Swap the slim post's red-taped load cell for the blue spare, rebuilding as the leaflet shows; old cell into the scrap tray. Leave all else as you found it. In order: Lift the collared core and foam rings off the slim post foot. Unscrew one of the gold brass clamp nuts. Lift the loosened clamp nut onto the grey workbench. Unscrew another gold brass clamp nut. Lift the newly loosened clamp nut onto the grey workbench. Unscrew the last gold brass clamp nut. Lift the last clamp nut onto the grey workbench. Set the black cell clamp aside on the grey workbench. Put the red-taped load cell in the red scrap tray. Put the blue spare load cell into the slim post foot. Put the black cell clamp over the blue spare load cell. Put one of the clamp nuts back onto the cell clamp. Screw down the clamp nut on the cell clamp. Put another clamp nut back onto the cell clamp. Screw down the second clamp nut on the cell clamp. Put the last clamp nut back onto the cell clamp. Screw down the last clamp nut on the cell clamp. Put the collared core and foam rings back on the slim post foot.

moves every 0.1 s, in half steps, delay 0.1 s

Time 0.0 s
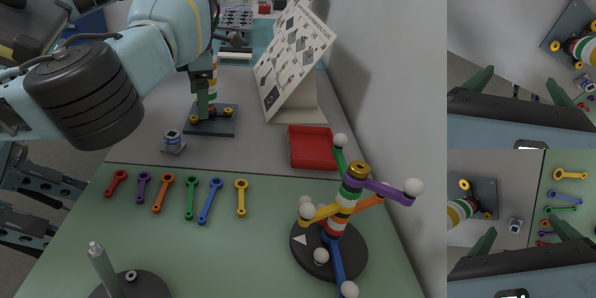C539 R489584392500600499521499402110e464541320 L464587467500600499521499402110e417543529

hold
R500494500e504510501 L500494500e503510500
R500480500e507520504 L500480500e507518501
R500464500e509516508 L500466500e508512497
R500452500e508506510 L500454500501500499500e508498494
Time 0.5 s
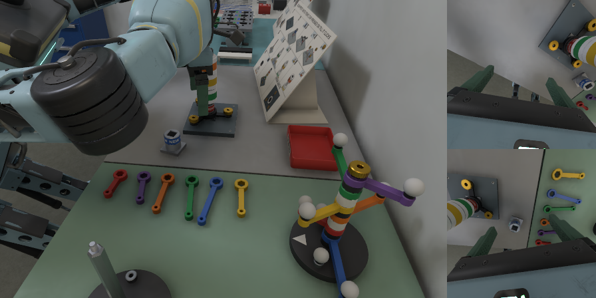C539 R489580392500600499521499402110e465543321 L464583467500600499521499402110e418545529

R500444500500500497500e506496514 L500444500e508490491
R500464500e502498510 L500462500e504492493
R500466500500500500500e502492510 L500466500e501486493
R501458501e501484511 L500458500e500478492
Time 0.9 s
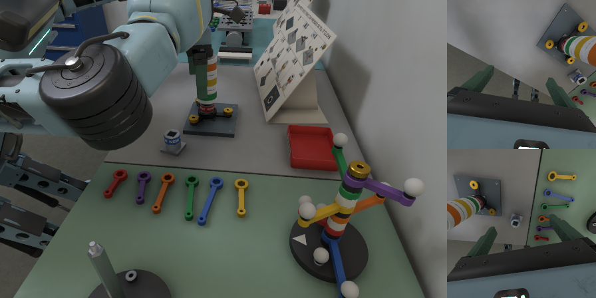C539 R489570392501600500521499402110e466542323 L464573467501600499521499402110e419543527

R500458500e499484513 L500458500e501478493
R499468499e499492513 L500468500e501484493
R500478500e498496511 L500478500e501490493
R501492501499500501500e496496507 L500490500499500501500e500498494
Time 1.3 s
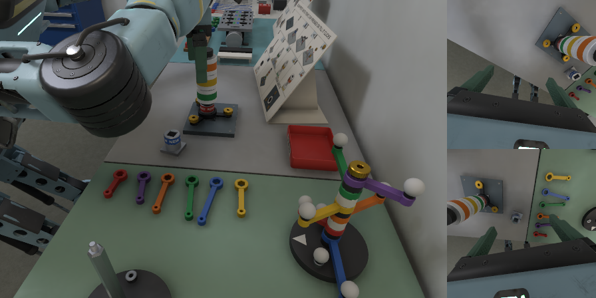C539 R489562392501600500521499402110e465540326 L464565467501600499521499402110e420539525

L500502500e501506496
hold
hold
hold
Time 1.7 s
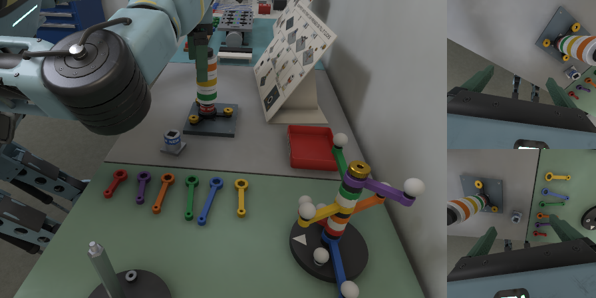C539 R489563392500600499521499402110e465540326 L464566467500600499521499402110e420540525

L500498500
B499497495
B498492484
B496485470
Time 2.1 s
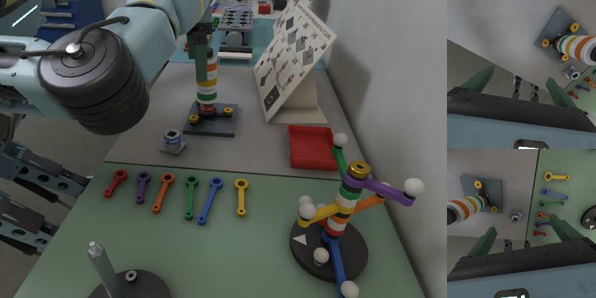C539 R488563388500600499519499402110e464540323 L465566464500600498519498402110e422540522

B495478457
B493473447
B491469440
B490467436
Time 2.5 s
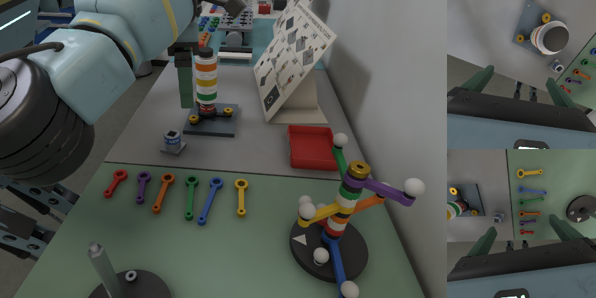C539 R484563356500600499504499400110e449540296 L472566435500600499504499400110e438540499

B491467435
B491468437
B492470440
B493474448
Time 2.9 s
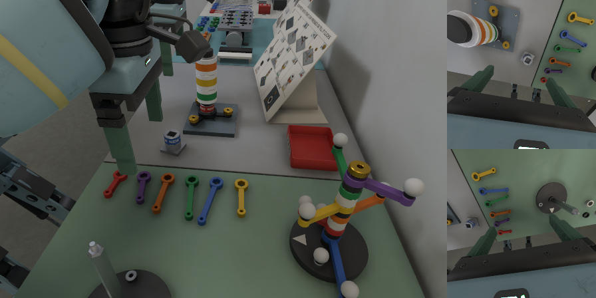C539 R472563322500600499487499401110e431540272 L474566401500600499487499401110e450540475

B494479458
B496485470
R500500506500500500500 L502500504500500500500 B498491483
R502500504
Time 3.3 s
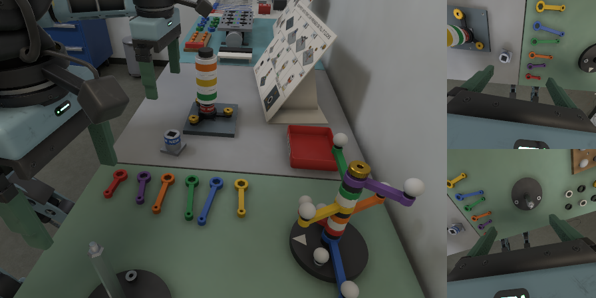C539 R461563299500600499475499403110e411540251 L472565378500600499475499403110e459540449

hold
L500500503
hold
hold
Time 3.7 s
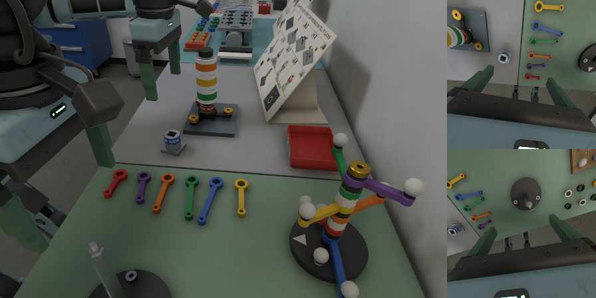C539 R461563300500600499475499403110e411540252 L472566379500600499475499403110e458540450

hold
hold
hold
L505500518500500500460e494488522
L513500542503500500460e486476542
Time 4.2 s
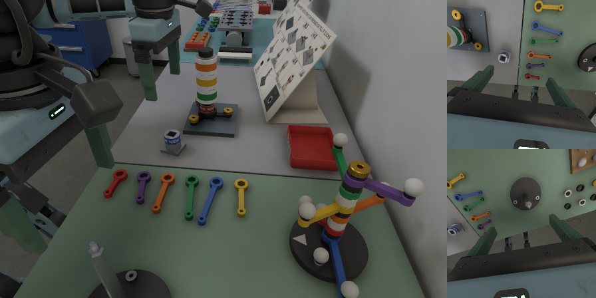C539 R461563300500600499475499403110e411540251 L472566379500600499475499403110e458539451

L523498573503500500460e475466566
L530498595e460456588
L530500606e453460590
L532498608e453482582
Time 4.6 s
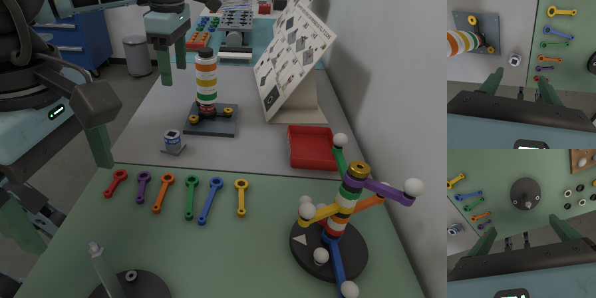C539 R461563300500600499475499403110e411540251 L477566393500600500475500403069e453532463

L532498608e457502569
L533498606500500500500e458510561
L533500606e459508554
L532502602
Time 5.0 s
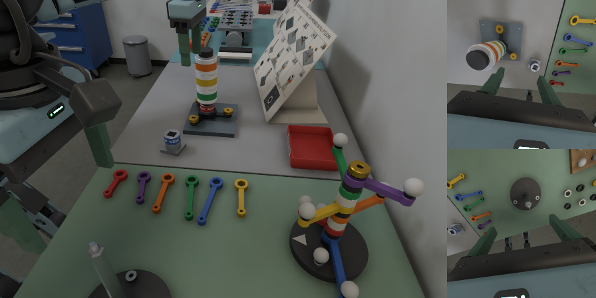C539 R461563300500600499475499403110e411540251 L485565419500600500475500403069e441532482

L525498580
L517498553
L508500527
hold
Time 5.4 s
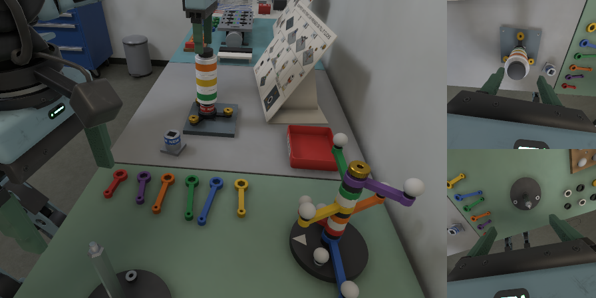C539 R461563300500600499475499403110e411540251 L490565434500600500475500403069e437533486

hold
hold
L501514499
L501530499
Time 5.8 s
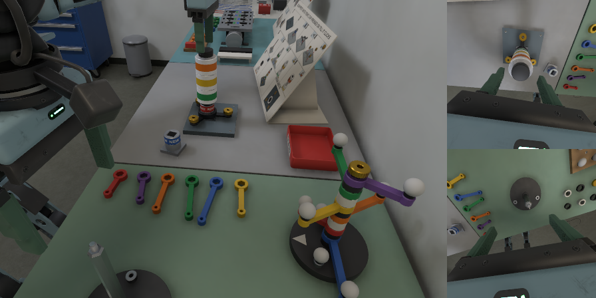C539 R461563300500600499475499403110e411540252 L491565434500600500475500403069e437533487

L500552500
L501566499
L503562500
L501548501
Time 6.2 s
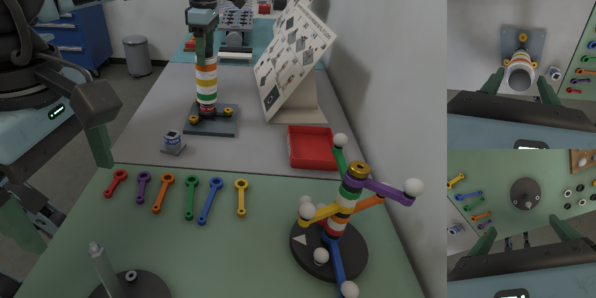C539 R461563300500600499475499403110e411540252 L491577434500600500475500403069e436537488

L500528500
L500514500
hold
hold
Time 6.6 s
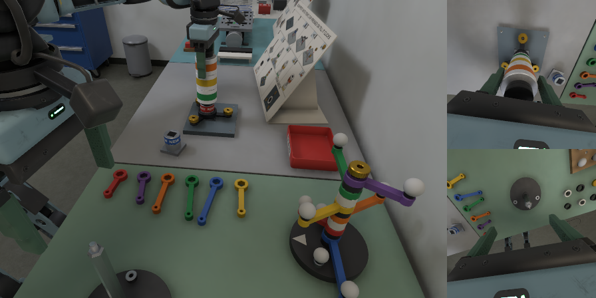C539 R461563300500600499475499403110e411540252 L491583434500600500475500403069e436539488

L500500500501500501497
hold
L501500499500500500497
L500500500500500500497
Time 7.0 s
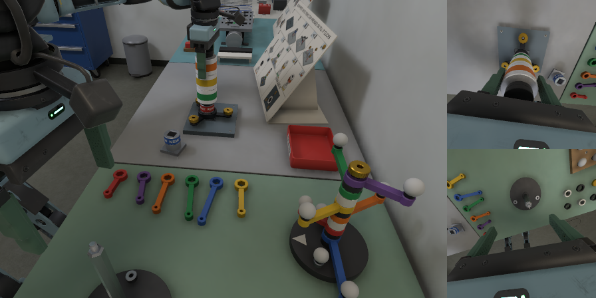C539 R461563300500600499475499403110e411540252 L491583434500600501475500403066e436539488

L500500500500500500497
L500500500500500500497
L500500500500500500497
L500500500500500500497
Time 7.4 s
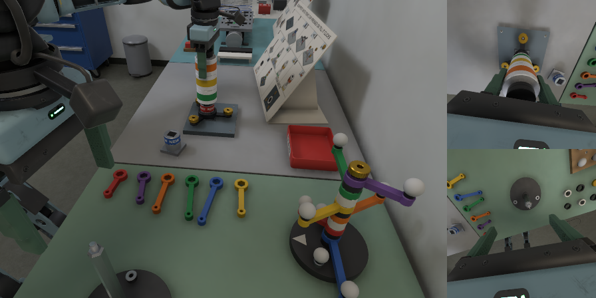C539 R461563300500600499475499403110e411540252 L491583434500600500475500403059e436539488

hold
L500500500500500500497
hold
L500500500500500500497
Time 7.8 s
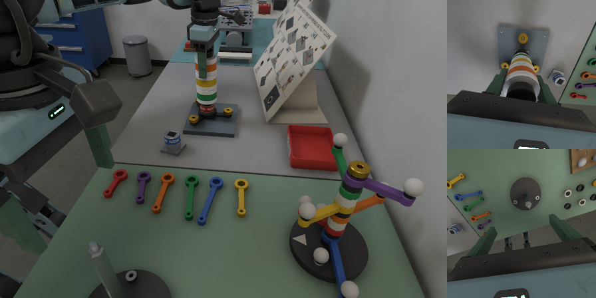C539 R461563300500600499475499403110e411540252 L491583434500600500475500403057e436539488

L500500500500500500497
L500500500500500500497
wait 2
L500486500
L500472500e501486499
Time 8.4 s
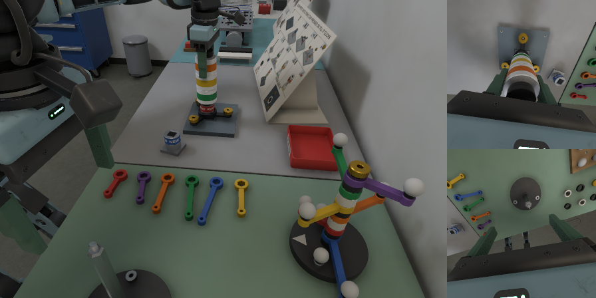C539 R461563300500600499475499403110e411540252 L491583434500600501475501403056e436539488

L499460499e503482497
L501454501500498500500e504484496
L510452512500490500500e500482497
L522458526500482500500
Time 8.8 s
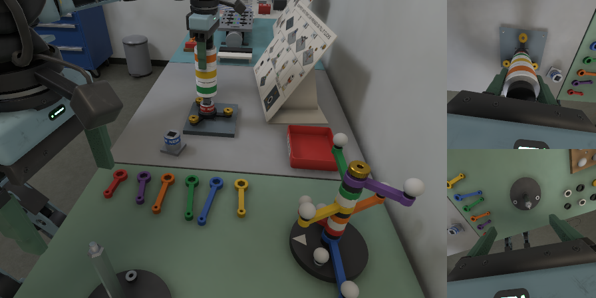C539 R461563300500600499475499403110e411540252 L491574435500600500477500403057e437535487

L534486539500476500500
L540516548500470500500
L545522552501466499500
L544524553501466499500
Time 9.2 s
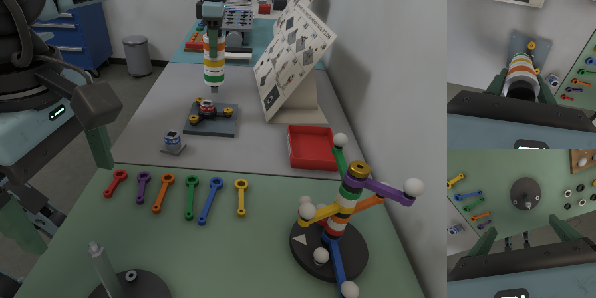C539 R461563300500600499475499403110e411540251 L499572443499600500497500400057e437535486

L542524552500466500500
L544522553501466499500
L545522552501466499500
L545524552501466499500
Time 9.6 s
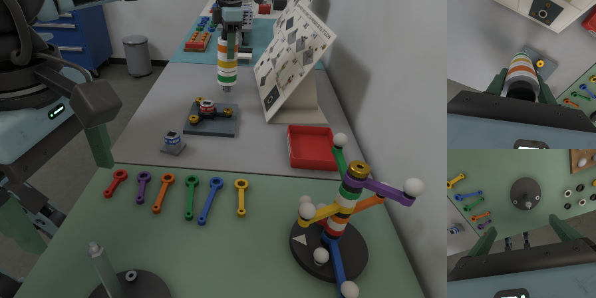C539 R461563300500600499475499403110e411540251 L509578455499600500523500403057e440536484

L545524552501466499500
L542526549501468499500
L533540541501474499500
L525552529501482499500
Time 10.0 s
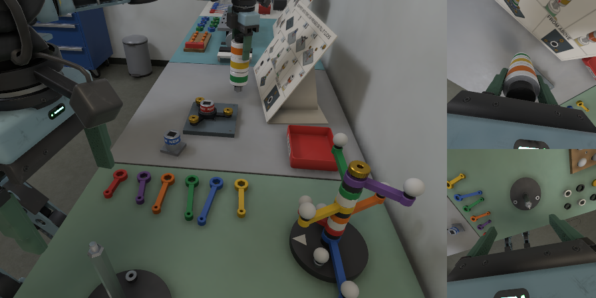C539 R461563300500600499475499403110e411540251 L518583465499600500544500410057e443537480

L513542515500490500500
L504522504
L500510500
L499508499
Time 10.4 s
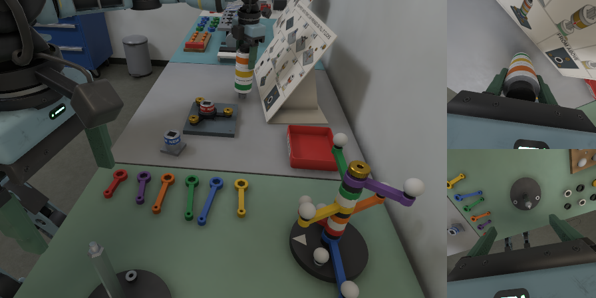C539 R461563300500600499475499403110e411540251 L521592469499600500552501414057e445541478

hold
hold
hold
L500500500500500500511
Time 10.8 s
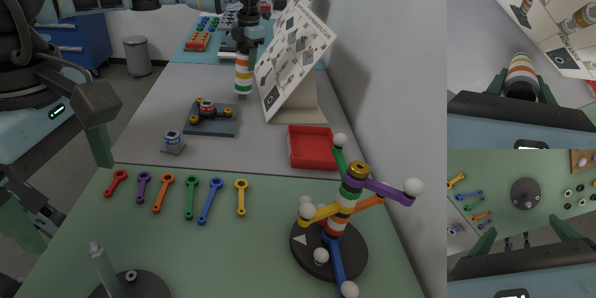C539 R461563300500600499475499403110e411540251 L521592468499600500552500414057e445541478

hold
hold
hold
hold
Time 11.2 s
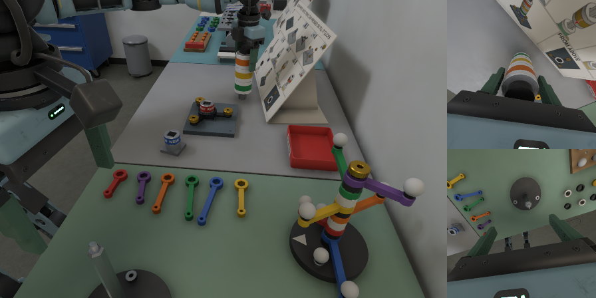C539 R461563300500600499475499403110e411540251 L521592468499600500552500414068e445541478

hold
hold
hold
hold
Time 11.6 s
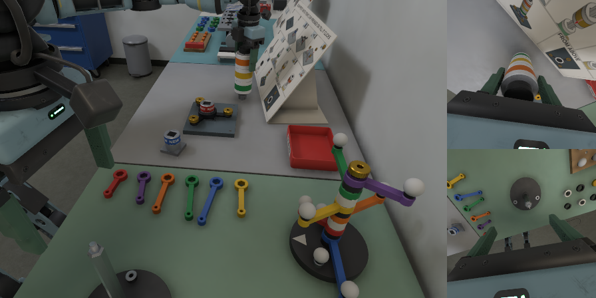C539 R461563300500600499475499403110e411540251 L521592468499600500552500414068e445541478

hold
L500482500
L500460500499500499500
L500428500
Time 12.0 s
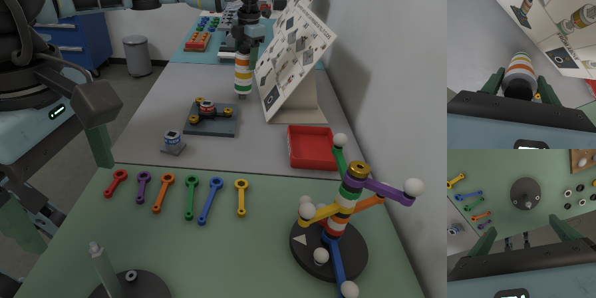C539 R461563300500600499475499403110e411540251 L521588468500600500552500414068e445540478

L496410499500504500497
L478418485501516499500
L458446475500530500497
L439498469500544500500e461500549
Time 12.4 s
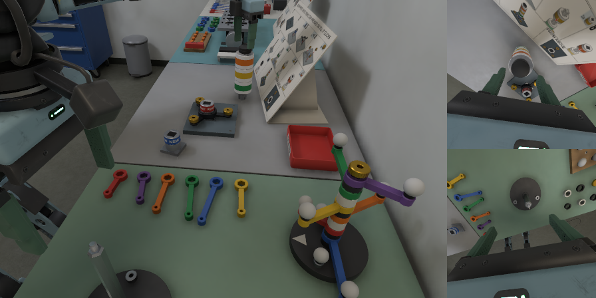C539 R461563300500600499475499403110e411540251 L516572466501600500541500409062e442534481

L432546465500552500497e454516553
L430576464500550503500
L435586465499546501497
L437590465499546501500
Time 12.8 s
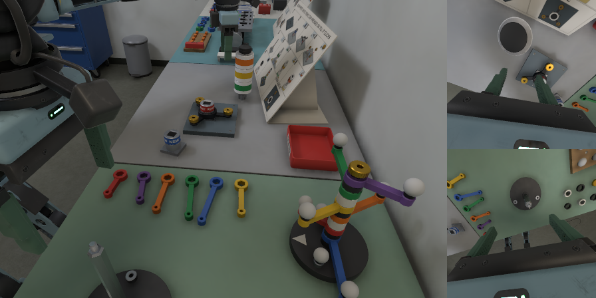C539 R461563300500600499475499403110e411540251 L504583459501600501510501400056e434537490

L439588466499546501497
L439586466499546501500
L442582469499542501497
L454564477499534501500
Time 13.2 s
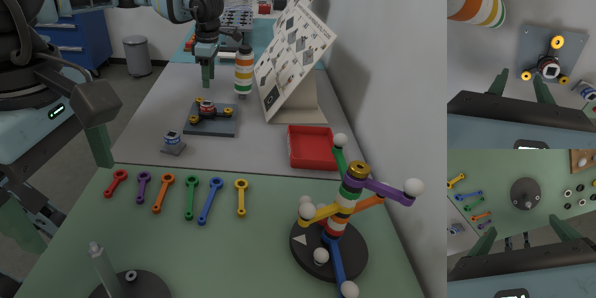C539 R461563300500600499475499403110e411540251 L489604451501600500472501404050e426544497

L471540484499522501497
L485520492500510500500
L494506497500502500497
hold
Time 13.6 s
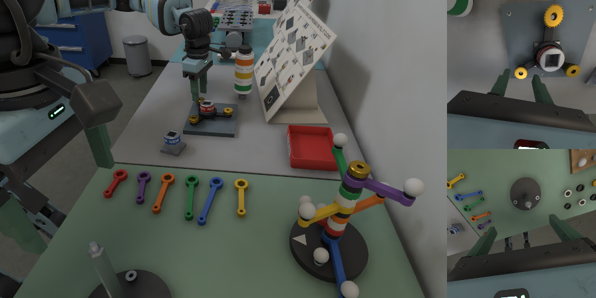C539 R461563300500600499475499403110e411540251 L485610449501600500462500407044e424545497

L500500500500500500496
hold
L501506501500508500500
L501514501499514501500
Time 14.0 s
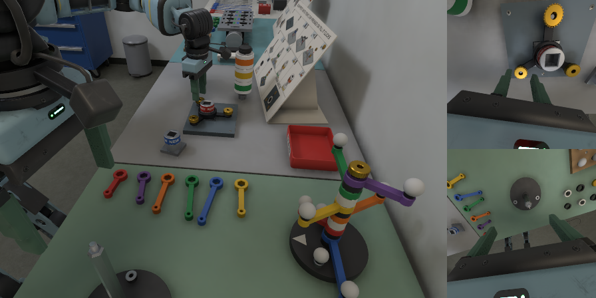C539 R461563300500600499475499403110e411540251 L485610449501600500460500408040e424545498

L501518501499518501500
L501520501500520500500
L501516501500514500500
L500508500
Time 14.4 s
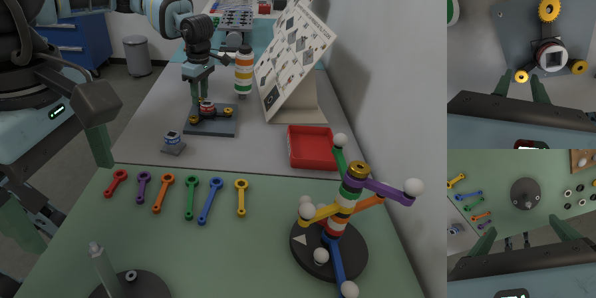C539 R461563300500600499475499403110e411540251 L485614449500600500449500414040e425546497

L500502500
L500502500500500500460
hold
L500500500
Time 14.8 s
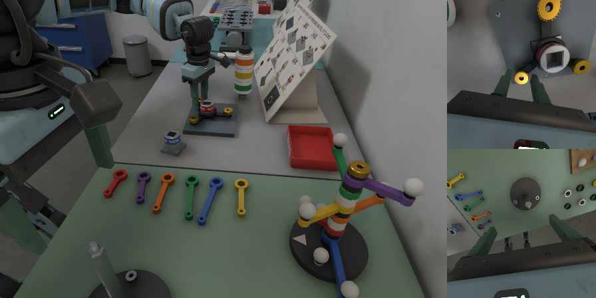C539 R461563300500600499475499403110e411540251 L485615449500600500449500414028e425546497

hold
hold
hold
L500498500501452499500e500496500
L500498500501404499500
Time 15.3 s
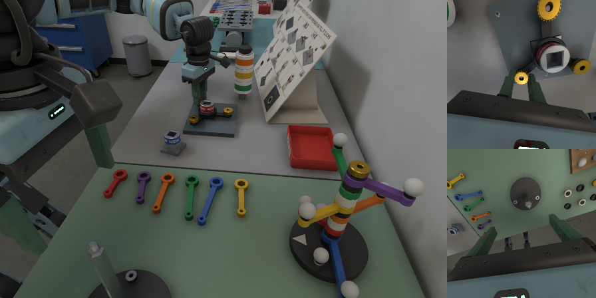C539 R461563300500600499475499403110e411540251 L485615449500600500460500408027e425546497

L500498500501386499500
L500498500501386499500
L500498500501386499500e504494498
L500498500501386499500
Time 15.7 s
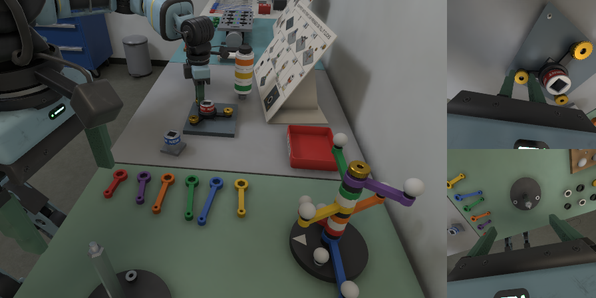C539 R461563300500600499475499403110e411540251 L485615449500600499533500406027e425547497

L500498500501386499500
L500498500501386499500
L500498500503386497500
L500498500503386497500
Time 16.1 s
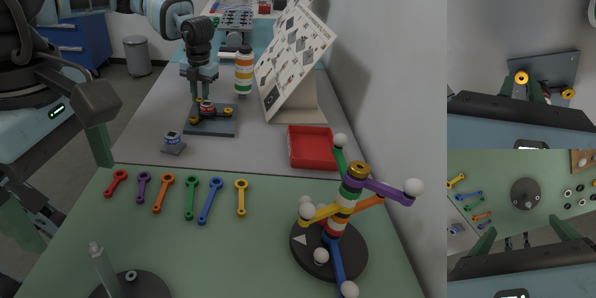C539 R461563300500600499475499403110e411540252 L485614449500600499593500463027e425546497

L500498500501386499500
L500498500501386499500e500494500
L500498500501386499500
L500498500501386499500
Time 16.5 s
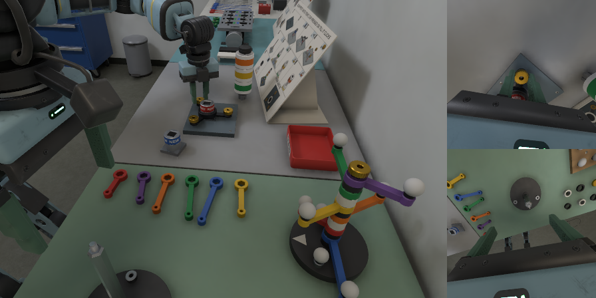C539 R461562300500600499475499403110e411540252 L485614450500600500589501546027e425546497

L500498500503386497500
L500498500503386497500
L500498500503388497500
L500498500503388497500e500498500
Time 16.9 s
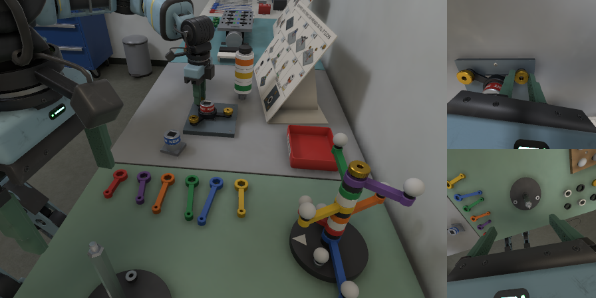C539 R461563300500600499475499403110e411540251 L485614449499600499524501597027e425547497

L500498500501386499500
L500498500501386499500
L500498500503386500500
L500498500503386500500e504496498
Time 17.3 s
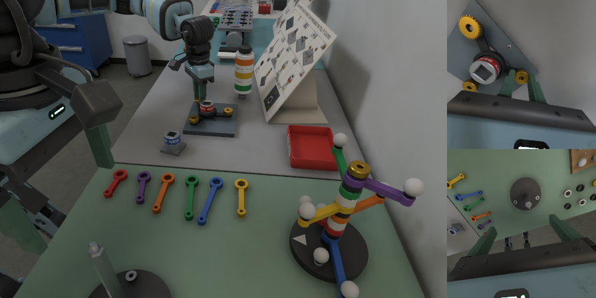C539 R461563300500600499475499403110e411540251 L485614449500600499442501582027e424547497

L500498500503386500500
L500498500503386500500
L500498500501388499500
L500498500501424499500
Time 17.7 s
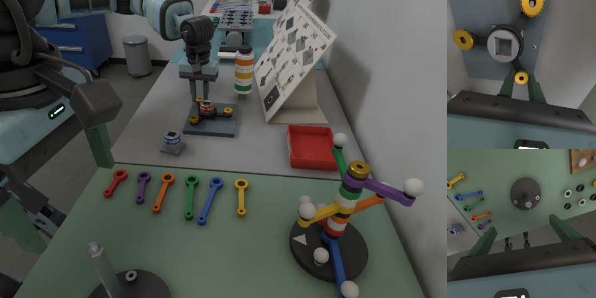C539 R461563300500600499475499403110e411540251 L485614449500600500401500510027e425547497

L500498500501470499500
hold
hold
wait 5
L500496500500500500510
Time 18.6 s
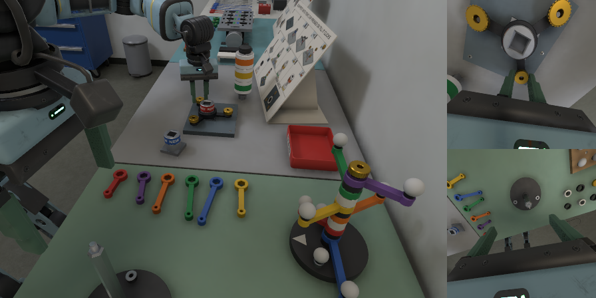C539 R461563300500600499475499403110e411540252 L485614449500600500401500487027e425547497

L500496500500500500508
hold
hold
L500502500500518500500
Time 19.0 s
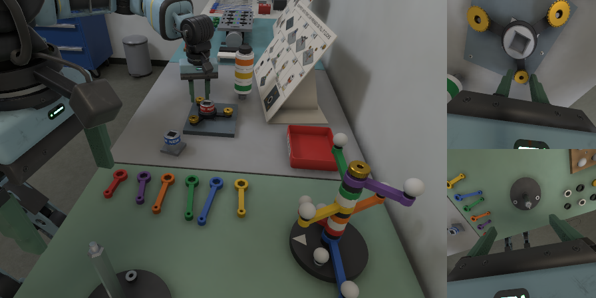C539 R461563300500600499475499403110e411540251 L485614449500600500401500487035e425547497

L500502500500562500500
L500500500501598501500e500496500
L500500500500612503500
L500500500499614501500
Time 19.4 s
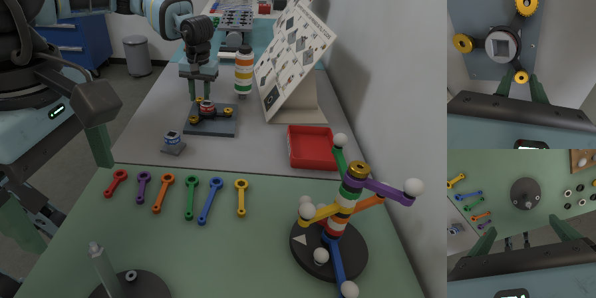C539 R461562300500600499475499403110e411540251 L485614449500600500407500537035e425547497

L500502500499614501500
L500500500500614500500e499496501
L500500500499614501500
L500498500499612501500
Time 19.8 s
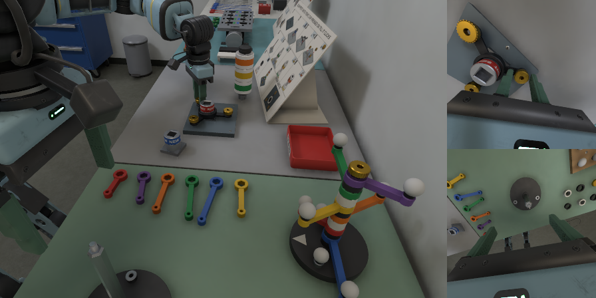C539 R461563300500600499475499403110e411540251 L485614449500600500467500594035e425547497

L500500500499614501500
L500500500500614500500e499496501
L500500500500614500500
L500498500499612501500
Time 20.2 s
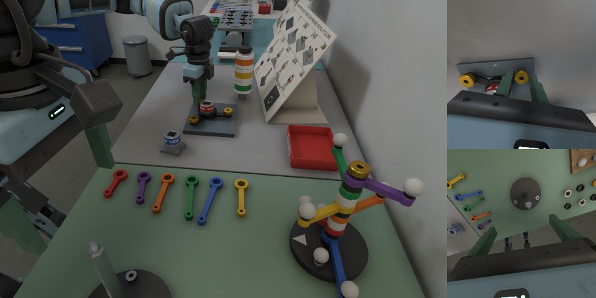C539 R461563300500600499475499403110e411540251 L485614449500600500549500587035e425547497

L499500501500614503500
L501502501500614503500
L501500499499614501500e504492498
L500500500499614501500
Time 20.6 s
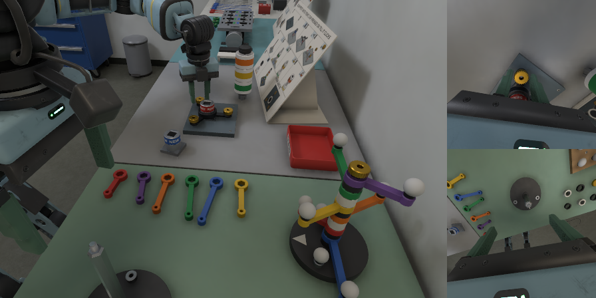C539 R461563300500600499475499403110e411540251 L485614449500600500600500509035e425546497

L500498500499614501500
L500500500499612501500
L500500500499612501500
L500500500500614500500
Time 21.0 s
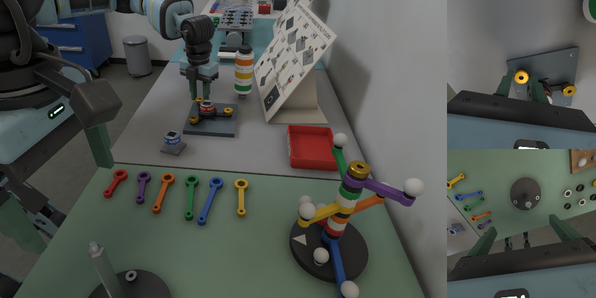C539 R461563300500600499475499403110e411540252 L485614449500600500573500431035e425546497

L500500500500614500500
L500500500500614503500e500496500
L500500500500612503500
L500500500499614501500
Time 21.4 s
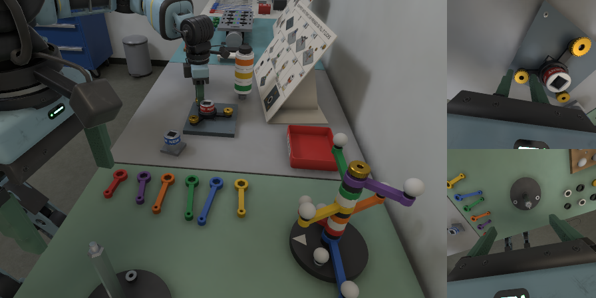C539 R461562300500600499475499403110e411540251 L485614449500600500496500400035e425546497

L499502501499602501465
L500500500500562500500
hold
hold
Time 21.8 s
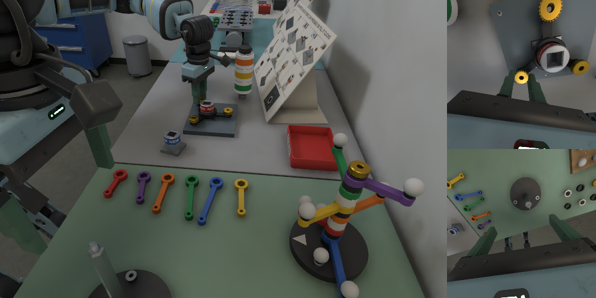C539 R461563300500600499475499403110e411540251 L485614450500600500450500414027e425546497

hold
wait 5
L501500499500452500500e504492498
L501500499501406499500
L501500499501388499500
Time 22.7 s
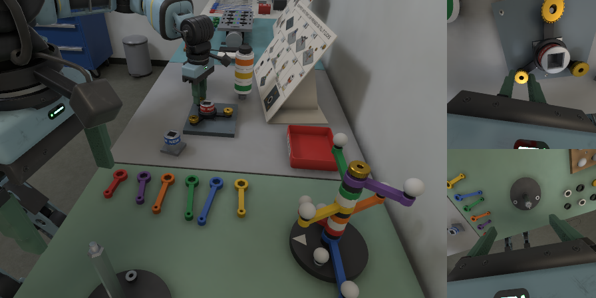C539 R461563300500600499475499403110e411540252 L485614450500600500472500404027e425545497

L500500500501386499500
L500500500501384499500
L501500501501386499500
L501500501501386499500
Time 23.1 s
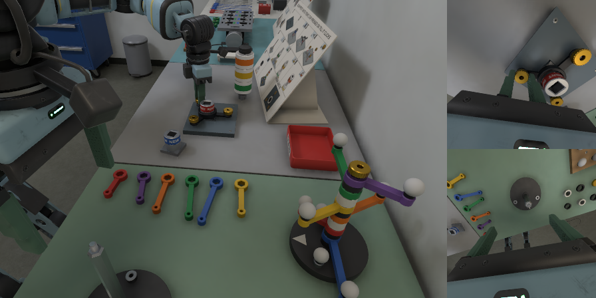C539 R461563300500600499475499403110e411540252 L485614449500600499544500410027e425546497

L501500501504386498500e500496500
L501500501504386498500
L500500500501386499500
L500500500501384499500
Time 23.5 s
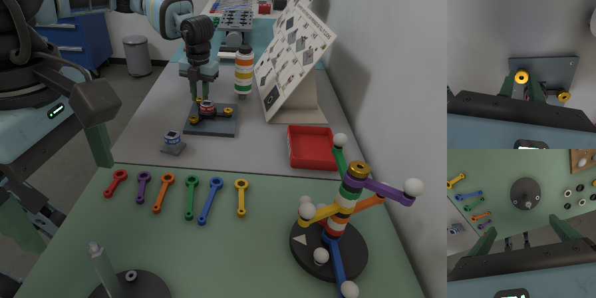C539 R461562300500600499475499403110e411540251 L485614449500600500596500474027e425546497

L500500500501388499500
L500500500501388499500e499496501
L500500500503386497500
L500500500503386497500
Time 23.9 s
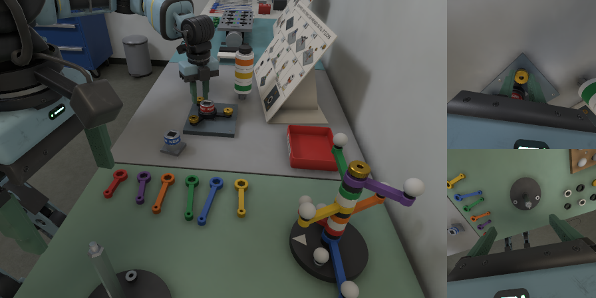C539 R461563300500600499475499403110e411540251 L485614449499600499576501565027e425546497

L500500500503388497500
L500500500503386497500
L500500500503386497500
L500500500501386499500e500498500
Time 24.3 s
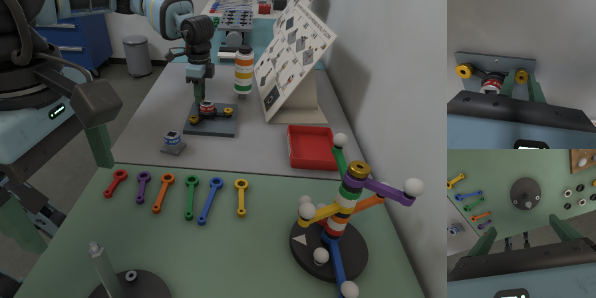C539 R461563300500600499475499403110e411540251 L485614449500600499501501600027e425547497

L500500500501388499500
L500500500503386500500
L500500500501386499500
L500500500501386499500e504494498
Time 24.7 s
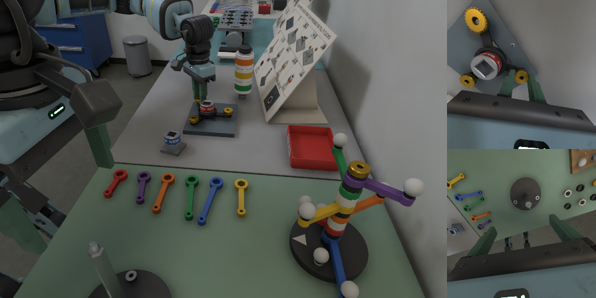C539 R461563300500600499475499403110e411540251 L485614450500600499433500575027e425547497

L500500500501386499500
L500500500501388499510
L500500500500424500508
L500500500500470500500
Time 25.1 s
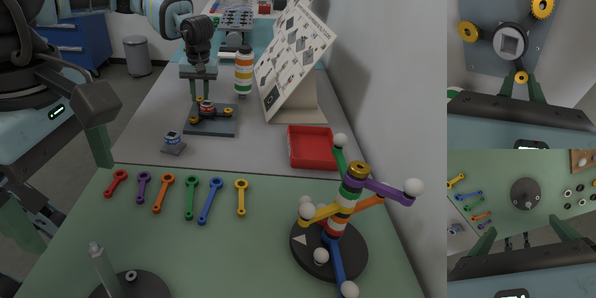C539 R461563300500600499475499403110e411540251 L485614449500600500400500492036e425547497

hold
hold
hold
hold
L500500500500548500500
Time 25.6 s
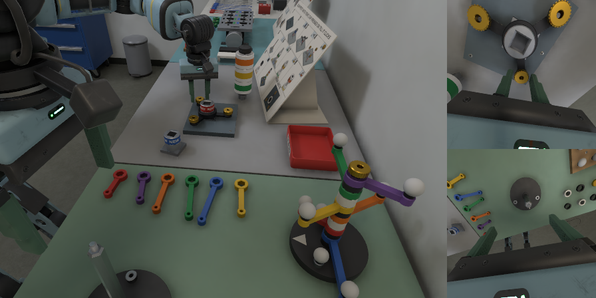C539 R461563300500600499475499403110e411540252 L485614449500600500401500486035e425547497

L500500500500596500500
L500500500499614501500
L501500501499612501500
L501500501500612500500e500496500
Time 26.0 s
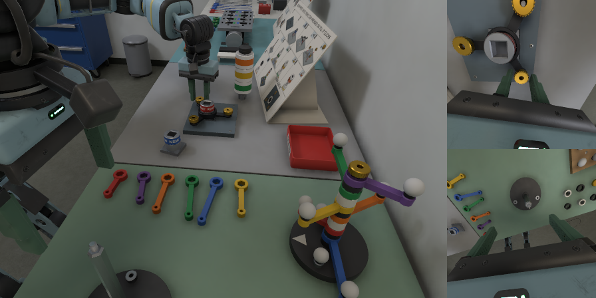C539 R461563300500600499475499403110e411540252 L485614449500600500409500541035e425547497

L500500500500614500500
L501500499499614501500
L500502500500612503500
L500500500500612500500e500496500
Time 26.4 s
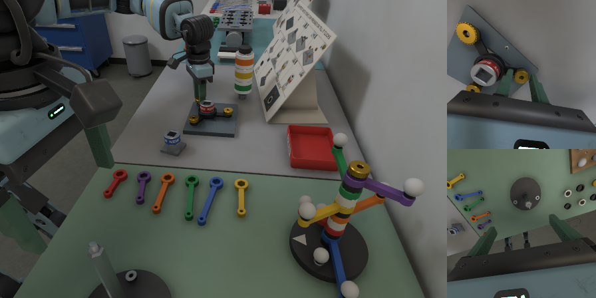C539 R461563300500600499475499403110e411540251 L485614450500600500471500596035e425547497

L499500499500614500500
L500498500499614501500
L500500500500614503500
L500500500499612501500
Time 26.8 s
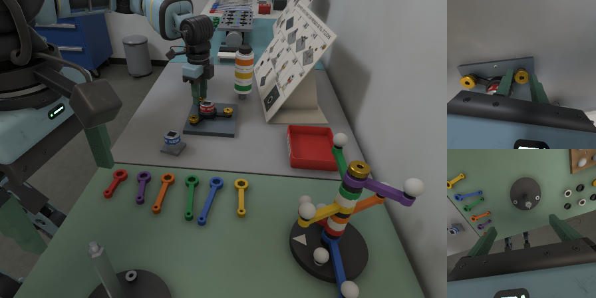C539 R461563300500600499475499403110e411540251 L485614450500600500561500579035e425547497

L500500500499614501500e499496501
L500500500499614501500
L500500500499614501500
L500502500499612501500
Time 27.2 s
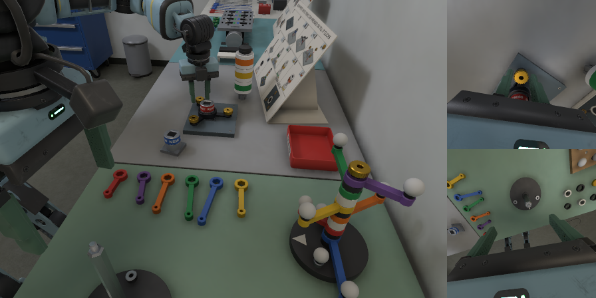C539 R461563300500600499475499403110e411540251 L485614449500600500599500516035e425546497

L500500500500612500500e500496500
L500500500500614500500
L500500500500614503500
L500500500500612503500
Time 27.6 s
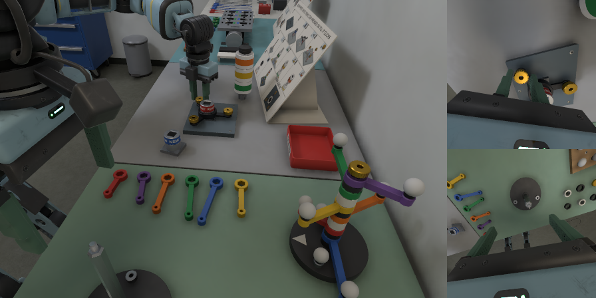C539 R461563300500600499475499403110e411539251 L485614449500600500577500436035e425546497

L500500500499614501500
L500500500499614501500e499496501
L500500500500614500500
L500500500500610500465
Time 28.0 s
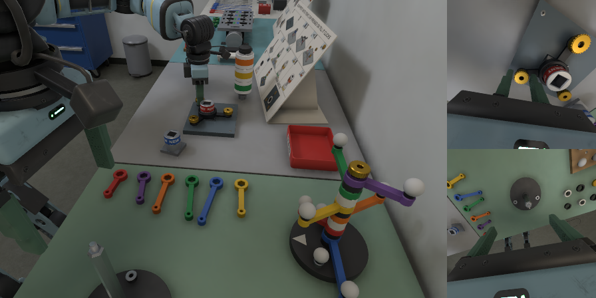C539 R461563300500600499475499403110e411540251 L485614449500600500492500400035e425546497

L500500500499576501500
L500500500500530500500
L500500500
hold
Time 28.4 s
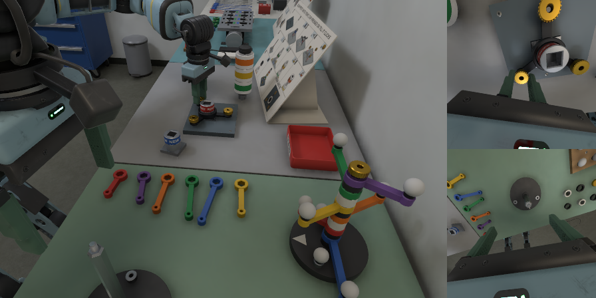C539 R461563300500600499475499403110e411540251 L485614449500600500449500414027e425546497

hold
L500500500500452500500
L500500500500404500500e504494498
L500498500501388499500
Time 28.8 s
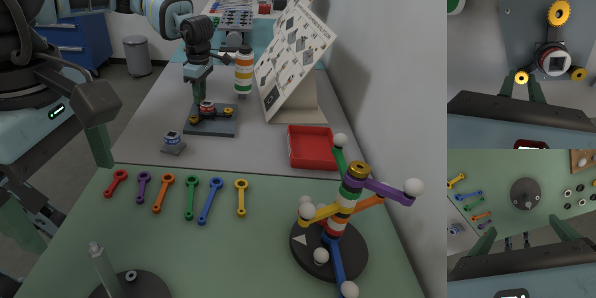C539 R461563300500600499475499403110e411540251 L485614449500600500482500402027e425546497

L500498500501386499500
L500498500501386499500
L500498500501386499500
L500498500501386499500
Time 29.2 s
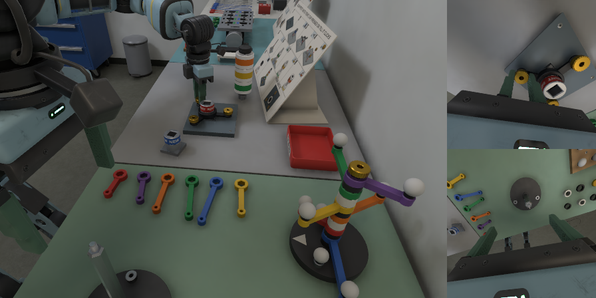C539 R461563300500600499475499403110e411540252 L485614450500600499553500415027e425546497

L500498500501386499500e500496500
L500498500501386499500
L500498500501388499500
L500498500501386499500
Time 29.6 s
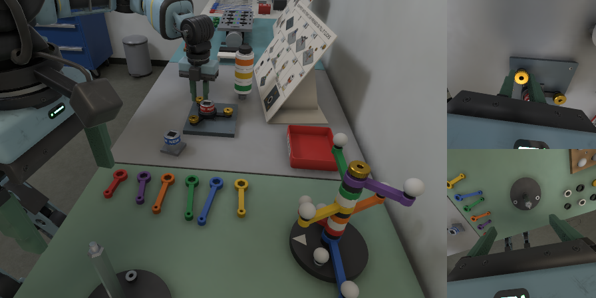C539 R461563300500600499475499403110e411540251 L485614450500600499600500495027e425546497

L500498500501386499500
L501498499501386499500e500496500
L501498499503388497500
L501498499504386498500
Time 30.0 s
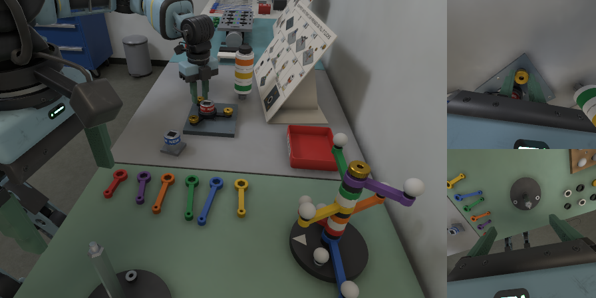C539 R461562300500600499475499403110e411539251 L485614450500600499570501572027e425546497

L500498500501386499500
L500498500503388497500
L500498500503386497500e504494498
L501498499501386499500
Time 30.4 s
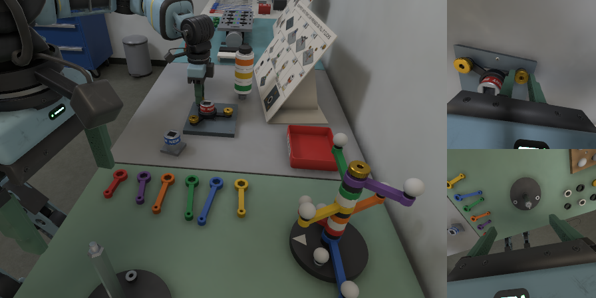C539 R461563300500600499475499403110e411540251 L485614449500600499491501600027e425546497

L500498500501386499500
L500498500503386497500
L501498501503386500500
L500498500501386499500
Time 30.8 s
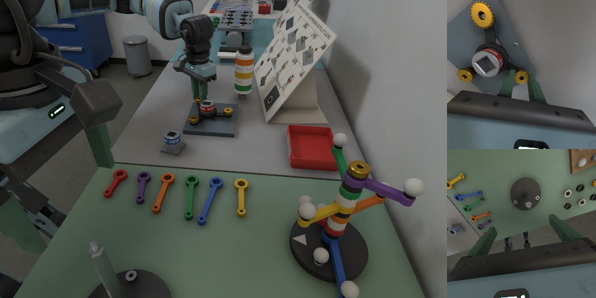C539 R461563300500600499475499403110e411540251 L485614449500600499419500559027e425547497

L500498500501386499500
L500498500501388499510
L500498500501424499508e500496500
L500500500500470500500
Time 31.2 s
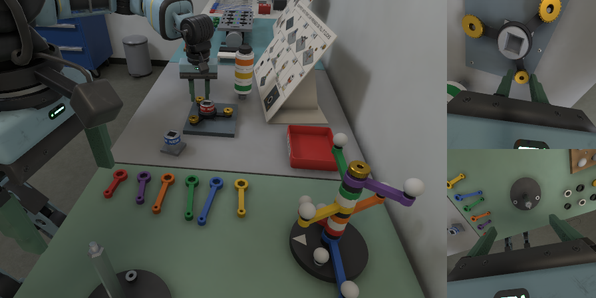C539 R461563300500600499475499403110e411540252 L485613449500600500400500492037e424547497

hold
hold
hold
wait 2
L500500500500546500500
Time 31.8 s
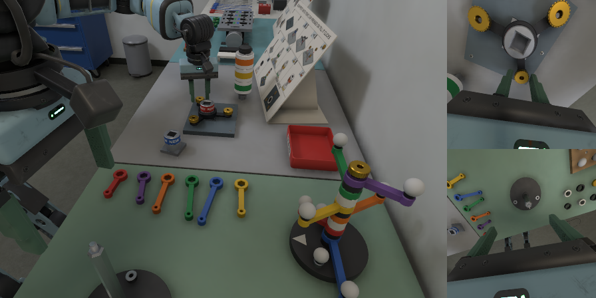C539 R461563300500600499475499403110e411540251 L485613449500600500401500487035e425547497

L500500500501594501500
L500500500500612503500
L500500500499612501500
L500500500499612501500e499496501
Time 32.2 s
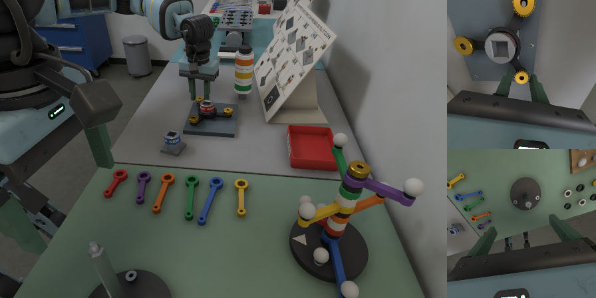C539 R461563300500600499475499403110e411540251 L485613449500600500413500550035e425547497

L500500500499614501500
L500500500499614501500
L500500500500614500500
L500500500500612500500e499496501
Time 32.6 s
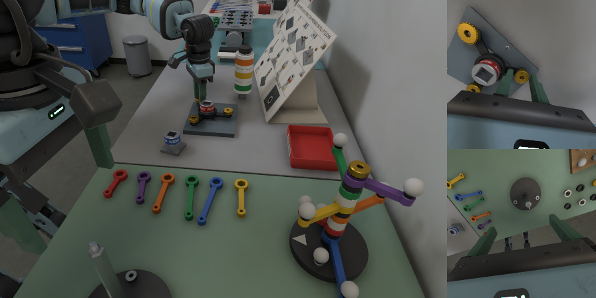C539 R461563300500600499475499403110e411540251 L485613449500600500481500598035e425547497

L500500500499612501500
L500500500499614501500
L500500500499614501500
L500500500500614500500e500496500
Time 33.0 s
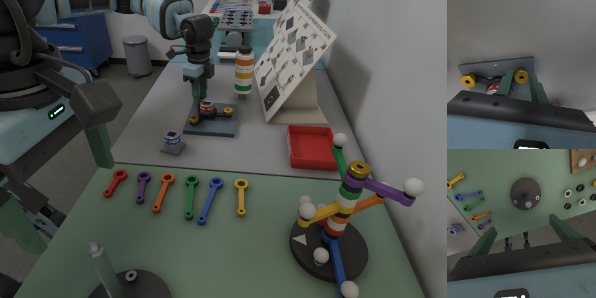C539 R461563300500600499475499403110e411540251 L485613449500600500552500585035e425547497

L500500500500614500500
L500500500500614503500
L500502500500612503500
L500500500499614501500
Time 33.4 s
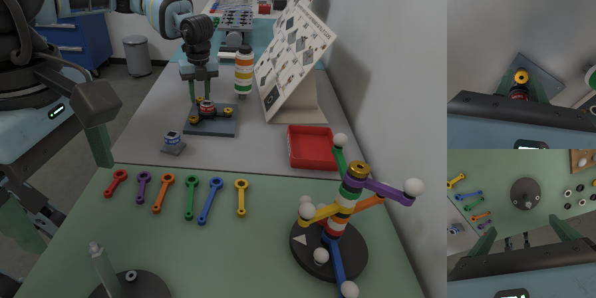C539 R461563300500600499475499403110e411540251 L485613449500600500600500505035e425547497

L500500500499614501500e499496501
L500500500499614501500
L500500500499612501500
L500500500499614501500
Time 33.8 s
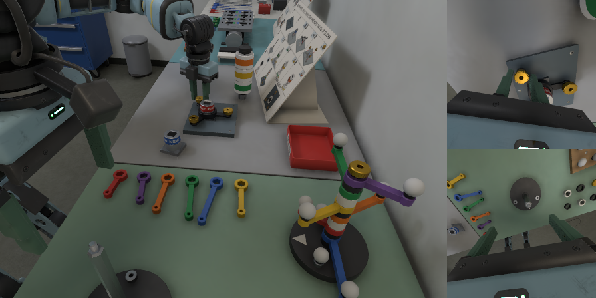C539 R461563300500600499475499403110e411540251 L485614449500600500570500429035e425546497

L500500500500614500500e500496500
L500500500500612500500
L500498500500612503500
L500500500500610503465
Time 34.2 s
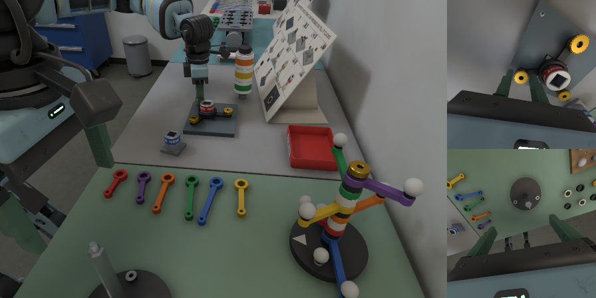C539 R461563300500600499475499403110e411539251 L485613449500600500503500400035e425546497

L500500500500576500500
L500500500500530500500
hold
hold
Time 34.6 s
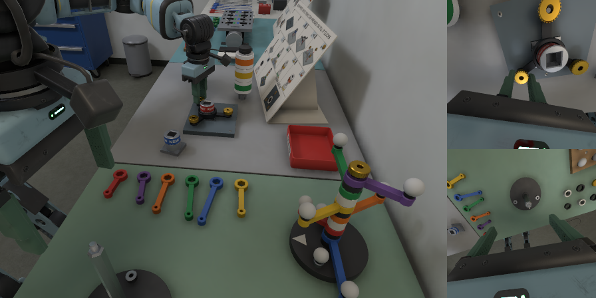C539 R461563300500600499475499403110e411540251 L485613449500600500450500413027e425546497

hold
L500500500500452500500e499496501
L500500500501406499500
L500500500501388499500
L500500500501388499500
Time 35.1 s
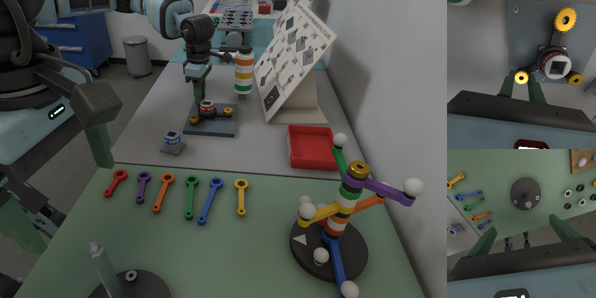C539 R461563300500600499475499403110e411540251 L485613449500600500483500401027e425546497

L500500500501388499500e499498501
L500500500503386497500
L500500500503386497500
L500500500501386499500
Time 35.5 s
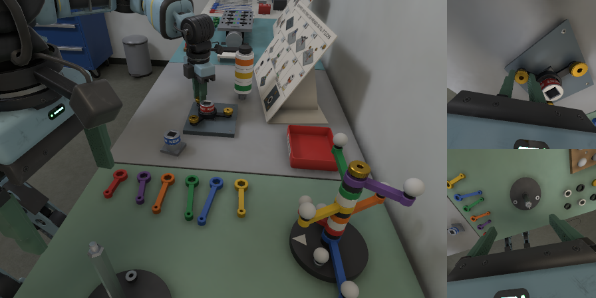C539 R461563300500600499475499403110e411540251 L485613450500600500563500422027e425546497

L500500500501386499500e500498500
L501500499501386499500
L501500499501388499500
L501500499500388497500
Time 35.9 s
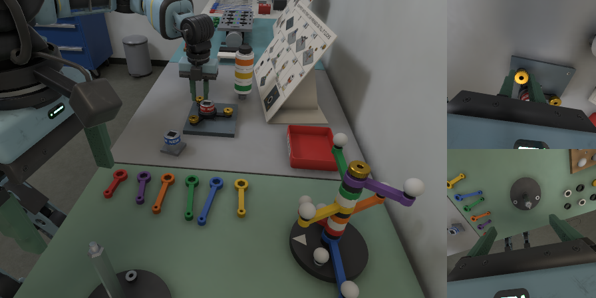C539 R461563300500600499475499403110e411540251 L485613450499600500600501497027e425546497

L501500499500386497500e499498501
L501500499503386497500
L501500499503386497500
L501500499503386497500
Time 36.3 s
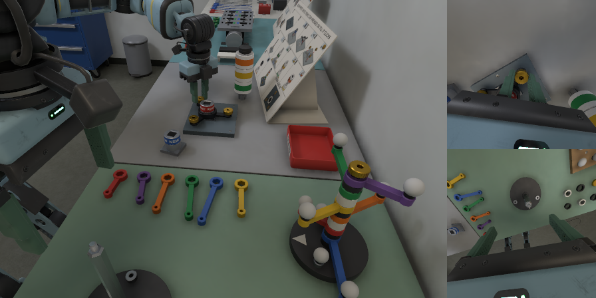C539 R461563300500600499475499403110e411540251 L485613450499600500561501579027e425547497

L501500499503386497500e499498501
L503500500503386497500
L503500500503388497500
L503500500503388497500
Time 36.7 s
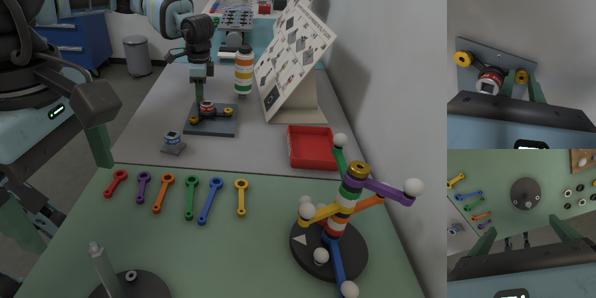C539 R461563300500600499475499403110e411540251 L485613449499600499480501598027e425547497

L503500500503386497500e500498500
L501500501501386499500
L501500501501386499500
L501500501501386499500
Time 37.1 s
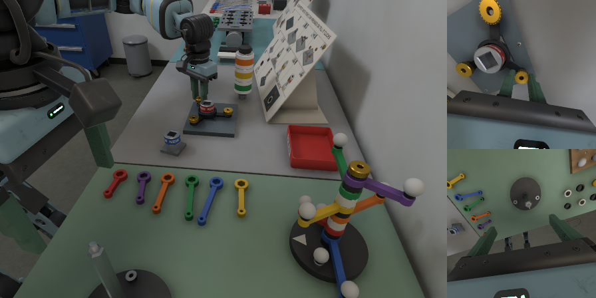C539 R461563300500600499475499403110e411540251 L485613449500600499413500549027e424547497

L501500501501390499510e504494498
L501500501501424499508
hold
L500500500500494500500
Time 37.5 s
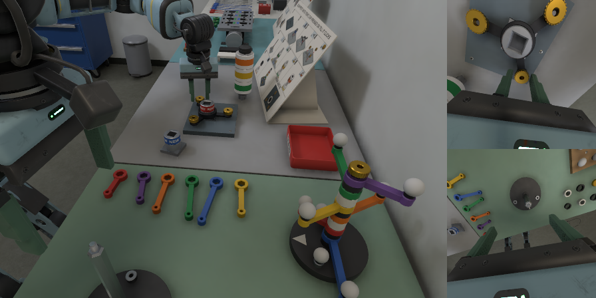C539 R461563300500600499475499403110e411540252 L485613450500600500401500486035e425546497

hold
hold
L499500499501550501500
L499500499501598501500
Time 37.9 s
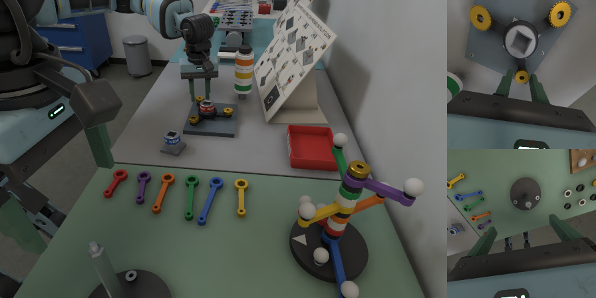C539 R461563300500600499475499403110e411540252 L485613450500600500401500489035e425546497

L500500500499616501500
L501500501499616501500
L500500500499616501500
L500500500499618501500
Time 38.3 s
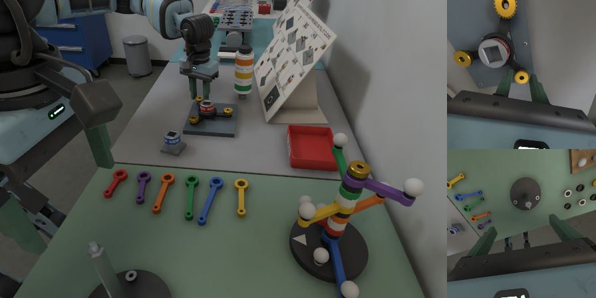C539 R461563300500600499475499403110e411540252 L485613450500600500427500568035e425547497

L500500500499616501500e500494500
L500500500500616500500
L500500500500616500500
L500502500499616501500
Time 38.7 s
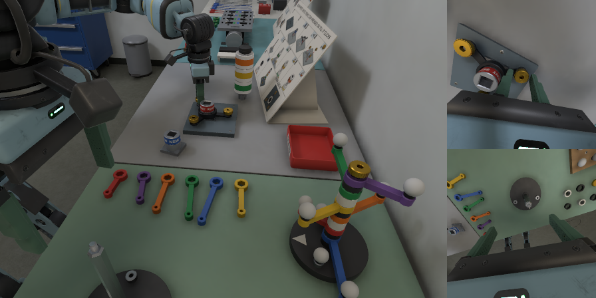C539 R461562300500600499475499403110e411540252 L485613449500600500495500600035e425546497

L500500500499618501500
L500500500499616501500
L500500500500618500500e500496500
L500500500500616500500
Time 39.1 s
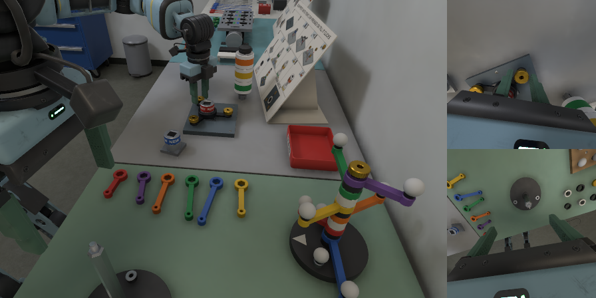C539 R461563300500600499475499403110e411540251 L485613449500600500580500560035e425546497

L500500500499616501500
L500502500500616503500
L500500500500616503500e504492498
L500498500499618501500
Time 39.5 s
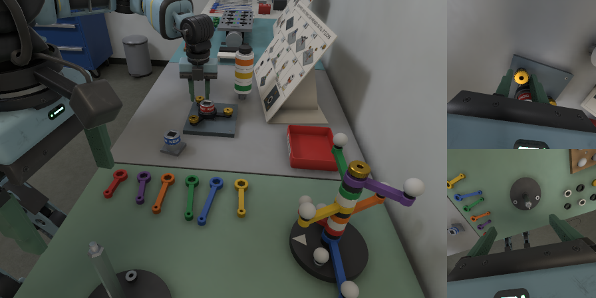C539 R461563300500600499475499403110e411540251 L485613449500600500597500476035e425546497

L500498500499616501500
L500500500499616501500
L500500500499618501500
L500500500500616500500
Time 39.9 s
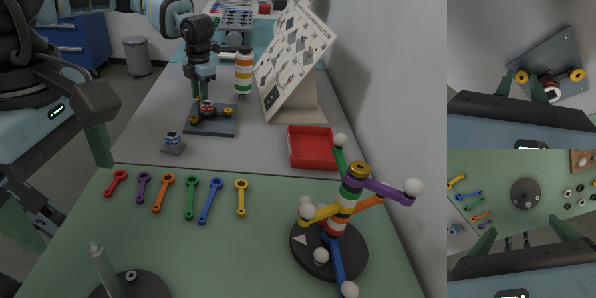C539 R461563300500600499475499403110e411540251 L485613449500600500544500410035e425546497

L500502500500618500500
L500500500500610503465e500496500
L500500500500568503500
L501500499500524500500
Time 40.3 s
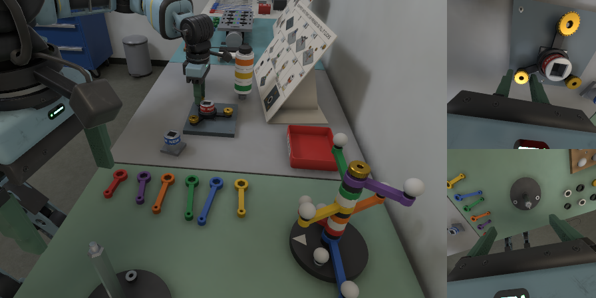C539 R461563300500600499475499403110e411540251 L485613450500600500471500404035e425546497

L500502500
hold
hold
L500502500500452500500
L500502500501406499500
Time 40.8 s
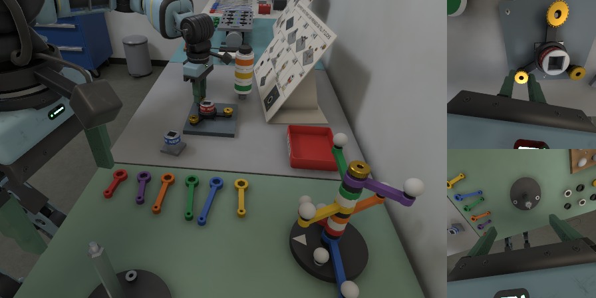C539 R461563300500600499475499403110e411540251 L485613449500600500465500406027e425546497

L500500500501390499500
L500500500501388499500e499498501
L500500500501386499500
L500500500501386499500
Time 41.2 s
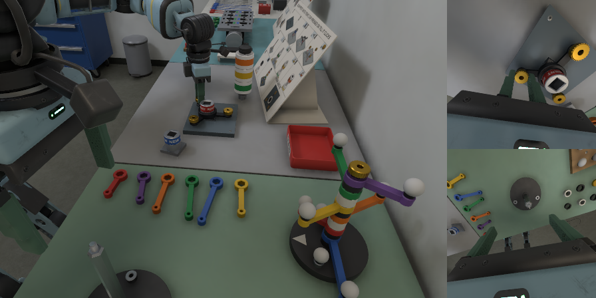C539 R461563300500600499475499403110e411540251 L485613450499600500536500407027e425546497

L500500500501386499500
L500500500501386499500e500498500
L500500500501388499500
L501500499501388499500
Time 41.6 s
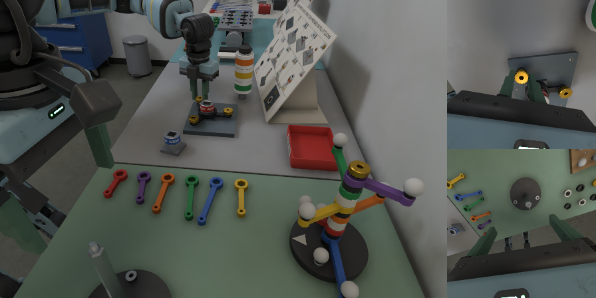C539 R461562300500600499475499403110e411539251 L485613450500600499597500476027e425546497

L501500499503386497500
L501498499503386497500e499498501
L501498499501388499500
L501498499500386497500
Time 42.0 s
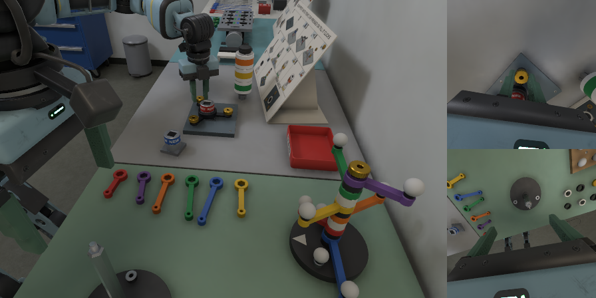C539 R461563300500600499475499403110e411540251 L485613450499600500588501548027e425546497

L501498499501386496500
L501498499503388497500e499498501
L503498500503388497500
L503498500503386497500
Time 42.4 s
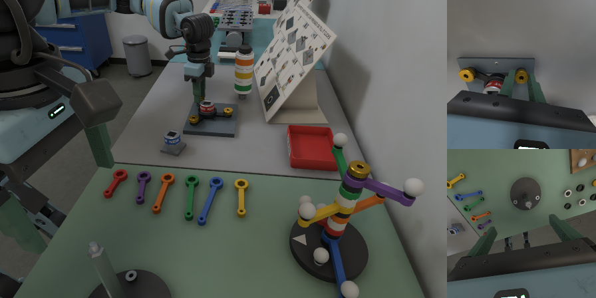C539 R461563300500600499475499403110e411540251 L485613449499600499512501599027e425546497

L503498500503386497500
L501498501501388499500e504492498
L501496501501386499500
L501496501503386500500
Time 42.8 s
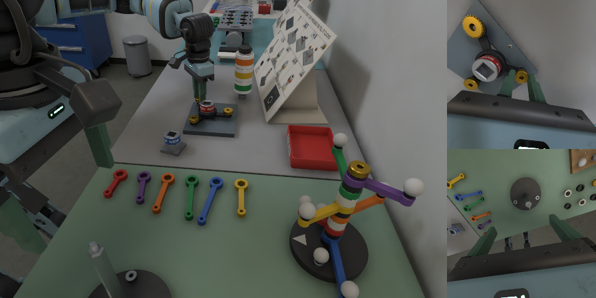C539 R461563300500600499475499403110e411540252 L485613449500600499433501574027e425546497

L501496501503386500500
L501496501501388499500
L500500500501386499500
L500500500501394499500
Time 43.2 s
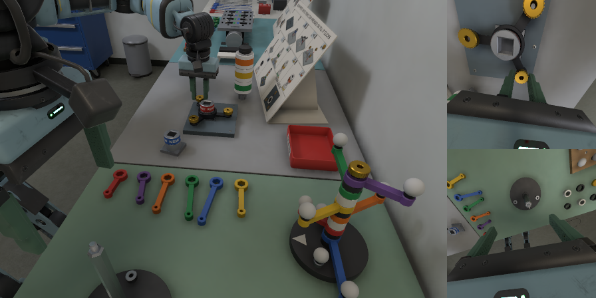C539 R461563300500600499475499403110e411540252 L485612449500600500400500499027e425547497

L500500500501434499500
L500500500500478500500
hold
hold
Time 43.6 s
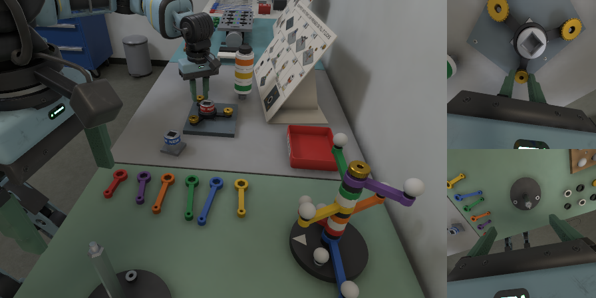C539 R461563300500600499475499403110e411540252 L485612449500600500409500460027e425547497

L500490500500500500500
L500480500500504500500
L493474502500530500500
L485476502499560501500
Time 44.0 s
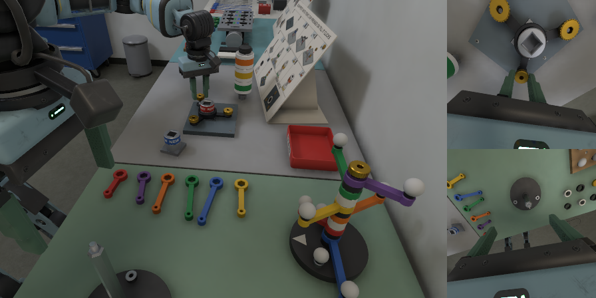C539 R461563300500600499475499403110e411540252 L485610449500600500407500463027e424546498

L479490502499586501500e486488509
L478504504500600500500
L478510504500608500500
L476512505500608503500
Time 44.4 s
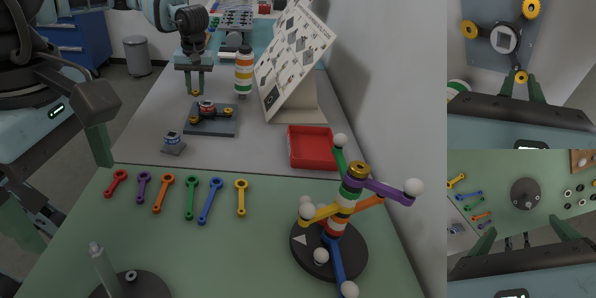C539 R461563300500600499475499403110e411540252 L480608450500600500404500528027e420545500

L475512504500606503500
L475512504499606501500
L476512503499608501500
L478512504499608501500
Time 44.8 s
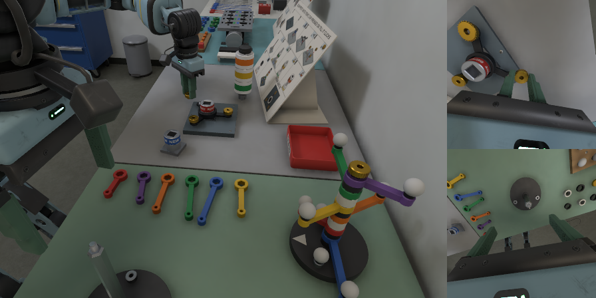C539 R461563300500600499475499403110e411540251 L475611451500600500454500589027e417545502

L476512505500608500500
L475512504500608500500
L476512503499608501500
L478514504500604503500
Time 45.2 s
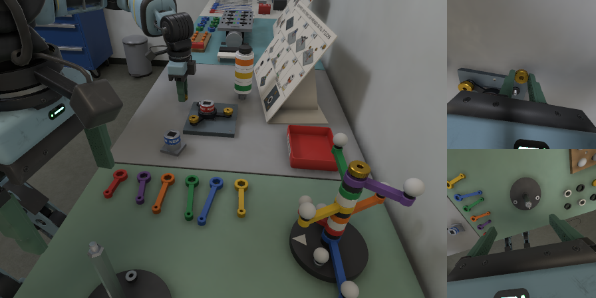C539 R461563300500600499475499403110e411540251 L470614452500600500532500595027e413545504

L483522504499578501500
L489530503499550501500
L493526502500524500500
L499516499500508500500
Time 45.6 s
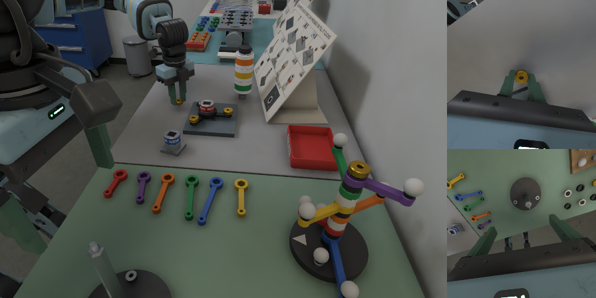C539 R461563300500600499475499403110e411540251 L467619453500600500575501566027e412546505

L500506500e503496500
L500502500e503492500
hold
hold
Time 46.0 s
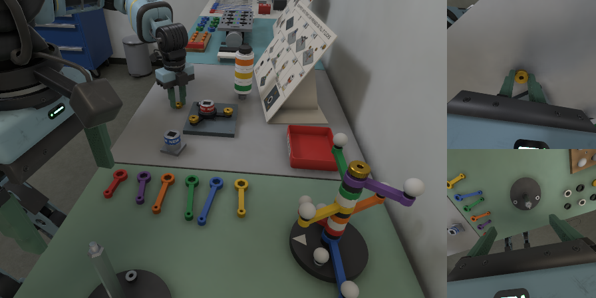C539 R461563300500600499475499403110e411540252 L467620453500600500576500565027e412545504

L500500500500500500511
hold
hold
hold
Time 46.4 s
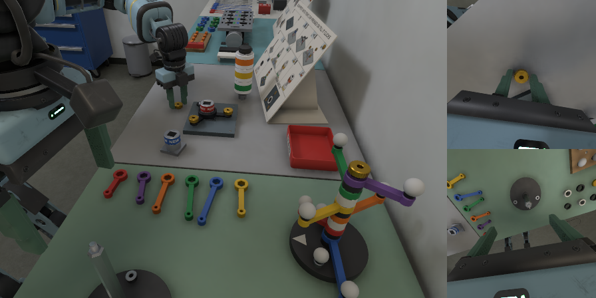C539 R461563300500600499475499403110e411540251 L467620453500600500576500565038e412545504

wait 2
L500490500
L501476499501506499503
L507458490501530499500
L512448478500558500500
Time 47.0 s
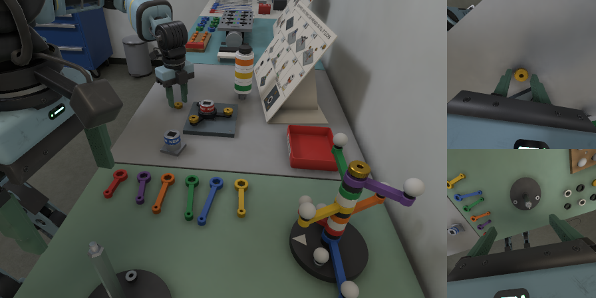C539 R461563300500600499475499403110e411540251 L467618453500600500577500564041e412544505

L517458467500586503500
L518476462500604503500
L521486459500612503500
L521488459499612501500
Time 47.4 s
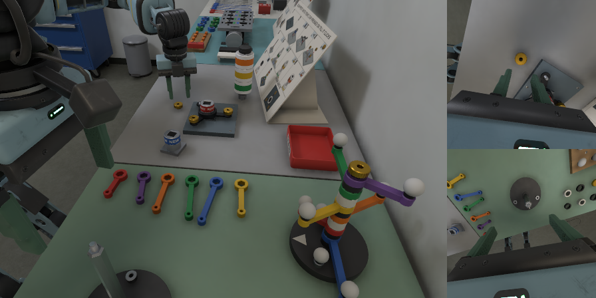C539 R461563300500600499475499403110e411540251 L470609445500600500600500499041e419545501

L521488459499614501500e538500476
L521486459501614501500e538498476
L522486458500612500500e540494474
L521488459500614503500e537500474
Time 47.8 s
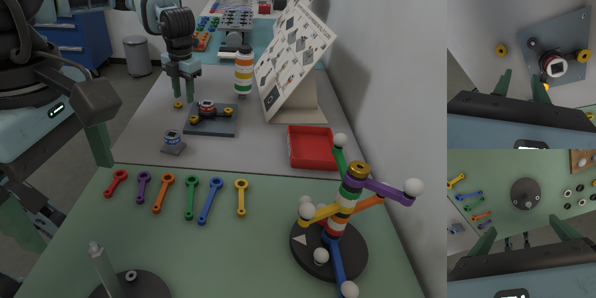C539 R461563300500600499475499403110e411540251 L474606436500600500565500424041e427544496

L522484461500614503500e536500473
L521490459499612501500e534498471
L521506459500612500500
L521518462500606500500
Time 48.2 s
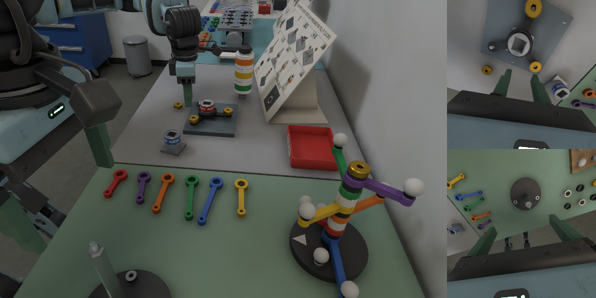C539 R461563300500600499475499403110e411540251 L479604427500600500485500401041e435545489

L514528472501580501500
L508530483500550500500
L502518491500524500500
L501506499
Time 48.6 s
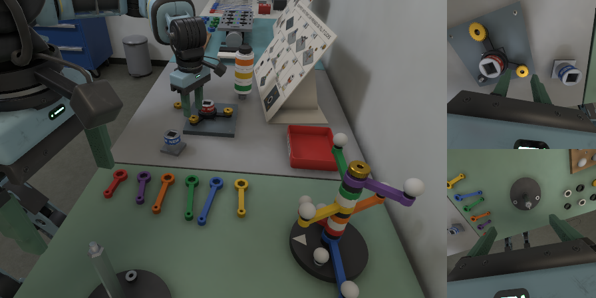C539 R461563300500600499475499403110e411540251 L482609422500600500439500421041e438547486

hold
hold
L499508501499506501500
L499516501497514500500
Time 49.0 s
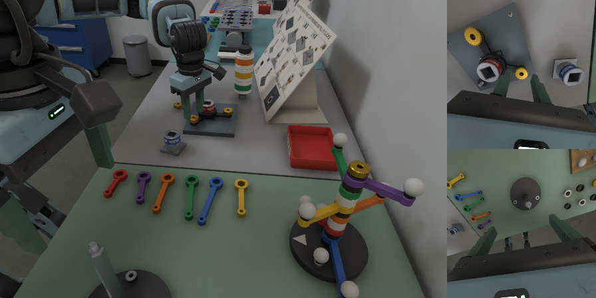C539 R461563300500600499475499403110e411540251 L482610422500600501437501423041e438547485

L500522500497520500500
L500522500500520500500
L500516500500512500500
L499510499500504500500
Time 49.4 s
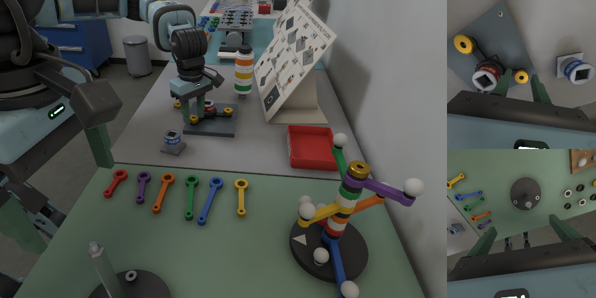C539 R461563300500600499475499403110e411540251 L482614422500600500427500432041e438549486

hold
hold
L500500500500500500460
hold
hold
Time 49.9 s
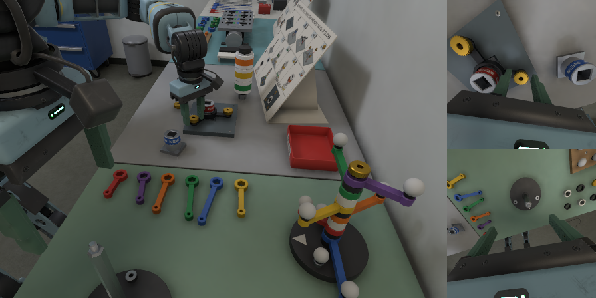C539 R461563300500600499475499403110e411540251 L482615422500600499426500432041e438549485

hold
hold
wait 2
L500500500500454500500
L500500500500406500500e501498499
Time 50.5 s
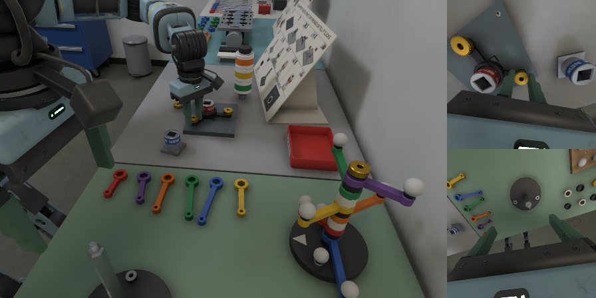C539 R461563300500600499475499403110e411540251 L482615422500600500426500432027e438549485

L500500500501386499500
L500498500501384499500
L500498500501386499500
L499498499501386499500e500502500
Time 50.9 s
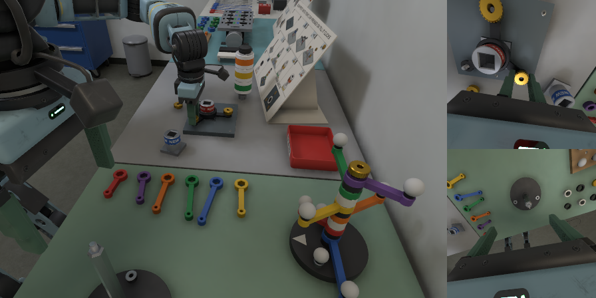C539 R461563300500600499475499403110e411540251 L482615422500600499494499400027e438550485

L499498499501386499500
L499498499501388499500
L499498499501388499500e501500499
L499498499501386499500
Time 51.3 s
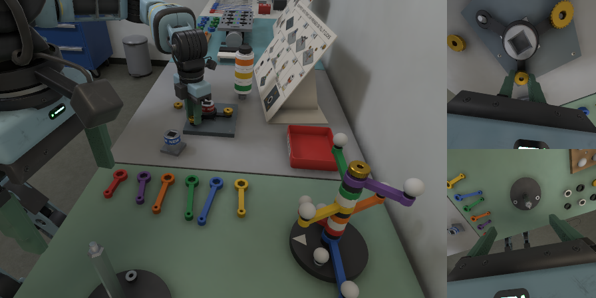C539 R461563300500600499475499403110e411540251 L482615422500600499578500438027e438550486

L499498499501386499500
L500498497501386499500
L500498497500386497500e500500500
L501498499500386497500
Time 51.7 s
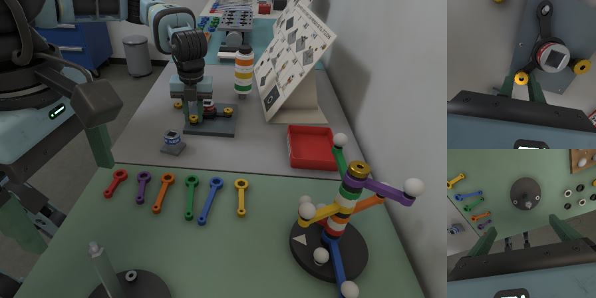C539 R461563300500600499475499403110e411540251 L482615422500600500598500518027e438551486

L501498499500386497500
L501498499500386497500
L501498499500386497500e500500500
L501498499500386497500
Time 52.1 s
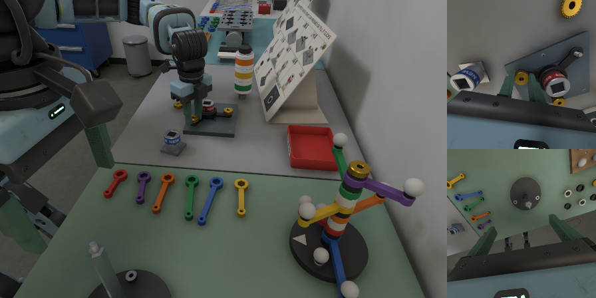C539 R461563300500600499475499403110e411540251 L481615422499600499550501586027e437552486

L501498499501388499500
L501498499501388499500
L501498499503386497500e501500499
L500498500501386499500
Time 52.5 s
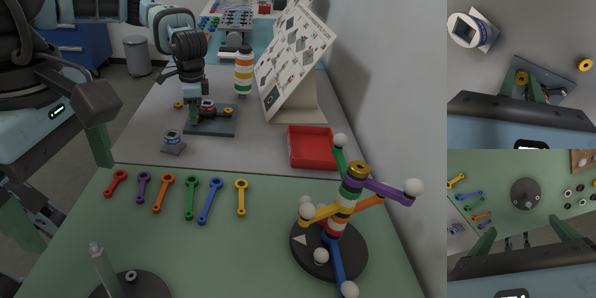C539 R461563300500600499475499403110e411540251 L481615422500600499469501595027e437553486

L500498500501386499500
L500498500501386499500
L500498500501388499500e501500499
L500498500500424500500
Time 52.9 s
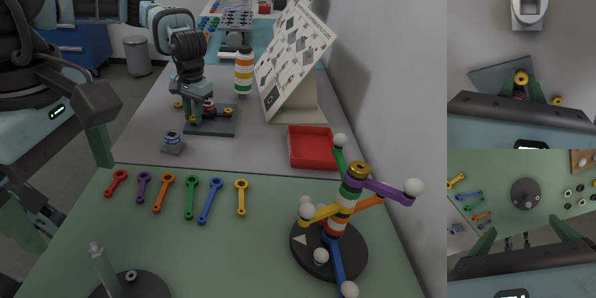C539 R461563300500600499475499403110e411540251 L481615422500600499408500539027e437554486

L500498500500468500500
hold
hold
hold
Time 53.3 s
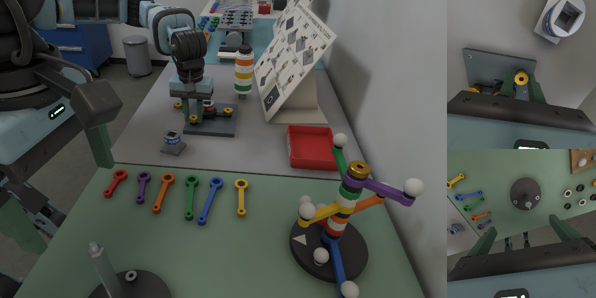C539 R461563300500600499475499403110e411540251 L482615422500600499401500516027e437554486

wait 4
L499498501500500500510
L499498501500500500508
hold
L500500500
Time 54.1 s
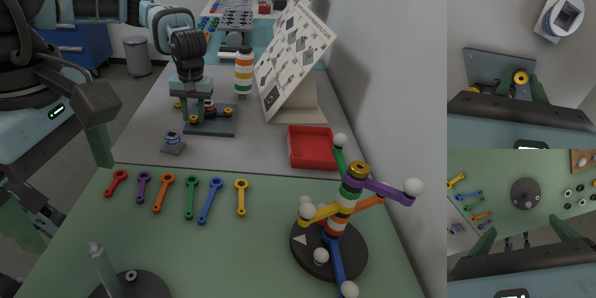C539 R461563300500600499475499403110e411540251 L481614422500600499401500516035e437553486

L500500500500518500500
L500500500500562500500
L500500500500598500500
L500500500501610501500
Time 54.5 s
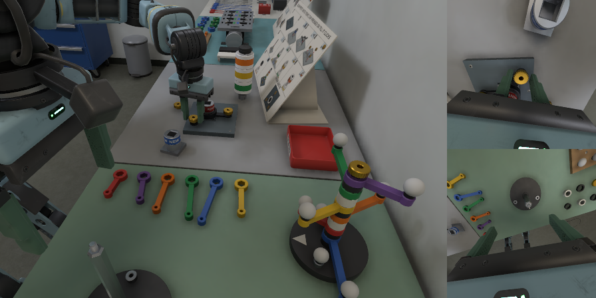C539 R461563300500600499475499403110e411540251 L481614422500600499416501554035e437553486

L500500500501614501500e504492498
L500500500499614501500
L500500500499614501500
L500500500500614500500
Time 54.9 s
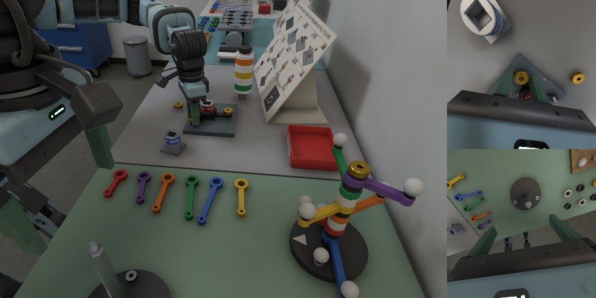C539 R461563300500600499475499403110e411540251 L481614422500600499475501597035e437552486

L500500500500614500500e503494497
L500500500500612500500
L500500500500612500500
L500502500500614503500
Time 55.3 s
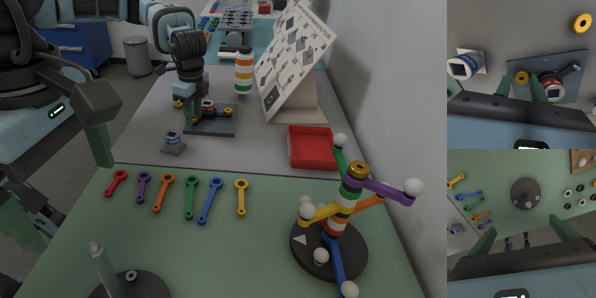C539 R461563300500600499475499403110e411540251 L481614422500600500564500577035e437552486

L500500500500616503500e503492500
L500500500500612500500
L500498500500612500500
L500498500499612501500
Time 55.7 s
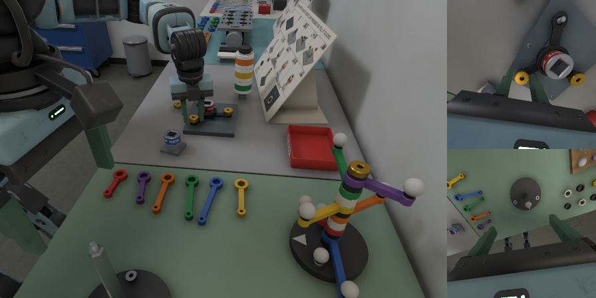C539 R461563300500600499475499403110e411540251 L481614422500600500600500502035e438551486

L500500500499614501500
L500502500500614500500e501492499
L500500500500614500500
L500498500500614503500
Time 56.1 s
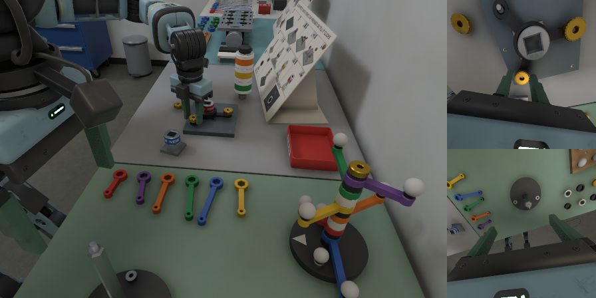C539 R461562300500600499475499403110e411540252 L481614422501600499574499433035e438550486

L500502500500612503500
L501500499500612500500
L500500500500612500500e500490503
L499500501500614500500
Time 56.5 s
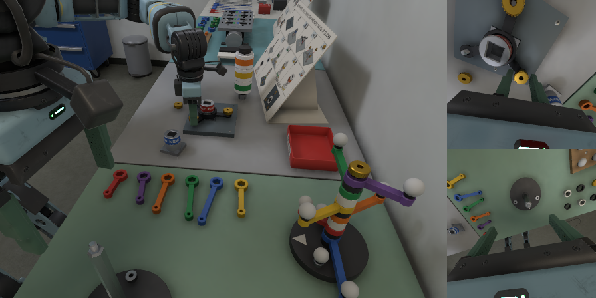C539 R461563300500600499475499403110e411540251 L481614422500600499499499400035e438550486

L500500500500614500500
L500500500501602501465
L500500500501560501500
L501500501500520500500
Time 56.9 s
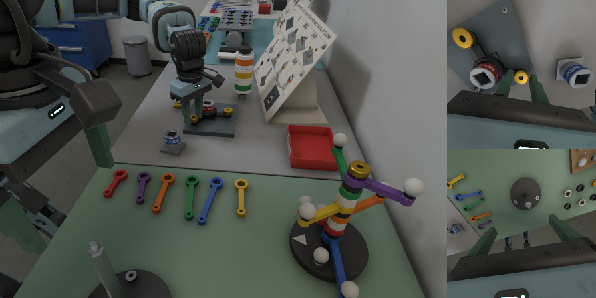C539 R461563300500600499475499403110e411540252 L481615422500600500428500431028e438549486

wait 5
L501500499
hold
hold
L501500499500454500500
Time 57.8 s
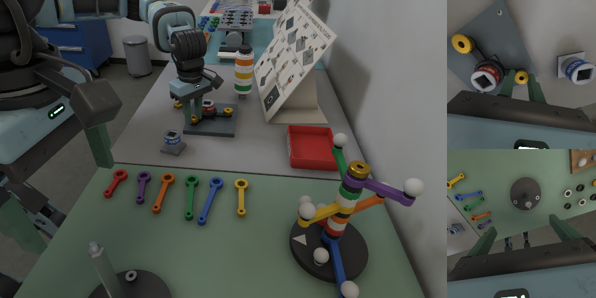C539 R461563300500600499475499403110e411540252 L481615422500600500427500432027e438549486

L501500499500406500500
L501500499499388499500e499498501
L501500499500384497500
L501500499500386497500
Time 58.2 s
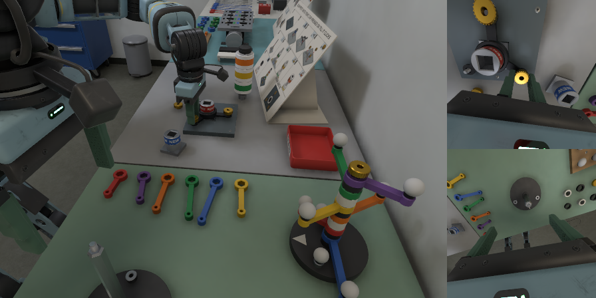C539 R461563300500600499475499403110e411540252 L481615422500600500484500401027e438549486

L501500499500386497500
L503500500501388499500
L501500501501388499500e500500500
L501500501501386499500
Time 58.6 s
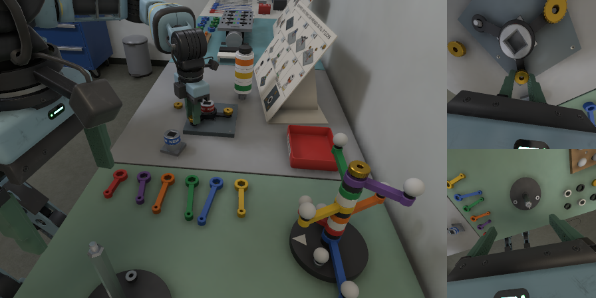C539 R461563300500600499475499403110e411540251 L481614422500600499564500423027e438550486

L501500501501386499500
L501500501501386499500
L501500501501386499500e500500500
L500500500501386499500
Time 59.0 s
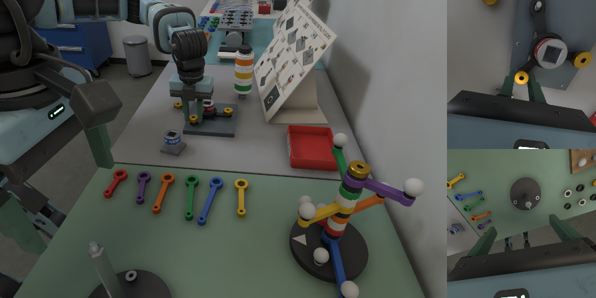C539 R461563300500600499475499403110e411540251 L482614422499600499600501508027e438551485

L500500500501386499500
L499500501501384499500
L499500501501386499500e500500500
L499500501501386499500
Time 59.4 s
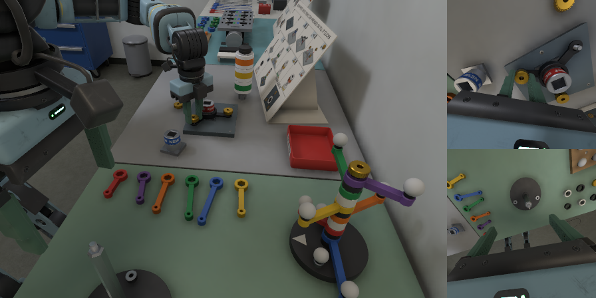C539 R461563300500600499475499403110e411540251 L482614422499600499559501581027e437552486

L499500501503386497500
L499500501503386500500
L497500500503388500500e501500499
L499500499501386499500
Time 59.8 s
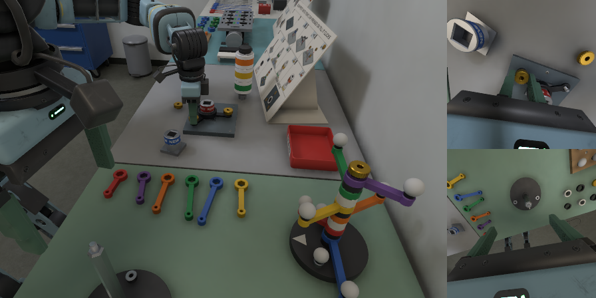C539 R461563300500600499475499403110e411540251 L482614422500600499488501599027e437553486

L499500499501386499500
L499500499500386500500
L499500499500386500500e501502499
L499500499500390500510
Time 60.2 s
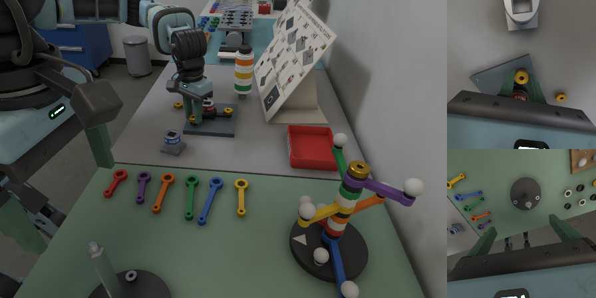C539 R461563300500600499475499403110e411540252 L482614422500600499412501547027e437553486

L499500499500426500508
L499500499500470500500
L500500497500494500500
hold
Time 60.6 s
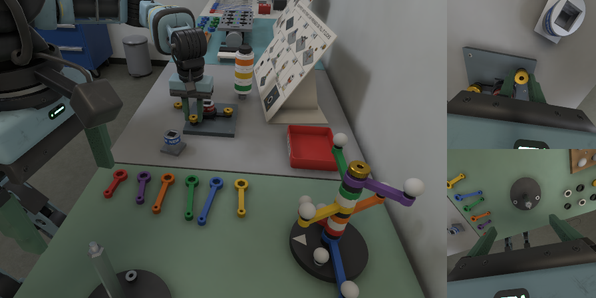C539 R461563300500600499475499403110e411540251 L481614422500600499401500515035e437554486

hold
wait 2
L500500500500548500500
L500500500500594500500
L500500500500612500500e500494500
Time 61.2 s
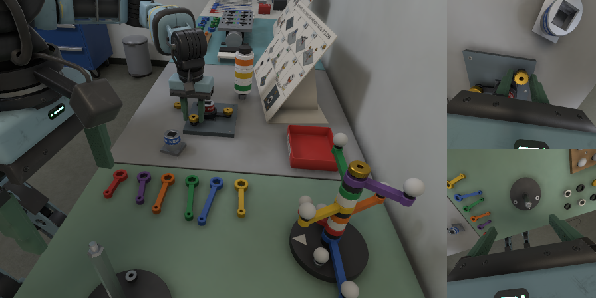C539 R461563300500600499475499403110e411540252 L482614422500600500404500528035e437554486

L499500501501614501500
L499500501500614503500
L500502500500614503500e503494500
L501500499500612500500
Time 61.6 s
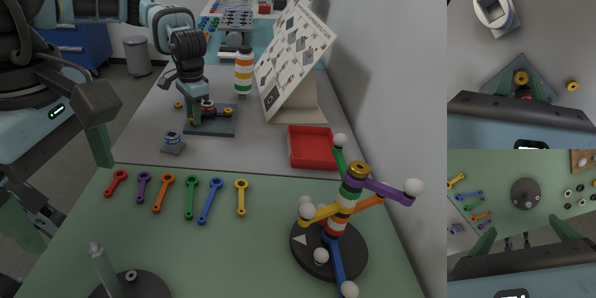C539 R461563300500600499475499403110e411540251 L481614422500600500468500595035e437552485

L500498500500614500500
L500498500499614501500
L501500501499614501500
L501502501500614500500e501494499
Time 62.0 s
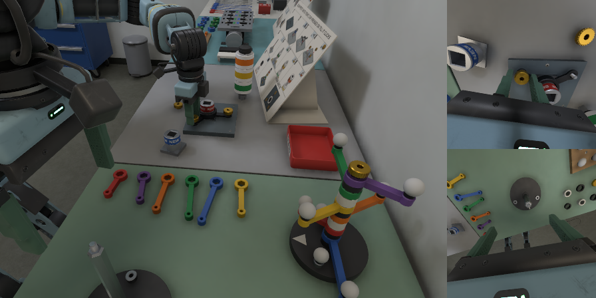C539 R461563300500600499475499403110e411540251 L481614422500600500550500587035e437552486

L500500500500614500500
L500498500499614501500
L500500500499614501500
L500500500500612500500e501490501
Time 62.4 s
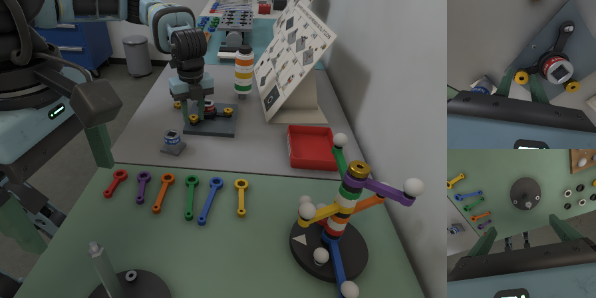C539 R461563300500600499475499403110e411540251 L482614422500600499596500529035e437551486

L500502500500612500500
L500500500501614501500
L500500500501614501500
L500500500499614501500
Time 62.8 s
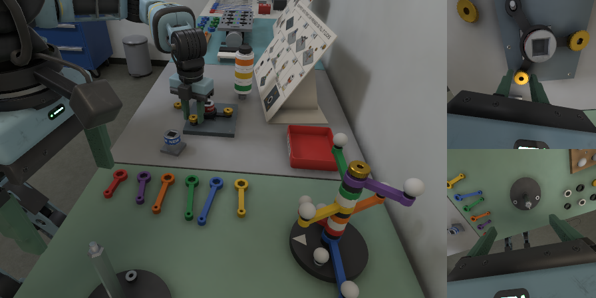C539 R461563300500600499475499403110e411540251 L482614422500600500579500439035e438550486

L500500500499614501500
L500500500500614500500e501492499
L499500499501614501500
L500500500501614501500
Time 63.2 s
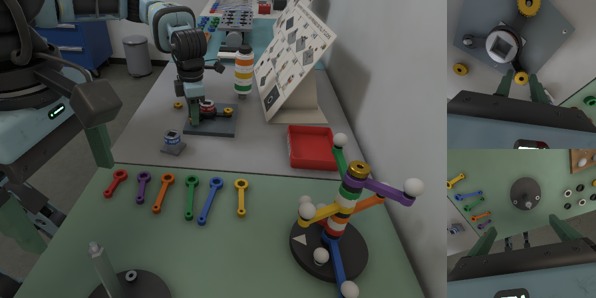C539 R461563300500600499475499403110e411540252 L482614422500600499516499401035e438550486

L500500500499614501500
L500500500499610501465
L500500500500574500500
L500500500501530499500
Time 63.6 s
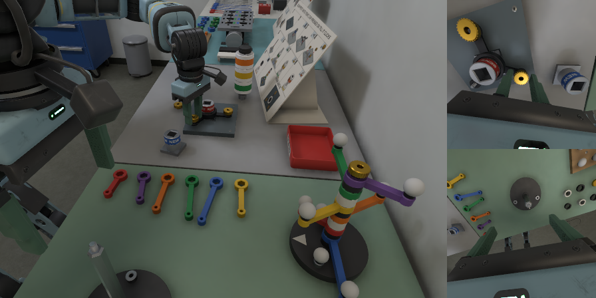C539 R461563300500600499475499403110e411540251 L482614422500600499431499427028e438549486

hold
L500500500500500500500
hold
hold
L500500500500452500500e501492501
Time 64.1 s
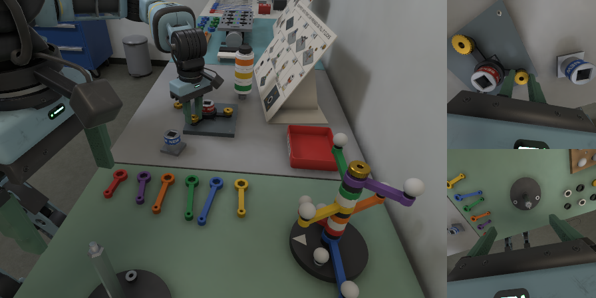C539 R461563300500600499475499403110e411540251 L482614422500600499427500432027e438549486

L500500500500404500500
L500500500501388499500
L500500500501386499500
L500500500501386499500
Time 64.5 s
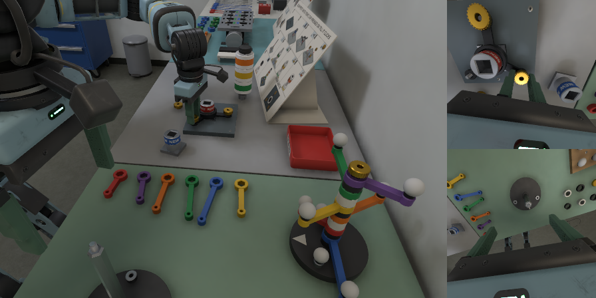C539 R461563300500600499475499403110e411540252 L482614422500600499485499401027e438549486

L500498500501388499500e499498501
L500498500501388499500
L500498500501386499500
L500498500501386499500
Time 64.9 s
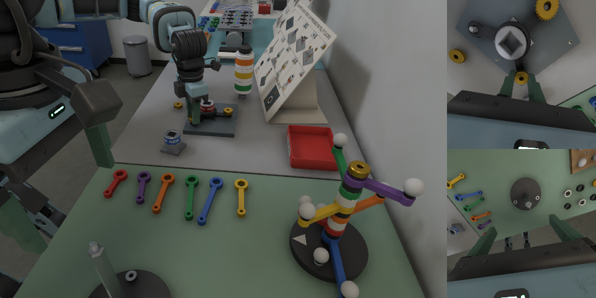C539 R461563300500600499475499403110e411540252 L482614422500600499564500423027e438550486

L500498500501386499500
L500498500501386499500e500498500
L500498500501386499500
L500498500501386499500
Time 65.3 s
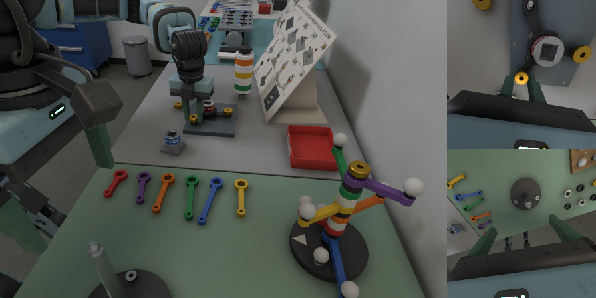C539 R461563300500600499475499403110e411540251 L482614422500600499599500488027e438551486

L500498500501386499500
L500498500501386499500e500500500
L500498500501386499500
L500498500501388499500
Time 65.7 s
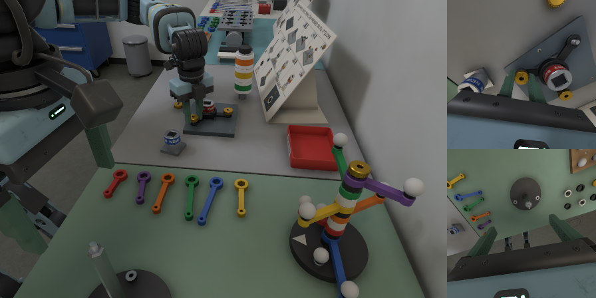C539 R461563300500600499475499403110e411540251 L482614422499600499566501575027e437551486

L500498500501388499500
L500498500503386497500e500500500
L500498500503386497500
L500498500501388499500
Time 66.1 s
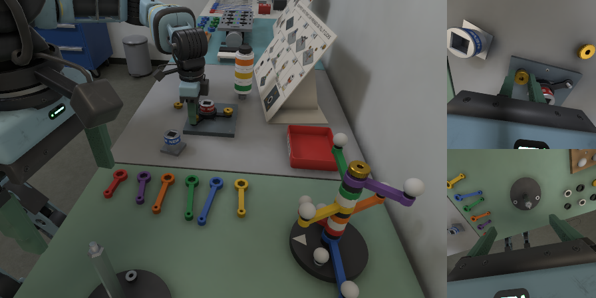C539 R461563300500600499475499403110e411540251 L482614422500600499488501599027e437552486

L500498500501386499500
L500498500501386499500e501500499
L500498500500386500500
L500498500500388500510
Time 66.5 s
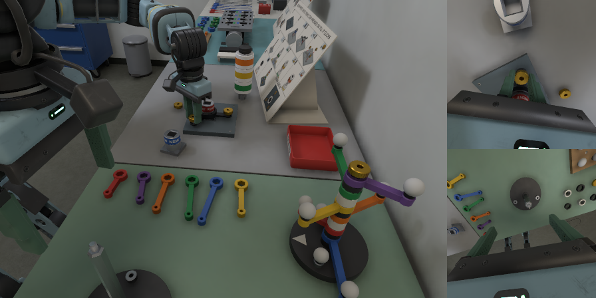C539 R461563300500600499475499403110e411540251 L482614422500600499417501556027e437553486

L500498500500426500508
L500500500500470500500
hold
hold
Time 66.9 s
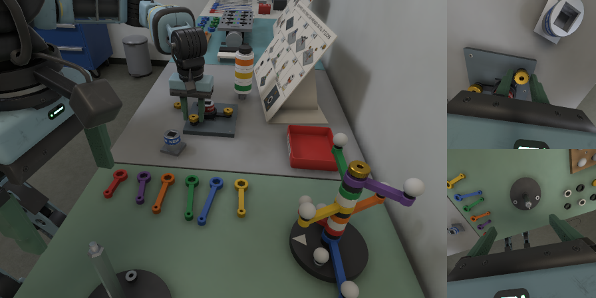C539 R461563300500600499475499403110e411540251 L482614422500600499401500515035e437554486

hold
L499500499500548500500
L499500499500594500500e503492500
L500500500501612501500
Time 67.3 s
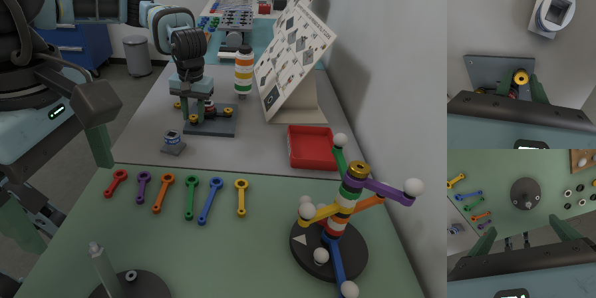C539 R461563300500600499475499403110e411540251 L481614422500600499412501547035e437553486

L501498501501614501500
L500498500499614501500
L500500500499612501500
L500500500500614500500e501494499
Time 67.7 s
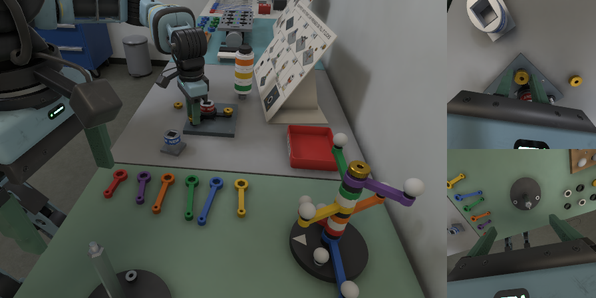C539 R461563300500600499475499403110e411540252 L481614422500600499468501595035e437553486

L500500500500612500500
L500500500500612500500
L500502500500612500500e500492503
L500500500499616501500
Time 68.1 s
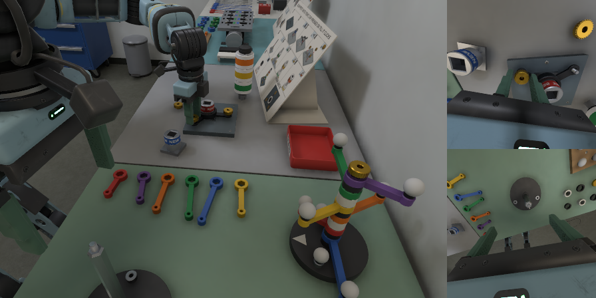C539 R461563300500600499475499403110e411540251 L481614422500600500550500587035e437552486

L500498500500614503500
L500500500501612501500
L500500500500612500500
L500500500499614501500e500494500
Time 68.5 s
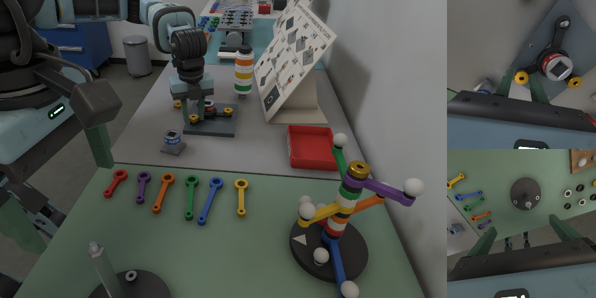C539 R461563300500600499475499403110e411540252 L481614422500600500600500509035e438551486

L500500500499614501500
L500500500500612500500
L500502500500612500500
L500500500501612501500e501490501
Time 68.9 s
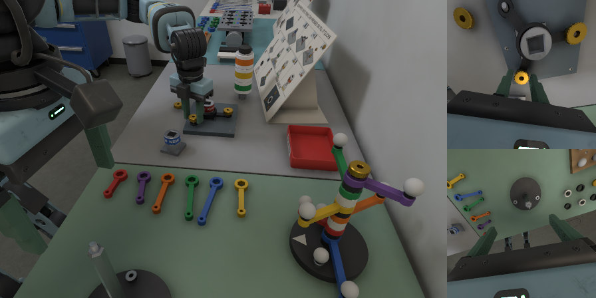C539 R461563300500600499475499403110e411540251 L481614422500600500579499439035e438550486

L500500500501614501500
L500498500499614501500
L500500500499614501500
L500500500500612500500
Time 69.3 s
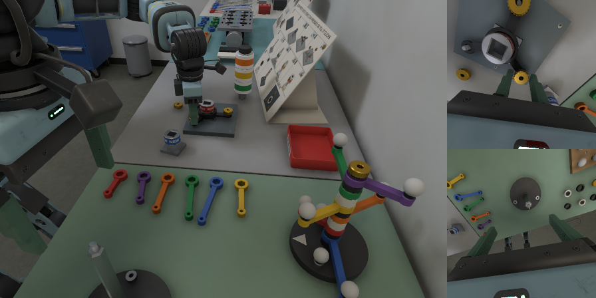C539 R461563300500600499475499403110e411540251 L481614422500600499506499400035e438549486

L500500500501612501500
L500500500501610501465e503494497
L500500500500574500500
L500500500500530500500
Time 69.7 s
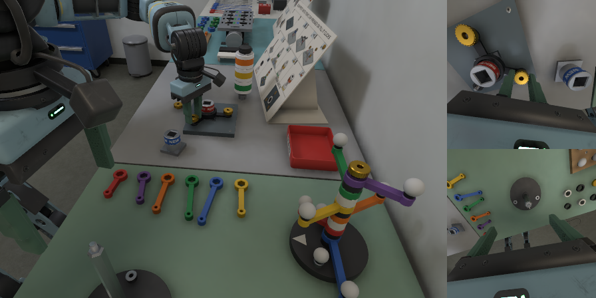C539 R461563300500600499475499403110e411540251 L482614422500600500432500427028e438549486

hold
hold
L500500500500500500500
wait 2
L500500500500452500500
L500500500500406500500
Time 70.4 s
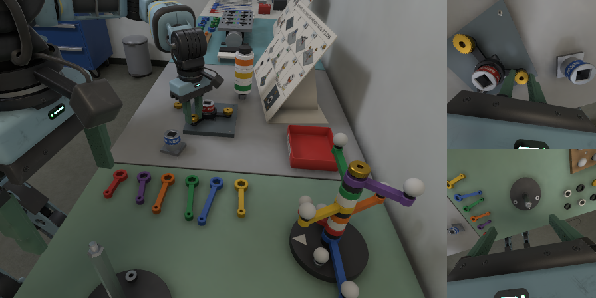C539 R461563300500600499475499403110e411540251 L482614422500600500430500428027e438549486

L500500500500388500500
L500500500499388499500e501500499
L500500500500386497500
L500500500501386499500
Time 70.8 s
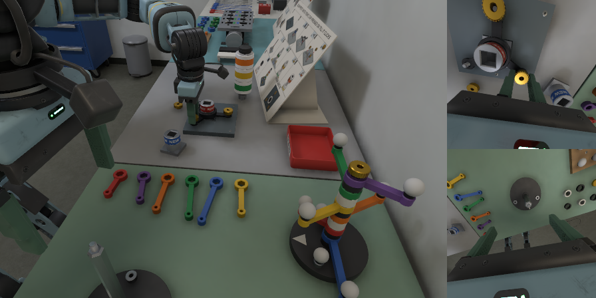C539 R461563300500600499475499403110e411540251 L481614422500600499506499400027e438549486

L500500500501386499500
L500500500501386499500e501500499
L500500500501386499500
L500500500501386499500
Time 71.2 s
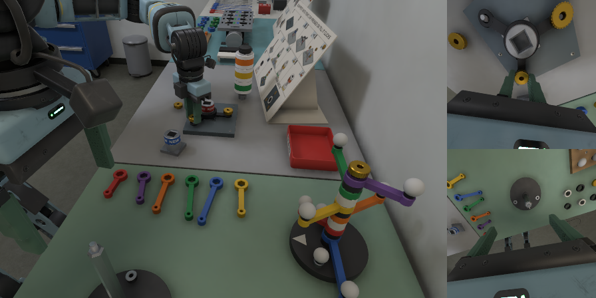C539 R461563300500600499475499403110e411540251 L482614422500600499580500440027e438550486

L500500500501388499500
L500500500501388499500e501500499
L500500500500386497500
L500500500500386497500
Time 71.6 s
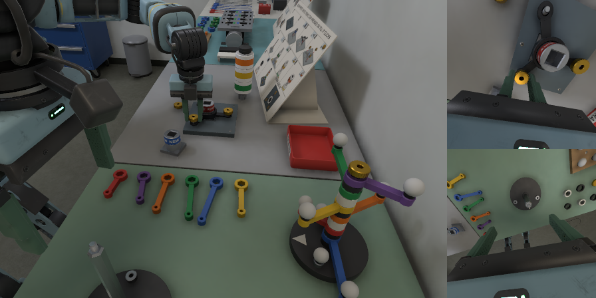C539 R461563300500600499475499403110e411540251 L482614422500600500598500520027e438551486

L500498500501386499500
L500498500501386499500e500498500
L500498500501386499500
L500498500501386499500
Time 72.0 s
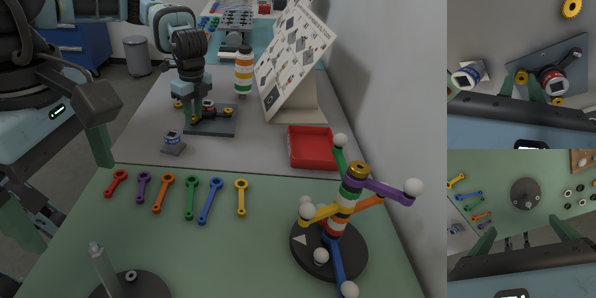C539 R461563300500600499475499403110e411540252 L482614422499600499558501581027e437551486

L500498500501386499500
L500498500503388497500
L500498500503388497500e503500497
L500498500501386499500
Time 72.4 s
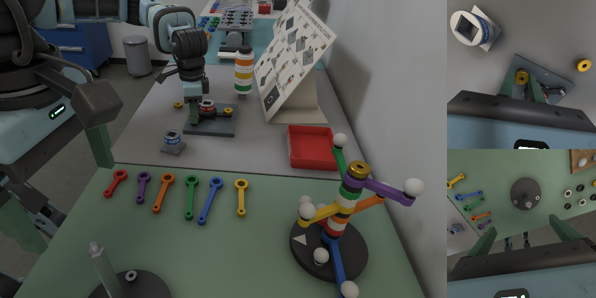C539 R461563300500600499475499403110e411540251 L482614422500600499467501594027e437553486

L500498500500386500500
L500498500500386500500e501500499
L500498500501390499510
L500498500501426499508
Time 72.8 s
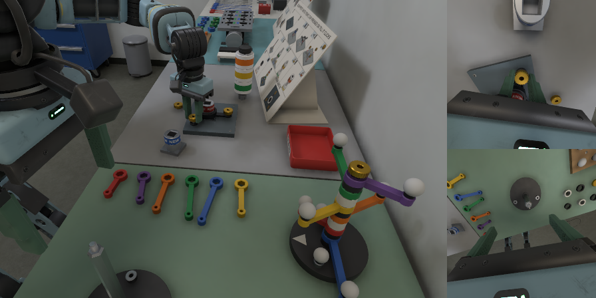C539 R461563300500600499475499403110e411540251 L482614422500600499407500537028e437553486

L499500499500470500500
hold
hold
hold
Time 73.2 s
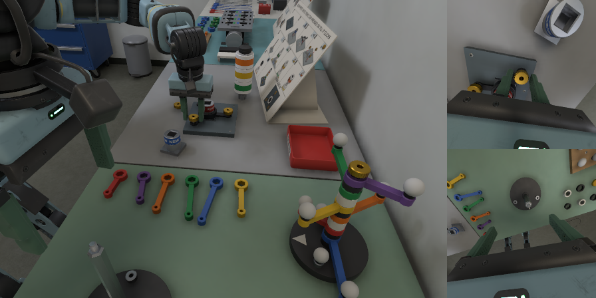C539 R461563300500600499475499403110e411540251 L482614422500600499401501515035e437553486

hold
L500500500501548501500
L500500500501596501500
L500500500499614501500
L500500500499616501500e501490501
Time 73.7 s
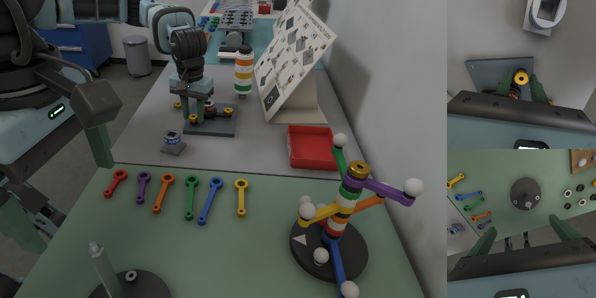C539 R461563300500600499475499403110e411540251 L482614422500600500418500557035e437553486

L500500500500618500500
L501500501500618500500
L500500500500616500500
L500500500500616500500
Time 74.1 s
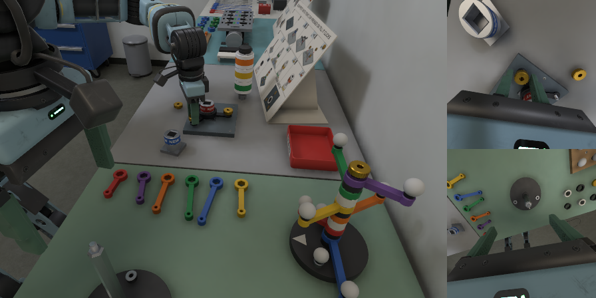C539 R461563300500600499475499403110e411540252 L482614422500600500481500598035e437552486

L500500500501618501500e503494497
L500500500500616503500
L500500500499616501500
L500502500499616501500
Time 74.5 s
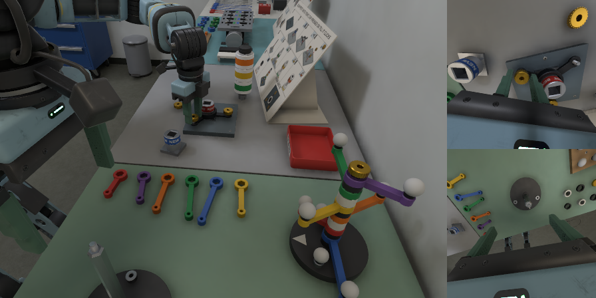C539 R461562300500600499475499403110e411540252 L482614422500600500562500578035e438551485

L500500500500616500500e501492501
L500498500500616500500
L500498500499616501500
L500500500500616503500
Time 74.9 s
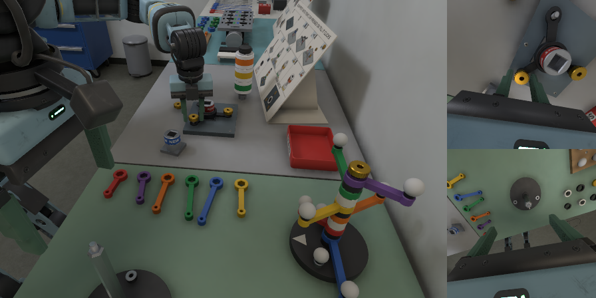C539 R461563300500600499475499403110e411540251 L482614422500600499600500491035e438550486

L500502500501616501500
L500500500500616500500e500492500
L500500500499616501500
L500500500499618501500
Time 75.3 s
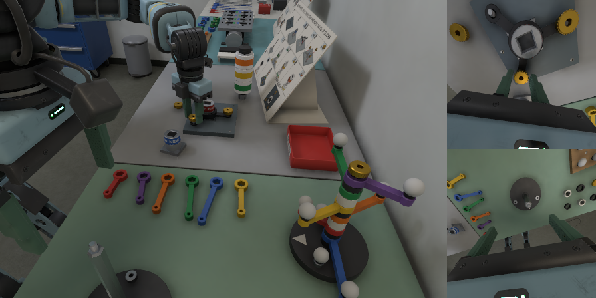C539 R461562300500600499475499403110e411539251 L482614422500600500557499418035e438549486

L500502500500616500500
L500500500500618500500e500490503
L500500500501618501500
L500498500501608501465
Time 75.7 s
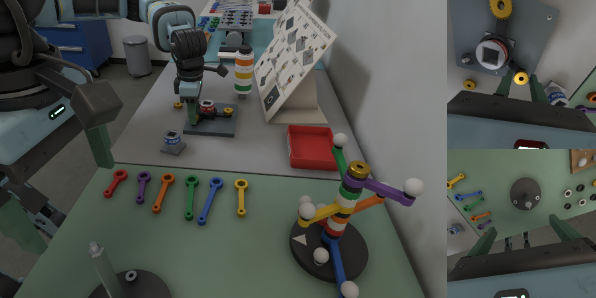C539 R461563300500600499475499403110e411540251 L482614422500600499473499404035e438548486

L500498500500566500500
L500500500500524500500
hold
hold
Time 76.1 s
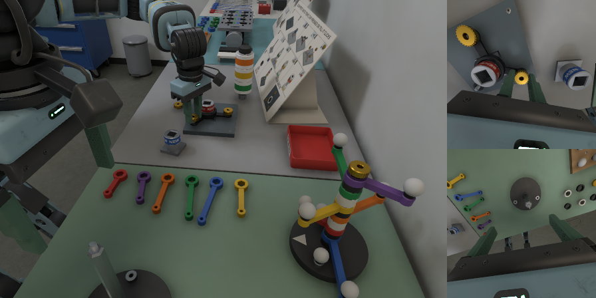C539 R461563300500600499475499403110e411540252 L482614422500600500437500423027e438548486

hold
L500500500500452500500
L500500500500404500500
L500500500499388499500
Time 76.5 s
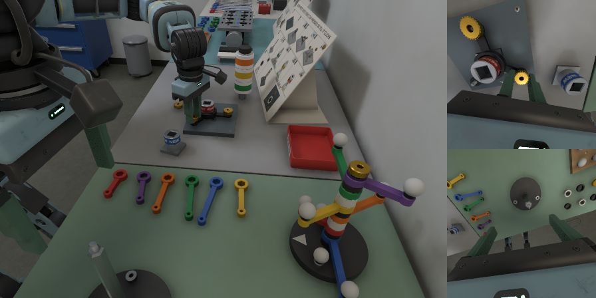C539 R461563300500600499475499403110e411540251 L482614422500600500467500406027e438549486

L500498500499388499500e499498501
L500498500501386499500
L500498500501386499500
L500498500500386497500
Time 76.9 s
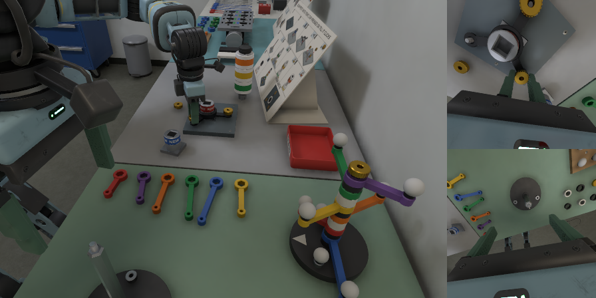C539 R461563300500600499475499403110e411540252 L482614422500600500549500413027e438550486

L500498500501388499500
L500498500501388499500e500498500
L500498500500386497500
L500498500501386499500
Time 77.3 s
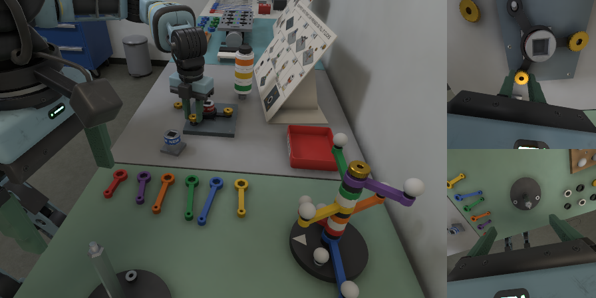C539 R461563300500600499475499403110e411540252 L482614422500600500598500479027e438550486

L500498500501386499500
L500496500500386497500e499498501
L500496500500386497500
L500496500500386497500
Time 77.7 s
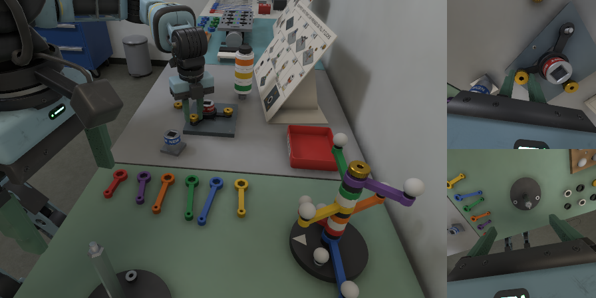C539 R461563300500600499475499403110e411540251 L482614422499600499580501560027e438551486

L500496500501386499500
L500496500501388499500e500500500
L500496500501386499500
L500496500501386499500
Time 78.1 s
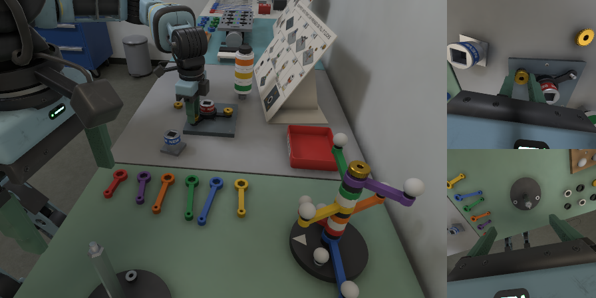C539 R461563300500600499475499403110e411540251 L482614422499600499508501600027e437552486

L500496500501388499500
L500496500501386499500e503500497
L500494500503386500500
L500494500503388500500
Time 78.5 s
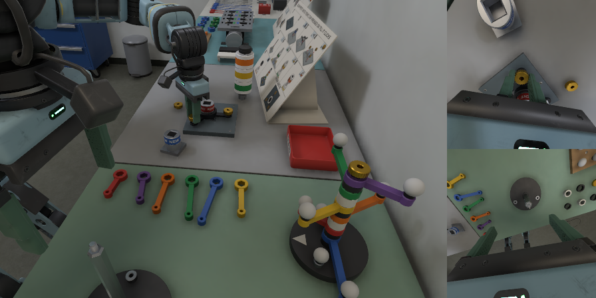C539 R461563300500600499475499403110e411540251 L482613422500600499438501579027e437552486

L500500500501388499500
L500502500501386499500e500500500
L500500500500394500500
L500500500500434500500
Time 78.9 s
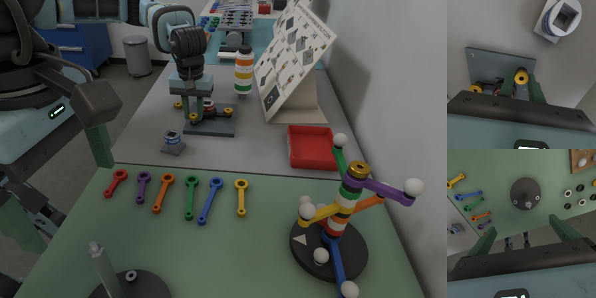C539 R461563300500600499475499403110e411540251 L482613422500600500400500497027e437553486

hold
hold
hold
L499492499
L500482497500504500500
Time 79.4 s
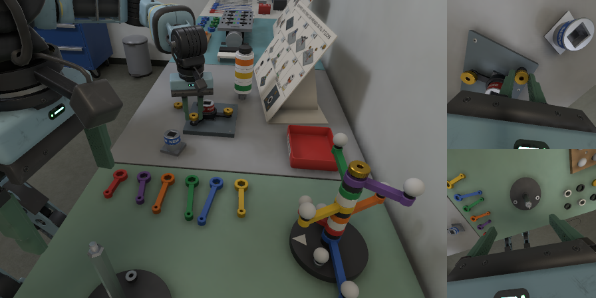C539 R461563300500600499475499403110e411540251 L482613422500600500401500487027e437553486

L504474493500528500500
L506474487500558500500
L510486480499582501500
L513504477499598501500e519498479
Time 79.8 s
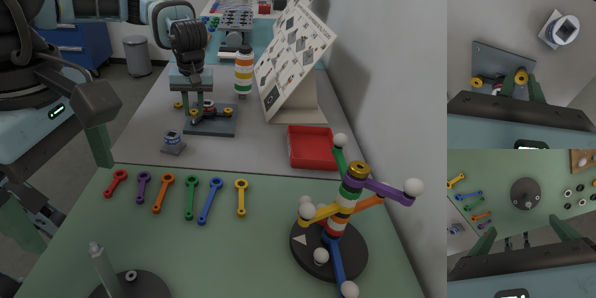C539 R461563300500600499475499403110e411540251 L483608420500600500401500517027e439552484

L514512475500604500500e519498479
L513512474500606500500e517498481
L513512474500606500500
L513512474500608500500
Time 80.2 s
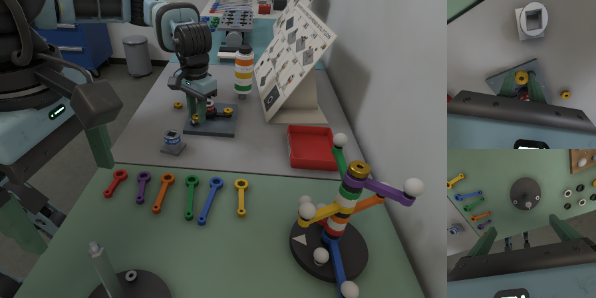C539 R461563300500600499475499403110e411540252 L485610414500600499442500582027e443552479

L512512475500606500500
L512512475500606500500
L513512474500606500500
L514512475500606500500
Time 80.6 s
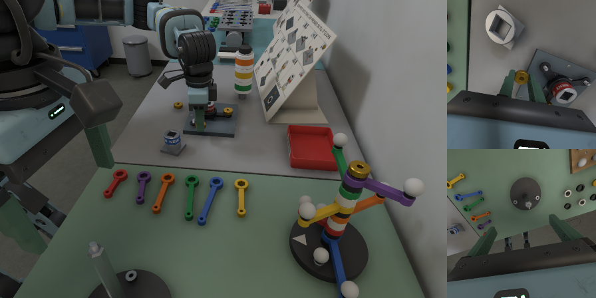C539 R461563300500600499475499403110e411540252 L488613409500600500509500600027e446553475

L513512474500606500500e516496477
L512516475499602501500
L511524483500576500500
L505534488500546500500
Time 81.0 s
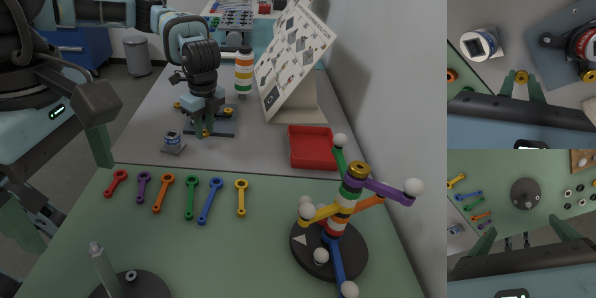C539 R461563300500600499475499403110e411540252 L491616403500600499581500559027e450554469

L503528497500520500500
L500514500
L500506500
L500502500500500500500
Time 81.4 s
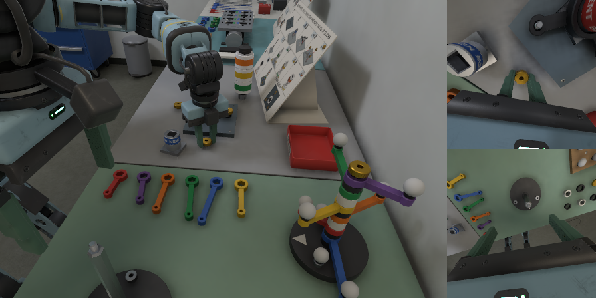C539 R461563300500600499475499403110e411540252 L491621402500600499588500547027e450556468

hold
hold
L500502500500500500511
hold
hold
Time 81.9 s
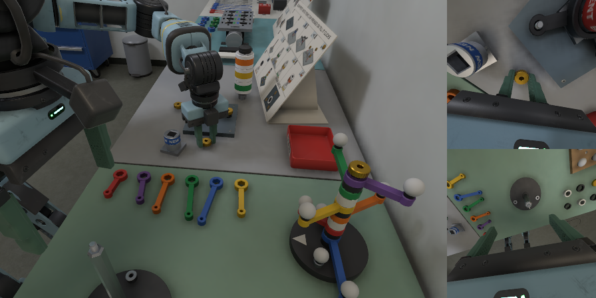C539 R461563300500600499475499403110e411540252 L491621402500600499588500547038e450556468

hold
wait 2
L500486500
L501470501501504501503
L506452511501526501500
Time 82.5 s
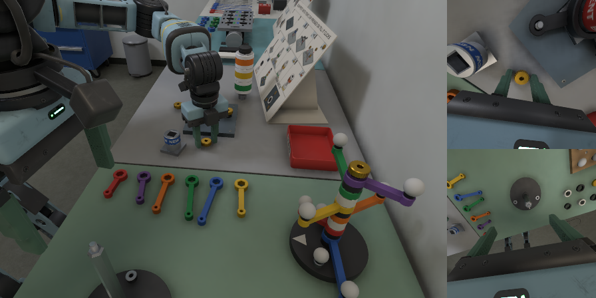C539 R461563300500600499475499403110e411540251 L491620402500600500588500547038e450555468

L511446521500550500500
L516458533499574501500
L520478543500592503500
L523486546501600501500
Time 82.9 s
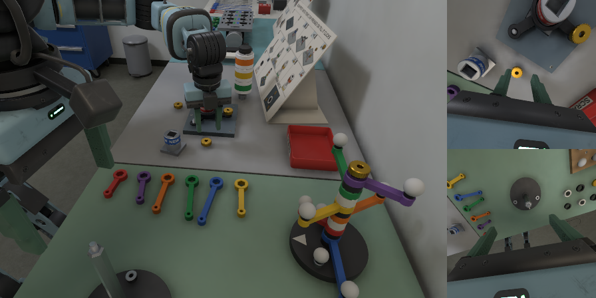C539 R461563300500600499475499403110e411540251 L493610407500600500599500514041e449551471

L523486546500600500500
L522486544499600501500e489484517
L521488546500600503500e492484515
L522492544501602501500e492492512
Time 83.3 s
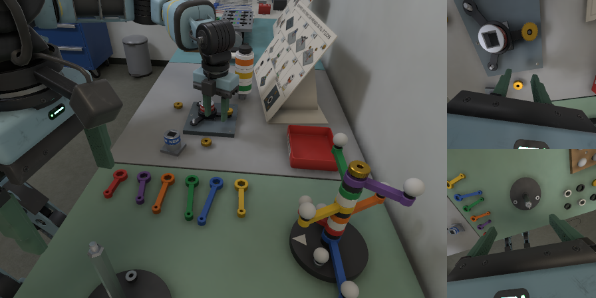C539 R461562300500600499475499403110e411540251 L499607418500600500576500435041e446547475

L523498546499602501500e492496512
L523502546499600501500
L521514546501600501500
L519516539500588500500
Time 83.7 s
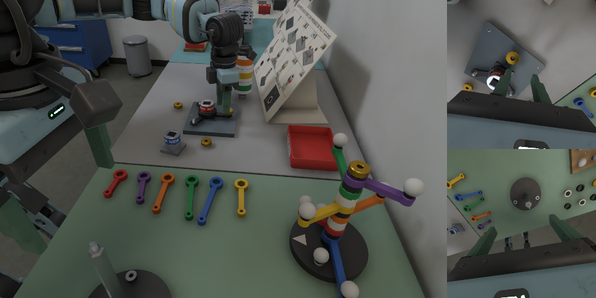C539 R461563300500600499475499403110e411540251 L504607428500600500511500401041e445547478

L514514529500566500500
L508508518500540500500
L502504507500518500500
L500502500
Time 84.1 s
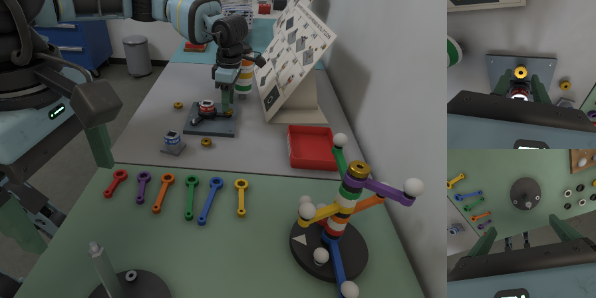C539 R461563300500600499475499403110e411540251 L507609433500600500470500405041e444548478

hold
hold
L501508499501506501500
L503516500501514501500
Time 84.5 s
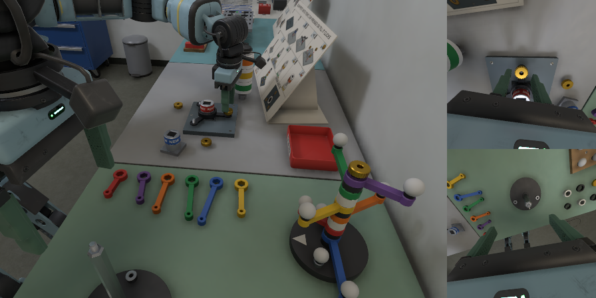C539 R461563300500600499475499403110e411540251 L507610433500600500466500406041e444548478

L503520500500520500500
L501520501500520500500
L500516500500512500500
L500510500
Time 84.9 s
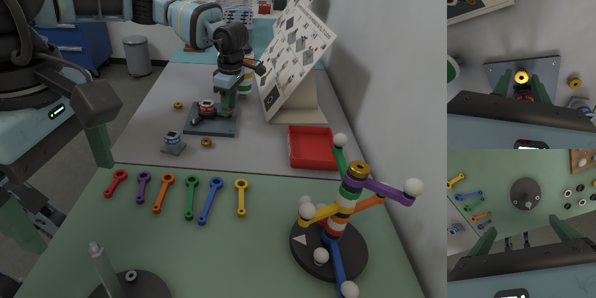C539 R461563300500600499475499403110e411540251 L507614433500600501455500411041e445549477

hold
hold
L500500500500500500460
hold
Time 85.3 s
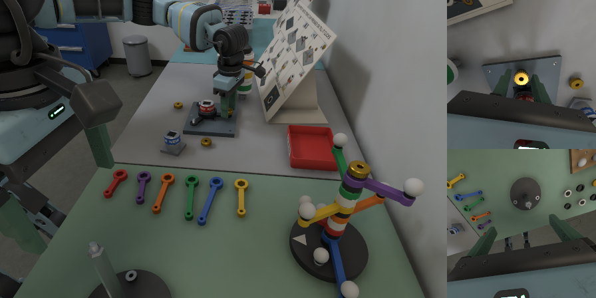C539 R461563300500600499475499403110e411540251 L507615433500600500455500411041e445550477

hold
hold
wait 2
L500500500500454500500
L500500500501406499500
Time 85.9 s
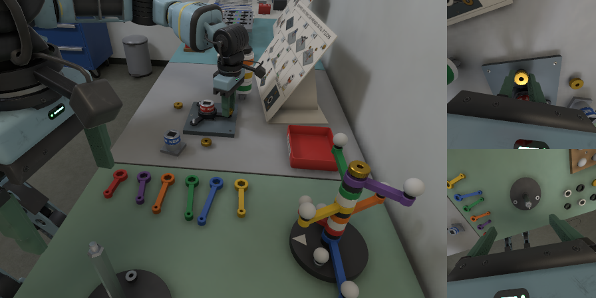C539 R461563300500600499475499403110e411540251 L507615433500600500458500409027e445550477

L500500500501386499500e500496500
L500500500501386499500
L500500500503386497500
L500500500503386497500
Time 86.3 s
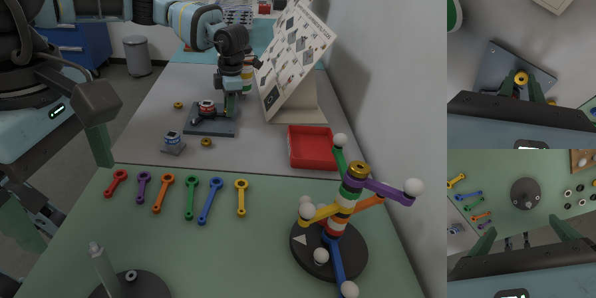C539 R461563300500600499475499403110e411540251 L507615433499600500539500408027e445550477

L501500499503386497500
L500500497501386499500
L500500497501386499500e500498500
L501500499501386499500
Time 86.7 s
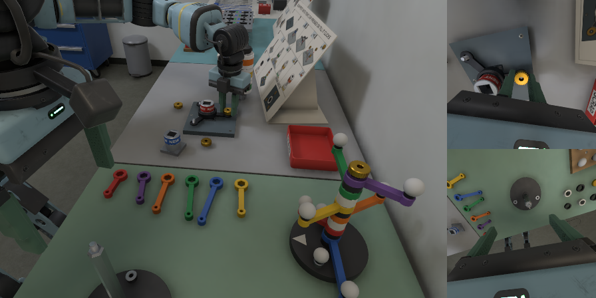C539 R461563300500600499475499403110e411540251 L507615433499600500595501470027e444551477

L501500499503388497500
L501500499503386497500
L503500497501386496500
L503500497501386496500e499500501
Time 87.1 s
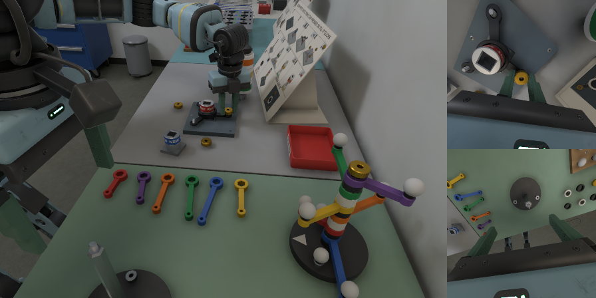C539 R461563300500600499475499403110e411540251 L507615433499600500591501542027e445551477

L503500497501386496500
L503500497503386497500
L503500500503388497500
L503500500503386497500e500498500
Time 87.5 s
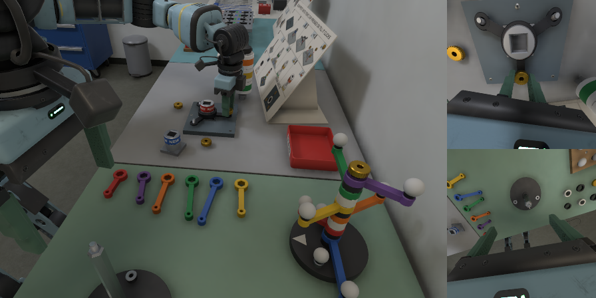C539 R461563300500600499475499403110e411540251 L507615433499600500528501596027e444552477

L503500500503386497500
L503500500503386497500
L503500500504386498500
L503500500504386498500
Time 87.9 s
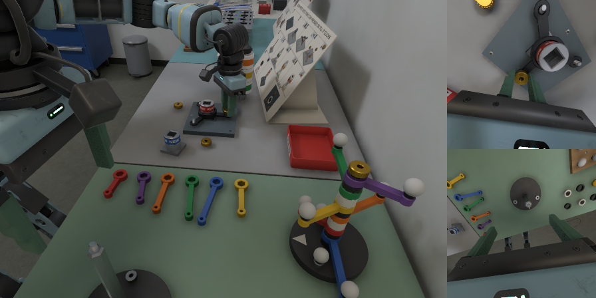C539 R461563300500600499475499403110e411540251 L507615433499600499438500578027e444553478

L503500500504386498500e501498499
L503500500504386498500
L503500500503390497500
L501500501501424499500
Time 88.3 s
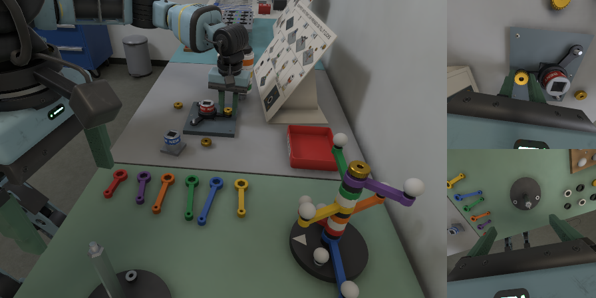C539 R461563300500600499475499403110e411540251 L507615433499600500400499504027e444553477

L501500501500468500500
hold
hold
L501500501501502499510
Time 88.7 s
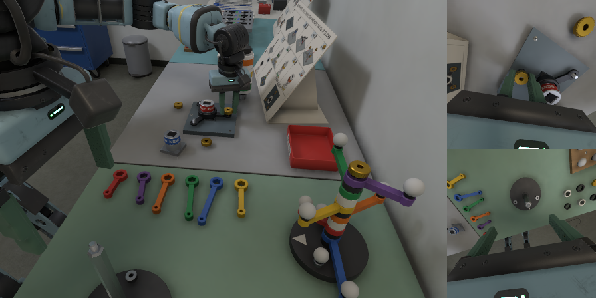C539 R461563300500600499475499403110e411540251 L507615433499600500402499480027e444553477

L501500501501502499508
L500500500500500500500
hold
L500500500500518500500
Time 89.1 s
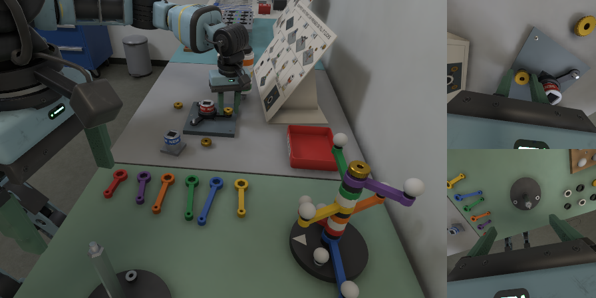C539 R461563300500600499475499403110e411540252 L507615433500600500402500481035e444553477

L500500500499562501500
L500500500499598501500
L500500500499610501500
L500500500499614501500e499492501
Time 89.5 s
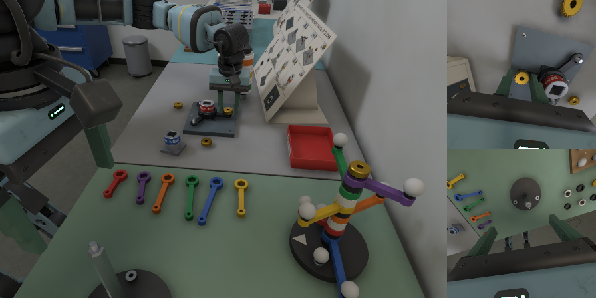C539 R461563300500600499475499403110e411540252 L507615433500600500402500521035e444553477

L500500500499614501500
L500500500499612501500
L500500500499612501500
L500500500500614500500
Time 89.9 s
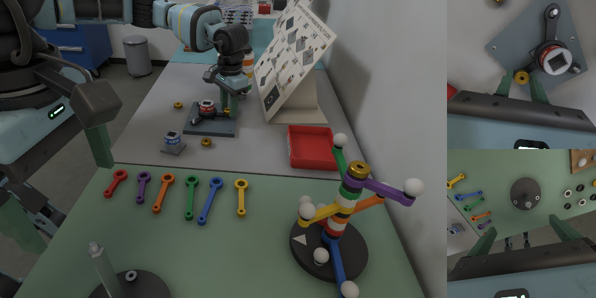C539 R461563300500600499475499403110e411540251 L507615433499600500461500592035e444552477

L500500500500614500500
L500500500500614503500e500492500
L500500500500614503500
L501498499499614501500
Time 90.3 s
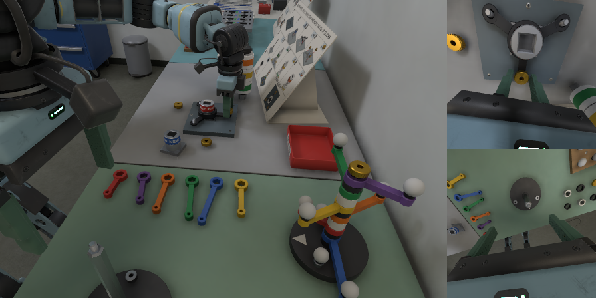C539 R461563300500600499475499403110e411540251 L507615433500600501544500590035e445551477

L500500500499614501500
L500500500499612501500
L500500500499612501500
L500500500500614503500e504490498
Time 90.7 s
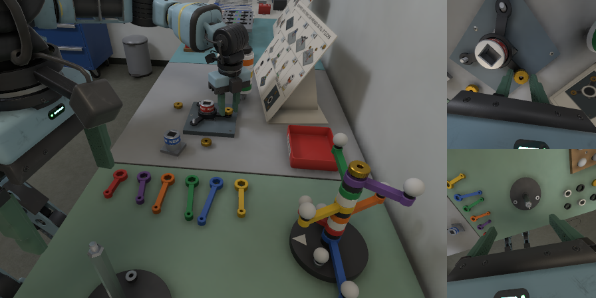C539 R461563300500600499475499403110e411540251 L507615433500600500593500536035e444551477

L500500500500614503500
L500500500499614501500
L500500500499614501500
L500500500500614503500
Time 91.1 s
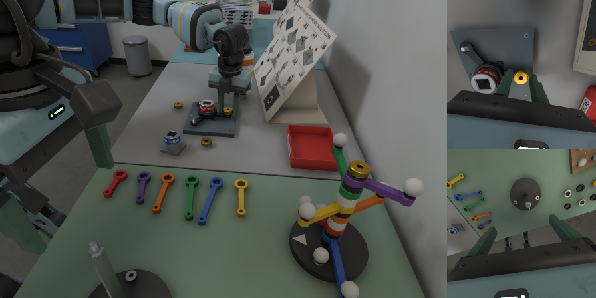C539 R461563300500600499475499403110e411540251 L507615433500600500588500453035e445550478

L500500500500614503500
L500500500499614501500
L500500500499614501500
L500500500500614503500
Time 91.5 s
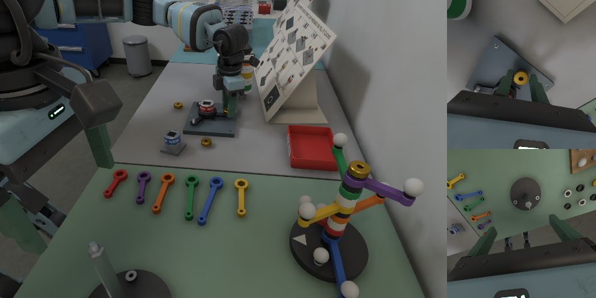C539 R461563300500600499475499403110e411540252 L507615433500600500512500401035e445550478

L500500500500602503465e501492499
L500500500499560501500
L500500500500520500500
L500500500500504500500
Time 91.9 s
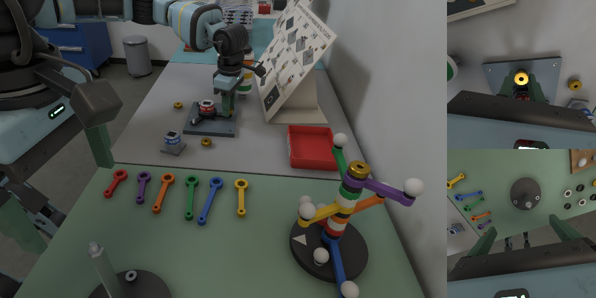C539 R461563300500600499475499403110e411540252 L507615433500600500455500410027e445549477

hold
hold
L500500500500452500500
L500500500501404499500
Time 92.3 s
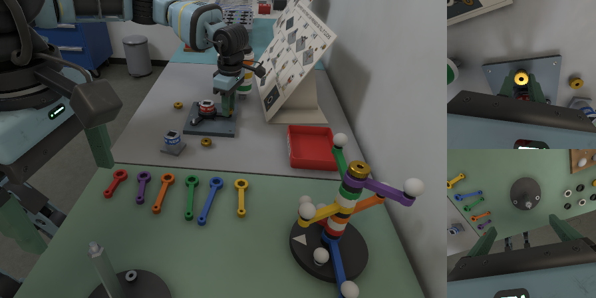C539 R461563300500600499475499403110e411540252 L507615433500600500458500409027e445549477

L500500500501386499500
L500500500501386499500
L500500500503386497500
L501500499503386497500e500496500
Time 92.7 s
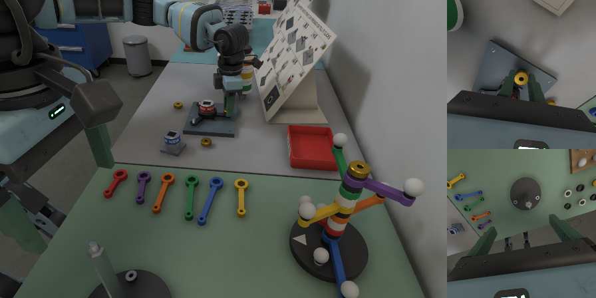C539 R461563300500600499475499403110e411540252 L507615433499600500540500409027e445551477

L501500499503388497500
L501500499501388499500
L501500499501386499500
L501500499501386499500
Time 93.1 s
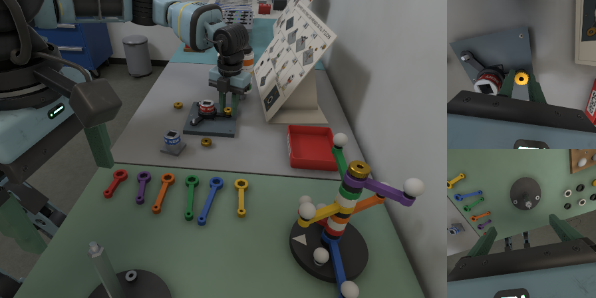C539 R461563300500600499475499403110e411540252 L507615433499600500595501470027e445551477

L501500499503386497500
L501500499503386497500e500496500
L501498499503386497500
L503498497501386496500
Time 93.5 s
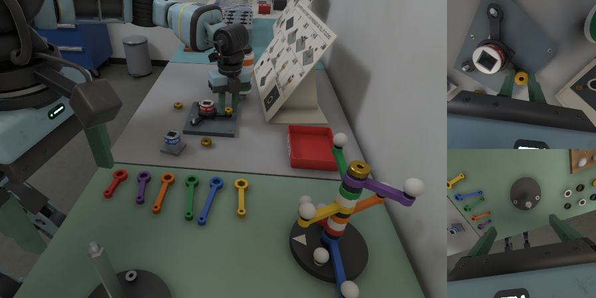C539 R461563300500600499475499403110e411540251 L507615433499600500585501552027e445551477

L503498497501386496500
L501498499503388497500
L503498500503386497500
L503498500503386497500e500498500
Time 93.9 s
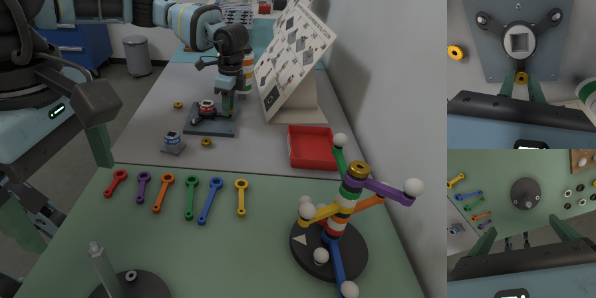C539 R461563300500600499475499403110e411540251 L507614433499600499517501599027e444552477

L503498500503388497500
L503498500503386497500
L503498500504386498500
L503498500504386498500
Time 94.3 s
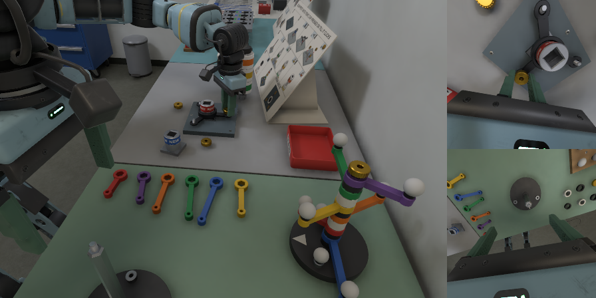C539 R461563300500600499475499403110e411540251 L507614433499600499437500577027e444552478

L503498500504386498500e503498497
L503498500504386498500
L503498500501390499510
L501498501501426499508
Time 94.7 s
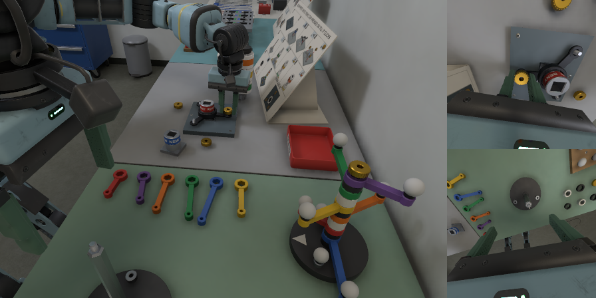C539 R461563300500600499475499403110e411540251 L507614433499600500400499503028e444553477

L499500501503470500500
hold
L500502500500500500500
hold
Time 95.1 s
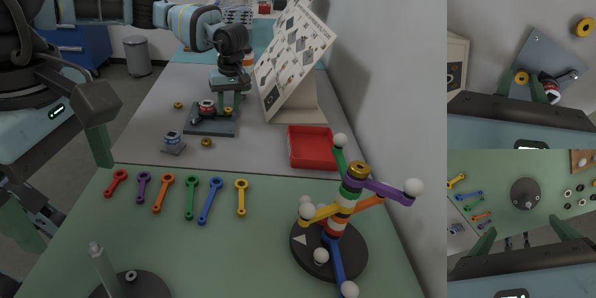C539 R461563300500600499475499403110e411540251 L507614433500600501402500480035e444553477

L500500500
hold
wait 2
L500500500499548501500
L500500500499596501500
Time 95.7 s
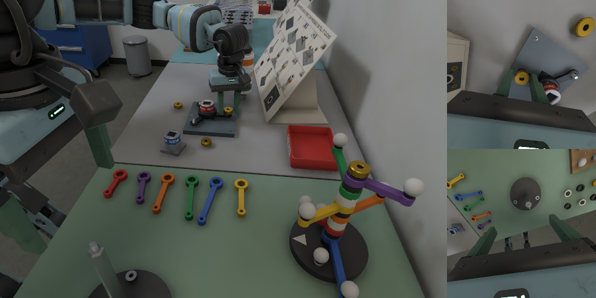C539 R461563300500600499475499403110e411540251 L507614433500600500401500484035e444553477

L500500500499612501500
L500500500499614501500e501490501
L500500500499614501500
L500500500499612501500
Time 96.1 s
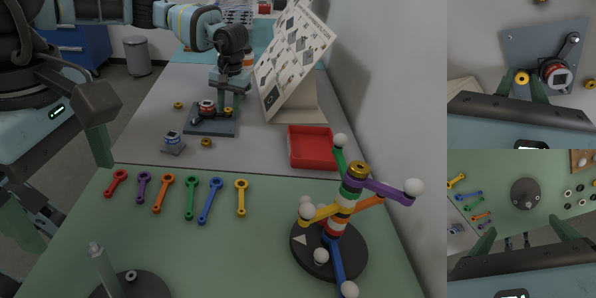C539 R461563300500600499475499403110e411540251 L507614433499600500416499554035e444552477

L500500500499614501500
L500500500499614501500
L500500500499614501500
L500500500499614501500
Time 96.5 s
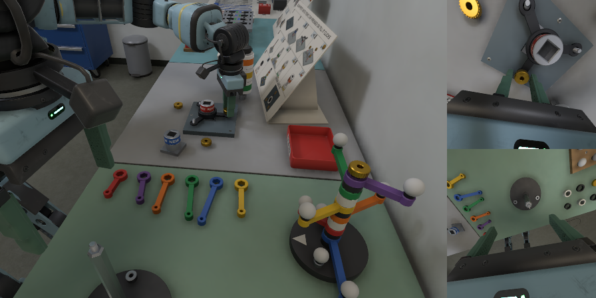C539 R461563300500600499475499403110e411540252 L507614433499600500485500599035e444552477

L500500500499612501500e500492500
L500500500499614501500
L500500500499614501500
L500502500499614501500
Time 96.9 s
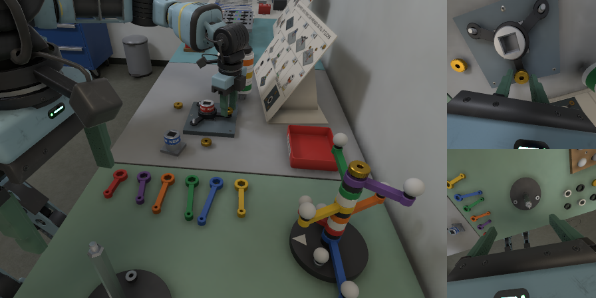C539 R461563300500600499475499403110e411540251 L507614433499600500573500569035e444551477

L500500500499614501500
L500500500499616501500
L500500500499614501500
L500500500499614501500e503490500
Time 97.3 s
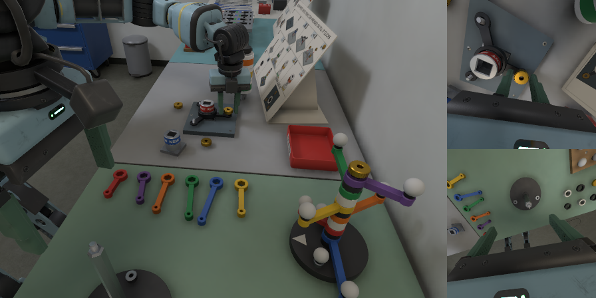C539 R461563300500600499475499403110e411540251 L507614433499600500599501490035e444551477

L500500500499614501500
L500498500499614501500
L500498500499614501500
L500500500499614501500
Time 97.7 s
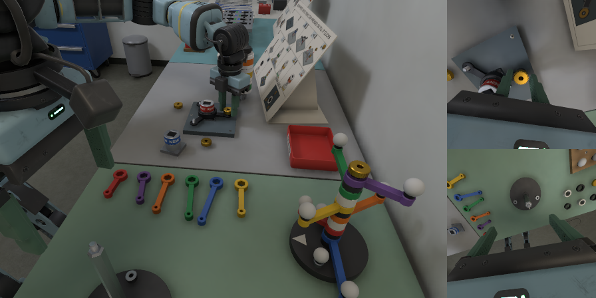C539 R461563300500600499475499403110e411540251 L507614433500600500558500419035e445550478

L500500500499614501500
L500500500499612501500
L500500500500610500465
L500500500500574500500
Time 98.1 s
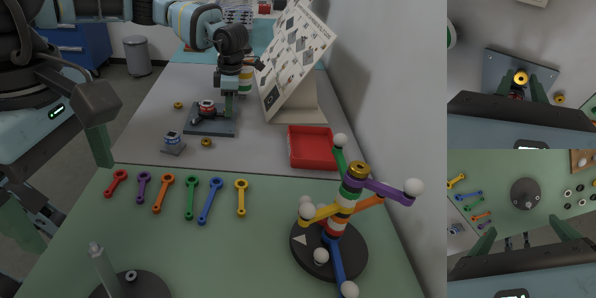C539 R461563300500600499475499403110e411540252 L507614433500600500477500403035e444550478

L500500500501532501500
hold
L500500500500500500500
hold
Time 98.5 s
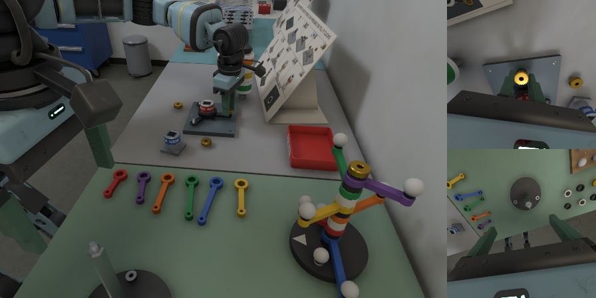C539 R461563300500600499475499403110e411540252 L507614433500600500454500411027e445550477

hold
L500500500500452500500e501494499
L500500500501404499500
L500500500501388499500
L500500500501386499500
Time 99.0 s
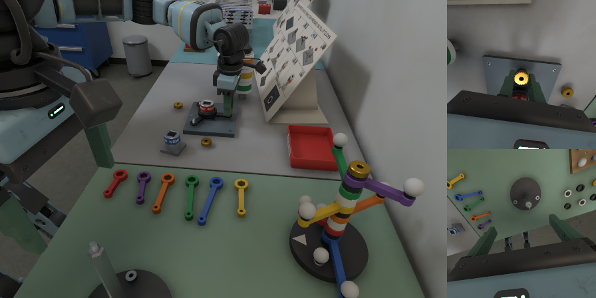C539 R461563300500600499475499403110e411540251 L507614433499600500488500401027e445549477

L501500499503388497500
L501500499503386497500
L501500499503388497500e500496500
L501500499503386497500
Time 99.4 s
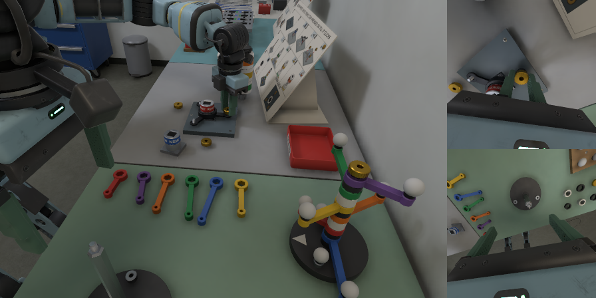C539 R461563300500600499475499403110e411540252 L507614433499600500574500433027e444550478

L501500499501386499500
L501500499501386499500
L501500499501388499500
L501500499503388497500
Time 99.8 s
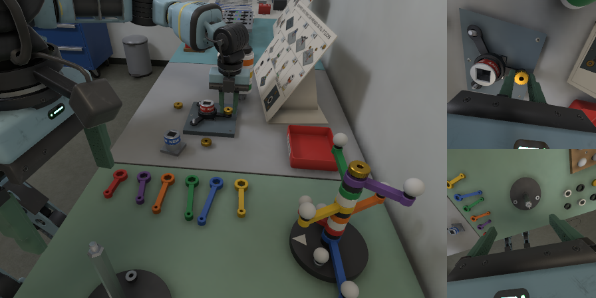C539 R461563300500600499475499403110e411540251 L507614433499600500599501512027e444551477

L501500499503386497500e499498501
L501500499503386497500
L501500499501386496500
L501500499501386496500
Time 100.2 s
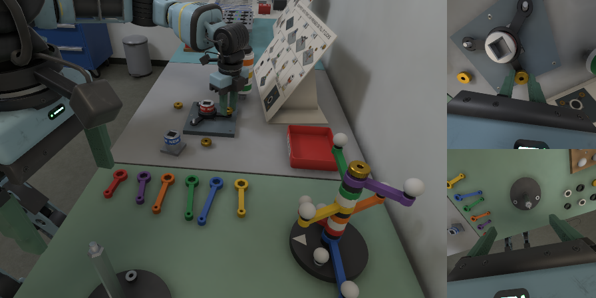C539 R461563300500600499475499403110e411540251 L507614433499600500565501576027e445551477

L501500499503386497500e501498499
L503500500503386497500
L503500500503386497500
L503500500504386498500
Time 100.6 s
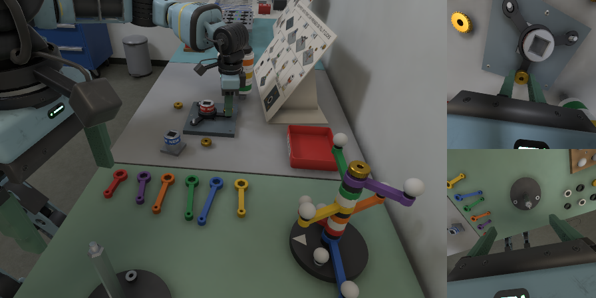C539 R461563300500600499475499403110e411540251 L507614433499600499486501599027e444551478

L503500500504386498500
L503500500504386498500
L503500500503386497500e500498500
L503500500503386497500
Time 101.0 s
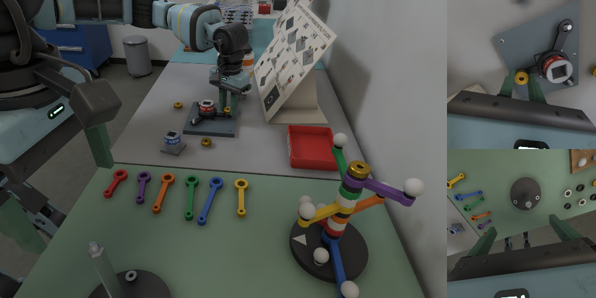C539 R461563300500600499475499403110e411540251 L507614433500600500410500544027e444552478

L503500500501390499510
L503500500501424499508
L500500500501470499500
L499500501500494500500
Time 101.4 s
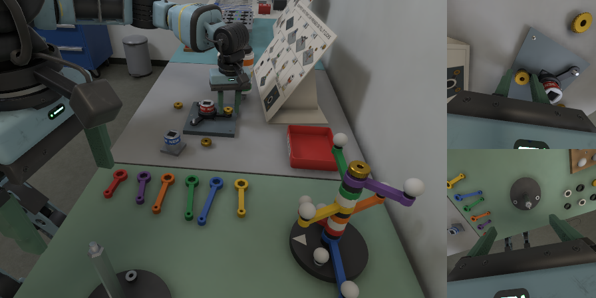C539 R461563300500600499475499403110e411540251 L508614433500600500401500483036e444553477

L499500501
hold
hold
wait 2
L500500500500548500500
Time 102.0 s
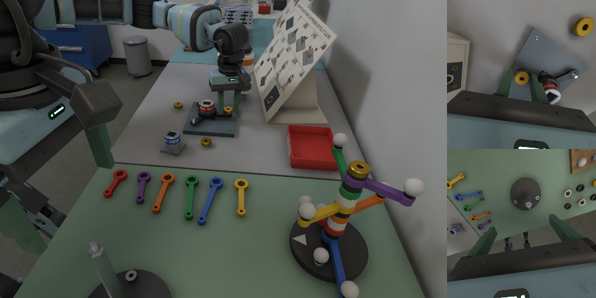C539 R461563300500600499475499403110e411540251 L507614433500600500402500480035e444553477

L500500500499594501500
L500500500499612501500e503492500
L500500500499614501500
L500500500499614501500
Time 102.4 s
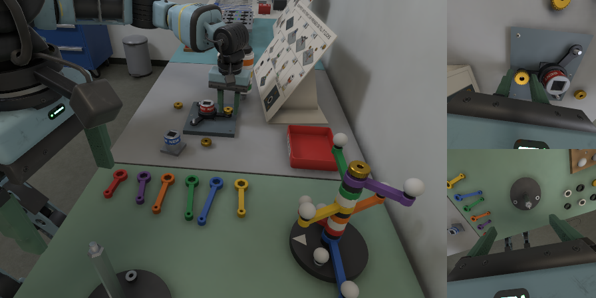C539 R461563300500600499475499403110e411540251 L507614433500600500406500535035e444552477

L500500500499614501500
L500500500500614500500
L500500500500614500500
L500500500500612503500
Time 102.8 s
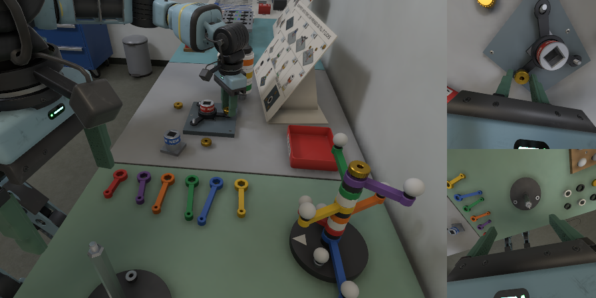C539 R461563300500600499475499403110e411540251 L507614433500600500465500594035e444552478

L500500500500614503500e500492500
L500500500499614501500
L500500500499614501500
L500500500499614501500
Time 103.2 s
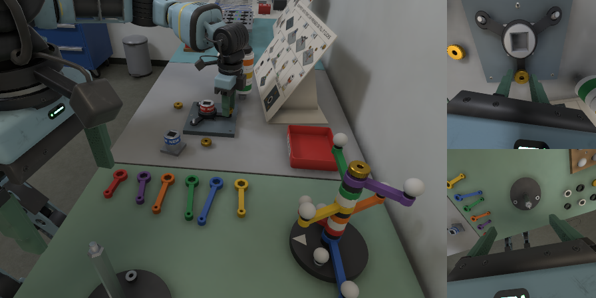C539 R461563300500600499475499403110e411540251 L507614433500600500548500588035e444551477

L500500500499612501500
L500500500500614503500
L500500500500614503500e500492500
L500500500499612501500
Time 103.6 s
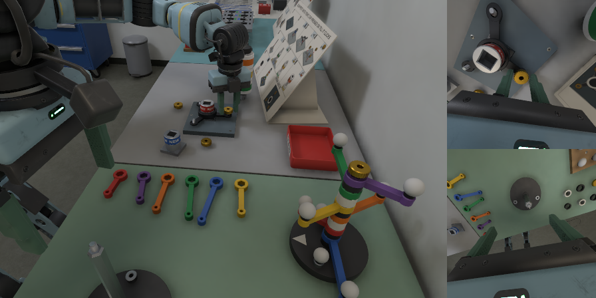C539 R461563300500600499475499403110e411540251 L507614433500600501599500512035e445550477

L500498500499614501500
L500500500500614503500
L500500500500614503500
L500500500499612501500
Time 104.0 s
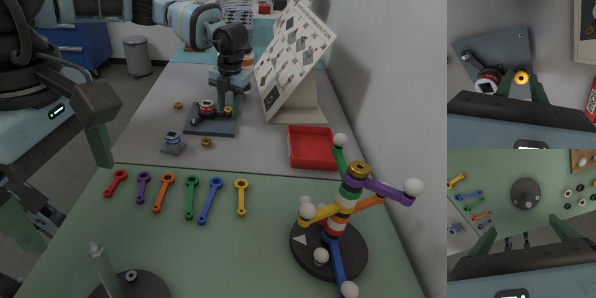C539 R461563300500600499475499403110e411540251 L507614433500600501574501432035e445550477

L500500500499612501500
L500500500500614503500e500492500
L500502500500614503500
L500500500499610501465
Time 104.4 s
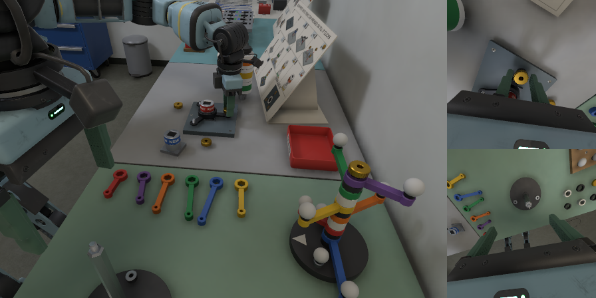C539 R461563300500600499475499403110e411540251 L507614433500600501498501400035e445549477

L500500500499574501500
L500500500500532500500
hold
hold
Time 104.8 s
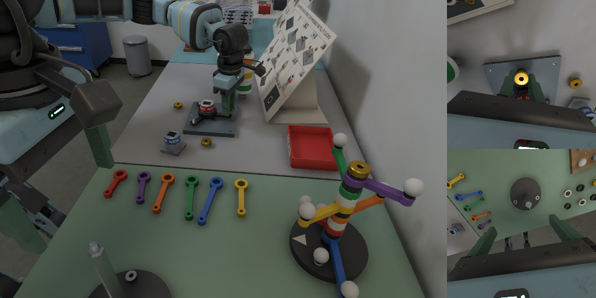C539 R461563300500600499475499403110e411540251 L507614433500600500455500411027e445549478

hold
L500500500500452500500
L500500500500404500500
L500500500501388499500
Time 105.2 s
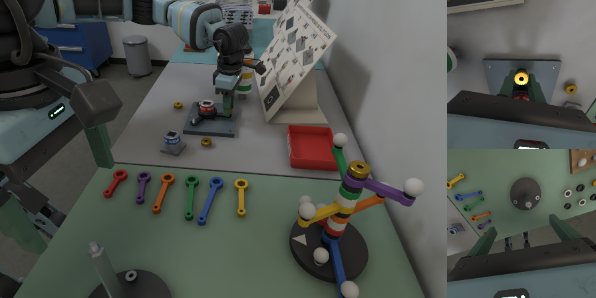C539 R461563300500600499475499403110e411540251 L507614433499600500488500401027e445550477

L500500500501386499500e499498501
L501498499501386499500
L501498499503386497500
L501498499503388497500
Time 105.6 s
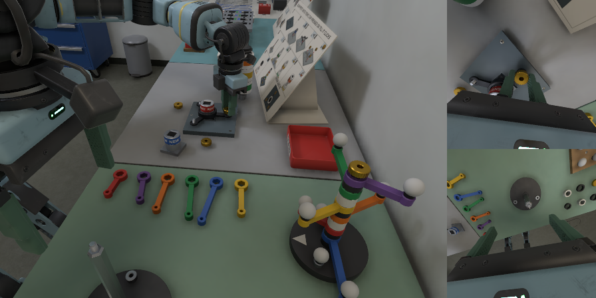C539 R461563300500600499475499403110e411540252 L507614433499600500567500426027e445550478

L501498499503388497500
L501498499501386499500e501496499
L501498499501384499500
L501498499503386497500
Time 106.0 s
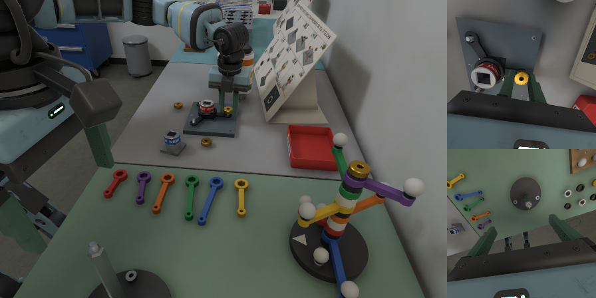C539 R461562300500600499475499403110e411540251 L507614433499600500600501491027e444550478

L501498499503386497500
L501498499503386497500
L501498499501386496500
L501498499501388496500e503498500
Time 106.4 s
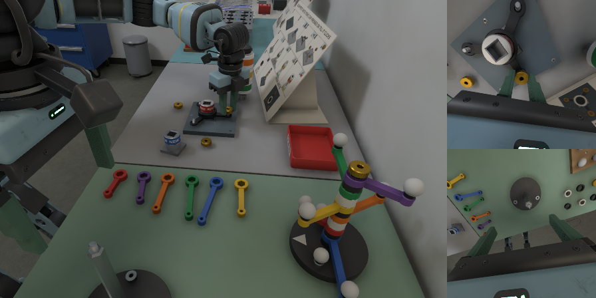C539 R461563300500600499475499403110e411540251 L507614433499600500564501577027e444551477

L501498499503388497500
L501498499503386497500
L503498500503386497500
L503498500503388497500
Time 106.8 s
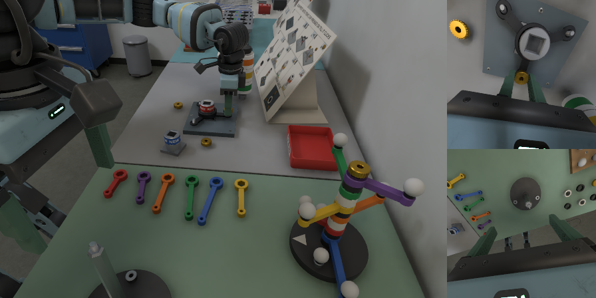C539 R461563300500600499475499403110e411540251 L507614433499600499495501600027e444551478

L503498500506386497500e503498497
L503498500504386498500
L503498500503386497500
L503498500503388497500
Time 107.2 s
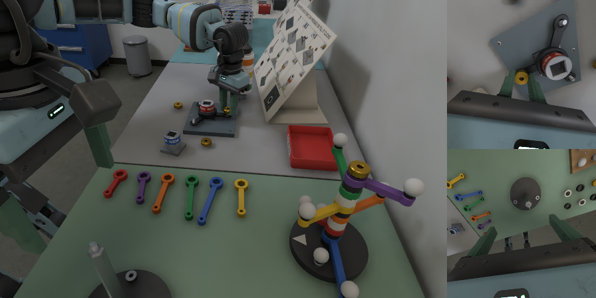C539 R461563300500600499475499403110e411540251 L507614433500600500415500553027e444552478

L503498500501388499500
L503498500501390499510e501498499
L503498500501424499508
L500500500501468499500
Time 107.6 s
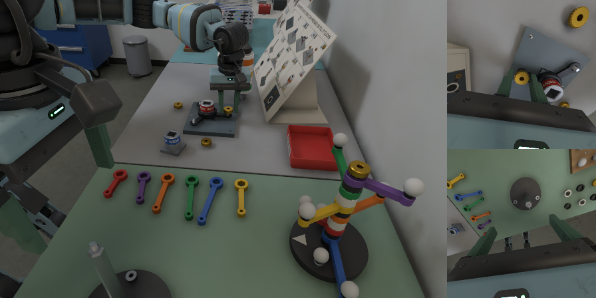C539 R461563300500600499475499403110e411540251 L507614433500600500401500483036e444552477

hold
hold
hold
L500500500500550503500
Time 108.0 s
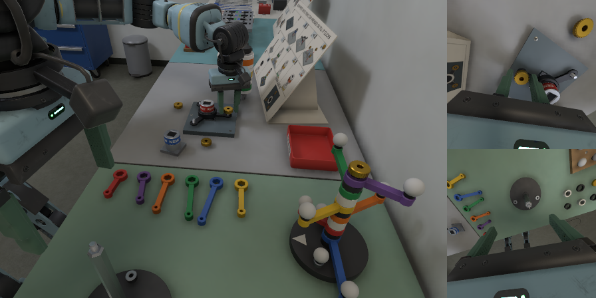C539 R461563300500600499475499403110e411540252 L507614433500600500402500480035e444552478

L500500500500598503500
L500500500499616501500
L500500500499616501500
L500500500499616501500
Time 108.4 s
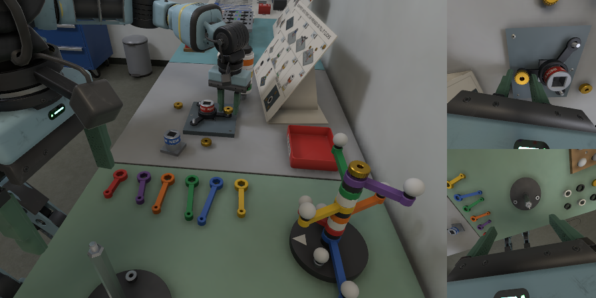C539 R461563300500600499475499403110e411540252 L507614433499600500417499556035e444552477

L500500500499616501500e503488500
L500500500499616501500
L500500500499616501500
L500500500499616501500
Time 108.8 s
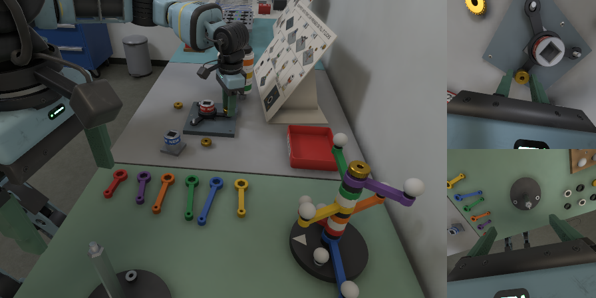C539 R461563300500600499475499403110e411540251 L507614433499600500489500599035e445551477

L500500500499616501500
L500500500499618501500
L500500500499616501500
L500500500499616501500
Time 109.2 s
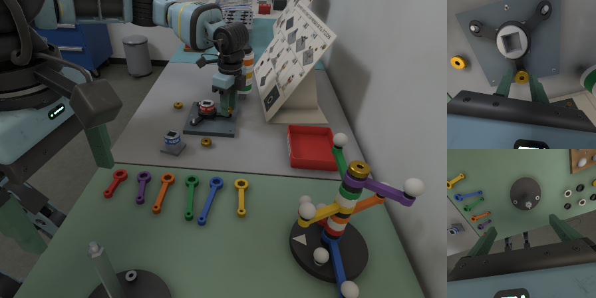C539 R461563300500600499475499403110e411540252 L507614433500600500561500579035e445551477

L500500500499616501500
L500500500499618501500e499494501
L500500500499616501500
L500500500499616501500
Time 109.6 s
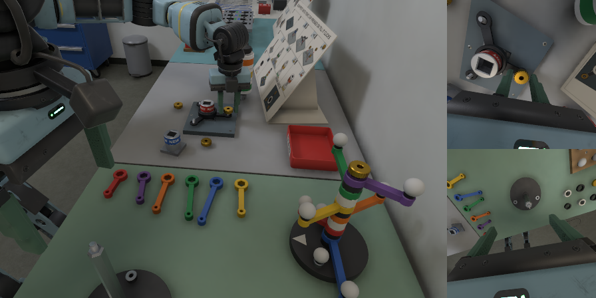C539 R461563300500600499475499403110e411540252 L507614433500600500600500493035e444550478

L500500500500618503500
L500500500500618503500
L500500500499616501500e503490500
L500500500499616501500
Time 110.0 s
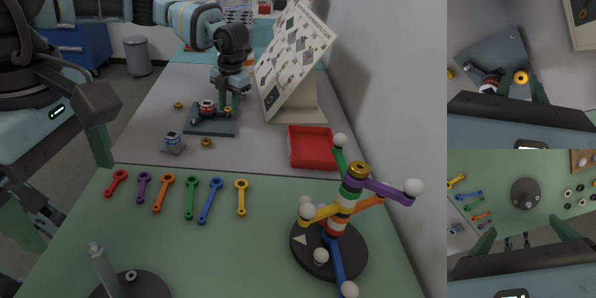C539 R461563300500600499475499403110e411540251 L507614433499600500566501425035e445550477

L500498500499616501500
L500500500499618501500
L499502501499608501465
L500500500500568500500
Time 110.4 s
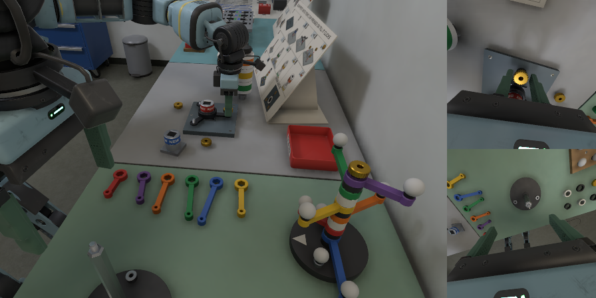C539 R461563300500600499475499403110e411540252 L507614433500600500476500403029e445549478

L500500500500524500500
hold
hold
hold
L501500499500452500500
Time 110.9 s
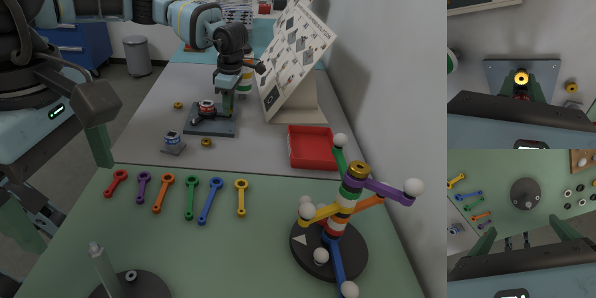C539 R461563300500600499475499403110e411540252 L507614433500600500466500406027e445549478

L501498499501404499500
L501498499501388499500
L501498499501386499500e501496499
L501498499503388497500
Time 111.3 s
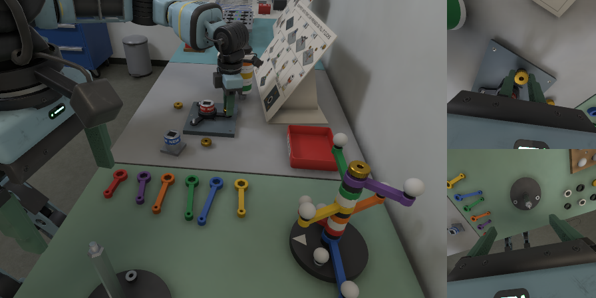C539 R461563300500600499475499403110e411540252 L507614433499600500541500409027e445550478

L501498499503386497500
L501498499501386499500
L501498499501388499500
L501498499503386497500e501496499
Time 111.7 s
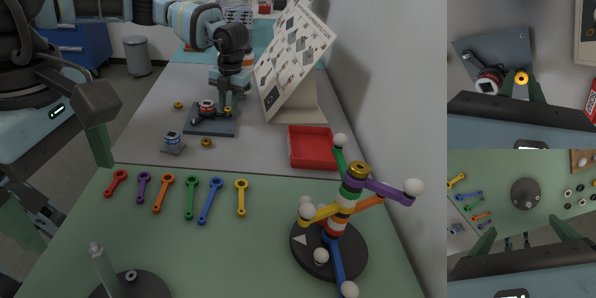C539 R461563300500600499475499403110e411540252 L507614433499600500596501471027e444550478

L501498499503388497500
L501496499501386499500
L501496499500388497500
L501496499501388496500
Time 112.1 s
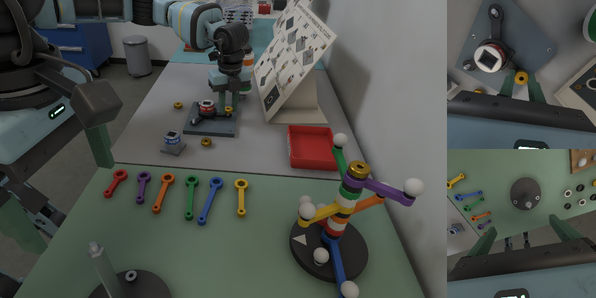C539 R461563300500600499475499403110e411540251 L507614433499600500590501543027e445550477

L501496499503386497500
L501496499503386497500e500498500
L501496499503386497500
L501496499503388497500
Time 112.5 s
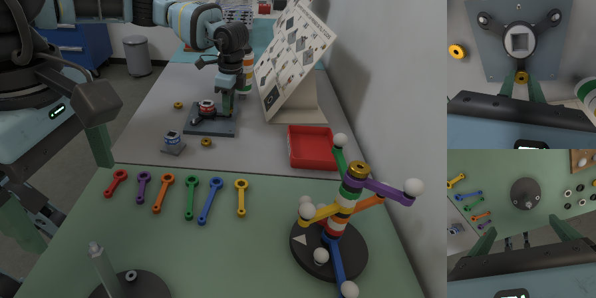C539 R461563300500600499475499403110e411540251 L507614433499600499516501599027e444551478

L503496500503388497500
L503496500503388497500
L503496500504388498500e501496499
L503496500504386498500
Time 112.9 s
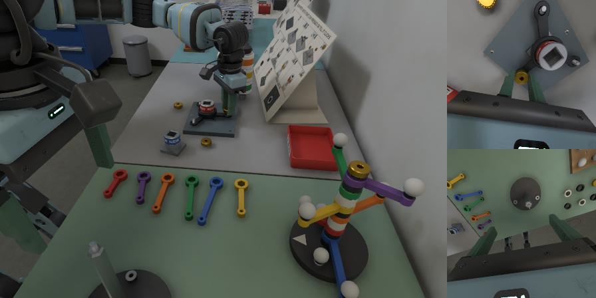C539 R461563300500600499475499403110e411540251 L507613433499600499437500578027e444552478

L503494500504386498500
L503494500504388498500
L501494499503388497500
L500496500501386499500e500496500
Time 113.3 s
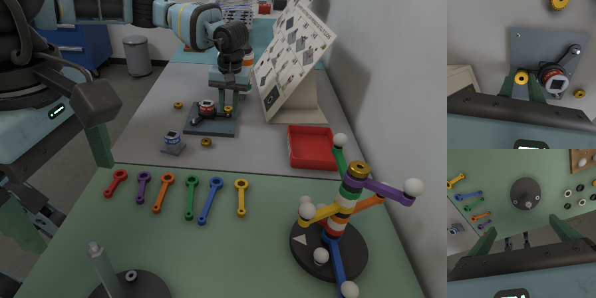C539 R461563300500600499475499403110e411540251 L507613433499600500401499515027e444552478

L500500500501394499500
L501500501501432499500
L500502500500476500500
hold
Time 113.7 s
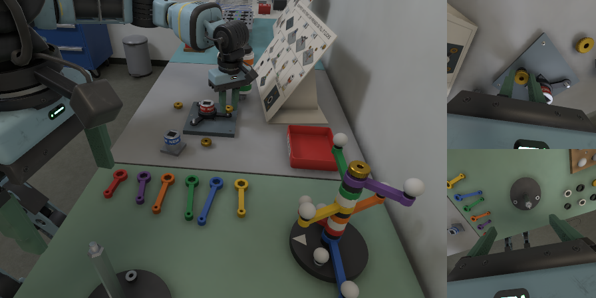C539 R461563300500600499475499403110e411540251 L507613433500600500411500454027e444552477

L500500500
L500498500
L500492500
L503484500
L517478499
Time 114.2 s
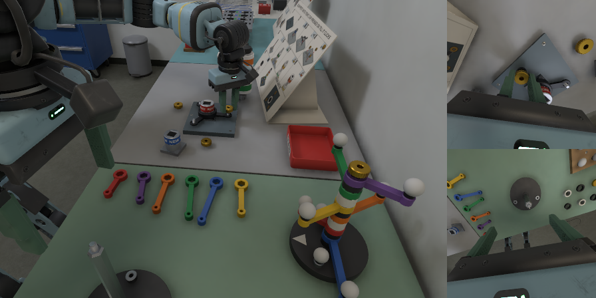C539 R461563300500600499475499403110e411540251 L507612433499600500411500455027e444552477

L535482497
L561512493
L577544492
L563556493
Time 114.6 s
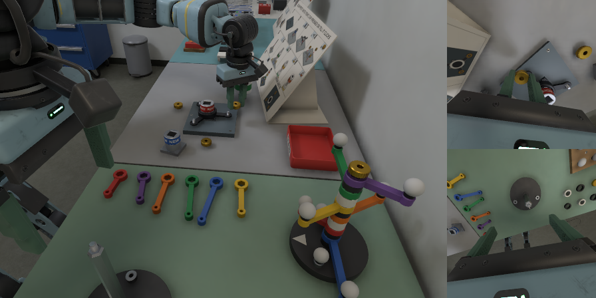C539 R461563300500600499475499403110e411540251 L515610432499600500411499455027e449551471

L538550497
L516534501
L504518501
L500508500
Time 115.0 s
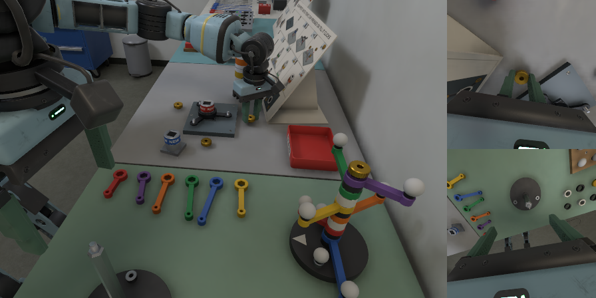C539 R461563300500600499475499403110e411540251 L525620431499600500411500455027e454556460

hold
hold
L500502500500500500511
hold
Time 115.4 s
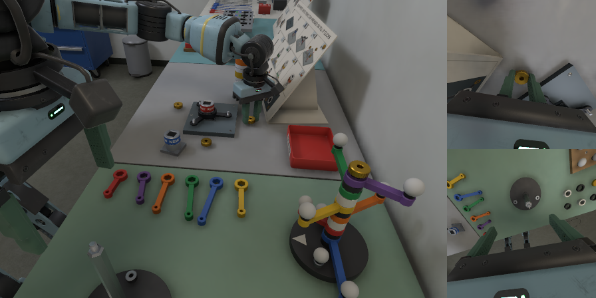C539 R461563300500600499475499403110e411540251 L525621431500600500411500455035e453556460

L500502500
hold
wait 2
L500472500
L497444500500502500540
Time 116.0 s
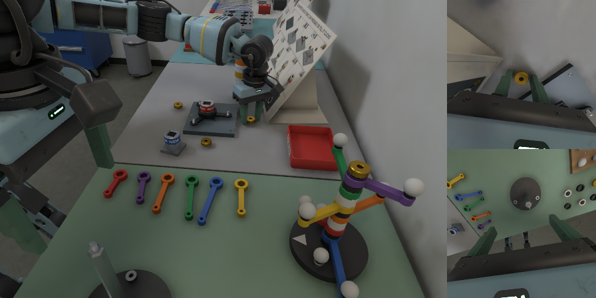C539 R461563300500600499475499403110e411540251 L524621431500600500411500455038e453555460

L479430502500508500500
L459436503500518500500
L442456507499526501500
L431476508499532501500
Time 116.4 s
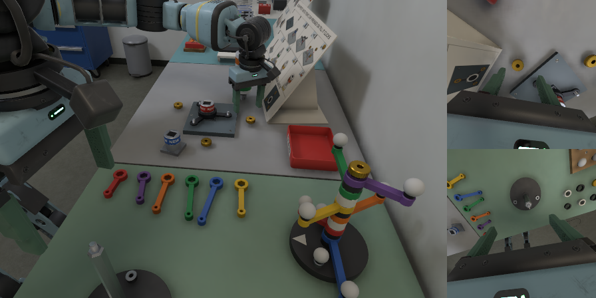C539 R461563300500600499475499403110e411540251 L519607431500600500407501463078e449550470

L425490508499534501500
L425494508499534501500
L425496508499534501500e463490550
L427498506500532503500e461488546
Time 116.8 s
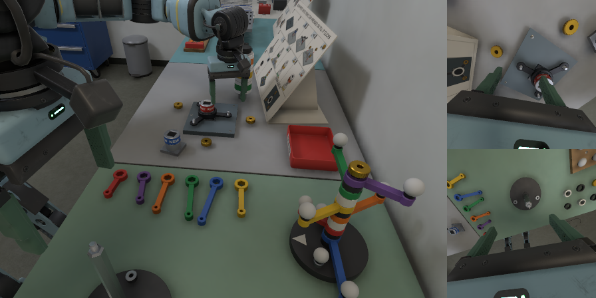C539 R461563300500600499475499403110e411540251 L505605433500600500401500484078e443550480

L441500506501526501500
L461500505500518500500
L480502501499510501500
L494500500
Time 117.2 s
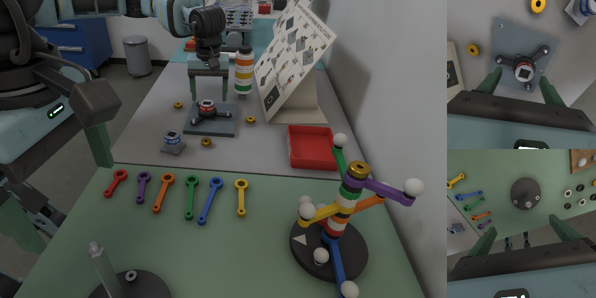C539 R461563300500600499475499403110e411540251 L491604435500600500400500505078e435548488

hold
hold
L500518500
L500536500
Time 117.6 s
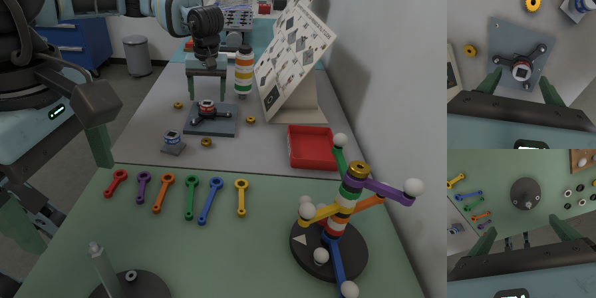C539 R461563300500600499475499403110e411540251 L491606435500600500400500505078e435548488

L500548500
L500546500
L499532499
L500514500
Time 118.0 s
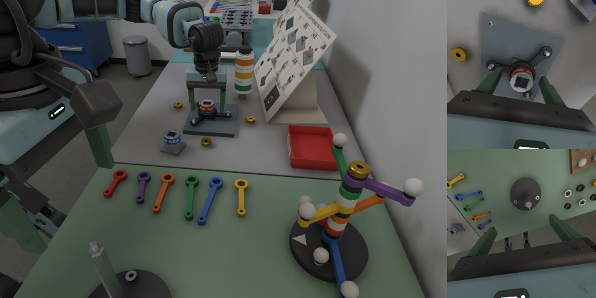C539 R461563300500600499475499403110e411540251 L491615435500600500400500505078e435551488

L500506500
hold
hold
L500500500500500500460
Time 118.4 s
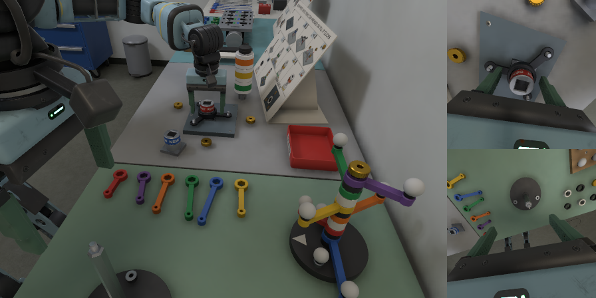C539 R461563300500600499475499403110e411540251 L491616435500600500400500505078e435552488

L500500500500500500460
L500500500500500500460
L500500500500500500460
L500500500500500500490
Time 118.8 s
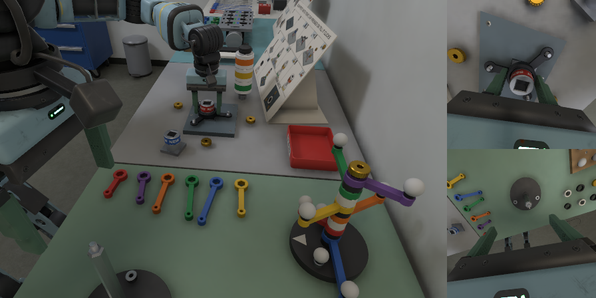C539 R461563300500600499475499403110e411540251 L491616435500600500400500505057e435552488

L500500500500500500490
L500500500500500500490
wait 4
L500480500
L500460500
L500444500
L500440503
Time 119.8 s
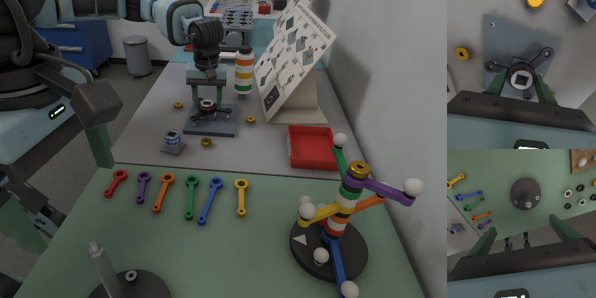C539 R461563300500600499475499403110e411540251 L491610435500600500400500505057e435550488

L498446517
L495458536
L487490561
L485518581
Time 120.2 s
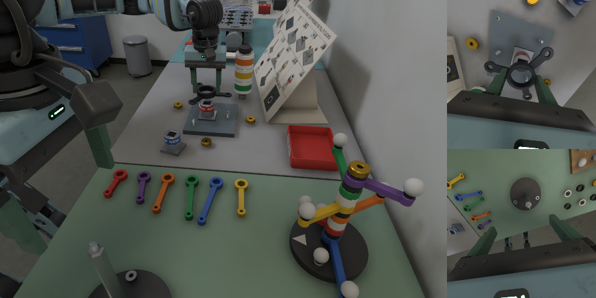C539 R461563300500600499475499403110e411540251 L490600440500600500400500505057e433547491

L484532589
L484532589
L483532590
L484532589
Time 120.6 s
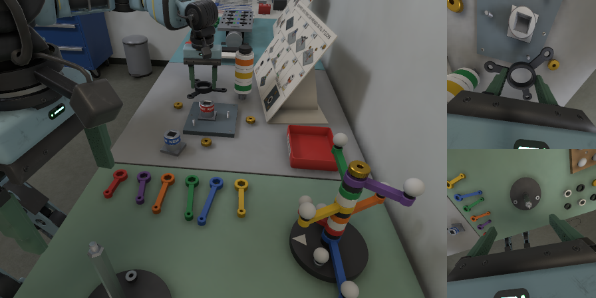C539 R461563300500600499475499403110e411540251 L487607459500600500400500505057e422546499

L484536583
L485542576
L491542549
L495540523
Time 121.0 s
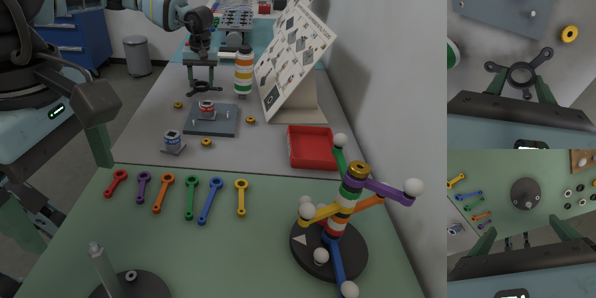C539 R461563300500600499475499403110e411540251 L484616477500600500400500505057e413546504

L499528507
L501516501
hold
hold
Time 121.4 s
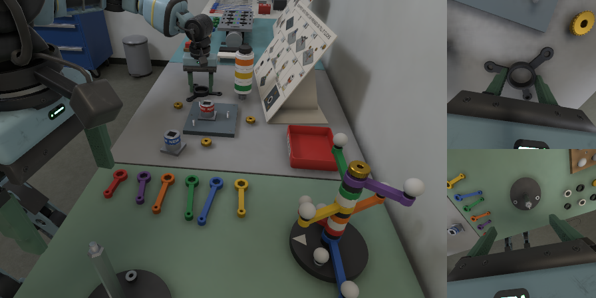C539 R461563300500600499475499403110e411540251 L484620478500600500400500505057e413546504

hold
L499500499500500500511
hold
L500502500
hold
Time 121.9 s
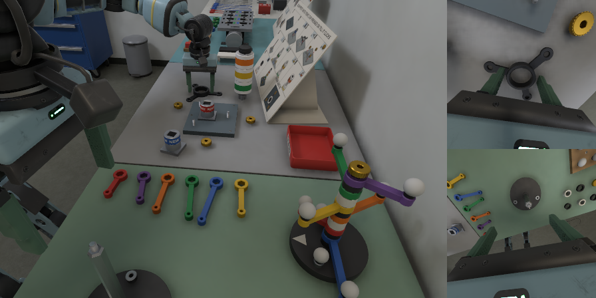C539 R461563300500600499475499403110e411540251 L484621478500600500400500505068e413546504

hold
hold
L500486500
L501470496501500501492
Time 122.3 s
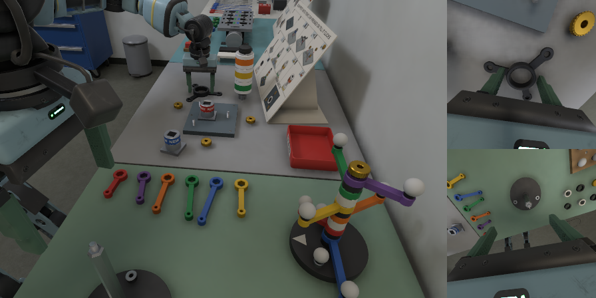C539 R461563300500600499475499403110e411540251 L484620478500600500400500505068e413546504

L505452477
L509446451500500500500
L513456426e529498486
L517474407e547500475
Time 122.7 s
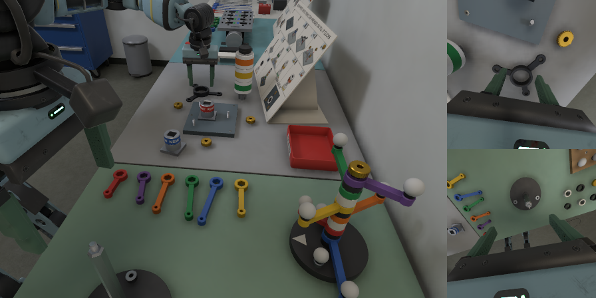C539 R461563300500600499475499403110e411540252 L486610468500600500400500505060e417545502

L519482399
L518484397
L519486399
L518488406
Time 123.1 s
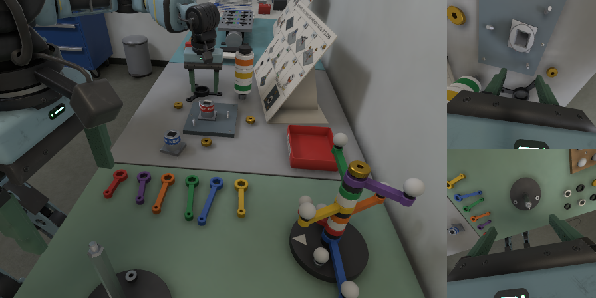C539 R461563300500600499475499403110e411540252 L489606449500600500400500505060e426547496

L513492426
L509496451
L505500477
hold
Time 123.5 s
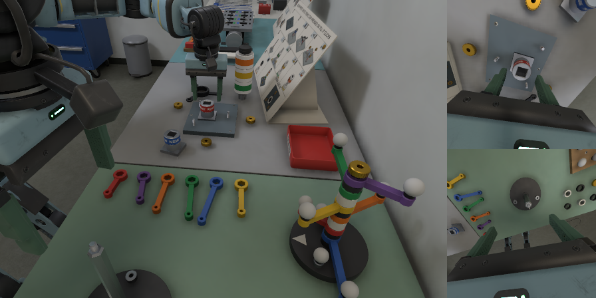C539 R461563300500600499475499403110e411540252 L491605435499600500400499505060e435549489

hold
hold
hold
L499514501500500497500
L499528501
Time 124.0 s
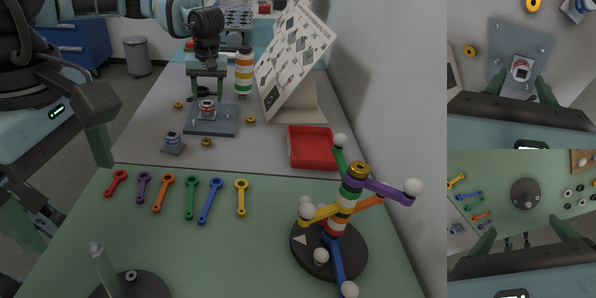C539 R461563300500600499475499403110e411540251 L491606435500600500400500505060e435549488

L499538501
L500540500e501506499
L500528500
L500512500
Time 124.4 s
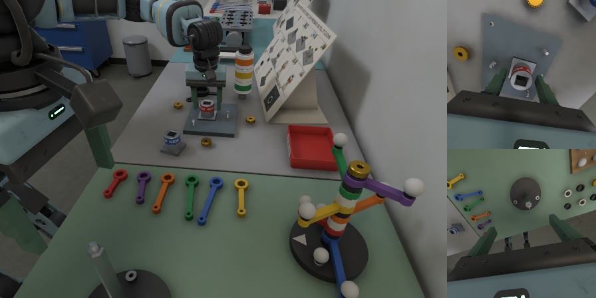C539 R461563300500600499475499403110e411540251 L491613435500600500400500505060e435551488

hold
hold
L500500500500500500460
L500500500500500500460
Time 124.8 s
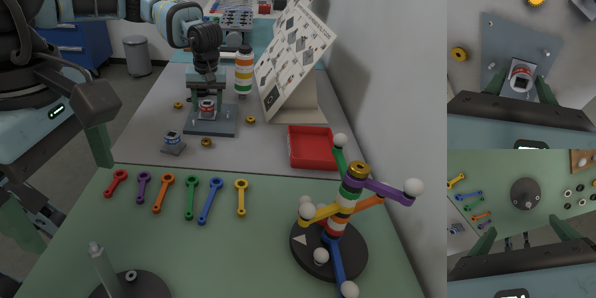C539 R461563300500600499475499403110e411540252 L491614435501600500400501505059e435551488

L500500500500500500460
L500500500500500500460
L500500500500500500490
L500500500500500500490
L500500500500500500490
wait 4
L500488500
L500474503
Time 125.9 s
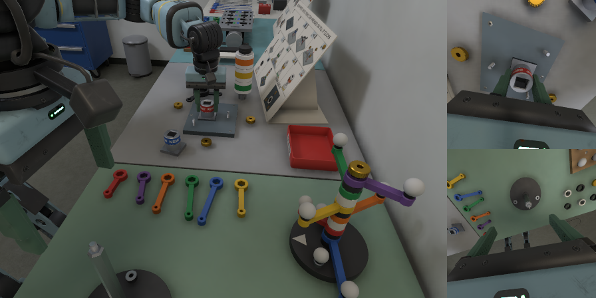C539 R461563300500600499475499403110e411540252 L491614435501600500400501505042e435551488

L498460514
L492454533
L487464556
L481480575
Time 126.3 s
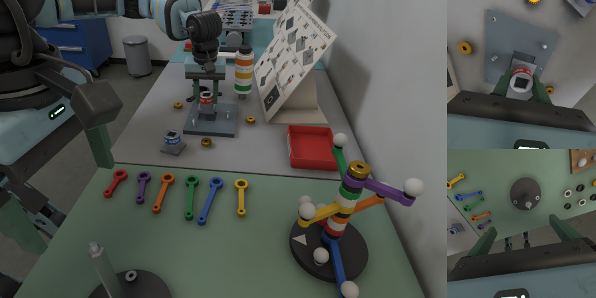C539 R461563300500600499475499403110e411540251 L490605440501600500400501505042e431547493

L478494580
L482496576
L487498556
L493498534
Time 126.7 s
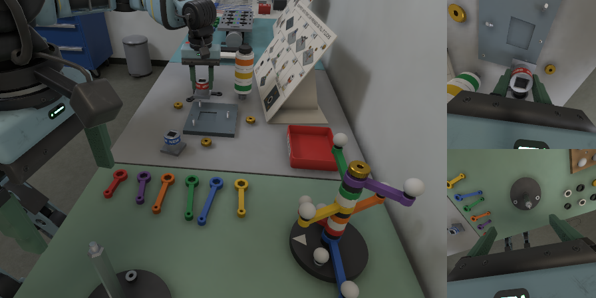C539 R461563300500600499475499403110e411540252 L487604455501600500400501505042e422546499

L496500516
hold
hold
hold
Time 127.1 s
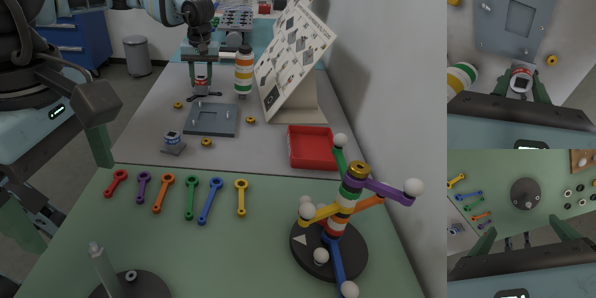C539 R461563300500600499475499403110e411540251 L486604459501600500400501505042e420545501

B502499496
B508494484
B516486468
B523479452
L502498491501500501500 B529473440
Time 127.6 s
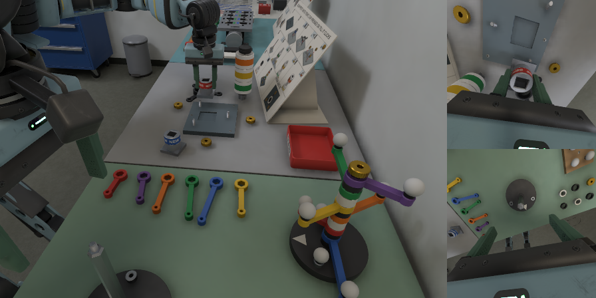C539 R459562288500600499469499405110e405540240 L495604446501600500401501512042e435545487

B532470434
B533470433
B530472436
B527475443
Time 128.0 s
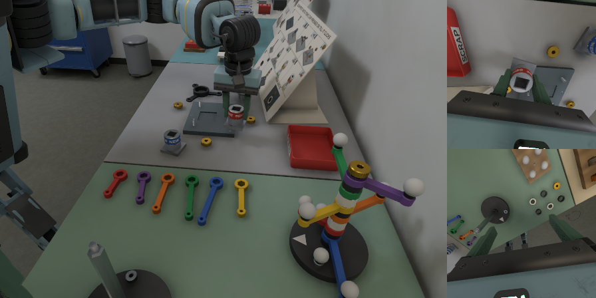C539 R452563255500600499453499412110e392540220 L514604404500600500404500529042e460545460

B521481456
B513488472
B505496488
L499498507
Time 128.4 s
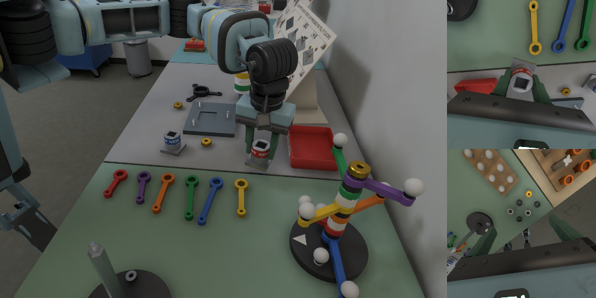C539 R442563229500600500441500419110e377540204 L524604368500600501409500542042e478545432

hold
hold
hold
hold
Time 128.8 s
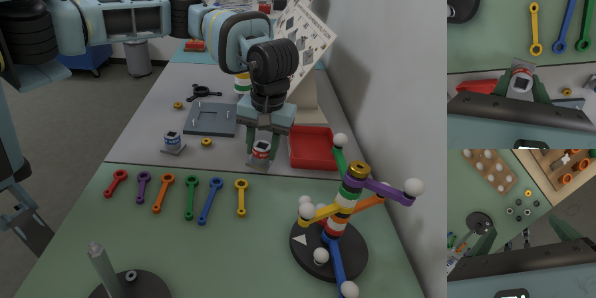C539 R442563231500600499441499419110e377540205 L524604370501600500409501542042e478545433

hold
hold
L515498511
L534498522
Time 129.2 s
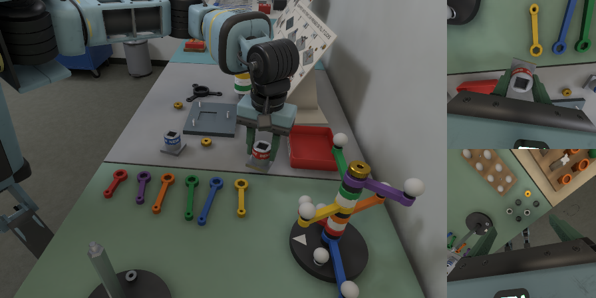C539 R442563231500600499441499419110e377540205 L524604370501600500409501542042e478545432

L560498538
L580498551499500501500
L591498561
L591500561
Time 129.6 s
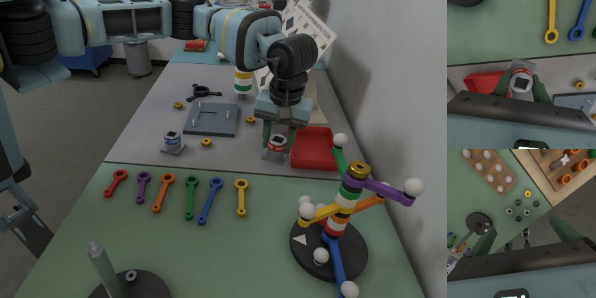C539 R442563231500600499441499419110e377540205 L539604379499600499409500542042e481546429

L589502557501500499500
L586502554
L567502542
L545500530
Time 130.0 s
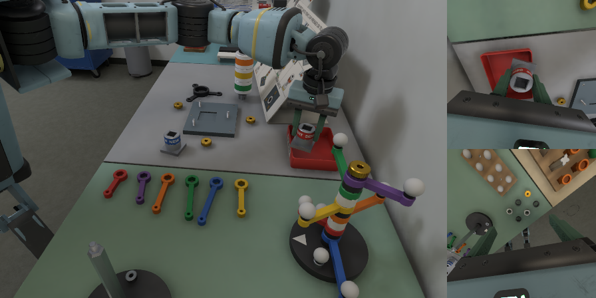C539 R442563231500600499441499419110e377540205 L556605390499600499409500542042e485547421

L525498514
L509498505
hold
hold
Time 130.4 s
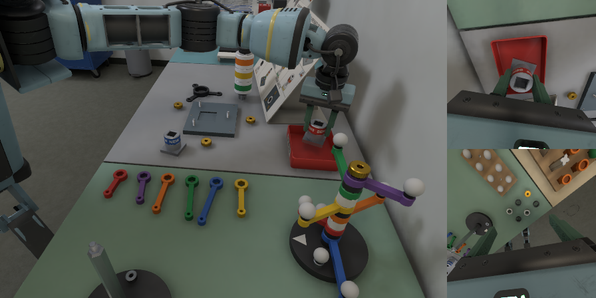C539 R442563231500600499441499419110e377540205 L562605394500600500409500542042e488548416

L500514500501500501500
L500530503
L502540504
L500540506
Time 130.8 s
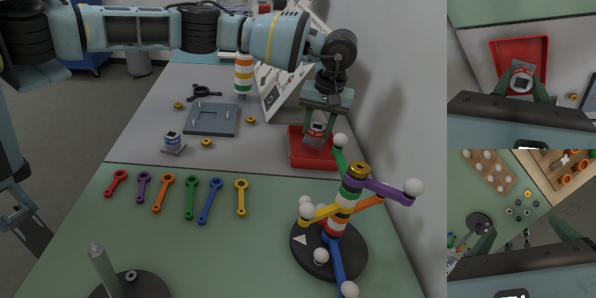C539 R442563231500600499441499419110e377540205 L562608394500600500409500542042e488549415

L500530503
L500518500
hold
hold
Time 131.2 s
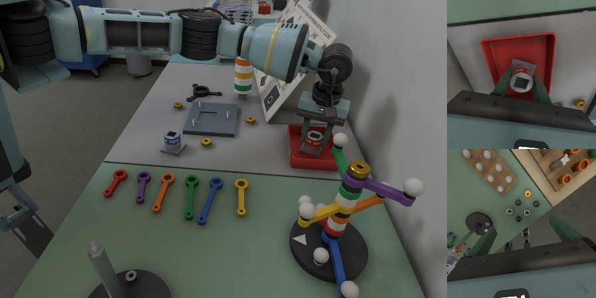C539 R442563231500600499441499419110e377540205 L563615395500600500409500542042e488552414

hold
L499502501499500501511
hold
L500502500
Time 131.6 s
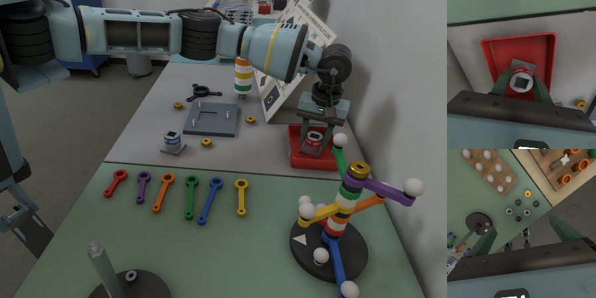C539 R442563231500600499441499419110e377540205 L562615395500600500409500542053e488552414

hold
hold
hold
L500470500
L497442497
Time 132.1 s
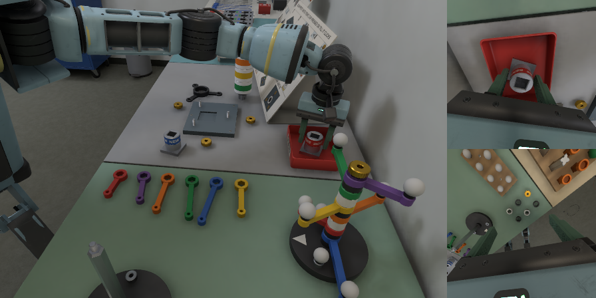C539 R442563231500600499441499419110e377540205 L562615395499600500409500542053e488551415

L478440485
L455456470e481474545
L433484455
L418508444500500500500
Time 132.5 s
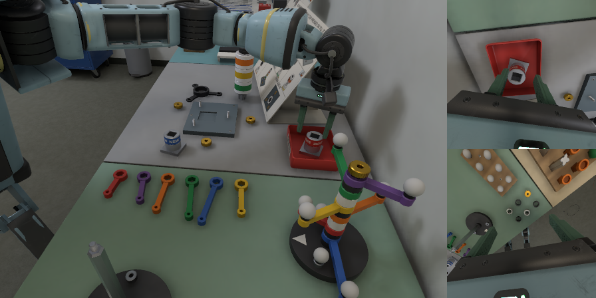C539 R442563231500600499441499419110e377540205 L558604392500600500409500542053e486547420

L412520442
L411522440
L414522440
L417522443
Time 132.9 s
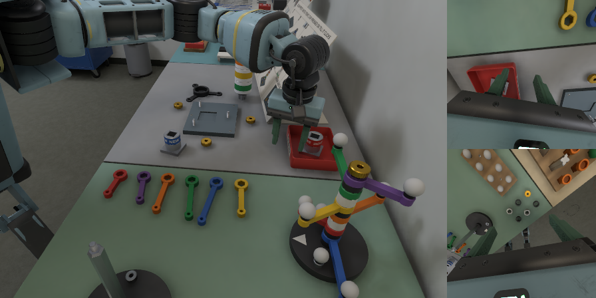C539 R442563231500600499441499419110e377540205 L539607380500600500409500542053e480546430

L434516456
L455512470
L479506484
hold
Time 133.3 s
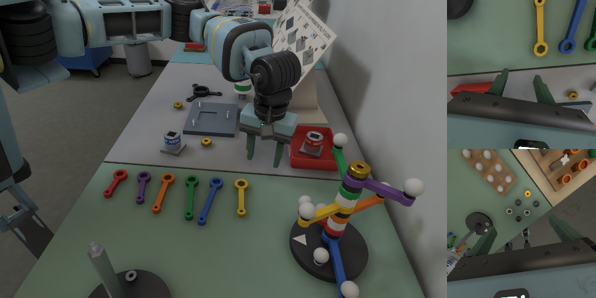C539 R441563231500600499441499419110e377540205 L525610370500600500409500542053e478547432

L499500499500500500500
hold
hold
B499501501
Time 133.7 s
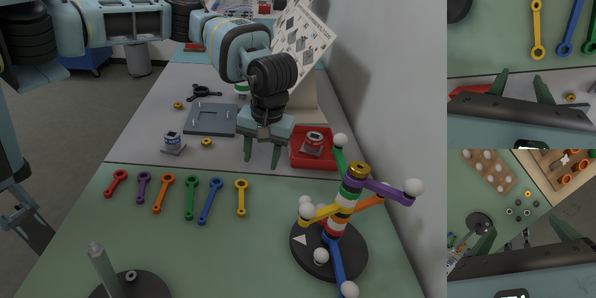C539 R442563231500600499441499419110e377540205 L524610370500600500409500542053e478547432

B495504509
B488510524
B479517541
B471523554
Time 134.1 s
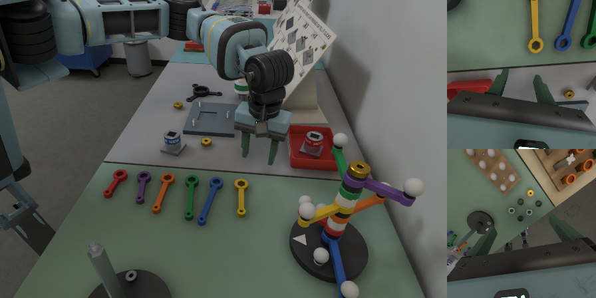C539 R444563235500600500444500417110e381540208 L522610377500600501408499539053e475547438

B466527563
B464529567
B465528566
B469524559
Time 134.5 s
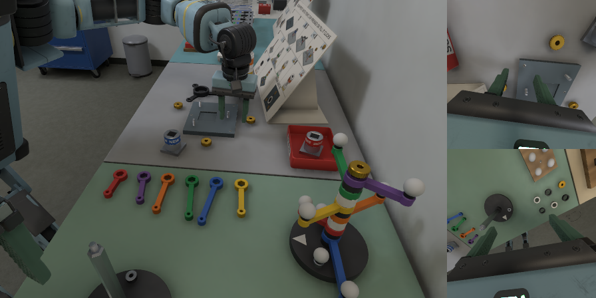C539 R457563275500600499462499408110e403540237 L505610429500600500402500519053e442547483

L500500497 B475520548
B483514534
B492507516
hold
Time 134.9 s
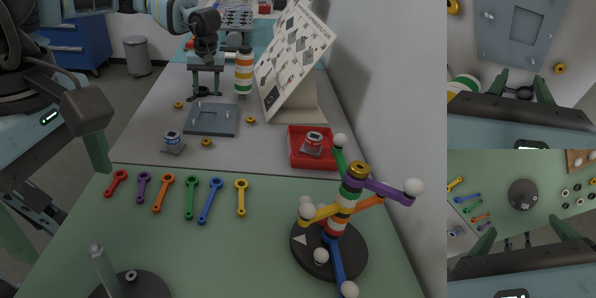C539 R461562299500600499474499404110e410540251 L489610458500600500400500507053e424547499

hold
hold
hold
hold
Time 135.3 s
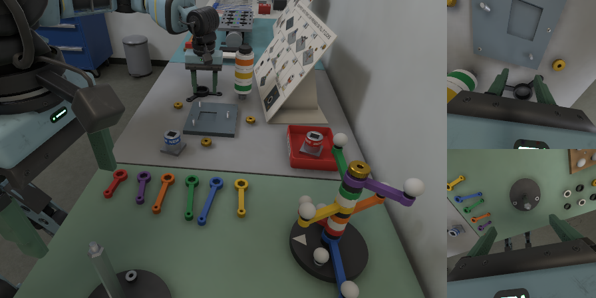C539 R462563299500600499474499403110e411540252 L489610458500600500400500506053e423547500

hold
hold
L495498485500504500508
L490498466500508500500
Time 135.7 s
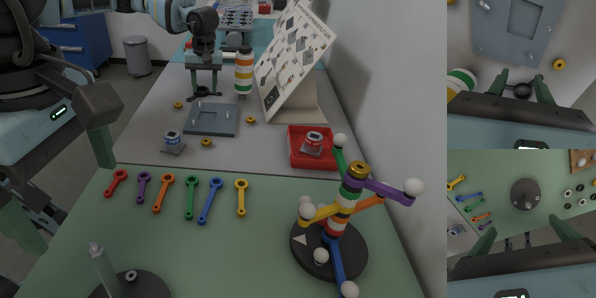C539 R461563299500600499474499403110e411540252 L488610459500600500400500507054e423547500

L483496439500514500500
L478494418500520500500
L474494406500524500500
L473494402500524500500
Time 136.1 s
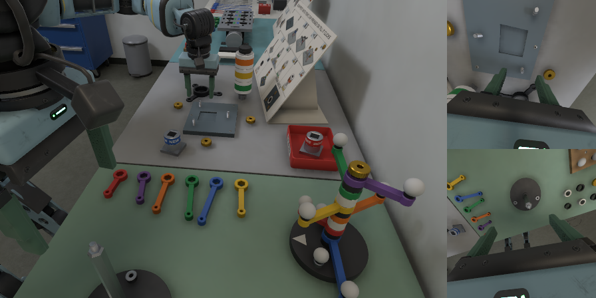C539 R461563299500600499474499403110e411540252 L485609447500600500401500517061e427548498

L473492402500524500500
L473492402500526500500e546506461
L473494402499524501500
L471494401499524501500
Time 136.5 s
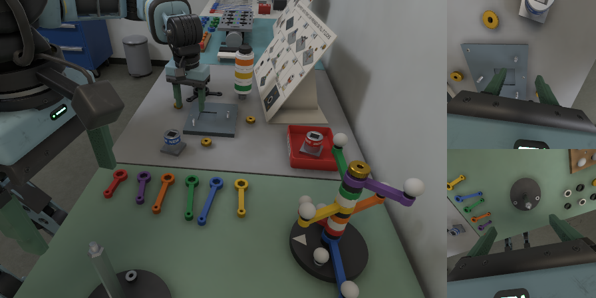C539 R461563299500600499474499403110e411540252 L477608423500600501407500537061e439551488

L471496404500524500500
L474498409499522499500
L481500432499518501500
L488500457499512501500
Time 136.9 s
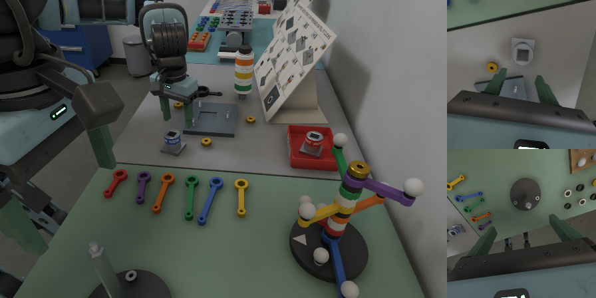C539 R461563299500600499474499403110e411540252 L472607405500600500414500551061e446554478

L495500479
hold
L500500500
hold
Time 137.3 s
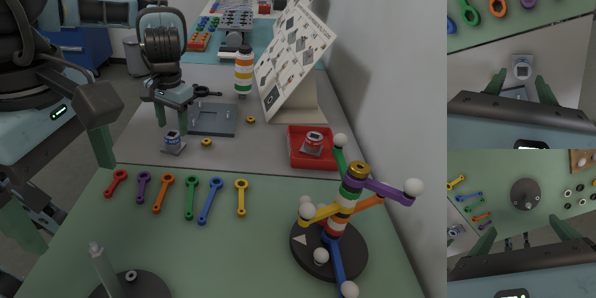C539 R461563299500600499474499403110e411540252 L470607399500600500417500555061e449555474

hold
L497504497
L495512493
L495534493e501508496
L497550497
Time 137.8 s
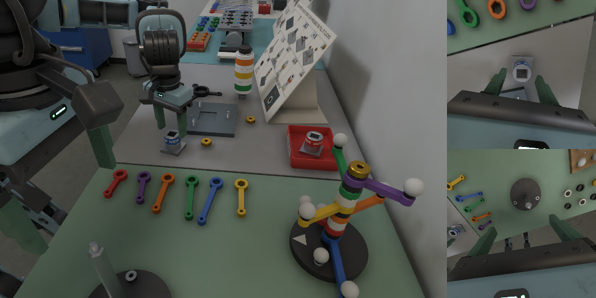C539 R461563299500600499474499403110e411540252 L469611398500600500417500555061e449556473

L499540501500502500500
L500518500
L500504500
L500502500
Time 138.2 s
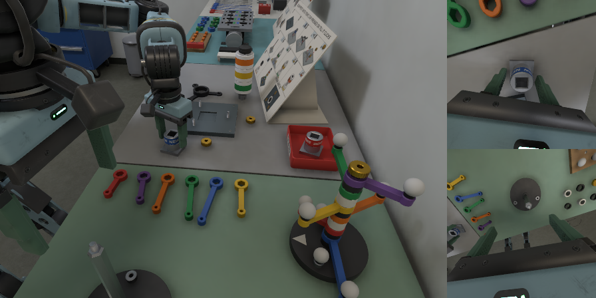C539 R461563299500600499474499403110e411540252 L469616398500600500417500556061e449558473

L500500500501500499460
L500500500500500500460
L500500500500500500460
L500500500500500500490
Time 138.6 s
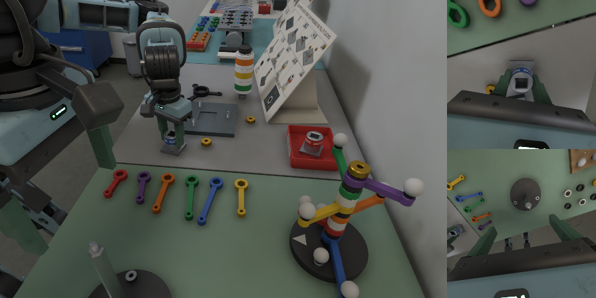C539 R461563299500600499474499403110e411540252 L469616398500600500417500556042e449558473

L500500500500500500490
L500500500500500500490
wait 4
L500494500
L503482503
L509458517500496500500
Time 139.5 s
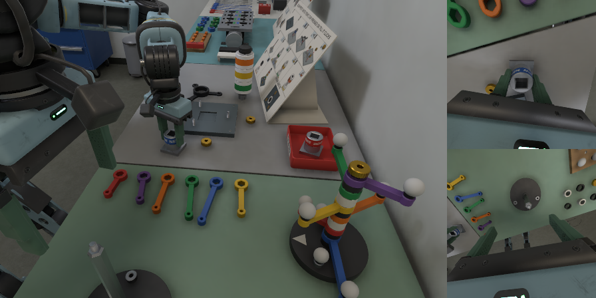C539 R461563299500600499474499403110e411540252 L469614398500600500417500556042e449557473

L520440534500492500500
L535442562500488500500
L546460583500484500500
L553478594500480500500
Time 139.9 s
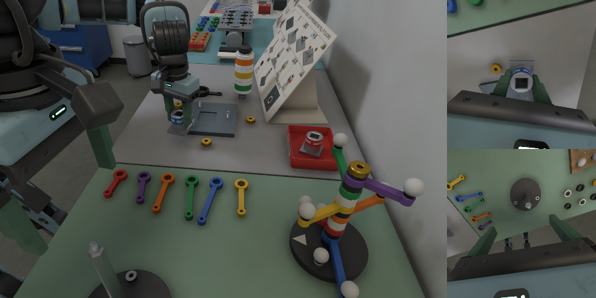C539 R461563299500600499474499403110e411540252 L477603410500600500412500548042e444552481

L554494595500480500500e465484541
L552512591500482500500e468488536
L548524584500484500500
L534532561501488499500
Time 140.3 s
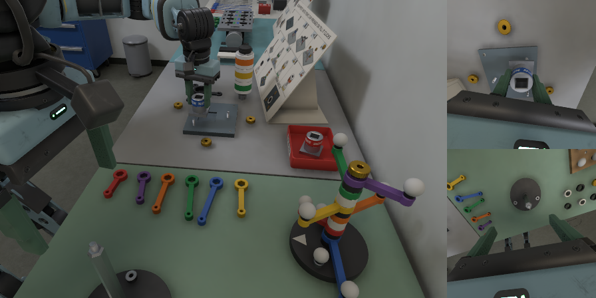C539 R461563299500600499474499403110e411540252 L488605430500600500407500536042e438550489

L520530537
L508518515501498499500
hold
hold
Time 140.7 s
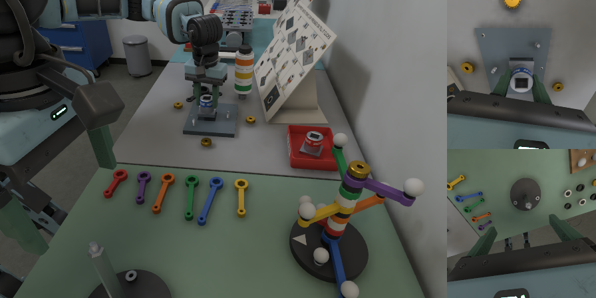C539 R461563299500600499474499403110e411540252 L491610435501600500406500533042e436551490

hold
hold
hold
L501498499
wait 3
L499508499
L499516499499498501500
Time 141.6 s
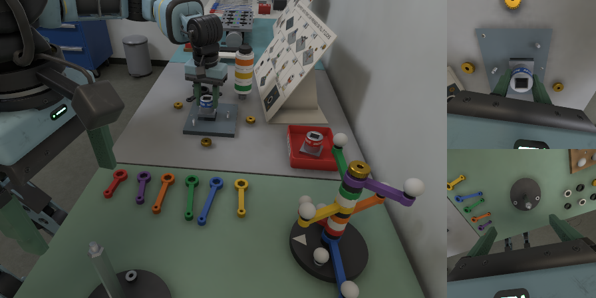C539 R461563299500600499474499403110e411540252 L491610435501600500406501533042e436551490

L500520500
L500518500
hold
L499504499
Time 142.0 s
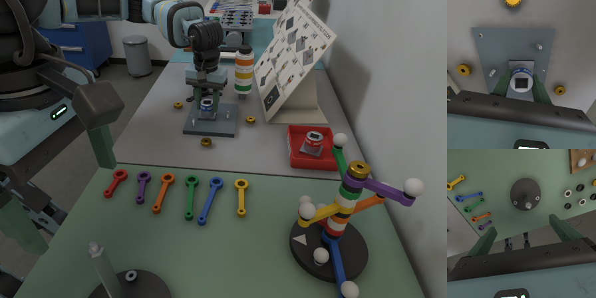C539 R461563300500600499474499403110e411540252 L491614435500600500405500532042e436552490

hold
hold
L500502500500500500511
hold
L500502500
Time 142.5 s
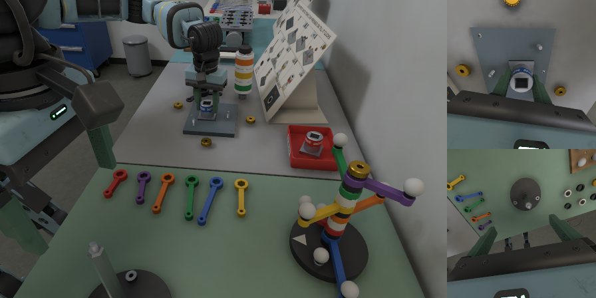C539 R461563299500600499474499403110e411540252 L491614435500600500405500532048e436552490

hold
hold
hold
L500470500
L499442504501500501526
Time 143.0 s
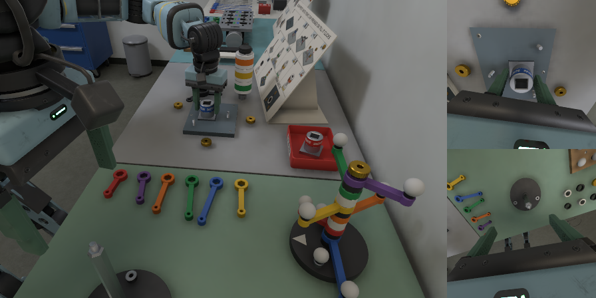C539 R461563299500600499474499403110e411540252 L491612435500600500405500532053e436552490

L496444526
L493464553
L488494578
L486520593
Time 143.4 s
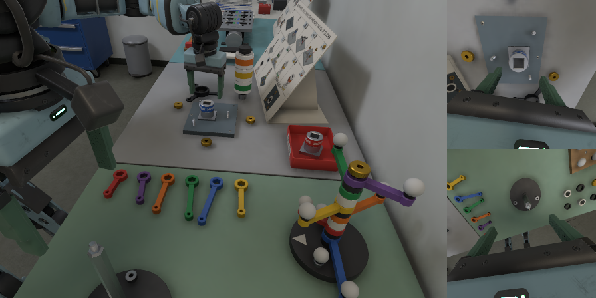C539 R461563299500600499474499403110e411540252 L490604445500600501405500532079e431548495

L482534600
L483534598
L483534598
L485532594499500501500
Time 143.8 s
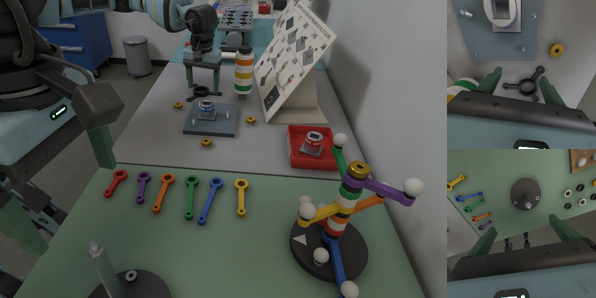C539 R461563299500600499474499403110e411540252 L486611466500600500405500532079e419546503

L487524574
L491516549
L495508523
L500502506
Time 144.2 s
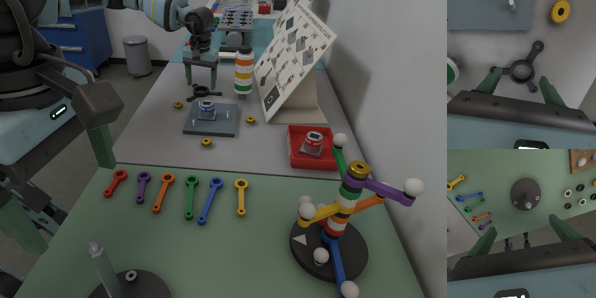C539 R461563299500600499474499403110e411540252 L484615478499600500405499532079e414545505

hold
hold
L500516500501500499500
L500528500
L500524500
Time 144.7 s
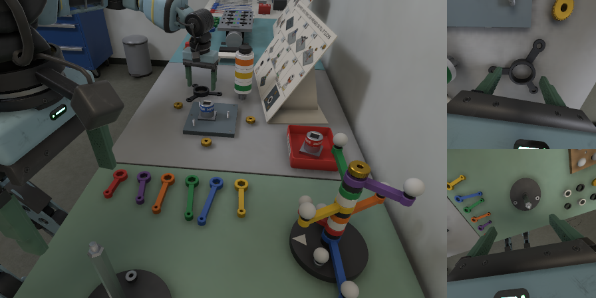C539 R461563299500600499474499403110e411540252 L485618478500600500405500532079e414545505

L500512500
L500504500
hold
L500500500500500500460
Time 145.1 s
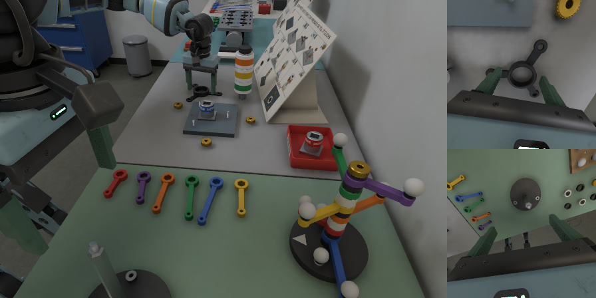C539 R461563299500600499474499403110e411540252 L485620478500600500405500532079e414546505

L500500500500500500460
L500500500500500500460
L500500500500500500460
L500500500500500500490
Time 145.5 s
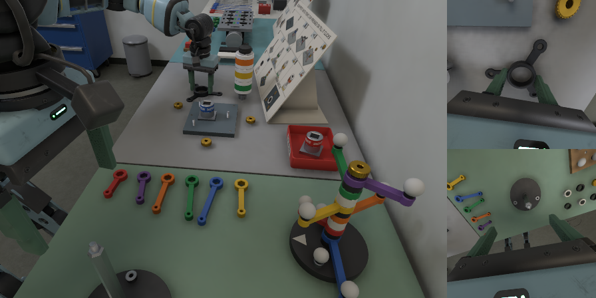C539 R461563299500600499474499403110e411540252 L485620478500600500405500532057e414546505

L500500500500500500490
L500500500500500500490
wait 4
L500492500
L501478496
L503456479
L506440457
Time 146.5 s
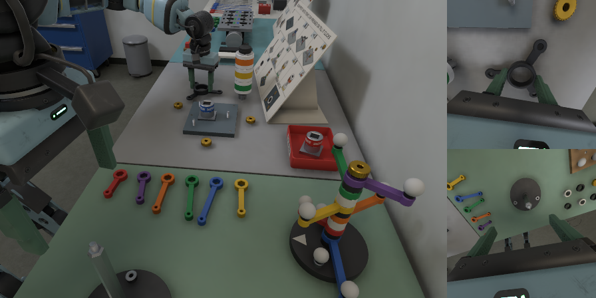C539 R461563300500600499474499403110e411540252 L485615477500600500405500532057e414545505

L512444430
L516460409500500500500e544502478
L516468399
L518470397
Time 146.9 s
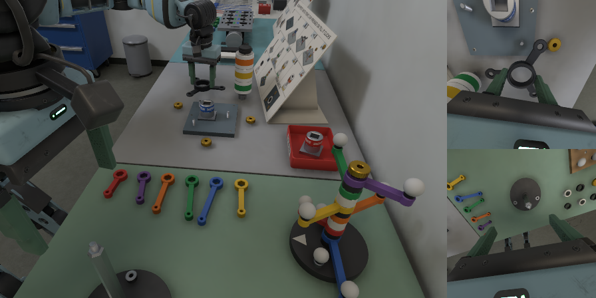C539 R461563299500600499474499403110e411540252 L488605458500600501405500532057e423546501

L518480397
L517488402
L513494423499500499500
L509500449
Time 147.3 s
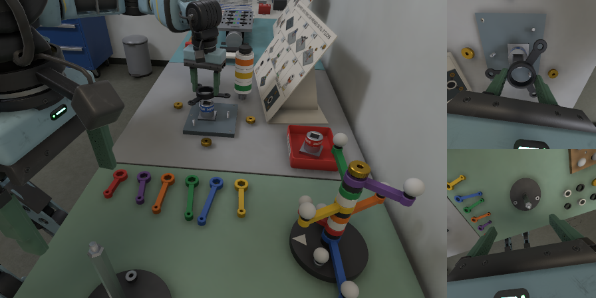C539 R462563299500600499474499403110e411540252 L491602438500600500405500532057e435549492

L504502474
hold
hold
hold
hold
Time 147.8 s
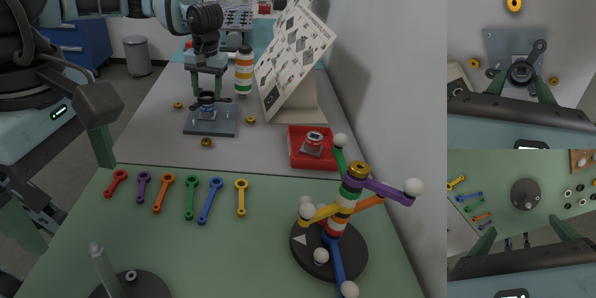C539 R461563299500600499474499403110e411540252 L491602435500600500405500532057e436549490

L500514500
L500528500
L500536500
L500538500
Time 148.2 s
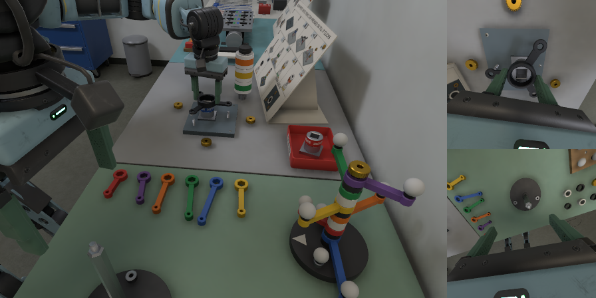C539 R461563299500600499474499403110e411540252 L491607435500600500405500532057e436551490

L500538500501500499500e501504499
L500536500
L500524500
L499512501
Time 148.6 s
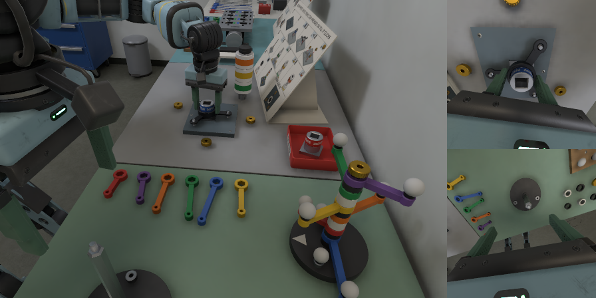C539 R461563299500600499474499403110e411540252 L491615435501600501405500532057e437552489

L500504500
L500502500
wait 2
L500502500500500500511
hold
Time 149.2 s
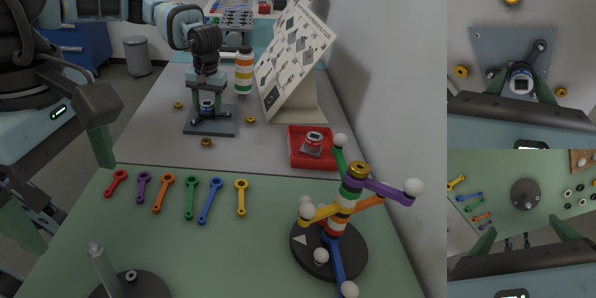C539 R461563299500600499474499403110e411540252 L491615435500600500405500532057e436552489

hold
hold
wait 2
L500466500
L497432503499500501472
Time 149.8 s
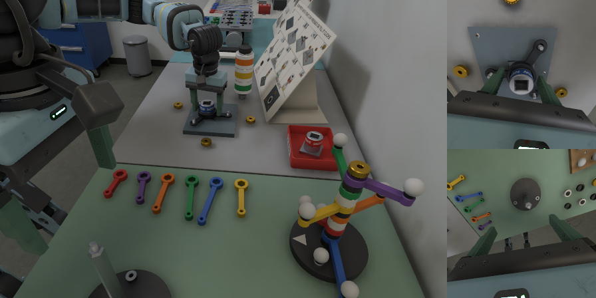C539 R461563299500600499474499403110e411540252 L491615435500600500405500532068e436552489

L478426515
L455446532
L436486547
L426528552
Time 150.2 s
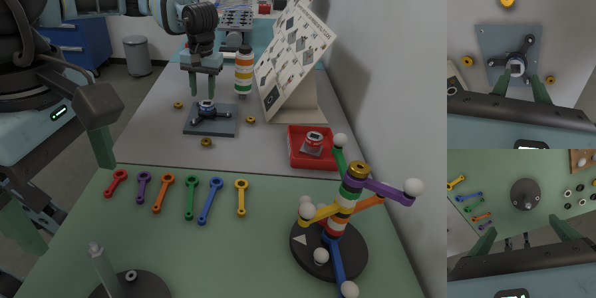C539 R461563299500600499474499403110e411540252 L485601440500600500405500532040e428547497

L427554550
L434560546
L449550535
L466534523
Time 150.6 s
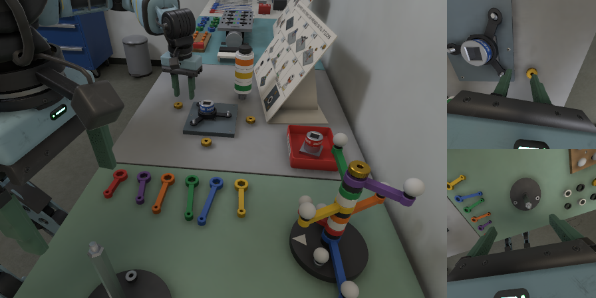C539 R461563299500600499474499403110e411540252 L470613450500600500405500532040e415545505

L484516512
hold
hold
hold
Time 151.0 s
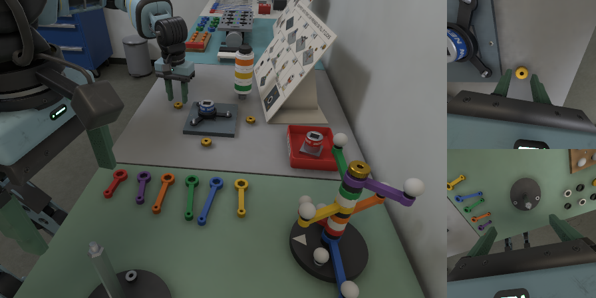C539 R461563299500600499474499403110e411540252 L467616452500600500405500532040e413545506

L500518500
L500532503
L500526503
L500512500
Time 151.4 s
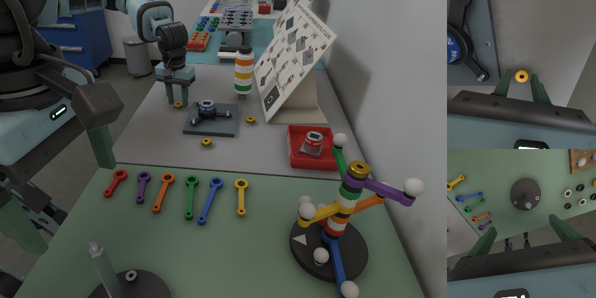C539 R461563299500600499474499403110e411540252 L467620453500600500405500532040e413546506

hold
L500502500
L500502500500500500460
hold
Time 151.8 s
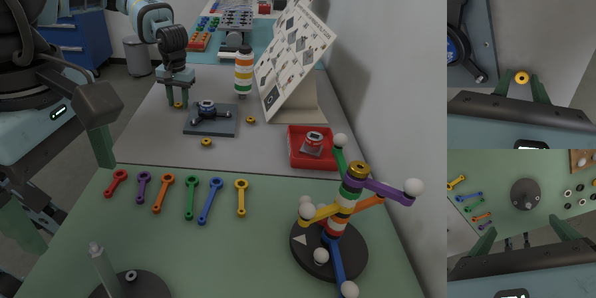C539 R461563299500600499474499403110e411540252 L467621453500600500405500532040e413546506

L500500500
hold
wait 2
L500494500
L503484500500498500500
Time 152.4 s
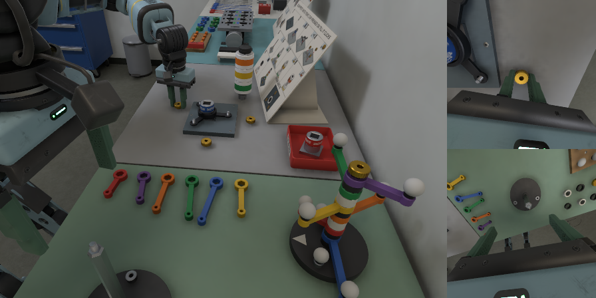C539 R461563299500600499474499403110e411540252 L467621453500600500405500532027e413546506

L510472498501488499500
L517462496501478499500
L525468493500470500500
L529480494500466500500
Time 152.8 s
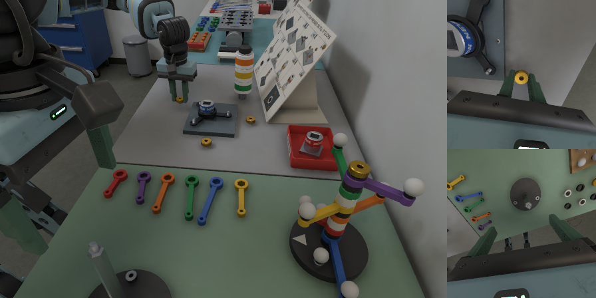C539 R461563299500600499474499403110e411540252 L470614452500600500402500518027e415546505

L531486493500464500500
L531486493500464500500
L531488493500464500500e525498487
L529492494501464499500e521500489
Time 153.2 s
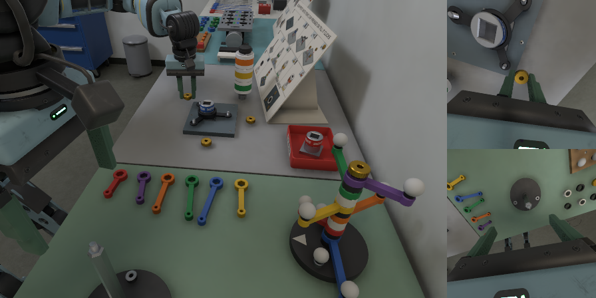C539 R461563299500600499474499403110e411540252 L476611451500600500400500494027e419547503

L531492496500464497500e523502486
L529496494500464500500e523504486
L528496493500466500500e519508488
L524498495500472500500e515508489
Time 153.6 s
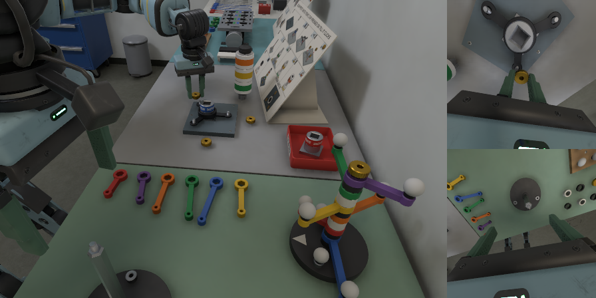C539 R461563299500600499474499403110e411540252 L483610449500600500407500464027e425548499

L513500498501484499500e507502495
hold
hold
hold
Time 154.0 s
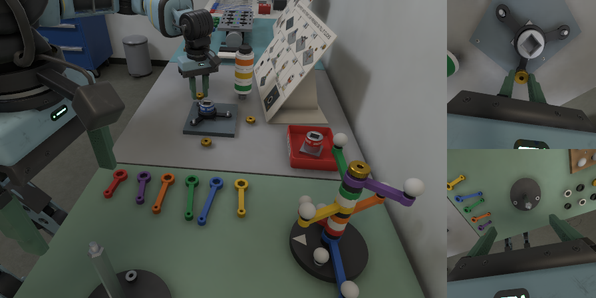C539 R461563299500600499474499403110e411540252 L485610449500600501409501458027e426548499

L501504501499490501500
L502508504497482500500
L500516503497488500500
L500520500
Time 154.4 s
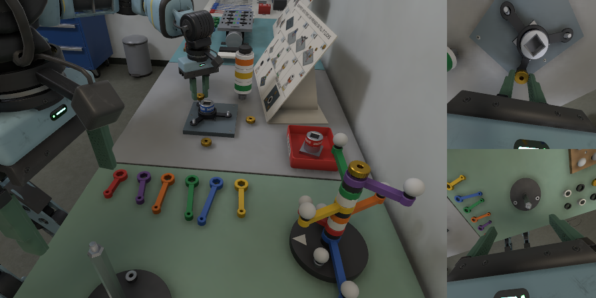C539 R461563299500600499474499403110e411540252 L485612449500600499413499450027e425548499

hold
L501504499500500500500
hold
hold
L501502499500548500500
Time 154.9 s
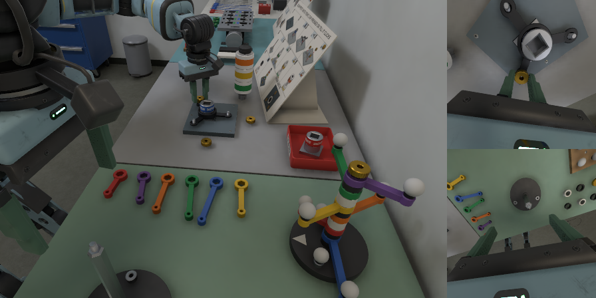C539 R461563300500600499474499403110e411540252 L485613449500600499413499450027e426549499

L500502497500598500500
L500502497499618501500
L501502499499618501500
L501502499499620501500
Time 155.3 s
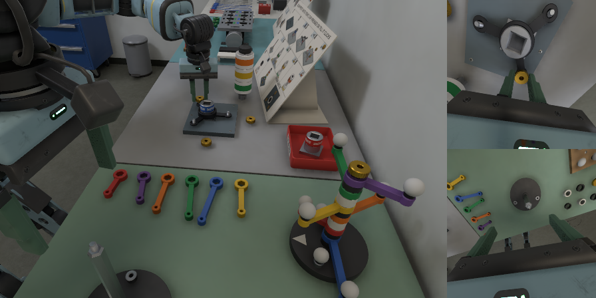C539 R461563300500600499474499403110e411540252 L485613449500600500401500516027e425549499

L501502499499620501500e504492498
L501502499499620501500
L501502499499620501500
L501502499499620501500
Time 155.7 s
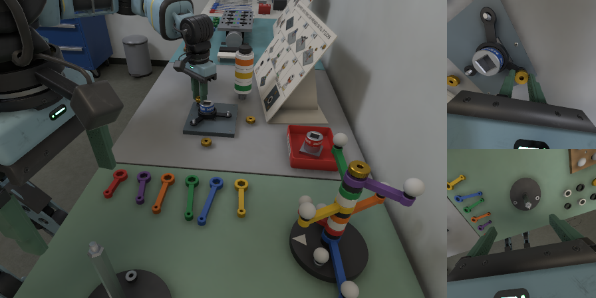C539 R461563299500600499474499403110e411540252 L485613449500600499450501586027e425548499

L501502499499620501500
L501502499499620501500
L500502497499620501500
L500502497499622501500
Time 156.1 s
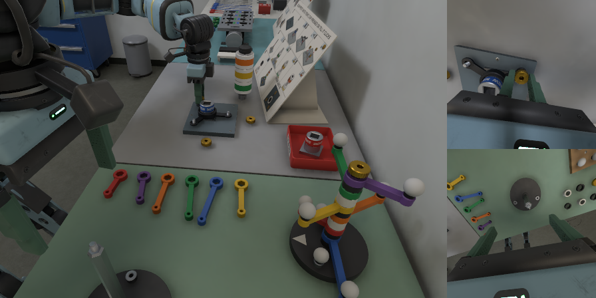C539 R461563299500600499474499403110e411540252 L485613449500600499536501593027e425549499

L500502497499620501500e506492497
L500502497499620501500
L500502497499620501500
L500502497499620501500
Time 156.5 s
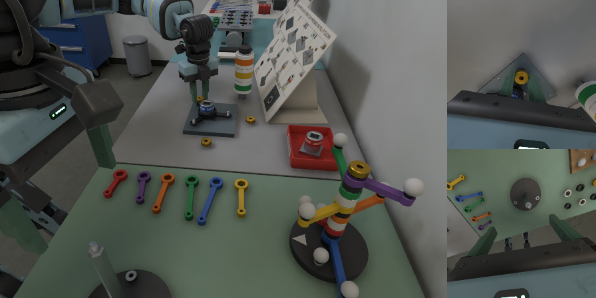C539 R461563300500600499474499403110e411540252 L485614450500600500591500542027e426548499

L500502497500620503500
L500502497500620503500
L500502497499620504500
L500502497499620504500
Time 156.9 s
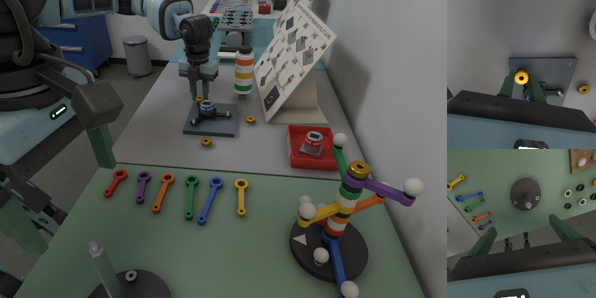C539 R461563300500600499474499403110e411540252 L485614450501600500584499446027e425548499

L500502497500620503500e506496497
L500502497500622503500
L500502497500622503500
L500502497500620503500
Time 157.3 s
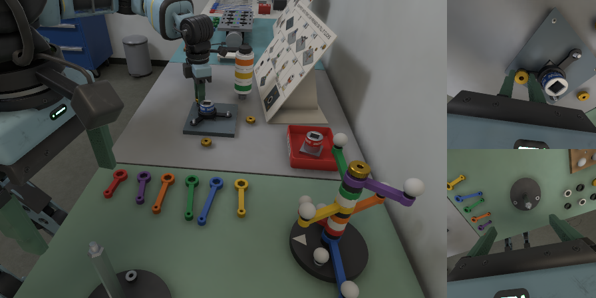C539 R461563299500600499474499403110e411540252 L485614449500600499511499401027e426548499

L500502497499612501510
L500502497500572500508
hold
hold
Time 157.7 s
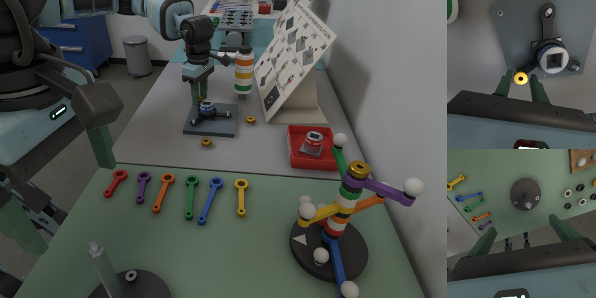C539 R461563299500600499474499403110e411540252 L485614449500600499450499413035e426548499

hold
hold
hold
L500500500500452500500
L500500500500402500500e500498500
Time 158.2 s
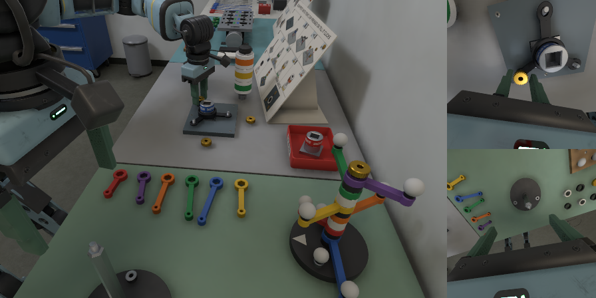C539 R461563299500600499474499403110e411540252 L485614449500600499461500408035e426548499

L500500500500382500500
L500500500500382500500
L500500500501382499500
L500500500501382499500e500498500
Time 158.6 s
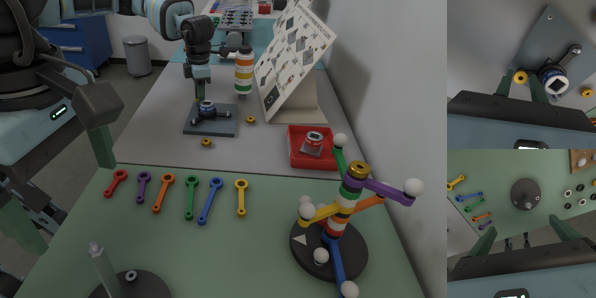C539 R461563299500600499474499403110e411540252 L485614449500600499547500412035e426548499

L500500500500382500500
L501500501500382500500
L500500500501382499500
L500498500501382499500e499498501
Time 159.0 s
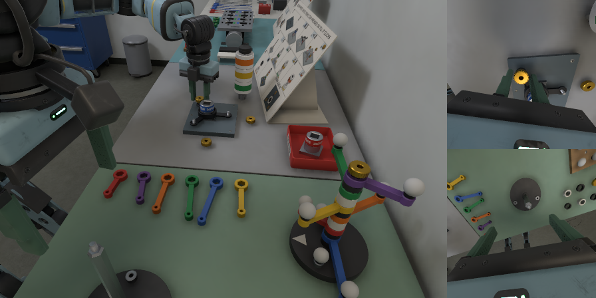C539 R461563299500600499474499403110e411540252 L485614449500600499598500480035e426549498

L500500500501380499500
L500500500501382499500
L500500500500382500500
L500500500500382500500e499498501
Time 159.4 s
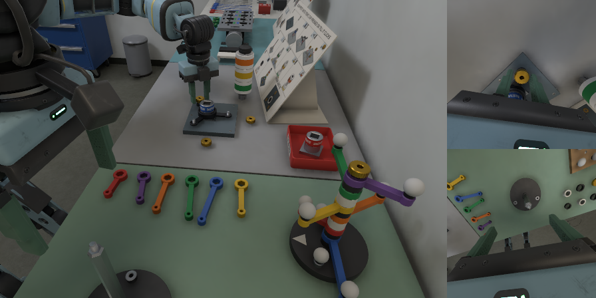C539 R461563299500600499474499403110e411540252 L485614449500600499576501564035e426549498

L500500500501382499500
L500500500501380499500
L500500500501380499500
L500500500501382499500
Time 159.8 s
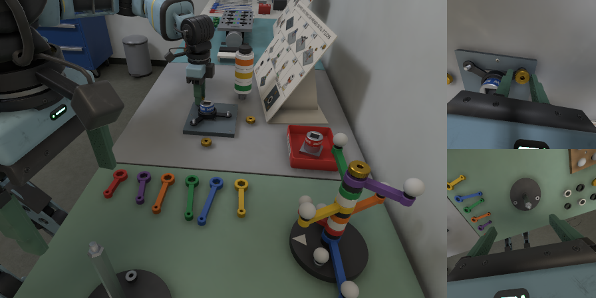C539 R461563299500600499474499403110e411540252 L485614449500600499498501600035e426549499

L500500500501382499500e499498501
L500500500500382500500
L500498500500384500500
L500500500501382499500
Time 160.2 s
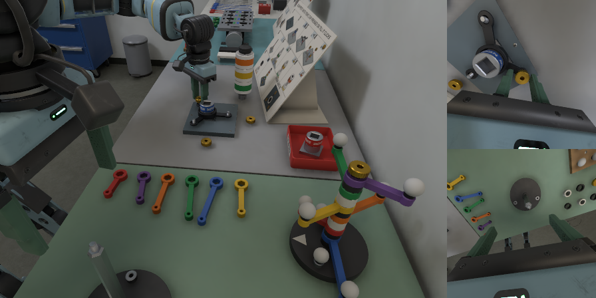C539 R461563299500600499474499403110e411540252 L485614449500600499429500570035e426549499

L500500500501380499500e500498500
L500500500500380500500
L500500500500382500500
L500500500501392499465
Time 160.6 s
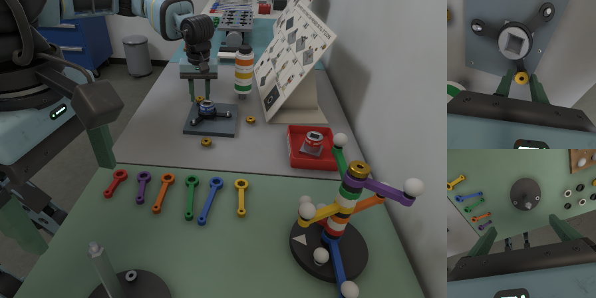C539 R461563299500600499474499403110e411540252 L485614449500600499403500477035e425549499

L500500500501432499500
L500500500500476500500
hold
hold
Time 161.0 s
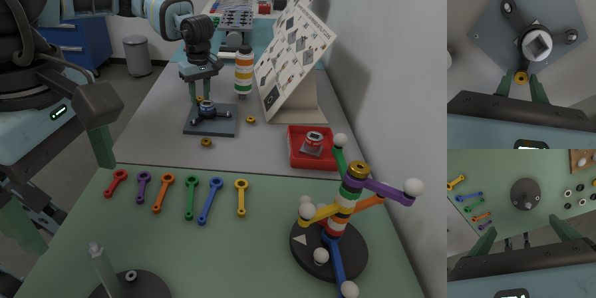C539 R461563299500600499474499403110e411540252 L485614449500600499414500449030e425550499

hold
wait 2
L500500500500548500500e504492498
L500500500499598501500
L500500500499618501500
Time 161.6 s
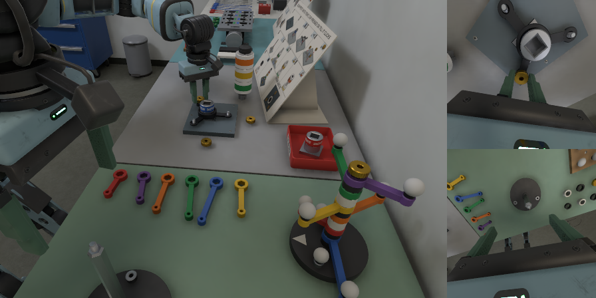C539 R461563299500600499474499403110e411540252 L485614449500600499404500472027e426549499

L500500500499618501500
L500500500500620503500
L500500500500618503500
L501500499500618503500
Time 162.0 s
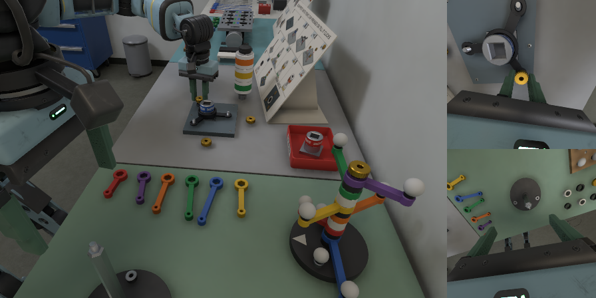C539 R461563299500600499474499403110e411540252 L485614449500600499418500557027e425549499

L503500500499618501500e506492497
L503500500499620501500
L503500500500618500500
L503500497500620500500
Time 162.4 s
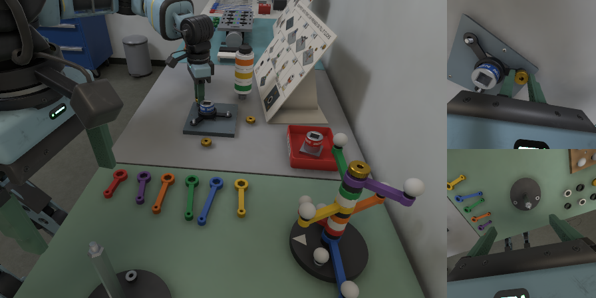C539 R461563300500600499474499403110e411540252 L485614449500600499492501600027e426548499

L503500497499618501500
L503500497499620501500
L503500497499618501500
L503500497497618500500
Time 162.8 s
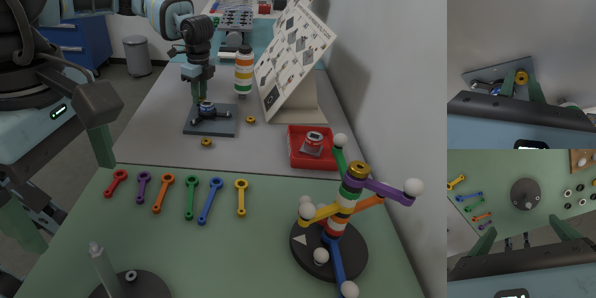C539 R461563300500600499474499403110e411540252 L485614450500600500573500569027e426549499

L501500496499620501500
L501500496497618503500e504494498
L501500496497620503500
L501500496497620503500
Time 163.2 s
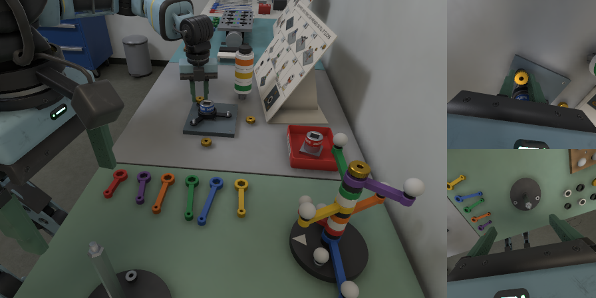C539 R461563300500600499474499403110e411540252 L485614450500600500599500487027e426548499

L500500494497620503500
L500500494500618503500
L498500496500618503500
L498500496500620503500e506494497
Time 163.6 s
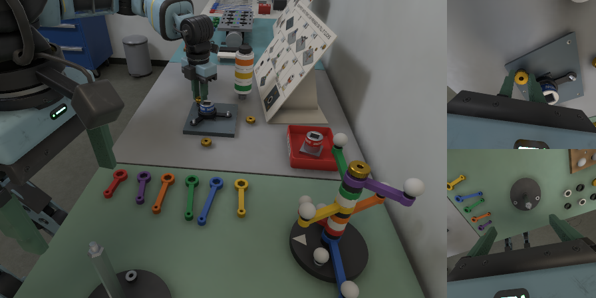C539 R461563300500600499474499403110e411540252 L485614450501600500552499415027e425548499

L498500496500620503500
L498500496500618503500
L500500497500612503510
L499500499500570503508
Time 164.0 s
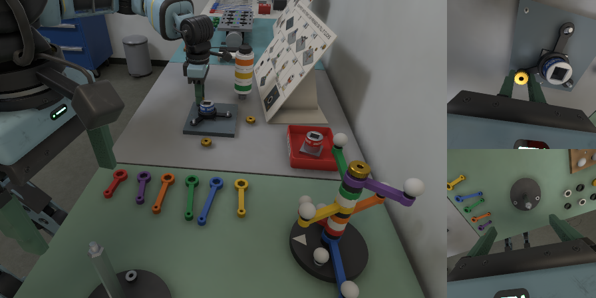C539 R461563300500600499474499403110e411540252 L485614449501600499467500406028e426548499

L499500499500524503500
hold
L500500500500500500500
hold
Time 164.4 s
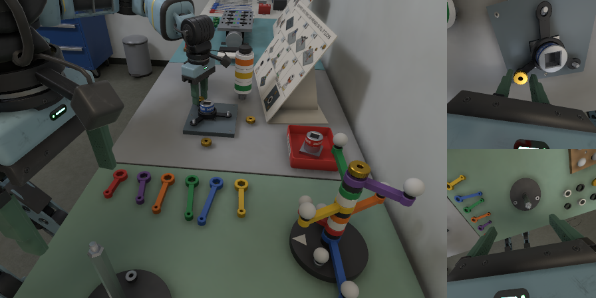C539 R461563299500600499474499403110e411540252 L485614449500600499448499414035e426548498

hold
L500500500500450500500
L500500500501400499500
L500502500501384499500
L500502500500382500500e500496500
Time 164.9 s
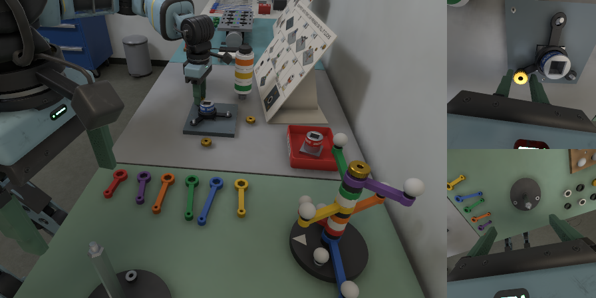C539 R461563299500600499474499403110e411540252 L485614449500600499482499402035e426548499

L500500500500382500500
L500498500501382499500
L500500500501380499500
L500500500501380499500
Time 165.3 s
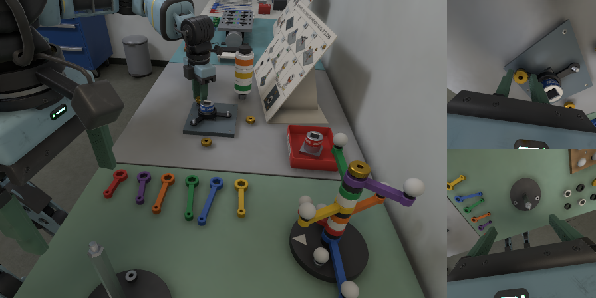C539 R461563299500600499474499403110e411540252 L485614449500600500573500432035e426548499

L500500500500380500500
L500500500500382500500e499498501
L500500500501382499500
L500500500501380499500
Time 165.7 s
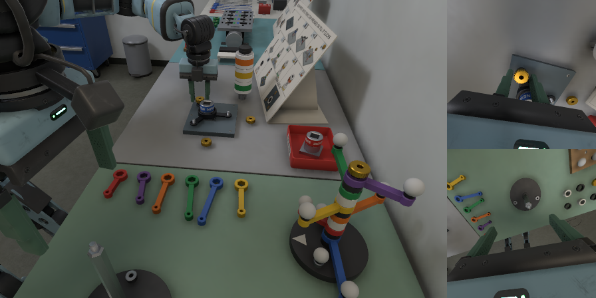C539 R461563299500600499474499403110e411540252 L485614449499600499600501503035e426548498

L500500500501382499500
L500500500501382499500e499496501
L500500500501382499500
L500500500501382499500
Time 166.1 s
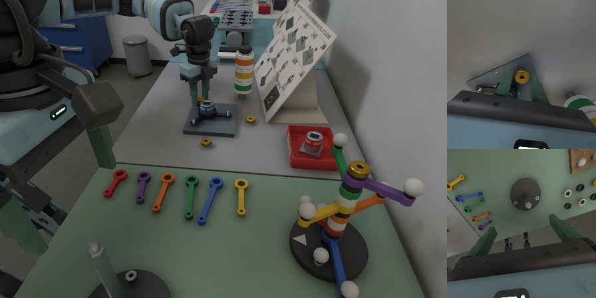C539 R461563299500600499474499403110e411540252 L485614449500600500551500586035e426548498

L500502500500380500500
L500500500501382499500
L500498500501382499500
L500500500501382499500e499498501
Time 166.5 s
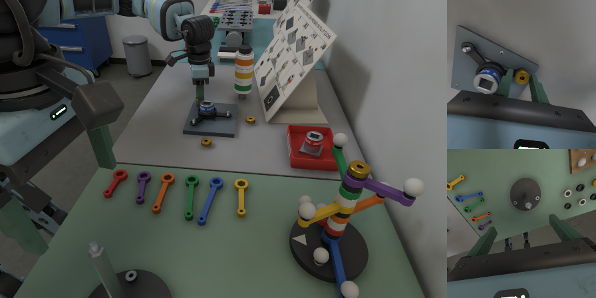C539 R461563299500600499474499403110e411540252 L485614449500600500465500594035e426549498

L500500500501382499500
L500500500501380499500
L500500500500382500500
L500500500500382500500e499496501
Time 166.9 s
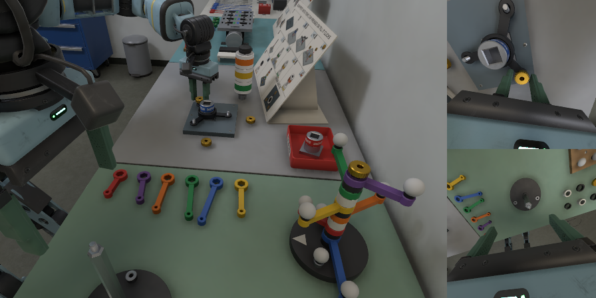C539 R461563299500600499474499403110e411540252 L485614449500600500405500531035e426549498

L500500500501382499500
L500500500501390499465
L500500500500430500500
L500500500500476500500
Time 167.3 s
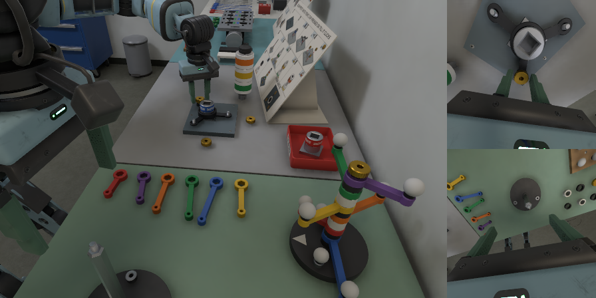C539 R461563299500600499474499403110e411540252 L485614449500600500412500452028e426549499

hold
hold
hold
L500500500500548500500
L500500500499594501500
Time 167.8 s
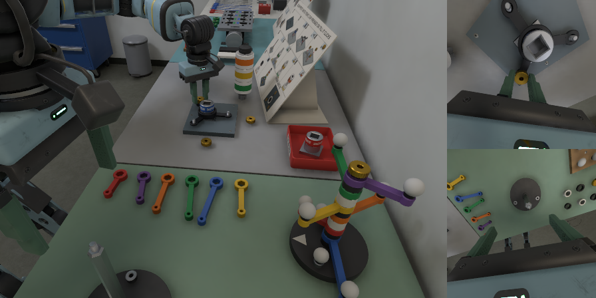C539 R461563299500600499474499403110e411540252 L485614449500600500414500448027e426549499

L500500500499610501500
L500500500499614501500e500496500
L500500500499614501500
L500500500499614501500
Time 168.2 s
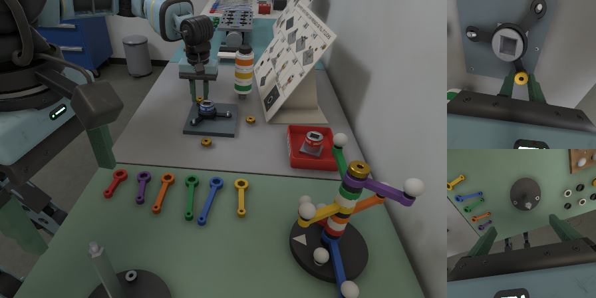C539 R461563299500600499474499403110e411540252 L485614449500600500402500522027e425549499

L501500499500612503500
L503500500500614503500
L503500500499614501500e504494498
L503500500500614500500
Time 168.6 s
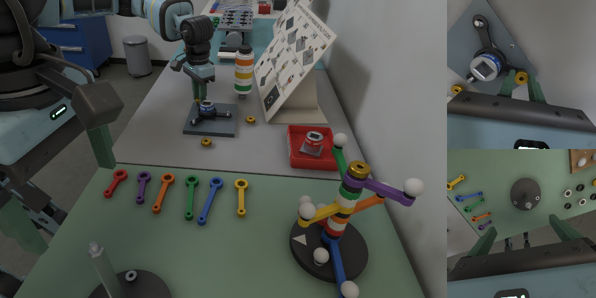C539 R461563300500600499474499403110e411540252 L485614449500600499462500593027e425549499

L503500497500612500500
L503500497499612501500
L503500497499614501500
L503500497499614501500
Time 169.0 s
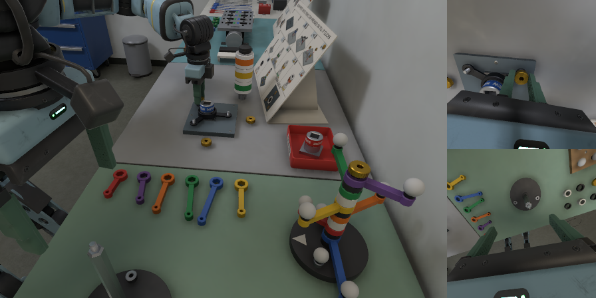C539 R461563300500600499474499403110e411540252 L485614450500600500534500594027e426549499

L503500497499614501500
L501500496497614500500e504492498
L501500496497614503500
L501500496497614503500
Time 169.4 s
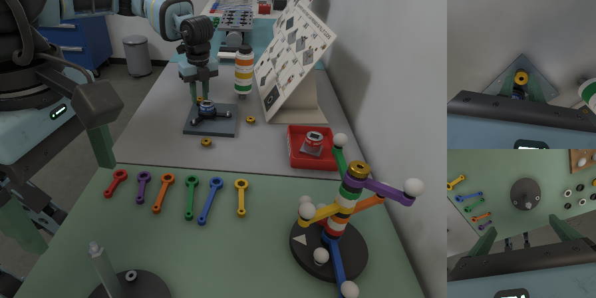C539 R461563300500600499474499403110e411540252 L485614450500600500597500526027e426548499

L501500496497614503500
L501500496497612503500
L500500494497612503500
L500500494500614503500
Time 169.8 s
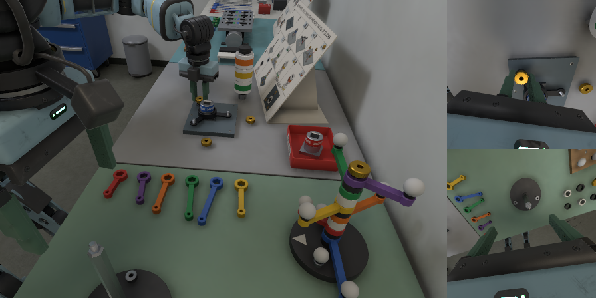C539 R461563300500600499474499403110e411540252 L485614450500600500584499445027e425548499

L498500496500616503500
L498500496500612503500e506492497
L498500496500612503500
L498500496500614503500
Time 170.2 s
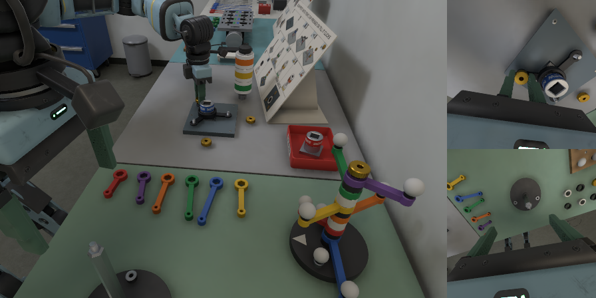C539 R461563300500600499474499403110e411540252 L485614450501600499513499401027e426547499

L498500496500612503510
L499500499500580503508
L499500499500534503500
hold
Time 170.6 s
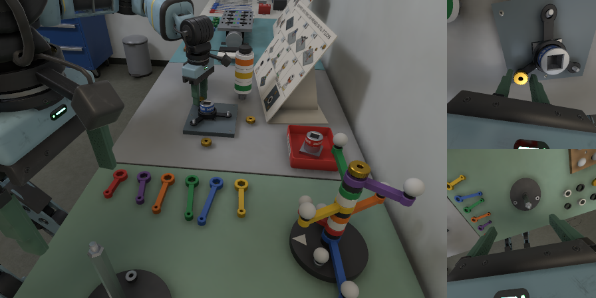C539 R461563299500600499474499403110e411540252 L485614449500600499451500413035e426548499

hold
hold
hold
L500500500501452499500
L500500500501406499500
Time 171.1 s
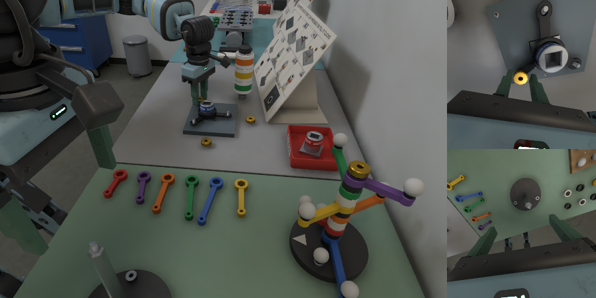C539 R461563299500600499474499403110e411540252 L485614449500600499452499412035e426548498

L500500500500388500500
L500500500500386500500
L500500500501386499500e500496500
L500500500501388499500
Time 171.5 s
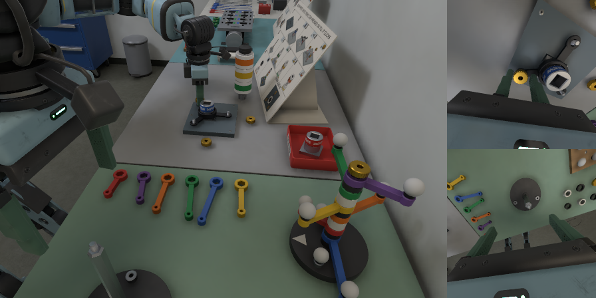C539 R461563299500600499474499403110e411540252 L485614449499600499532500405035e426548498

L500500500501388499500
L499502501500388500500
L500500500500388500500
L500500500501386499500
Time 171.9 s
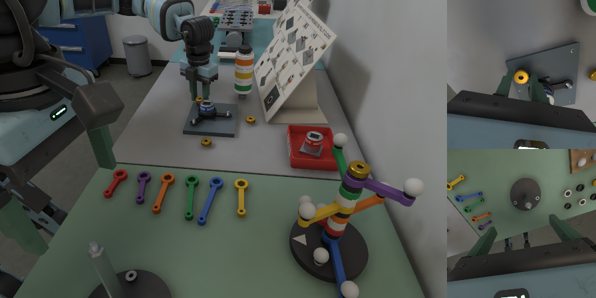C539 R461563299500600499474499403110e411540252 L485614449499600500588500452035e426548498

L500500500501386499500e499498501
L500500500501388499500
L501498501501388499500
L500500500501388499500
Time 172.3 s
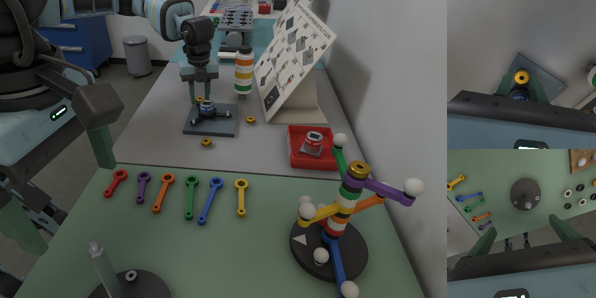C539 R461563299500600499474499403110e411540252 L485614449499600500590501544035e426549498

L500500500501386499500e499496501
L500500500501386499500
L500498500501386499500
L500500500500388500500
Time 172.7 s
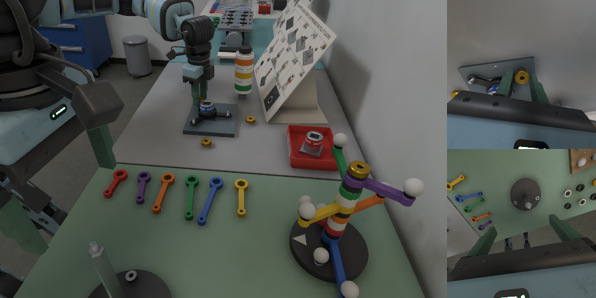C539 R461563299500600499474499403110e411540252 L485614449500600500536500593035e426548498

L500500500500388497500
L500500500501386499500
L500500500500386500500e500498500
L501500499500388500500
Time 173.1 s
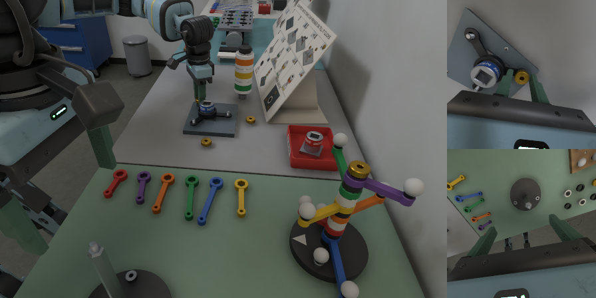C539 R461563299500600499474499403110e411540252 L485614449500600500454500589035e426549499

L500500500501386499500
L500502500501388499500
L500500500501388499500
L500500500500386500500e504494498
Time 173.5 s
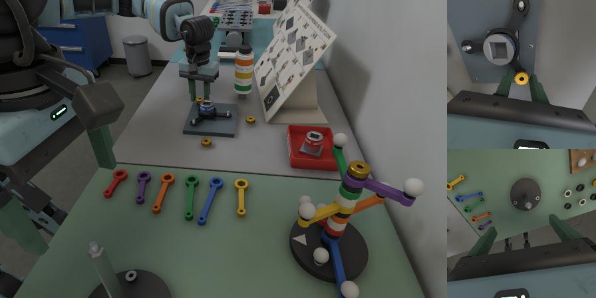C539 R461563299500600499474499403110e411540252 L485614449500600499401500513035e425550499

L500500500500388500465
L500498500500420500500
L500500500500466500500
L500500500
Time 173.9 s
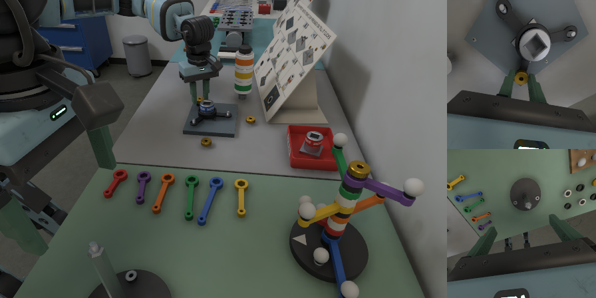C539 R461563299500600499474499403110e411540252 L485614449500600499414499449027e426549499

hold
hold
L500500500500548500500
L500500500500594500500
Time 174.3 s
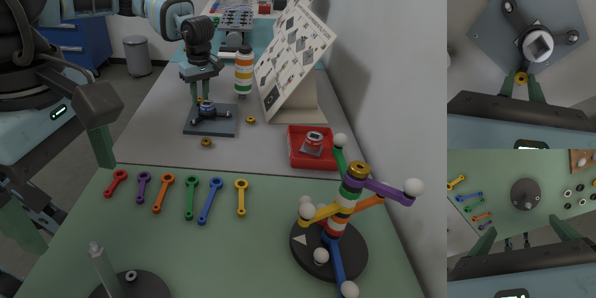C539 R461563299500600499474499403110e411540252 L485614449500600499412499452027e426549499

L500500500500612500500
L500500500499614501500
L500500500499612501500
L501500501500612503500
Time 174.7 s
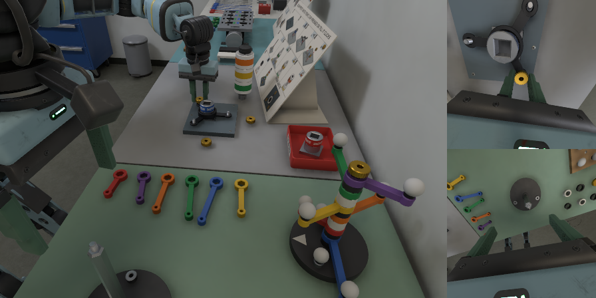C539 R461563299500600499474499403110e411540252 L485614449500600499409501542027e425549499

L503500500500614503500e504494498
L503500500500614503500
L503500500500614500500
L503500500500614500500
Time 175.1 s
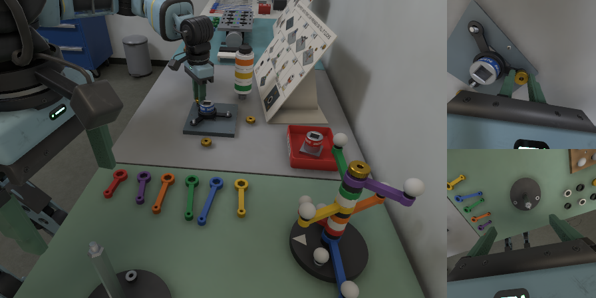C539 R461563300500600499474499403110e411540252 L484614449500600499472501596027e425549499

L504500498500612500500
L503500497500614500500
L503500497499614501500e506492497
L503500497499614501500
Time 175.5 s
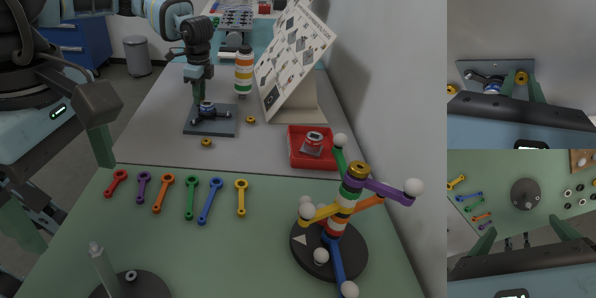C539 R461562300500600499474499403110e411540252 L485614450500600500554501584027e426548499

L503500497499612501500
L503500494497612500500
L503500494497614500500
L501500496499614501500
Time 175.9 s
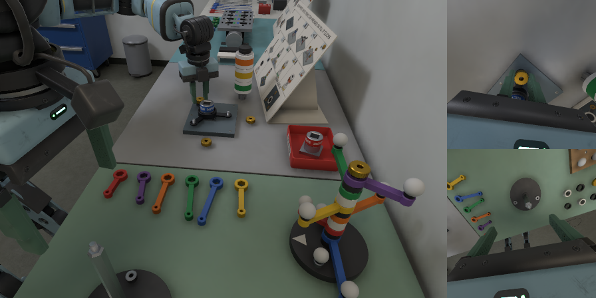C539 R461563300500600499474499403110e411540252 L485614450500600500599500516027e426548499

L501500496497614503500
L500500494497612503500
L500500494497614503500
L500500494499614504500e506494497
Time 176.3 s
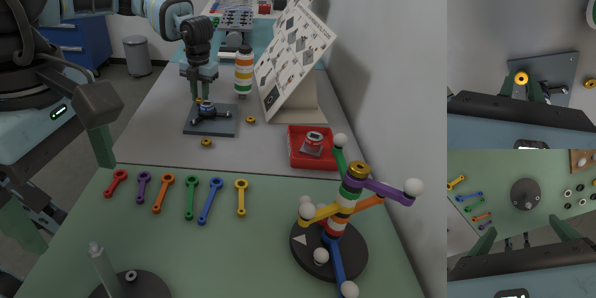C539 R461563300500600499474499403110e411540252 L485614450501600500583499445027e425548499

L498500496500614503500
L498500496500612503500
L498500496500612503500
L498500496500614503500
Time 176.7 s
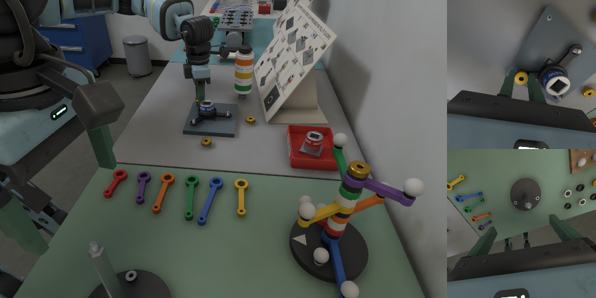C539 R461563299500600499474499403110e411540252 L485614450501600499514499401027e425548499

L498500496500614503510
L497500497500580503508
L499500499501534501500
hold
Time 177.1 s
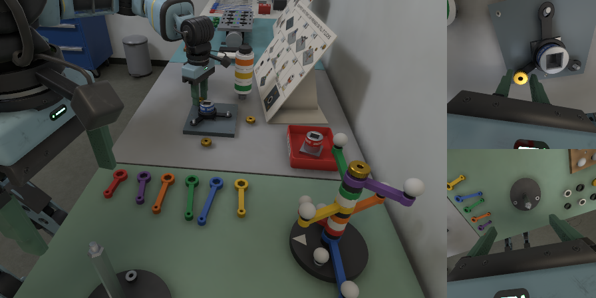C539 R461563299500600499474499403110e411540252 L485614449500600499448499415035e426548498

hold
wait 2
L500500500500450500500
L500500500500400500500e499496501
L500502500501382499500
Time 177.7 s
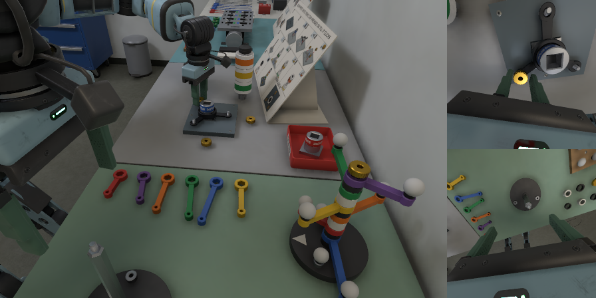C539 R461563299500600499474499403110e411540252 L485614449499600499471499404035e426548498

L501500501501382499500
L500500500500382500500
L499500501501382499500
L500500500501382499500e499498501
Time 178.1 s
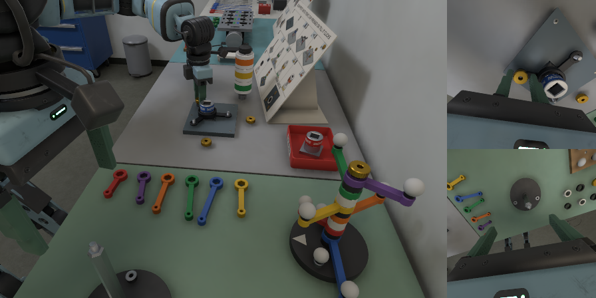C539 R461563299500600499474499403110e411540252 L485615449499600499556500417035e426549498

L500500500501382499500
L500500500501382499500
L500500500501380499500
L500500500500380497500e500496500
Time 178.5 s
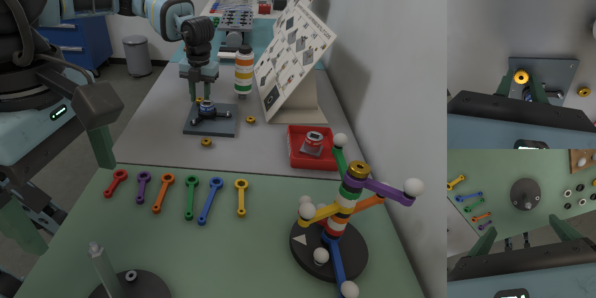C539 R461563299500600499474499403110e411540252 L485615449500600500600500491035e426549498

L500500500500380497500
L500500500500382500500
L500500500500382500500
L500500500501382499500
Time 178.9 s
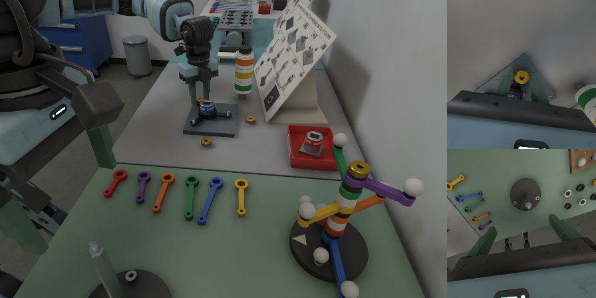C539 R461563299500600499474499403110e411540252 L485615449500600499577501564035e426549498

L500500500501380499500
L500500500501380499500e499498501
L500500500501382499500
L500500500500382500500
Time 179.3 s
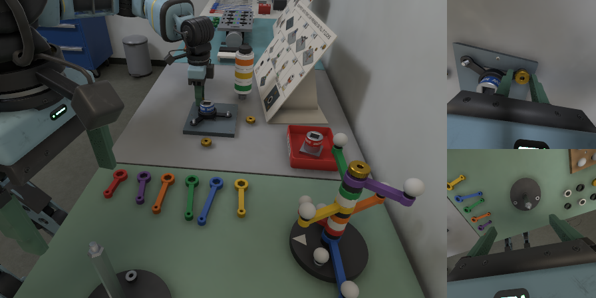C539 R461563299500600499474499403110e411540252 L485615449500600500487500599035e426549498

L500500500500382500500
L500500500501380499500e499498501
L500500500501382499500
L500500500501380499500
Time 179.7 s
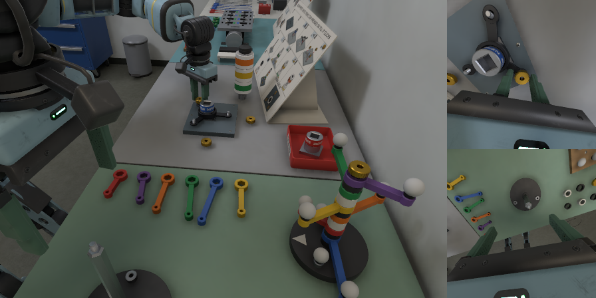C539 R461563299500600499474499403110e411540252 L485615449500600499421500562035e426549498

L500500500500380500500
L500500500500382500500e500498500
L500500500500390500465
L500500500501432499500
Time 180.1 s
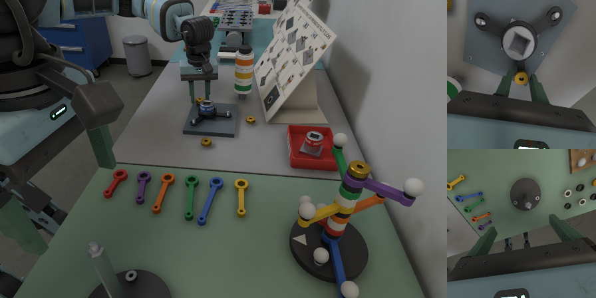C539 R461563299500600499474499403110e411540252 L485615449500600499405499467035e426549499

L500500500
L500500500500496500500
hold
hold
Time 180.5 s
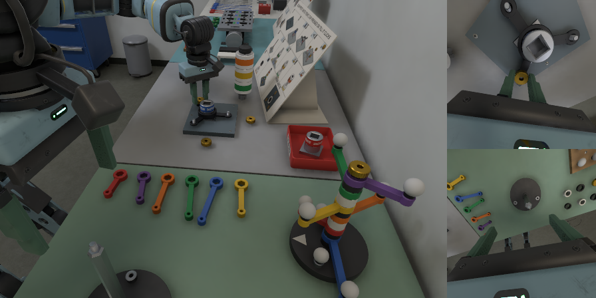C539 R461563299500600499474499403110e411540252 L485615449500600499414500448027e426549499

L500500500499550501500
L500500500499600501500
L500500500499618501500
L500500500499618501500e504492498
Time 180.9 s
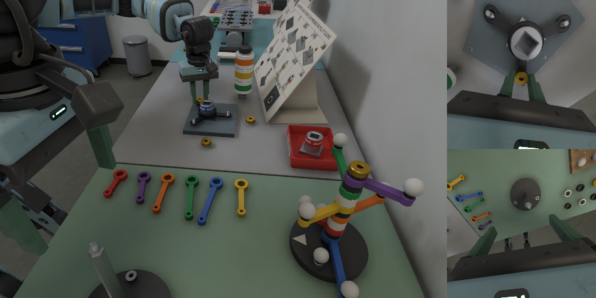C539 R461563299500600499474499403110e411540252 L485615449500600499402500483027e425550499

L500500500500620503500
L500500500500618503500
L503500500500618503500
L503500500500618503500
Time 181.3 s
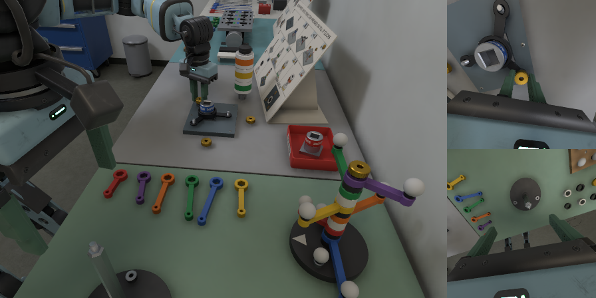C539 R461563299500600499474499403110e411540252 L485615449500600499425501566027e425549499

L503500500501620501500
L503500500500620500500
L503500497500618500500
L503500497500620500500e506494497
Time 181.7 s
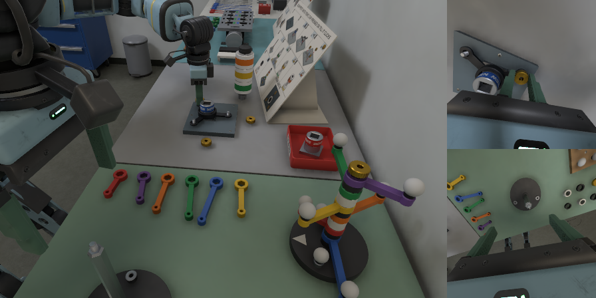C539 R461563300500600499474499403110e411540252 L485615450500600499514501599027e425549499

L503500497499620501500
L503500497499618501500
L503500497499618501500
L501500496499620501500
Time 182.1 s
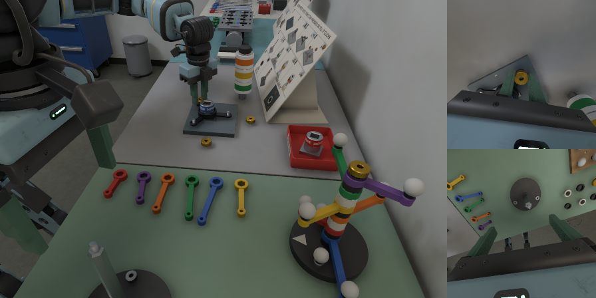C539 R461563299500600499474499403110e411540252 L485615450500600500586500551027e426549499

L501500496499620501500
L501500496499620501500
L501500496497618503500e506494497
L500500494499620504500
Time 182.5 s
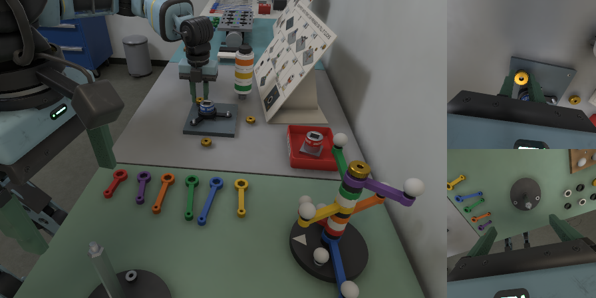C539 R461563300500600499474499403110e411540252 L485615450501600500594499465027e425548499

L500500494499620504500
L498500496500620503500
L498500496500618503500
L498500496500620503500
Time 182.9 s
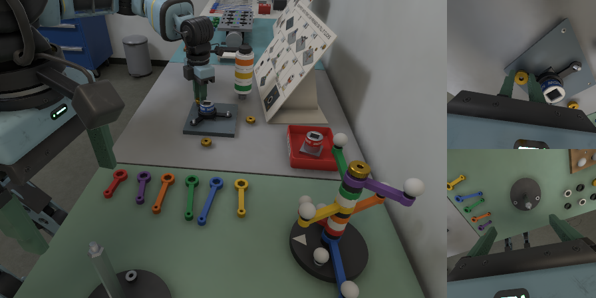C539 R462563300500600499474499403110e411540252 L485615450501600499531499405027e425548499

L498500496500618503500
L498500496500612503500e506494497
L499500499500570503500
L499500499
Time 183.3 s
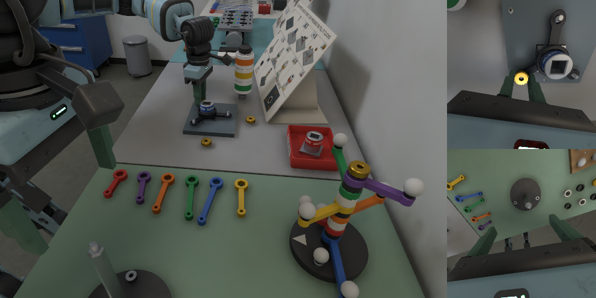C539 R461563299500600499474499403110e411540252 L485615449500600499452499413027e426548498

L499500499500504500500
hold
hold
L499500499500500500511
hold
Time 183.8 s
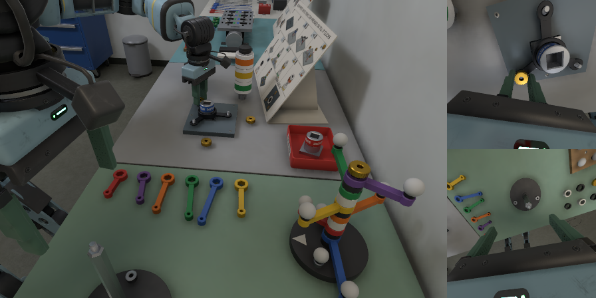C539 R461563299500600499474499403110e411540252 L485615449500600499448499415027e426548498

hold
hold
hold
hold
L500486500
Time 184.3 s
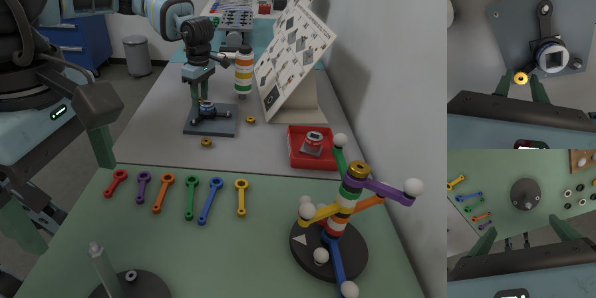C539 R461563299500600499474499403110e411540252 L485615449500600499448499415038e426548498

L500472497503494500503
L504456484503474500500
L507450466501448499500
L509466451501424499500
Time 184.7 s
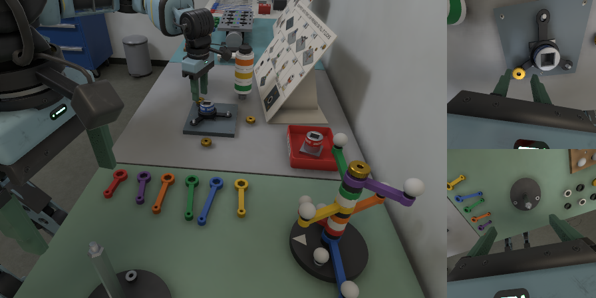C539 R461563299500600499474499403110e411540252 L485606446500600500466500406041e428546497

L510488441500408500500
L511500437499400499500
L510502436500400497500e539506466
L508504437501400499500e541500464
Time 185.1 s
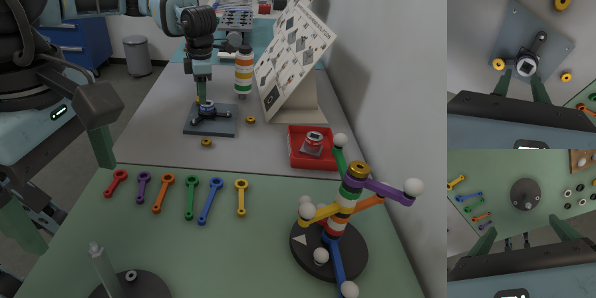C539 R461563299500600499474499403110e411540252 L487605432500600500535500406041e436548490

L511506437501400499500e538510461
L511514437500398497500e536516460
L511522437500398497500e534514460
L508530434499396499500
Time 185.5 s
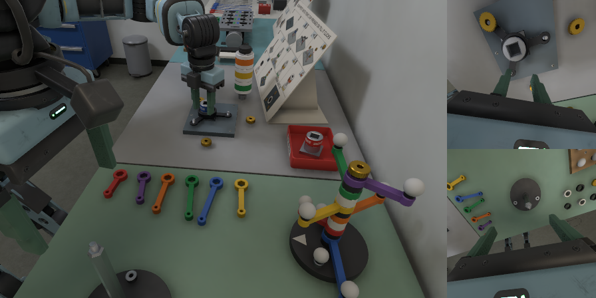C539 R461563299500600499474499403110e411540252 L489607420500600501586501448041e442550484

L510532433500394497500
L511534434500396497500
L509528446500414497500
L505520462499438499500
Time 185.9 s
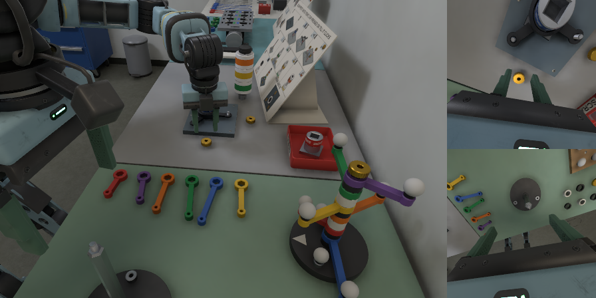C539 R461563299500600499474499403110e411540252 L491615405500600501596500529041e451556471

L503510479500466500500
L501504493500488500500
L500500500
hold
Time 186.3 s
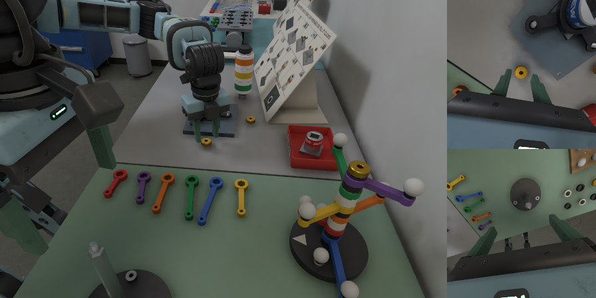C539 R461563299500600499474499403110e411540252 L492616402499600500590500543041e452558468

L500500500
L499512501
L496528502500502497500
L496528502
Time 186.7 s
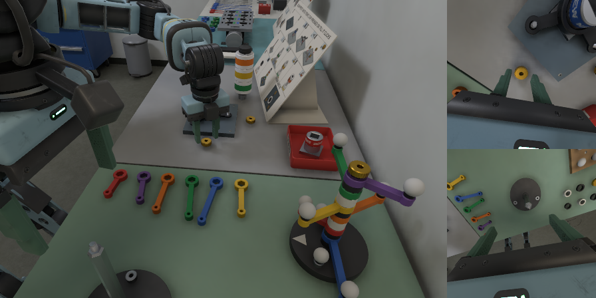C539 R461563299500600499474499403110e411540252 L491619402500600500590500543041e451559469

L499516501500500500500
hold
hold
L500500500500500500460
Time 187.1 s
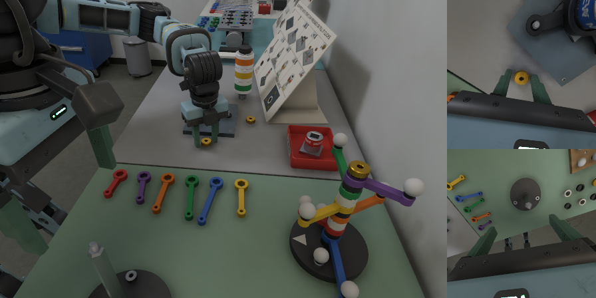C539 R461563299500600499474499403110e411540252 L491621403500600500590500543041e451560469

hold
hold
hold
hold
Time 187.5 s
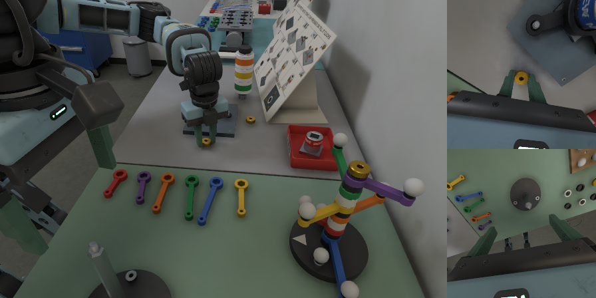C539 R461563299500600499474499403110e411540252 L491621403500600500590500543027e451560469

hold
L500492500
L500482500500496500500
L497468506500472500500
L494462513500444500500e495482514
L490470520499420499500e491484522
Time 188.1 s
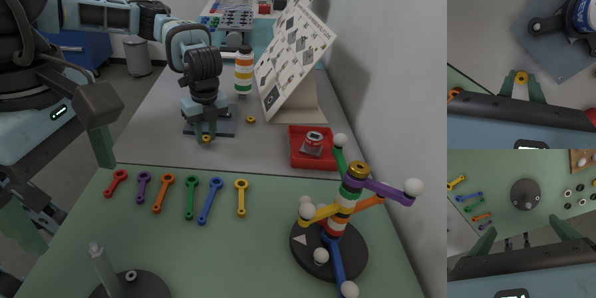C539 R461563299500600499474499403110e411540252 L491616403500600500583500556027e450557471

L488484522499404499500
L488492525500396500500
L488490525501396499500
L488490525501396499500
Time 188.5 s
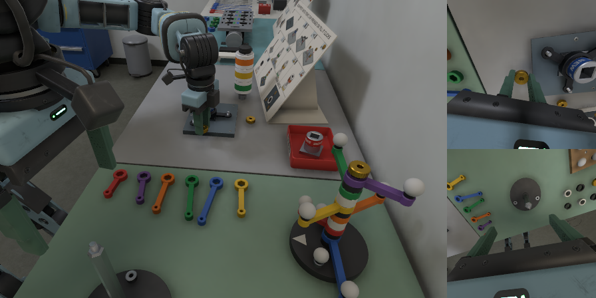C539 R461563299500600499474499403110e411540252 L489613408500600499535500594027e448557474

L487490523500394500500
L488492525500394500500e483492525
L488492525501394499500
L488492525501396499500
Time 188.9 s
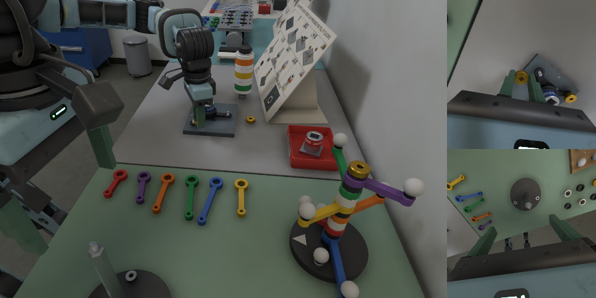C539 R461563299500600499474499403110e411540252 L486610414500600500449500586027e444556480

L486496525499394499500
L488498525499394499500
L488498525500398500500
L490498520500416500500
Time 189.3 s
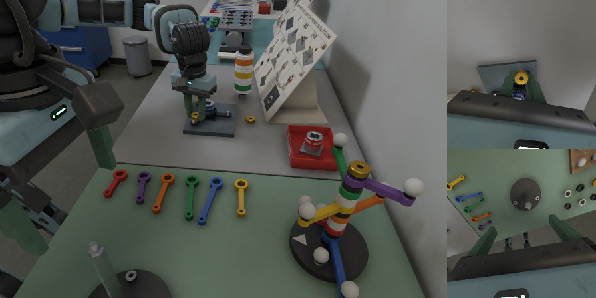C539 R461563299500600499474499403110e411540252 L483610419501600500406501534027e441556484

L492500515500438500500e491496510
L496500507500466500500e495490509
L499500501500488500500e500498500
hold
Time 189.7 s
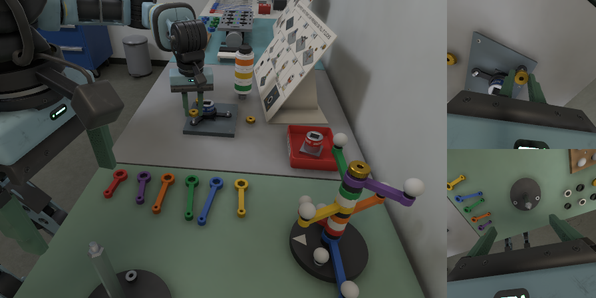C539 R461563299500600499474499403110e411540252 L482610422500600500401500486027e439556487

hold
L500504500501488499500
L499508499500478497500
L499512499499484499500
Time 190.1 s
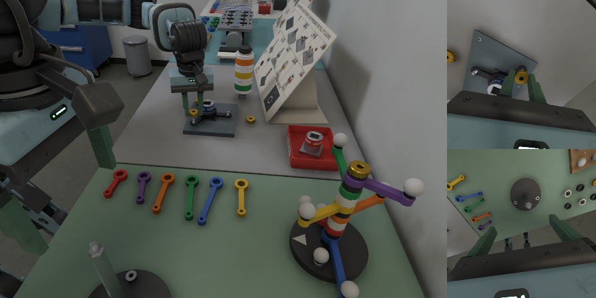C539 R461563299500600499474499403110e411540252 L482610422500600500402500482027e439556486

L500514500
L500516500
L500514500
L500508500
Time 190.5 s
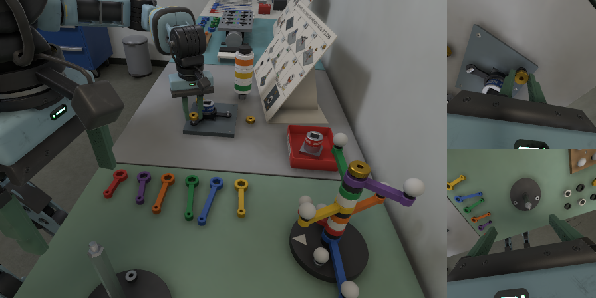C539 R461563299500600499474499403110e411540252 L482613422501600500403501475027e438557486

hold
hold
L500504497500550500500
L500504497501600501500
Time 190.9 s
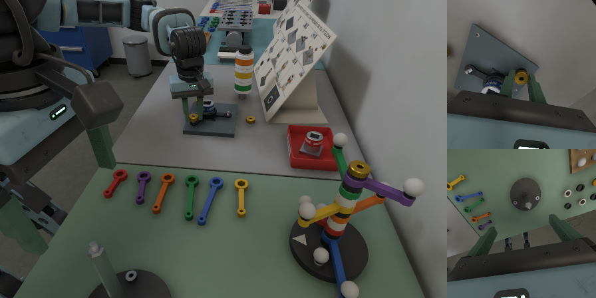C539 R461563300500600499474499403110e411540252 L482613422501600500401501489027e438558486

L501504499501618501500e503492500
L501504499501620501500
L501504499500620503500
L501504499500620503500
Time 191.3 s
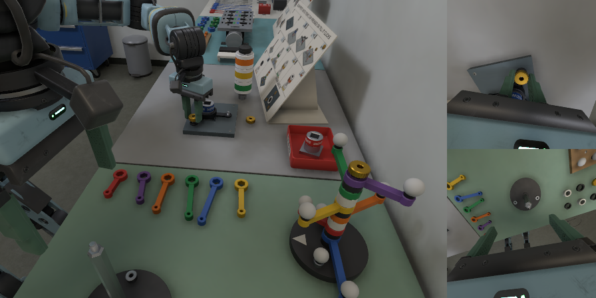C539 R461563300500600499474499403110e411540252 L481614422501600500428501570027e438556487

L501504499501620501500e503490500
L501504499501620501500
L503504497501622501500
L503504497503620503500
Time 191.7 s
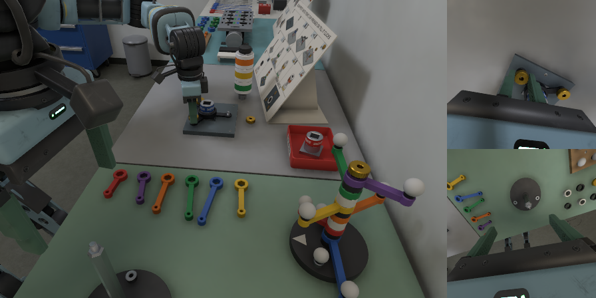C539 R461563300500600499474499403110e411540252 L481614422501600499510500600027e438555487

L503504497503620503500
L503504497501622501500
L501504496501622501500e504492498
L501504496501620501500
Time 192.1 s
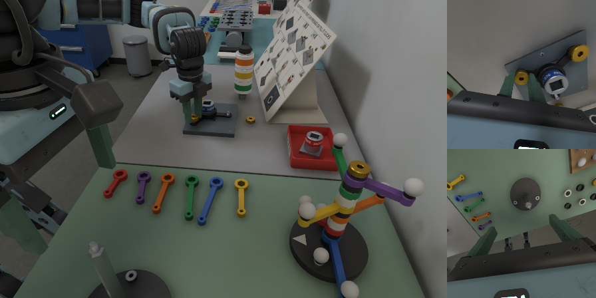C539 R461563300500600499474499403110e411540252 L481614422501600500577500564027e439555487

L501504496501620501500
L501504496499622501500
L501504496499622501500
L500504494500622503500e504496496
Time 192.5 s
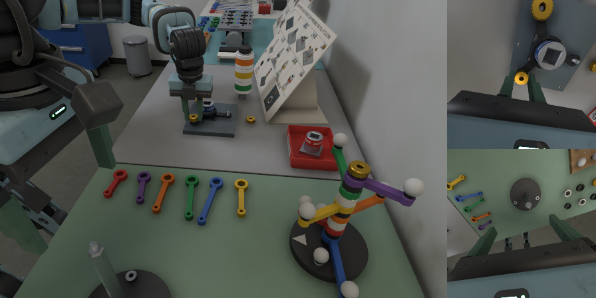C539 R461563300500600499474499403110e411540252 L482614422501600500595499469027e439553487

L500504494500620503500
L500504494500620503500
L498504496502622504500
L498504496502620504500e506492497
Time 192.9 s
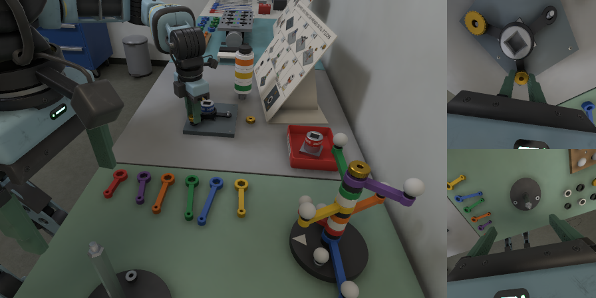C539 R461563300500600499474499403110e411540252 L482614422502600500536499407027e439553487

L498504496502620504500
L498504496502622504500
L500504497503620503500
L500504497501612501510
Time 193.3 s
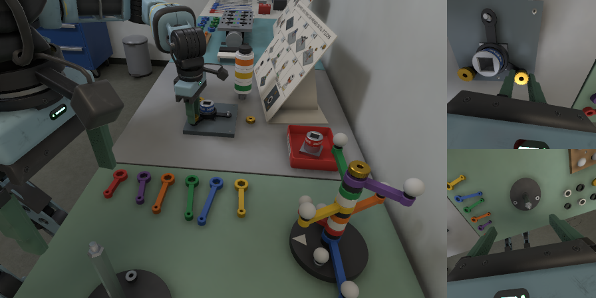C539 R461563299500600499474499403110e411540252 L482614422501600500450500413027e439551487

L500504497501572501508
hold
hold
hold
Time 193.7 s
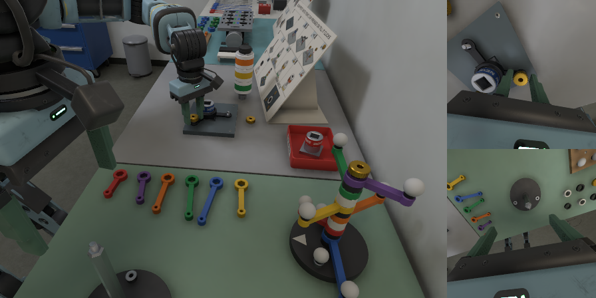C539 R461563299500600499474499403110e411540252 L482614421500600500426500433035e440552487

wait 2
L500500500500452500500e500496500
L500500500499402499500
L500500500500382497500
L499500501500382497500
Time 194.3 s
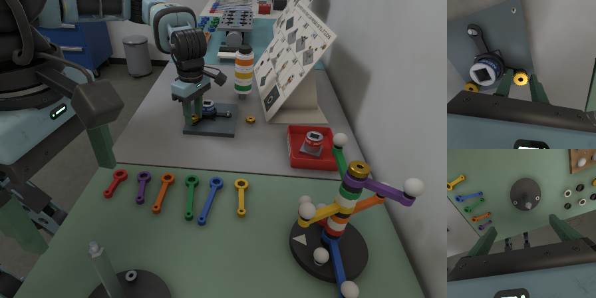C539 R461563299500600499474499403110e411540252 L482614422501600500464500407035e439552487

L500500500499382499500e500500500
L500500500499382499500
L500500500499382499500
L499500499499382499500
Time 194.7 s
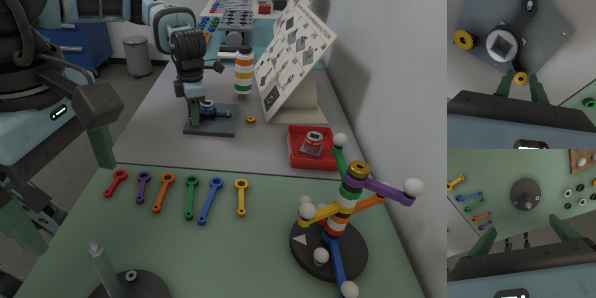C539 R461563299500600499474499403110e411540252 L482614422501600500549500413035e439553487

L500500500499382499500
L500498500499380499500e501500499
L500500500500380500500
L500500500501382499500
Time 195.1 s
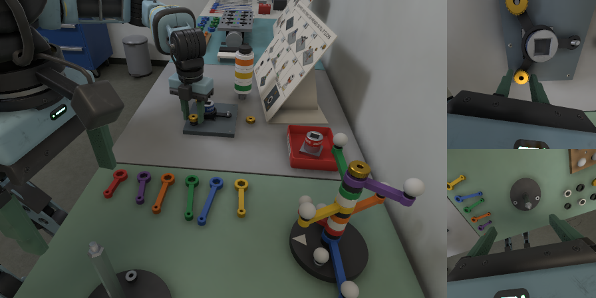C539 R461563299500600499474499403110e411540252 L482614422501600500599499484035e439553487

L500500500500382497500
L500500500500382497500e499500501
L500498500499380499500
L500498500499382499500
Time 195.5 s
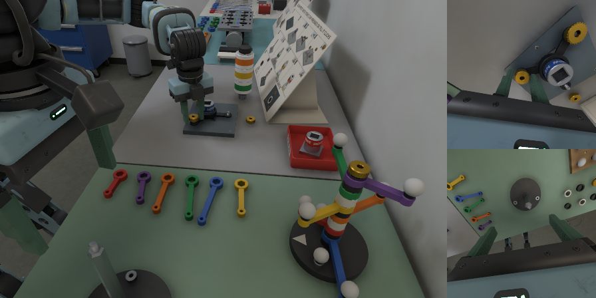C539 R461563299500600499474499403110e411540252 L482614422501600500575499566035e439554487

L500500500499382499500
L500500500500380497500
L500500500501382499500e501500499
L500500500500384500500
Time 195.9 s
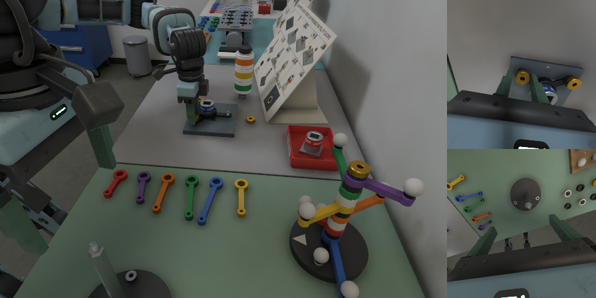C539 R461563299500600499474499403110e411540252 L482614421501600500495500600035e439555486

L500500500499382499500
L500500500500382497500
L500500500500382497500
L500500500499382499500e500500500
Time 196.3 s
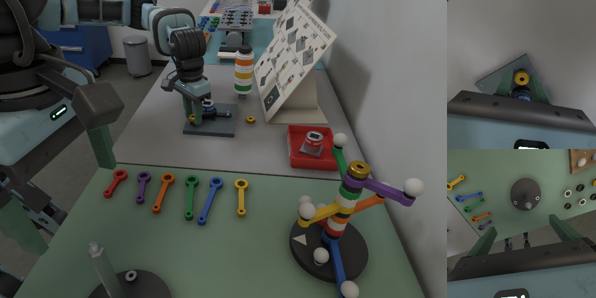C539 R461563299500600499474499403110e411540252 L482614421501600500420501560035e438557486

L500500500499382499500
L501498501500390500465
L500500500500430500500
L500500500
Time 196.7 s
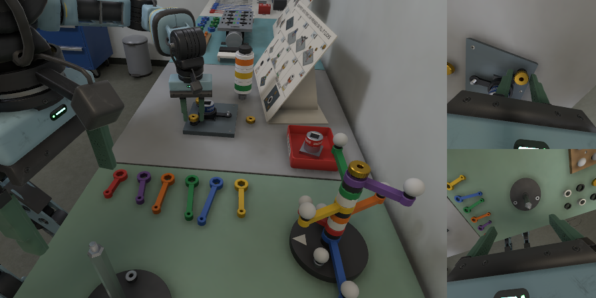C539 R461563299500600499474499403110e411540252 L482614422500600500402500482028e438558486

hold
hold
hold
L500500500500550500500
L500500500500598500500
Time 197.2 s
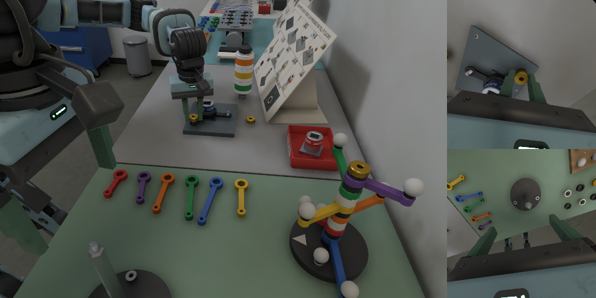C539 R461563299500600499474499403110e411540252 L482614422500600500403500478027e438558486

L500500500501616501500e501490501
L501500499501616501500
L501500499500618503500
L501500499500618503500
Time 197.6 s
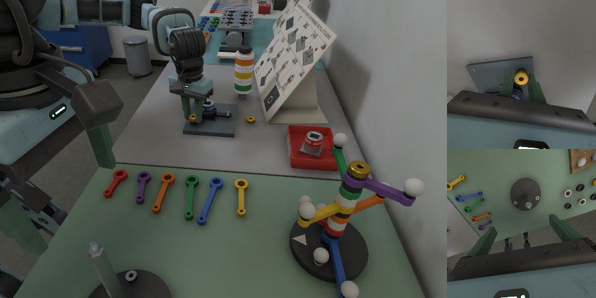C539 R461563300500600499474499403110e411540252 L481614422501600500416501554027e438556487

L501500499501618501500
L501500499501618501500e504492498
L503500497501618501500
L503500497503620503500
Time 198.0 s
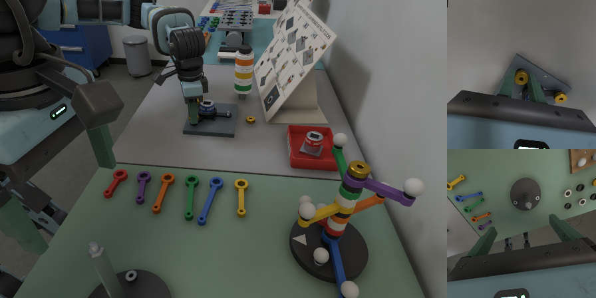C539 R461563300500600499474499403110e411540252 L481614422501600499500501600027e438555487

L503500497501620501500
L503500497501620501500
L503500494501620501500e504490498
L503500494500618500500
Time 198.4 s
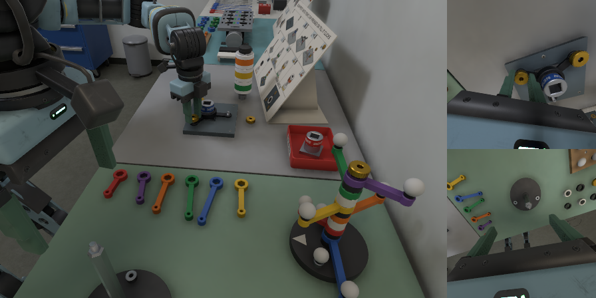C539 R461563300500600499474499403110e411540252 L481614422500600500578500563027e439554487

L503500494500618500500
L501500496499620501500
L500500494500618503500
L500500494500618503500
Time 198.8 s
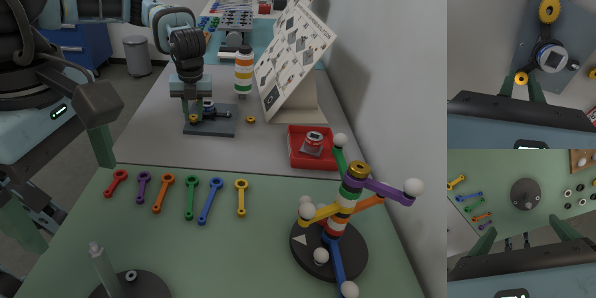C539 R461563300500600499474499403110e411540252 L482614422501600500598499479027e439553487

L500500494500618503500e503490500
L500500494500618503500
L500500494502620504500
L498500496502620504500
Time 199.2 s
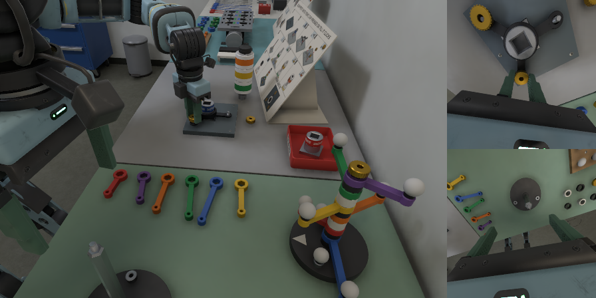C539 R461563300500600499474499403110e411540252 L482614422502600500555499417027e439552487

L498500496502618504500
L498500496502618504500
L498500496503620503500e504490498
L498500496501612501510
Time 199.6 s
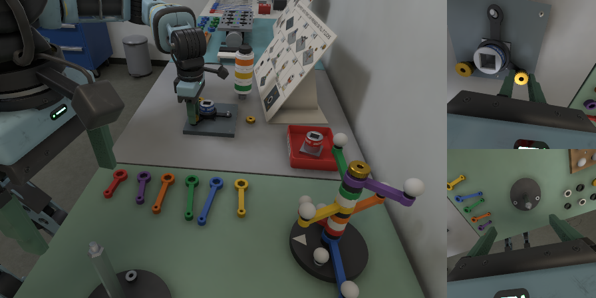C539 R461563300500600499474499403110e411540252 L482614422501600500459500409027e439551487

L499500499501568501508
L499500499501524501500
hold
hold
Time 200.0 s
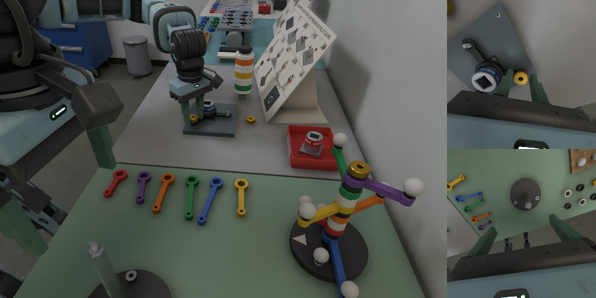C539 R461563299500600499474499403110e411540252 L482614421500600500425500433035e440551487

hold
L500500500501450499500
L500500500500402497500
L500500500499384499500
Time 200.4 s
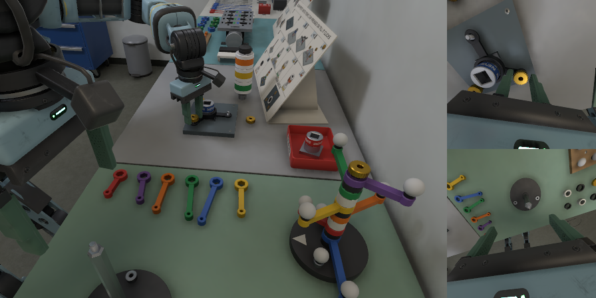C539 R461563299500600499474499403110e411540252 L482614421501600500454501411035e440551487

L500500500499382499500
L500500500499382499500e500498500
L500502500499382499500
L500500500499382499500
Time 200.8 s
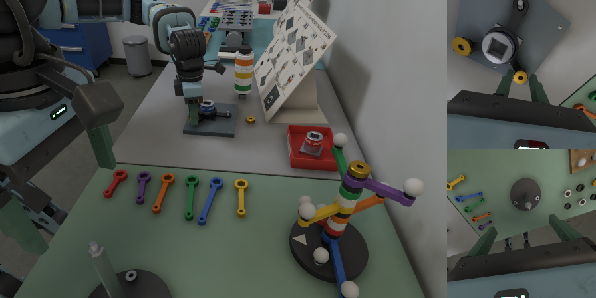C539 R461563299500600499474499403110e411540252 L482614422501600500540500408035e439552487

L500500500500382500500
L500500500500382500500
L500500500500382497500e500500500
L500500500500382497500
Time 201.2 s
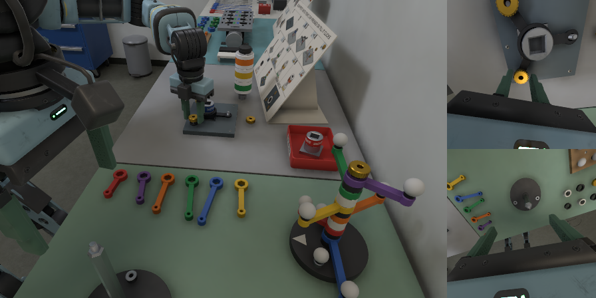C539 R461563299500600499474499403110e411540252 L482614421500600500596500473035e439553487

L500500500500382497500
L500500500499380499500
L500500500499380499500
L500500500499382499500e500500500
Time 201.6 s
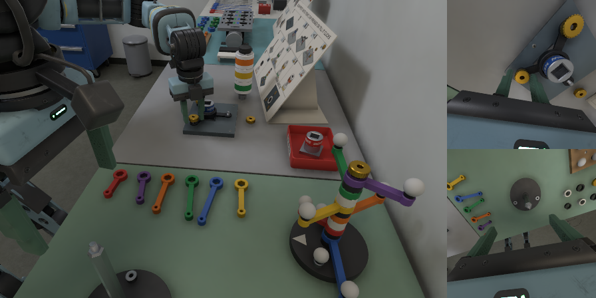C539 R461563299500600499474499403110e411540252 L482614422501600500582500558035e439555487

L500500500500382497500
L500500500501382499500
L500500500500380500500
L500500500499382499500e499502501
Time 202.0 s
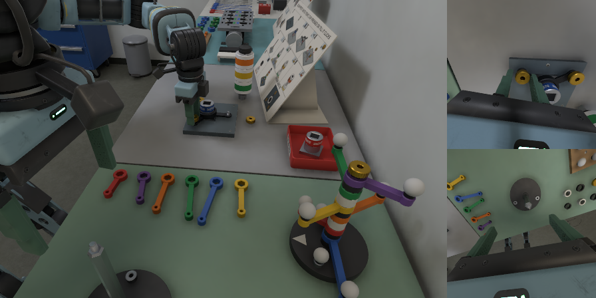C539 R461563299500600499474499403110e411540252 L481614421500600500518500598035e439555486

L500500500500382497500
L500500500500382497500
L500500500499380499500
L500500500499380499500e499500501
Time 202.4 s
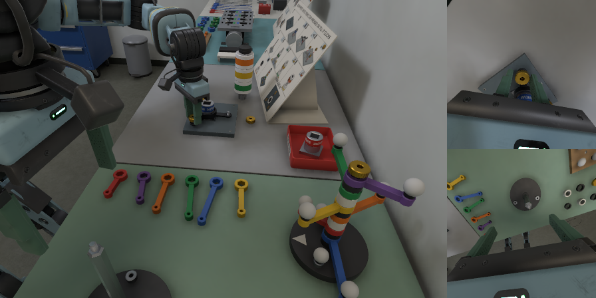C539 R461563299500600499474499403110e411540252 L482614421501600500427501568035e439557487

L500500500499382499500
L500500500500382500500
L500500500500390500465
L500500500500430500500
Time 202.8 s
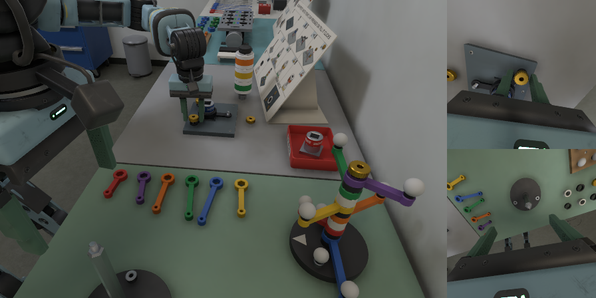C539 R461563299500600499474499403110e411540252 L482614421500600500400500497035e439557486

L500500500
hold
hold
hold
L500500500500550500500
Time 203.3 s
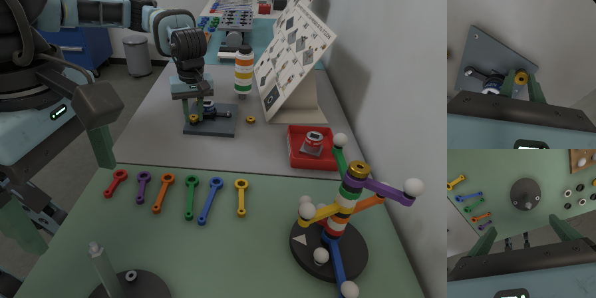C539 R461563299500600499474499403110e411540252 L482614422500600500403500477027e438558486

L500500500500598500500e500488503
L500500500501616501500
L500500500501618501500
L503500500501620501500
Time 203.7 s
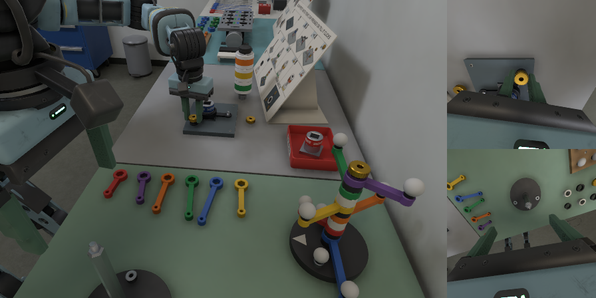C539 R461563299500600499474499403110e411540252 L481614422501600500416501554027e438556487

L503500500500618503500
L503500500500618503500
L503500500501618501500e503490500
L504500498501620501500
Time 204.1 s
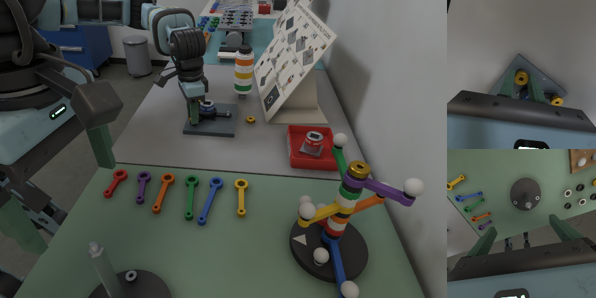C539 R461563300500600499474499403110e411540252 L481614422501600499489501599027e438555487

L503500497501618501500
L503500497501618501500
L504500496501618501500
L504500496500620500500e504490498
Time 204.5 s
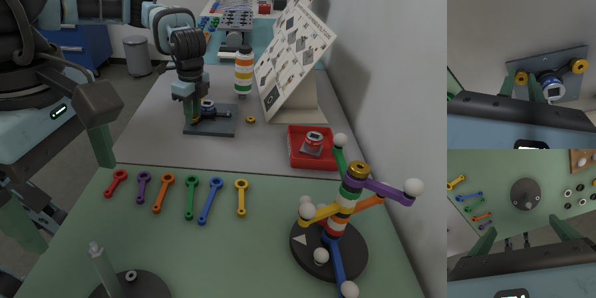C539 R461563300500600499474499403110e411540252 L481614422500600500570500572027e439555487

L503500494500620500500
L503500494500618500500
L501500493499620501500
L501500493499620501500
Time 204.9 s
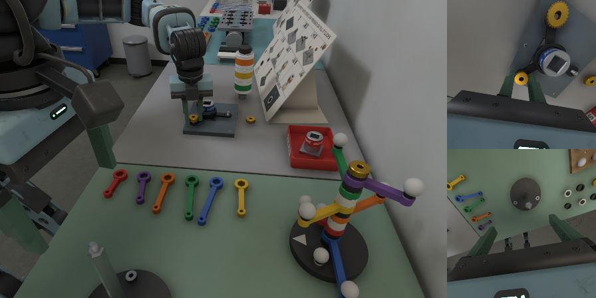C539 R461563300500600499474499403110e411540252 L482614422501600501600499502027e439553487

L500500494500620503500
L500500494500618503500e503490500
L500500494500618503500
L498500493502620504500
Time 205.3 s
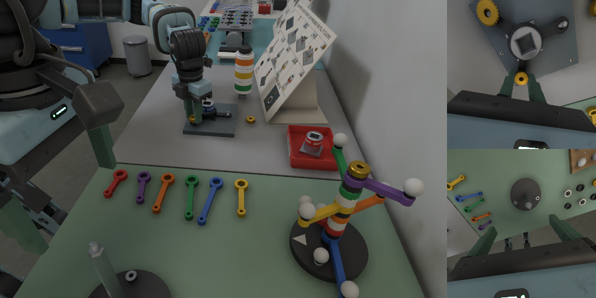C539 R461563300500600499474499403110e411540252 L482614422502600500556499417027e439552487

L497500494502620504500
L498500496502620504500
L498500496502618504500
L497500497503618503500e505494494
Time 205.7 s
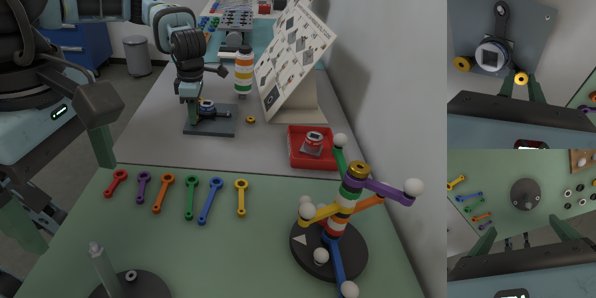C539 R461563299500600499474499403110e411540252 L482614422501600499470500405027e439552487

L497500497501612501510
L497500497501570501508
L499500499501524501500
hold
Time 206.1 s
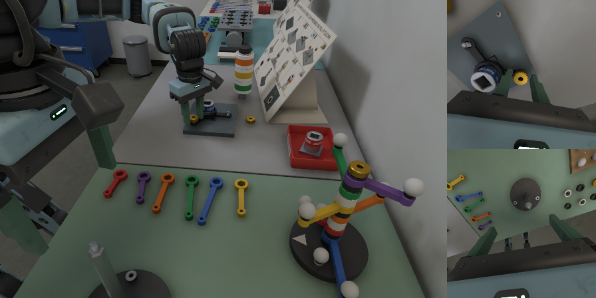C539 R461563299500600499474499403110e411540252 L481614421501600500426500433035e439551487

hold
hold
L500500500501452499500
L500500500501402499500
L500500500499384499500e500500500
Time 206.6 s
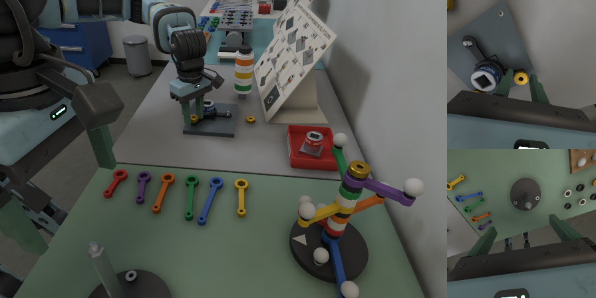C539 R461563299500600499474499403110e411540252 L482614422501600500444501417035e440552486

L500500500499382499500
L500500500499382499500
L500500500499382499500
L500500500500382497500
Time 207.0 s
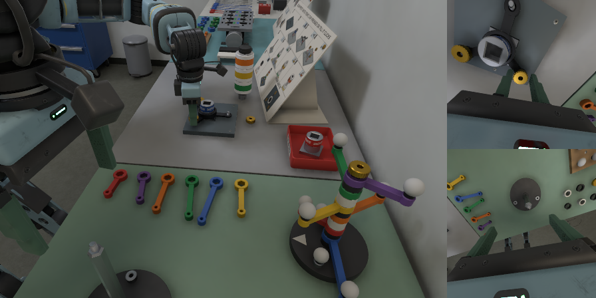C539 R461563299500600499474499403110e411540252 L482614421500600500518500402035e439552487

L500500500501382499500e501502499
L500500500499382499500
L500500500499380499500
L500500500499380499500e500500500
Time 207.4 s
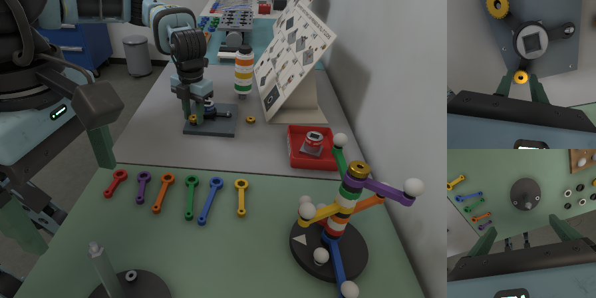C539 R461563299500600499474499403110e411540252 L482614421501600500588500452035e439553486

L500500500500382497500
L500500500500382497500
L499502501499382499500
L500500500499382499500
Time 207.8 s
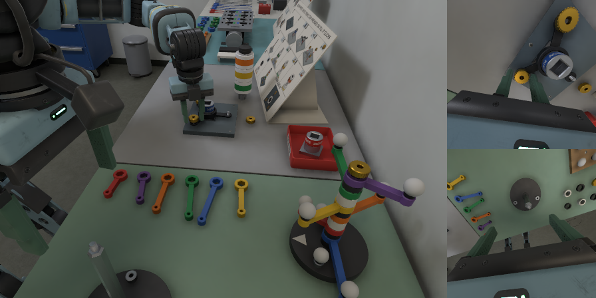C539 R461563299500600499474499403110e411540252 L481614421501600500587499549035e439554487

L500500500500382500500e501500499
L500500500500382497500
L500500500500382497500
L500500500499382499500
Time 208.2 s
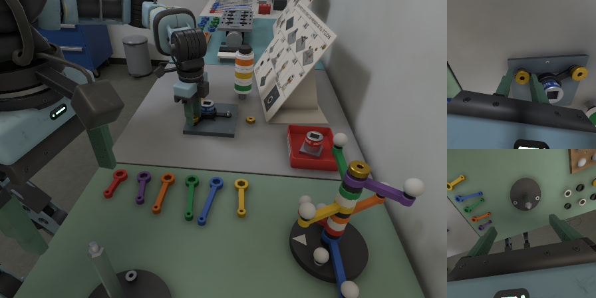C539 R461563299500600499474499403110e411540252 L482614422501600500517500599035e439555487

L500500500499382499500
L500500500500382500500e501500499
L500500500500382500500
L501500499500380497500
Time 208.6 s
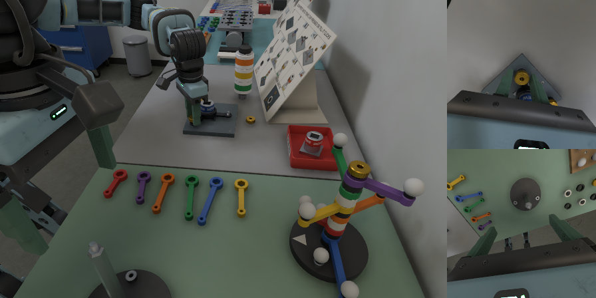C539 R461563299500600499474499403110e411540252 L481614422500600500444500583035e439556486

L500502500500382497500
L500500500499382499500
L500500500499390499465e500500500
L500500500500432500500
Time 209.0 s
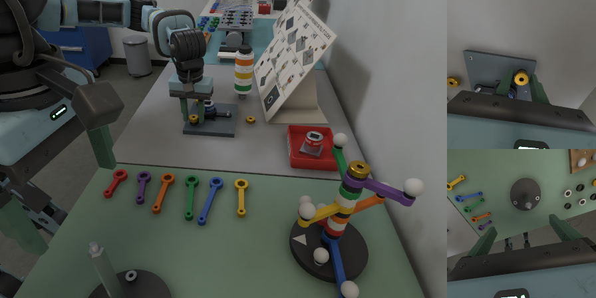C539 R461563299500600499474499403110e411540252 L482614421501600500400501507035e438558486

L500500500500474500500
L500500500500496500500
hold
hold
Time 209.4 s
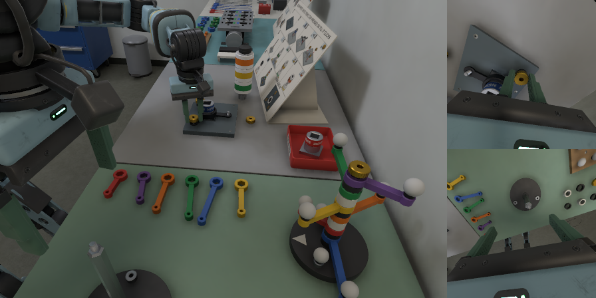C539 R461563299500600499474499403110e411540252 L482615421501600500403501477027e438557486

L500500500500550500500
L500500500501600501500
L500500500501618501500
L501500501501616501500
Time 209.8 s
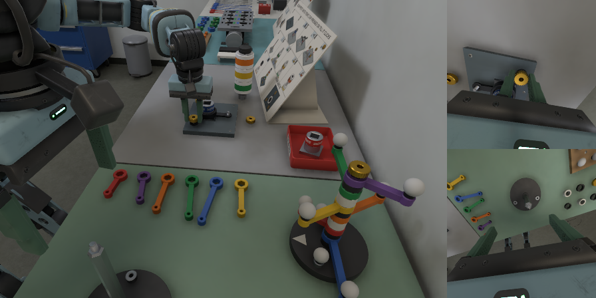C539 R461563299500600499474499403110e411540252 L481615421501600500406501534027e438557487

L501500501500618503500e503490500
L503500500503620503500
L503500500503620503500
L504500498501618501500
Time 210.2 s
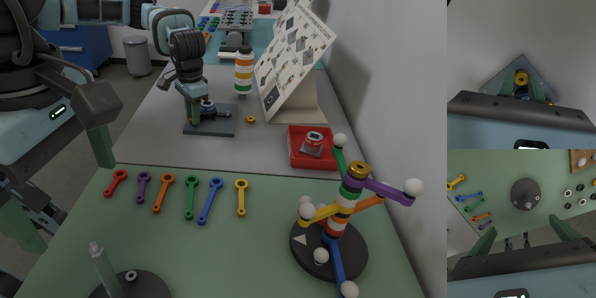C539 R461563300500600499474499403110e411540252 L481615422501600500468500595027e438556487

L504500498501618501500
L504500498501618501500e504490498
L504500496501620501500
L504500496501620501500
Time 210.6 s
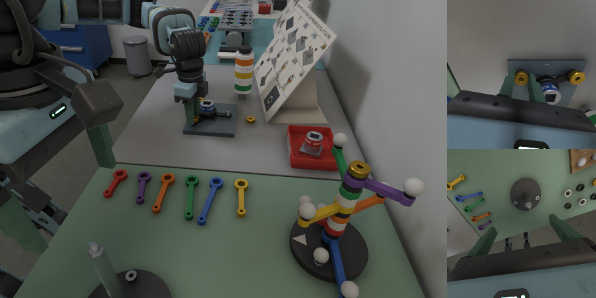C539 R461562300500600499474499403110e411540252 L481615422500600500553500585027e439554487

L504500496500618500500
L503500494500618500500
L503500494499618501500
L501500493499618501500e504490498
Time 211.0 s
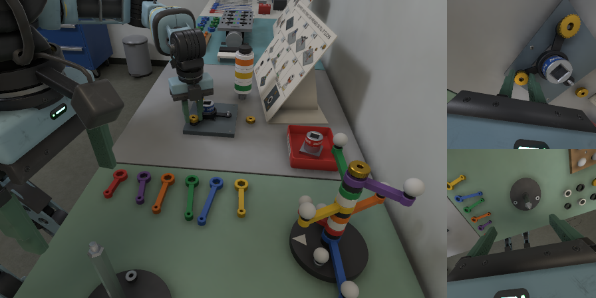C539 R461563300500600499474499403110e411540252 L481615422501600501599499512027e439554487

L501500493499620501500
L501500493500620503500
L498500493500618503500
L498500493502618504500
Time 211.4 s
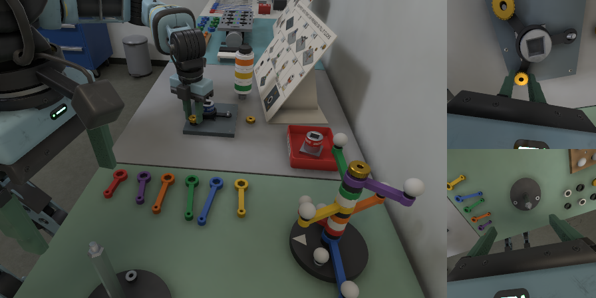C539 R461563300500600499474499403110e411540252 L482615422502600500580499439027e439553487

L498500493502620504500
L497500494502620504500e504490498
L497500494502618504500
L496500496502620504500
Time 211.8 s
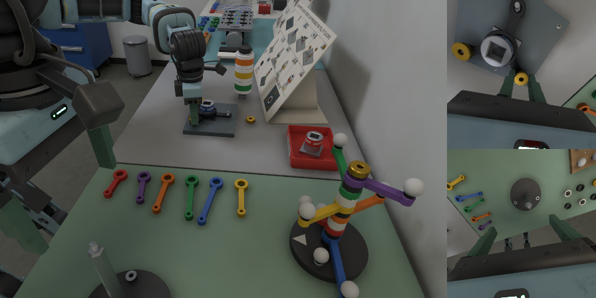C539 R461563300500600499474499403110e411540252 L482615422502600500492500400027e439552487

L497500497503620503500
L497500497503610503510
L497500497503570503508
L499500499501524501500
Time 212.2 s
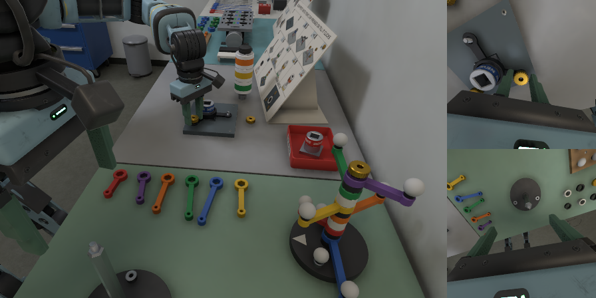C539 R461563299500600499474499403110e411540252 L482615421501600500426500432036e440552487

hold
hold
hold
L500500500501450499500
L500500500500402497500e500498500
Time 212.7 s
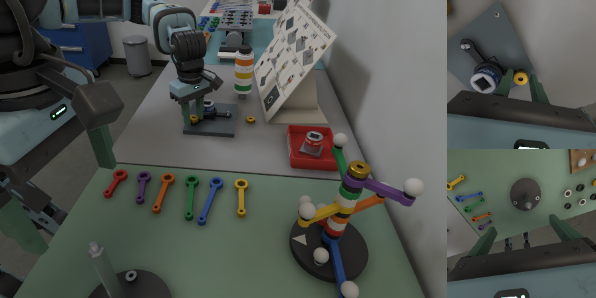C539 R461563299500600499474499403110e411540252 L482615422500600500428500430035e440552486

L500500500499384499500
L501498501499382499500
L500500500499382499500
L500500500499382499500e500500500
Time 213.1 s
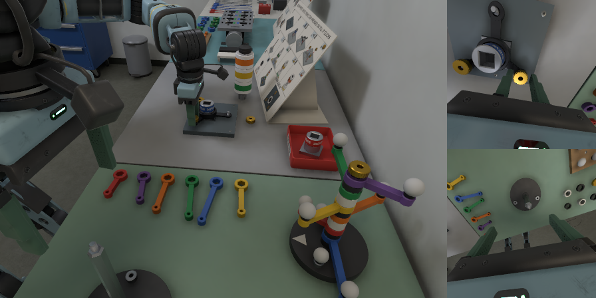C539 R461563299500600499474499403110e411540252 L482615422501600500507500400035e439552487

L500500500499382499500
L500500500500382497500
L500500500499382499500
L500500500499382499500
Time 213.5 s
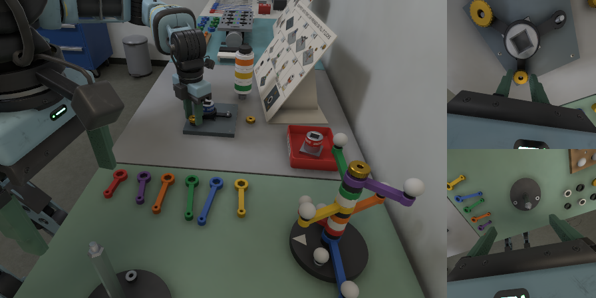C539 R461563299500600499474499403110e411540252 L482615422501600500575499434035e439553487

L500500500500382500500e501500499
L499502499500382500500
L500500500500380497500
L499500501500382497500
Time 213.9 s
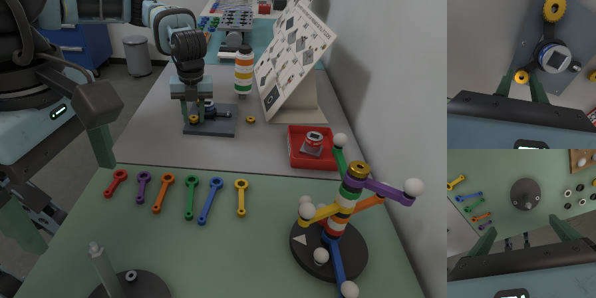C539 R461563299500600499474499403110e411540252 L482615421500600500596500528035e439554486

L500500500499382499500
L500500500499382499500e500500500
L500500500500382497500
L501498501500382497500
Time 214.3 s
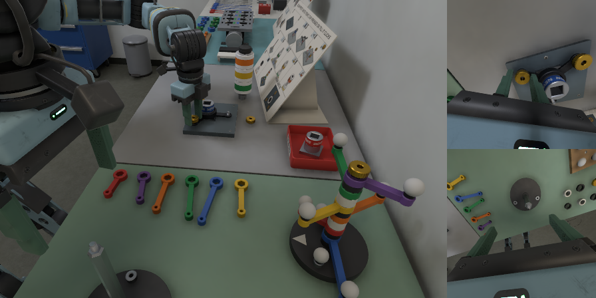C539 R461563299500600499474499403110e411540252 L481615422500600500549500587035e439555487

L500500500500382500500
L500500500500380500500
L500502500499382499500e499498501
L500500500500382497500
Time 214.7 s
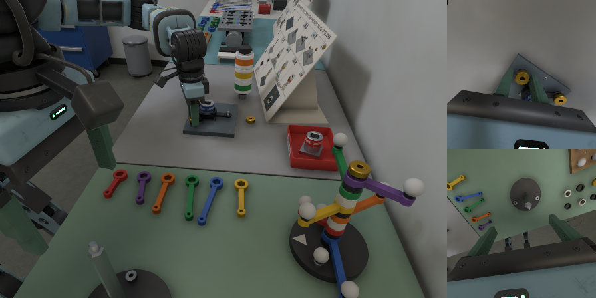C539 R461563299500600499474499403110e411540252 L482615422500600500463500593035e439556486

L500498500500382497500
L499500499499382499500
L500500500499382499500
L500502500500388500465
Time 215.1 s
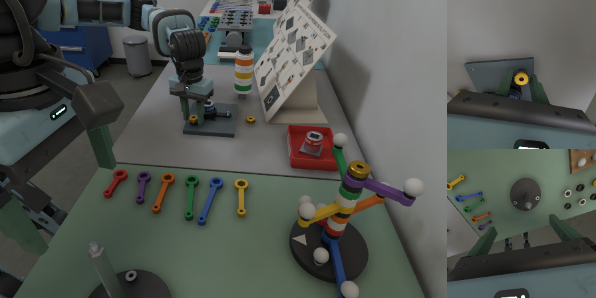C539 R461563299500600499474499403110e411540252 L482615421501600500402501519035e438558486

L500500500500430500500
L500500500
L500500500500496500500
hold
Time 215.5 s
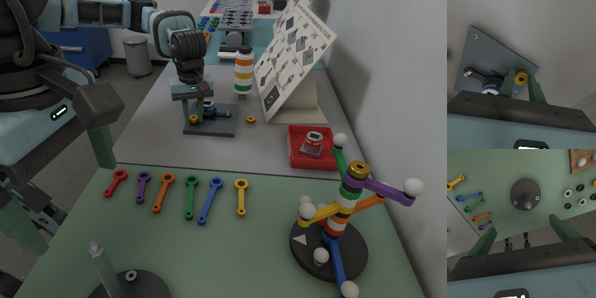C539 R461563299500600499474499403110e411540252 L482615422500600500403500477027e438558486

hold
L500500500500550500500e501490501
L500500500501600501500
L500500500501618501500
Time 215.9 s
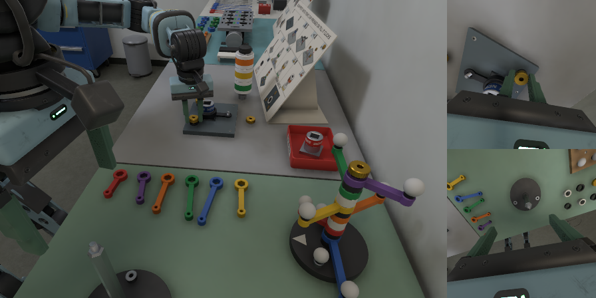C539 R461563299500600499474499403110e411540252 L482615422501600500400501491027e438558486

L500500500501618501500
L501500501500618503500
L503500500502618504500e504490498
L503500500501618501500
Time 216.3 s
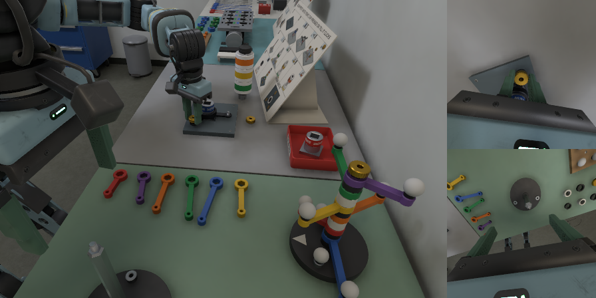C539 R461563300500600499474499403110e411540252 L481615422501600499430501572027e438557487

L504500498501618501500
L504500498501618501500
L503500497501620501500
L503500497501618501500e504492498
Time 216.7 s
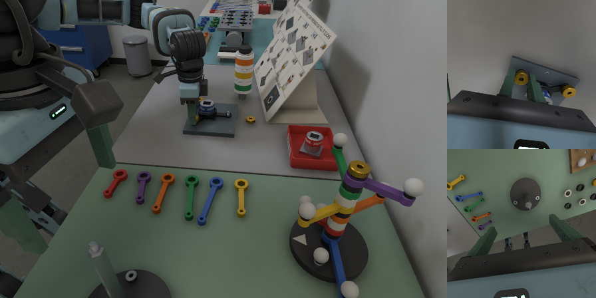C539 R461563300500600499474499403110e411540252 L481615422500600500523500597027e438555487

L504500496501618501500
L504500496500618500500
L503500494500618500500
L503500494499618501500
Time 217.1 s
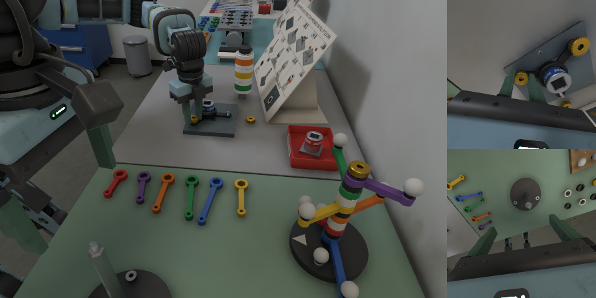C539 R461563300500600499474499403110e411540252 L481615422500600501590499544027e439554487

L501500493499620501500e504490498
L501500493499620501500
L500500494500618503500
L500500494500618503500
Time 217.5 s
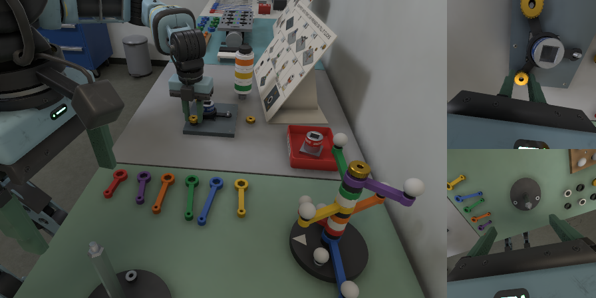C539 R461563300500600499474499403110e411540252 L482615422501600500591499458027e439553487

L498500493502620504500
L498500493502618504500
L497500494502620504500e504490498
L497500494502620504500
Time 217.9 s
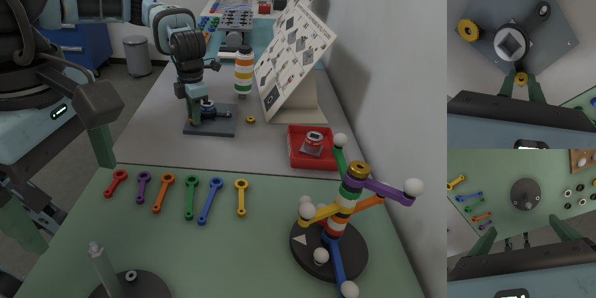C539 R462563300500600499474499403110e411540252 L482615422502600500525499403027e439552487

L498500496502618504500
L497500497503618503500
L497500497501612501500
L497500497501570501500
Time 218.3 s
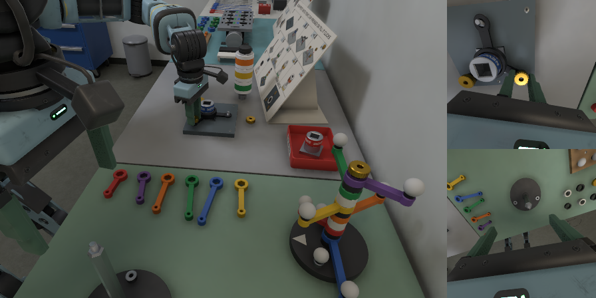C539 R461563299500600499474499403110e411540252 L482615422501600499441500420027e439552487

L499500499501524501500
hold
L499500499501502501500
hold
hold
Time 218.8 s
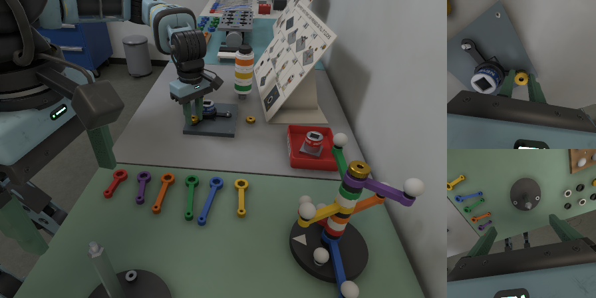C539 R461563299500600499474499403110e411540252 L482615422501600500425500433027e439552487

L499500499500500500511
hold
hold
hold
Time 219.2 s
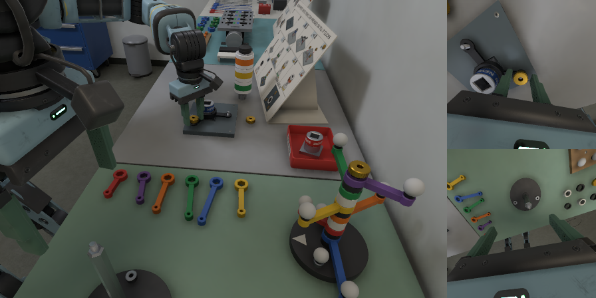C539 R461563299500600499474499403110e411540252 L482615421501600499425500433038e439552487

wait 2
L500484500501500501500
L500466500501498501503
L504446501501488501500
L511438502500472500500e506474497
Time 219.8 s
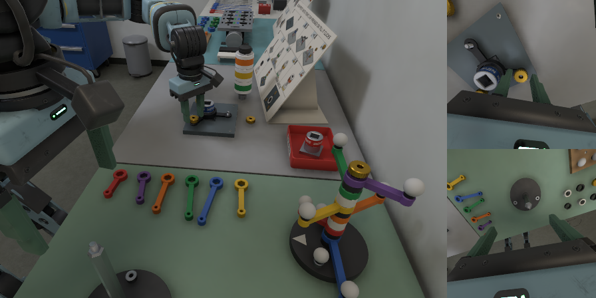C539 R461563299500600499474499403110e411540252 L482610422500600500426500432041e440550487

L527452506501440499500e508478494
L540478509501410499500e511490491
L544494511500396500500
L546498512500394497500
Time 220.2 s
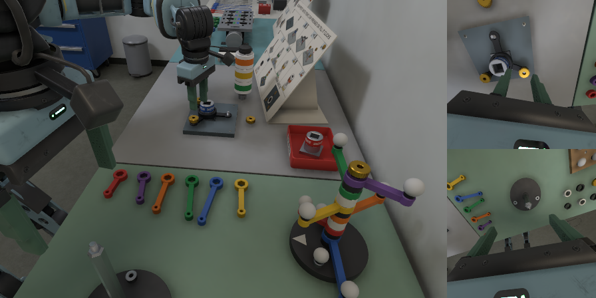C539 R461563299500600499474499403110e411540252 L488602423500600501469501405041e442547485

L546498512500394497500
L546500512500392497500
L544502511501392499500
L544502511501392499500e516498479
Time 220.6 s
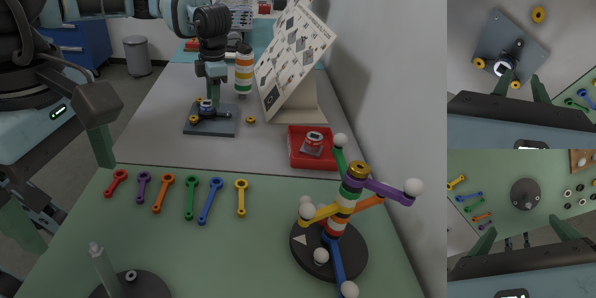C539 R461563299500600499474499403110e411540252 L497601425500600500538500408041e444548482

L544500511500392497500e516496479
L546498512501394496500e517496478
L546502512500394497500
L547506511500392497500
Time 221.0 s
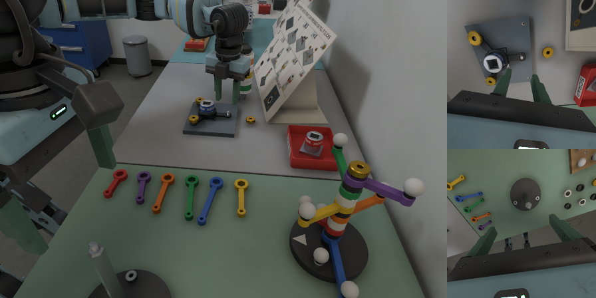C539 R461563299500600499474499403110e411540252 L508602428500600501596501474041e449548476

L546518509501392499500
L544530511503394497500
L543548512501396496500
L542560511501402496500
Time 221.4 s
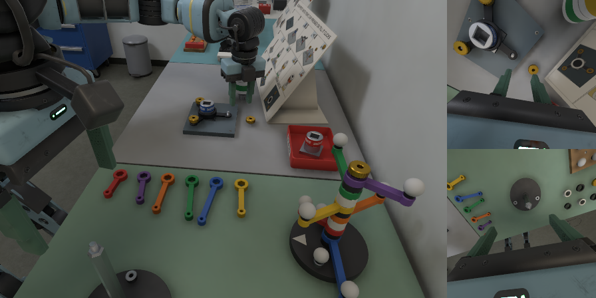C539 R461563299500600499474499403110e411540252 L518606430500600501586500551041e453551469

L530550508501426499500
L520532505501454499500
L510516501500476497500
hold
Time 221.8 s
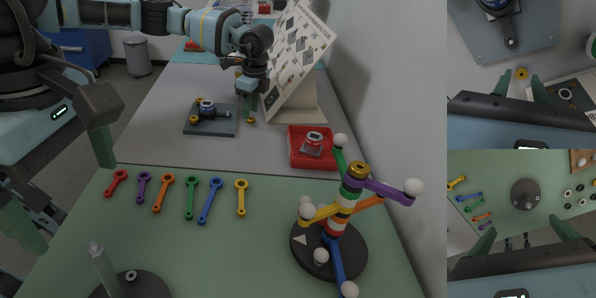C539 R461563299500600499474499403110e411540252 L524616431500600501551500586041e455555464

hold
hold
L501516501
L501528499499502501500
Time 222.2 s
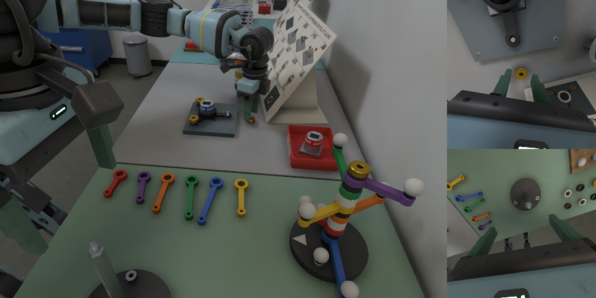C539 R461563299500600499474499403110e411540252 L524616431500600501550499587041e454555464

L501526499
L501512499
hold
hold
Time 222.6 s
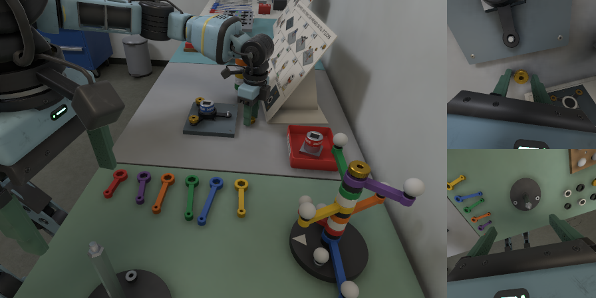C539 R461563299500600499474499403110e411540252 L525621431500600500551500586041e455557463

L500500500500500500460
hold
hold
hold
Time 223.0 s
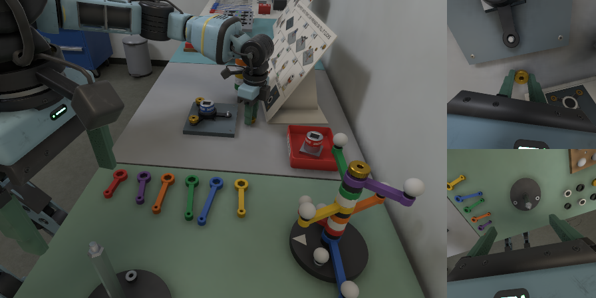C539 R461563299500600499474499403110e411540252 L525621431500600500551500586027e455557463

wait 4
L500494500
L499486499500494500500
L492470500501470499500
L486458501501440499500
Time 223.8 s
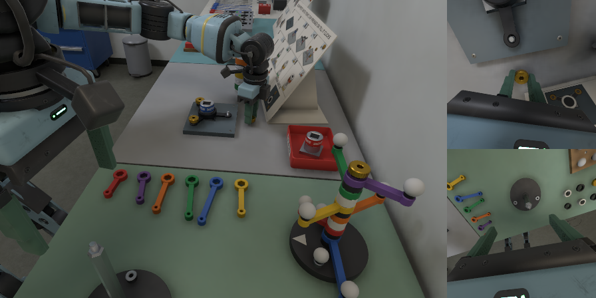C539 R461563299500600499474499403110e411540252 L524619431500600500547500588027e454556464

L480460504500416500500
L478470504500404500500e488486525
L476476503501396499500e487486526
L475476501501394499500
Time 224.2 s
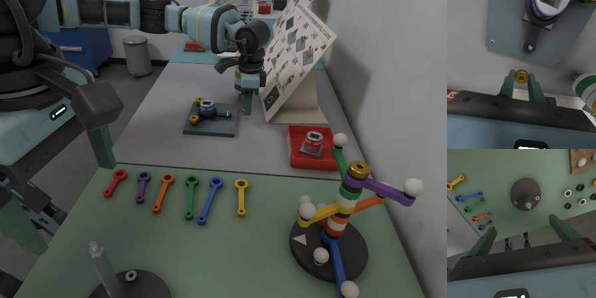C539 R461563299500600499474499403110e411540252 L520611432500600500484500599027e452552470

L473482503500394500500
L476484503500394500500
L476492503501394499500
L475498504501394499500
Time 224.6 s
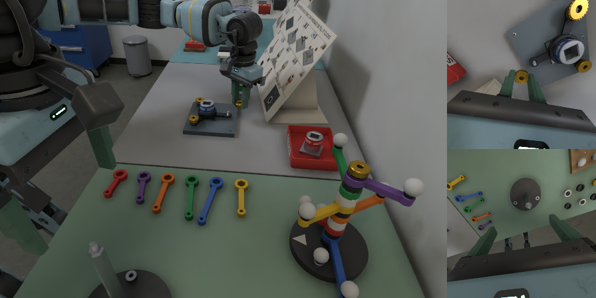C539 R461563299500600499474499403110e411540252 L515607432500600500425500566027e450552474

L473506503501394499500
L473510503500392500500
L477512501499402499500e487502518
L483510501500420497500
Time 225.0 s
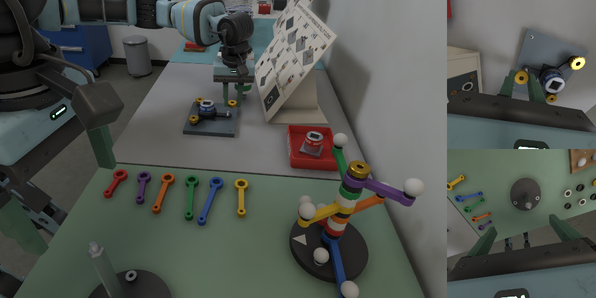C539 R461563299500600499474499403110e411540252 L509609433500600500402500483027e446554479

L489506501500450500500
hold
L499500501500496500500
hold
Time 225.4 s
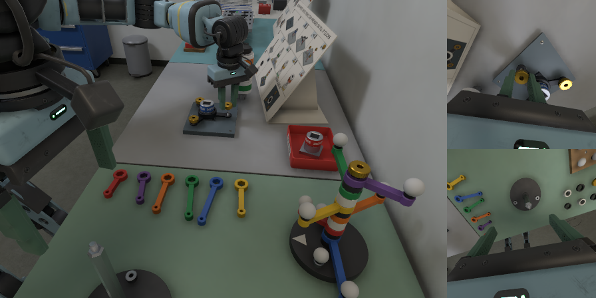C539 R461563299500600499474499403110e411540252 L507610433500600500411500454027e445554480

hold
L503502500500494500500
L503506500500482500500
L501514499500482500500
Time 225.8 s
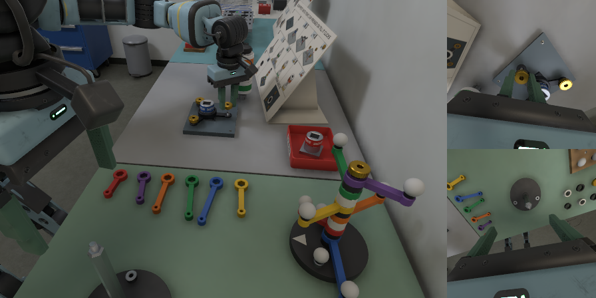C539 R461563299500600499474499403110e411540252 L507610433500600500412500452027e445554480

L500520500501490499500
L500518500
hold
hold
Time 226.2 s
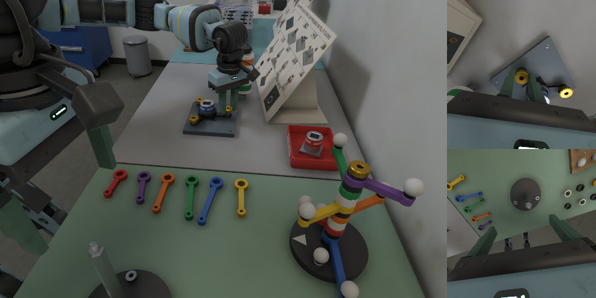C539 R461563299500600499474499403110e411540252 L507613433500600500417501444027e445555480

L500502500499550501500
L500502500500600503500
L500502500500618503500
L500502500500618503500
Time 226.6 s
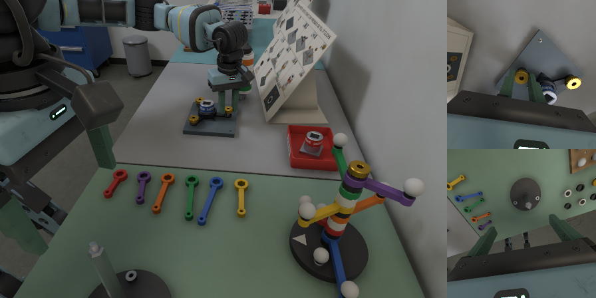C539 R461563299500600499474499403110e411540252 L507613433501600500401501488027e445555480

L500502500500620503500e500494500
L500502500500620503500
L500502500500618503500
L500502500502620504500
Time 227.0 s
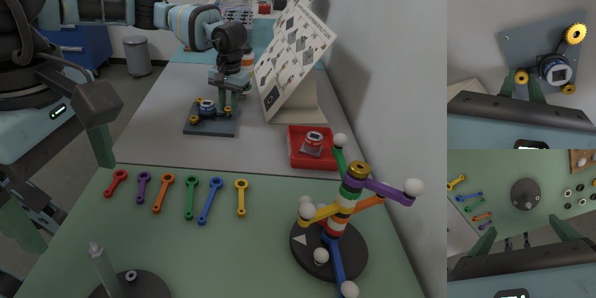C539 R461562299500600499474499403110e411540252 L507613433501600500421501562027e445554480

L500502500502620504500
L500502500502618504500e506488497
L500502500500620503500
L500502500501618501500
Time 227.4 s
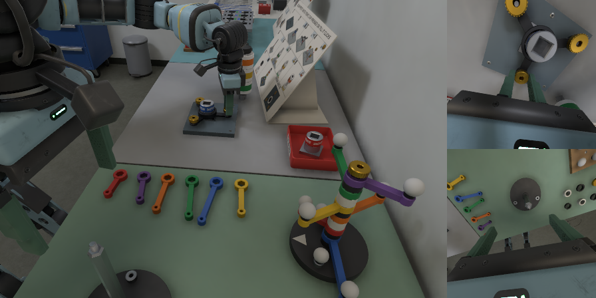C539 R461563299500600499474499403110e411540252 L507613433500600500510500600027e445553480

L500502500501620501500
L500502500500620503500
L500502500500618503500
L500502500501618501500
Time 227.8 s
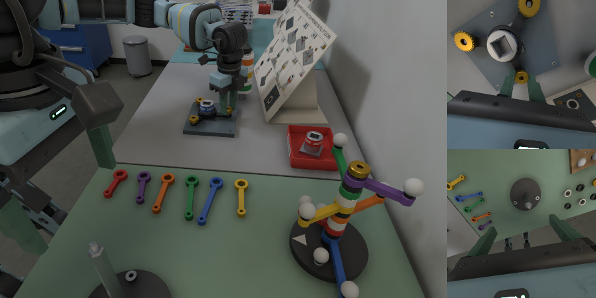C539 R461563299500600499474499403110e411540252 L507613433500600500584500555027e445553480

L500502500500620503500
L500502500500620503500
L500502500500618503500e500494500
L500502500500618503500
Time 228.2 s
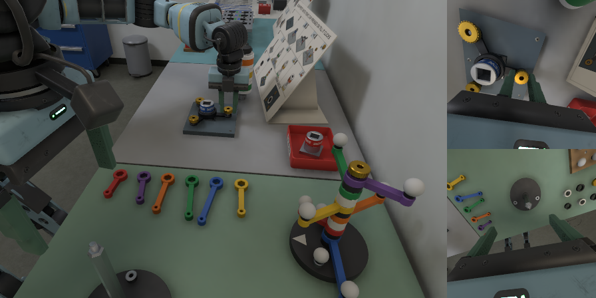C539 R461563299500600499474499403110e411540252 L507614433501600500598499479027e445553480

L500502500502618504500
L500502500502620504500
L500502500502618504500
L500502500500618503500e506490497
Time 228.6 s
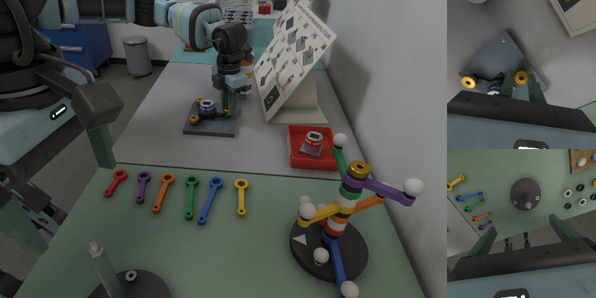C539 R461563299500600499474499403110e411540252 L507614433501600500535499406027e445552480

L500502500501618501500
L500504500501612501510
L500504500501570501508
L500502500501524501500
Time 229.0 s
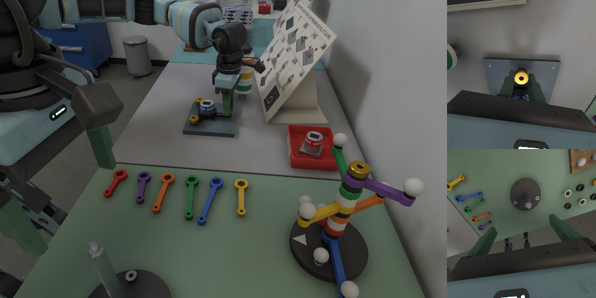C539 R461563299500600499474499403110e411540252 L507614433501600500456500410034e445551480

hold
L500498500
hold
hold
L500500500500450500500
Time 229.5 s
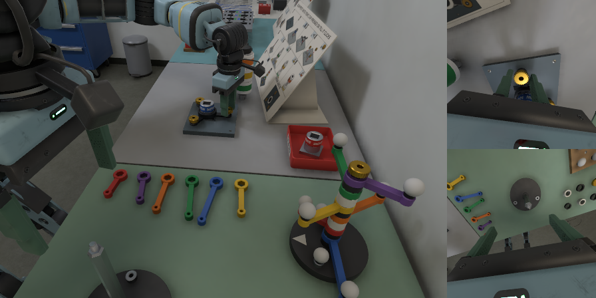C539 R461563299500600499474499403110e411540252 L507614433500600500452500412035e446551480

L500500500501402499500
L500500500501382499500
L500500500500382497500
L500500500500380497500e499498501
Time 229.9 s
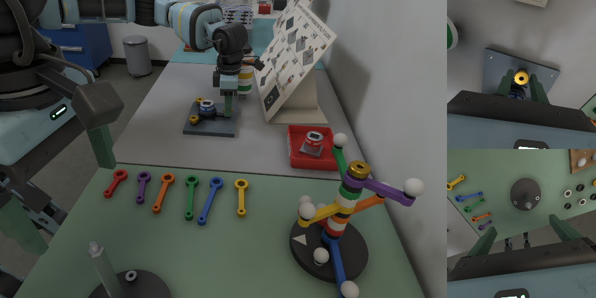C539 R461563299500600499474499403110e411540252 L507614433500600501508501400035e446551480

L500500500500382497500
L500500500499382499500
L500502500499382499500
L500500500501382499500
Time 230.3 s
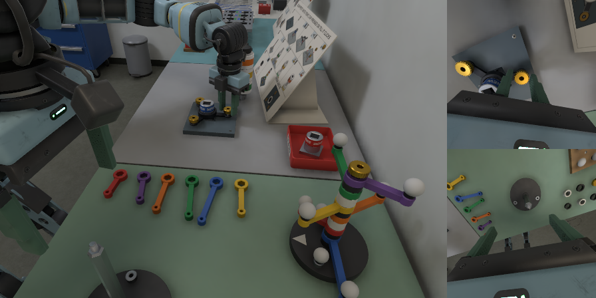C539 R461563299500600499474499403110e411540252 L507614433500600500588500453035e445552480

L500500500501382499500
L500498500500382497500e499500501
L500500500500380497500
L500500500501380499500
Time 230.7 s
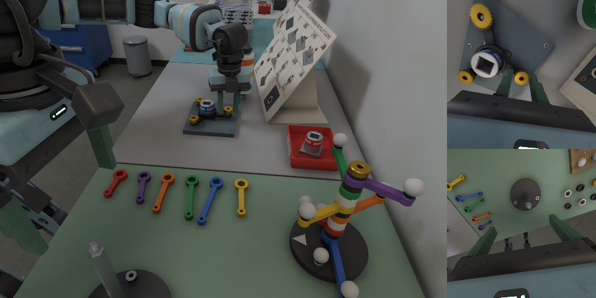C539 R461563299500600499474499403110e411540252 L507614433500600500592500539035e445553480

L500502500500382500500
L500498500500382497500e499500501
L500498500500382497500
L500500500500380497500
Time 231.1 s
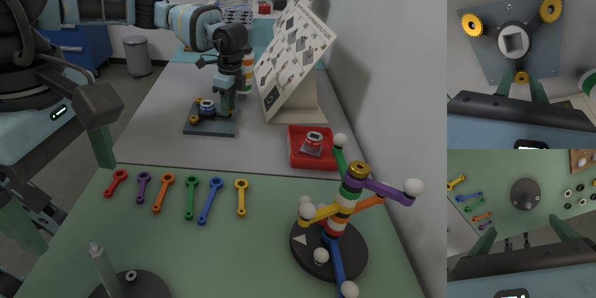C539 R461563299500600499474499403110e411540252 L507614433500600500527500596035e445553480

L500502500501380499500
L500500500501382499500e500500500
L500498500500382497500
L500498500500382497500
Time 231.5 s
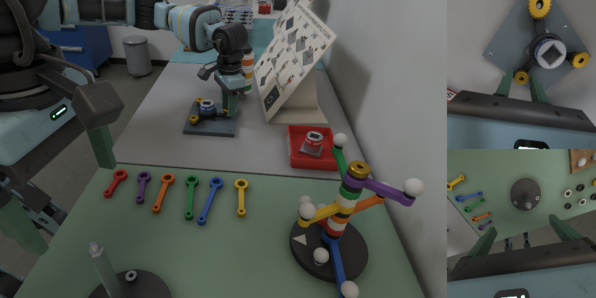C539 R461563299500600499474499403110e411540252 L507614433500600500442500582035e445554480

L500500500500382500500
L500502500500382500500e501500499
L500500500501382499500
L500498500500380497500
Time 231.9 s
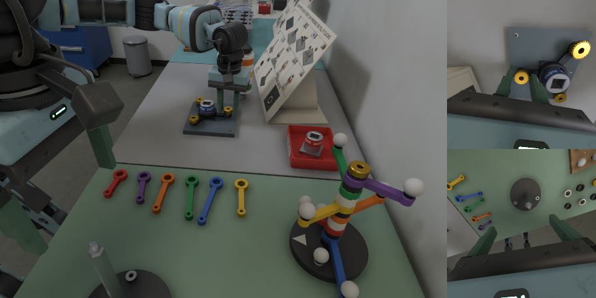C539 R461563299500600499474499403110e411540252 L507614433500600500402500517035e445555480

L500500500500390497465
L500500500500432500500
L500502500500476500500
L500500500500496500500
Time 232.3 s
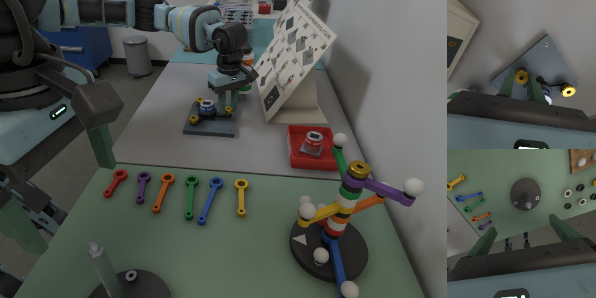C539 R461563299500600499474499403110e411540252 L507614433500600500416500446028e445556480

hold
hold
L501500499500550500500
L501500499499600501500
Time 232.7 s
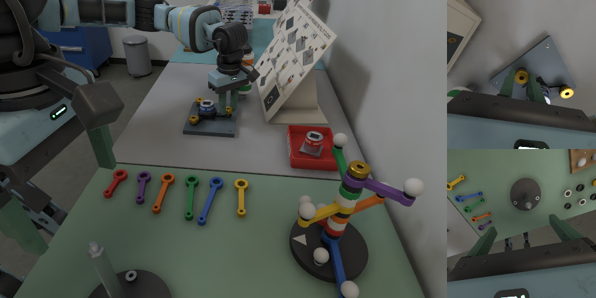C539 R461563299500600499474499403110e411540252 L507614433500600500414500448027e445556480

L500500500500618503500
L500500500500618503500e504488498
L499500499500620503500
L499500499500618503500
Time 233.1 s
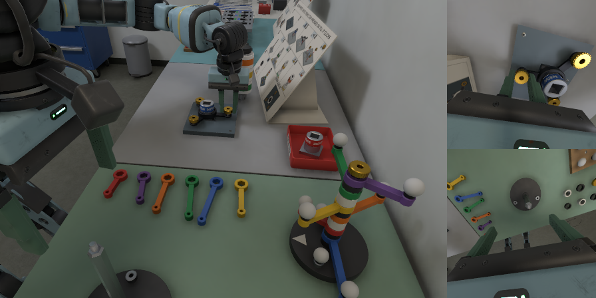C539 R461563300500600499474499403110e411540252 L507614433501600500406501533027e445554480

L499500499502618504500
L499500499502618504500
L499500499502620504500
L497500500502620504500
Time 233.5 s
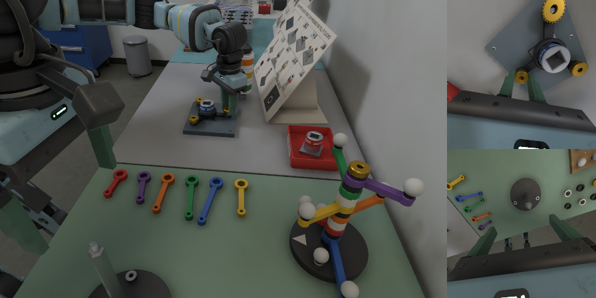C539 R461563300500600499474499403110e411540252 L507614433501600500466501594027e445554480

L497500500502620504500
L497500500502618504500e501492499
L497500500502618504500
L499500501500618503500
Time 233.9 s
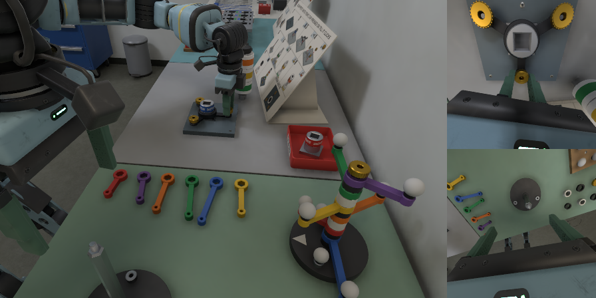C539 R462563299500600499474499403110e411540252 L507614433501600500552500585027e445553480

L499500501500618503500
L499500501500620503500
L499500501500620503500
L499500501500618503500e503492500
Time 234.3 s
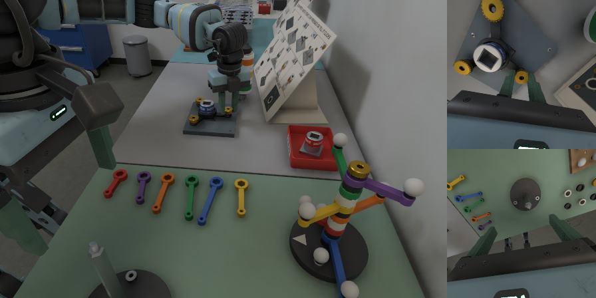C539 R461563299500600499474499403110e411540252 L507614433501600500599499513027e445553480

L499500501500618503500
L499500501502618504500
L499500501502620504500
L500502500502618504500
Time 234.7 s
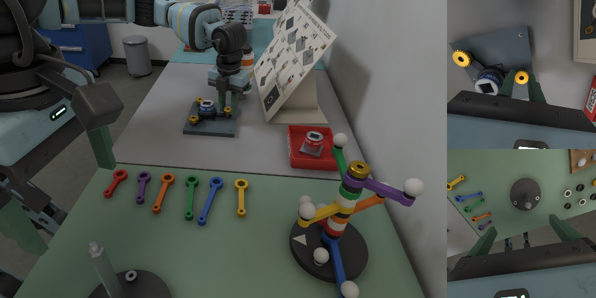C539 R461563299500600499474499403110e411540252 L507614433501600500580499440027e445552480

L501502501502618504500
L501502501501618501500e501494499
L500502500501620501500
L500502500501610501510
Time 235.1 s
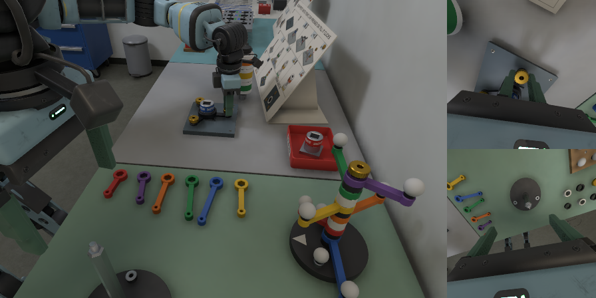C539 R461563299500600499474499403110e411540252 L507614433501600499504499400027e445551480

L500502500501570501508
hold
hold
hold
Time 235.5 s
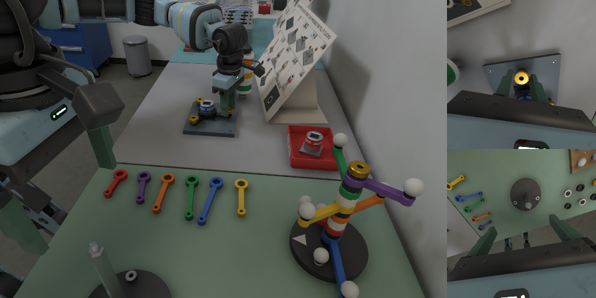C539 R461563299500600499474499403110e411540252 L507614433500600500452500412035e445551480

L500498500500500500500
hold
L500500500
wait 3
L500500500500450500500
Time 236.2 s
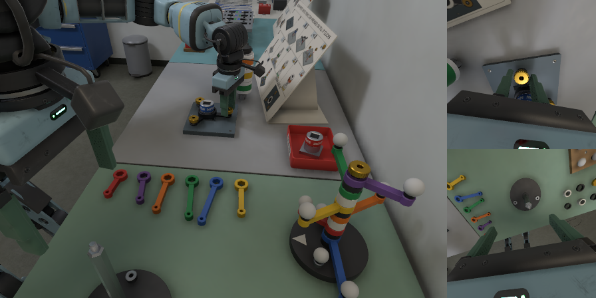C539 R461563299500600499474499403110e411540252 L507614433500600500452500412035e445551480

L500500500501400499500
L500500500501384499500e500498500
L501500499500384497500
L500500500500382497500
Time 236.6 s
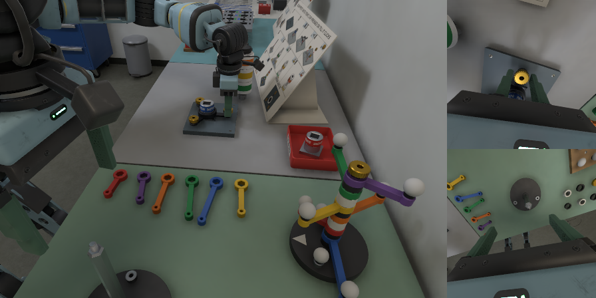C539 R461563299500600499474499403110e411540252 L507614433500600500519500402035e446551480

L500500500500382497500
L500498500500382497500
L500500500500380497500e499500501
L500500500500382500500
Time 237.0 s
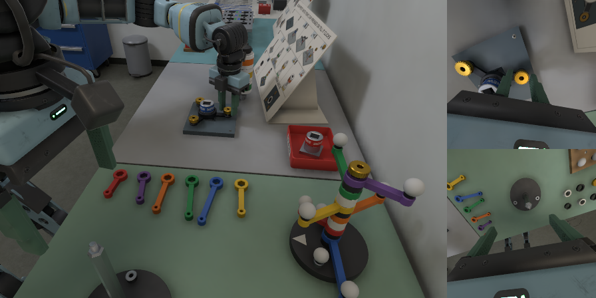C539 R461563299500600499474499403110e411540252 L507614433500600500589500454035e445552480

L500500500499382499500
L500500500500382497500
L501500501501380499500e500498500
L500500500501382499500
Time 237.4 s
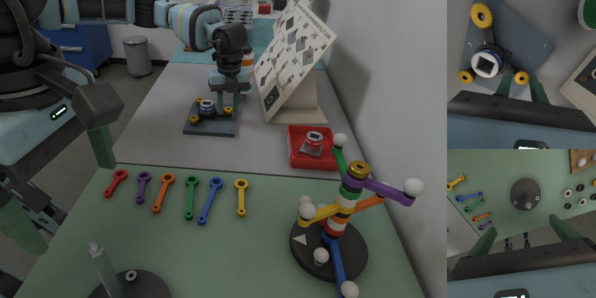C539 R461563299500600499474499403110e411540252 L507614433500600500592500540035e445553480

L500500500501382499500
L500500500500382497500
L500500500500382497500
L500500500500382497500
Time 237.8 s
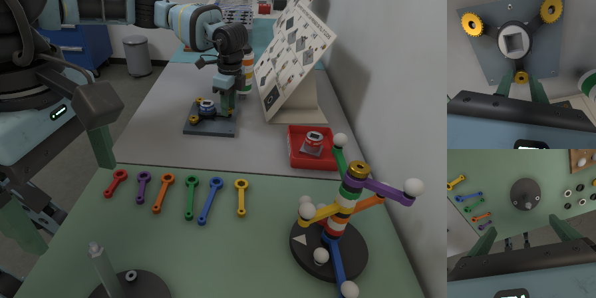C539 R461563299500600499474499403110e411540252 L507614433500600500537500593035e445553480

L500500500501380499500e501500499
L500500500500382500500
L500500500500382497500
L499502499500382497500
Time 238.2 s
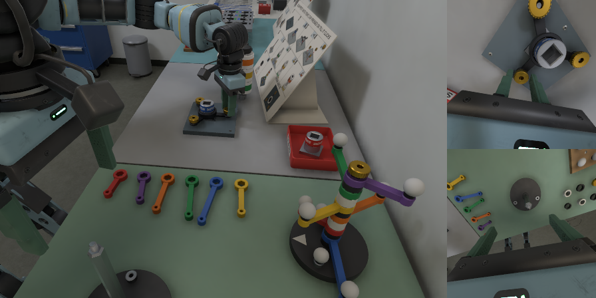C539 R461563299500600499474499403110e411540252 L507614433500600500442500582035e445554480

L500500500501380499500
L500500500500382500500e501498499
L500500500500382497500
L500500500500382497500
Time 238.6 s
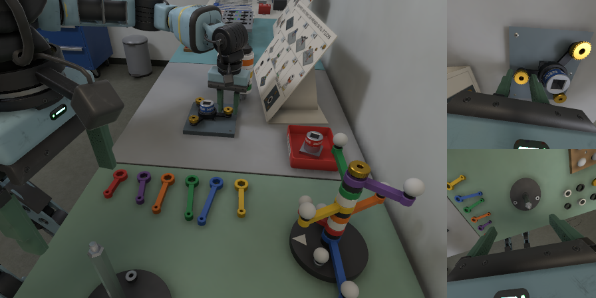C539 R461563299500600499474499403110e411540252 L507614433500600500401500517035e445555480

L500500500500390500465
L500500500500430500500
L500500500500476500500
L500500500500496500500
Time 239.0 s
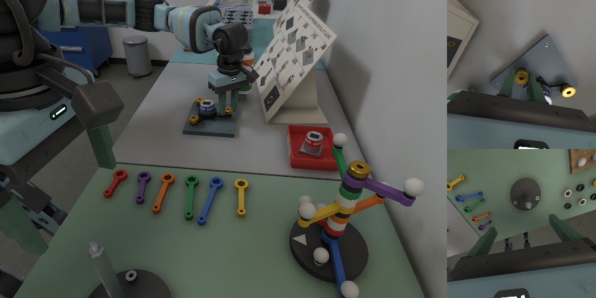C539 R461563299500600499474499403110e411540252 L507614433500600500416500445027e445556480

hold
hold
L500500500500550500500
L500500500500600500500
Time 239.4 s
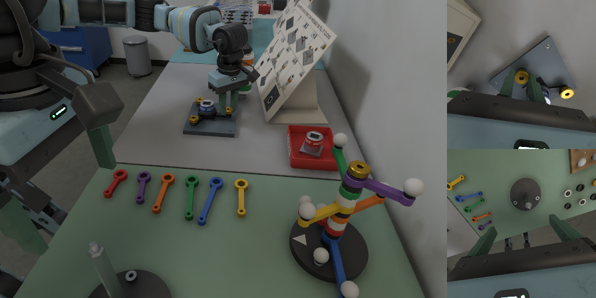C539 R461563299500600499474499403110e411540252 L507614433500600500410500457027e445556480

L500500500500618503500
L500500500500618503500e503490500
L500500500500618503500
L499500499500618503500
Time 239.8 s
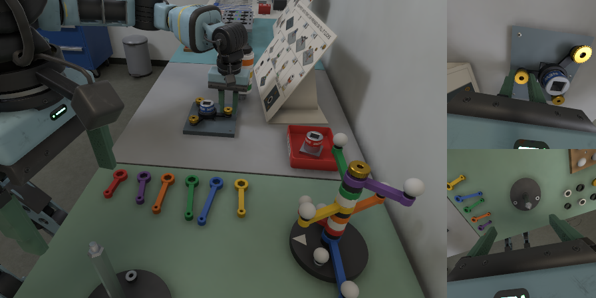C539 R461563299500600499474499403110e411540252 L507614433501600500410501543027e445554480

L499500499500618503500
L499500499502620504500
L499500499502618504500
L497500500502618504500e501494499
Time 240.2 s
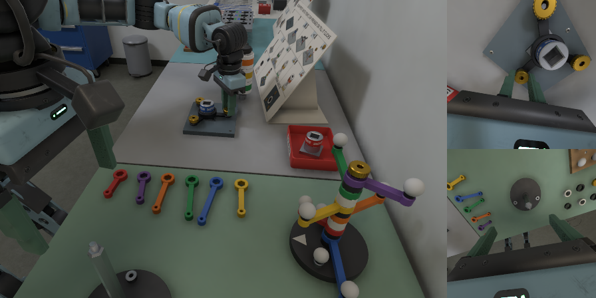C539 R461563300500600499474499403110e411540252 L507614433501600500477501597027e445554480

L497500500502618504500
L497500500502618504500
L499500501500620503500
L499500501500620503500
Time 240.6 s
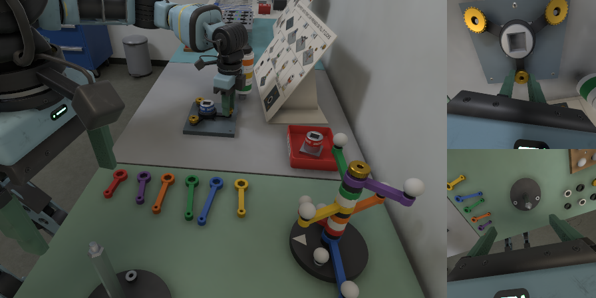C539 R461563299500600499474499403110e411540252 L507614433501600500561500579027e445553480

L499500501501618501500e503490500
L499500501500616503500
L499500501500618503500
L499500501500620503500
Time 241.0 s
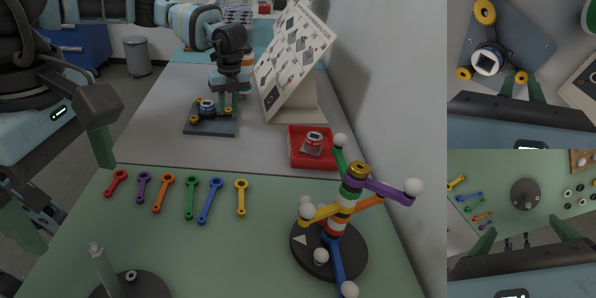C539 R461563299500600499474499403110e411540252 L507614433501600500600499503027e445552480

L499500501502620504500
L499500501502620504500
L499502501502618504500
L500502500500618503500e501494499
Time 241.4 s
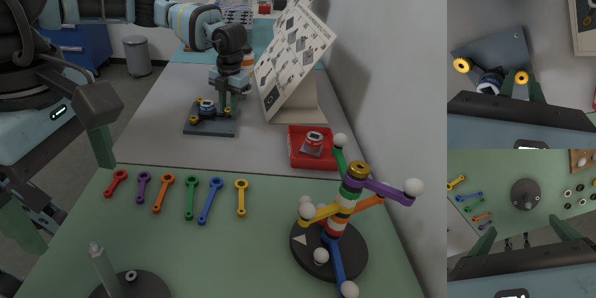C539 R461563299500600499474499403110e411540252 L507614433501600500565499424027e445552480

L500502500500620503500
L500502500502620504500
L500502500503618503500
L500502500501610501510
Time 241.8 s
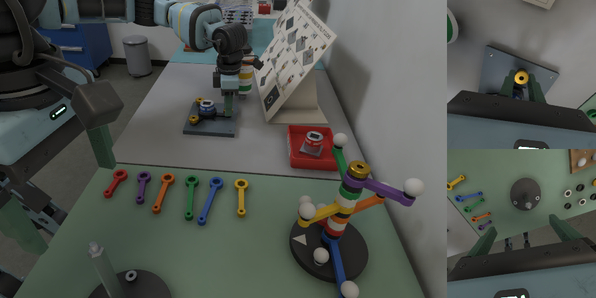C539 R461563300500600499474499403110e411540252 L507614433500600499482500402027e445551480

L500502500501570501508
L500500500501526501500
hold
hold
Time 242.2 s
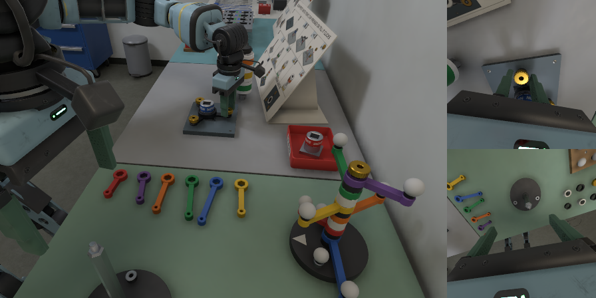C539 R461563299500600499474499403110e411540252 L507614433500600500452500412035e445551480

hold
L500500500501450499500e499496501
L500500500501402499500
L500500500500382497500
L500500500500382497500
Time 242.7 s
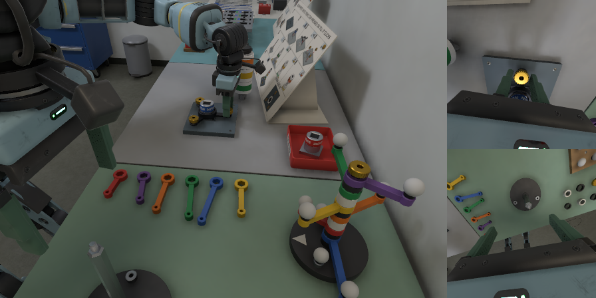C539 R461563299500600499474499403110e411540252 L507614433500600500497500400035e445551480

L500500500500382497500e499500501
L500500500499382499500
L500500500499380499500
L501500501501380499500
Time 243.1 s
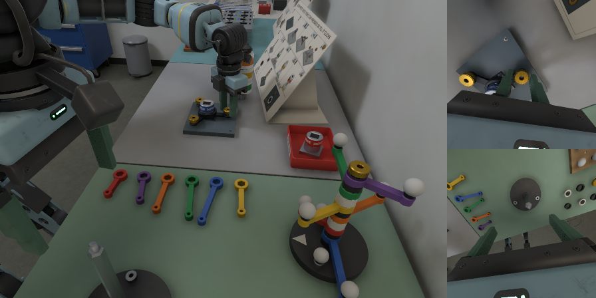C539 R461563299500600499474499403110e411540252 L507614433500600500576500435035e445552480

L500500500501382499500e501498499
L500500500500382497500
L500500500500382497500
L500502500501382499500
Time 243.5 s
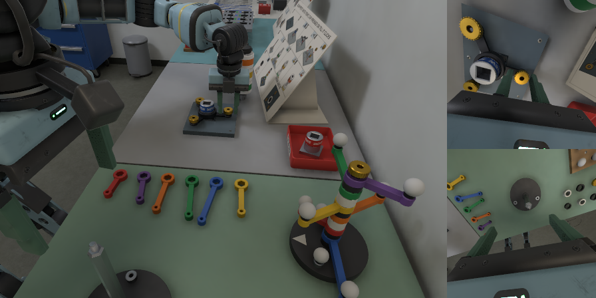C539 R461563299500600499474499403110e411540252 L507614433500600500600500507035e445552480

L500500500501380499500
L500500500500382497500
L500500500500382497500e497500503
L500500500499380499500
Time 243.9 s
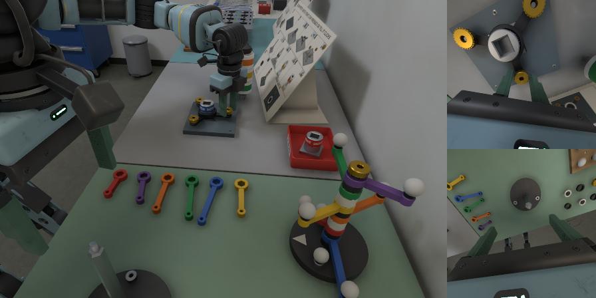C539 R461563299500600499474499403110e411540252 L507614433500600500557499582035e445554480

L500500500499380499500
L500500500501382499500
L500500500501382499500e501500499
L501500499501382499500
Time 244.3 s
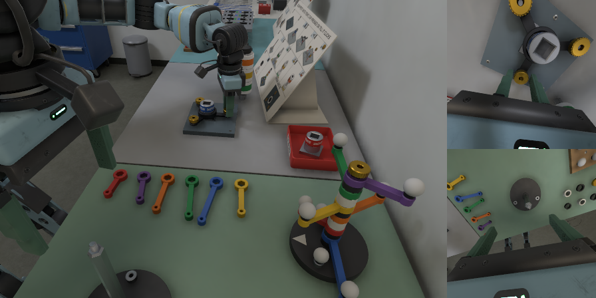C539 R461563299500600499474499403110e411540252 L507614433500600500461500592035e445554480

L500500500500382497500
L500500500500382497500
L500498500501380499500
L499500499500380500500e501500499
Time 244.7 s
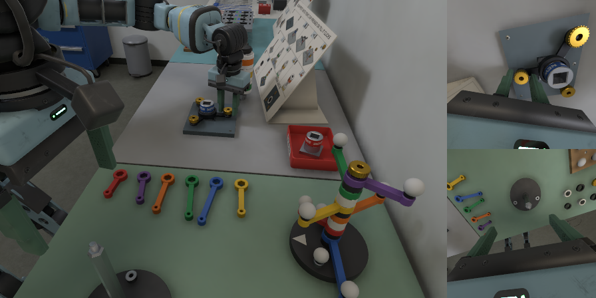C539 R461563299500600499474499403110e411540252 L507614433501600500408501538035e445555480

L500502500499382499500
L500500500500390497465
L499500501501430499500
L500500500
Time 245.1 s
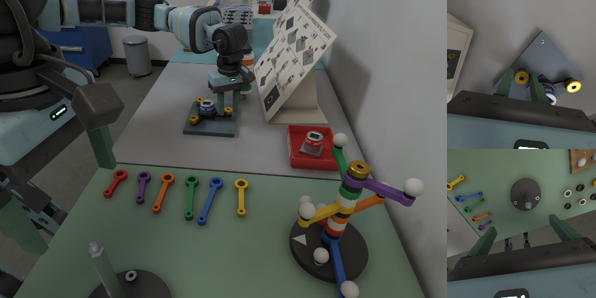C539 R461563299500600499474499403110e411540252 L507614433501600500411500454031e445556480

hold
L500500500500500500500
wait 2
L500500500499550501500
L500500500500600503500
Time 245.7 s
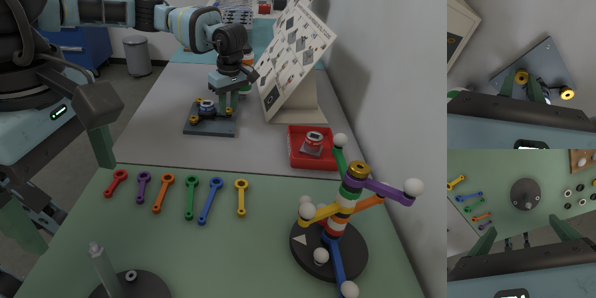C539 R461563299500600499474499403110e411540252 L507614433501600500417501444027e445556480

L500500500500616503500
L500500500500618503500e503490500
L500500500500618503500
L500500500500620503500
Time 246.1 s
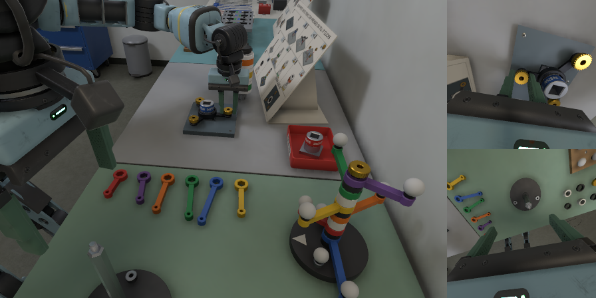C539 R461563299500600499474499403110e411540252 L507614433501600500405501532027e445554480

L500500500502618504500
L500500500502618504500
L500500500502620504500
L500500500500620503500
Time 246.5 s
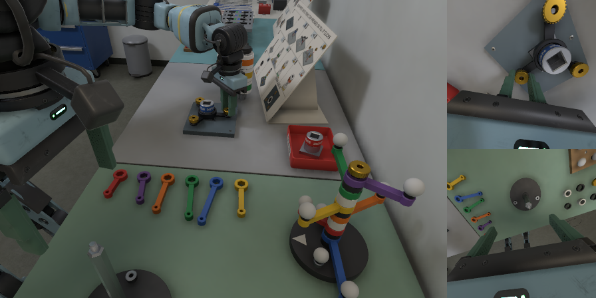C539 R461563299500600499474499403110e411540252 L507614433501600500455501589027e445554480

L500500500500618503500e500492500
L500500500501618501500
L500500500501618501500
L500500500500618503500
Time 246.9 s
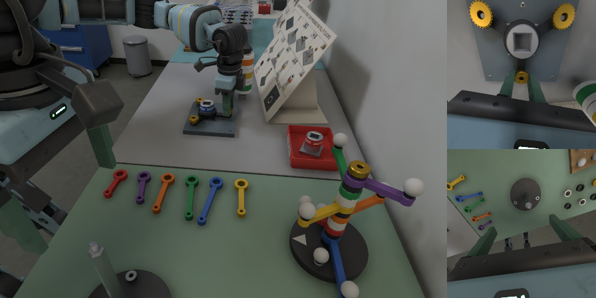C539 R461562300500600499474499403110e411540252 L507614433501600500542500591027e445553480

L500500500500620503500
L500500500500618503500e500492500
L500500500500618503500
L500500500500620503500
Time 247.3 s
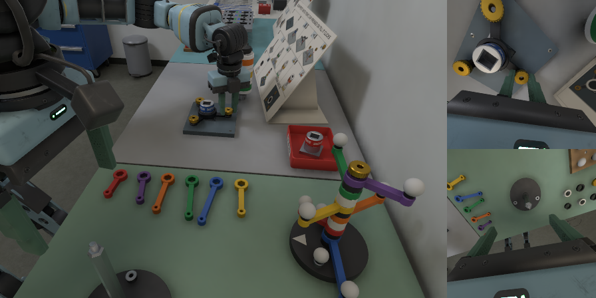C539 R461563299500600499474499403110e411540252 L507614433501600500599499514027e445552480

L500500500500620503500
L500500500500620503500
L500500500502620504500
L500500500502618504500
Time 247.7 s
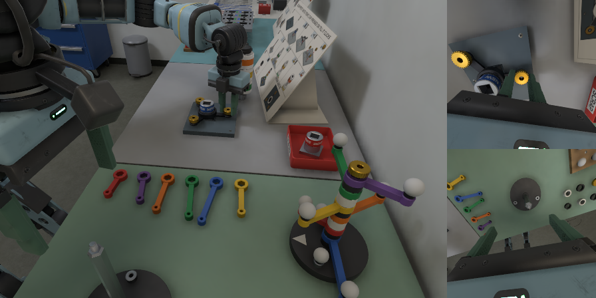C539 R461563299500600499474499403110e411540252 L507615433501600500573499431027e445552480

L500500500502618504500e506488497
L500500500502618504500
L500502500501620501500
L500500500501610501510
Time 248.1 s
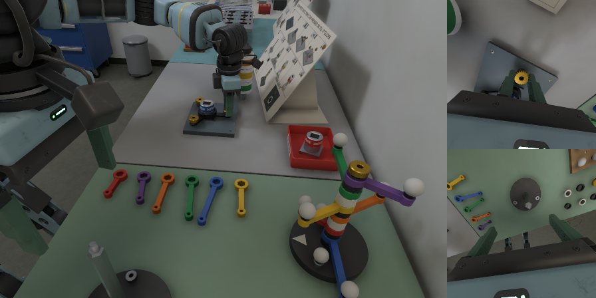C539 R461563299500600499474499403110e411540252 L507615433500600500492500400027e445551480

L500500500501568501508
L500500500501526501500
hold
hold
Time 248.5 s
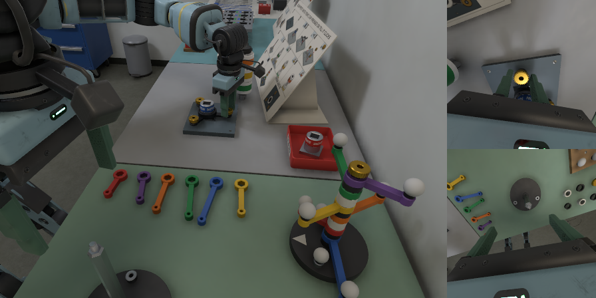C539 R461563299500600499474499403110e411540252 L507615433500600500452500412035e446551480

hold
L500500500501450499500
L500500500500400497500
L500502500500382497500
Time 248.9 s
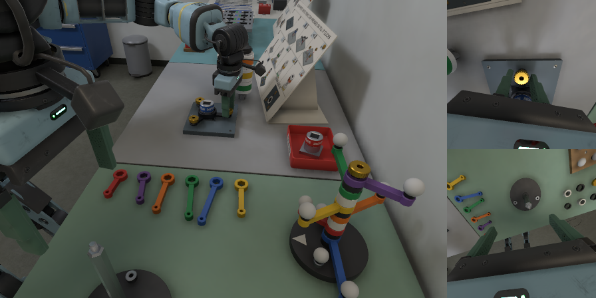C539 R461563299500600499474499403110e411540252 L507615433500600501475501403035e446551480

L500500500499382499500
L500500500499382499500e500498500
L500500500501380499500
L500500500501380499500
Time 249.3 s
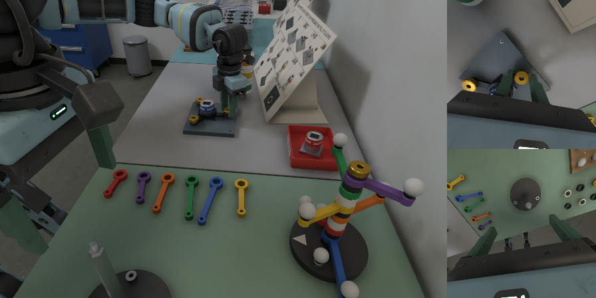C539 R461563300500600499474499403110e411540252 L507614433500600500569500427035e446552480

L500502500500382497500
L500500500500382497500
L499500501500382497500e499500501
L500500500500382497500
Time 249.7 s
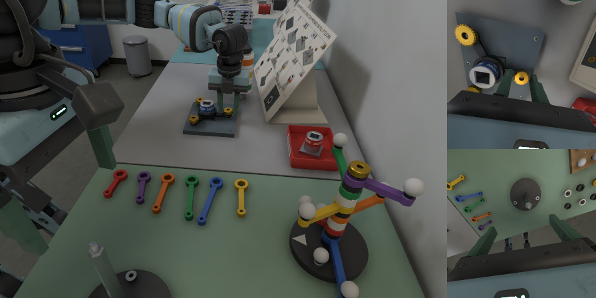C539 R461563299500600499474499403110e411540252 L507615433500600500600500507035e445553480

L500498500499380499500
L500500500500382500500
L500500500501382499500e501500499
L500500500501382499500
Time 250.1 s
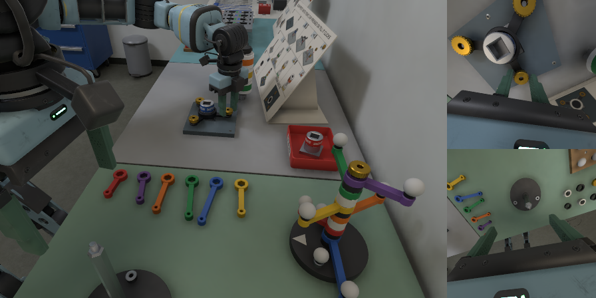C539 R461563299500600499474499403110e411540252 L507615433500600500566500575035e445553480

L500500500500382497500
L500500500500382497500
L500500500501382499500
L500500500501382499500e501498499
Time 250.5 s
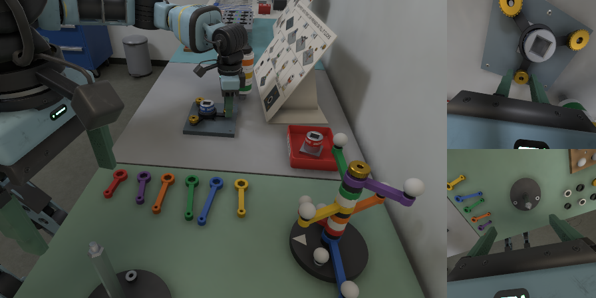C539 R461563299500600499474499403110e411540252 L507615433500600500472500596035e445554480

L501500499500380497500
L500500500500380497500
L499502501500382500500
L500500500501382499500
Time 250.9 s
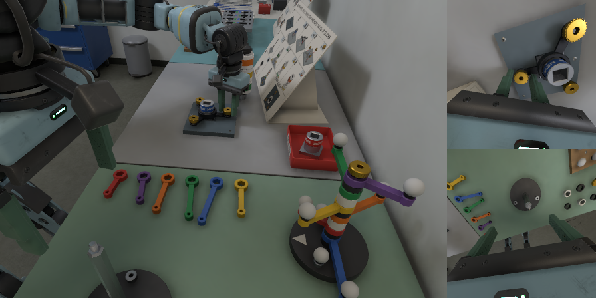C539 R461563299500600499474499403110e411540252 L507615433500600500408500538035e445555480

L500500500501380499500
L499500499500382497500e499502501
L500500500500390497465
L500500500500430500500
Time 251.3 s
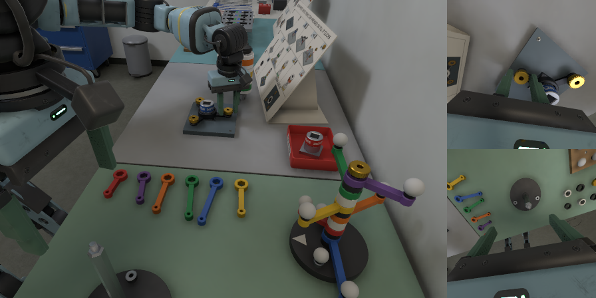C539 R461563299500600499474499403110e411540252 L507615433501600500411501454033e445556480

L500500500500476500500
hold
hold
hold
L501500499499550501500
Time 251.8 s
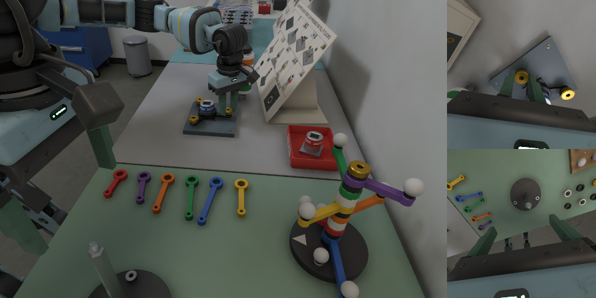C539 R461563299500600499474499403110e411540252 L507615433500600500417500445027e445556479

L500500500499598501500
L500500500500616503500e501490501
L499500499500618503500
L499500499500618503500
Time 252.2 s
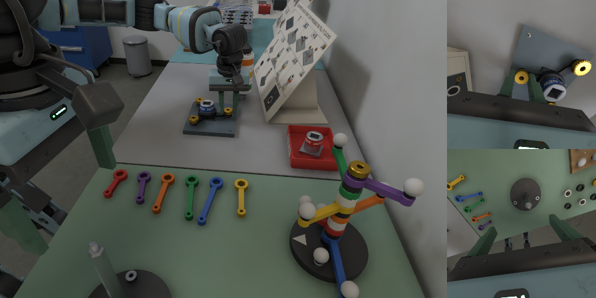C539 R461563299500600499474499403110e411540252 L507615433501600500402501521027e445555480

L499500499499620504500
L499500499500620506500
L499500499502620504500
L499500499500618503500
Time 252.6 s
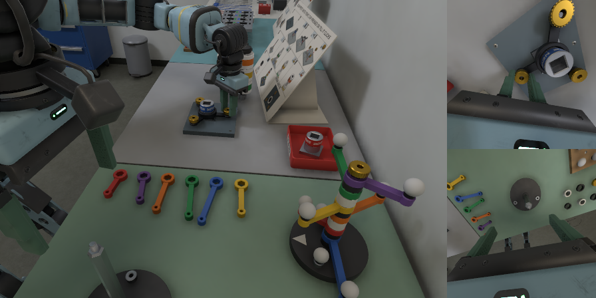C539 R461563300500600499474499403110e411540252 L507615433501600500446501584027e445555480

L497500500502618504500e506488497
L497500500502618504500
L497500500500618503500
L497500500501618501500
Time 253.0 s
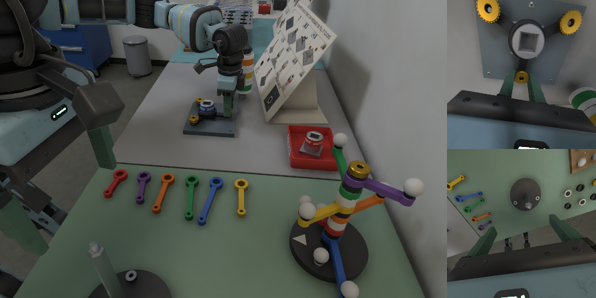C539 R462563299500600499474499403110e411540252 L507615433501600500542500591027e445553480

L499500501501618501500
L499500501500620503500
L499500501502620504500
L499500501503618503500
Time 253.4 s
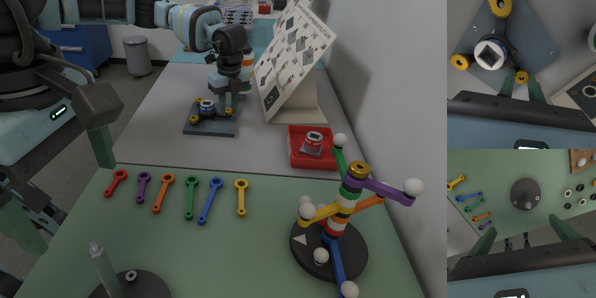C539 R461563299500600499474499403110e411540252 L507615433501600500597499524027e445553480

L499500501500618503500e500494500
L499500501500620503500
L499500501500618503500
L499500501502618504500
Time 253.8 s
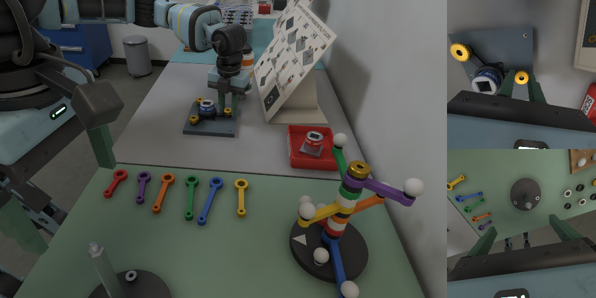C539 R461563299500600499474499403110e411540252 L507615433501600500580499440027e445552480

L499500501502620504500
L500500500502620504500e503492497
L501500501502620504500
L500500500503618503500
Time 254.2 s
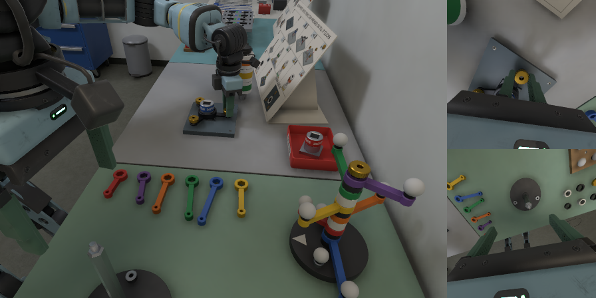C539 R461563299500600499474499403110e411540252 L507615433501600499515499401027e445552480

L500500500501610501500
L500500500501570501500
L500500500500528500500
L500500500500508500500
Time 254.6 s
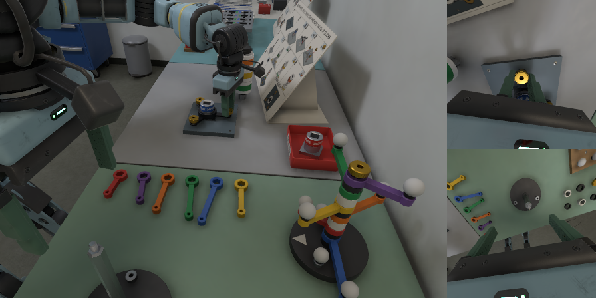C539 R461563299500600499474499403110e411540252 L507615433500600500454500411027e445551480

hold
hold
L500500500500502500511
hold
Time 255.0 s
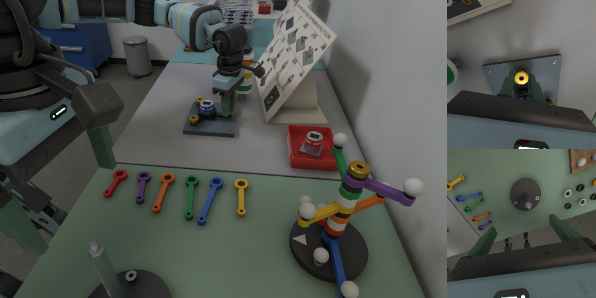C539 R461563299500600499474499403110e411540252 L507615433500600500453500412034e445551480

hold
hold
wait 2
L500488500
L499472501501494501503
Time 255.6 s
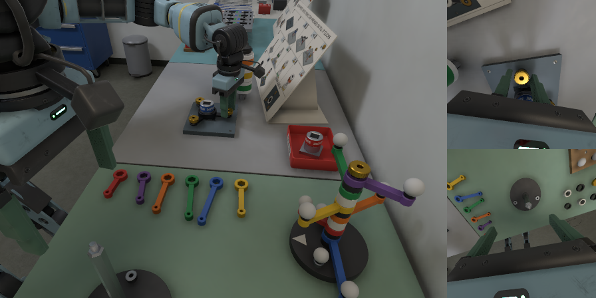C539 R461563299500600499474499403110e411540252 L507615433500600500452500412038e445551480

L492458506501466501500
L481454512501436499500
L474468520500410497500e480480528
L470488521500396497500
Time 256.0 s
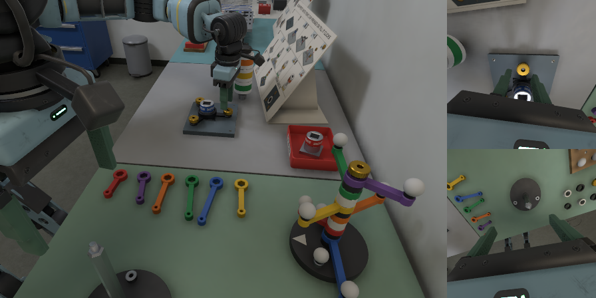C539 R461563299500600499474499403110e411540252 L504606435500600501484501401041e443547484

L470496521500390500500
L469498523500388500500
L469500523501388499500
L469500523501388499500
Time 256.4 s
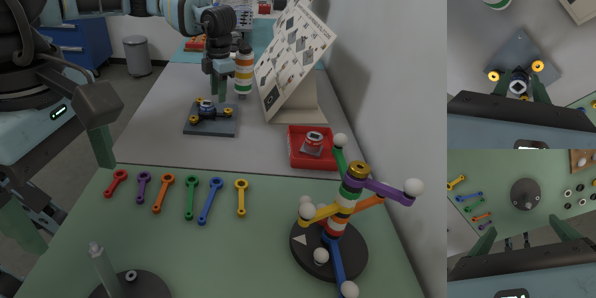C539 R461563299500600499474499403110e411540252 L498605440500600501562501421041e437547490

L467504521500386497500
L466508523500384497500
L467512524500382497500e470494524
L467516524500384500500e471492523
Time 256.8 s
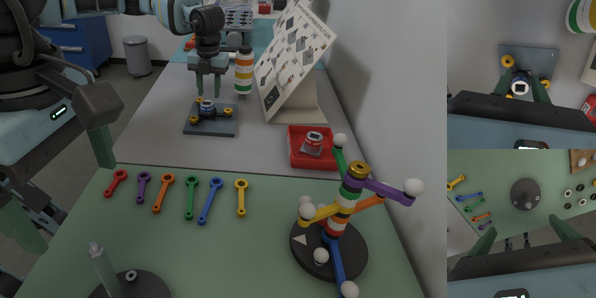C539 R461563299500600499474499403110e411540252 L490606445500600501600500495041e430547496

L471516520500400500500
L478514515501422499500
L488508508501452499500
L494502503500480500500
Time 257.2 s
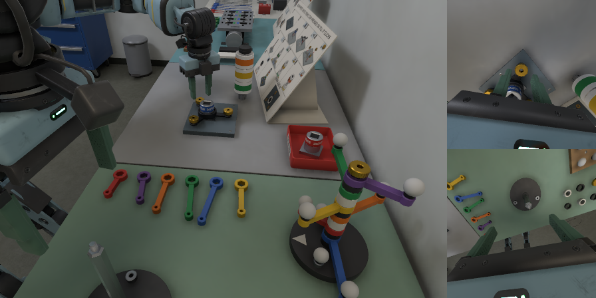C539 R461563299500600499474499403110e411540252 L485609449500600501583500555041e426547498

L500500500
hold
hold
L500512500499502499500
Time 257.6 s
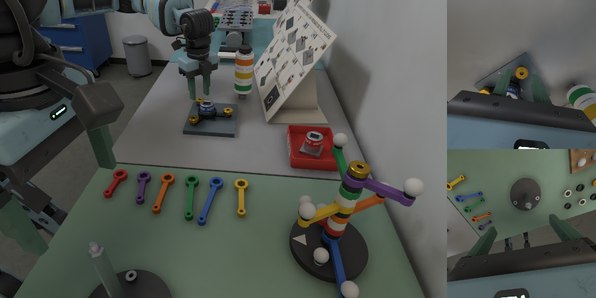C539 R461563299500600499474499403110e411540252 L485610449500600501578500563041e426547499

L500528500
L500528500
L500516500
L500506500
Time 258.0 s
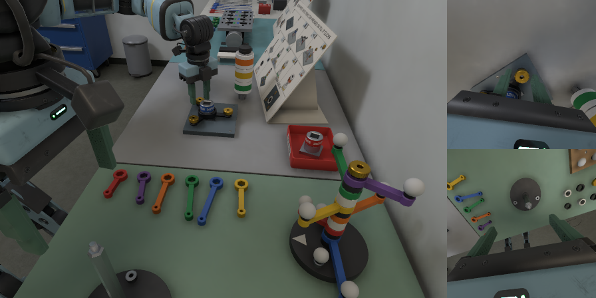C539 R461563299500600499474499403110e411540252 L485614449500600500578500562041e426548499

hold
hold
L500500500500500500460
hold
hold
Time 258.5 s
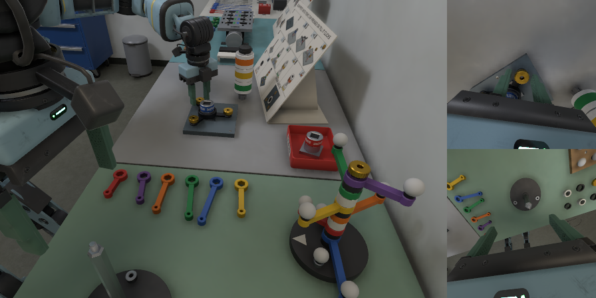C539 R461563299500600499474499403110e411540252 L485615449500600500578500562031e426548499

hold
hold
hold
L499500499499546501500
L499500499499592501500
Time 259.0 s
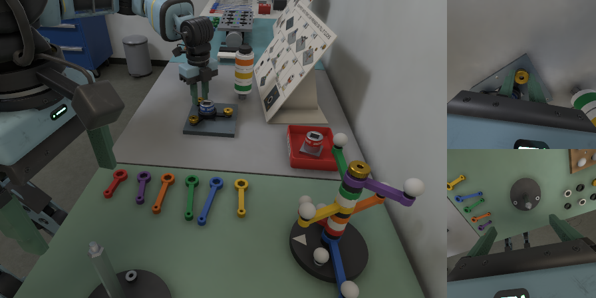C539 R461563299500600499474499403110e411540252 L485615449500600500581500559028e426548499

L500500500499610501500
L500500500499610501500
L500500500500600500500e500496500
L500500500500588500500
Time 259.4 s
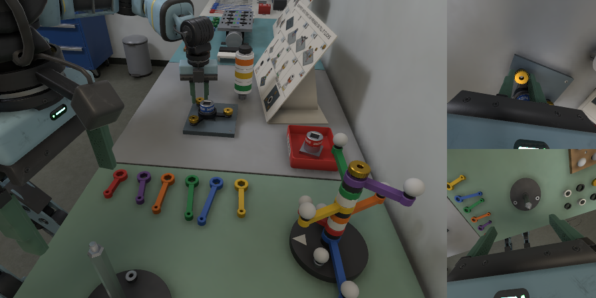C539 R461563299500600499474499403110e411540252 L485615449500600499599500485028e426548499

L500500500500572500500
L500500500501558501500
L500500500501534501500
hold
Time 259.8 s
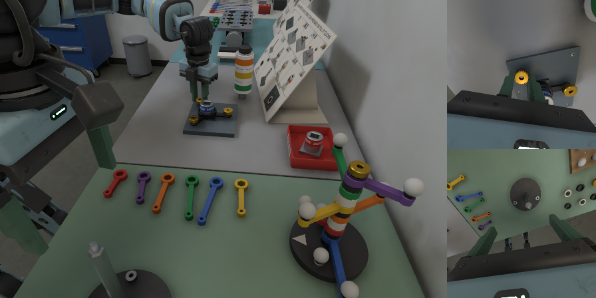C539 R461563299500600499474499403110e411540252 L485615449500600500581500442027e426548499

hold
L500500500500502500511
hold
hold
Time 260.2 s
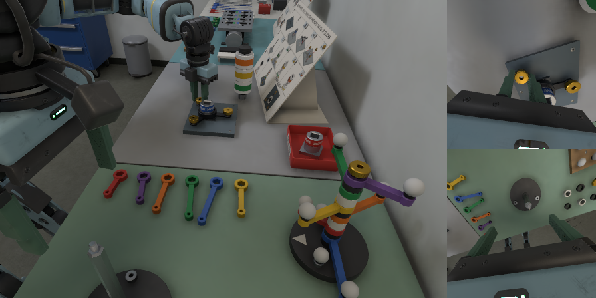C539 R461563299500600499474499403110e411540252 L485615449500600500580500440036e426548499

hold
hold
hold
L501486499499500501500
L501466499499500501503
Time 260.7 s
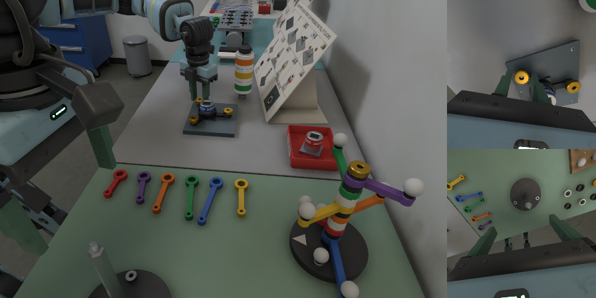C539 R461563299500600499474499403110e411540252 L485615449500600500579500439038e426548499

L500438494500494500500
L498420485500484500500
L495434461500458500500e518484489
L496462436500432500500e536488476
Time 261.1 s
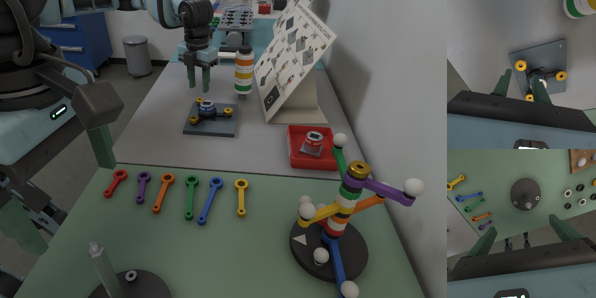C539 R461563300500600499474499403110e411540252 L484600445500600499588500452041e427545498

L495484422500418500500
L493498418501412499500
L491522424501416499500
L493548434500428500500
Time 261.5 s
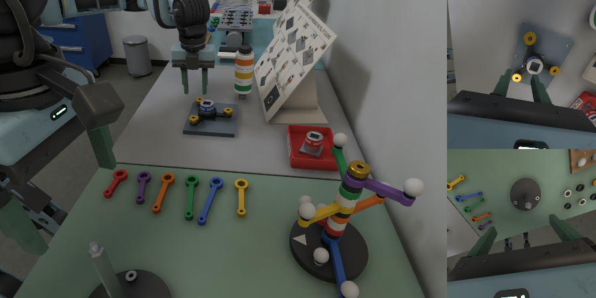C539 R461563299500600499474499403110e411540252 L483598430500600500600500505041e434545493

L495558452500448500500
L497550476500474500500
L498530493499490499500
hold
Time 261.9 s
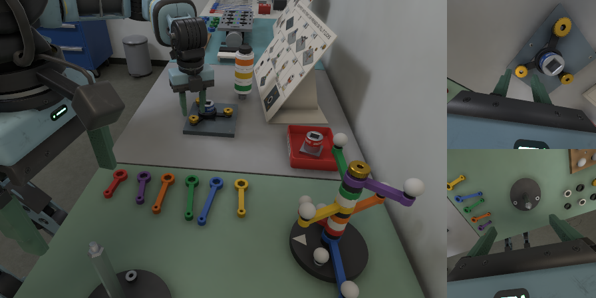C539 R462563299500600499474499403110e411540252 L482609422499600500593500536041e440550487

L500502500500500500500
hold
hold
L500510500
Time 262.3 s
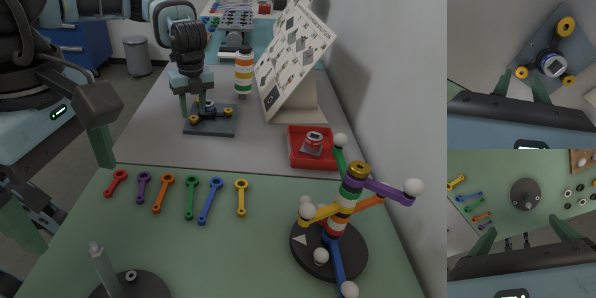C539 R461563299500600499474499403110e411540252 L482610422500600500593500537041e440550487

L499528501
L499530501
L500518500
L500508500
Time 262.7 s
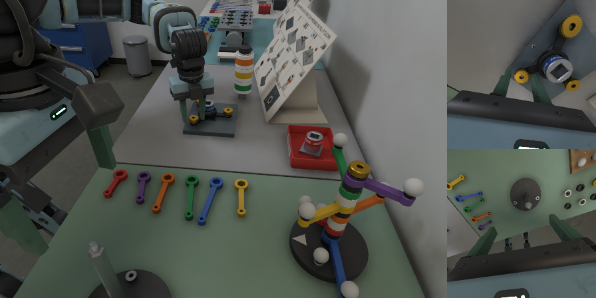C539 R461563299500600499474499403110e411540252 L482615422500600500593500537041e440552487

hold
hold
L500500500500500500460
hold
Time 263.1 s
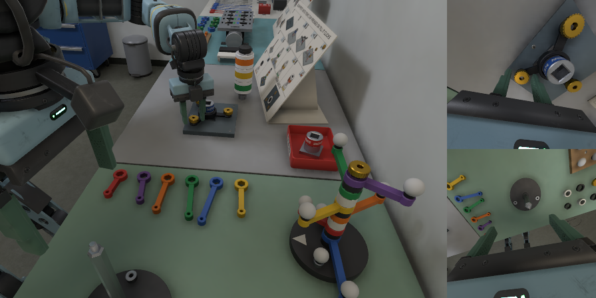C539 R461563299500600499474499403110e411540252 L482615422500600500593500537037e439552487

hold
hold
hold
hold
L500500500500546500500
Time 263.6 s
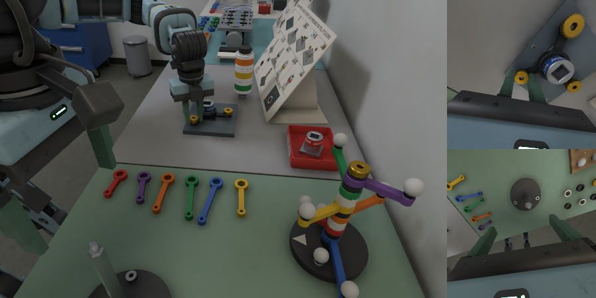C539 R461563299500600499474499403110e411540252 L482615422500600500593500537027e439552487

L500500500500592500500e501492499
L500500500499608501500
L500500500499608501500
L500500500500600500500
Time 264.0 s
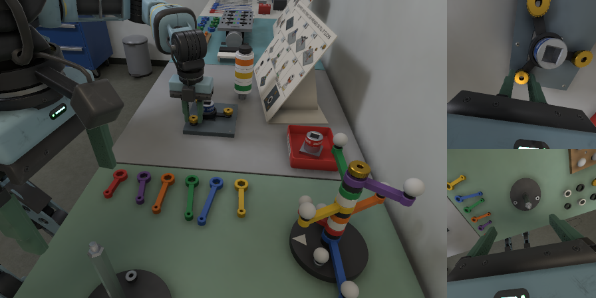C539 R461563299500600499474499403110e411540252 L481615422500600499594500467028e439551487

L500500500501588501500
L500500500501572501500
L500500500499558501500e501490501
L500500500499534501500
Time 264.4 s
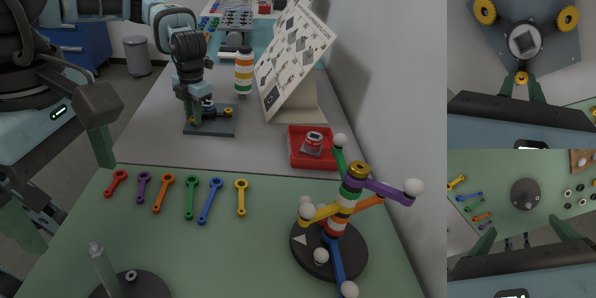C539 R461563299500600499474499403110e411540252 L481615422500600500563500423028e440550487

L501500499500514500500
hold
hold
L500500500500502500511
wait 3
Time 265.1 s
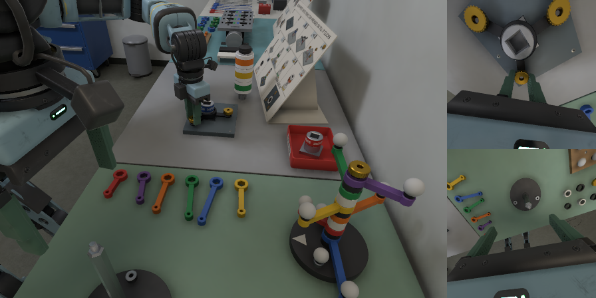C539 R461563299500600499474499403110e411540252 L481615422500600500559500420027e440550487

hold
hold
hold
hold
L500486500
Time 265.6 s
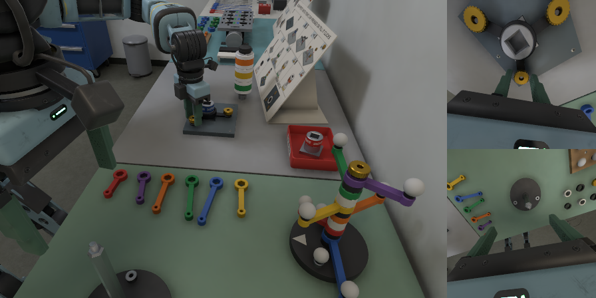C539 R461563299500600499474499403110e411540252 L482615422500600500559500419038e440550487

L501468501501500501531
L510444509501494501500
L521428524500486500500
L535428542500478500500
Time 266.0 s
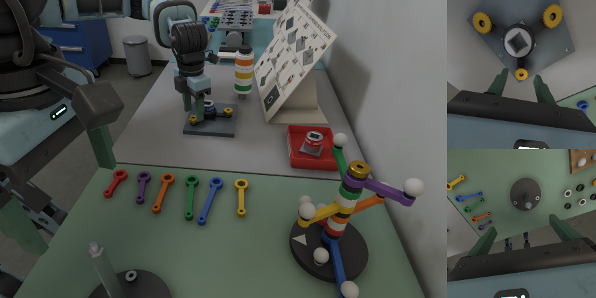C539 R461563299500600499474499403110e411540252 L483606423500600500561500421068e439546488

L544436556500472500500
L548440560500470500500
L551438563500470500500
L551440563501470501500
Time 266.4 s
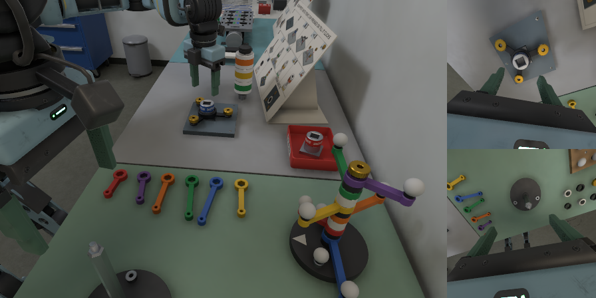C539 R461563299500600499474499403110e411540252 L493592435500600500576500435069e438542490

L550440561503468500500
L550442561501468499500
L551448563501468499500
L554462565500468500500e515480484
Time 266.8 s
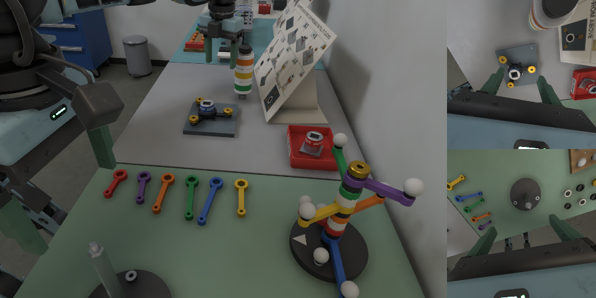C539 R461563299500600499474499403110e411540252 L503580447500600500588500452069e439539489

L556478567500466500500e517480481
L554490565503466500500
L551498563503468500500
L542500549501476499500
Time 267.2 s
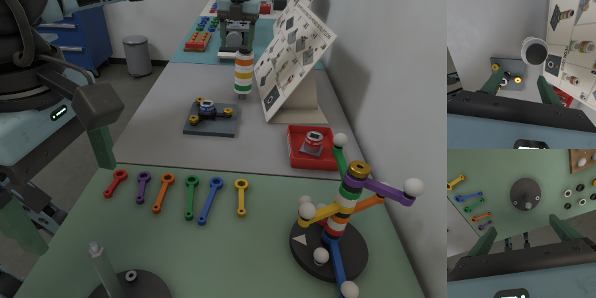C539 R461563299500600499474499403110e411540252 L514574461499600500597501476069e443536484

L527502533501484499500
L514502518501492499500
hold
hold
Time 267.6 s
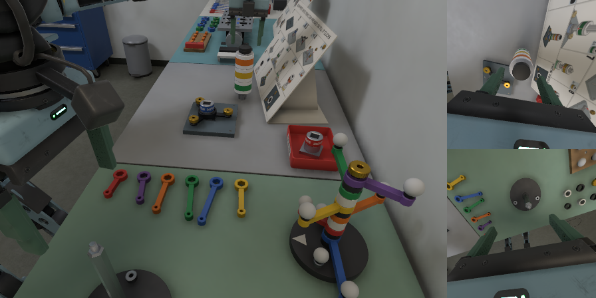C539 R461563299500600499474499403110e411540252 L521574469499600500599501489069e446535480

hold
L500516500501500499500
L500532500501502499500
L499554499
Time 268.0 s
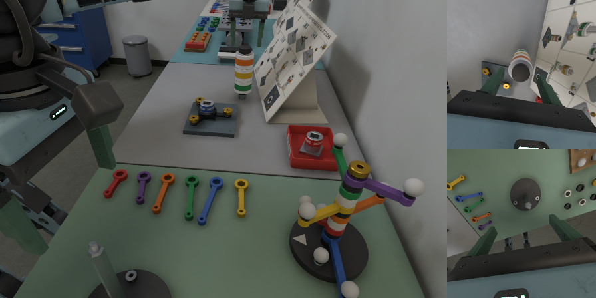C539 R461563299500600499474499403110e411540252 L521578469500600501599500489069e446536481

L499568499499504499500
L499566499
L499550501500502500500
L500530500
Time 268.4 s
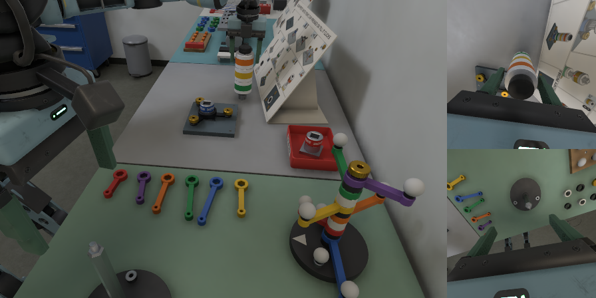C539 R461563300500600499474499403110e411540252 L521591469500600500599500487069e444542482

L500514500
hold
hold
L500500500500500500497
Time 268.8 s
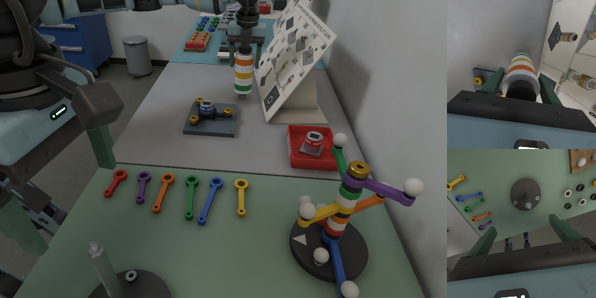C539 R461563299500600499474499403110e411540252 L521593469500600500599500487069e444542482

hold
L500500500500500500497
hold
L500498500500500500497
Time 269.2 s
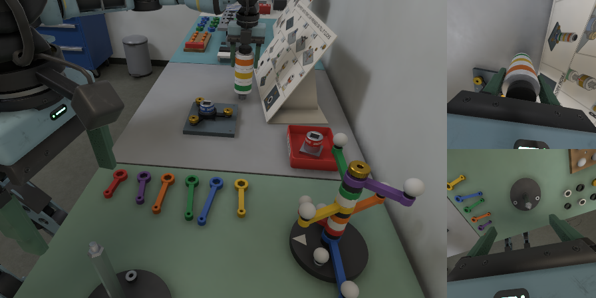C539 R461563299500600499474499403110e411540252 L521593469500600500599500487063e444542482

hold
L500500500500500500497
hold
L500500500500500500497
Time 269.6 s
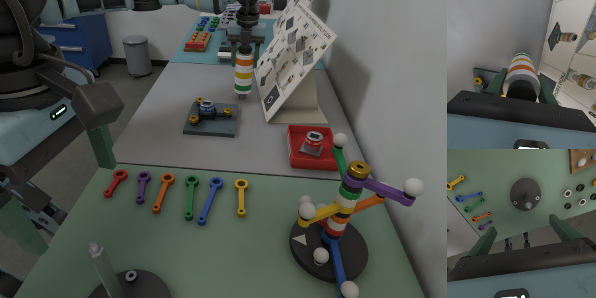C539 R461563299500600499474499403110e411540252 L521593469500600500599500487058e444542482

hold
L500500500500500500497
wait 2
L500490500
L497474497
L491454486500492500500
L479444476500484500500
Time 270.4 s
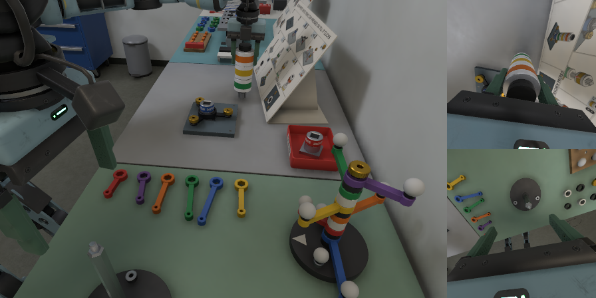C539 R462563300500600499474499403110e411540252 L520587468500600500599500489058e444541483

L467452462501476499500
L460468452500468500500
L455476448500466500500
L456478447499466499500
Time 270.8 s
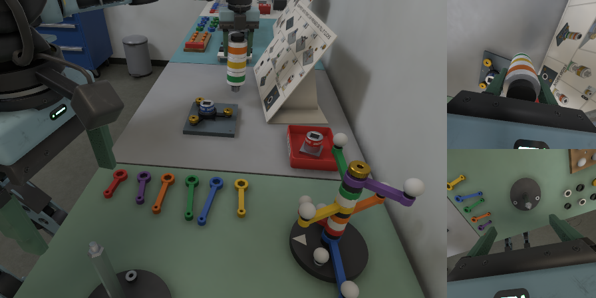C539 R461563299500600499474499403110e411540252 L511579458501600501599499510058e440539487

L456478447499466499500
L456480447499466501500
L454482447499466501500e496490504
L455484445500466500500
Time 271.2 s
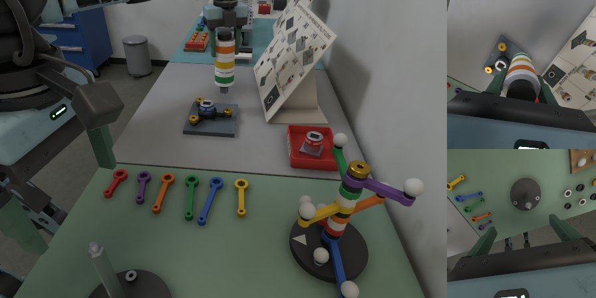C539 R461563299500600499474499403110e411540252 L503576448500600500595500532058e439538488

L456492447500466500500
L457498450500466500500
L464504459500472500500
L475504471499480499500
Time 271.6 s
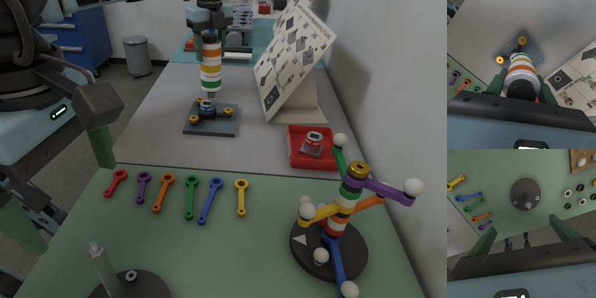C539 R461563299500600499474499403110e411540252 L493574437500600501584499555058e438537489

L488502484
hold
hold
hold
L500500500
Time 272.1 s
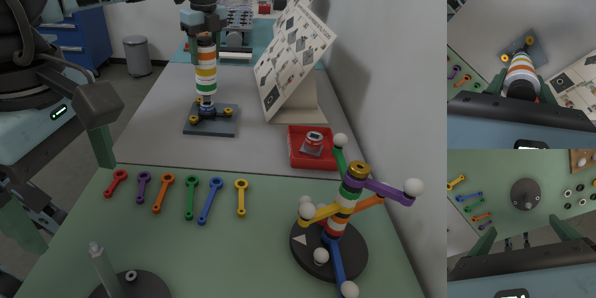C539 R461563299500600499474499403110e411540252 L491575435501600500580499560058e438538489

L500504500500498503500
L501506501
L501508501
L500510500
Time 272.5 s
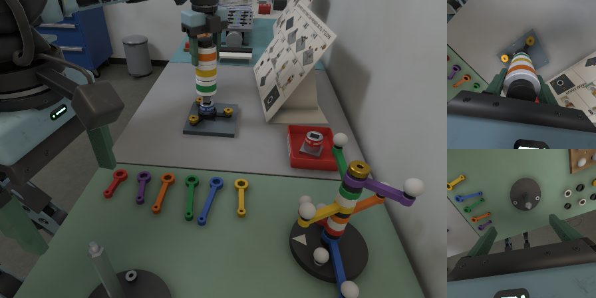C539 R461563299500600499474499403110e411540252 L491576435499600500579500561058e438538489

L499512501
L499512501
L500510500
L500510500
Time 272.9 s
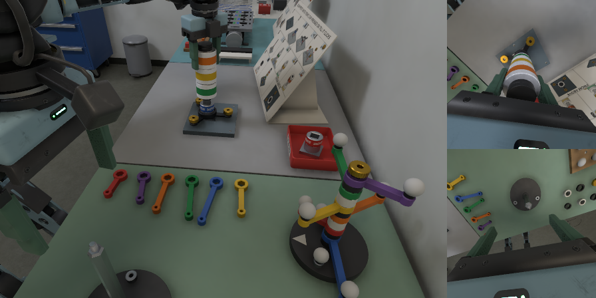C539 R461563299500600499474499403110e411540252 L491579435499600500579500561058e438539489

L500510500
L500510500
L500510500
L500510500
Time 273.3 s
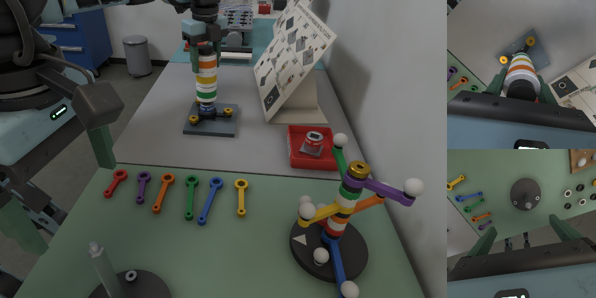C539 R461563299500600499474499403110e411540252 L491581435499600500579500561058e438540489

L500510500
L500506500
hold
hold
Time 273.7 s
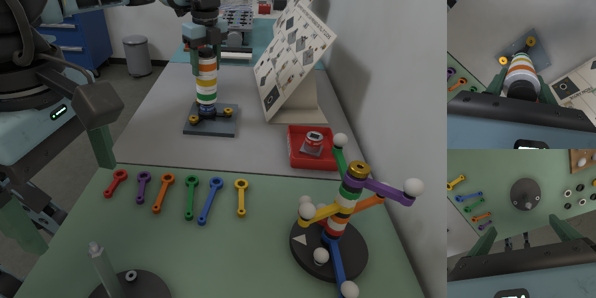C539 R461563299500600499474499403110e411540252 L491583435499600500579500561058e438540490

L500502500500500500510
hold
hold
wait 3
L500484500
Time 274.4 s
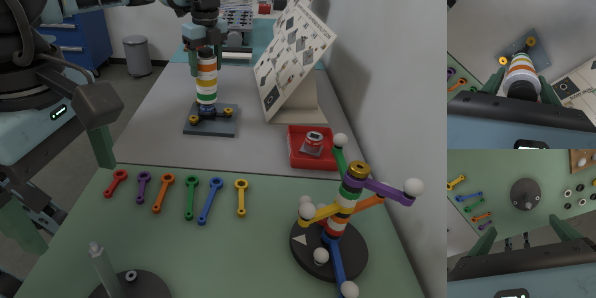C539 R461563299500600499474499403110e411540252 L491583435499600500579500561068e438540490

L500464500
L500438500
L496420499499500499503e507470493
L480416498e497468500
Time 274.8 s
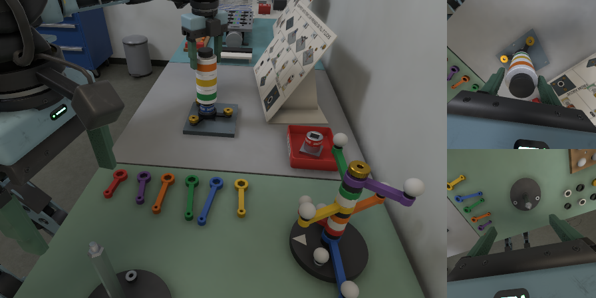C539 R461563299500600499474499403110e411540252 L491573435500600500579500561068e438536489

L459432498e490474508
L433468496
L415506496
L433526496
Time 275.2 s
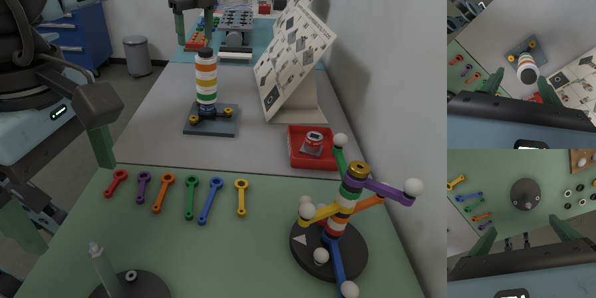C539 R461563299500600499474499403110e411540252 L480562434501600500580500561071e433534493

L462532498
L486522498
L496510499
hold
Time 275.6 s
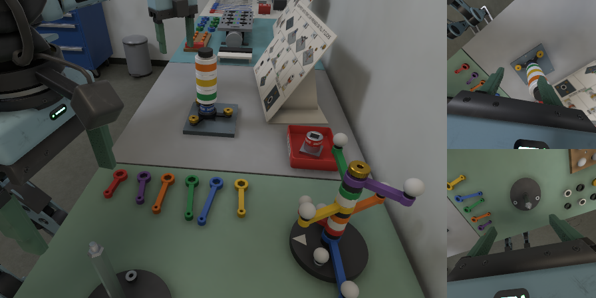C539 R461563299500600499474499403110e411540252 L472567434500600500579500561071e431536495

L500500500
hold
hold
hold
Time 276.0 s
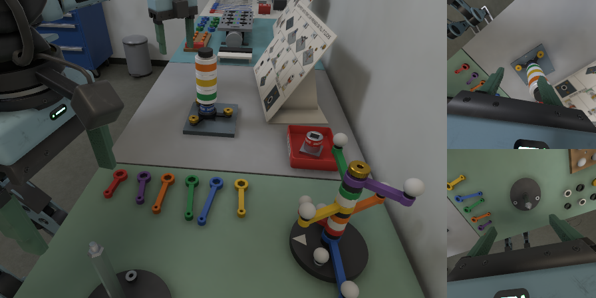C539 R461563299500600499474499403110e411540252 L472567434500600500579500561071e431536495

hold
hold
hold
hold
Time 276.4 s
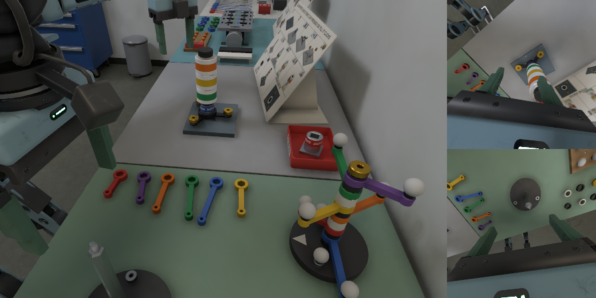C539 R461563299500600499474499403110e411540252 L472567434500600500580500561071e431536495

done
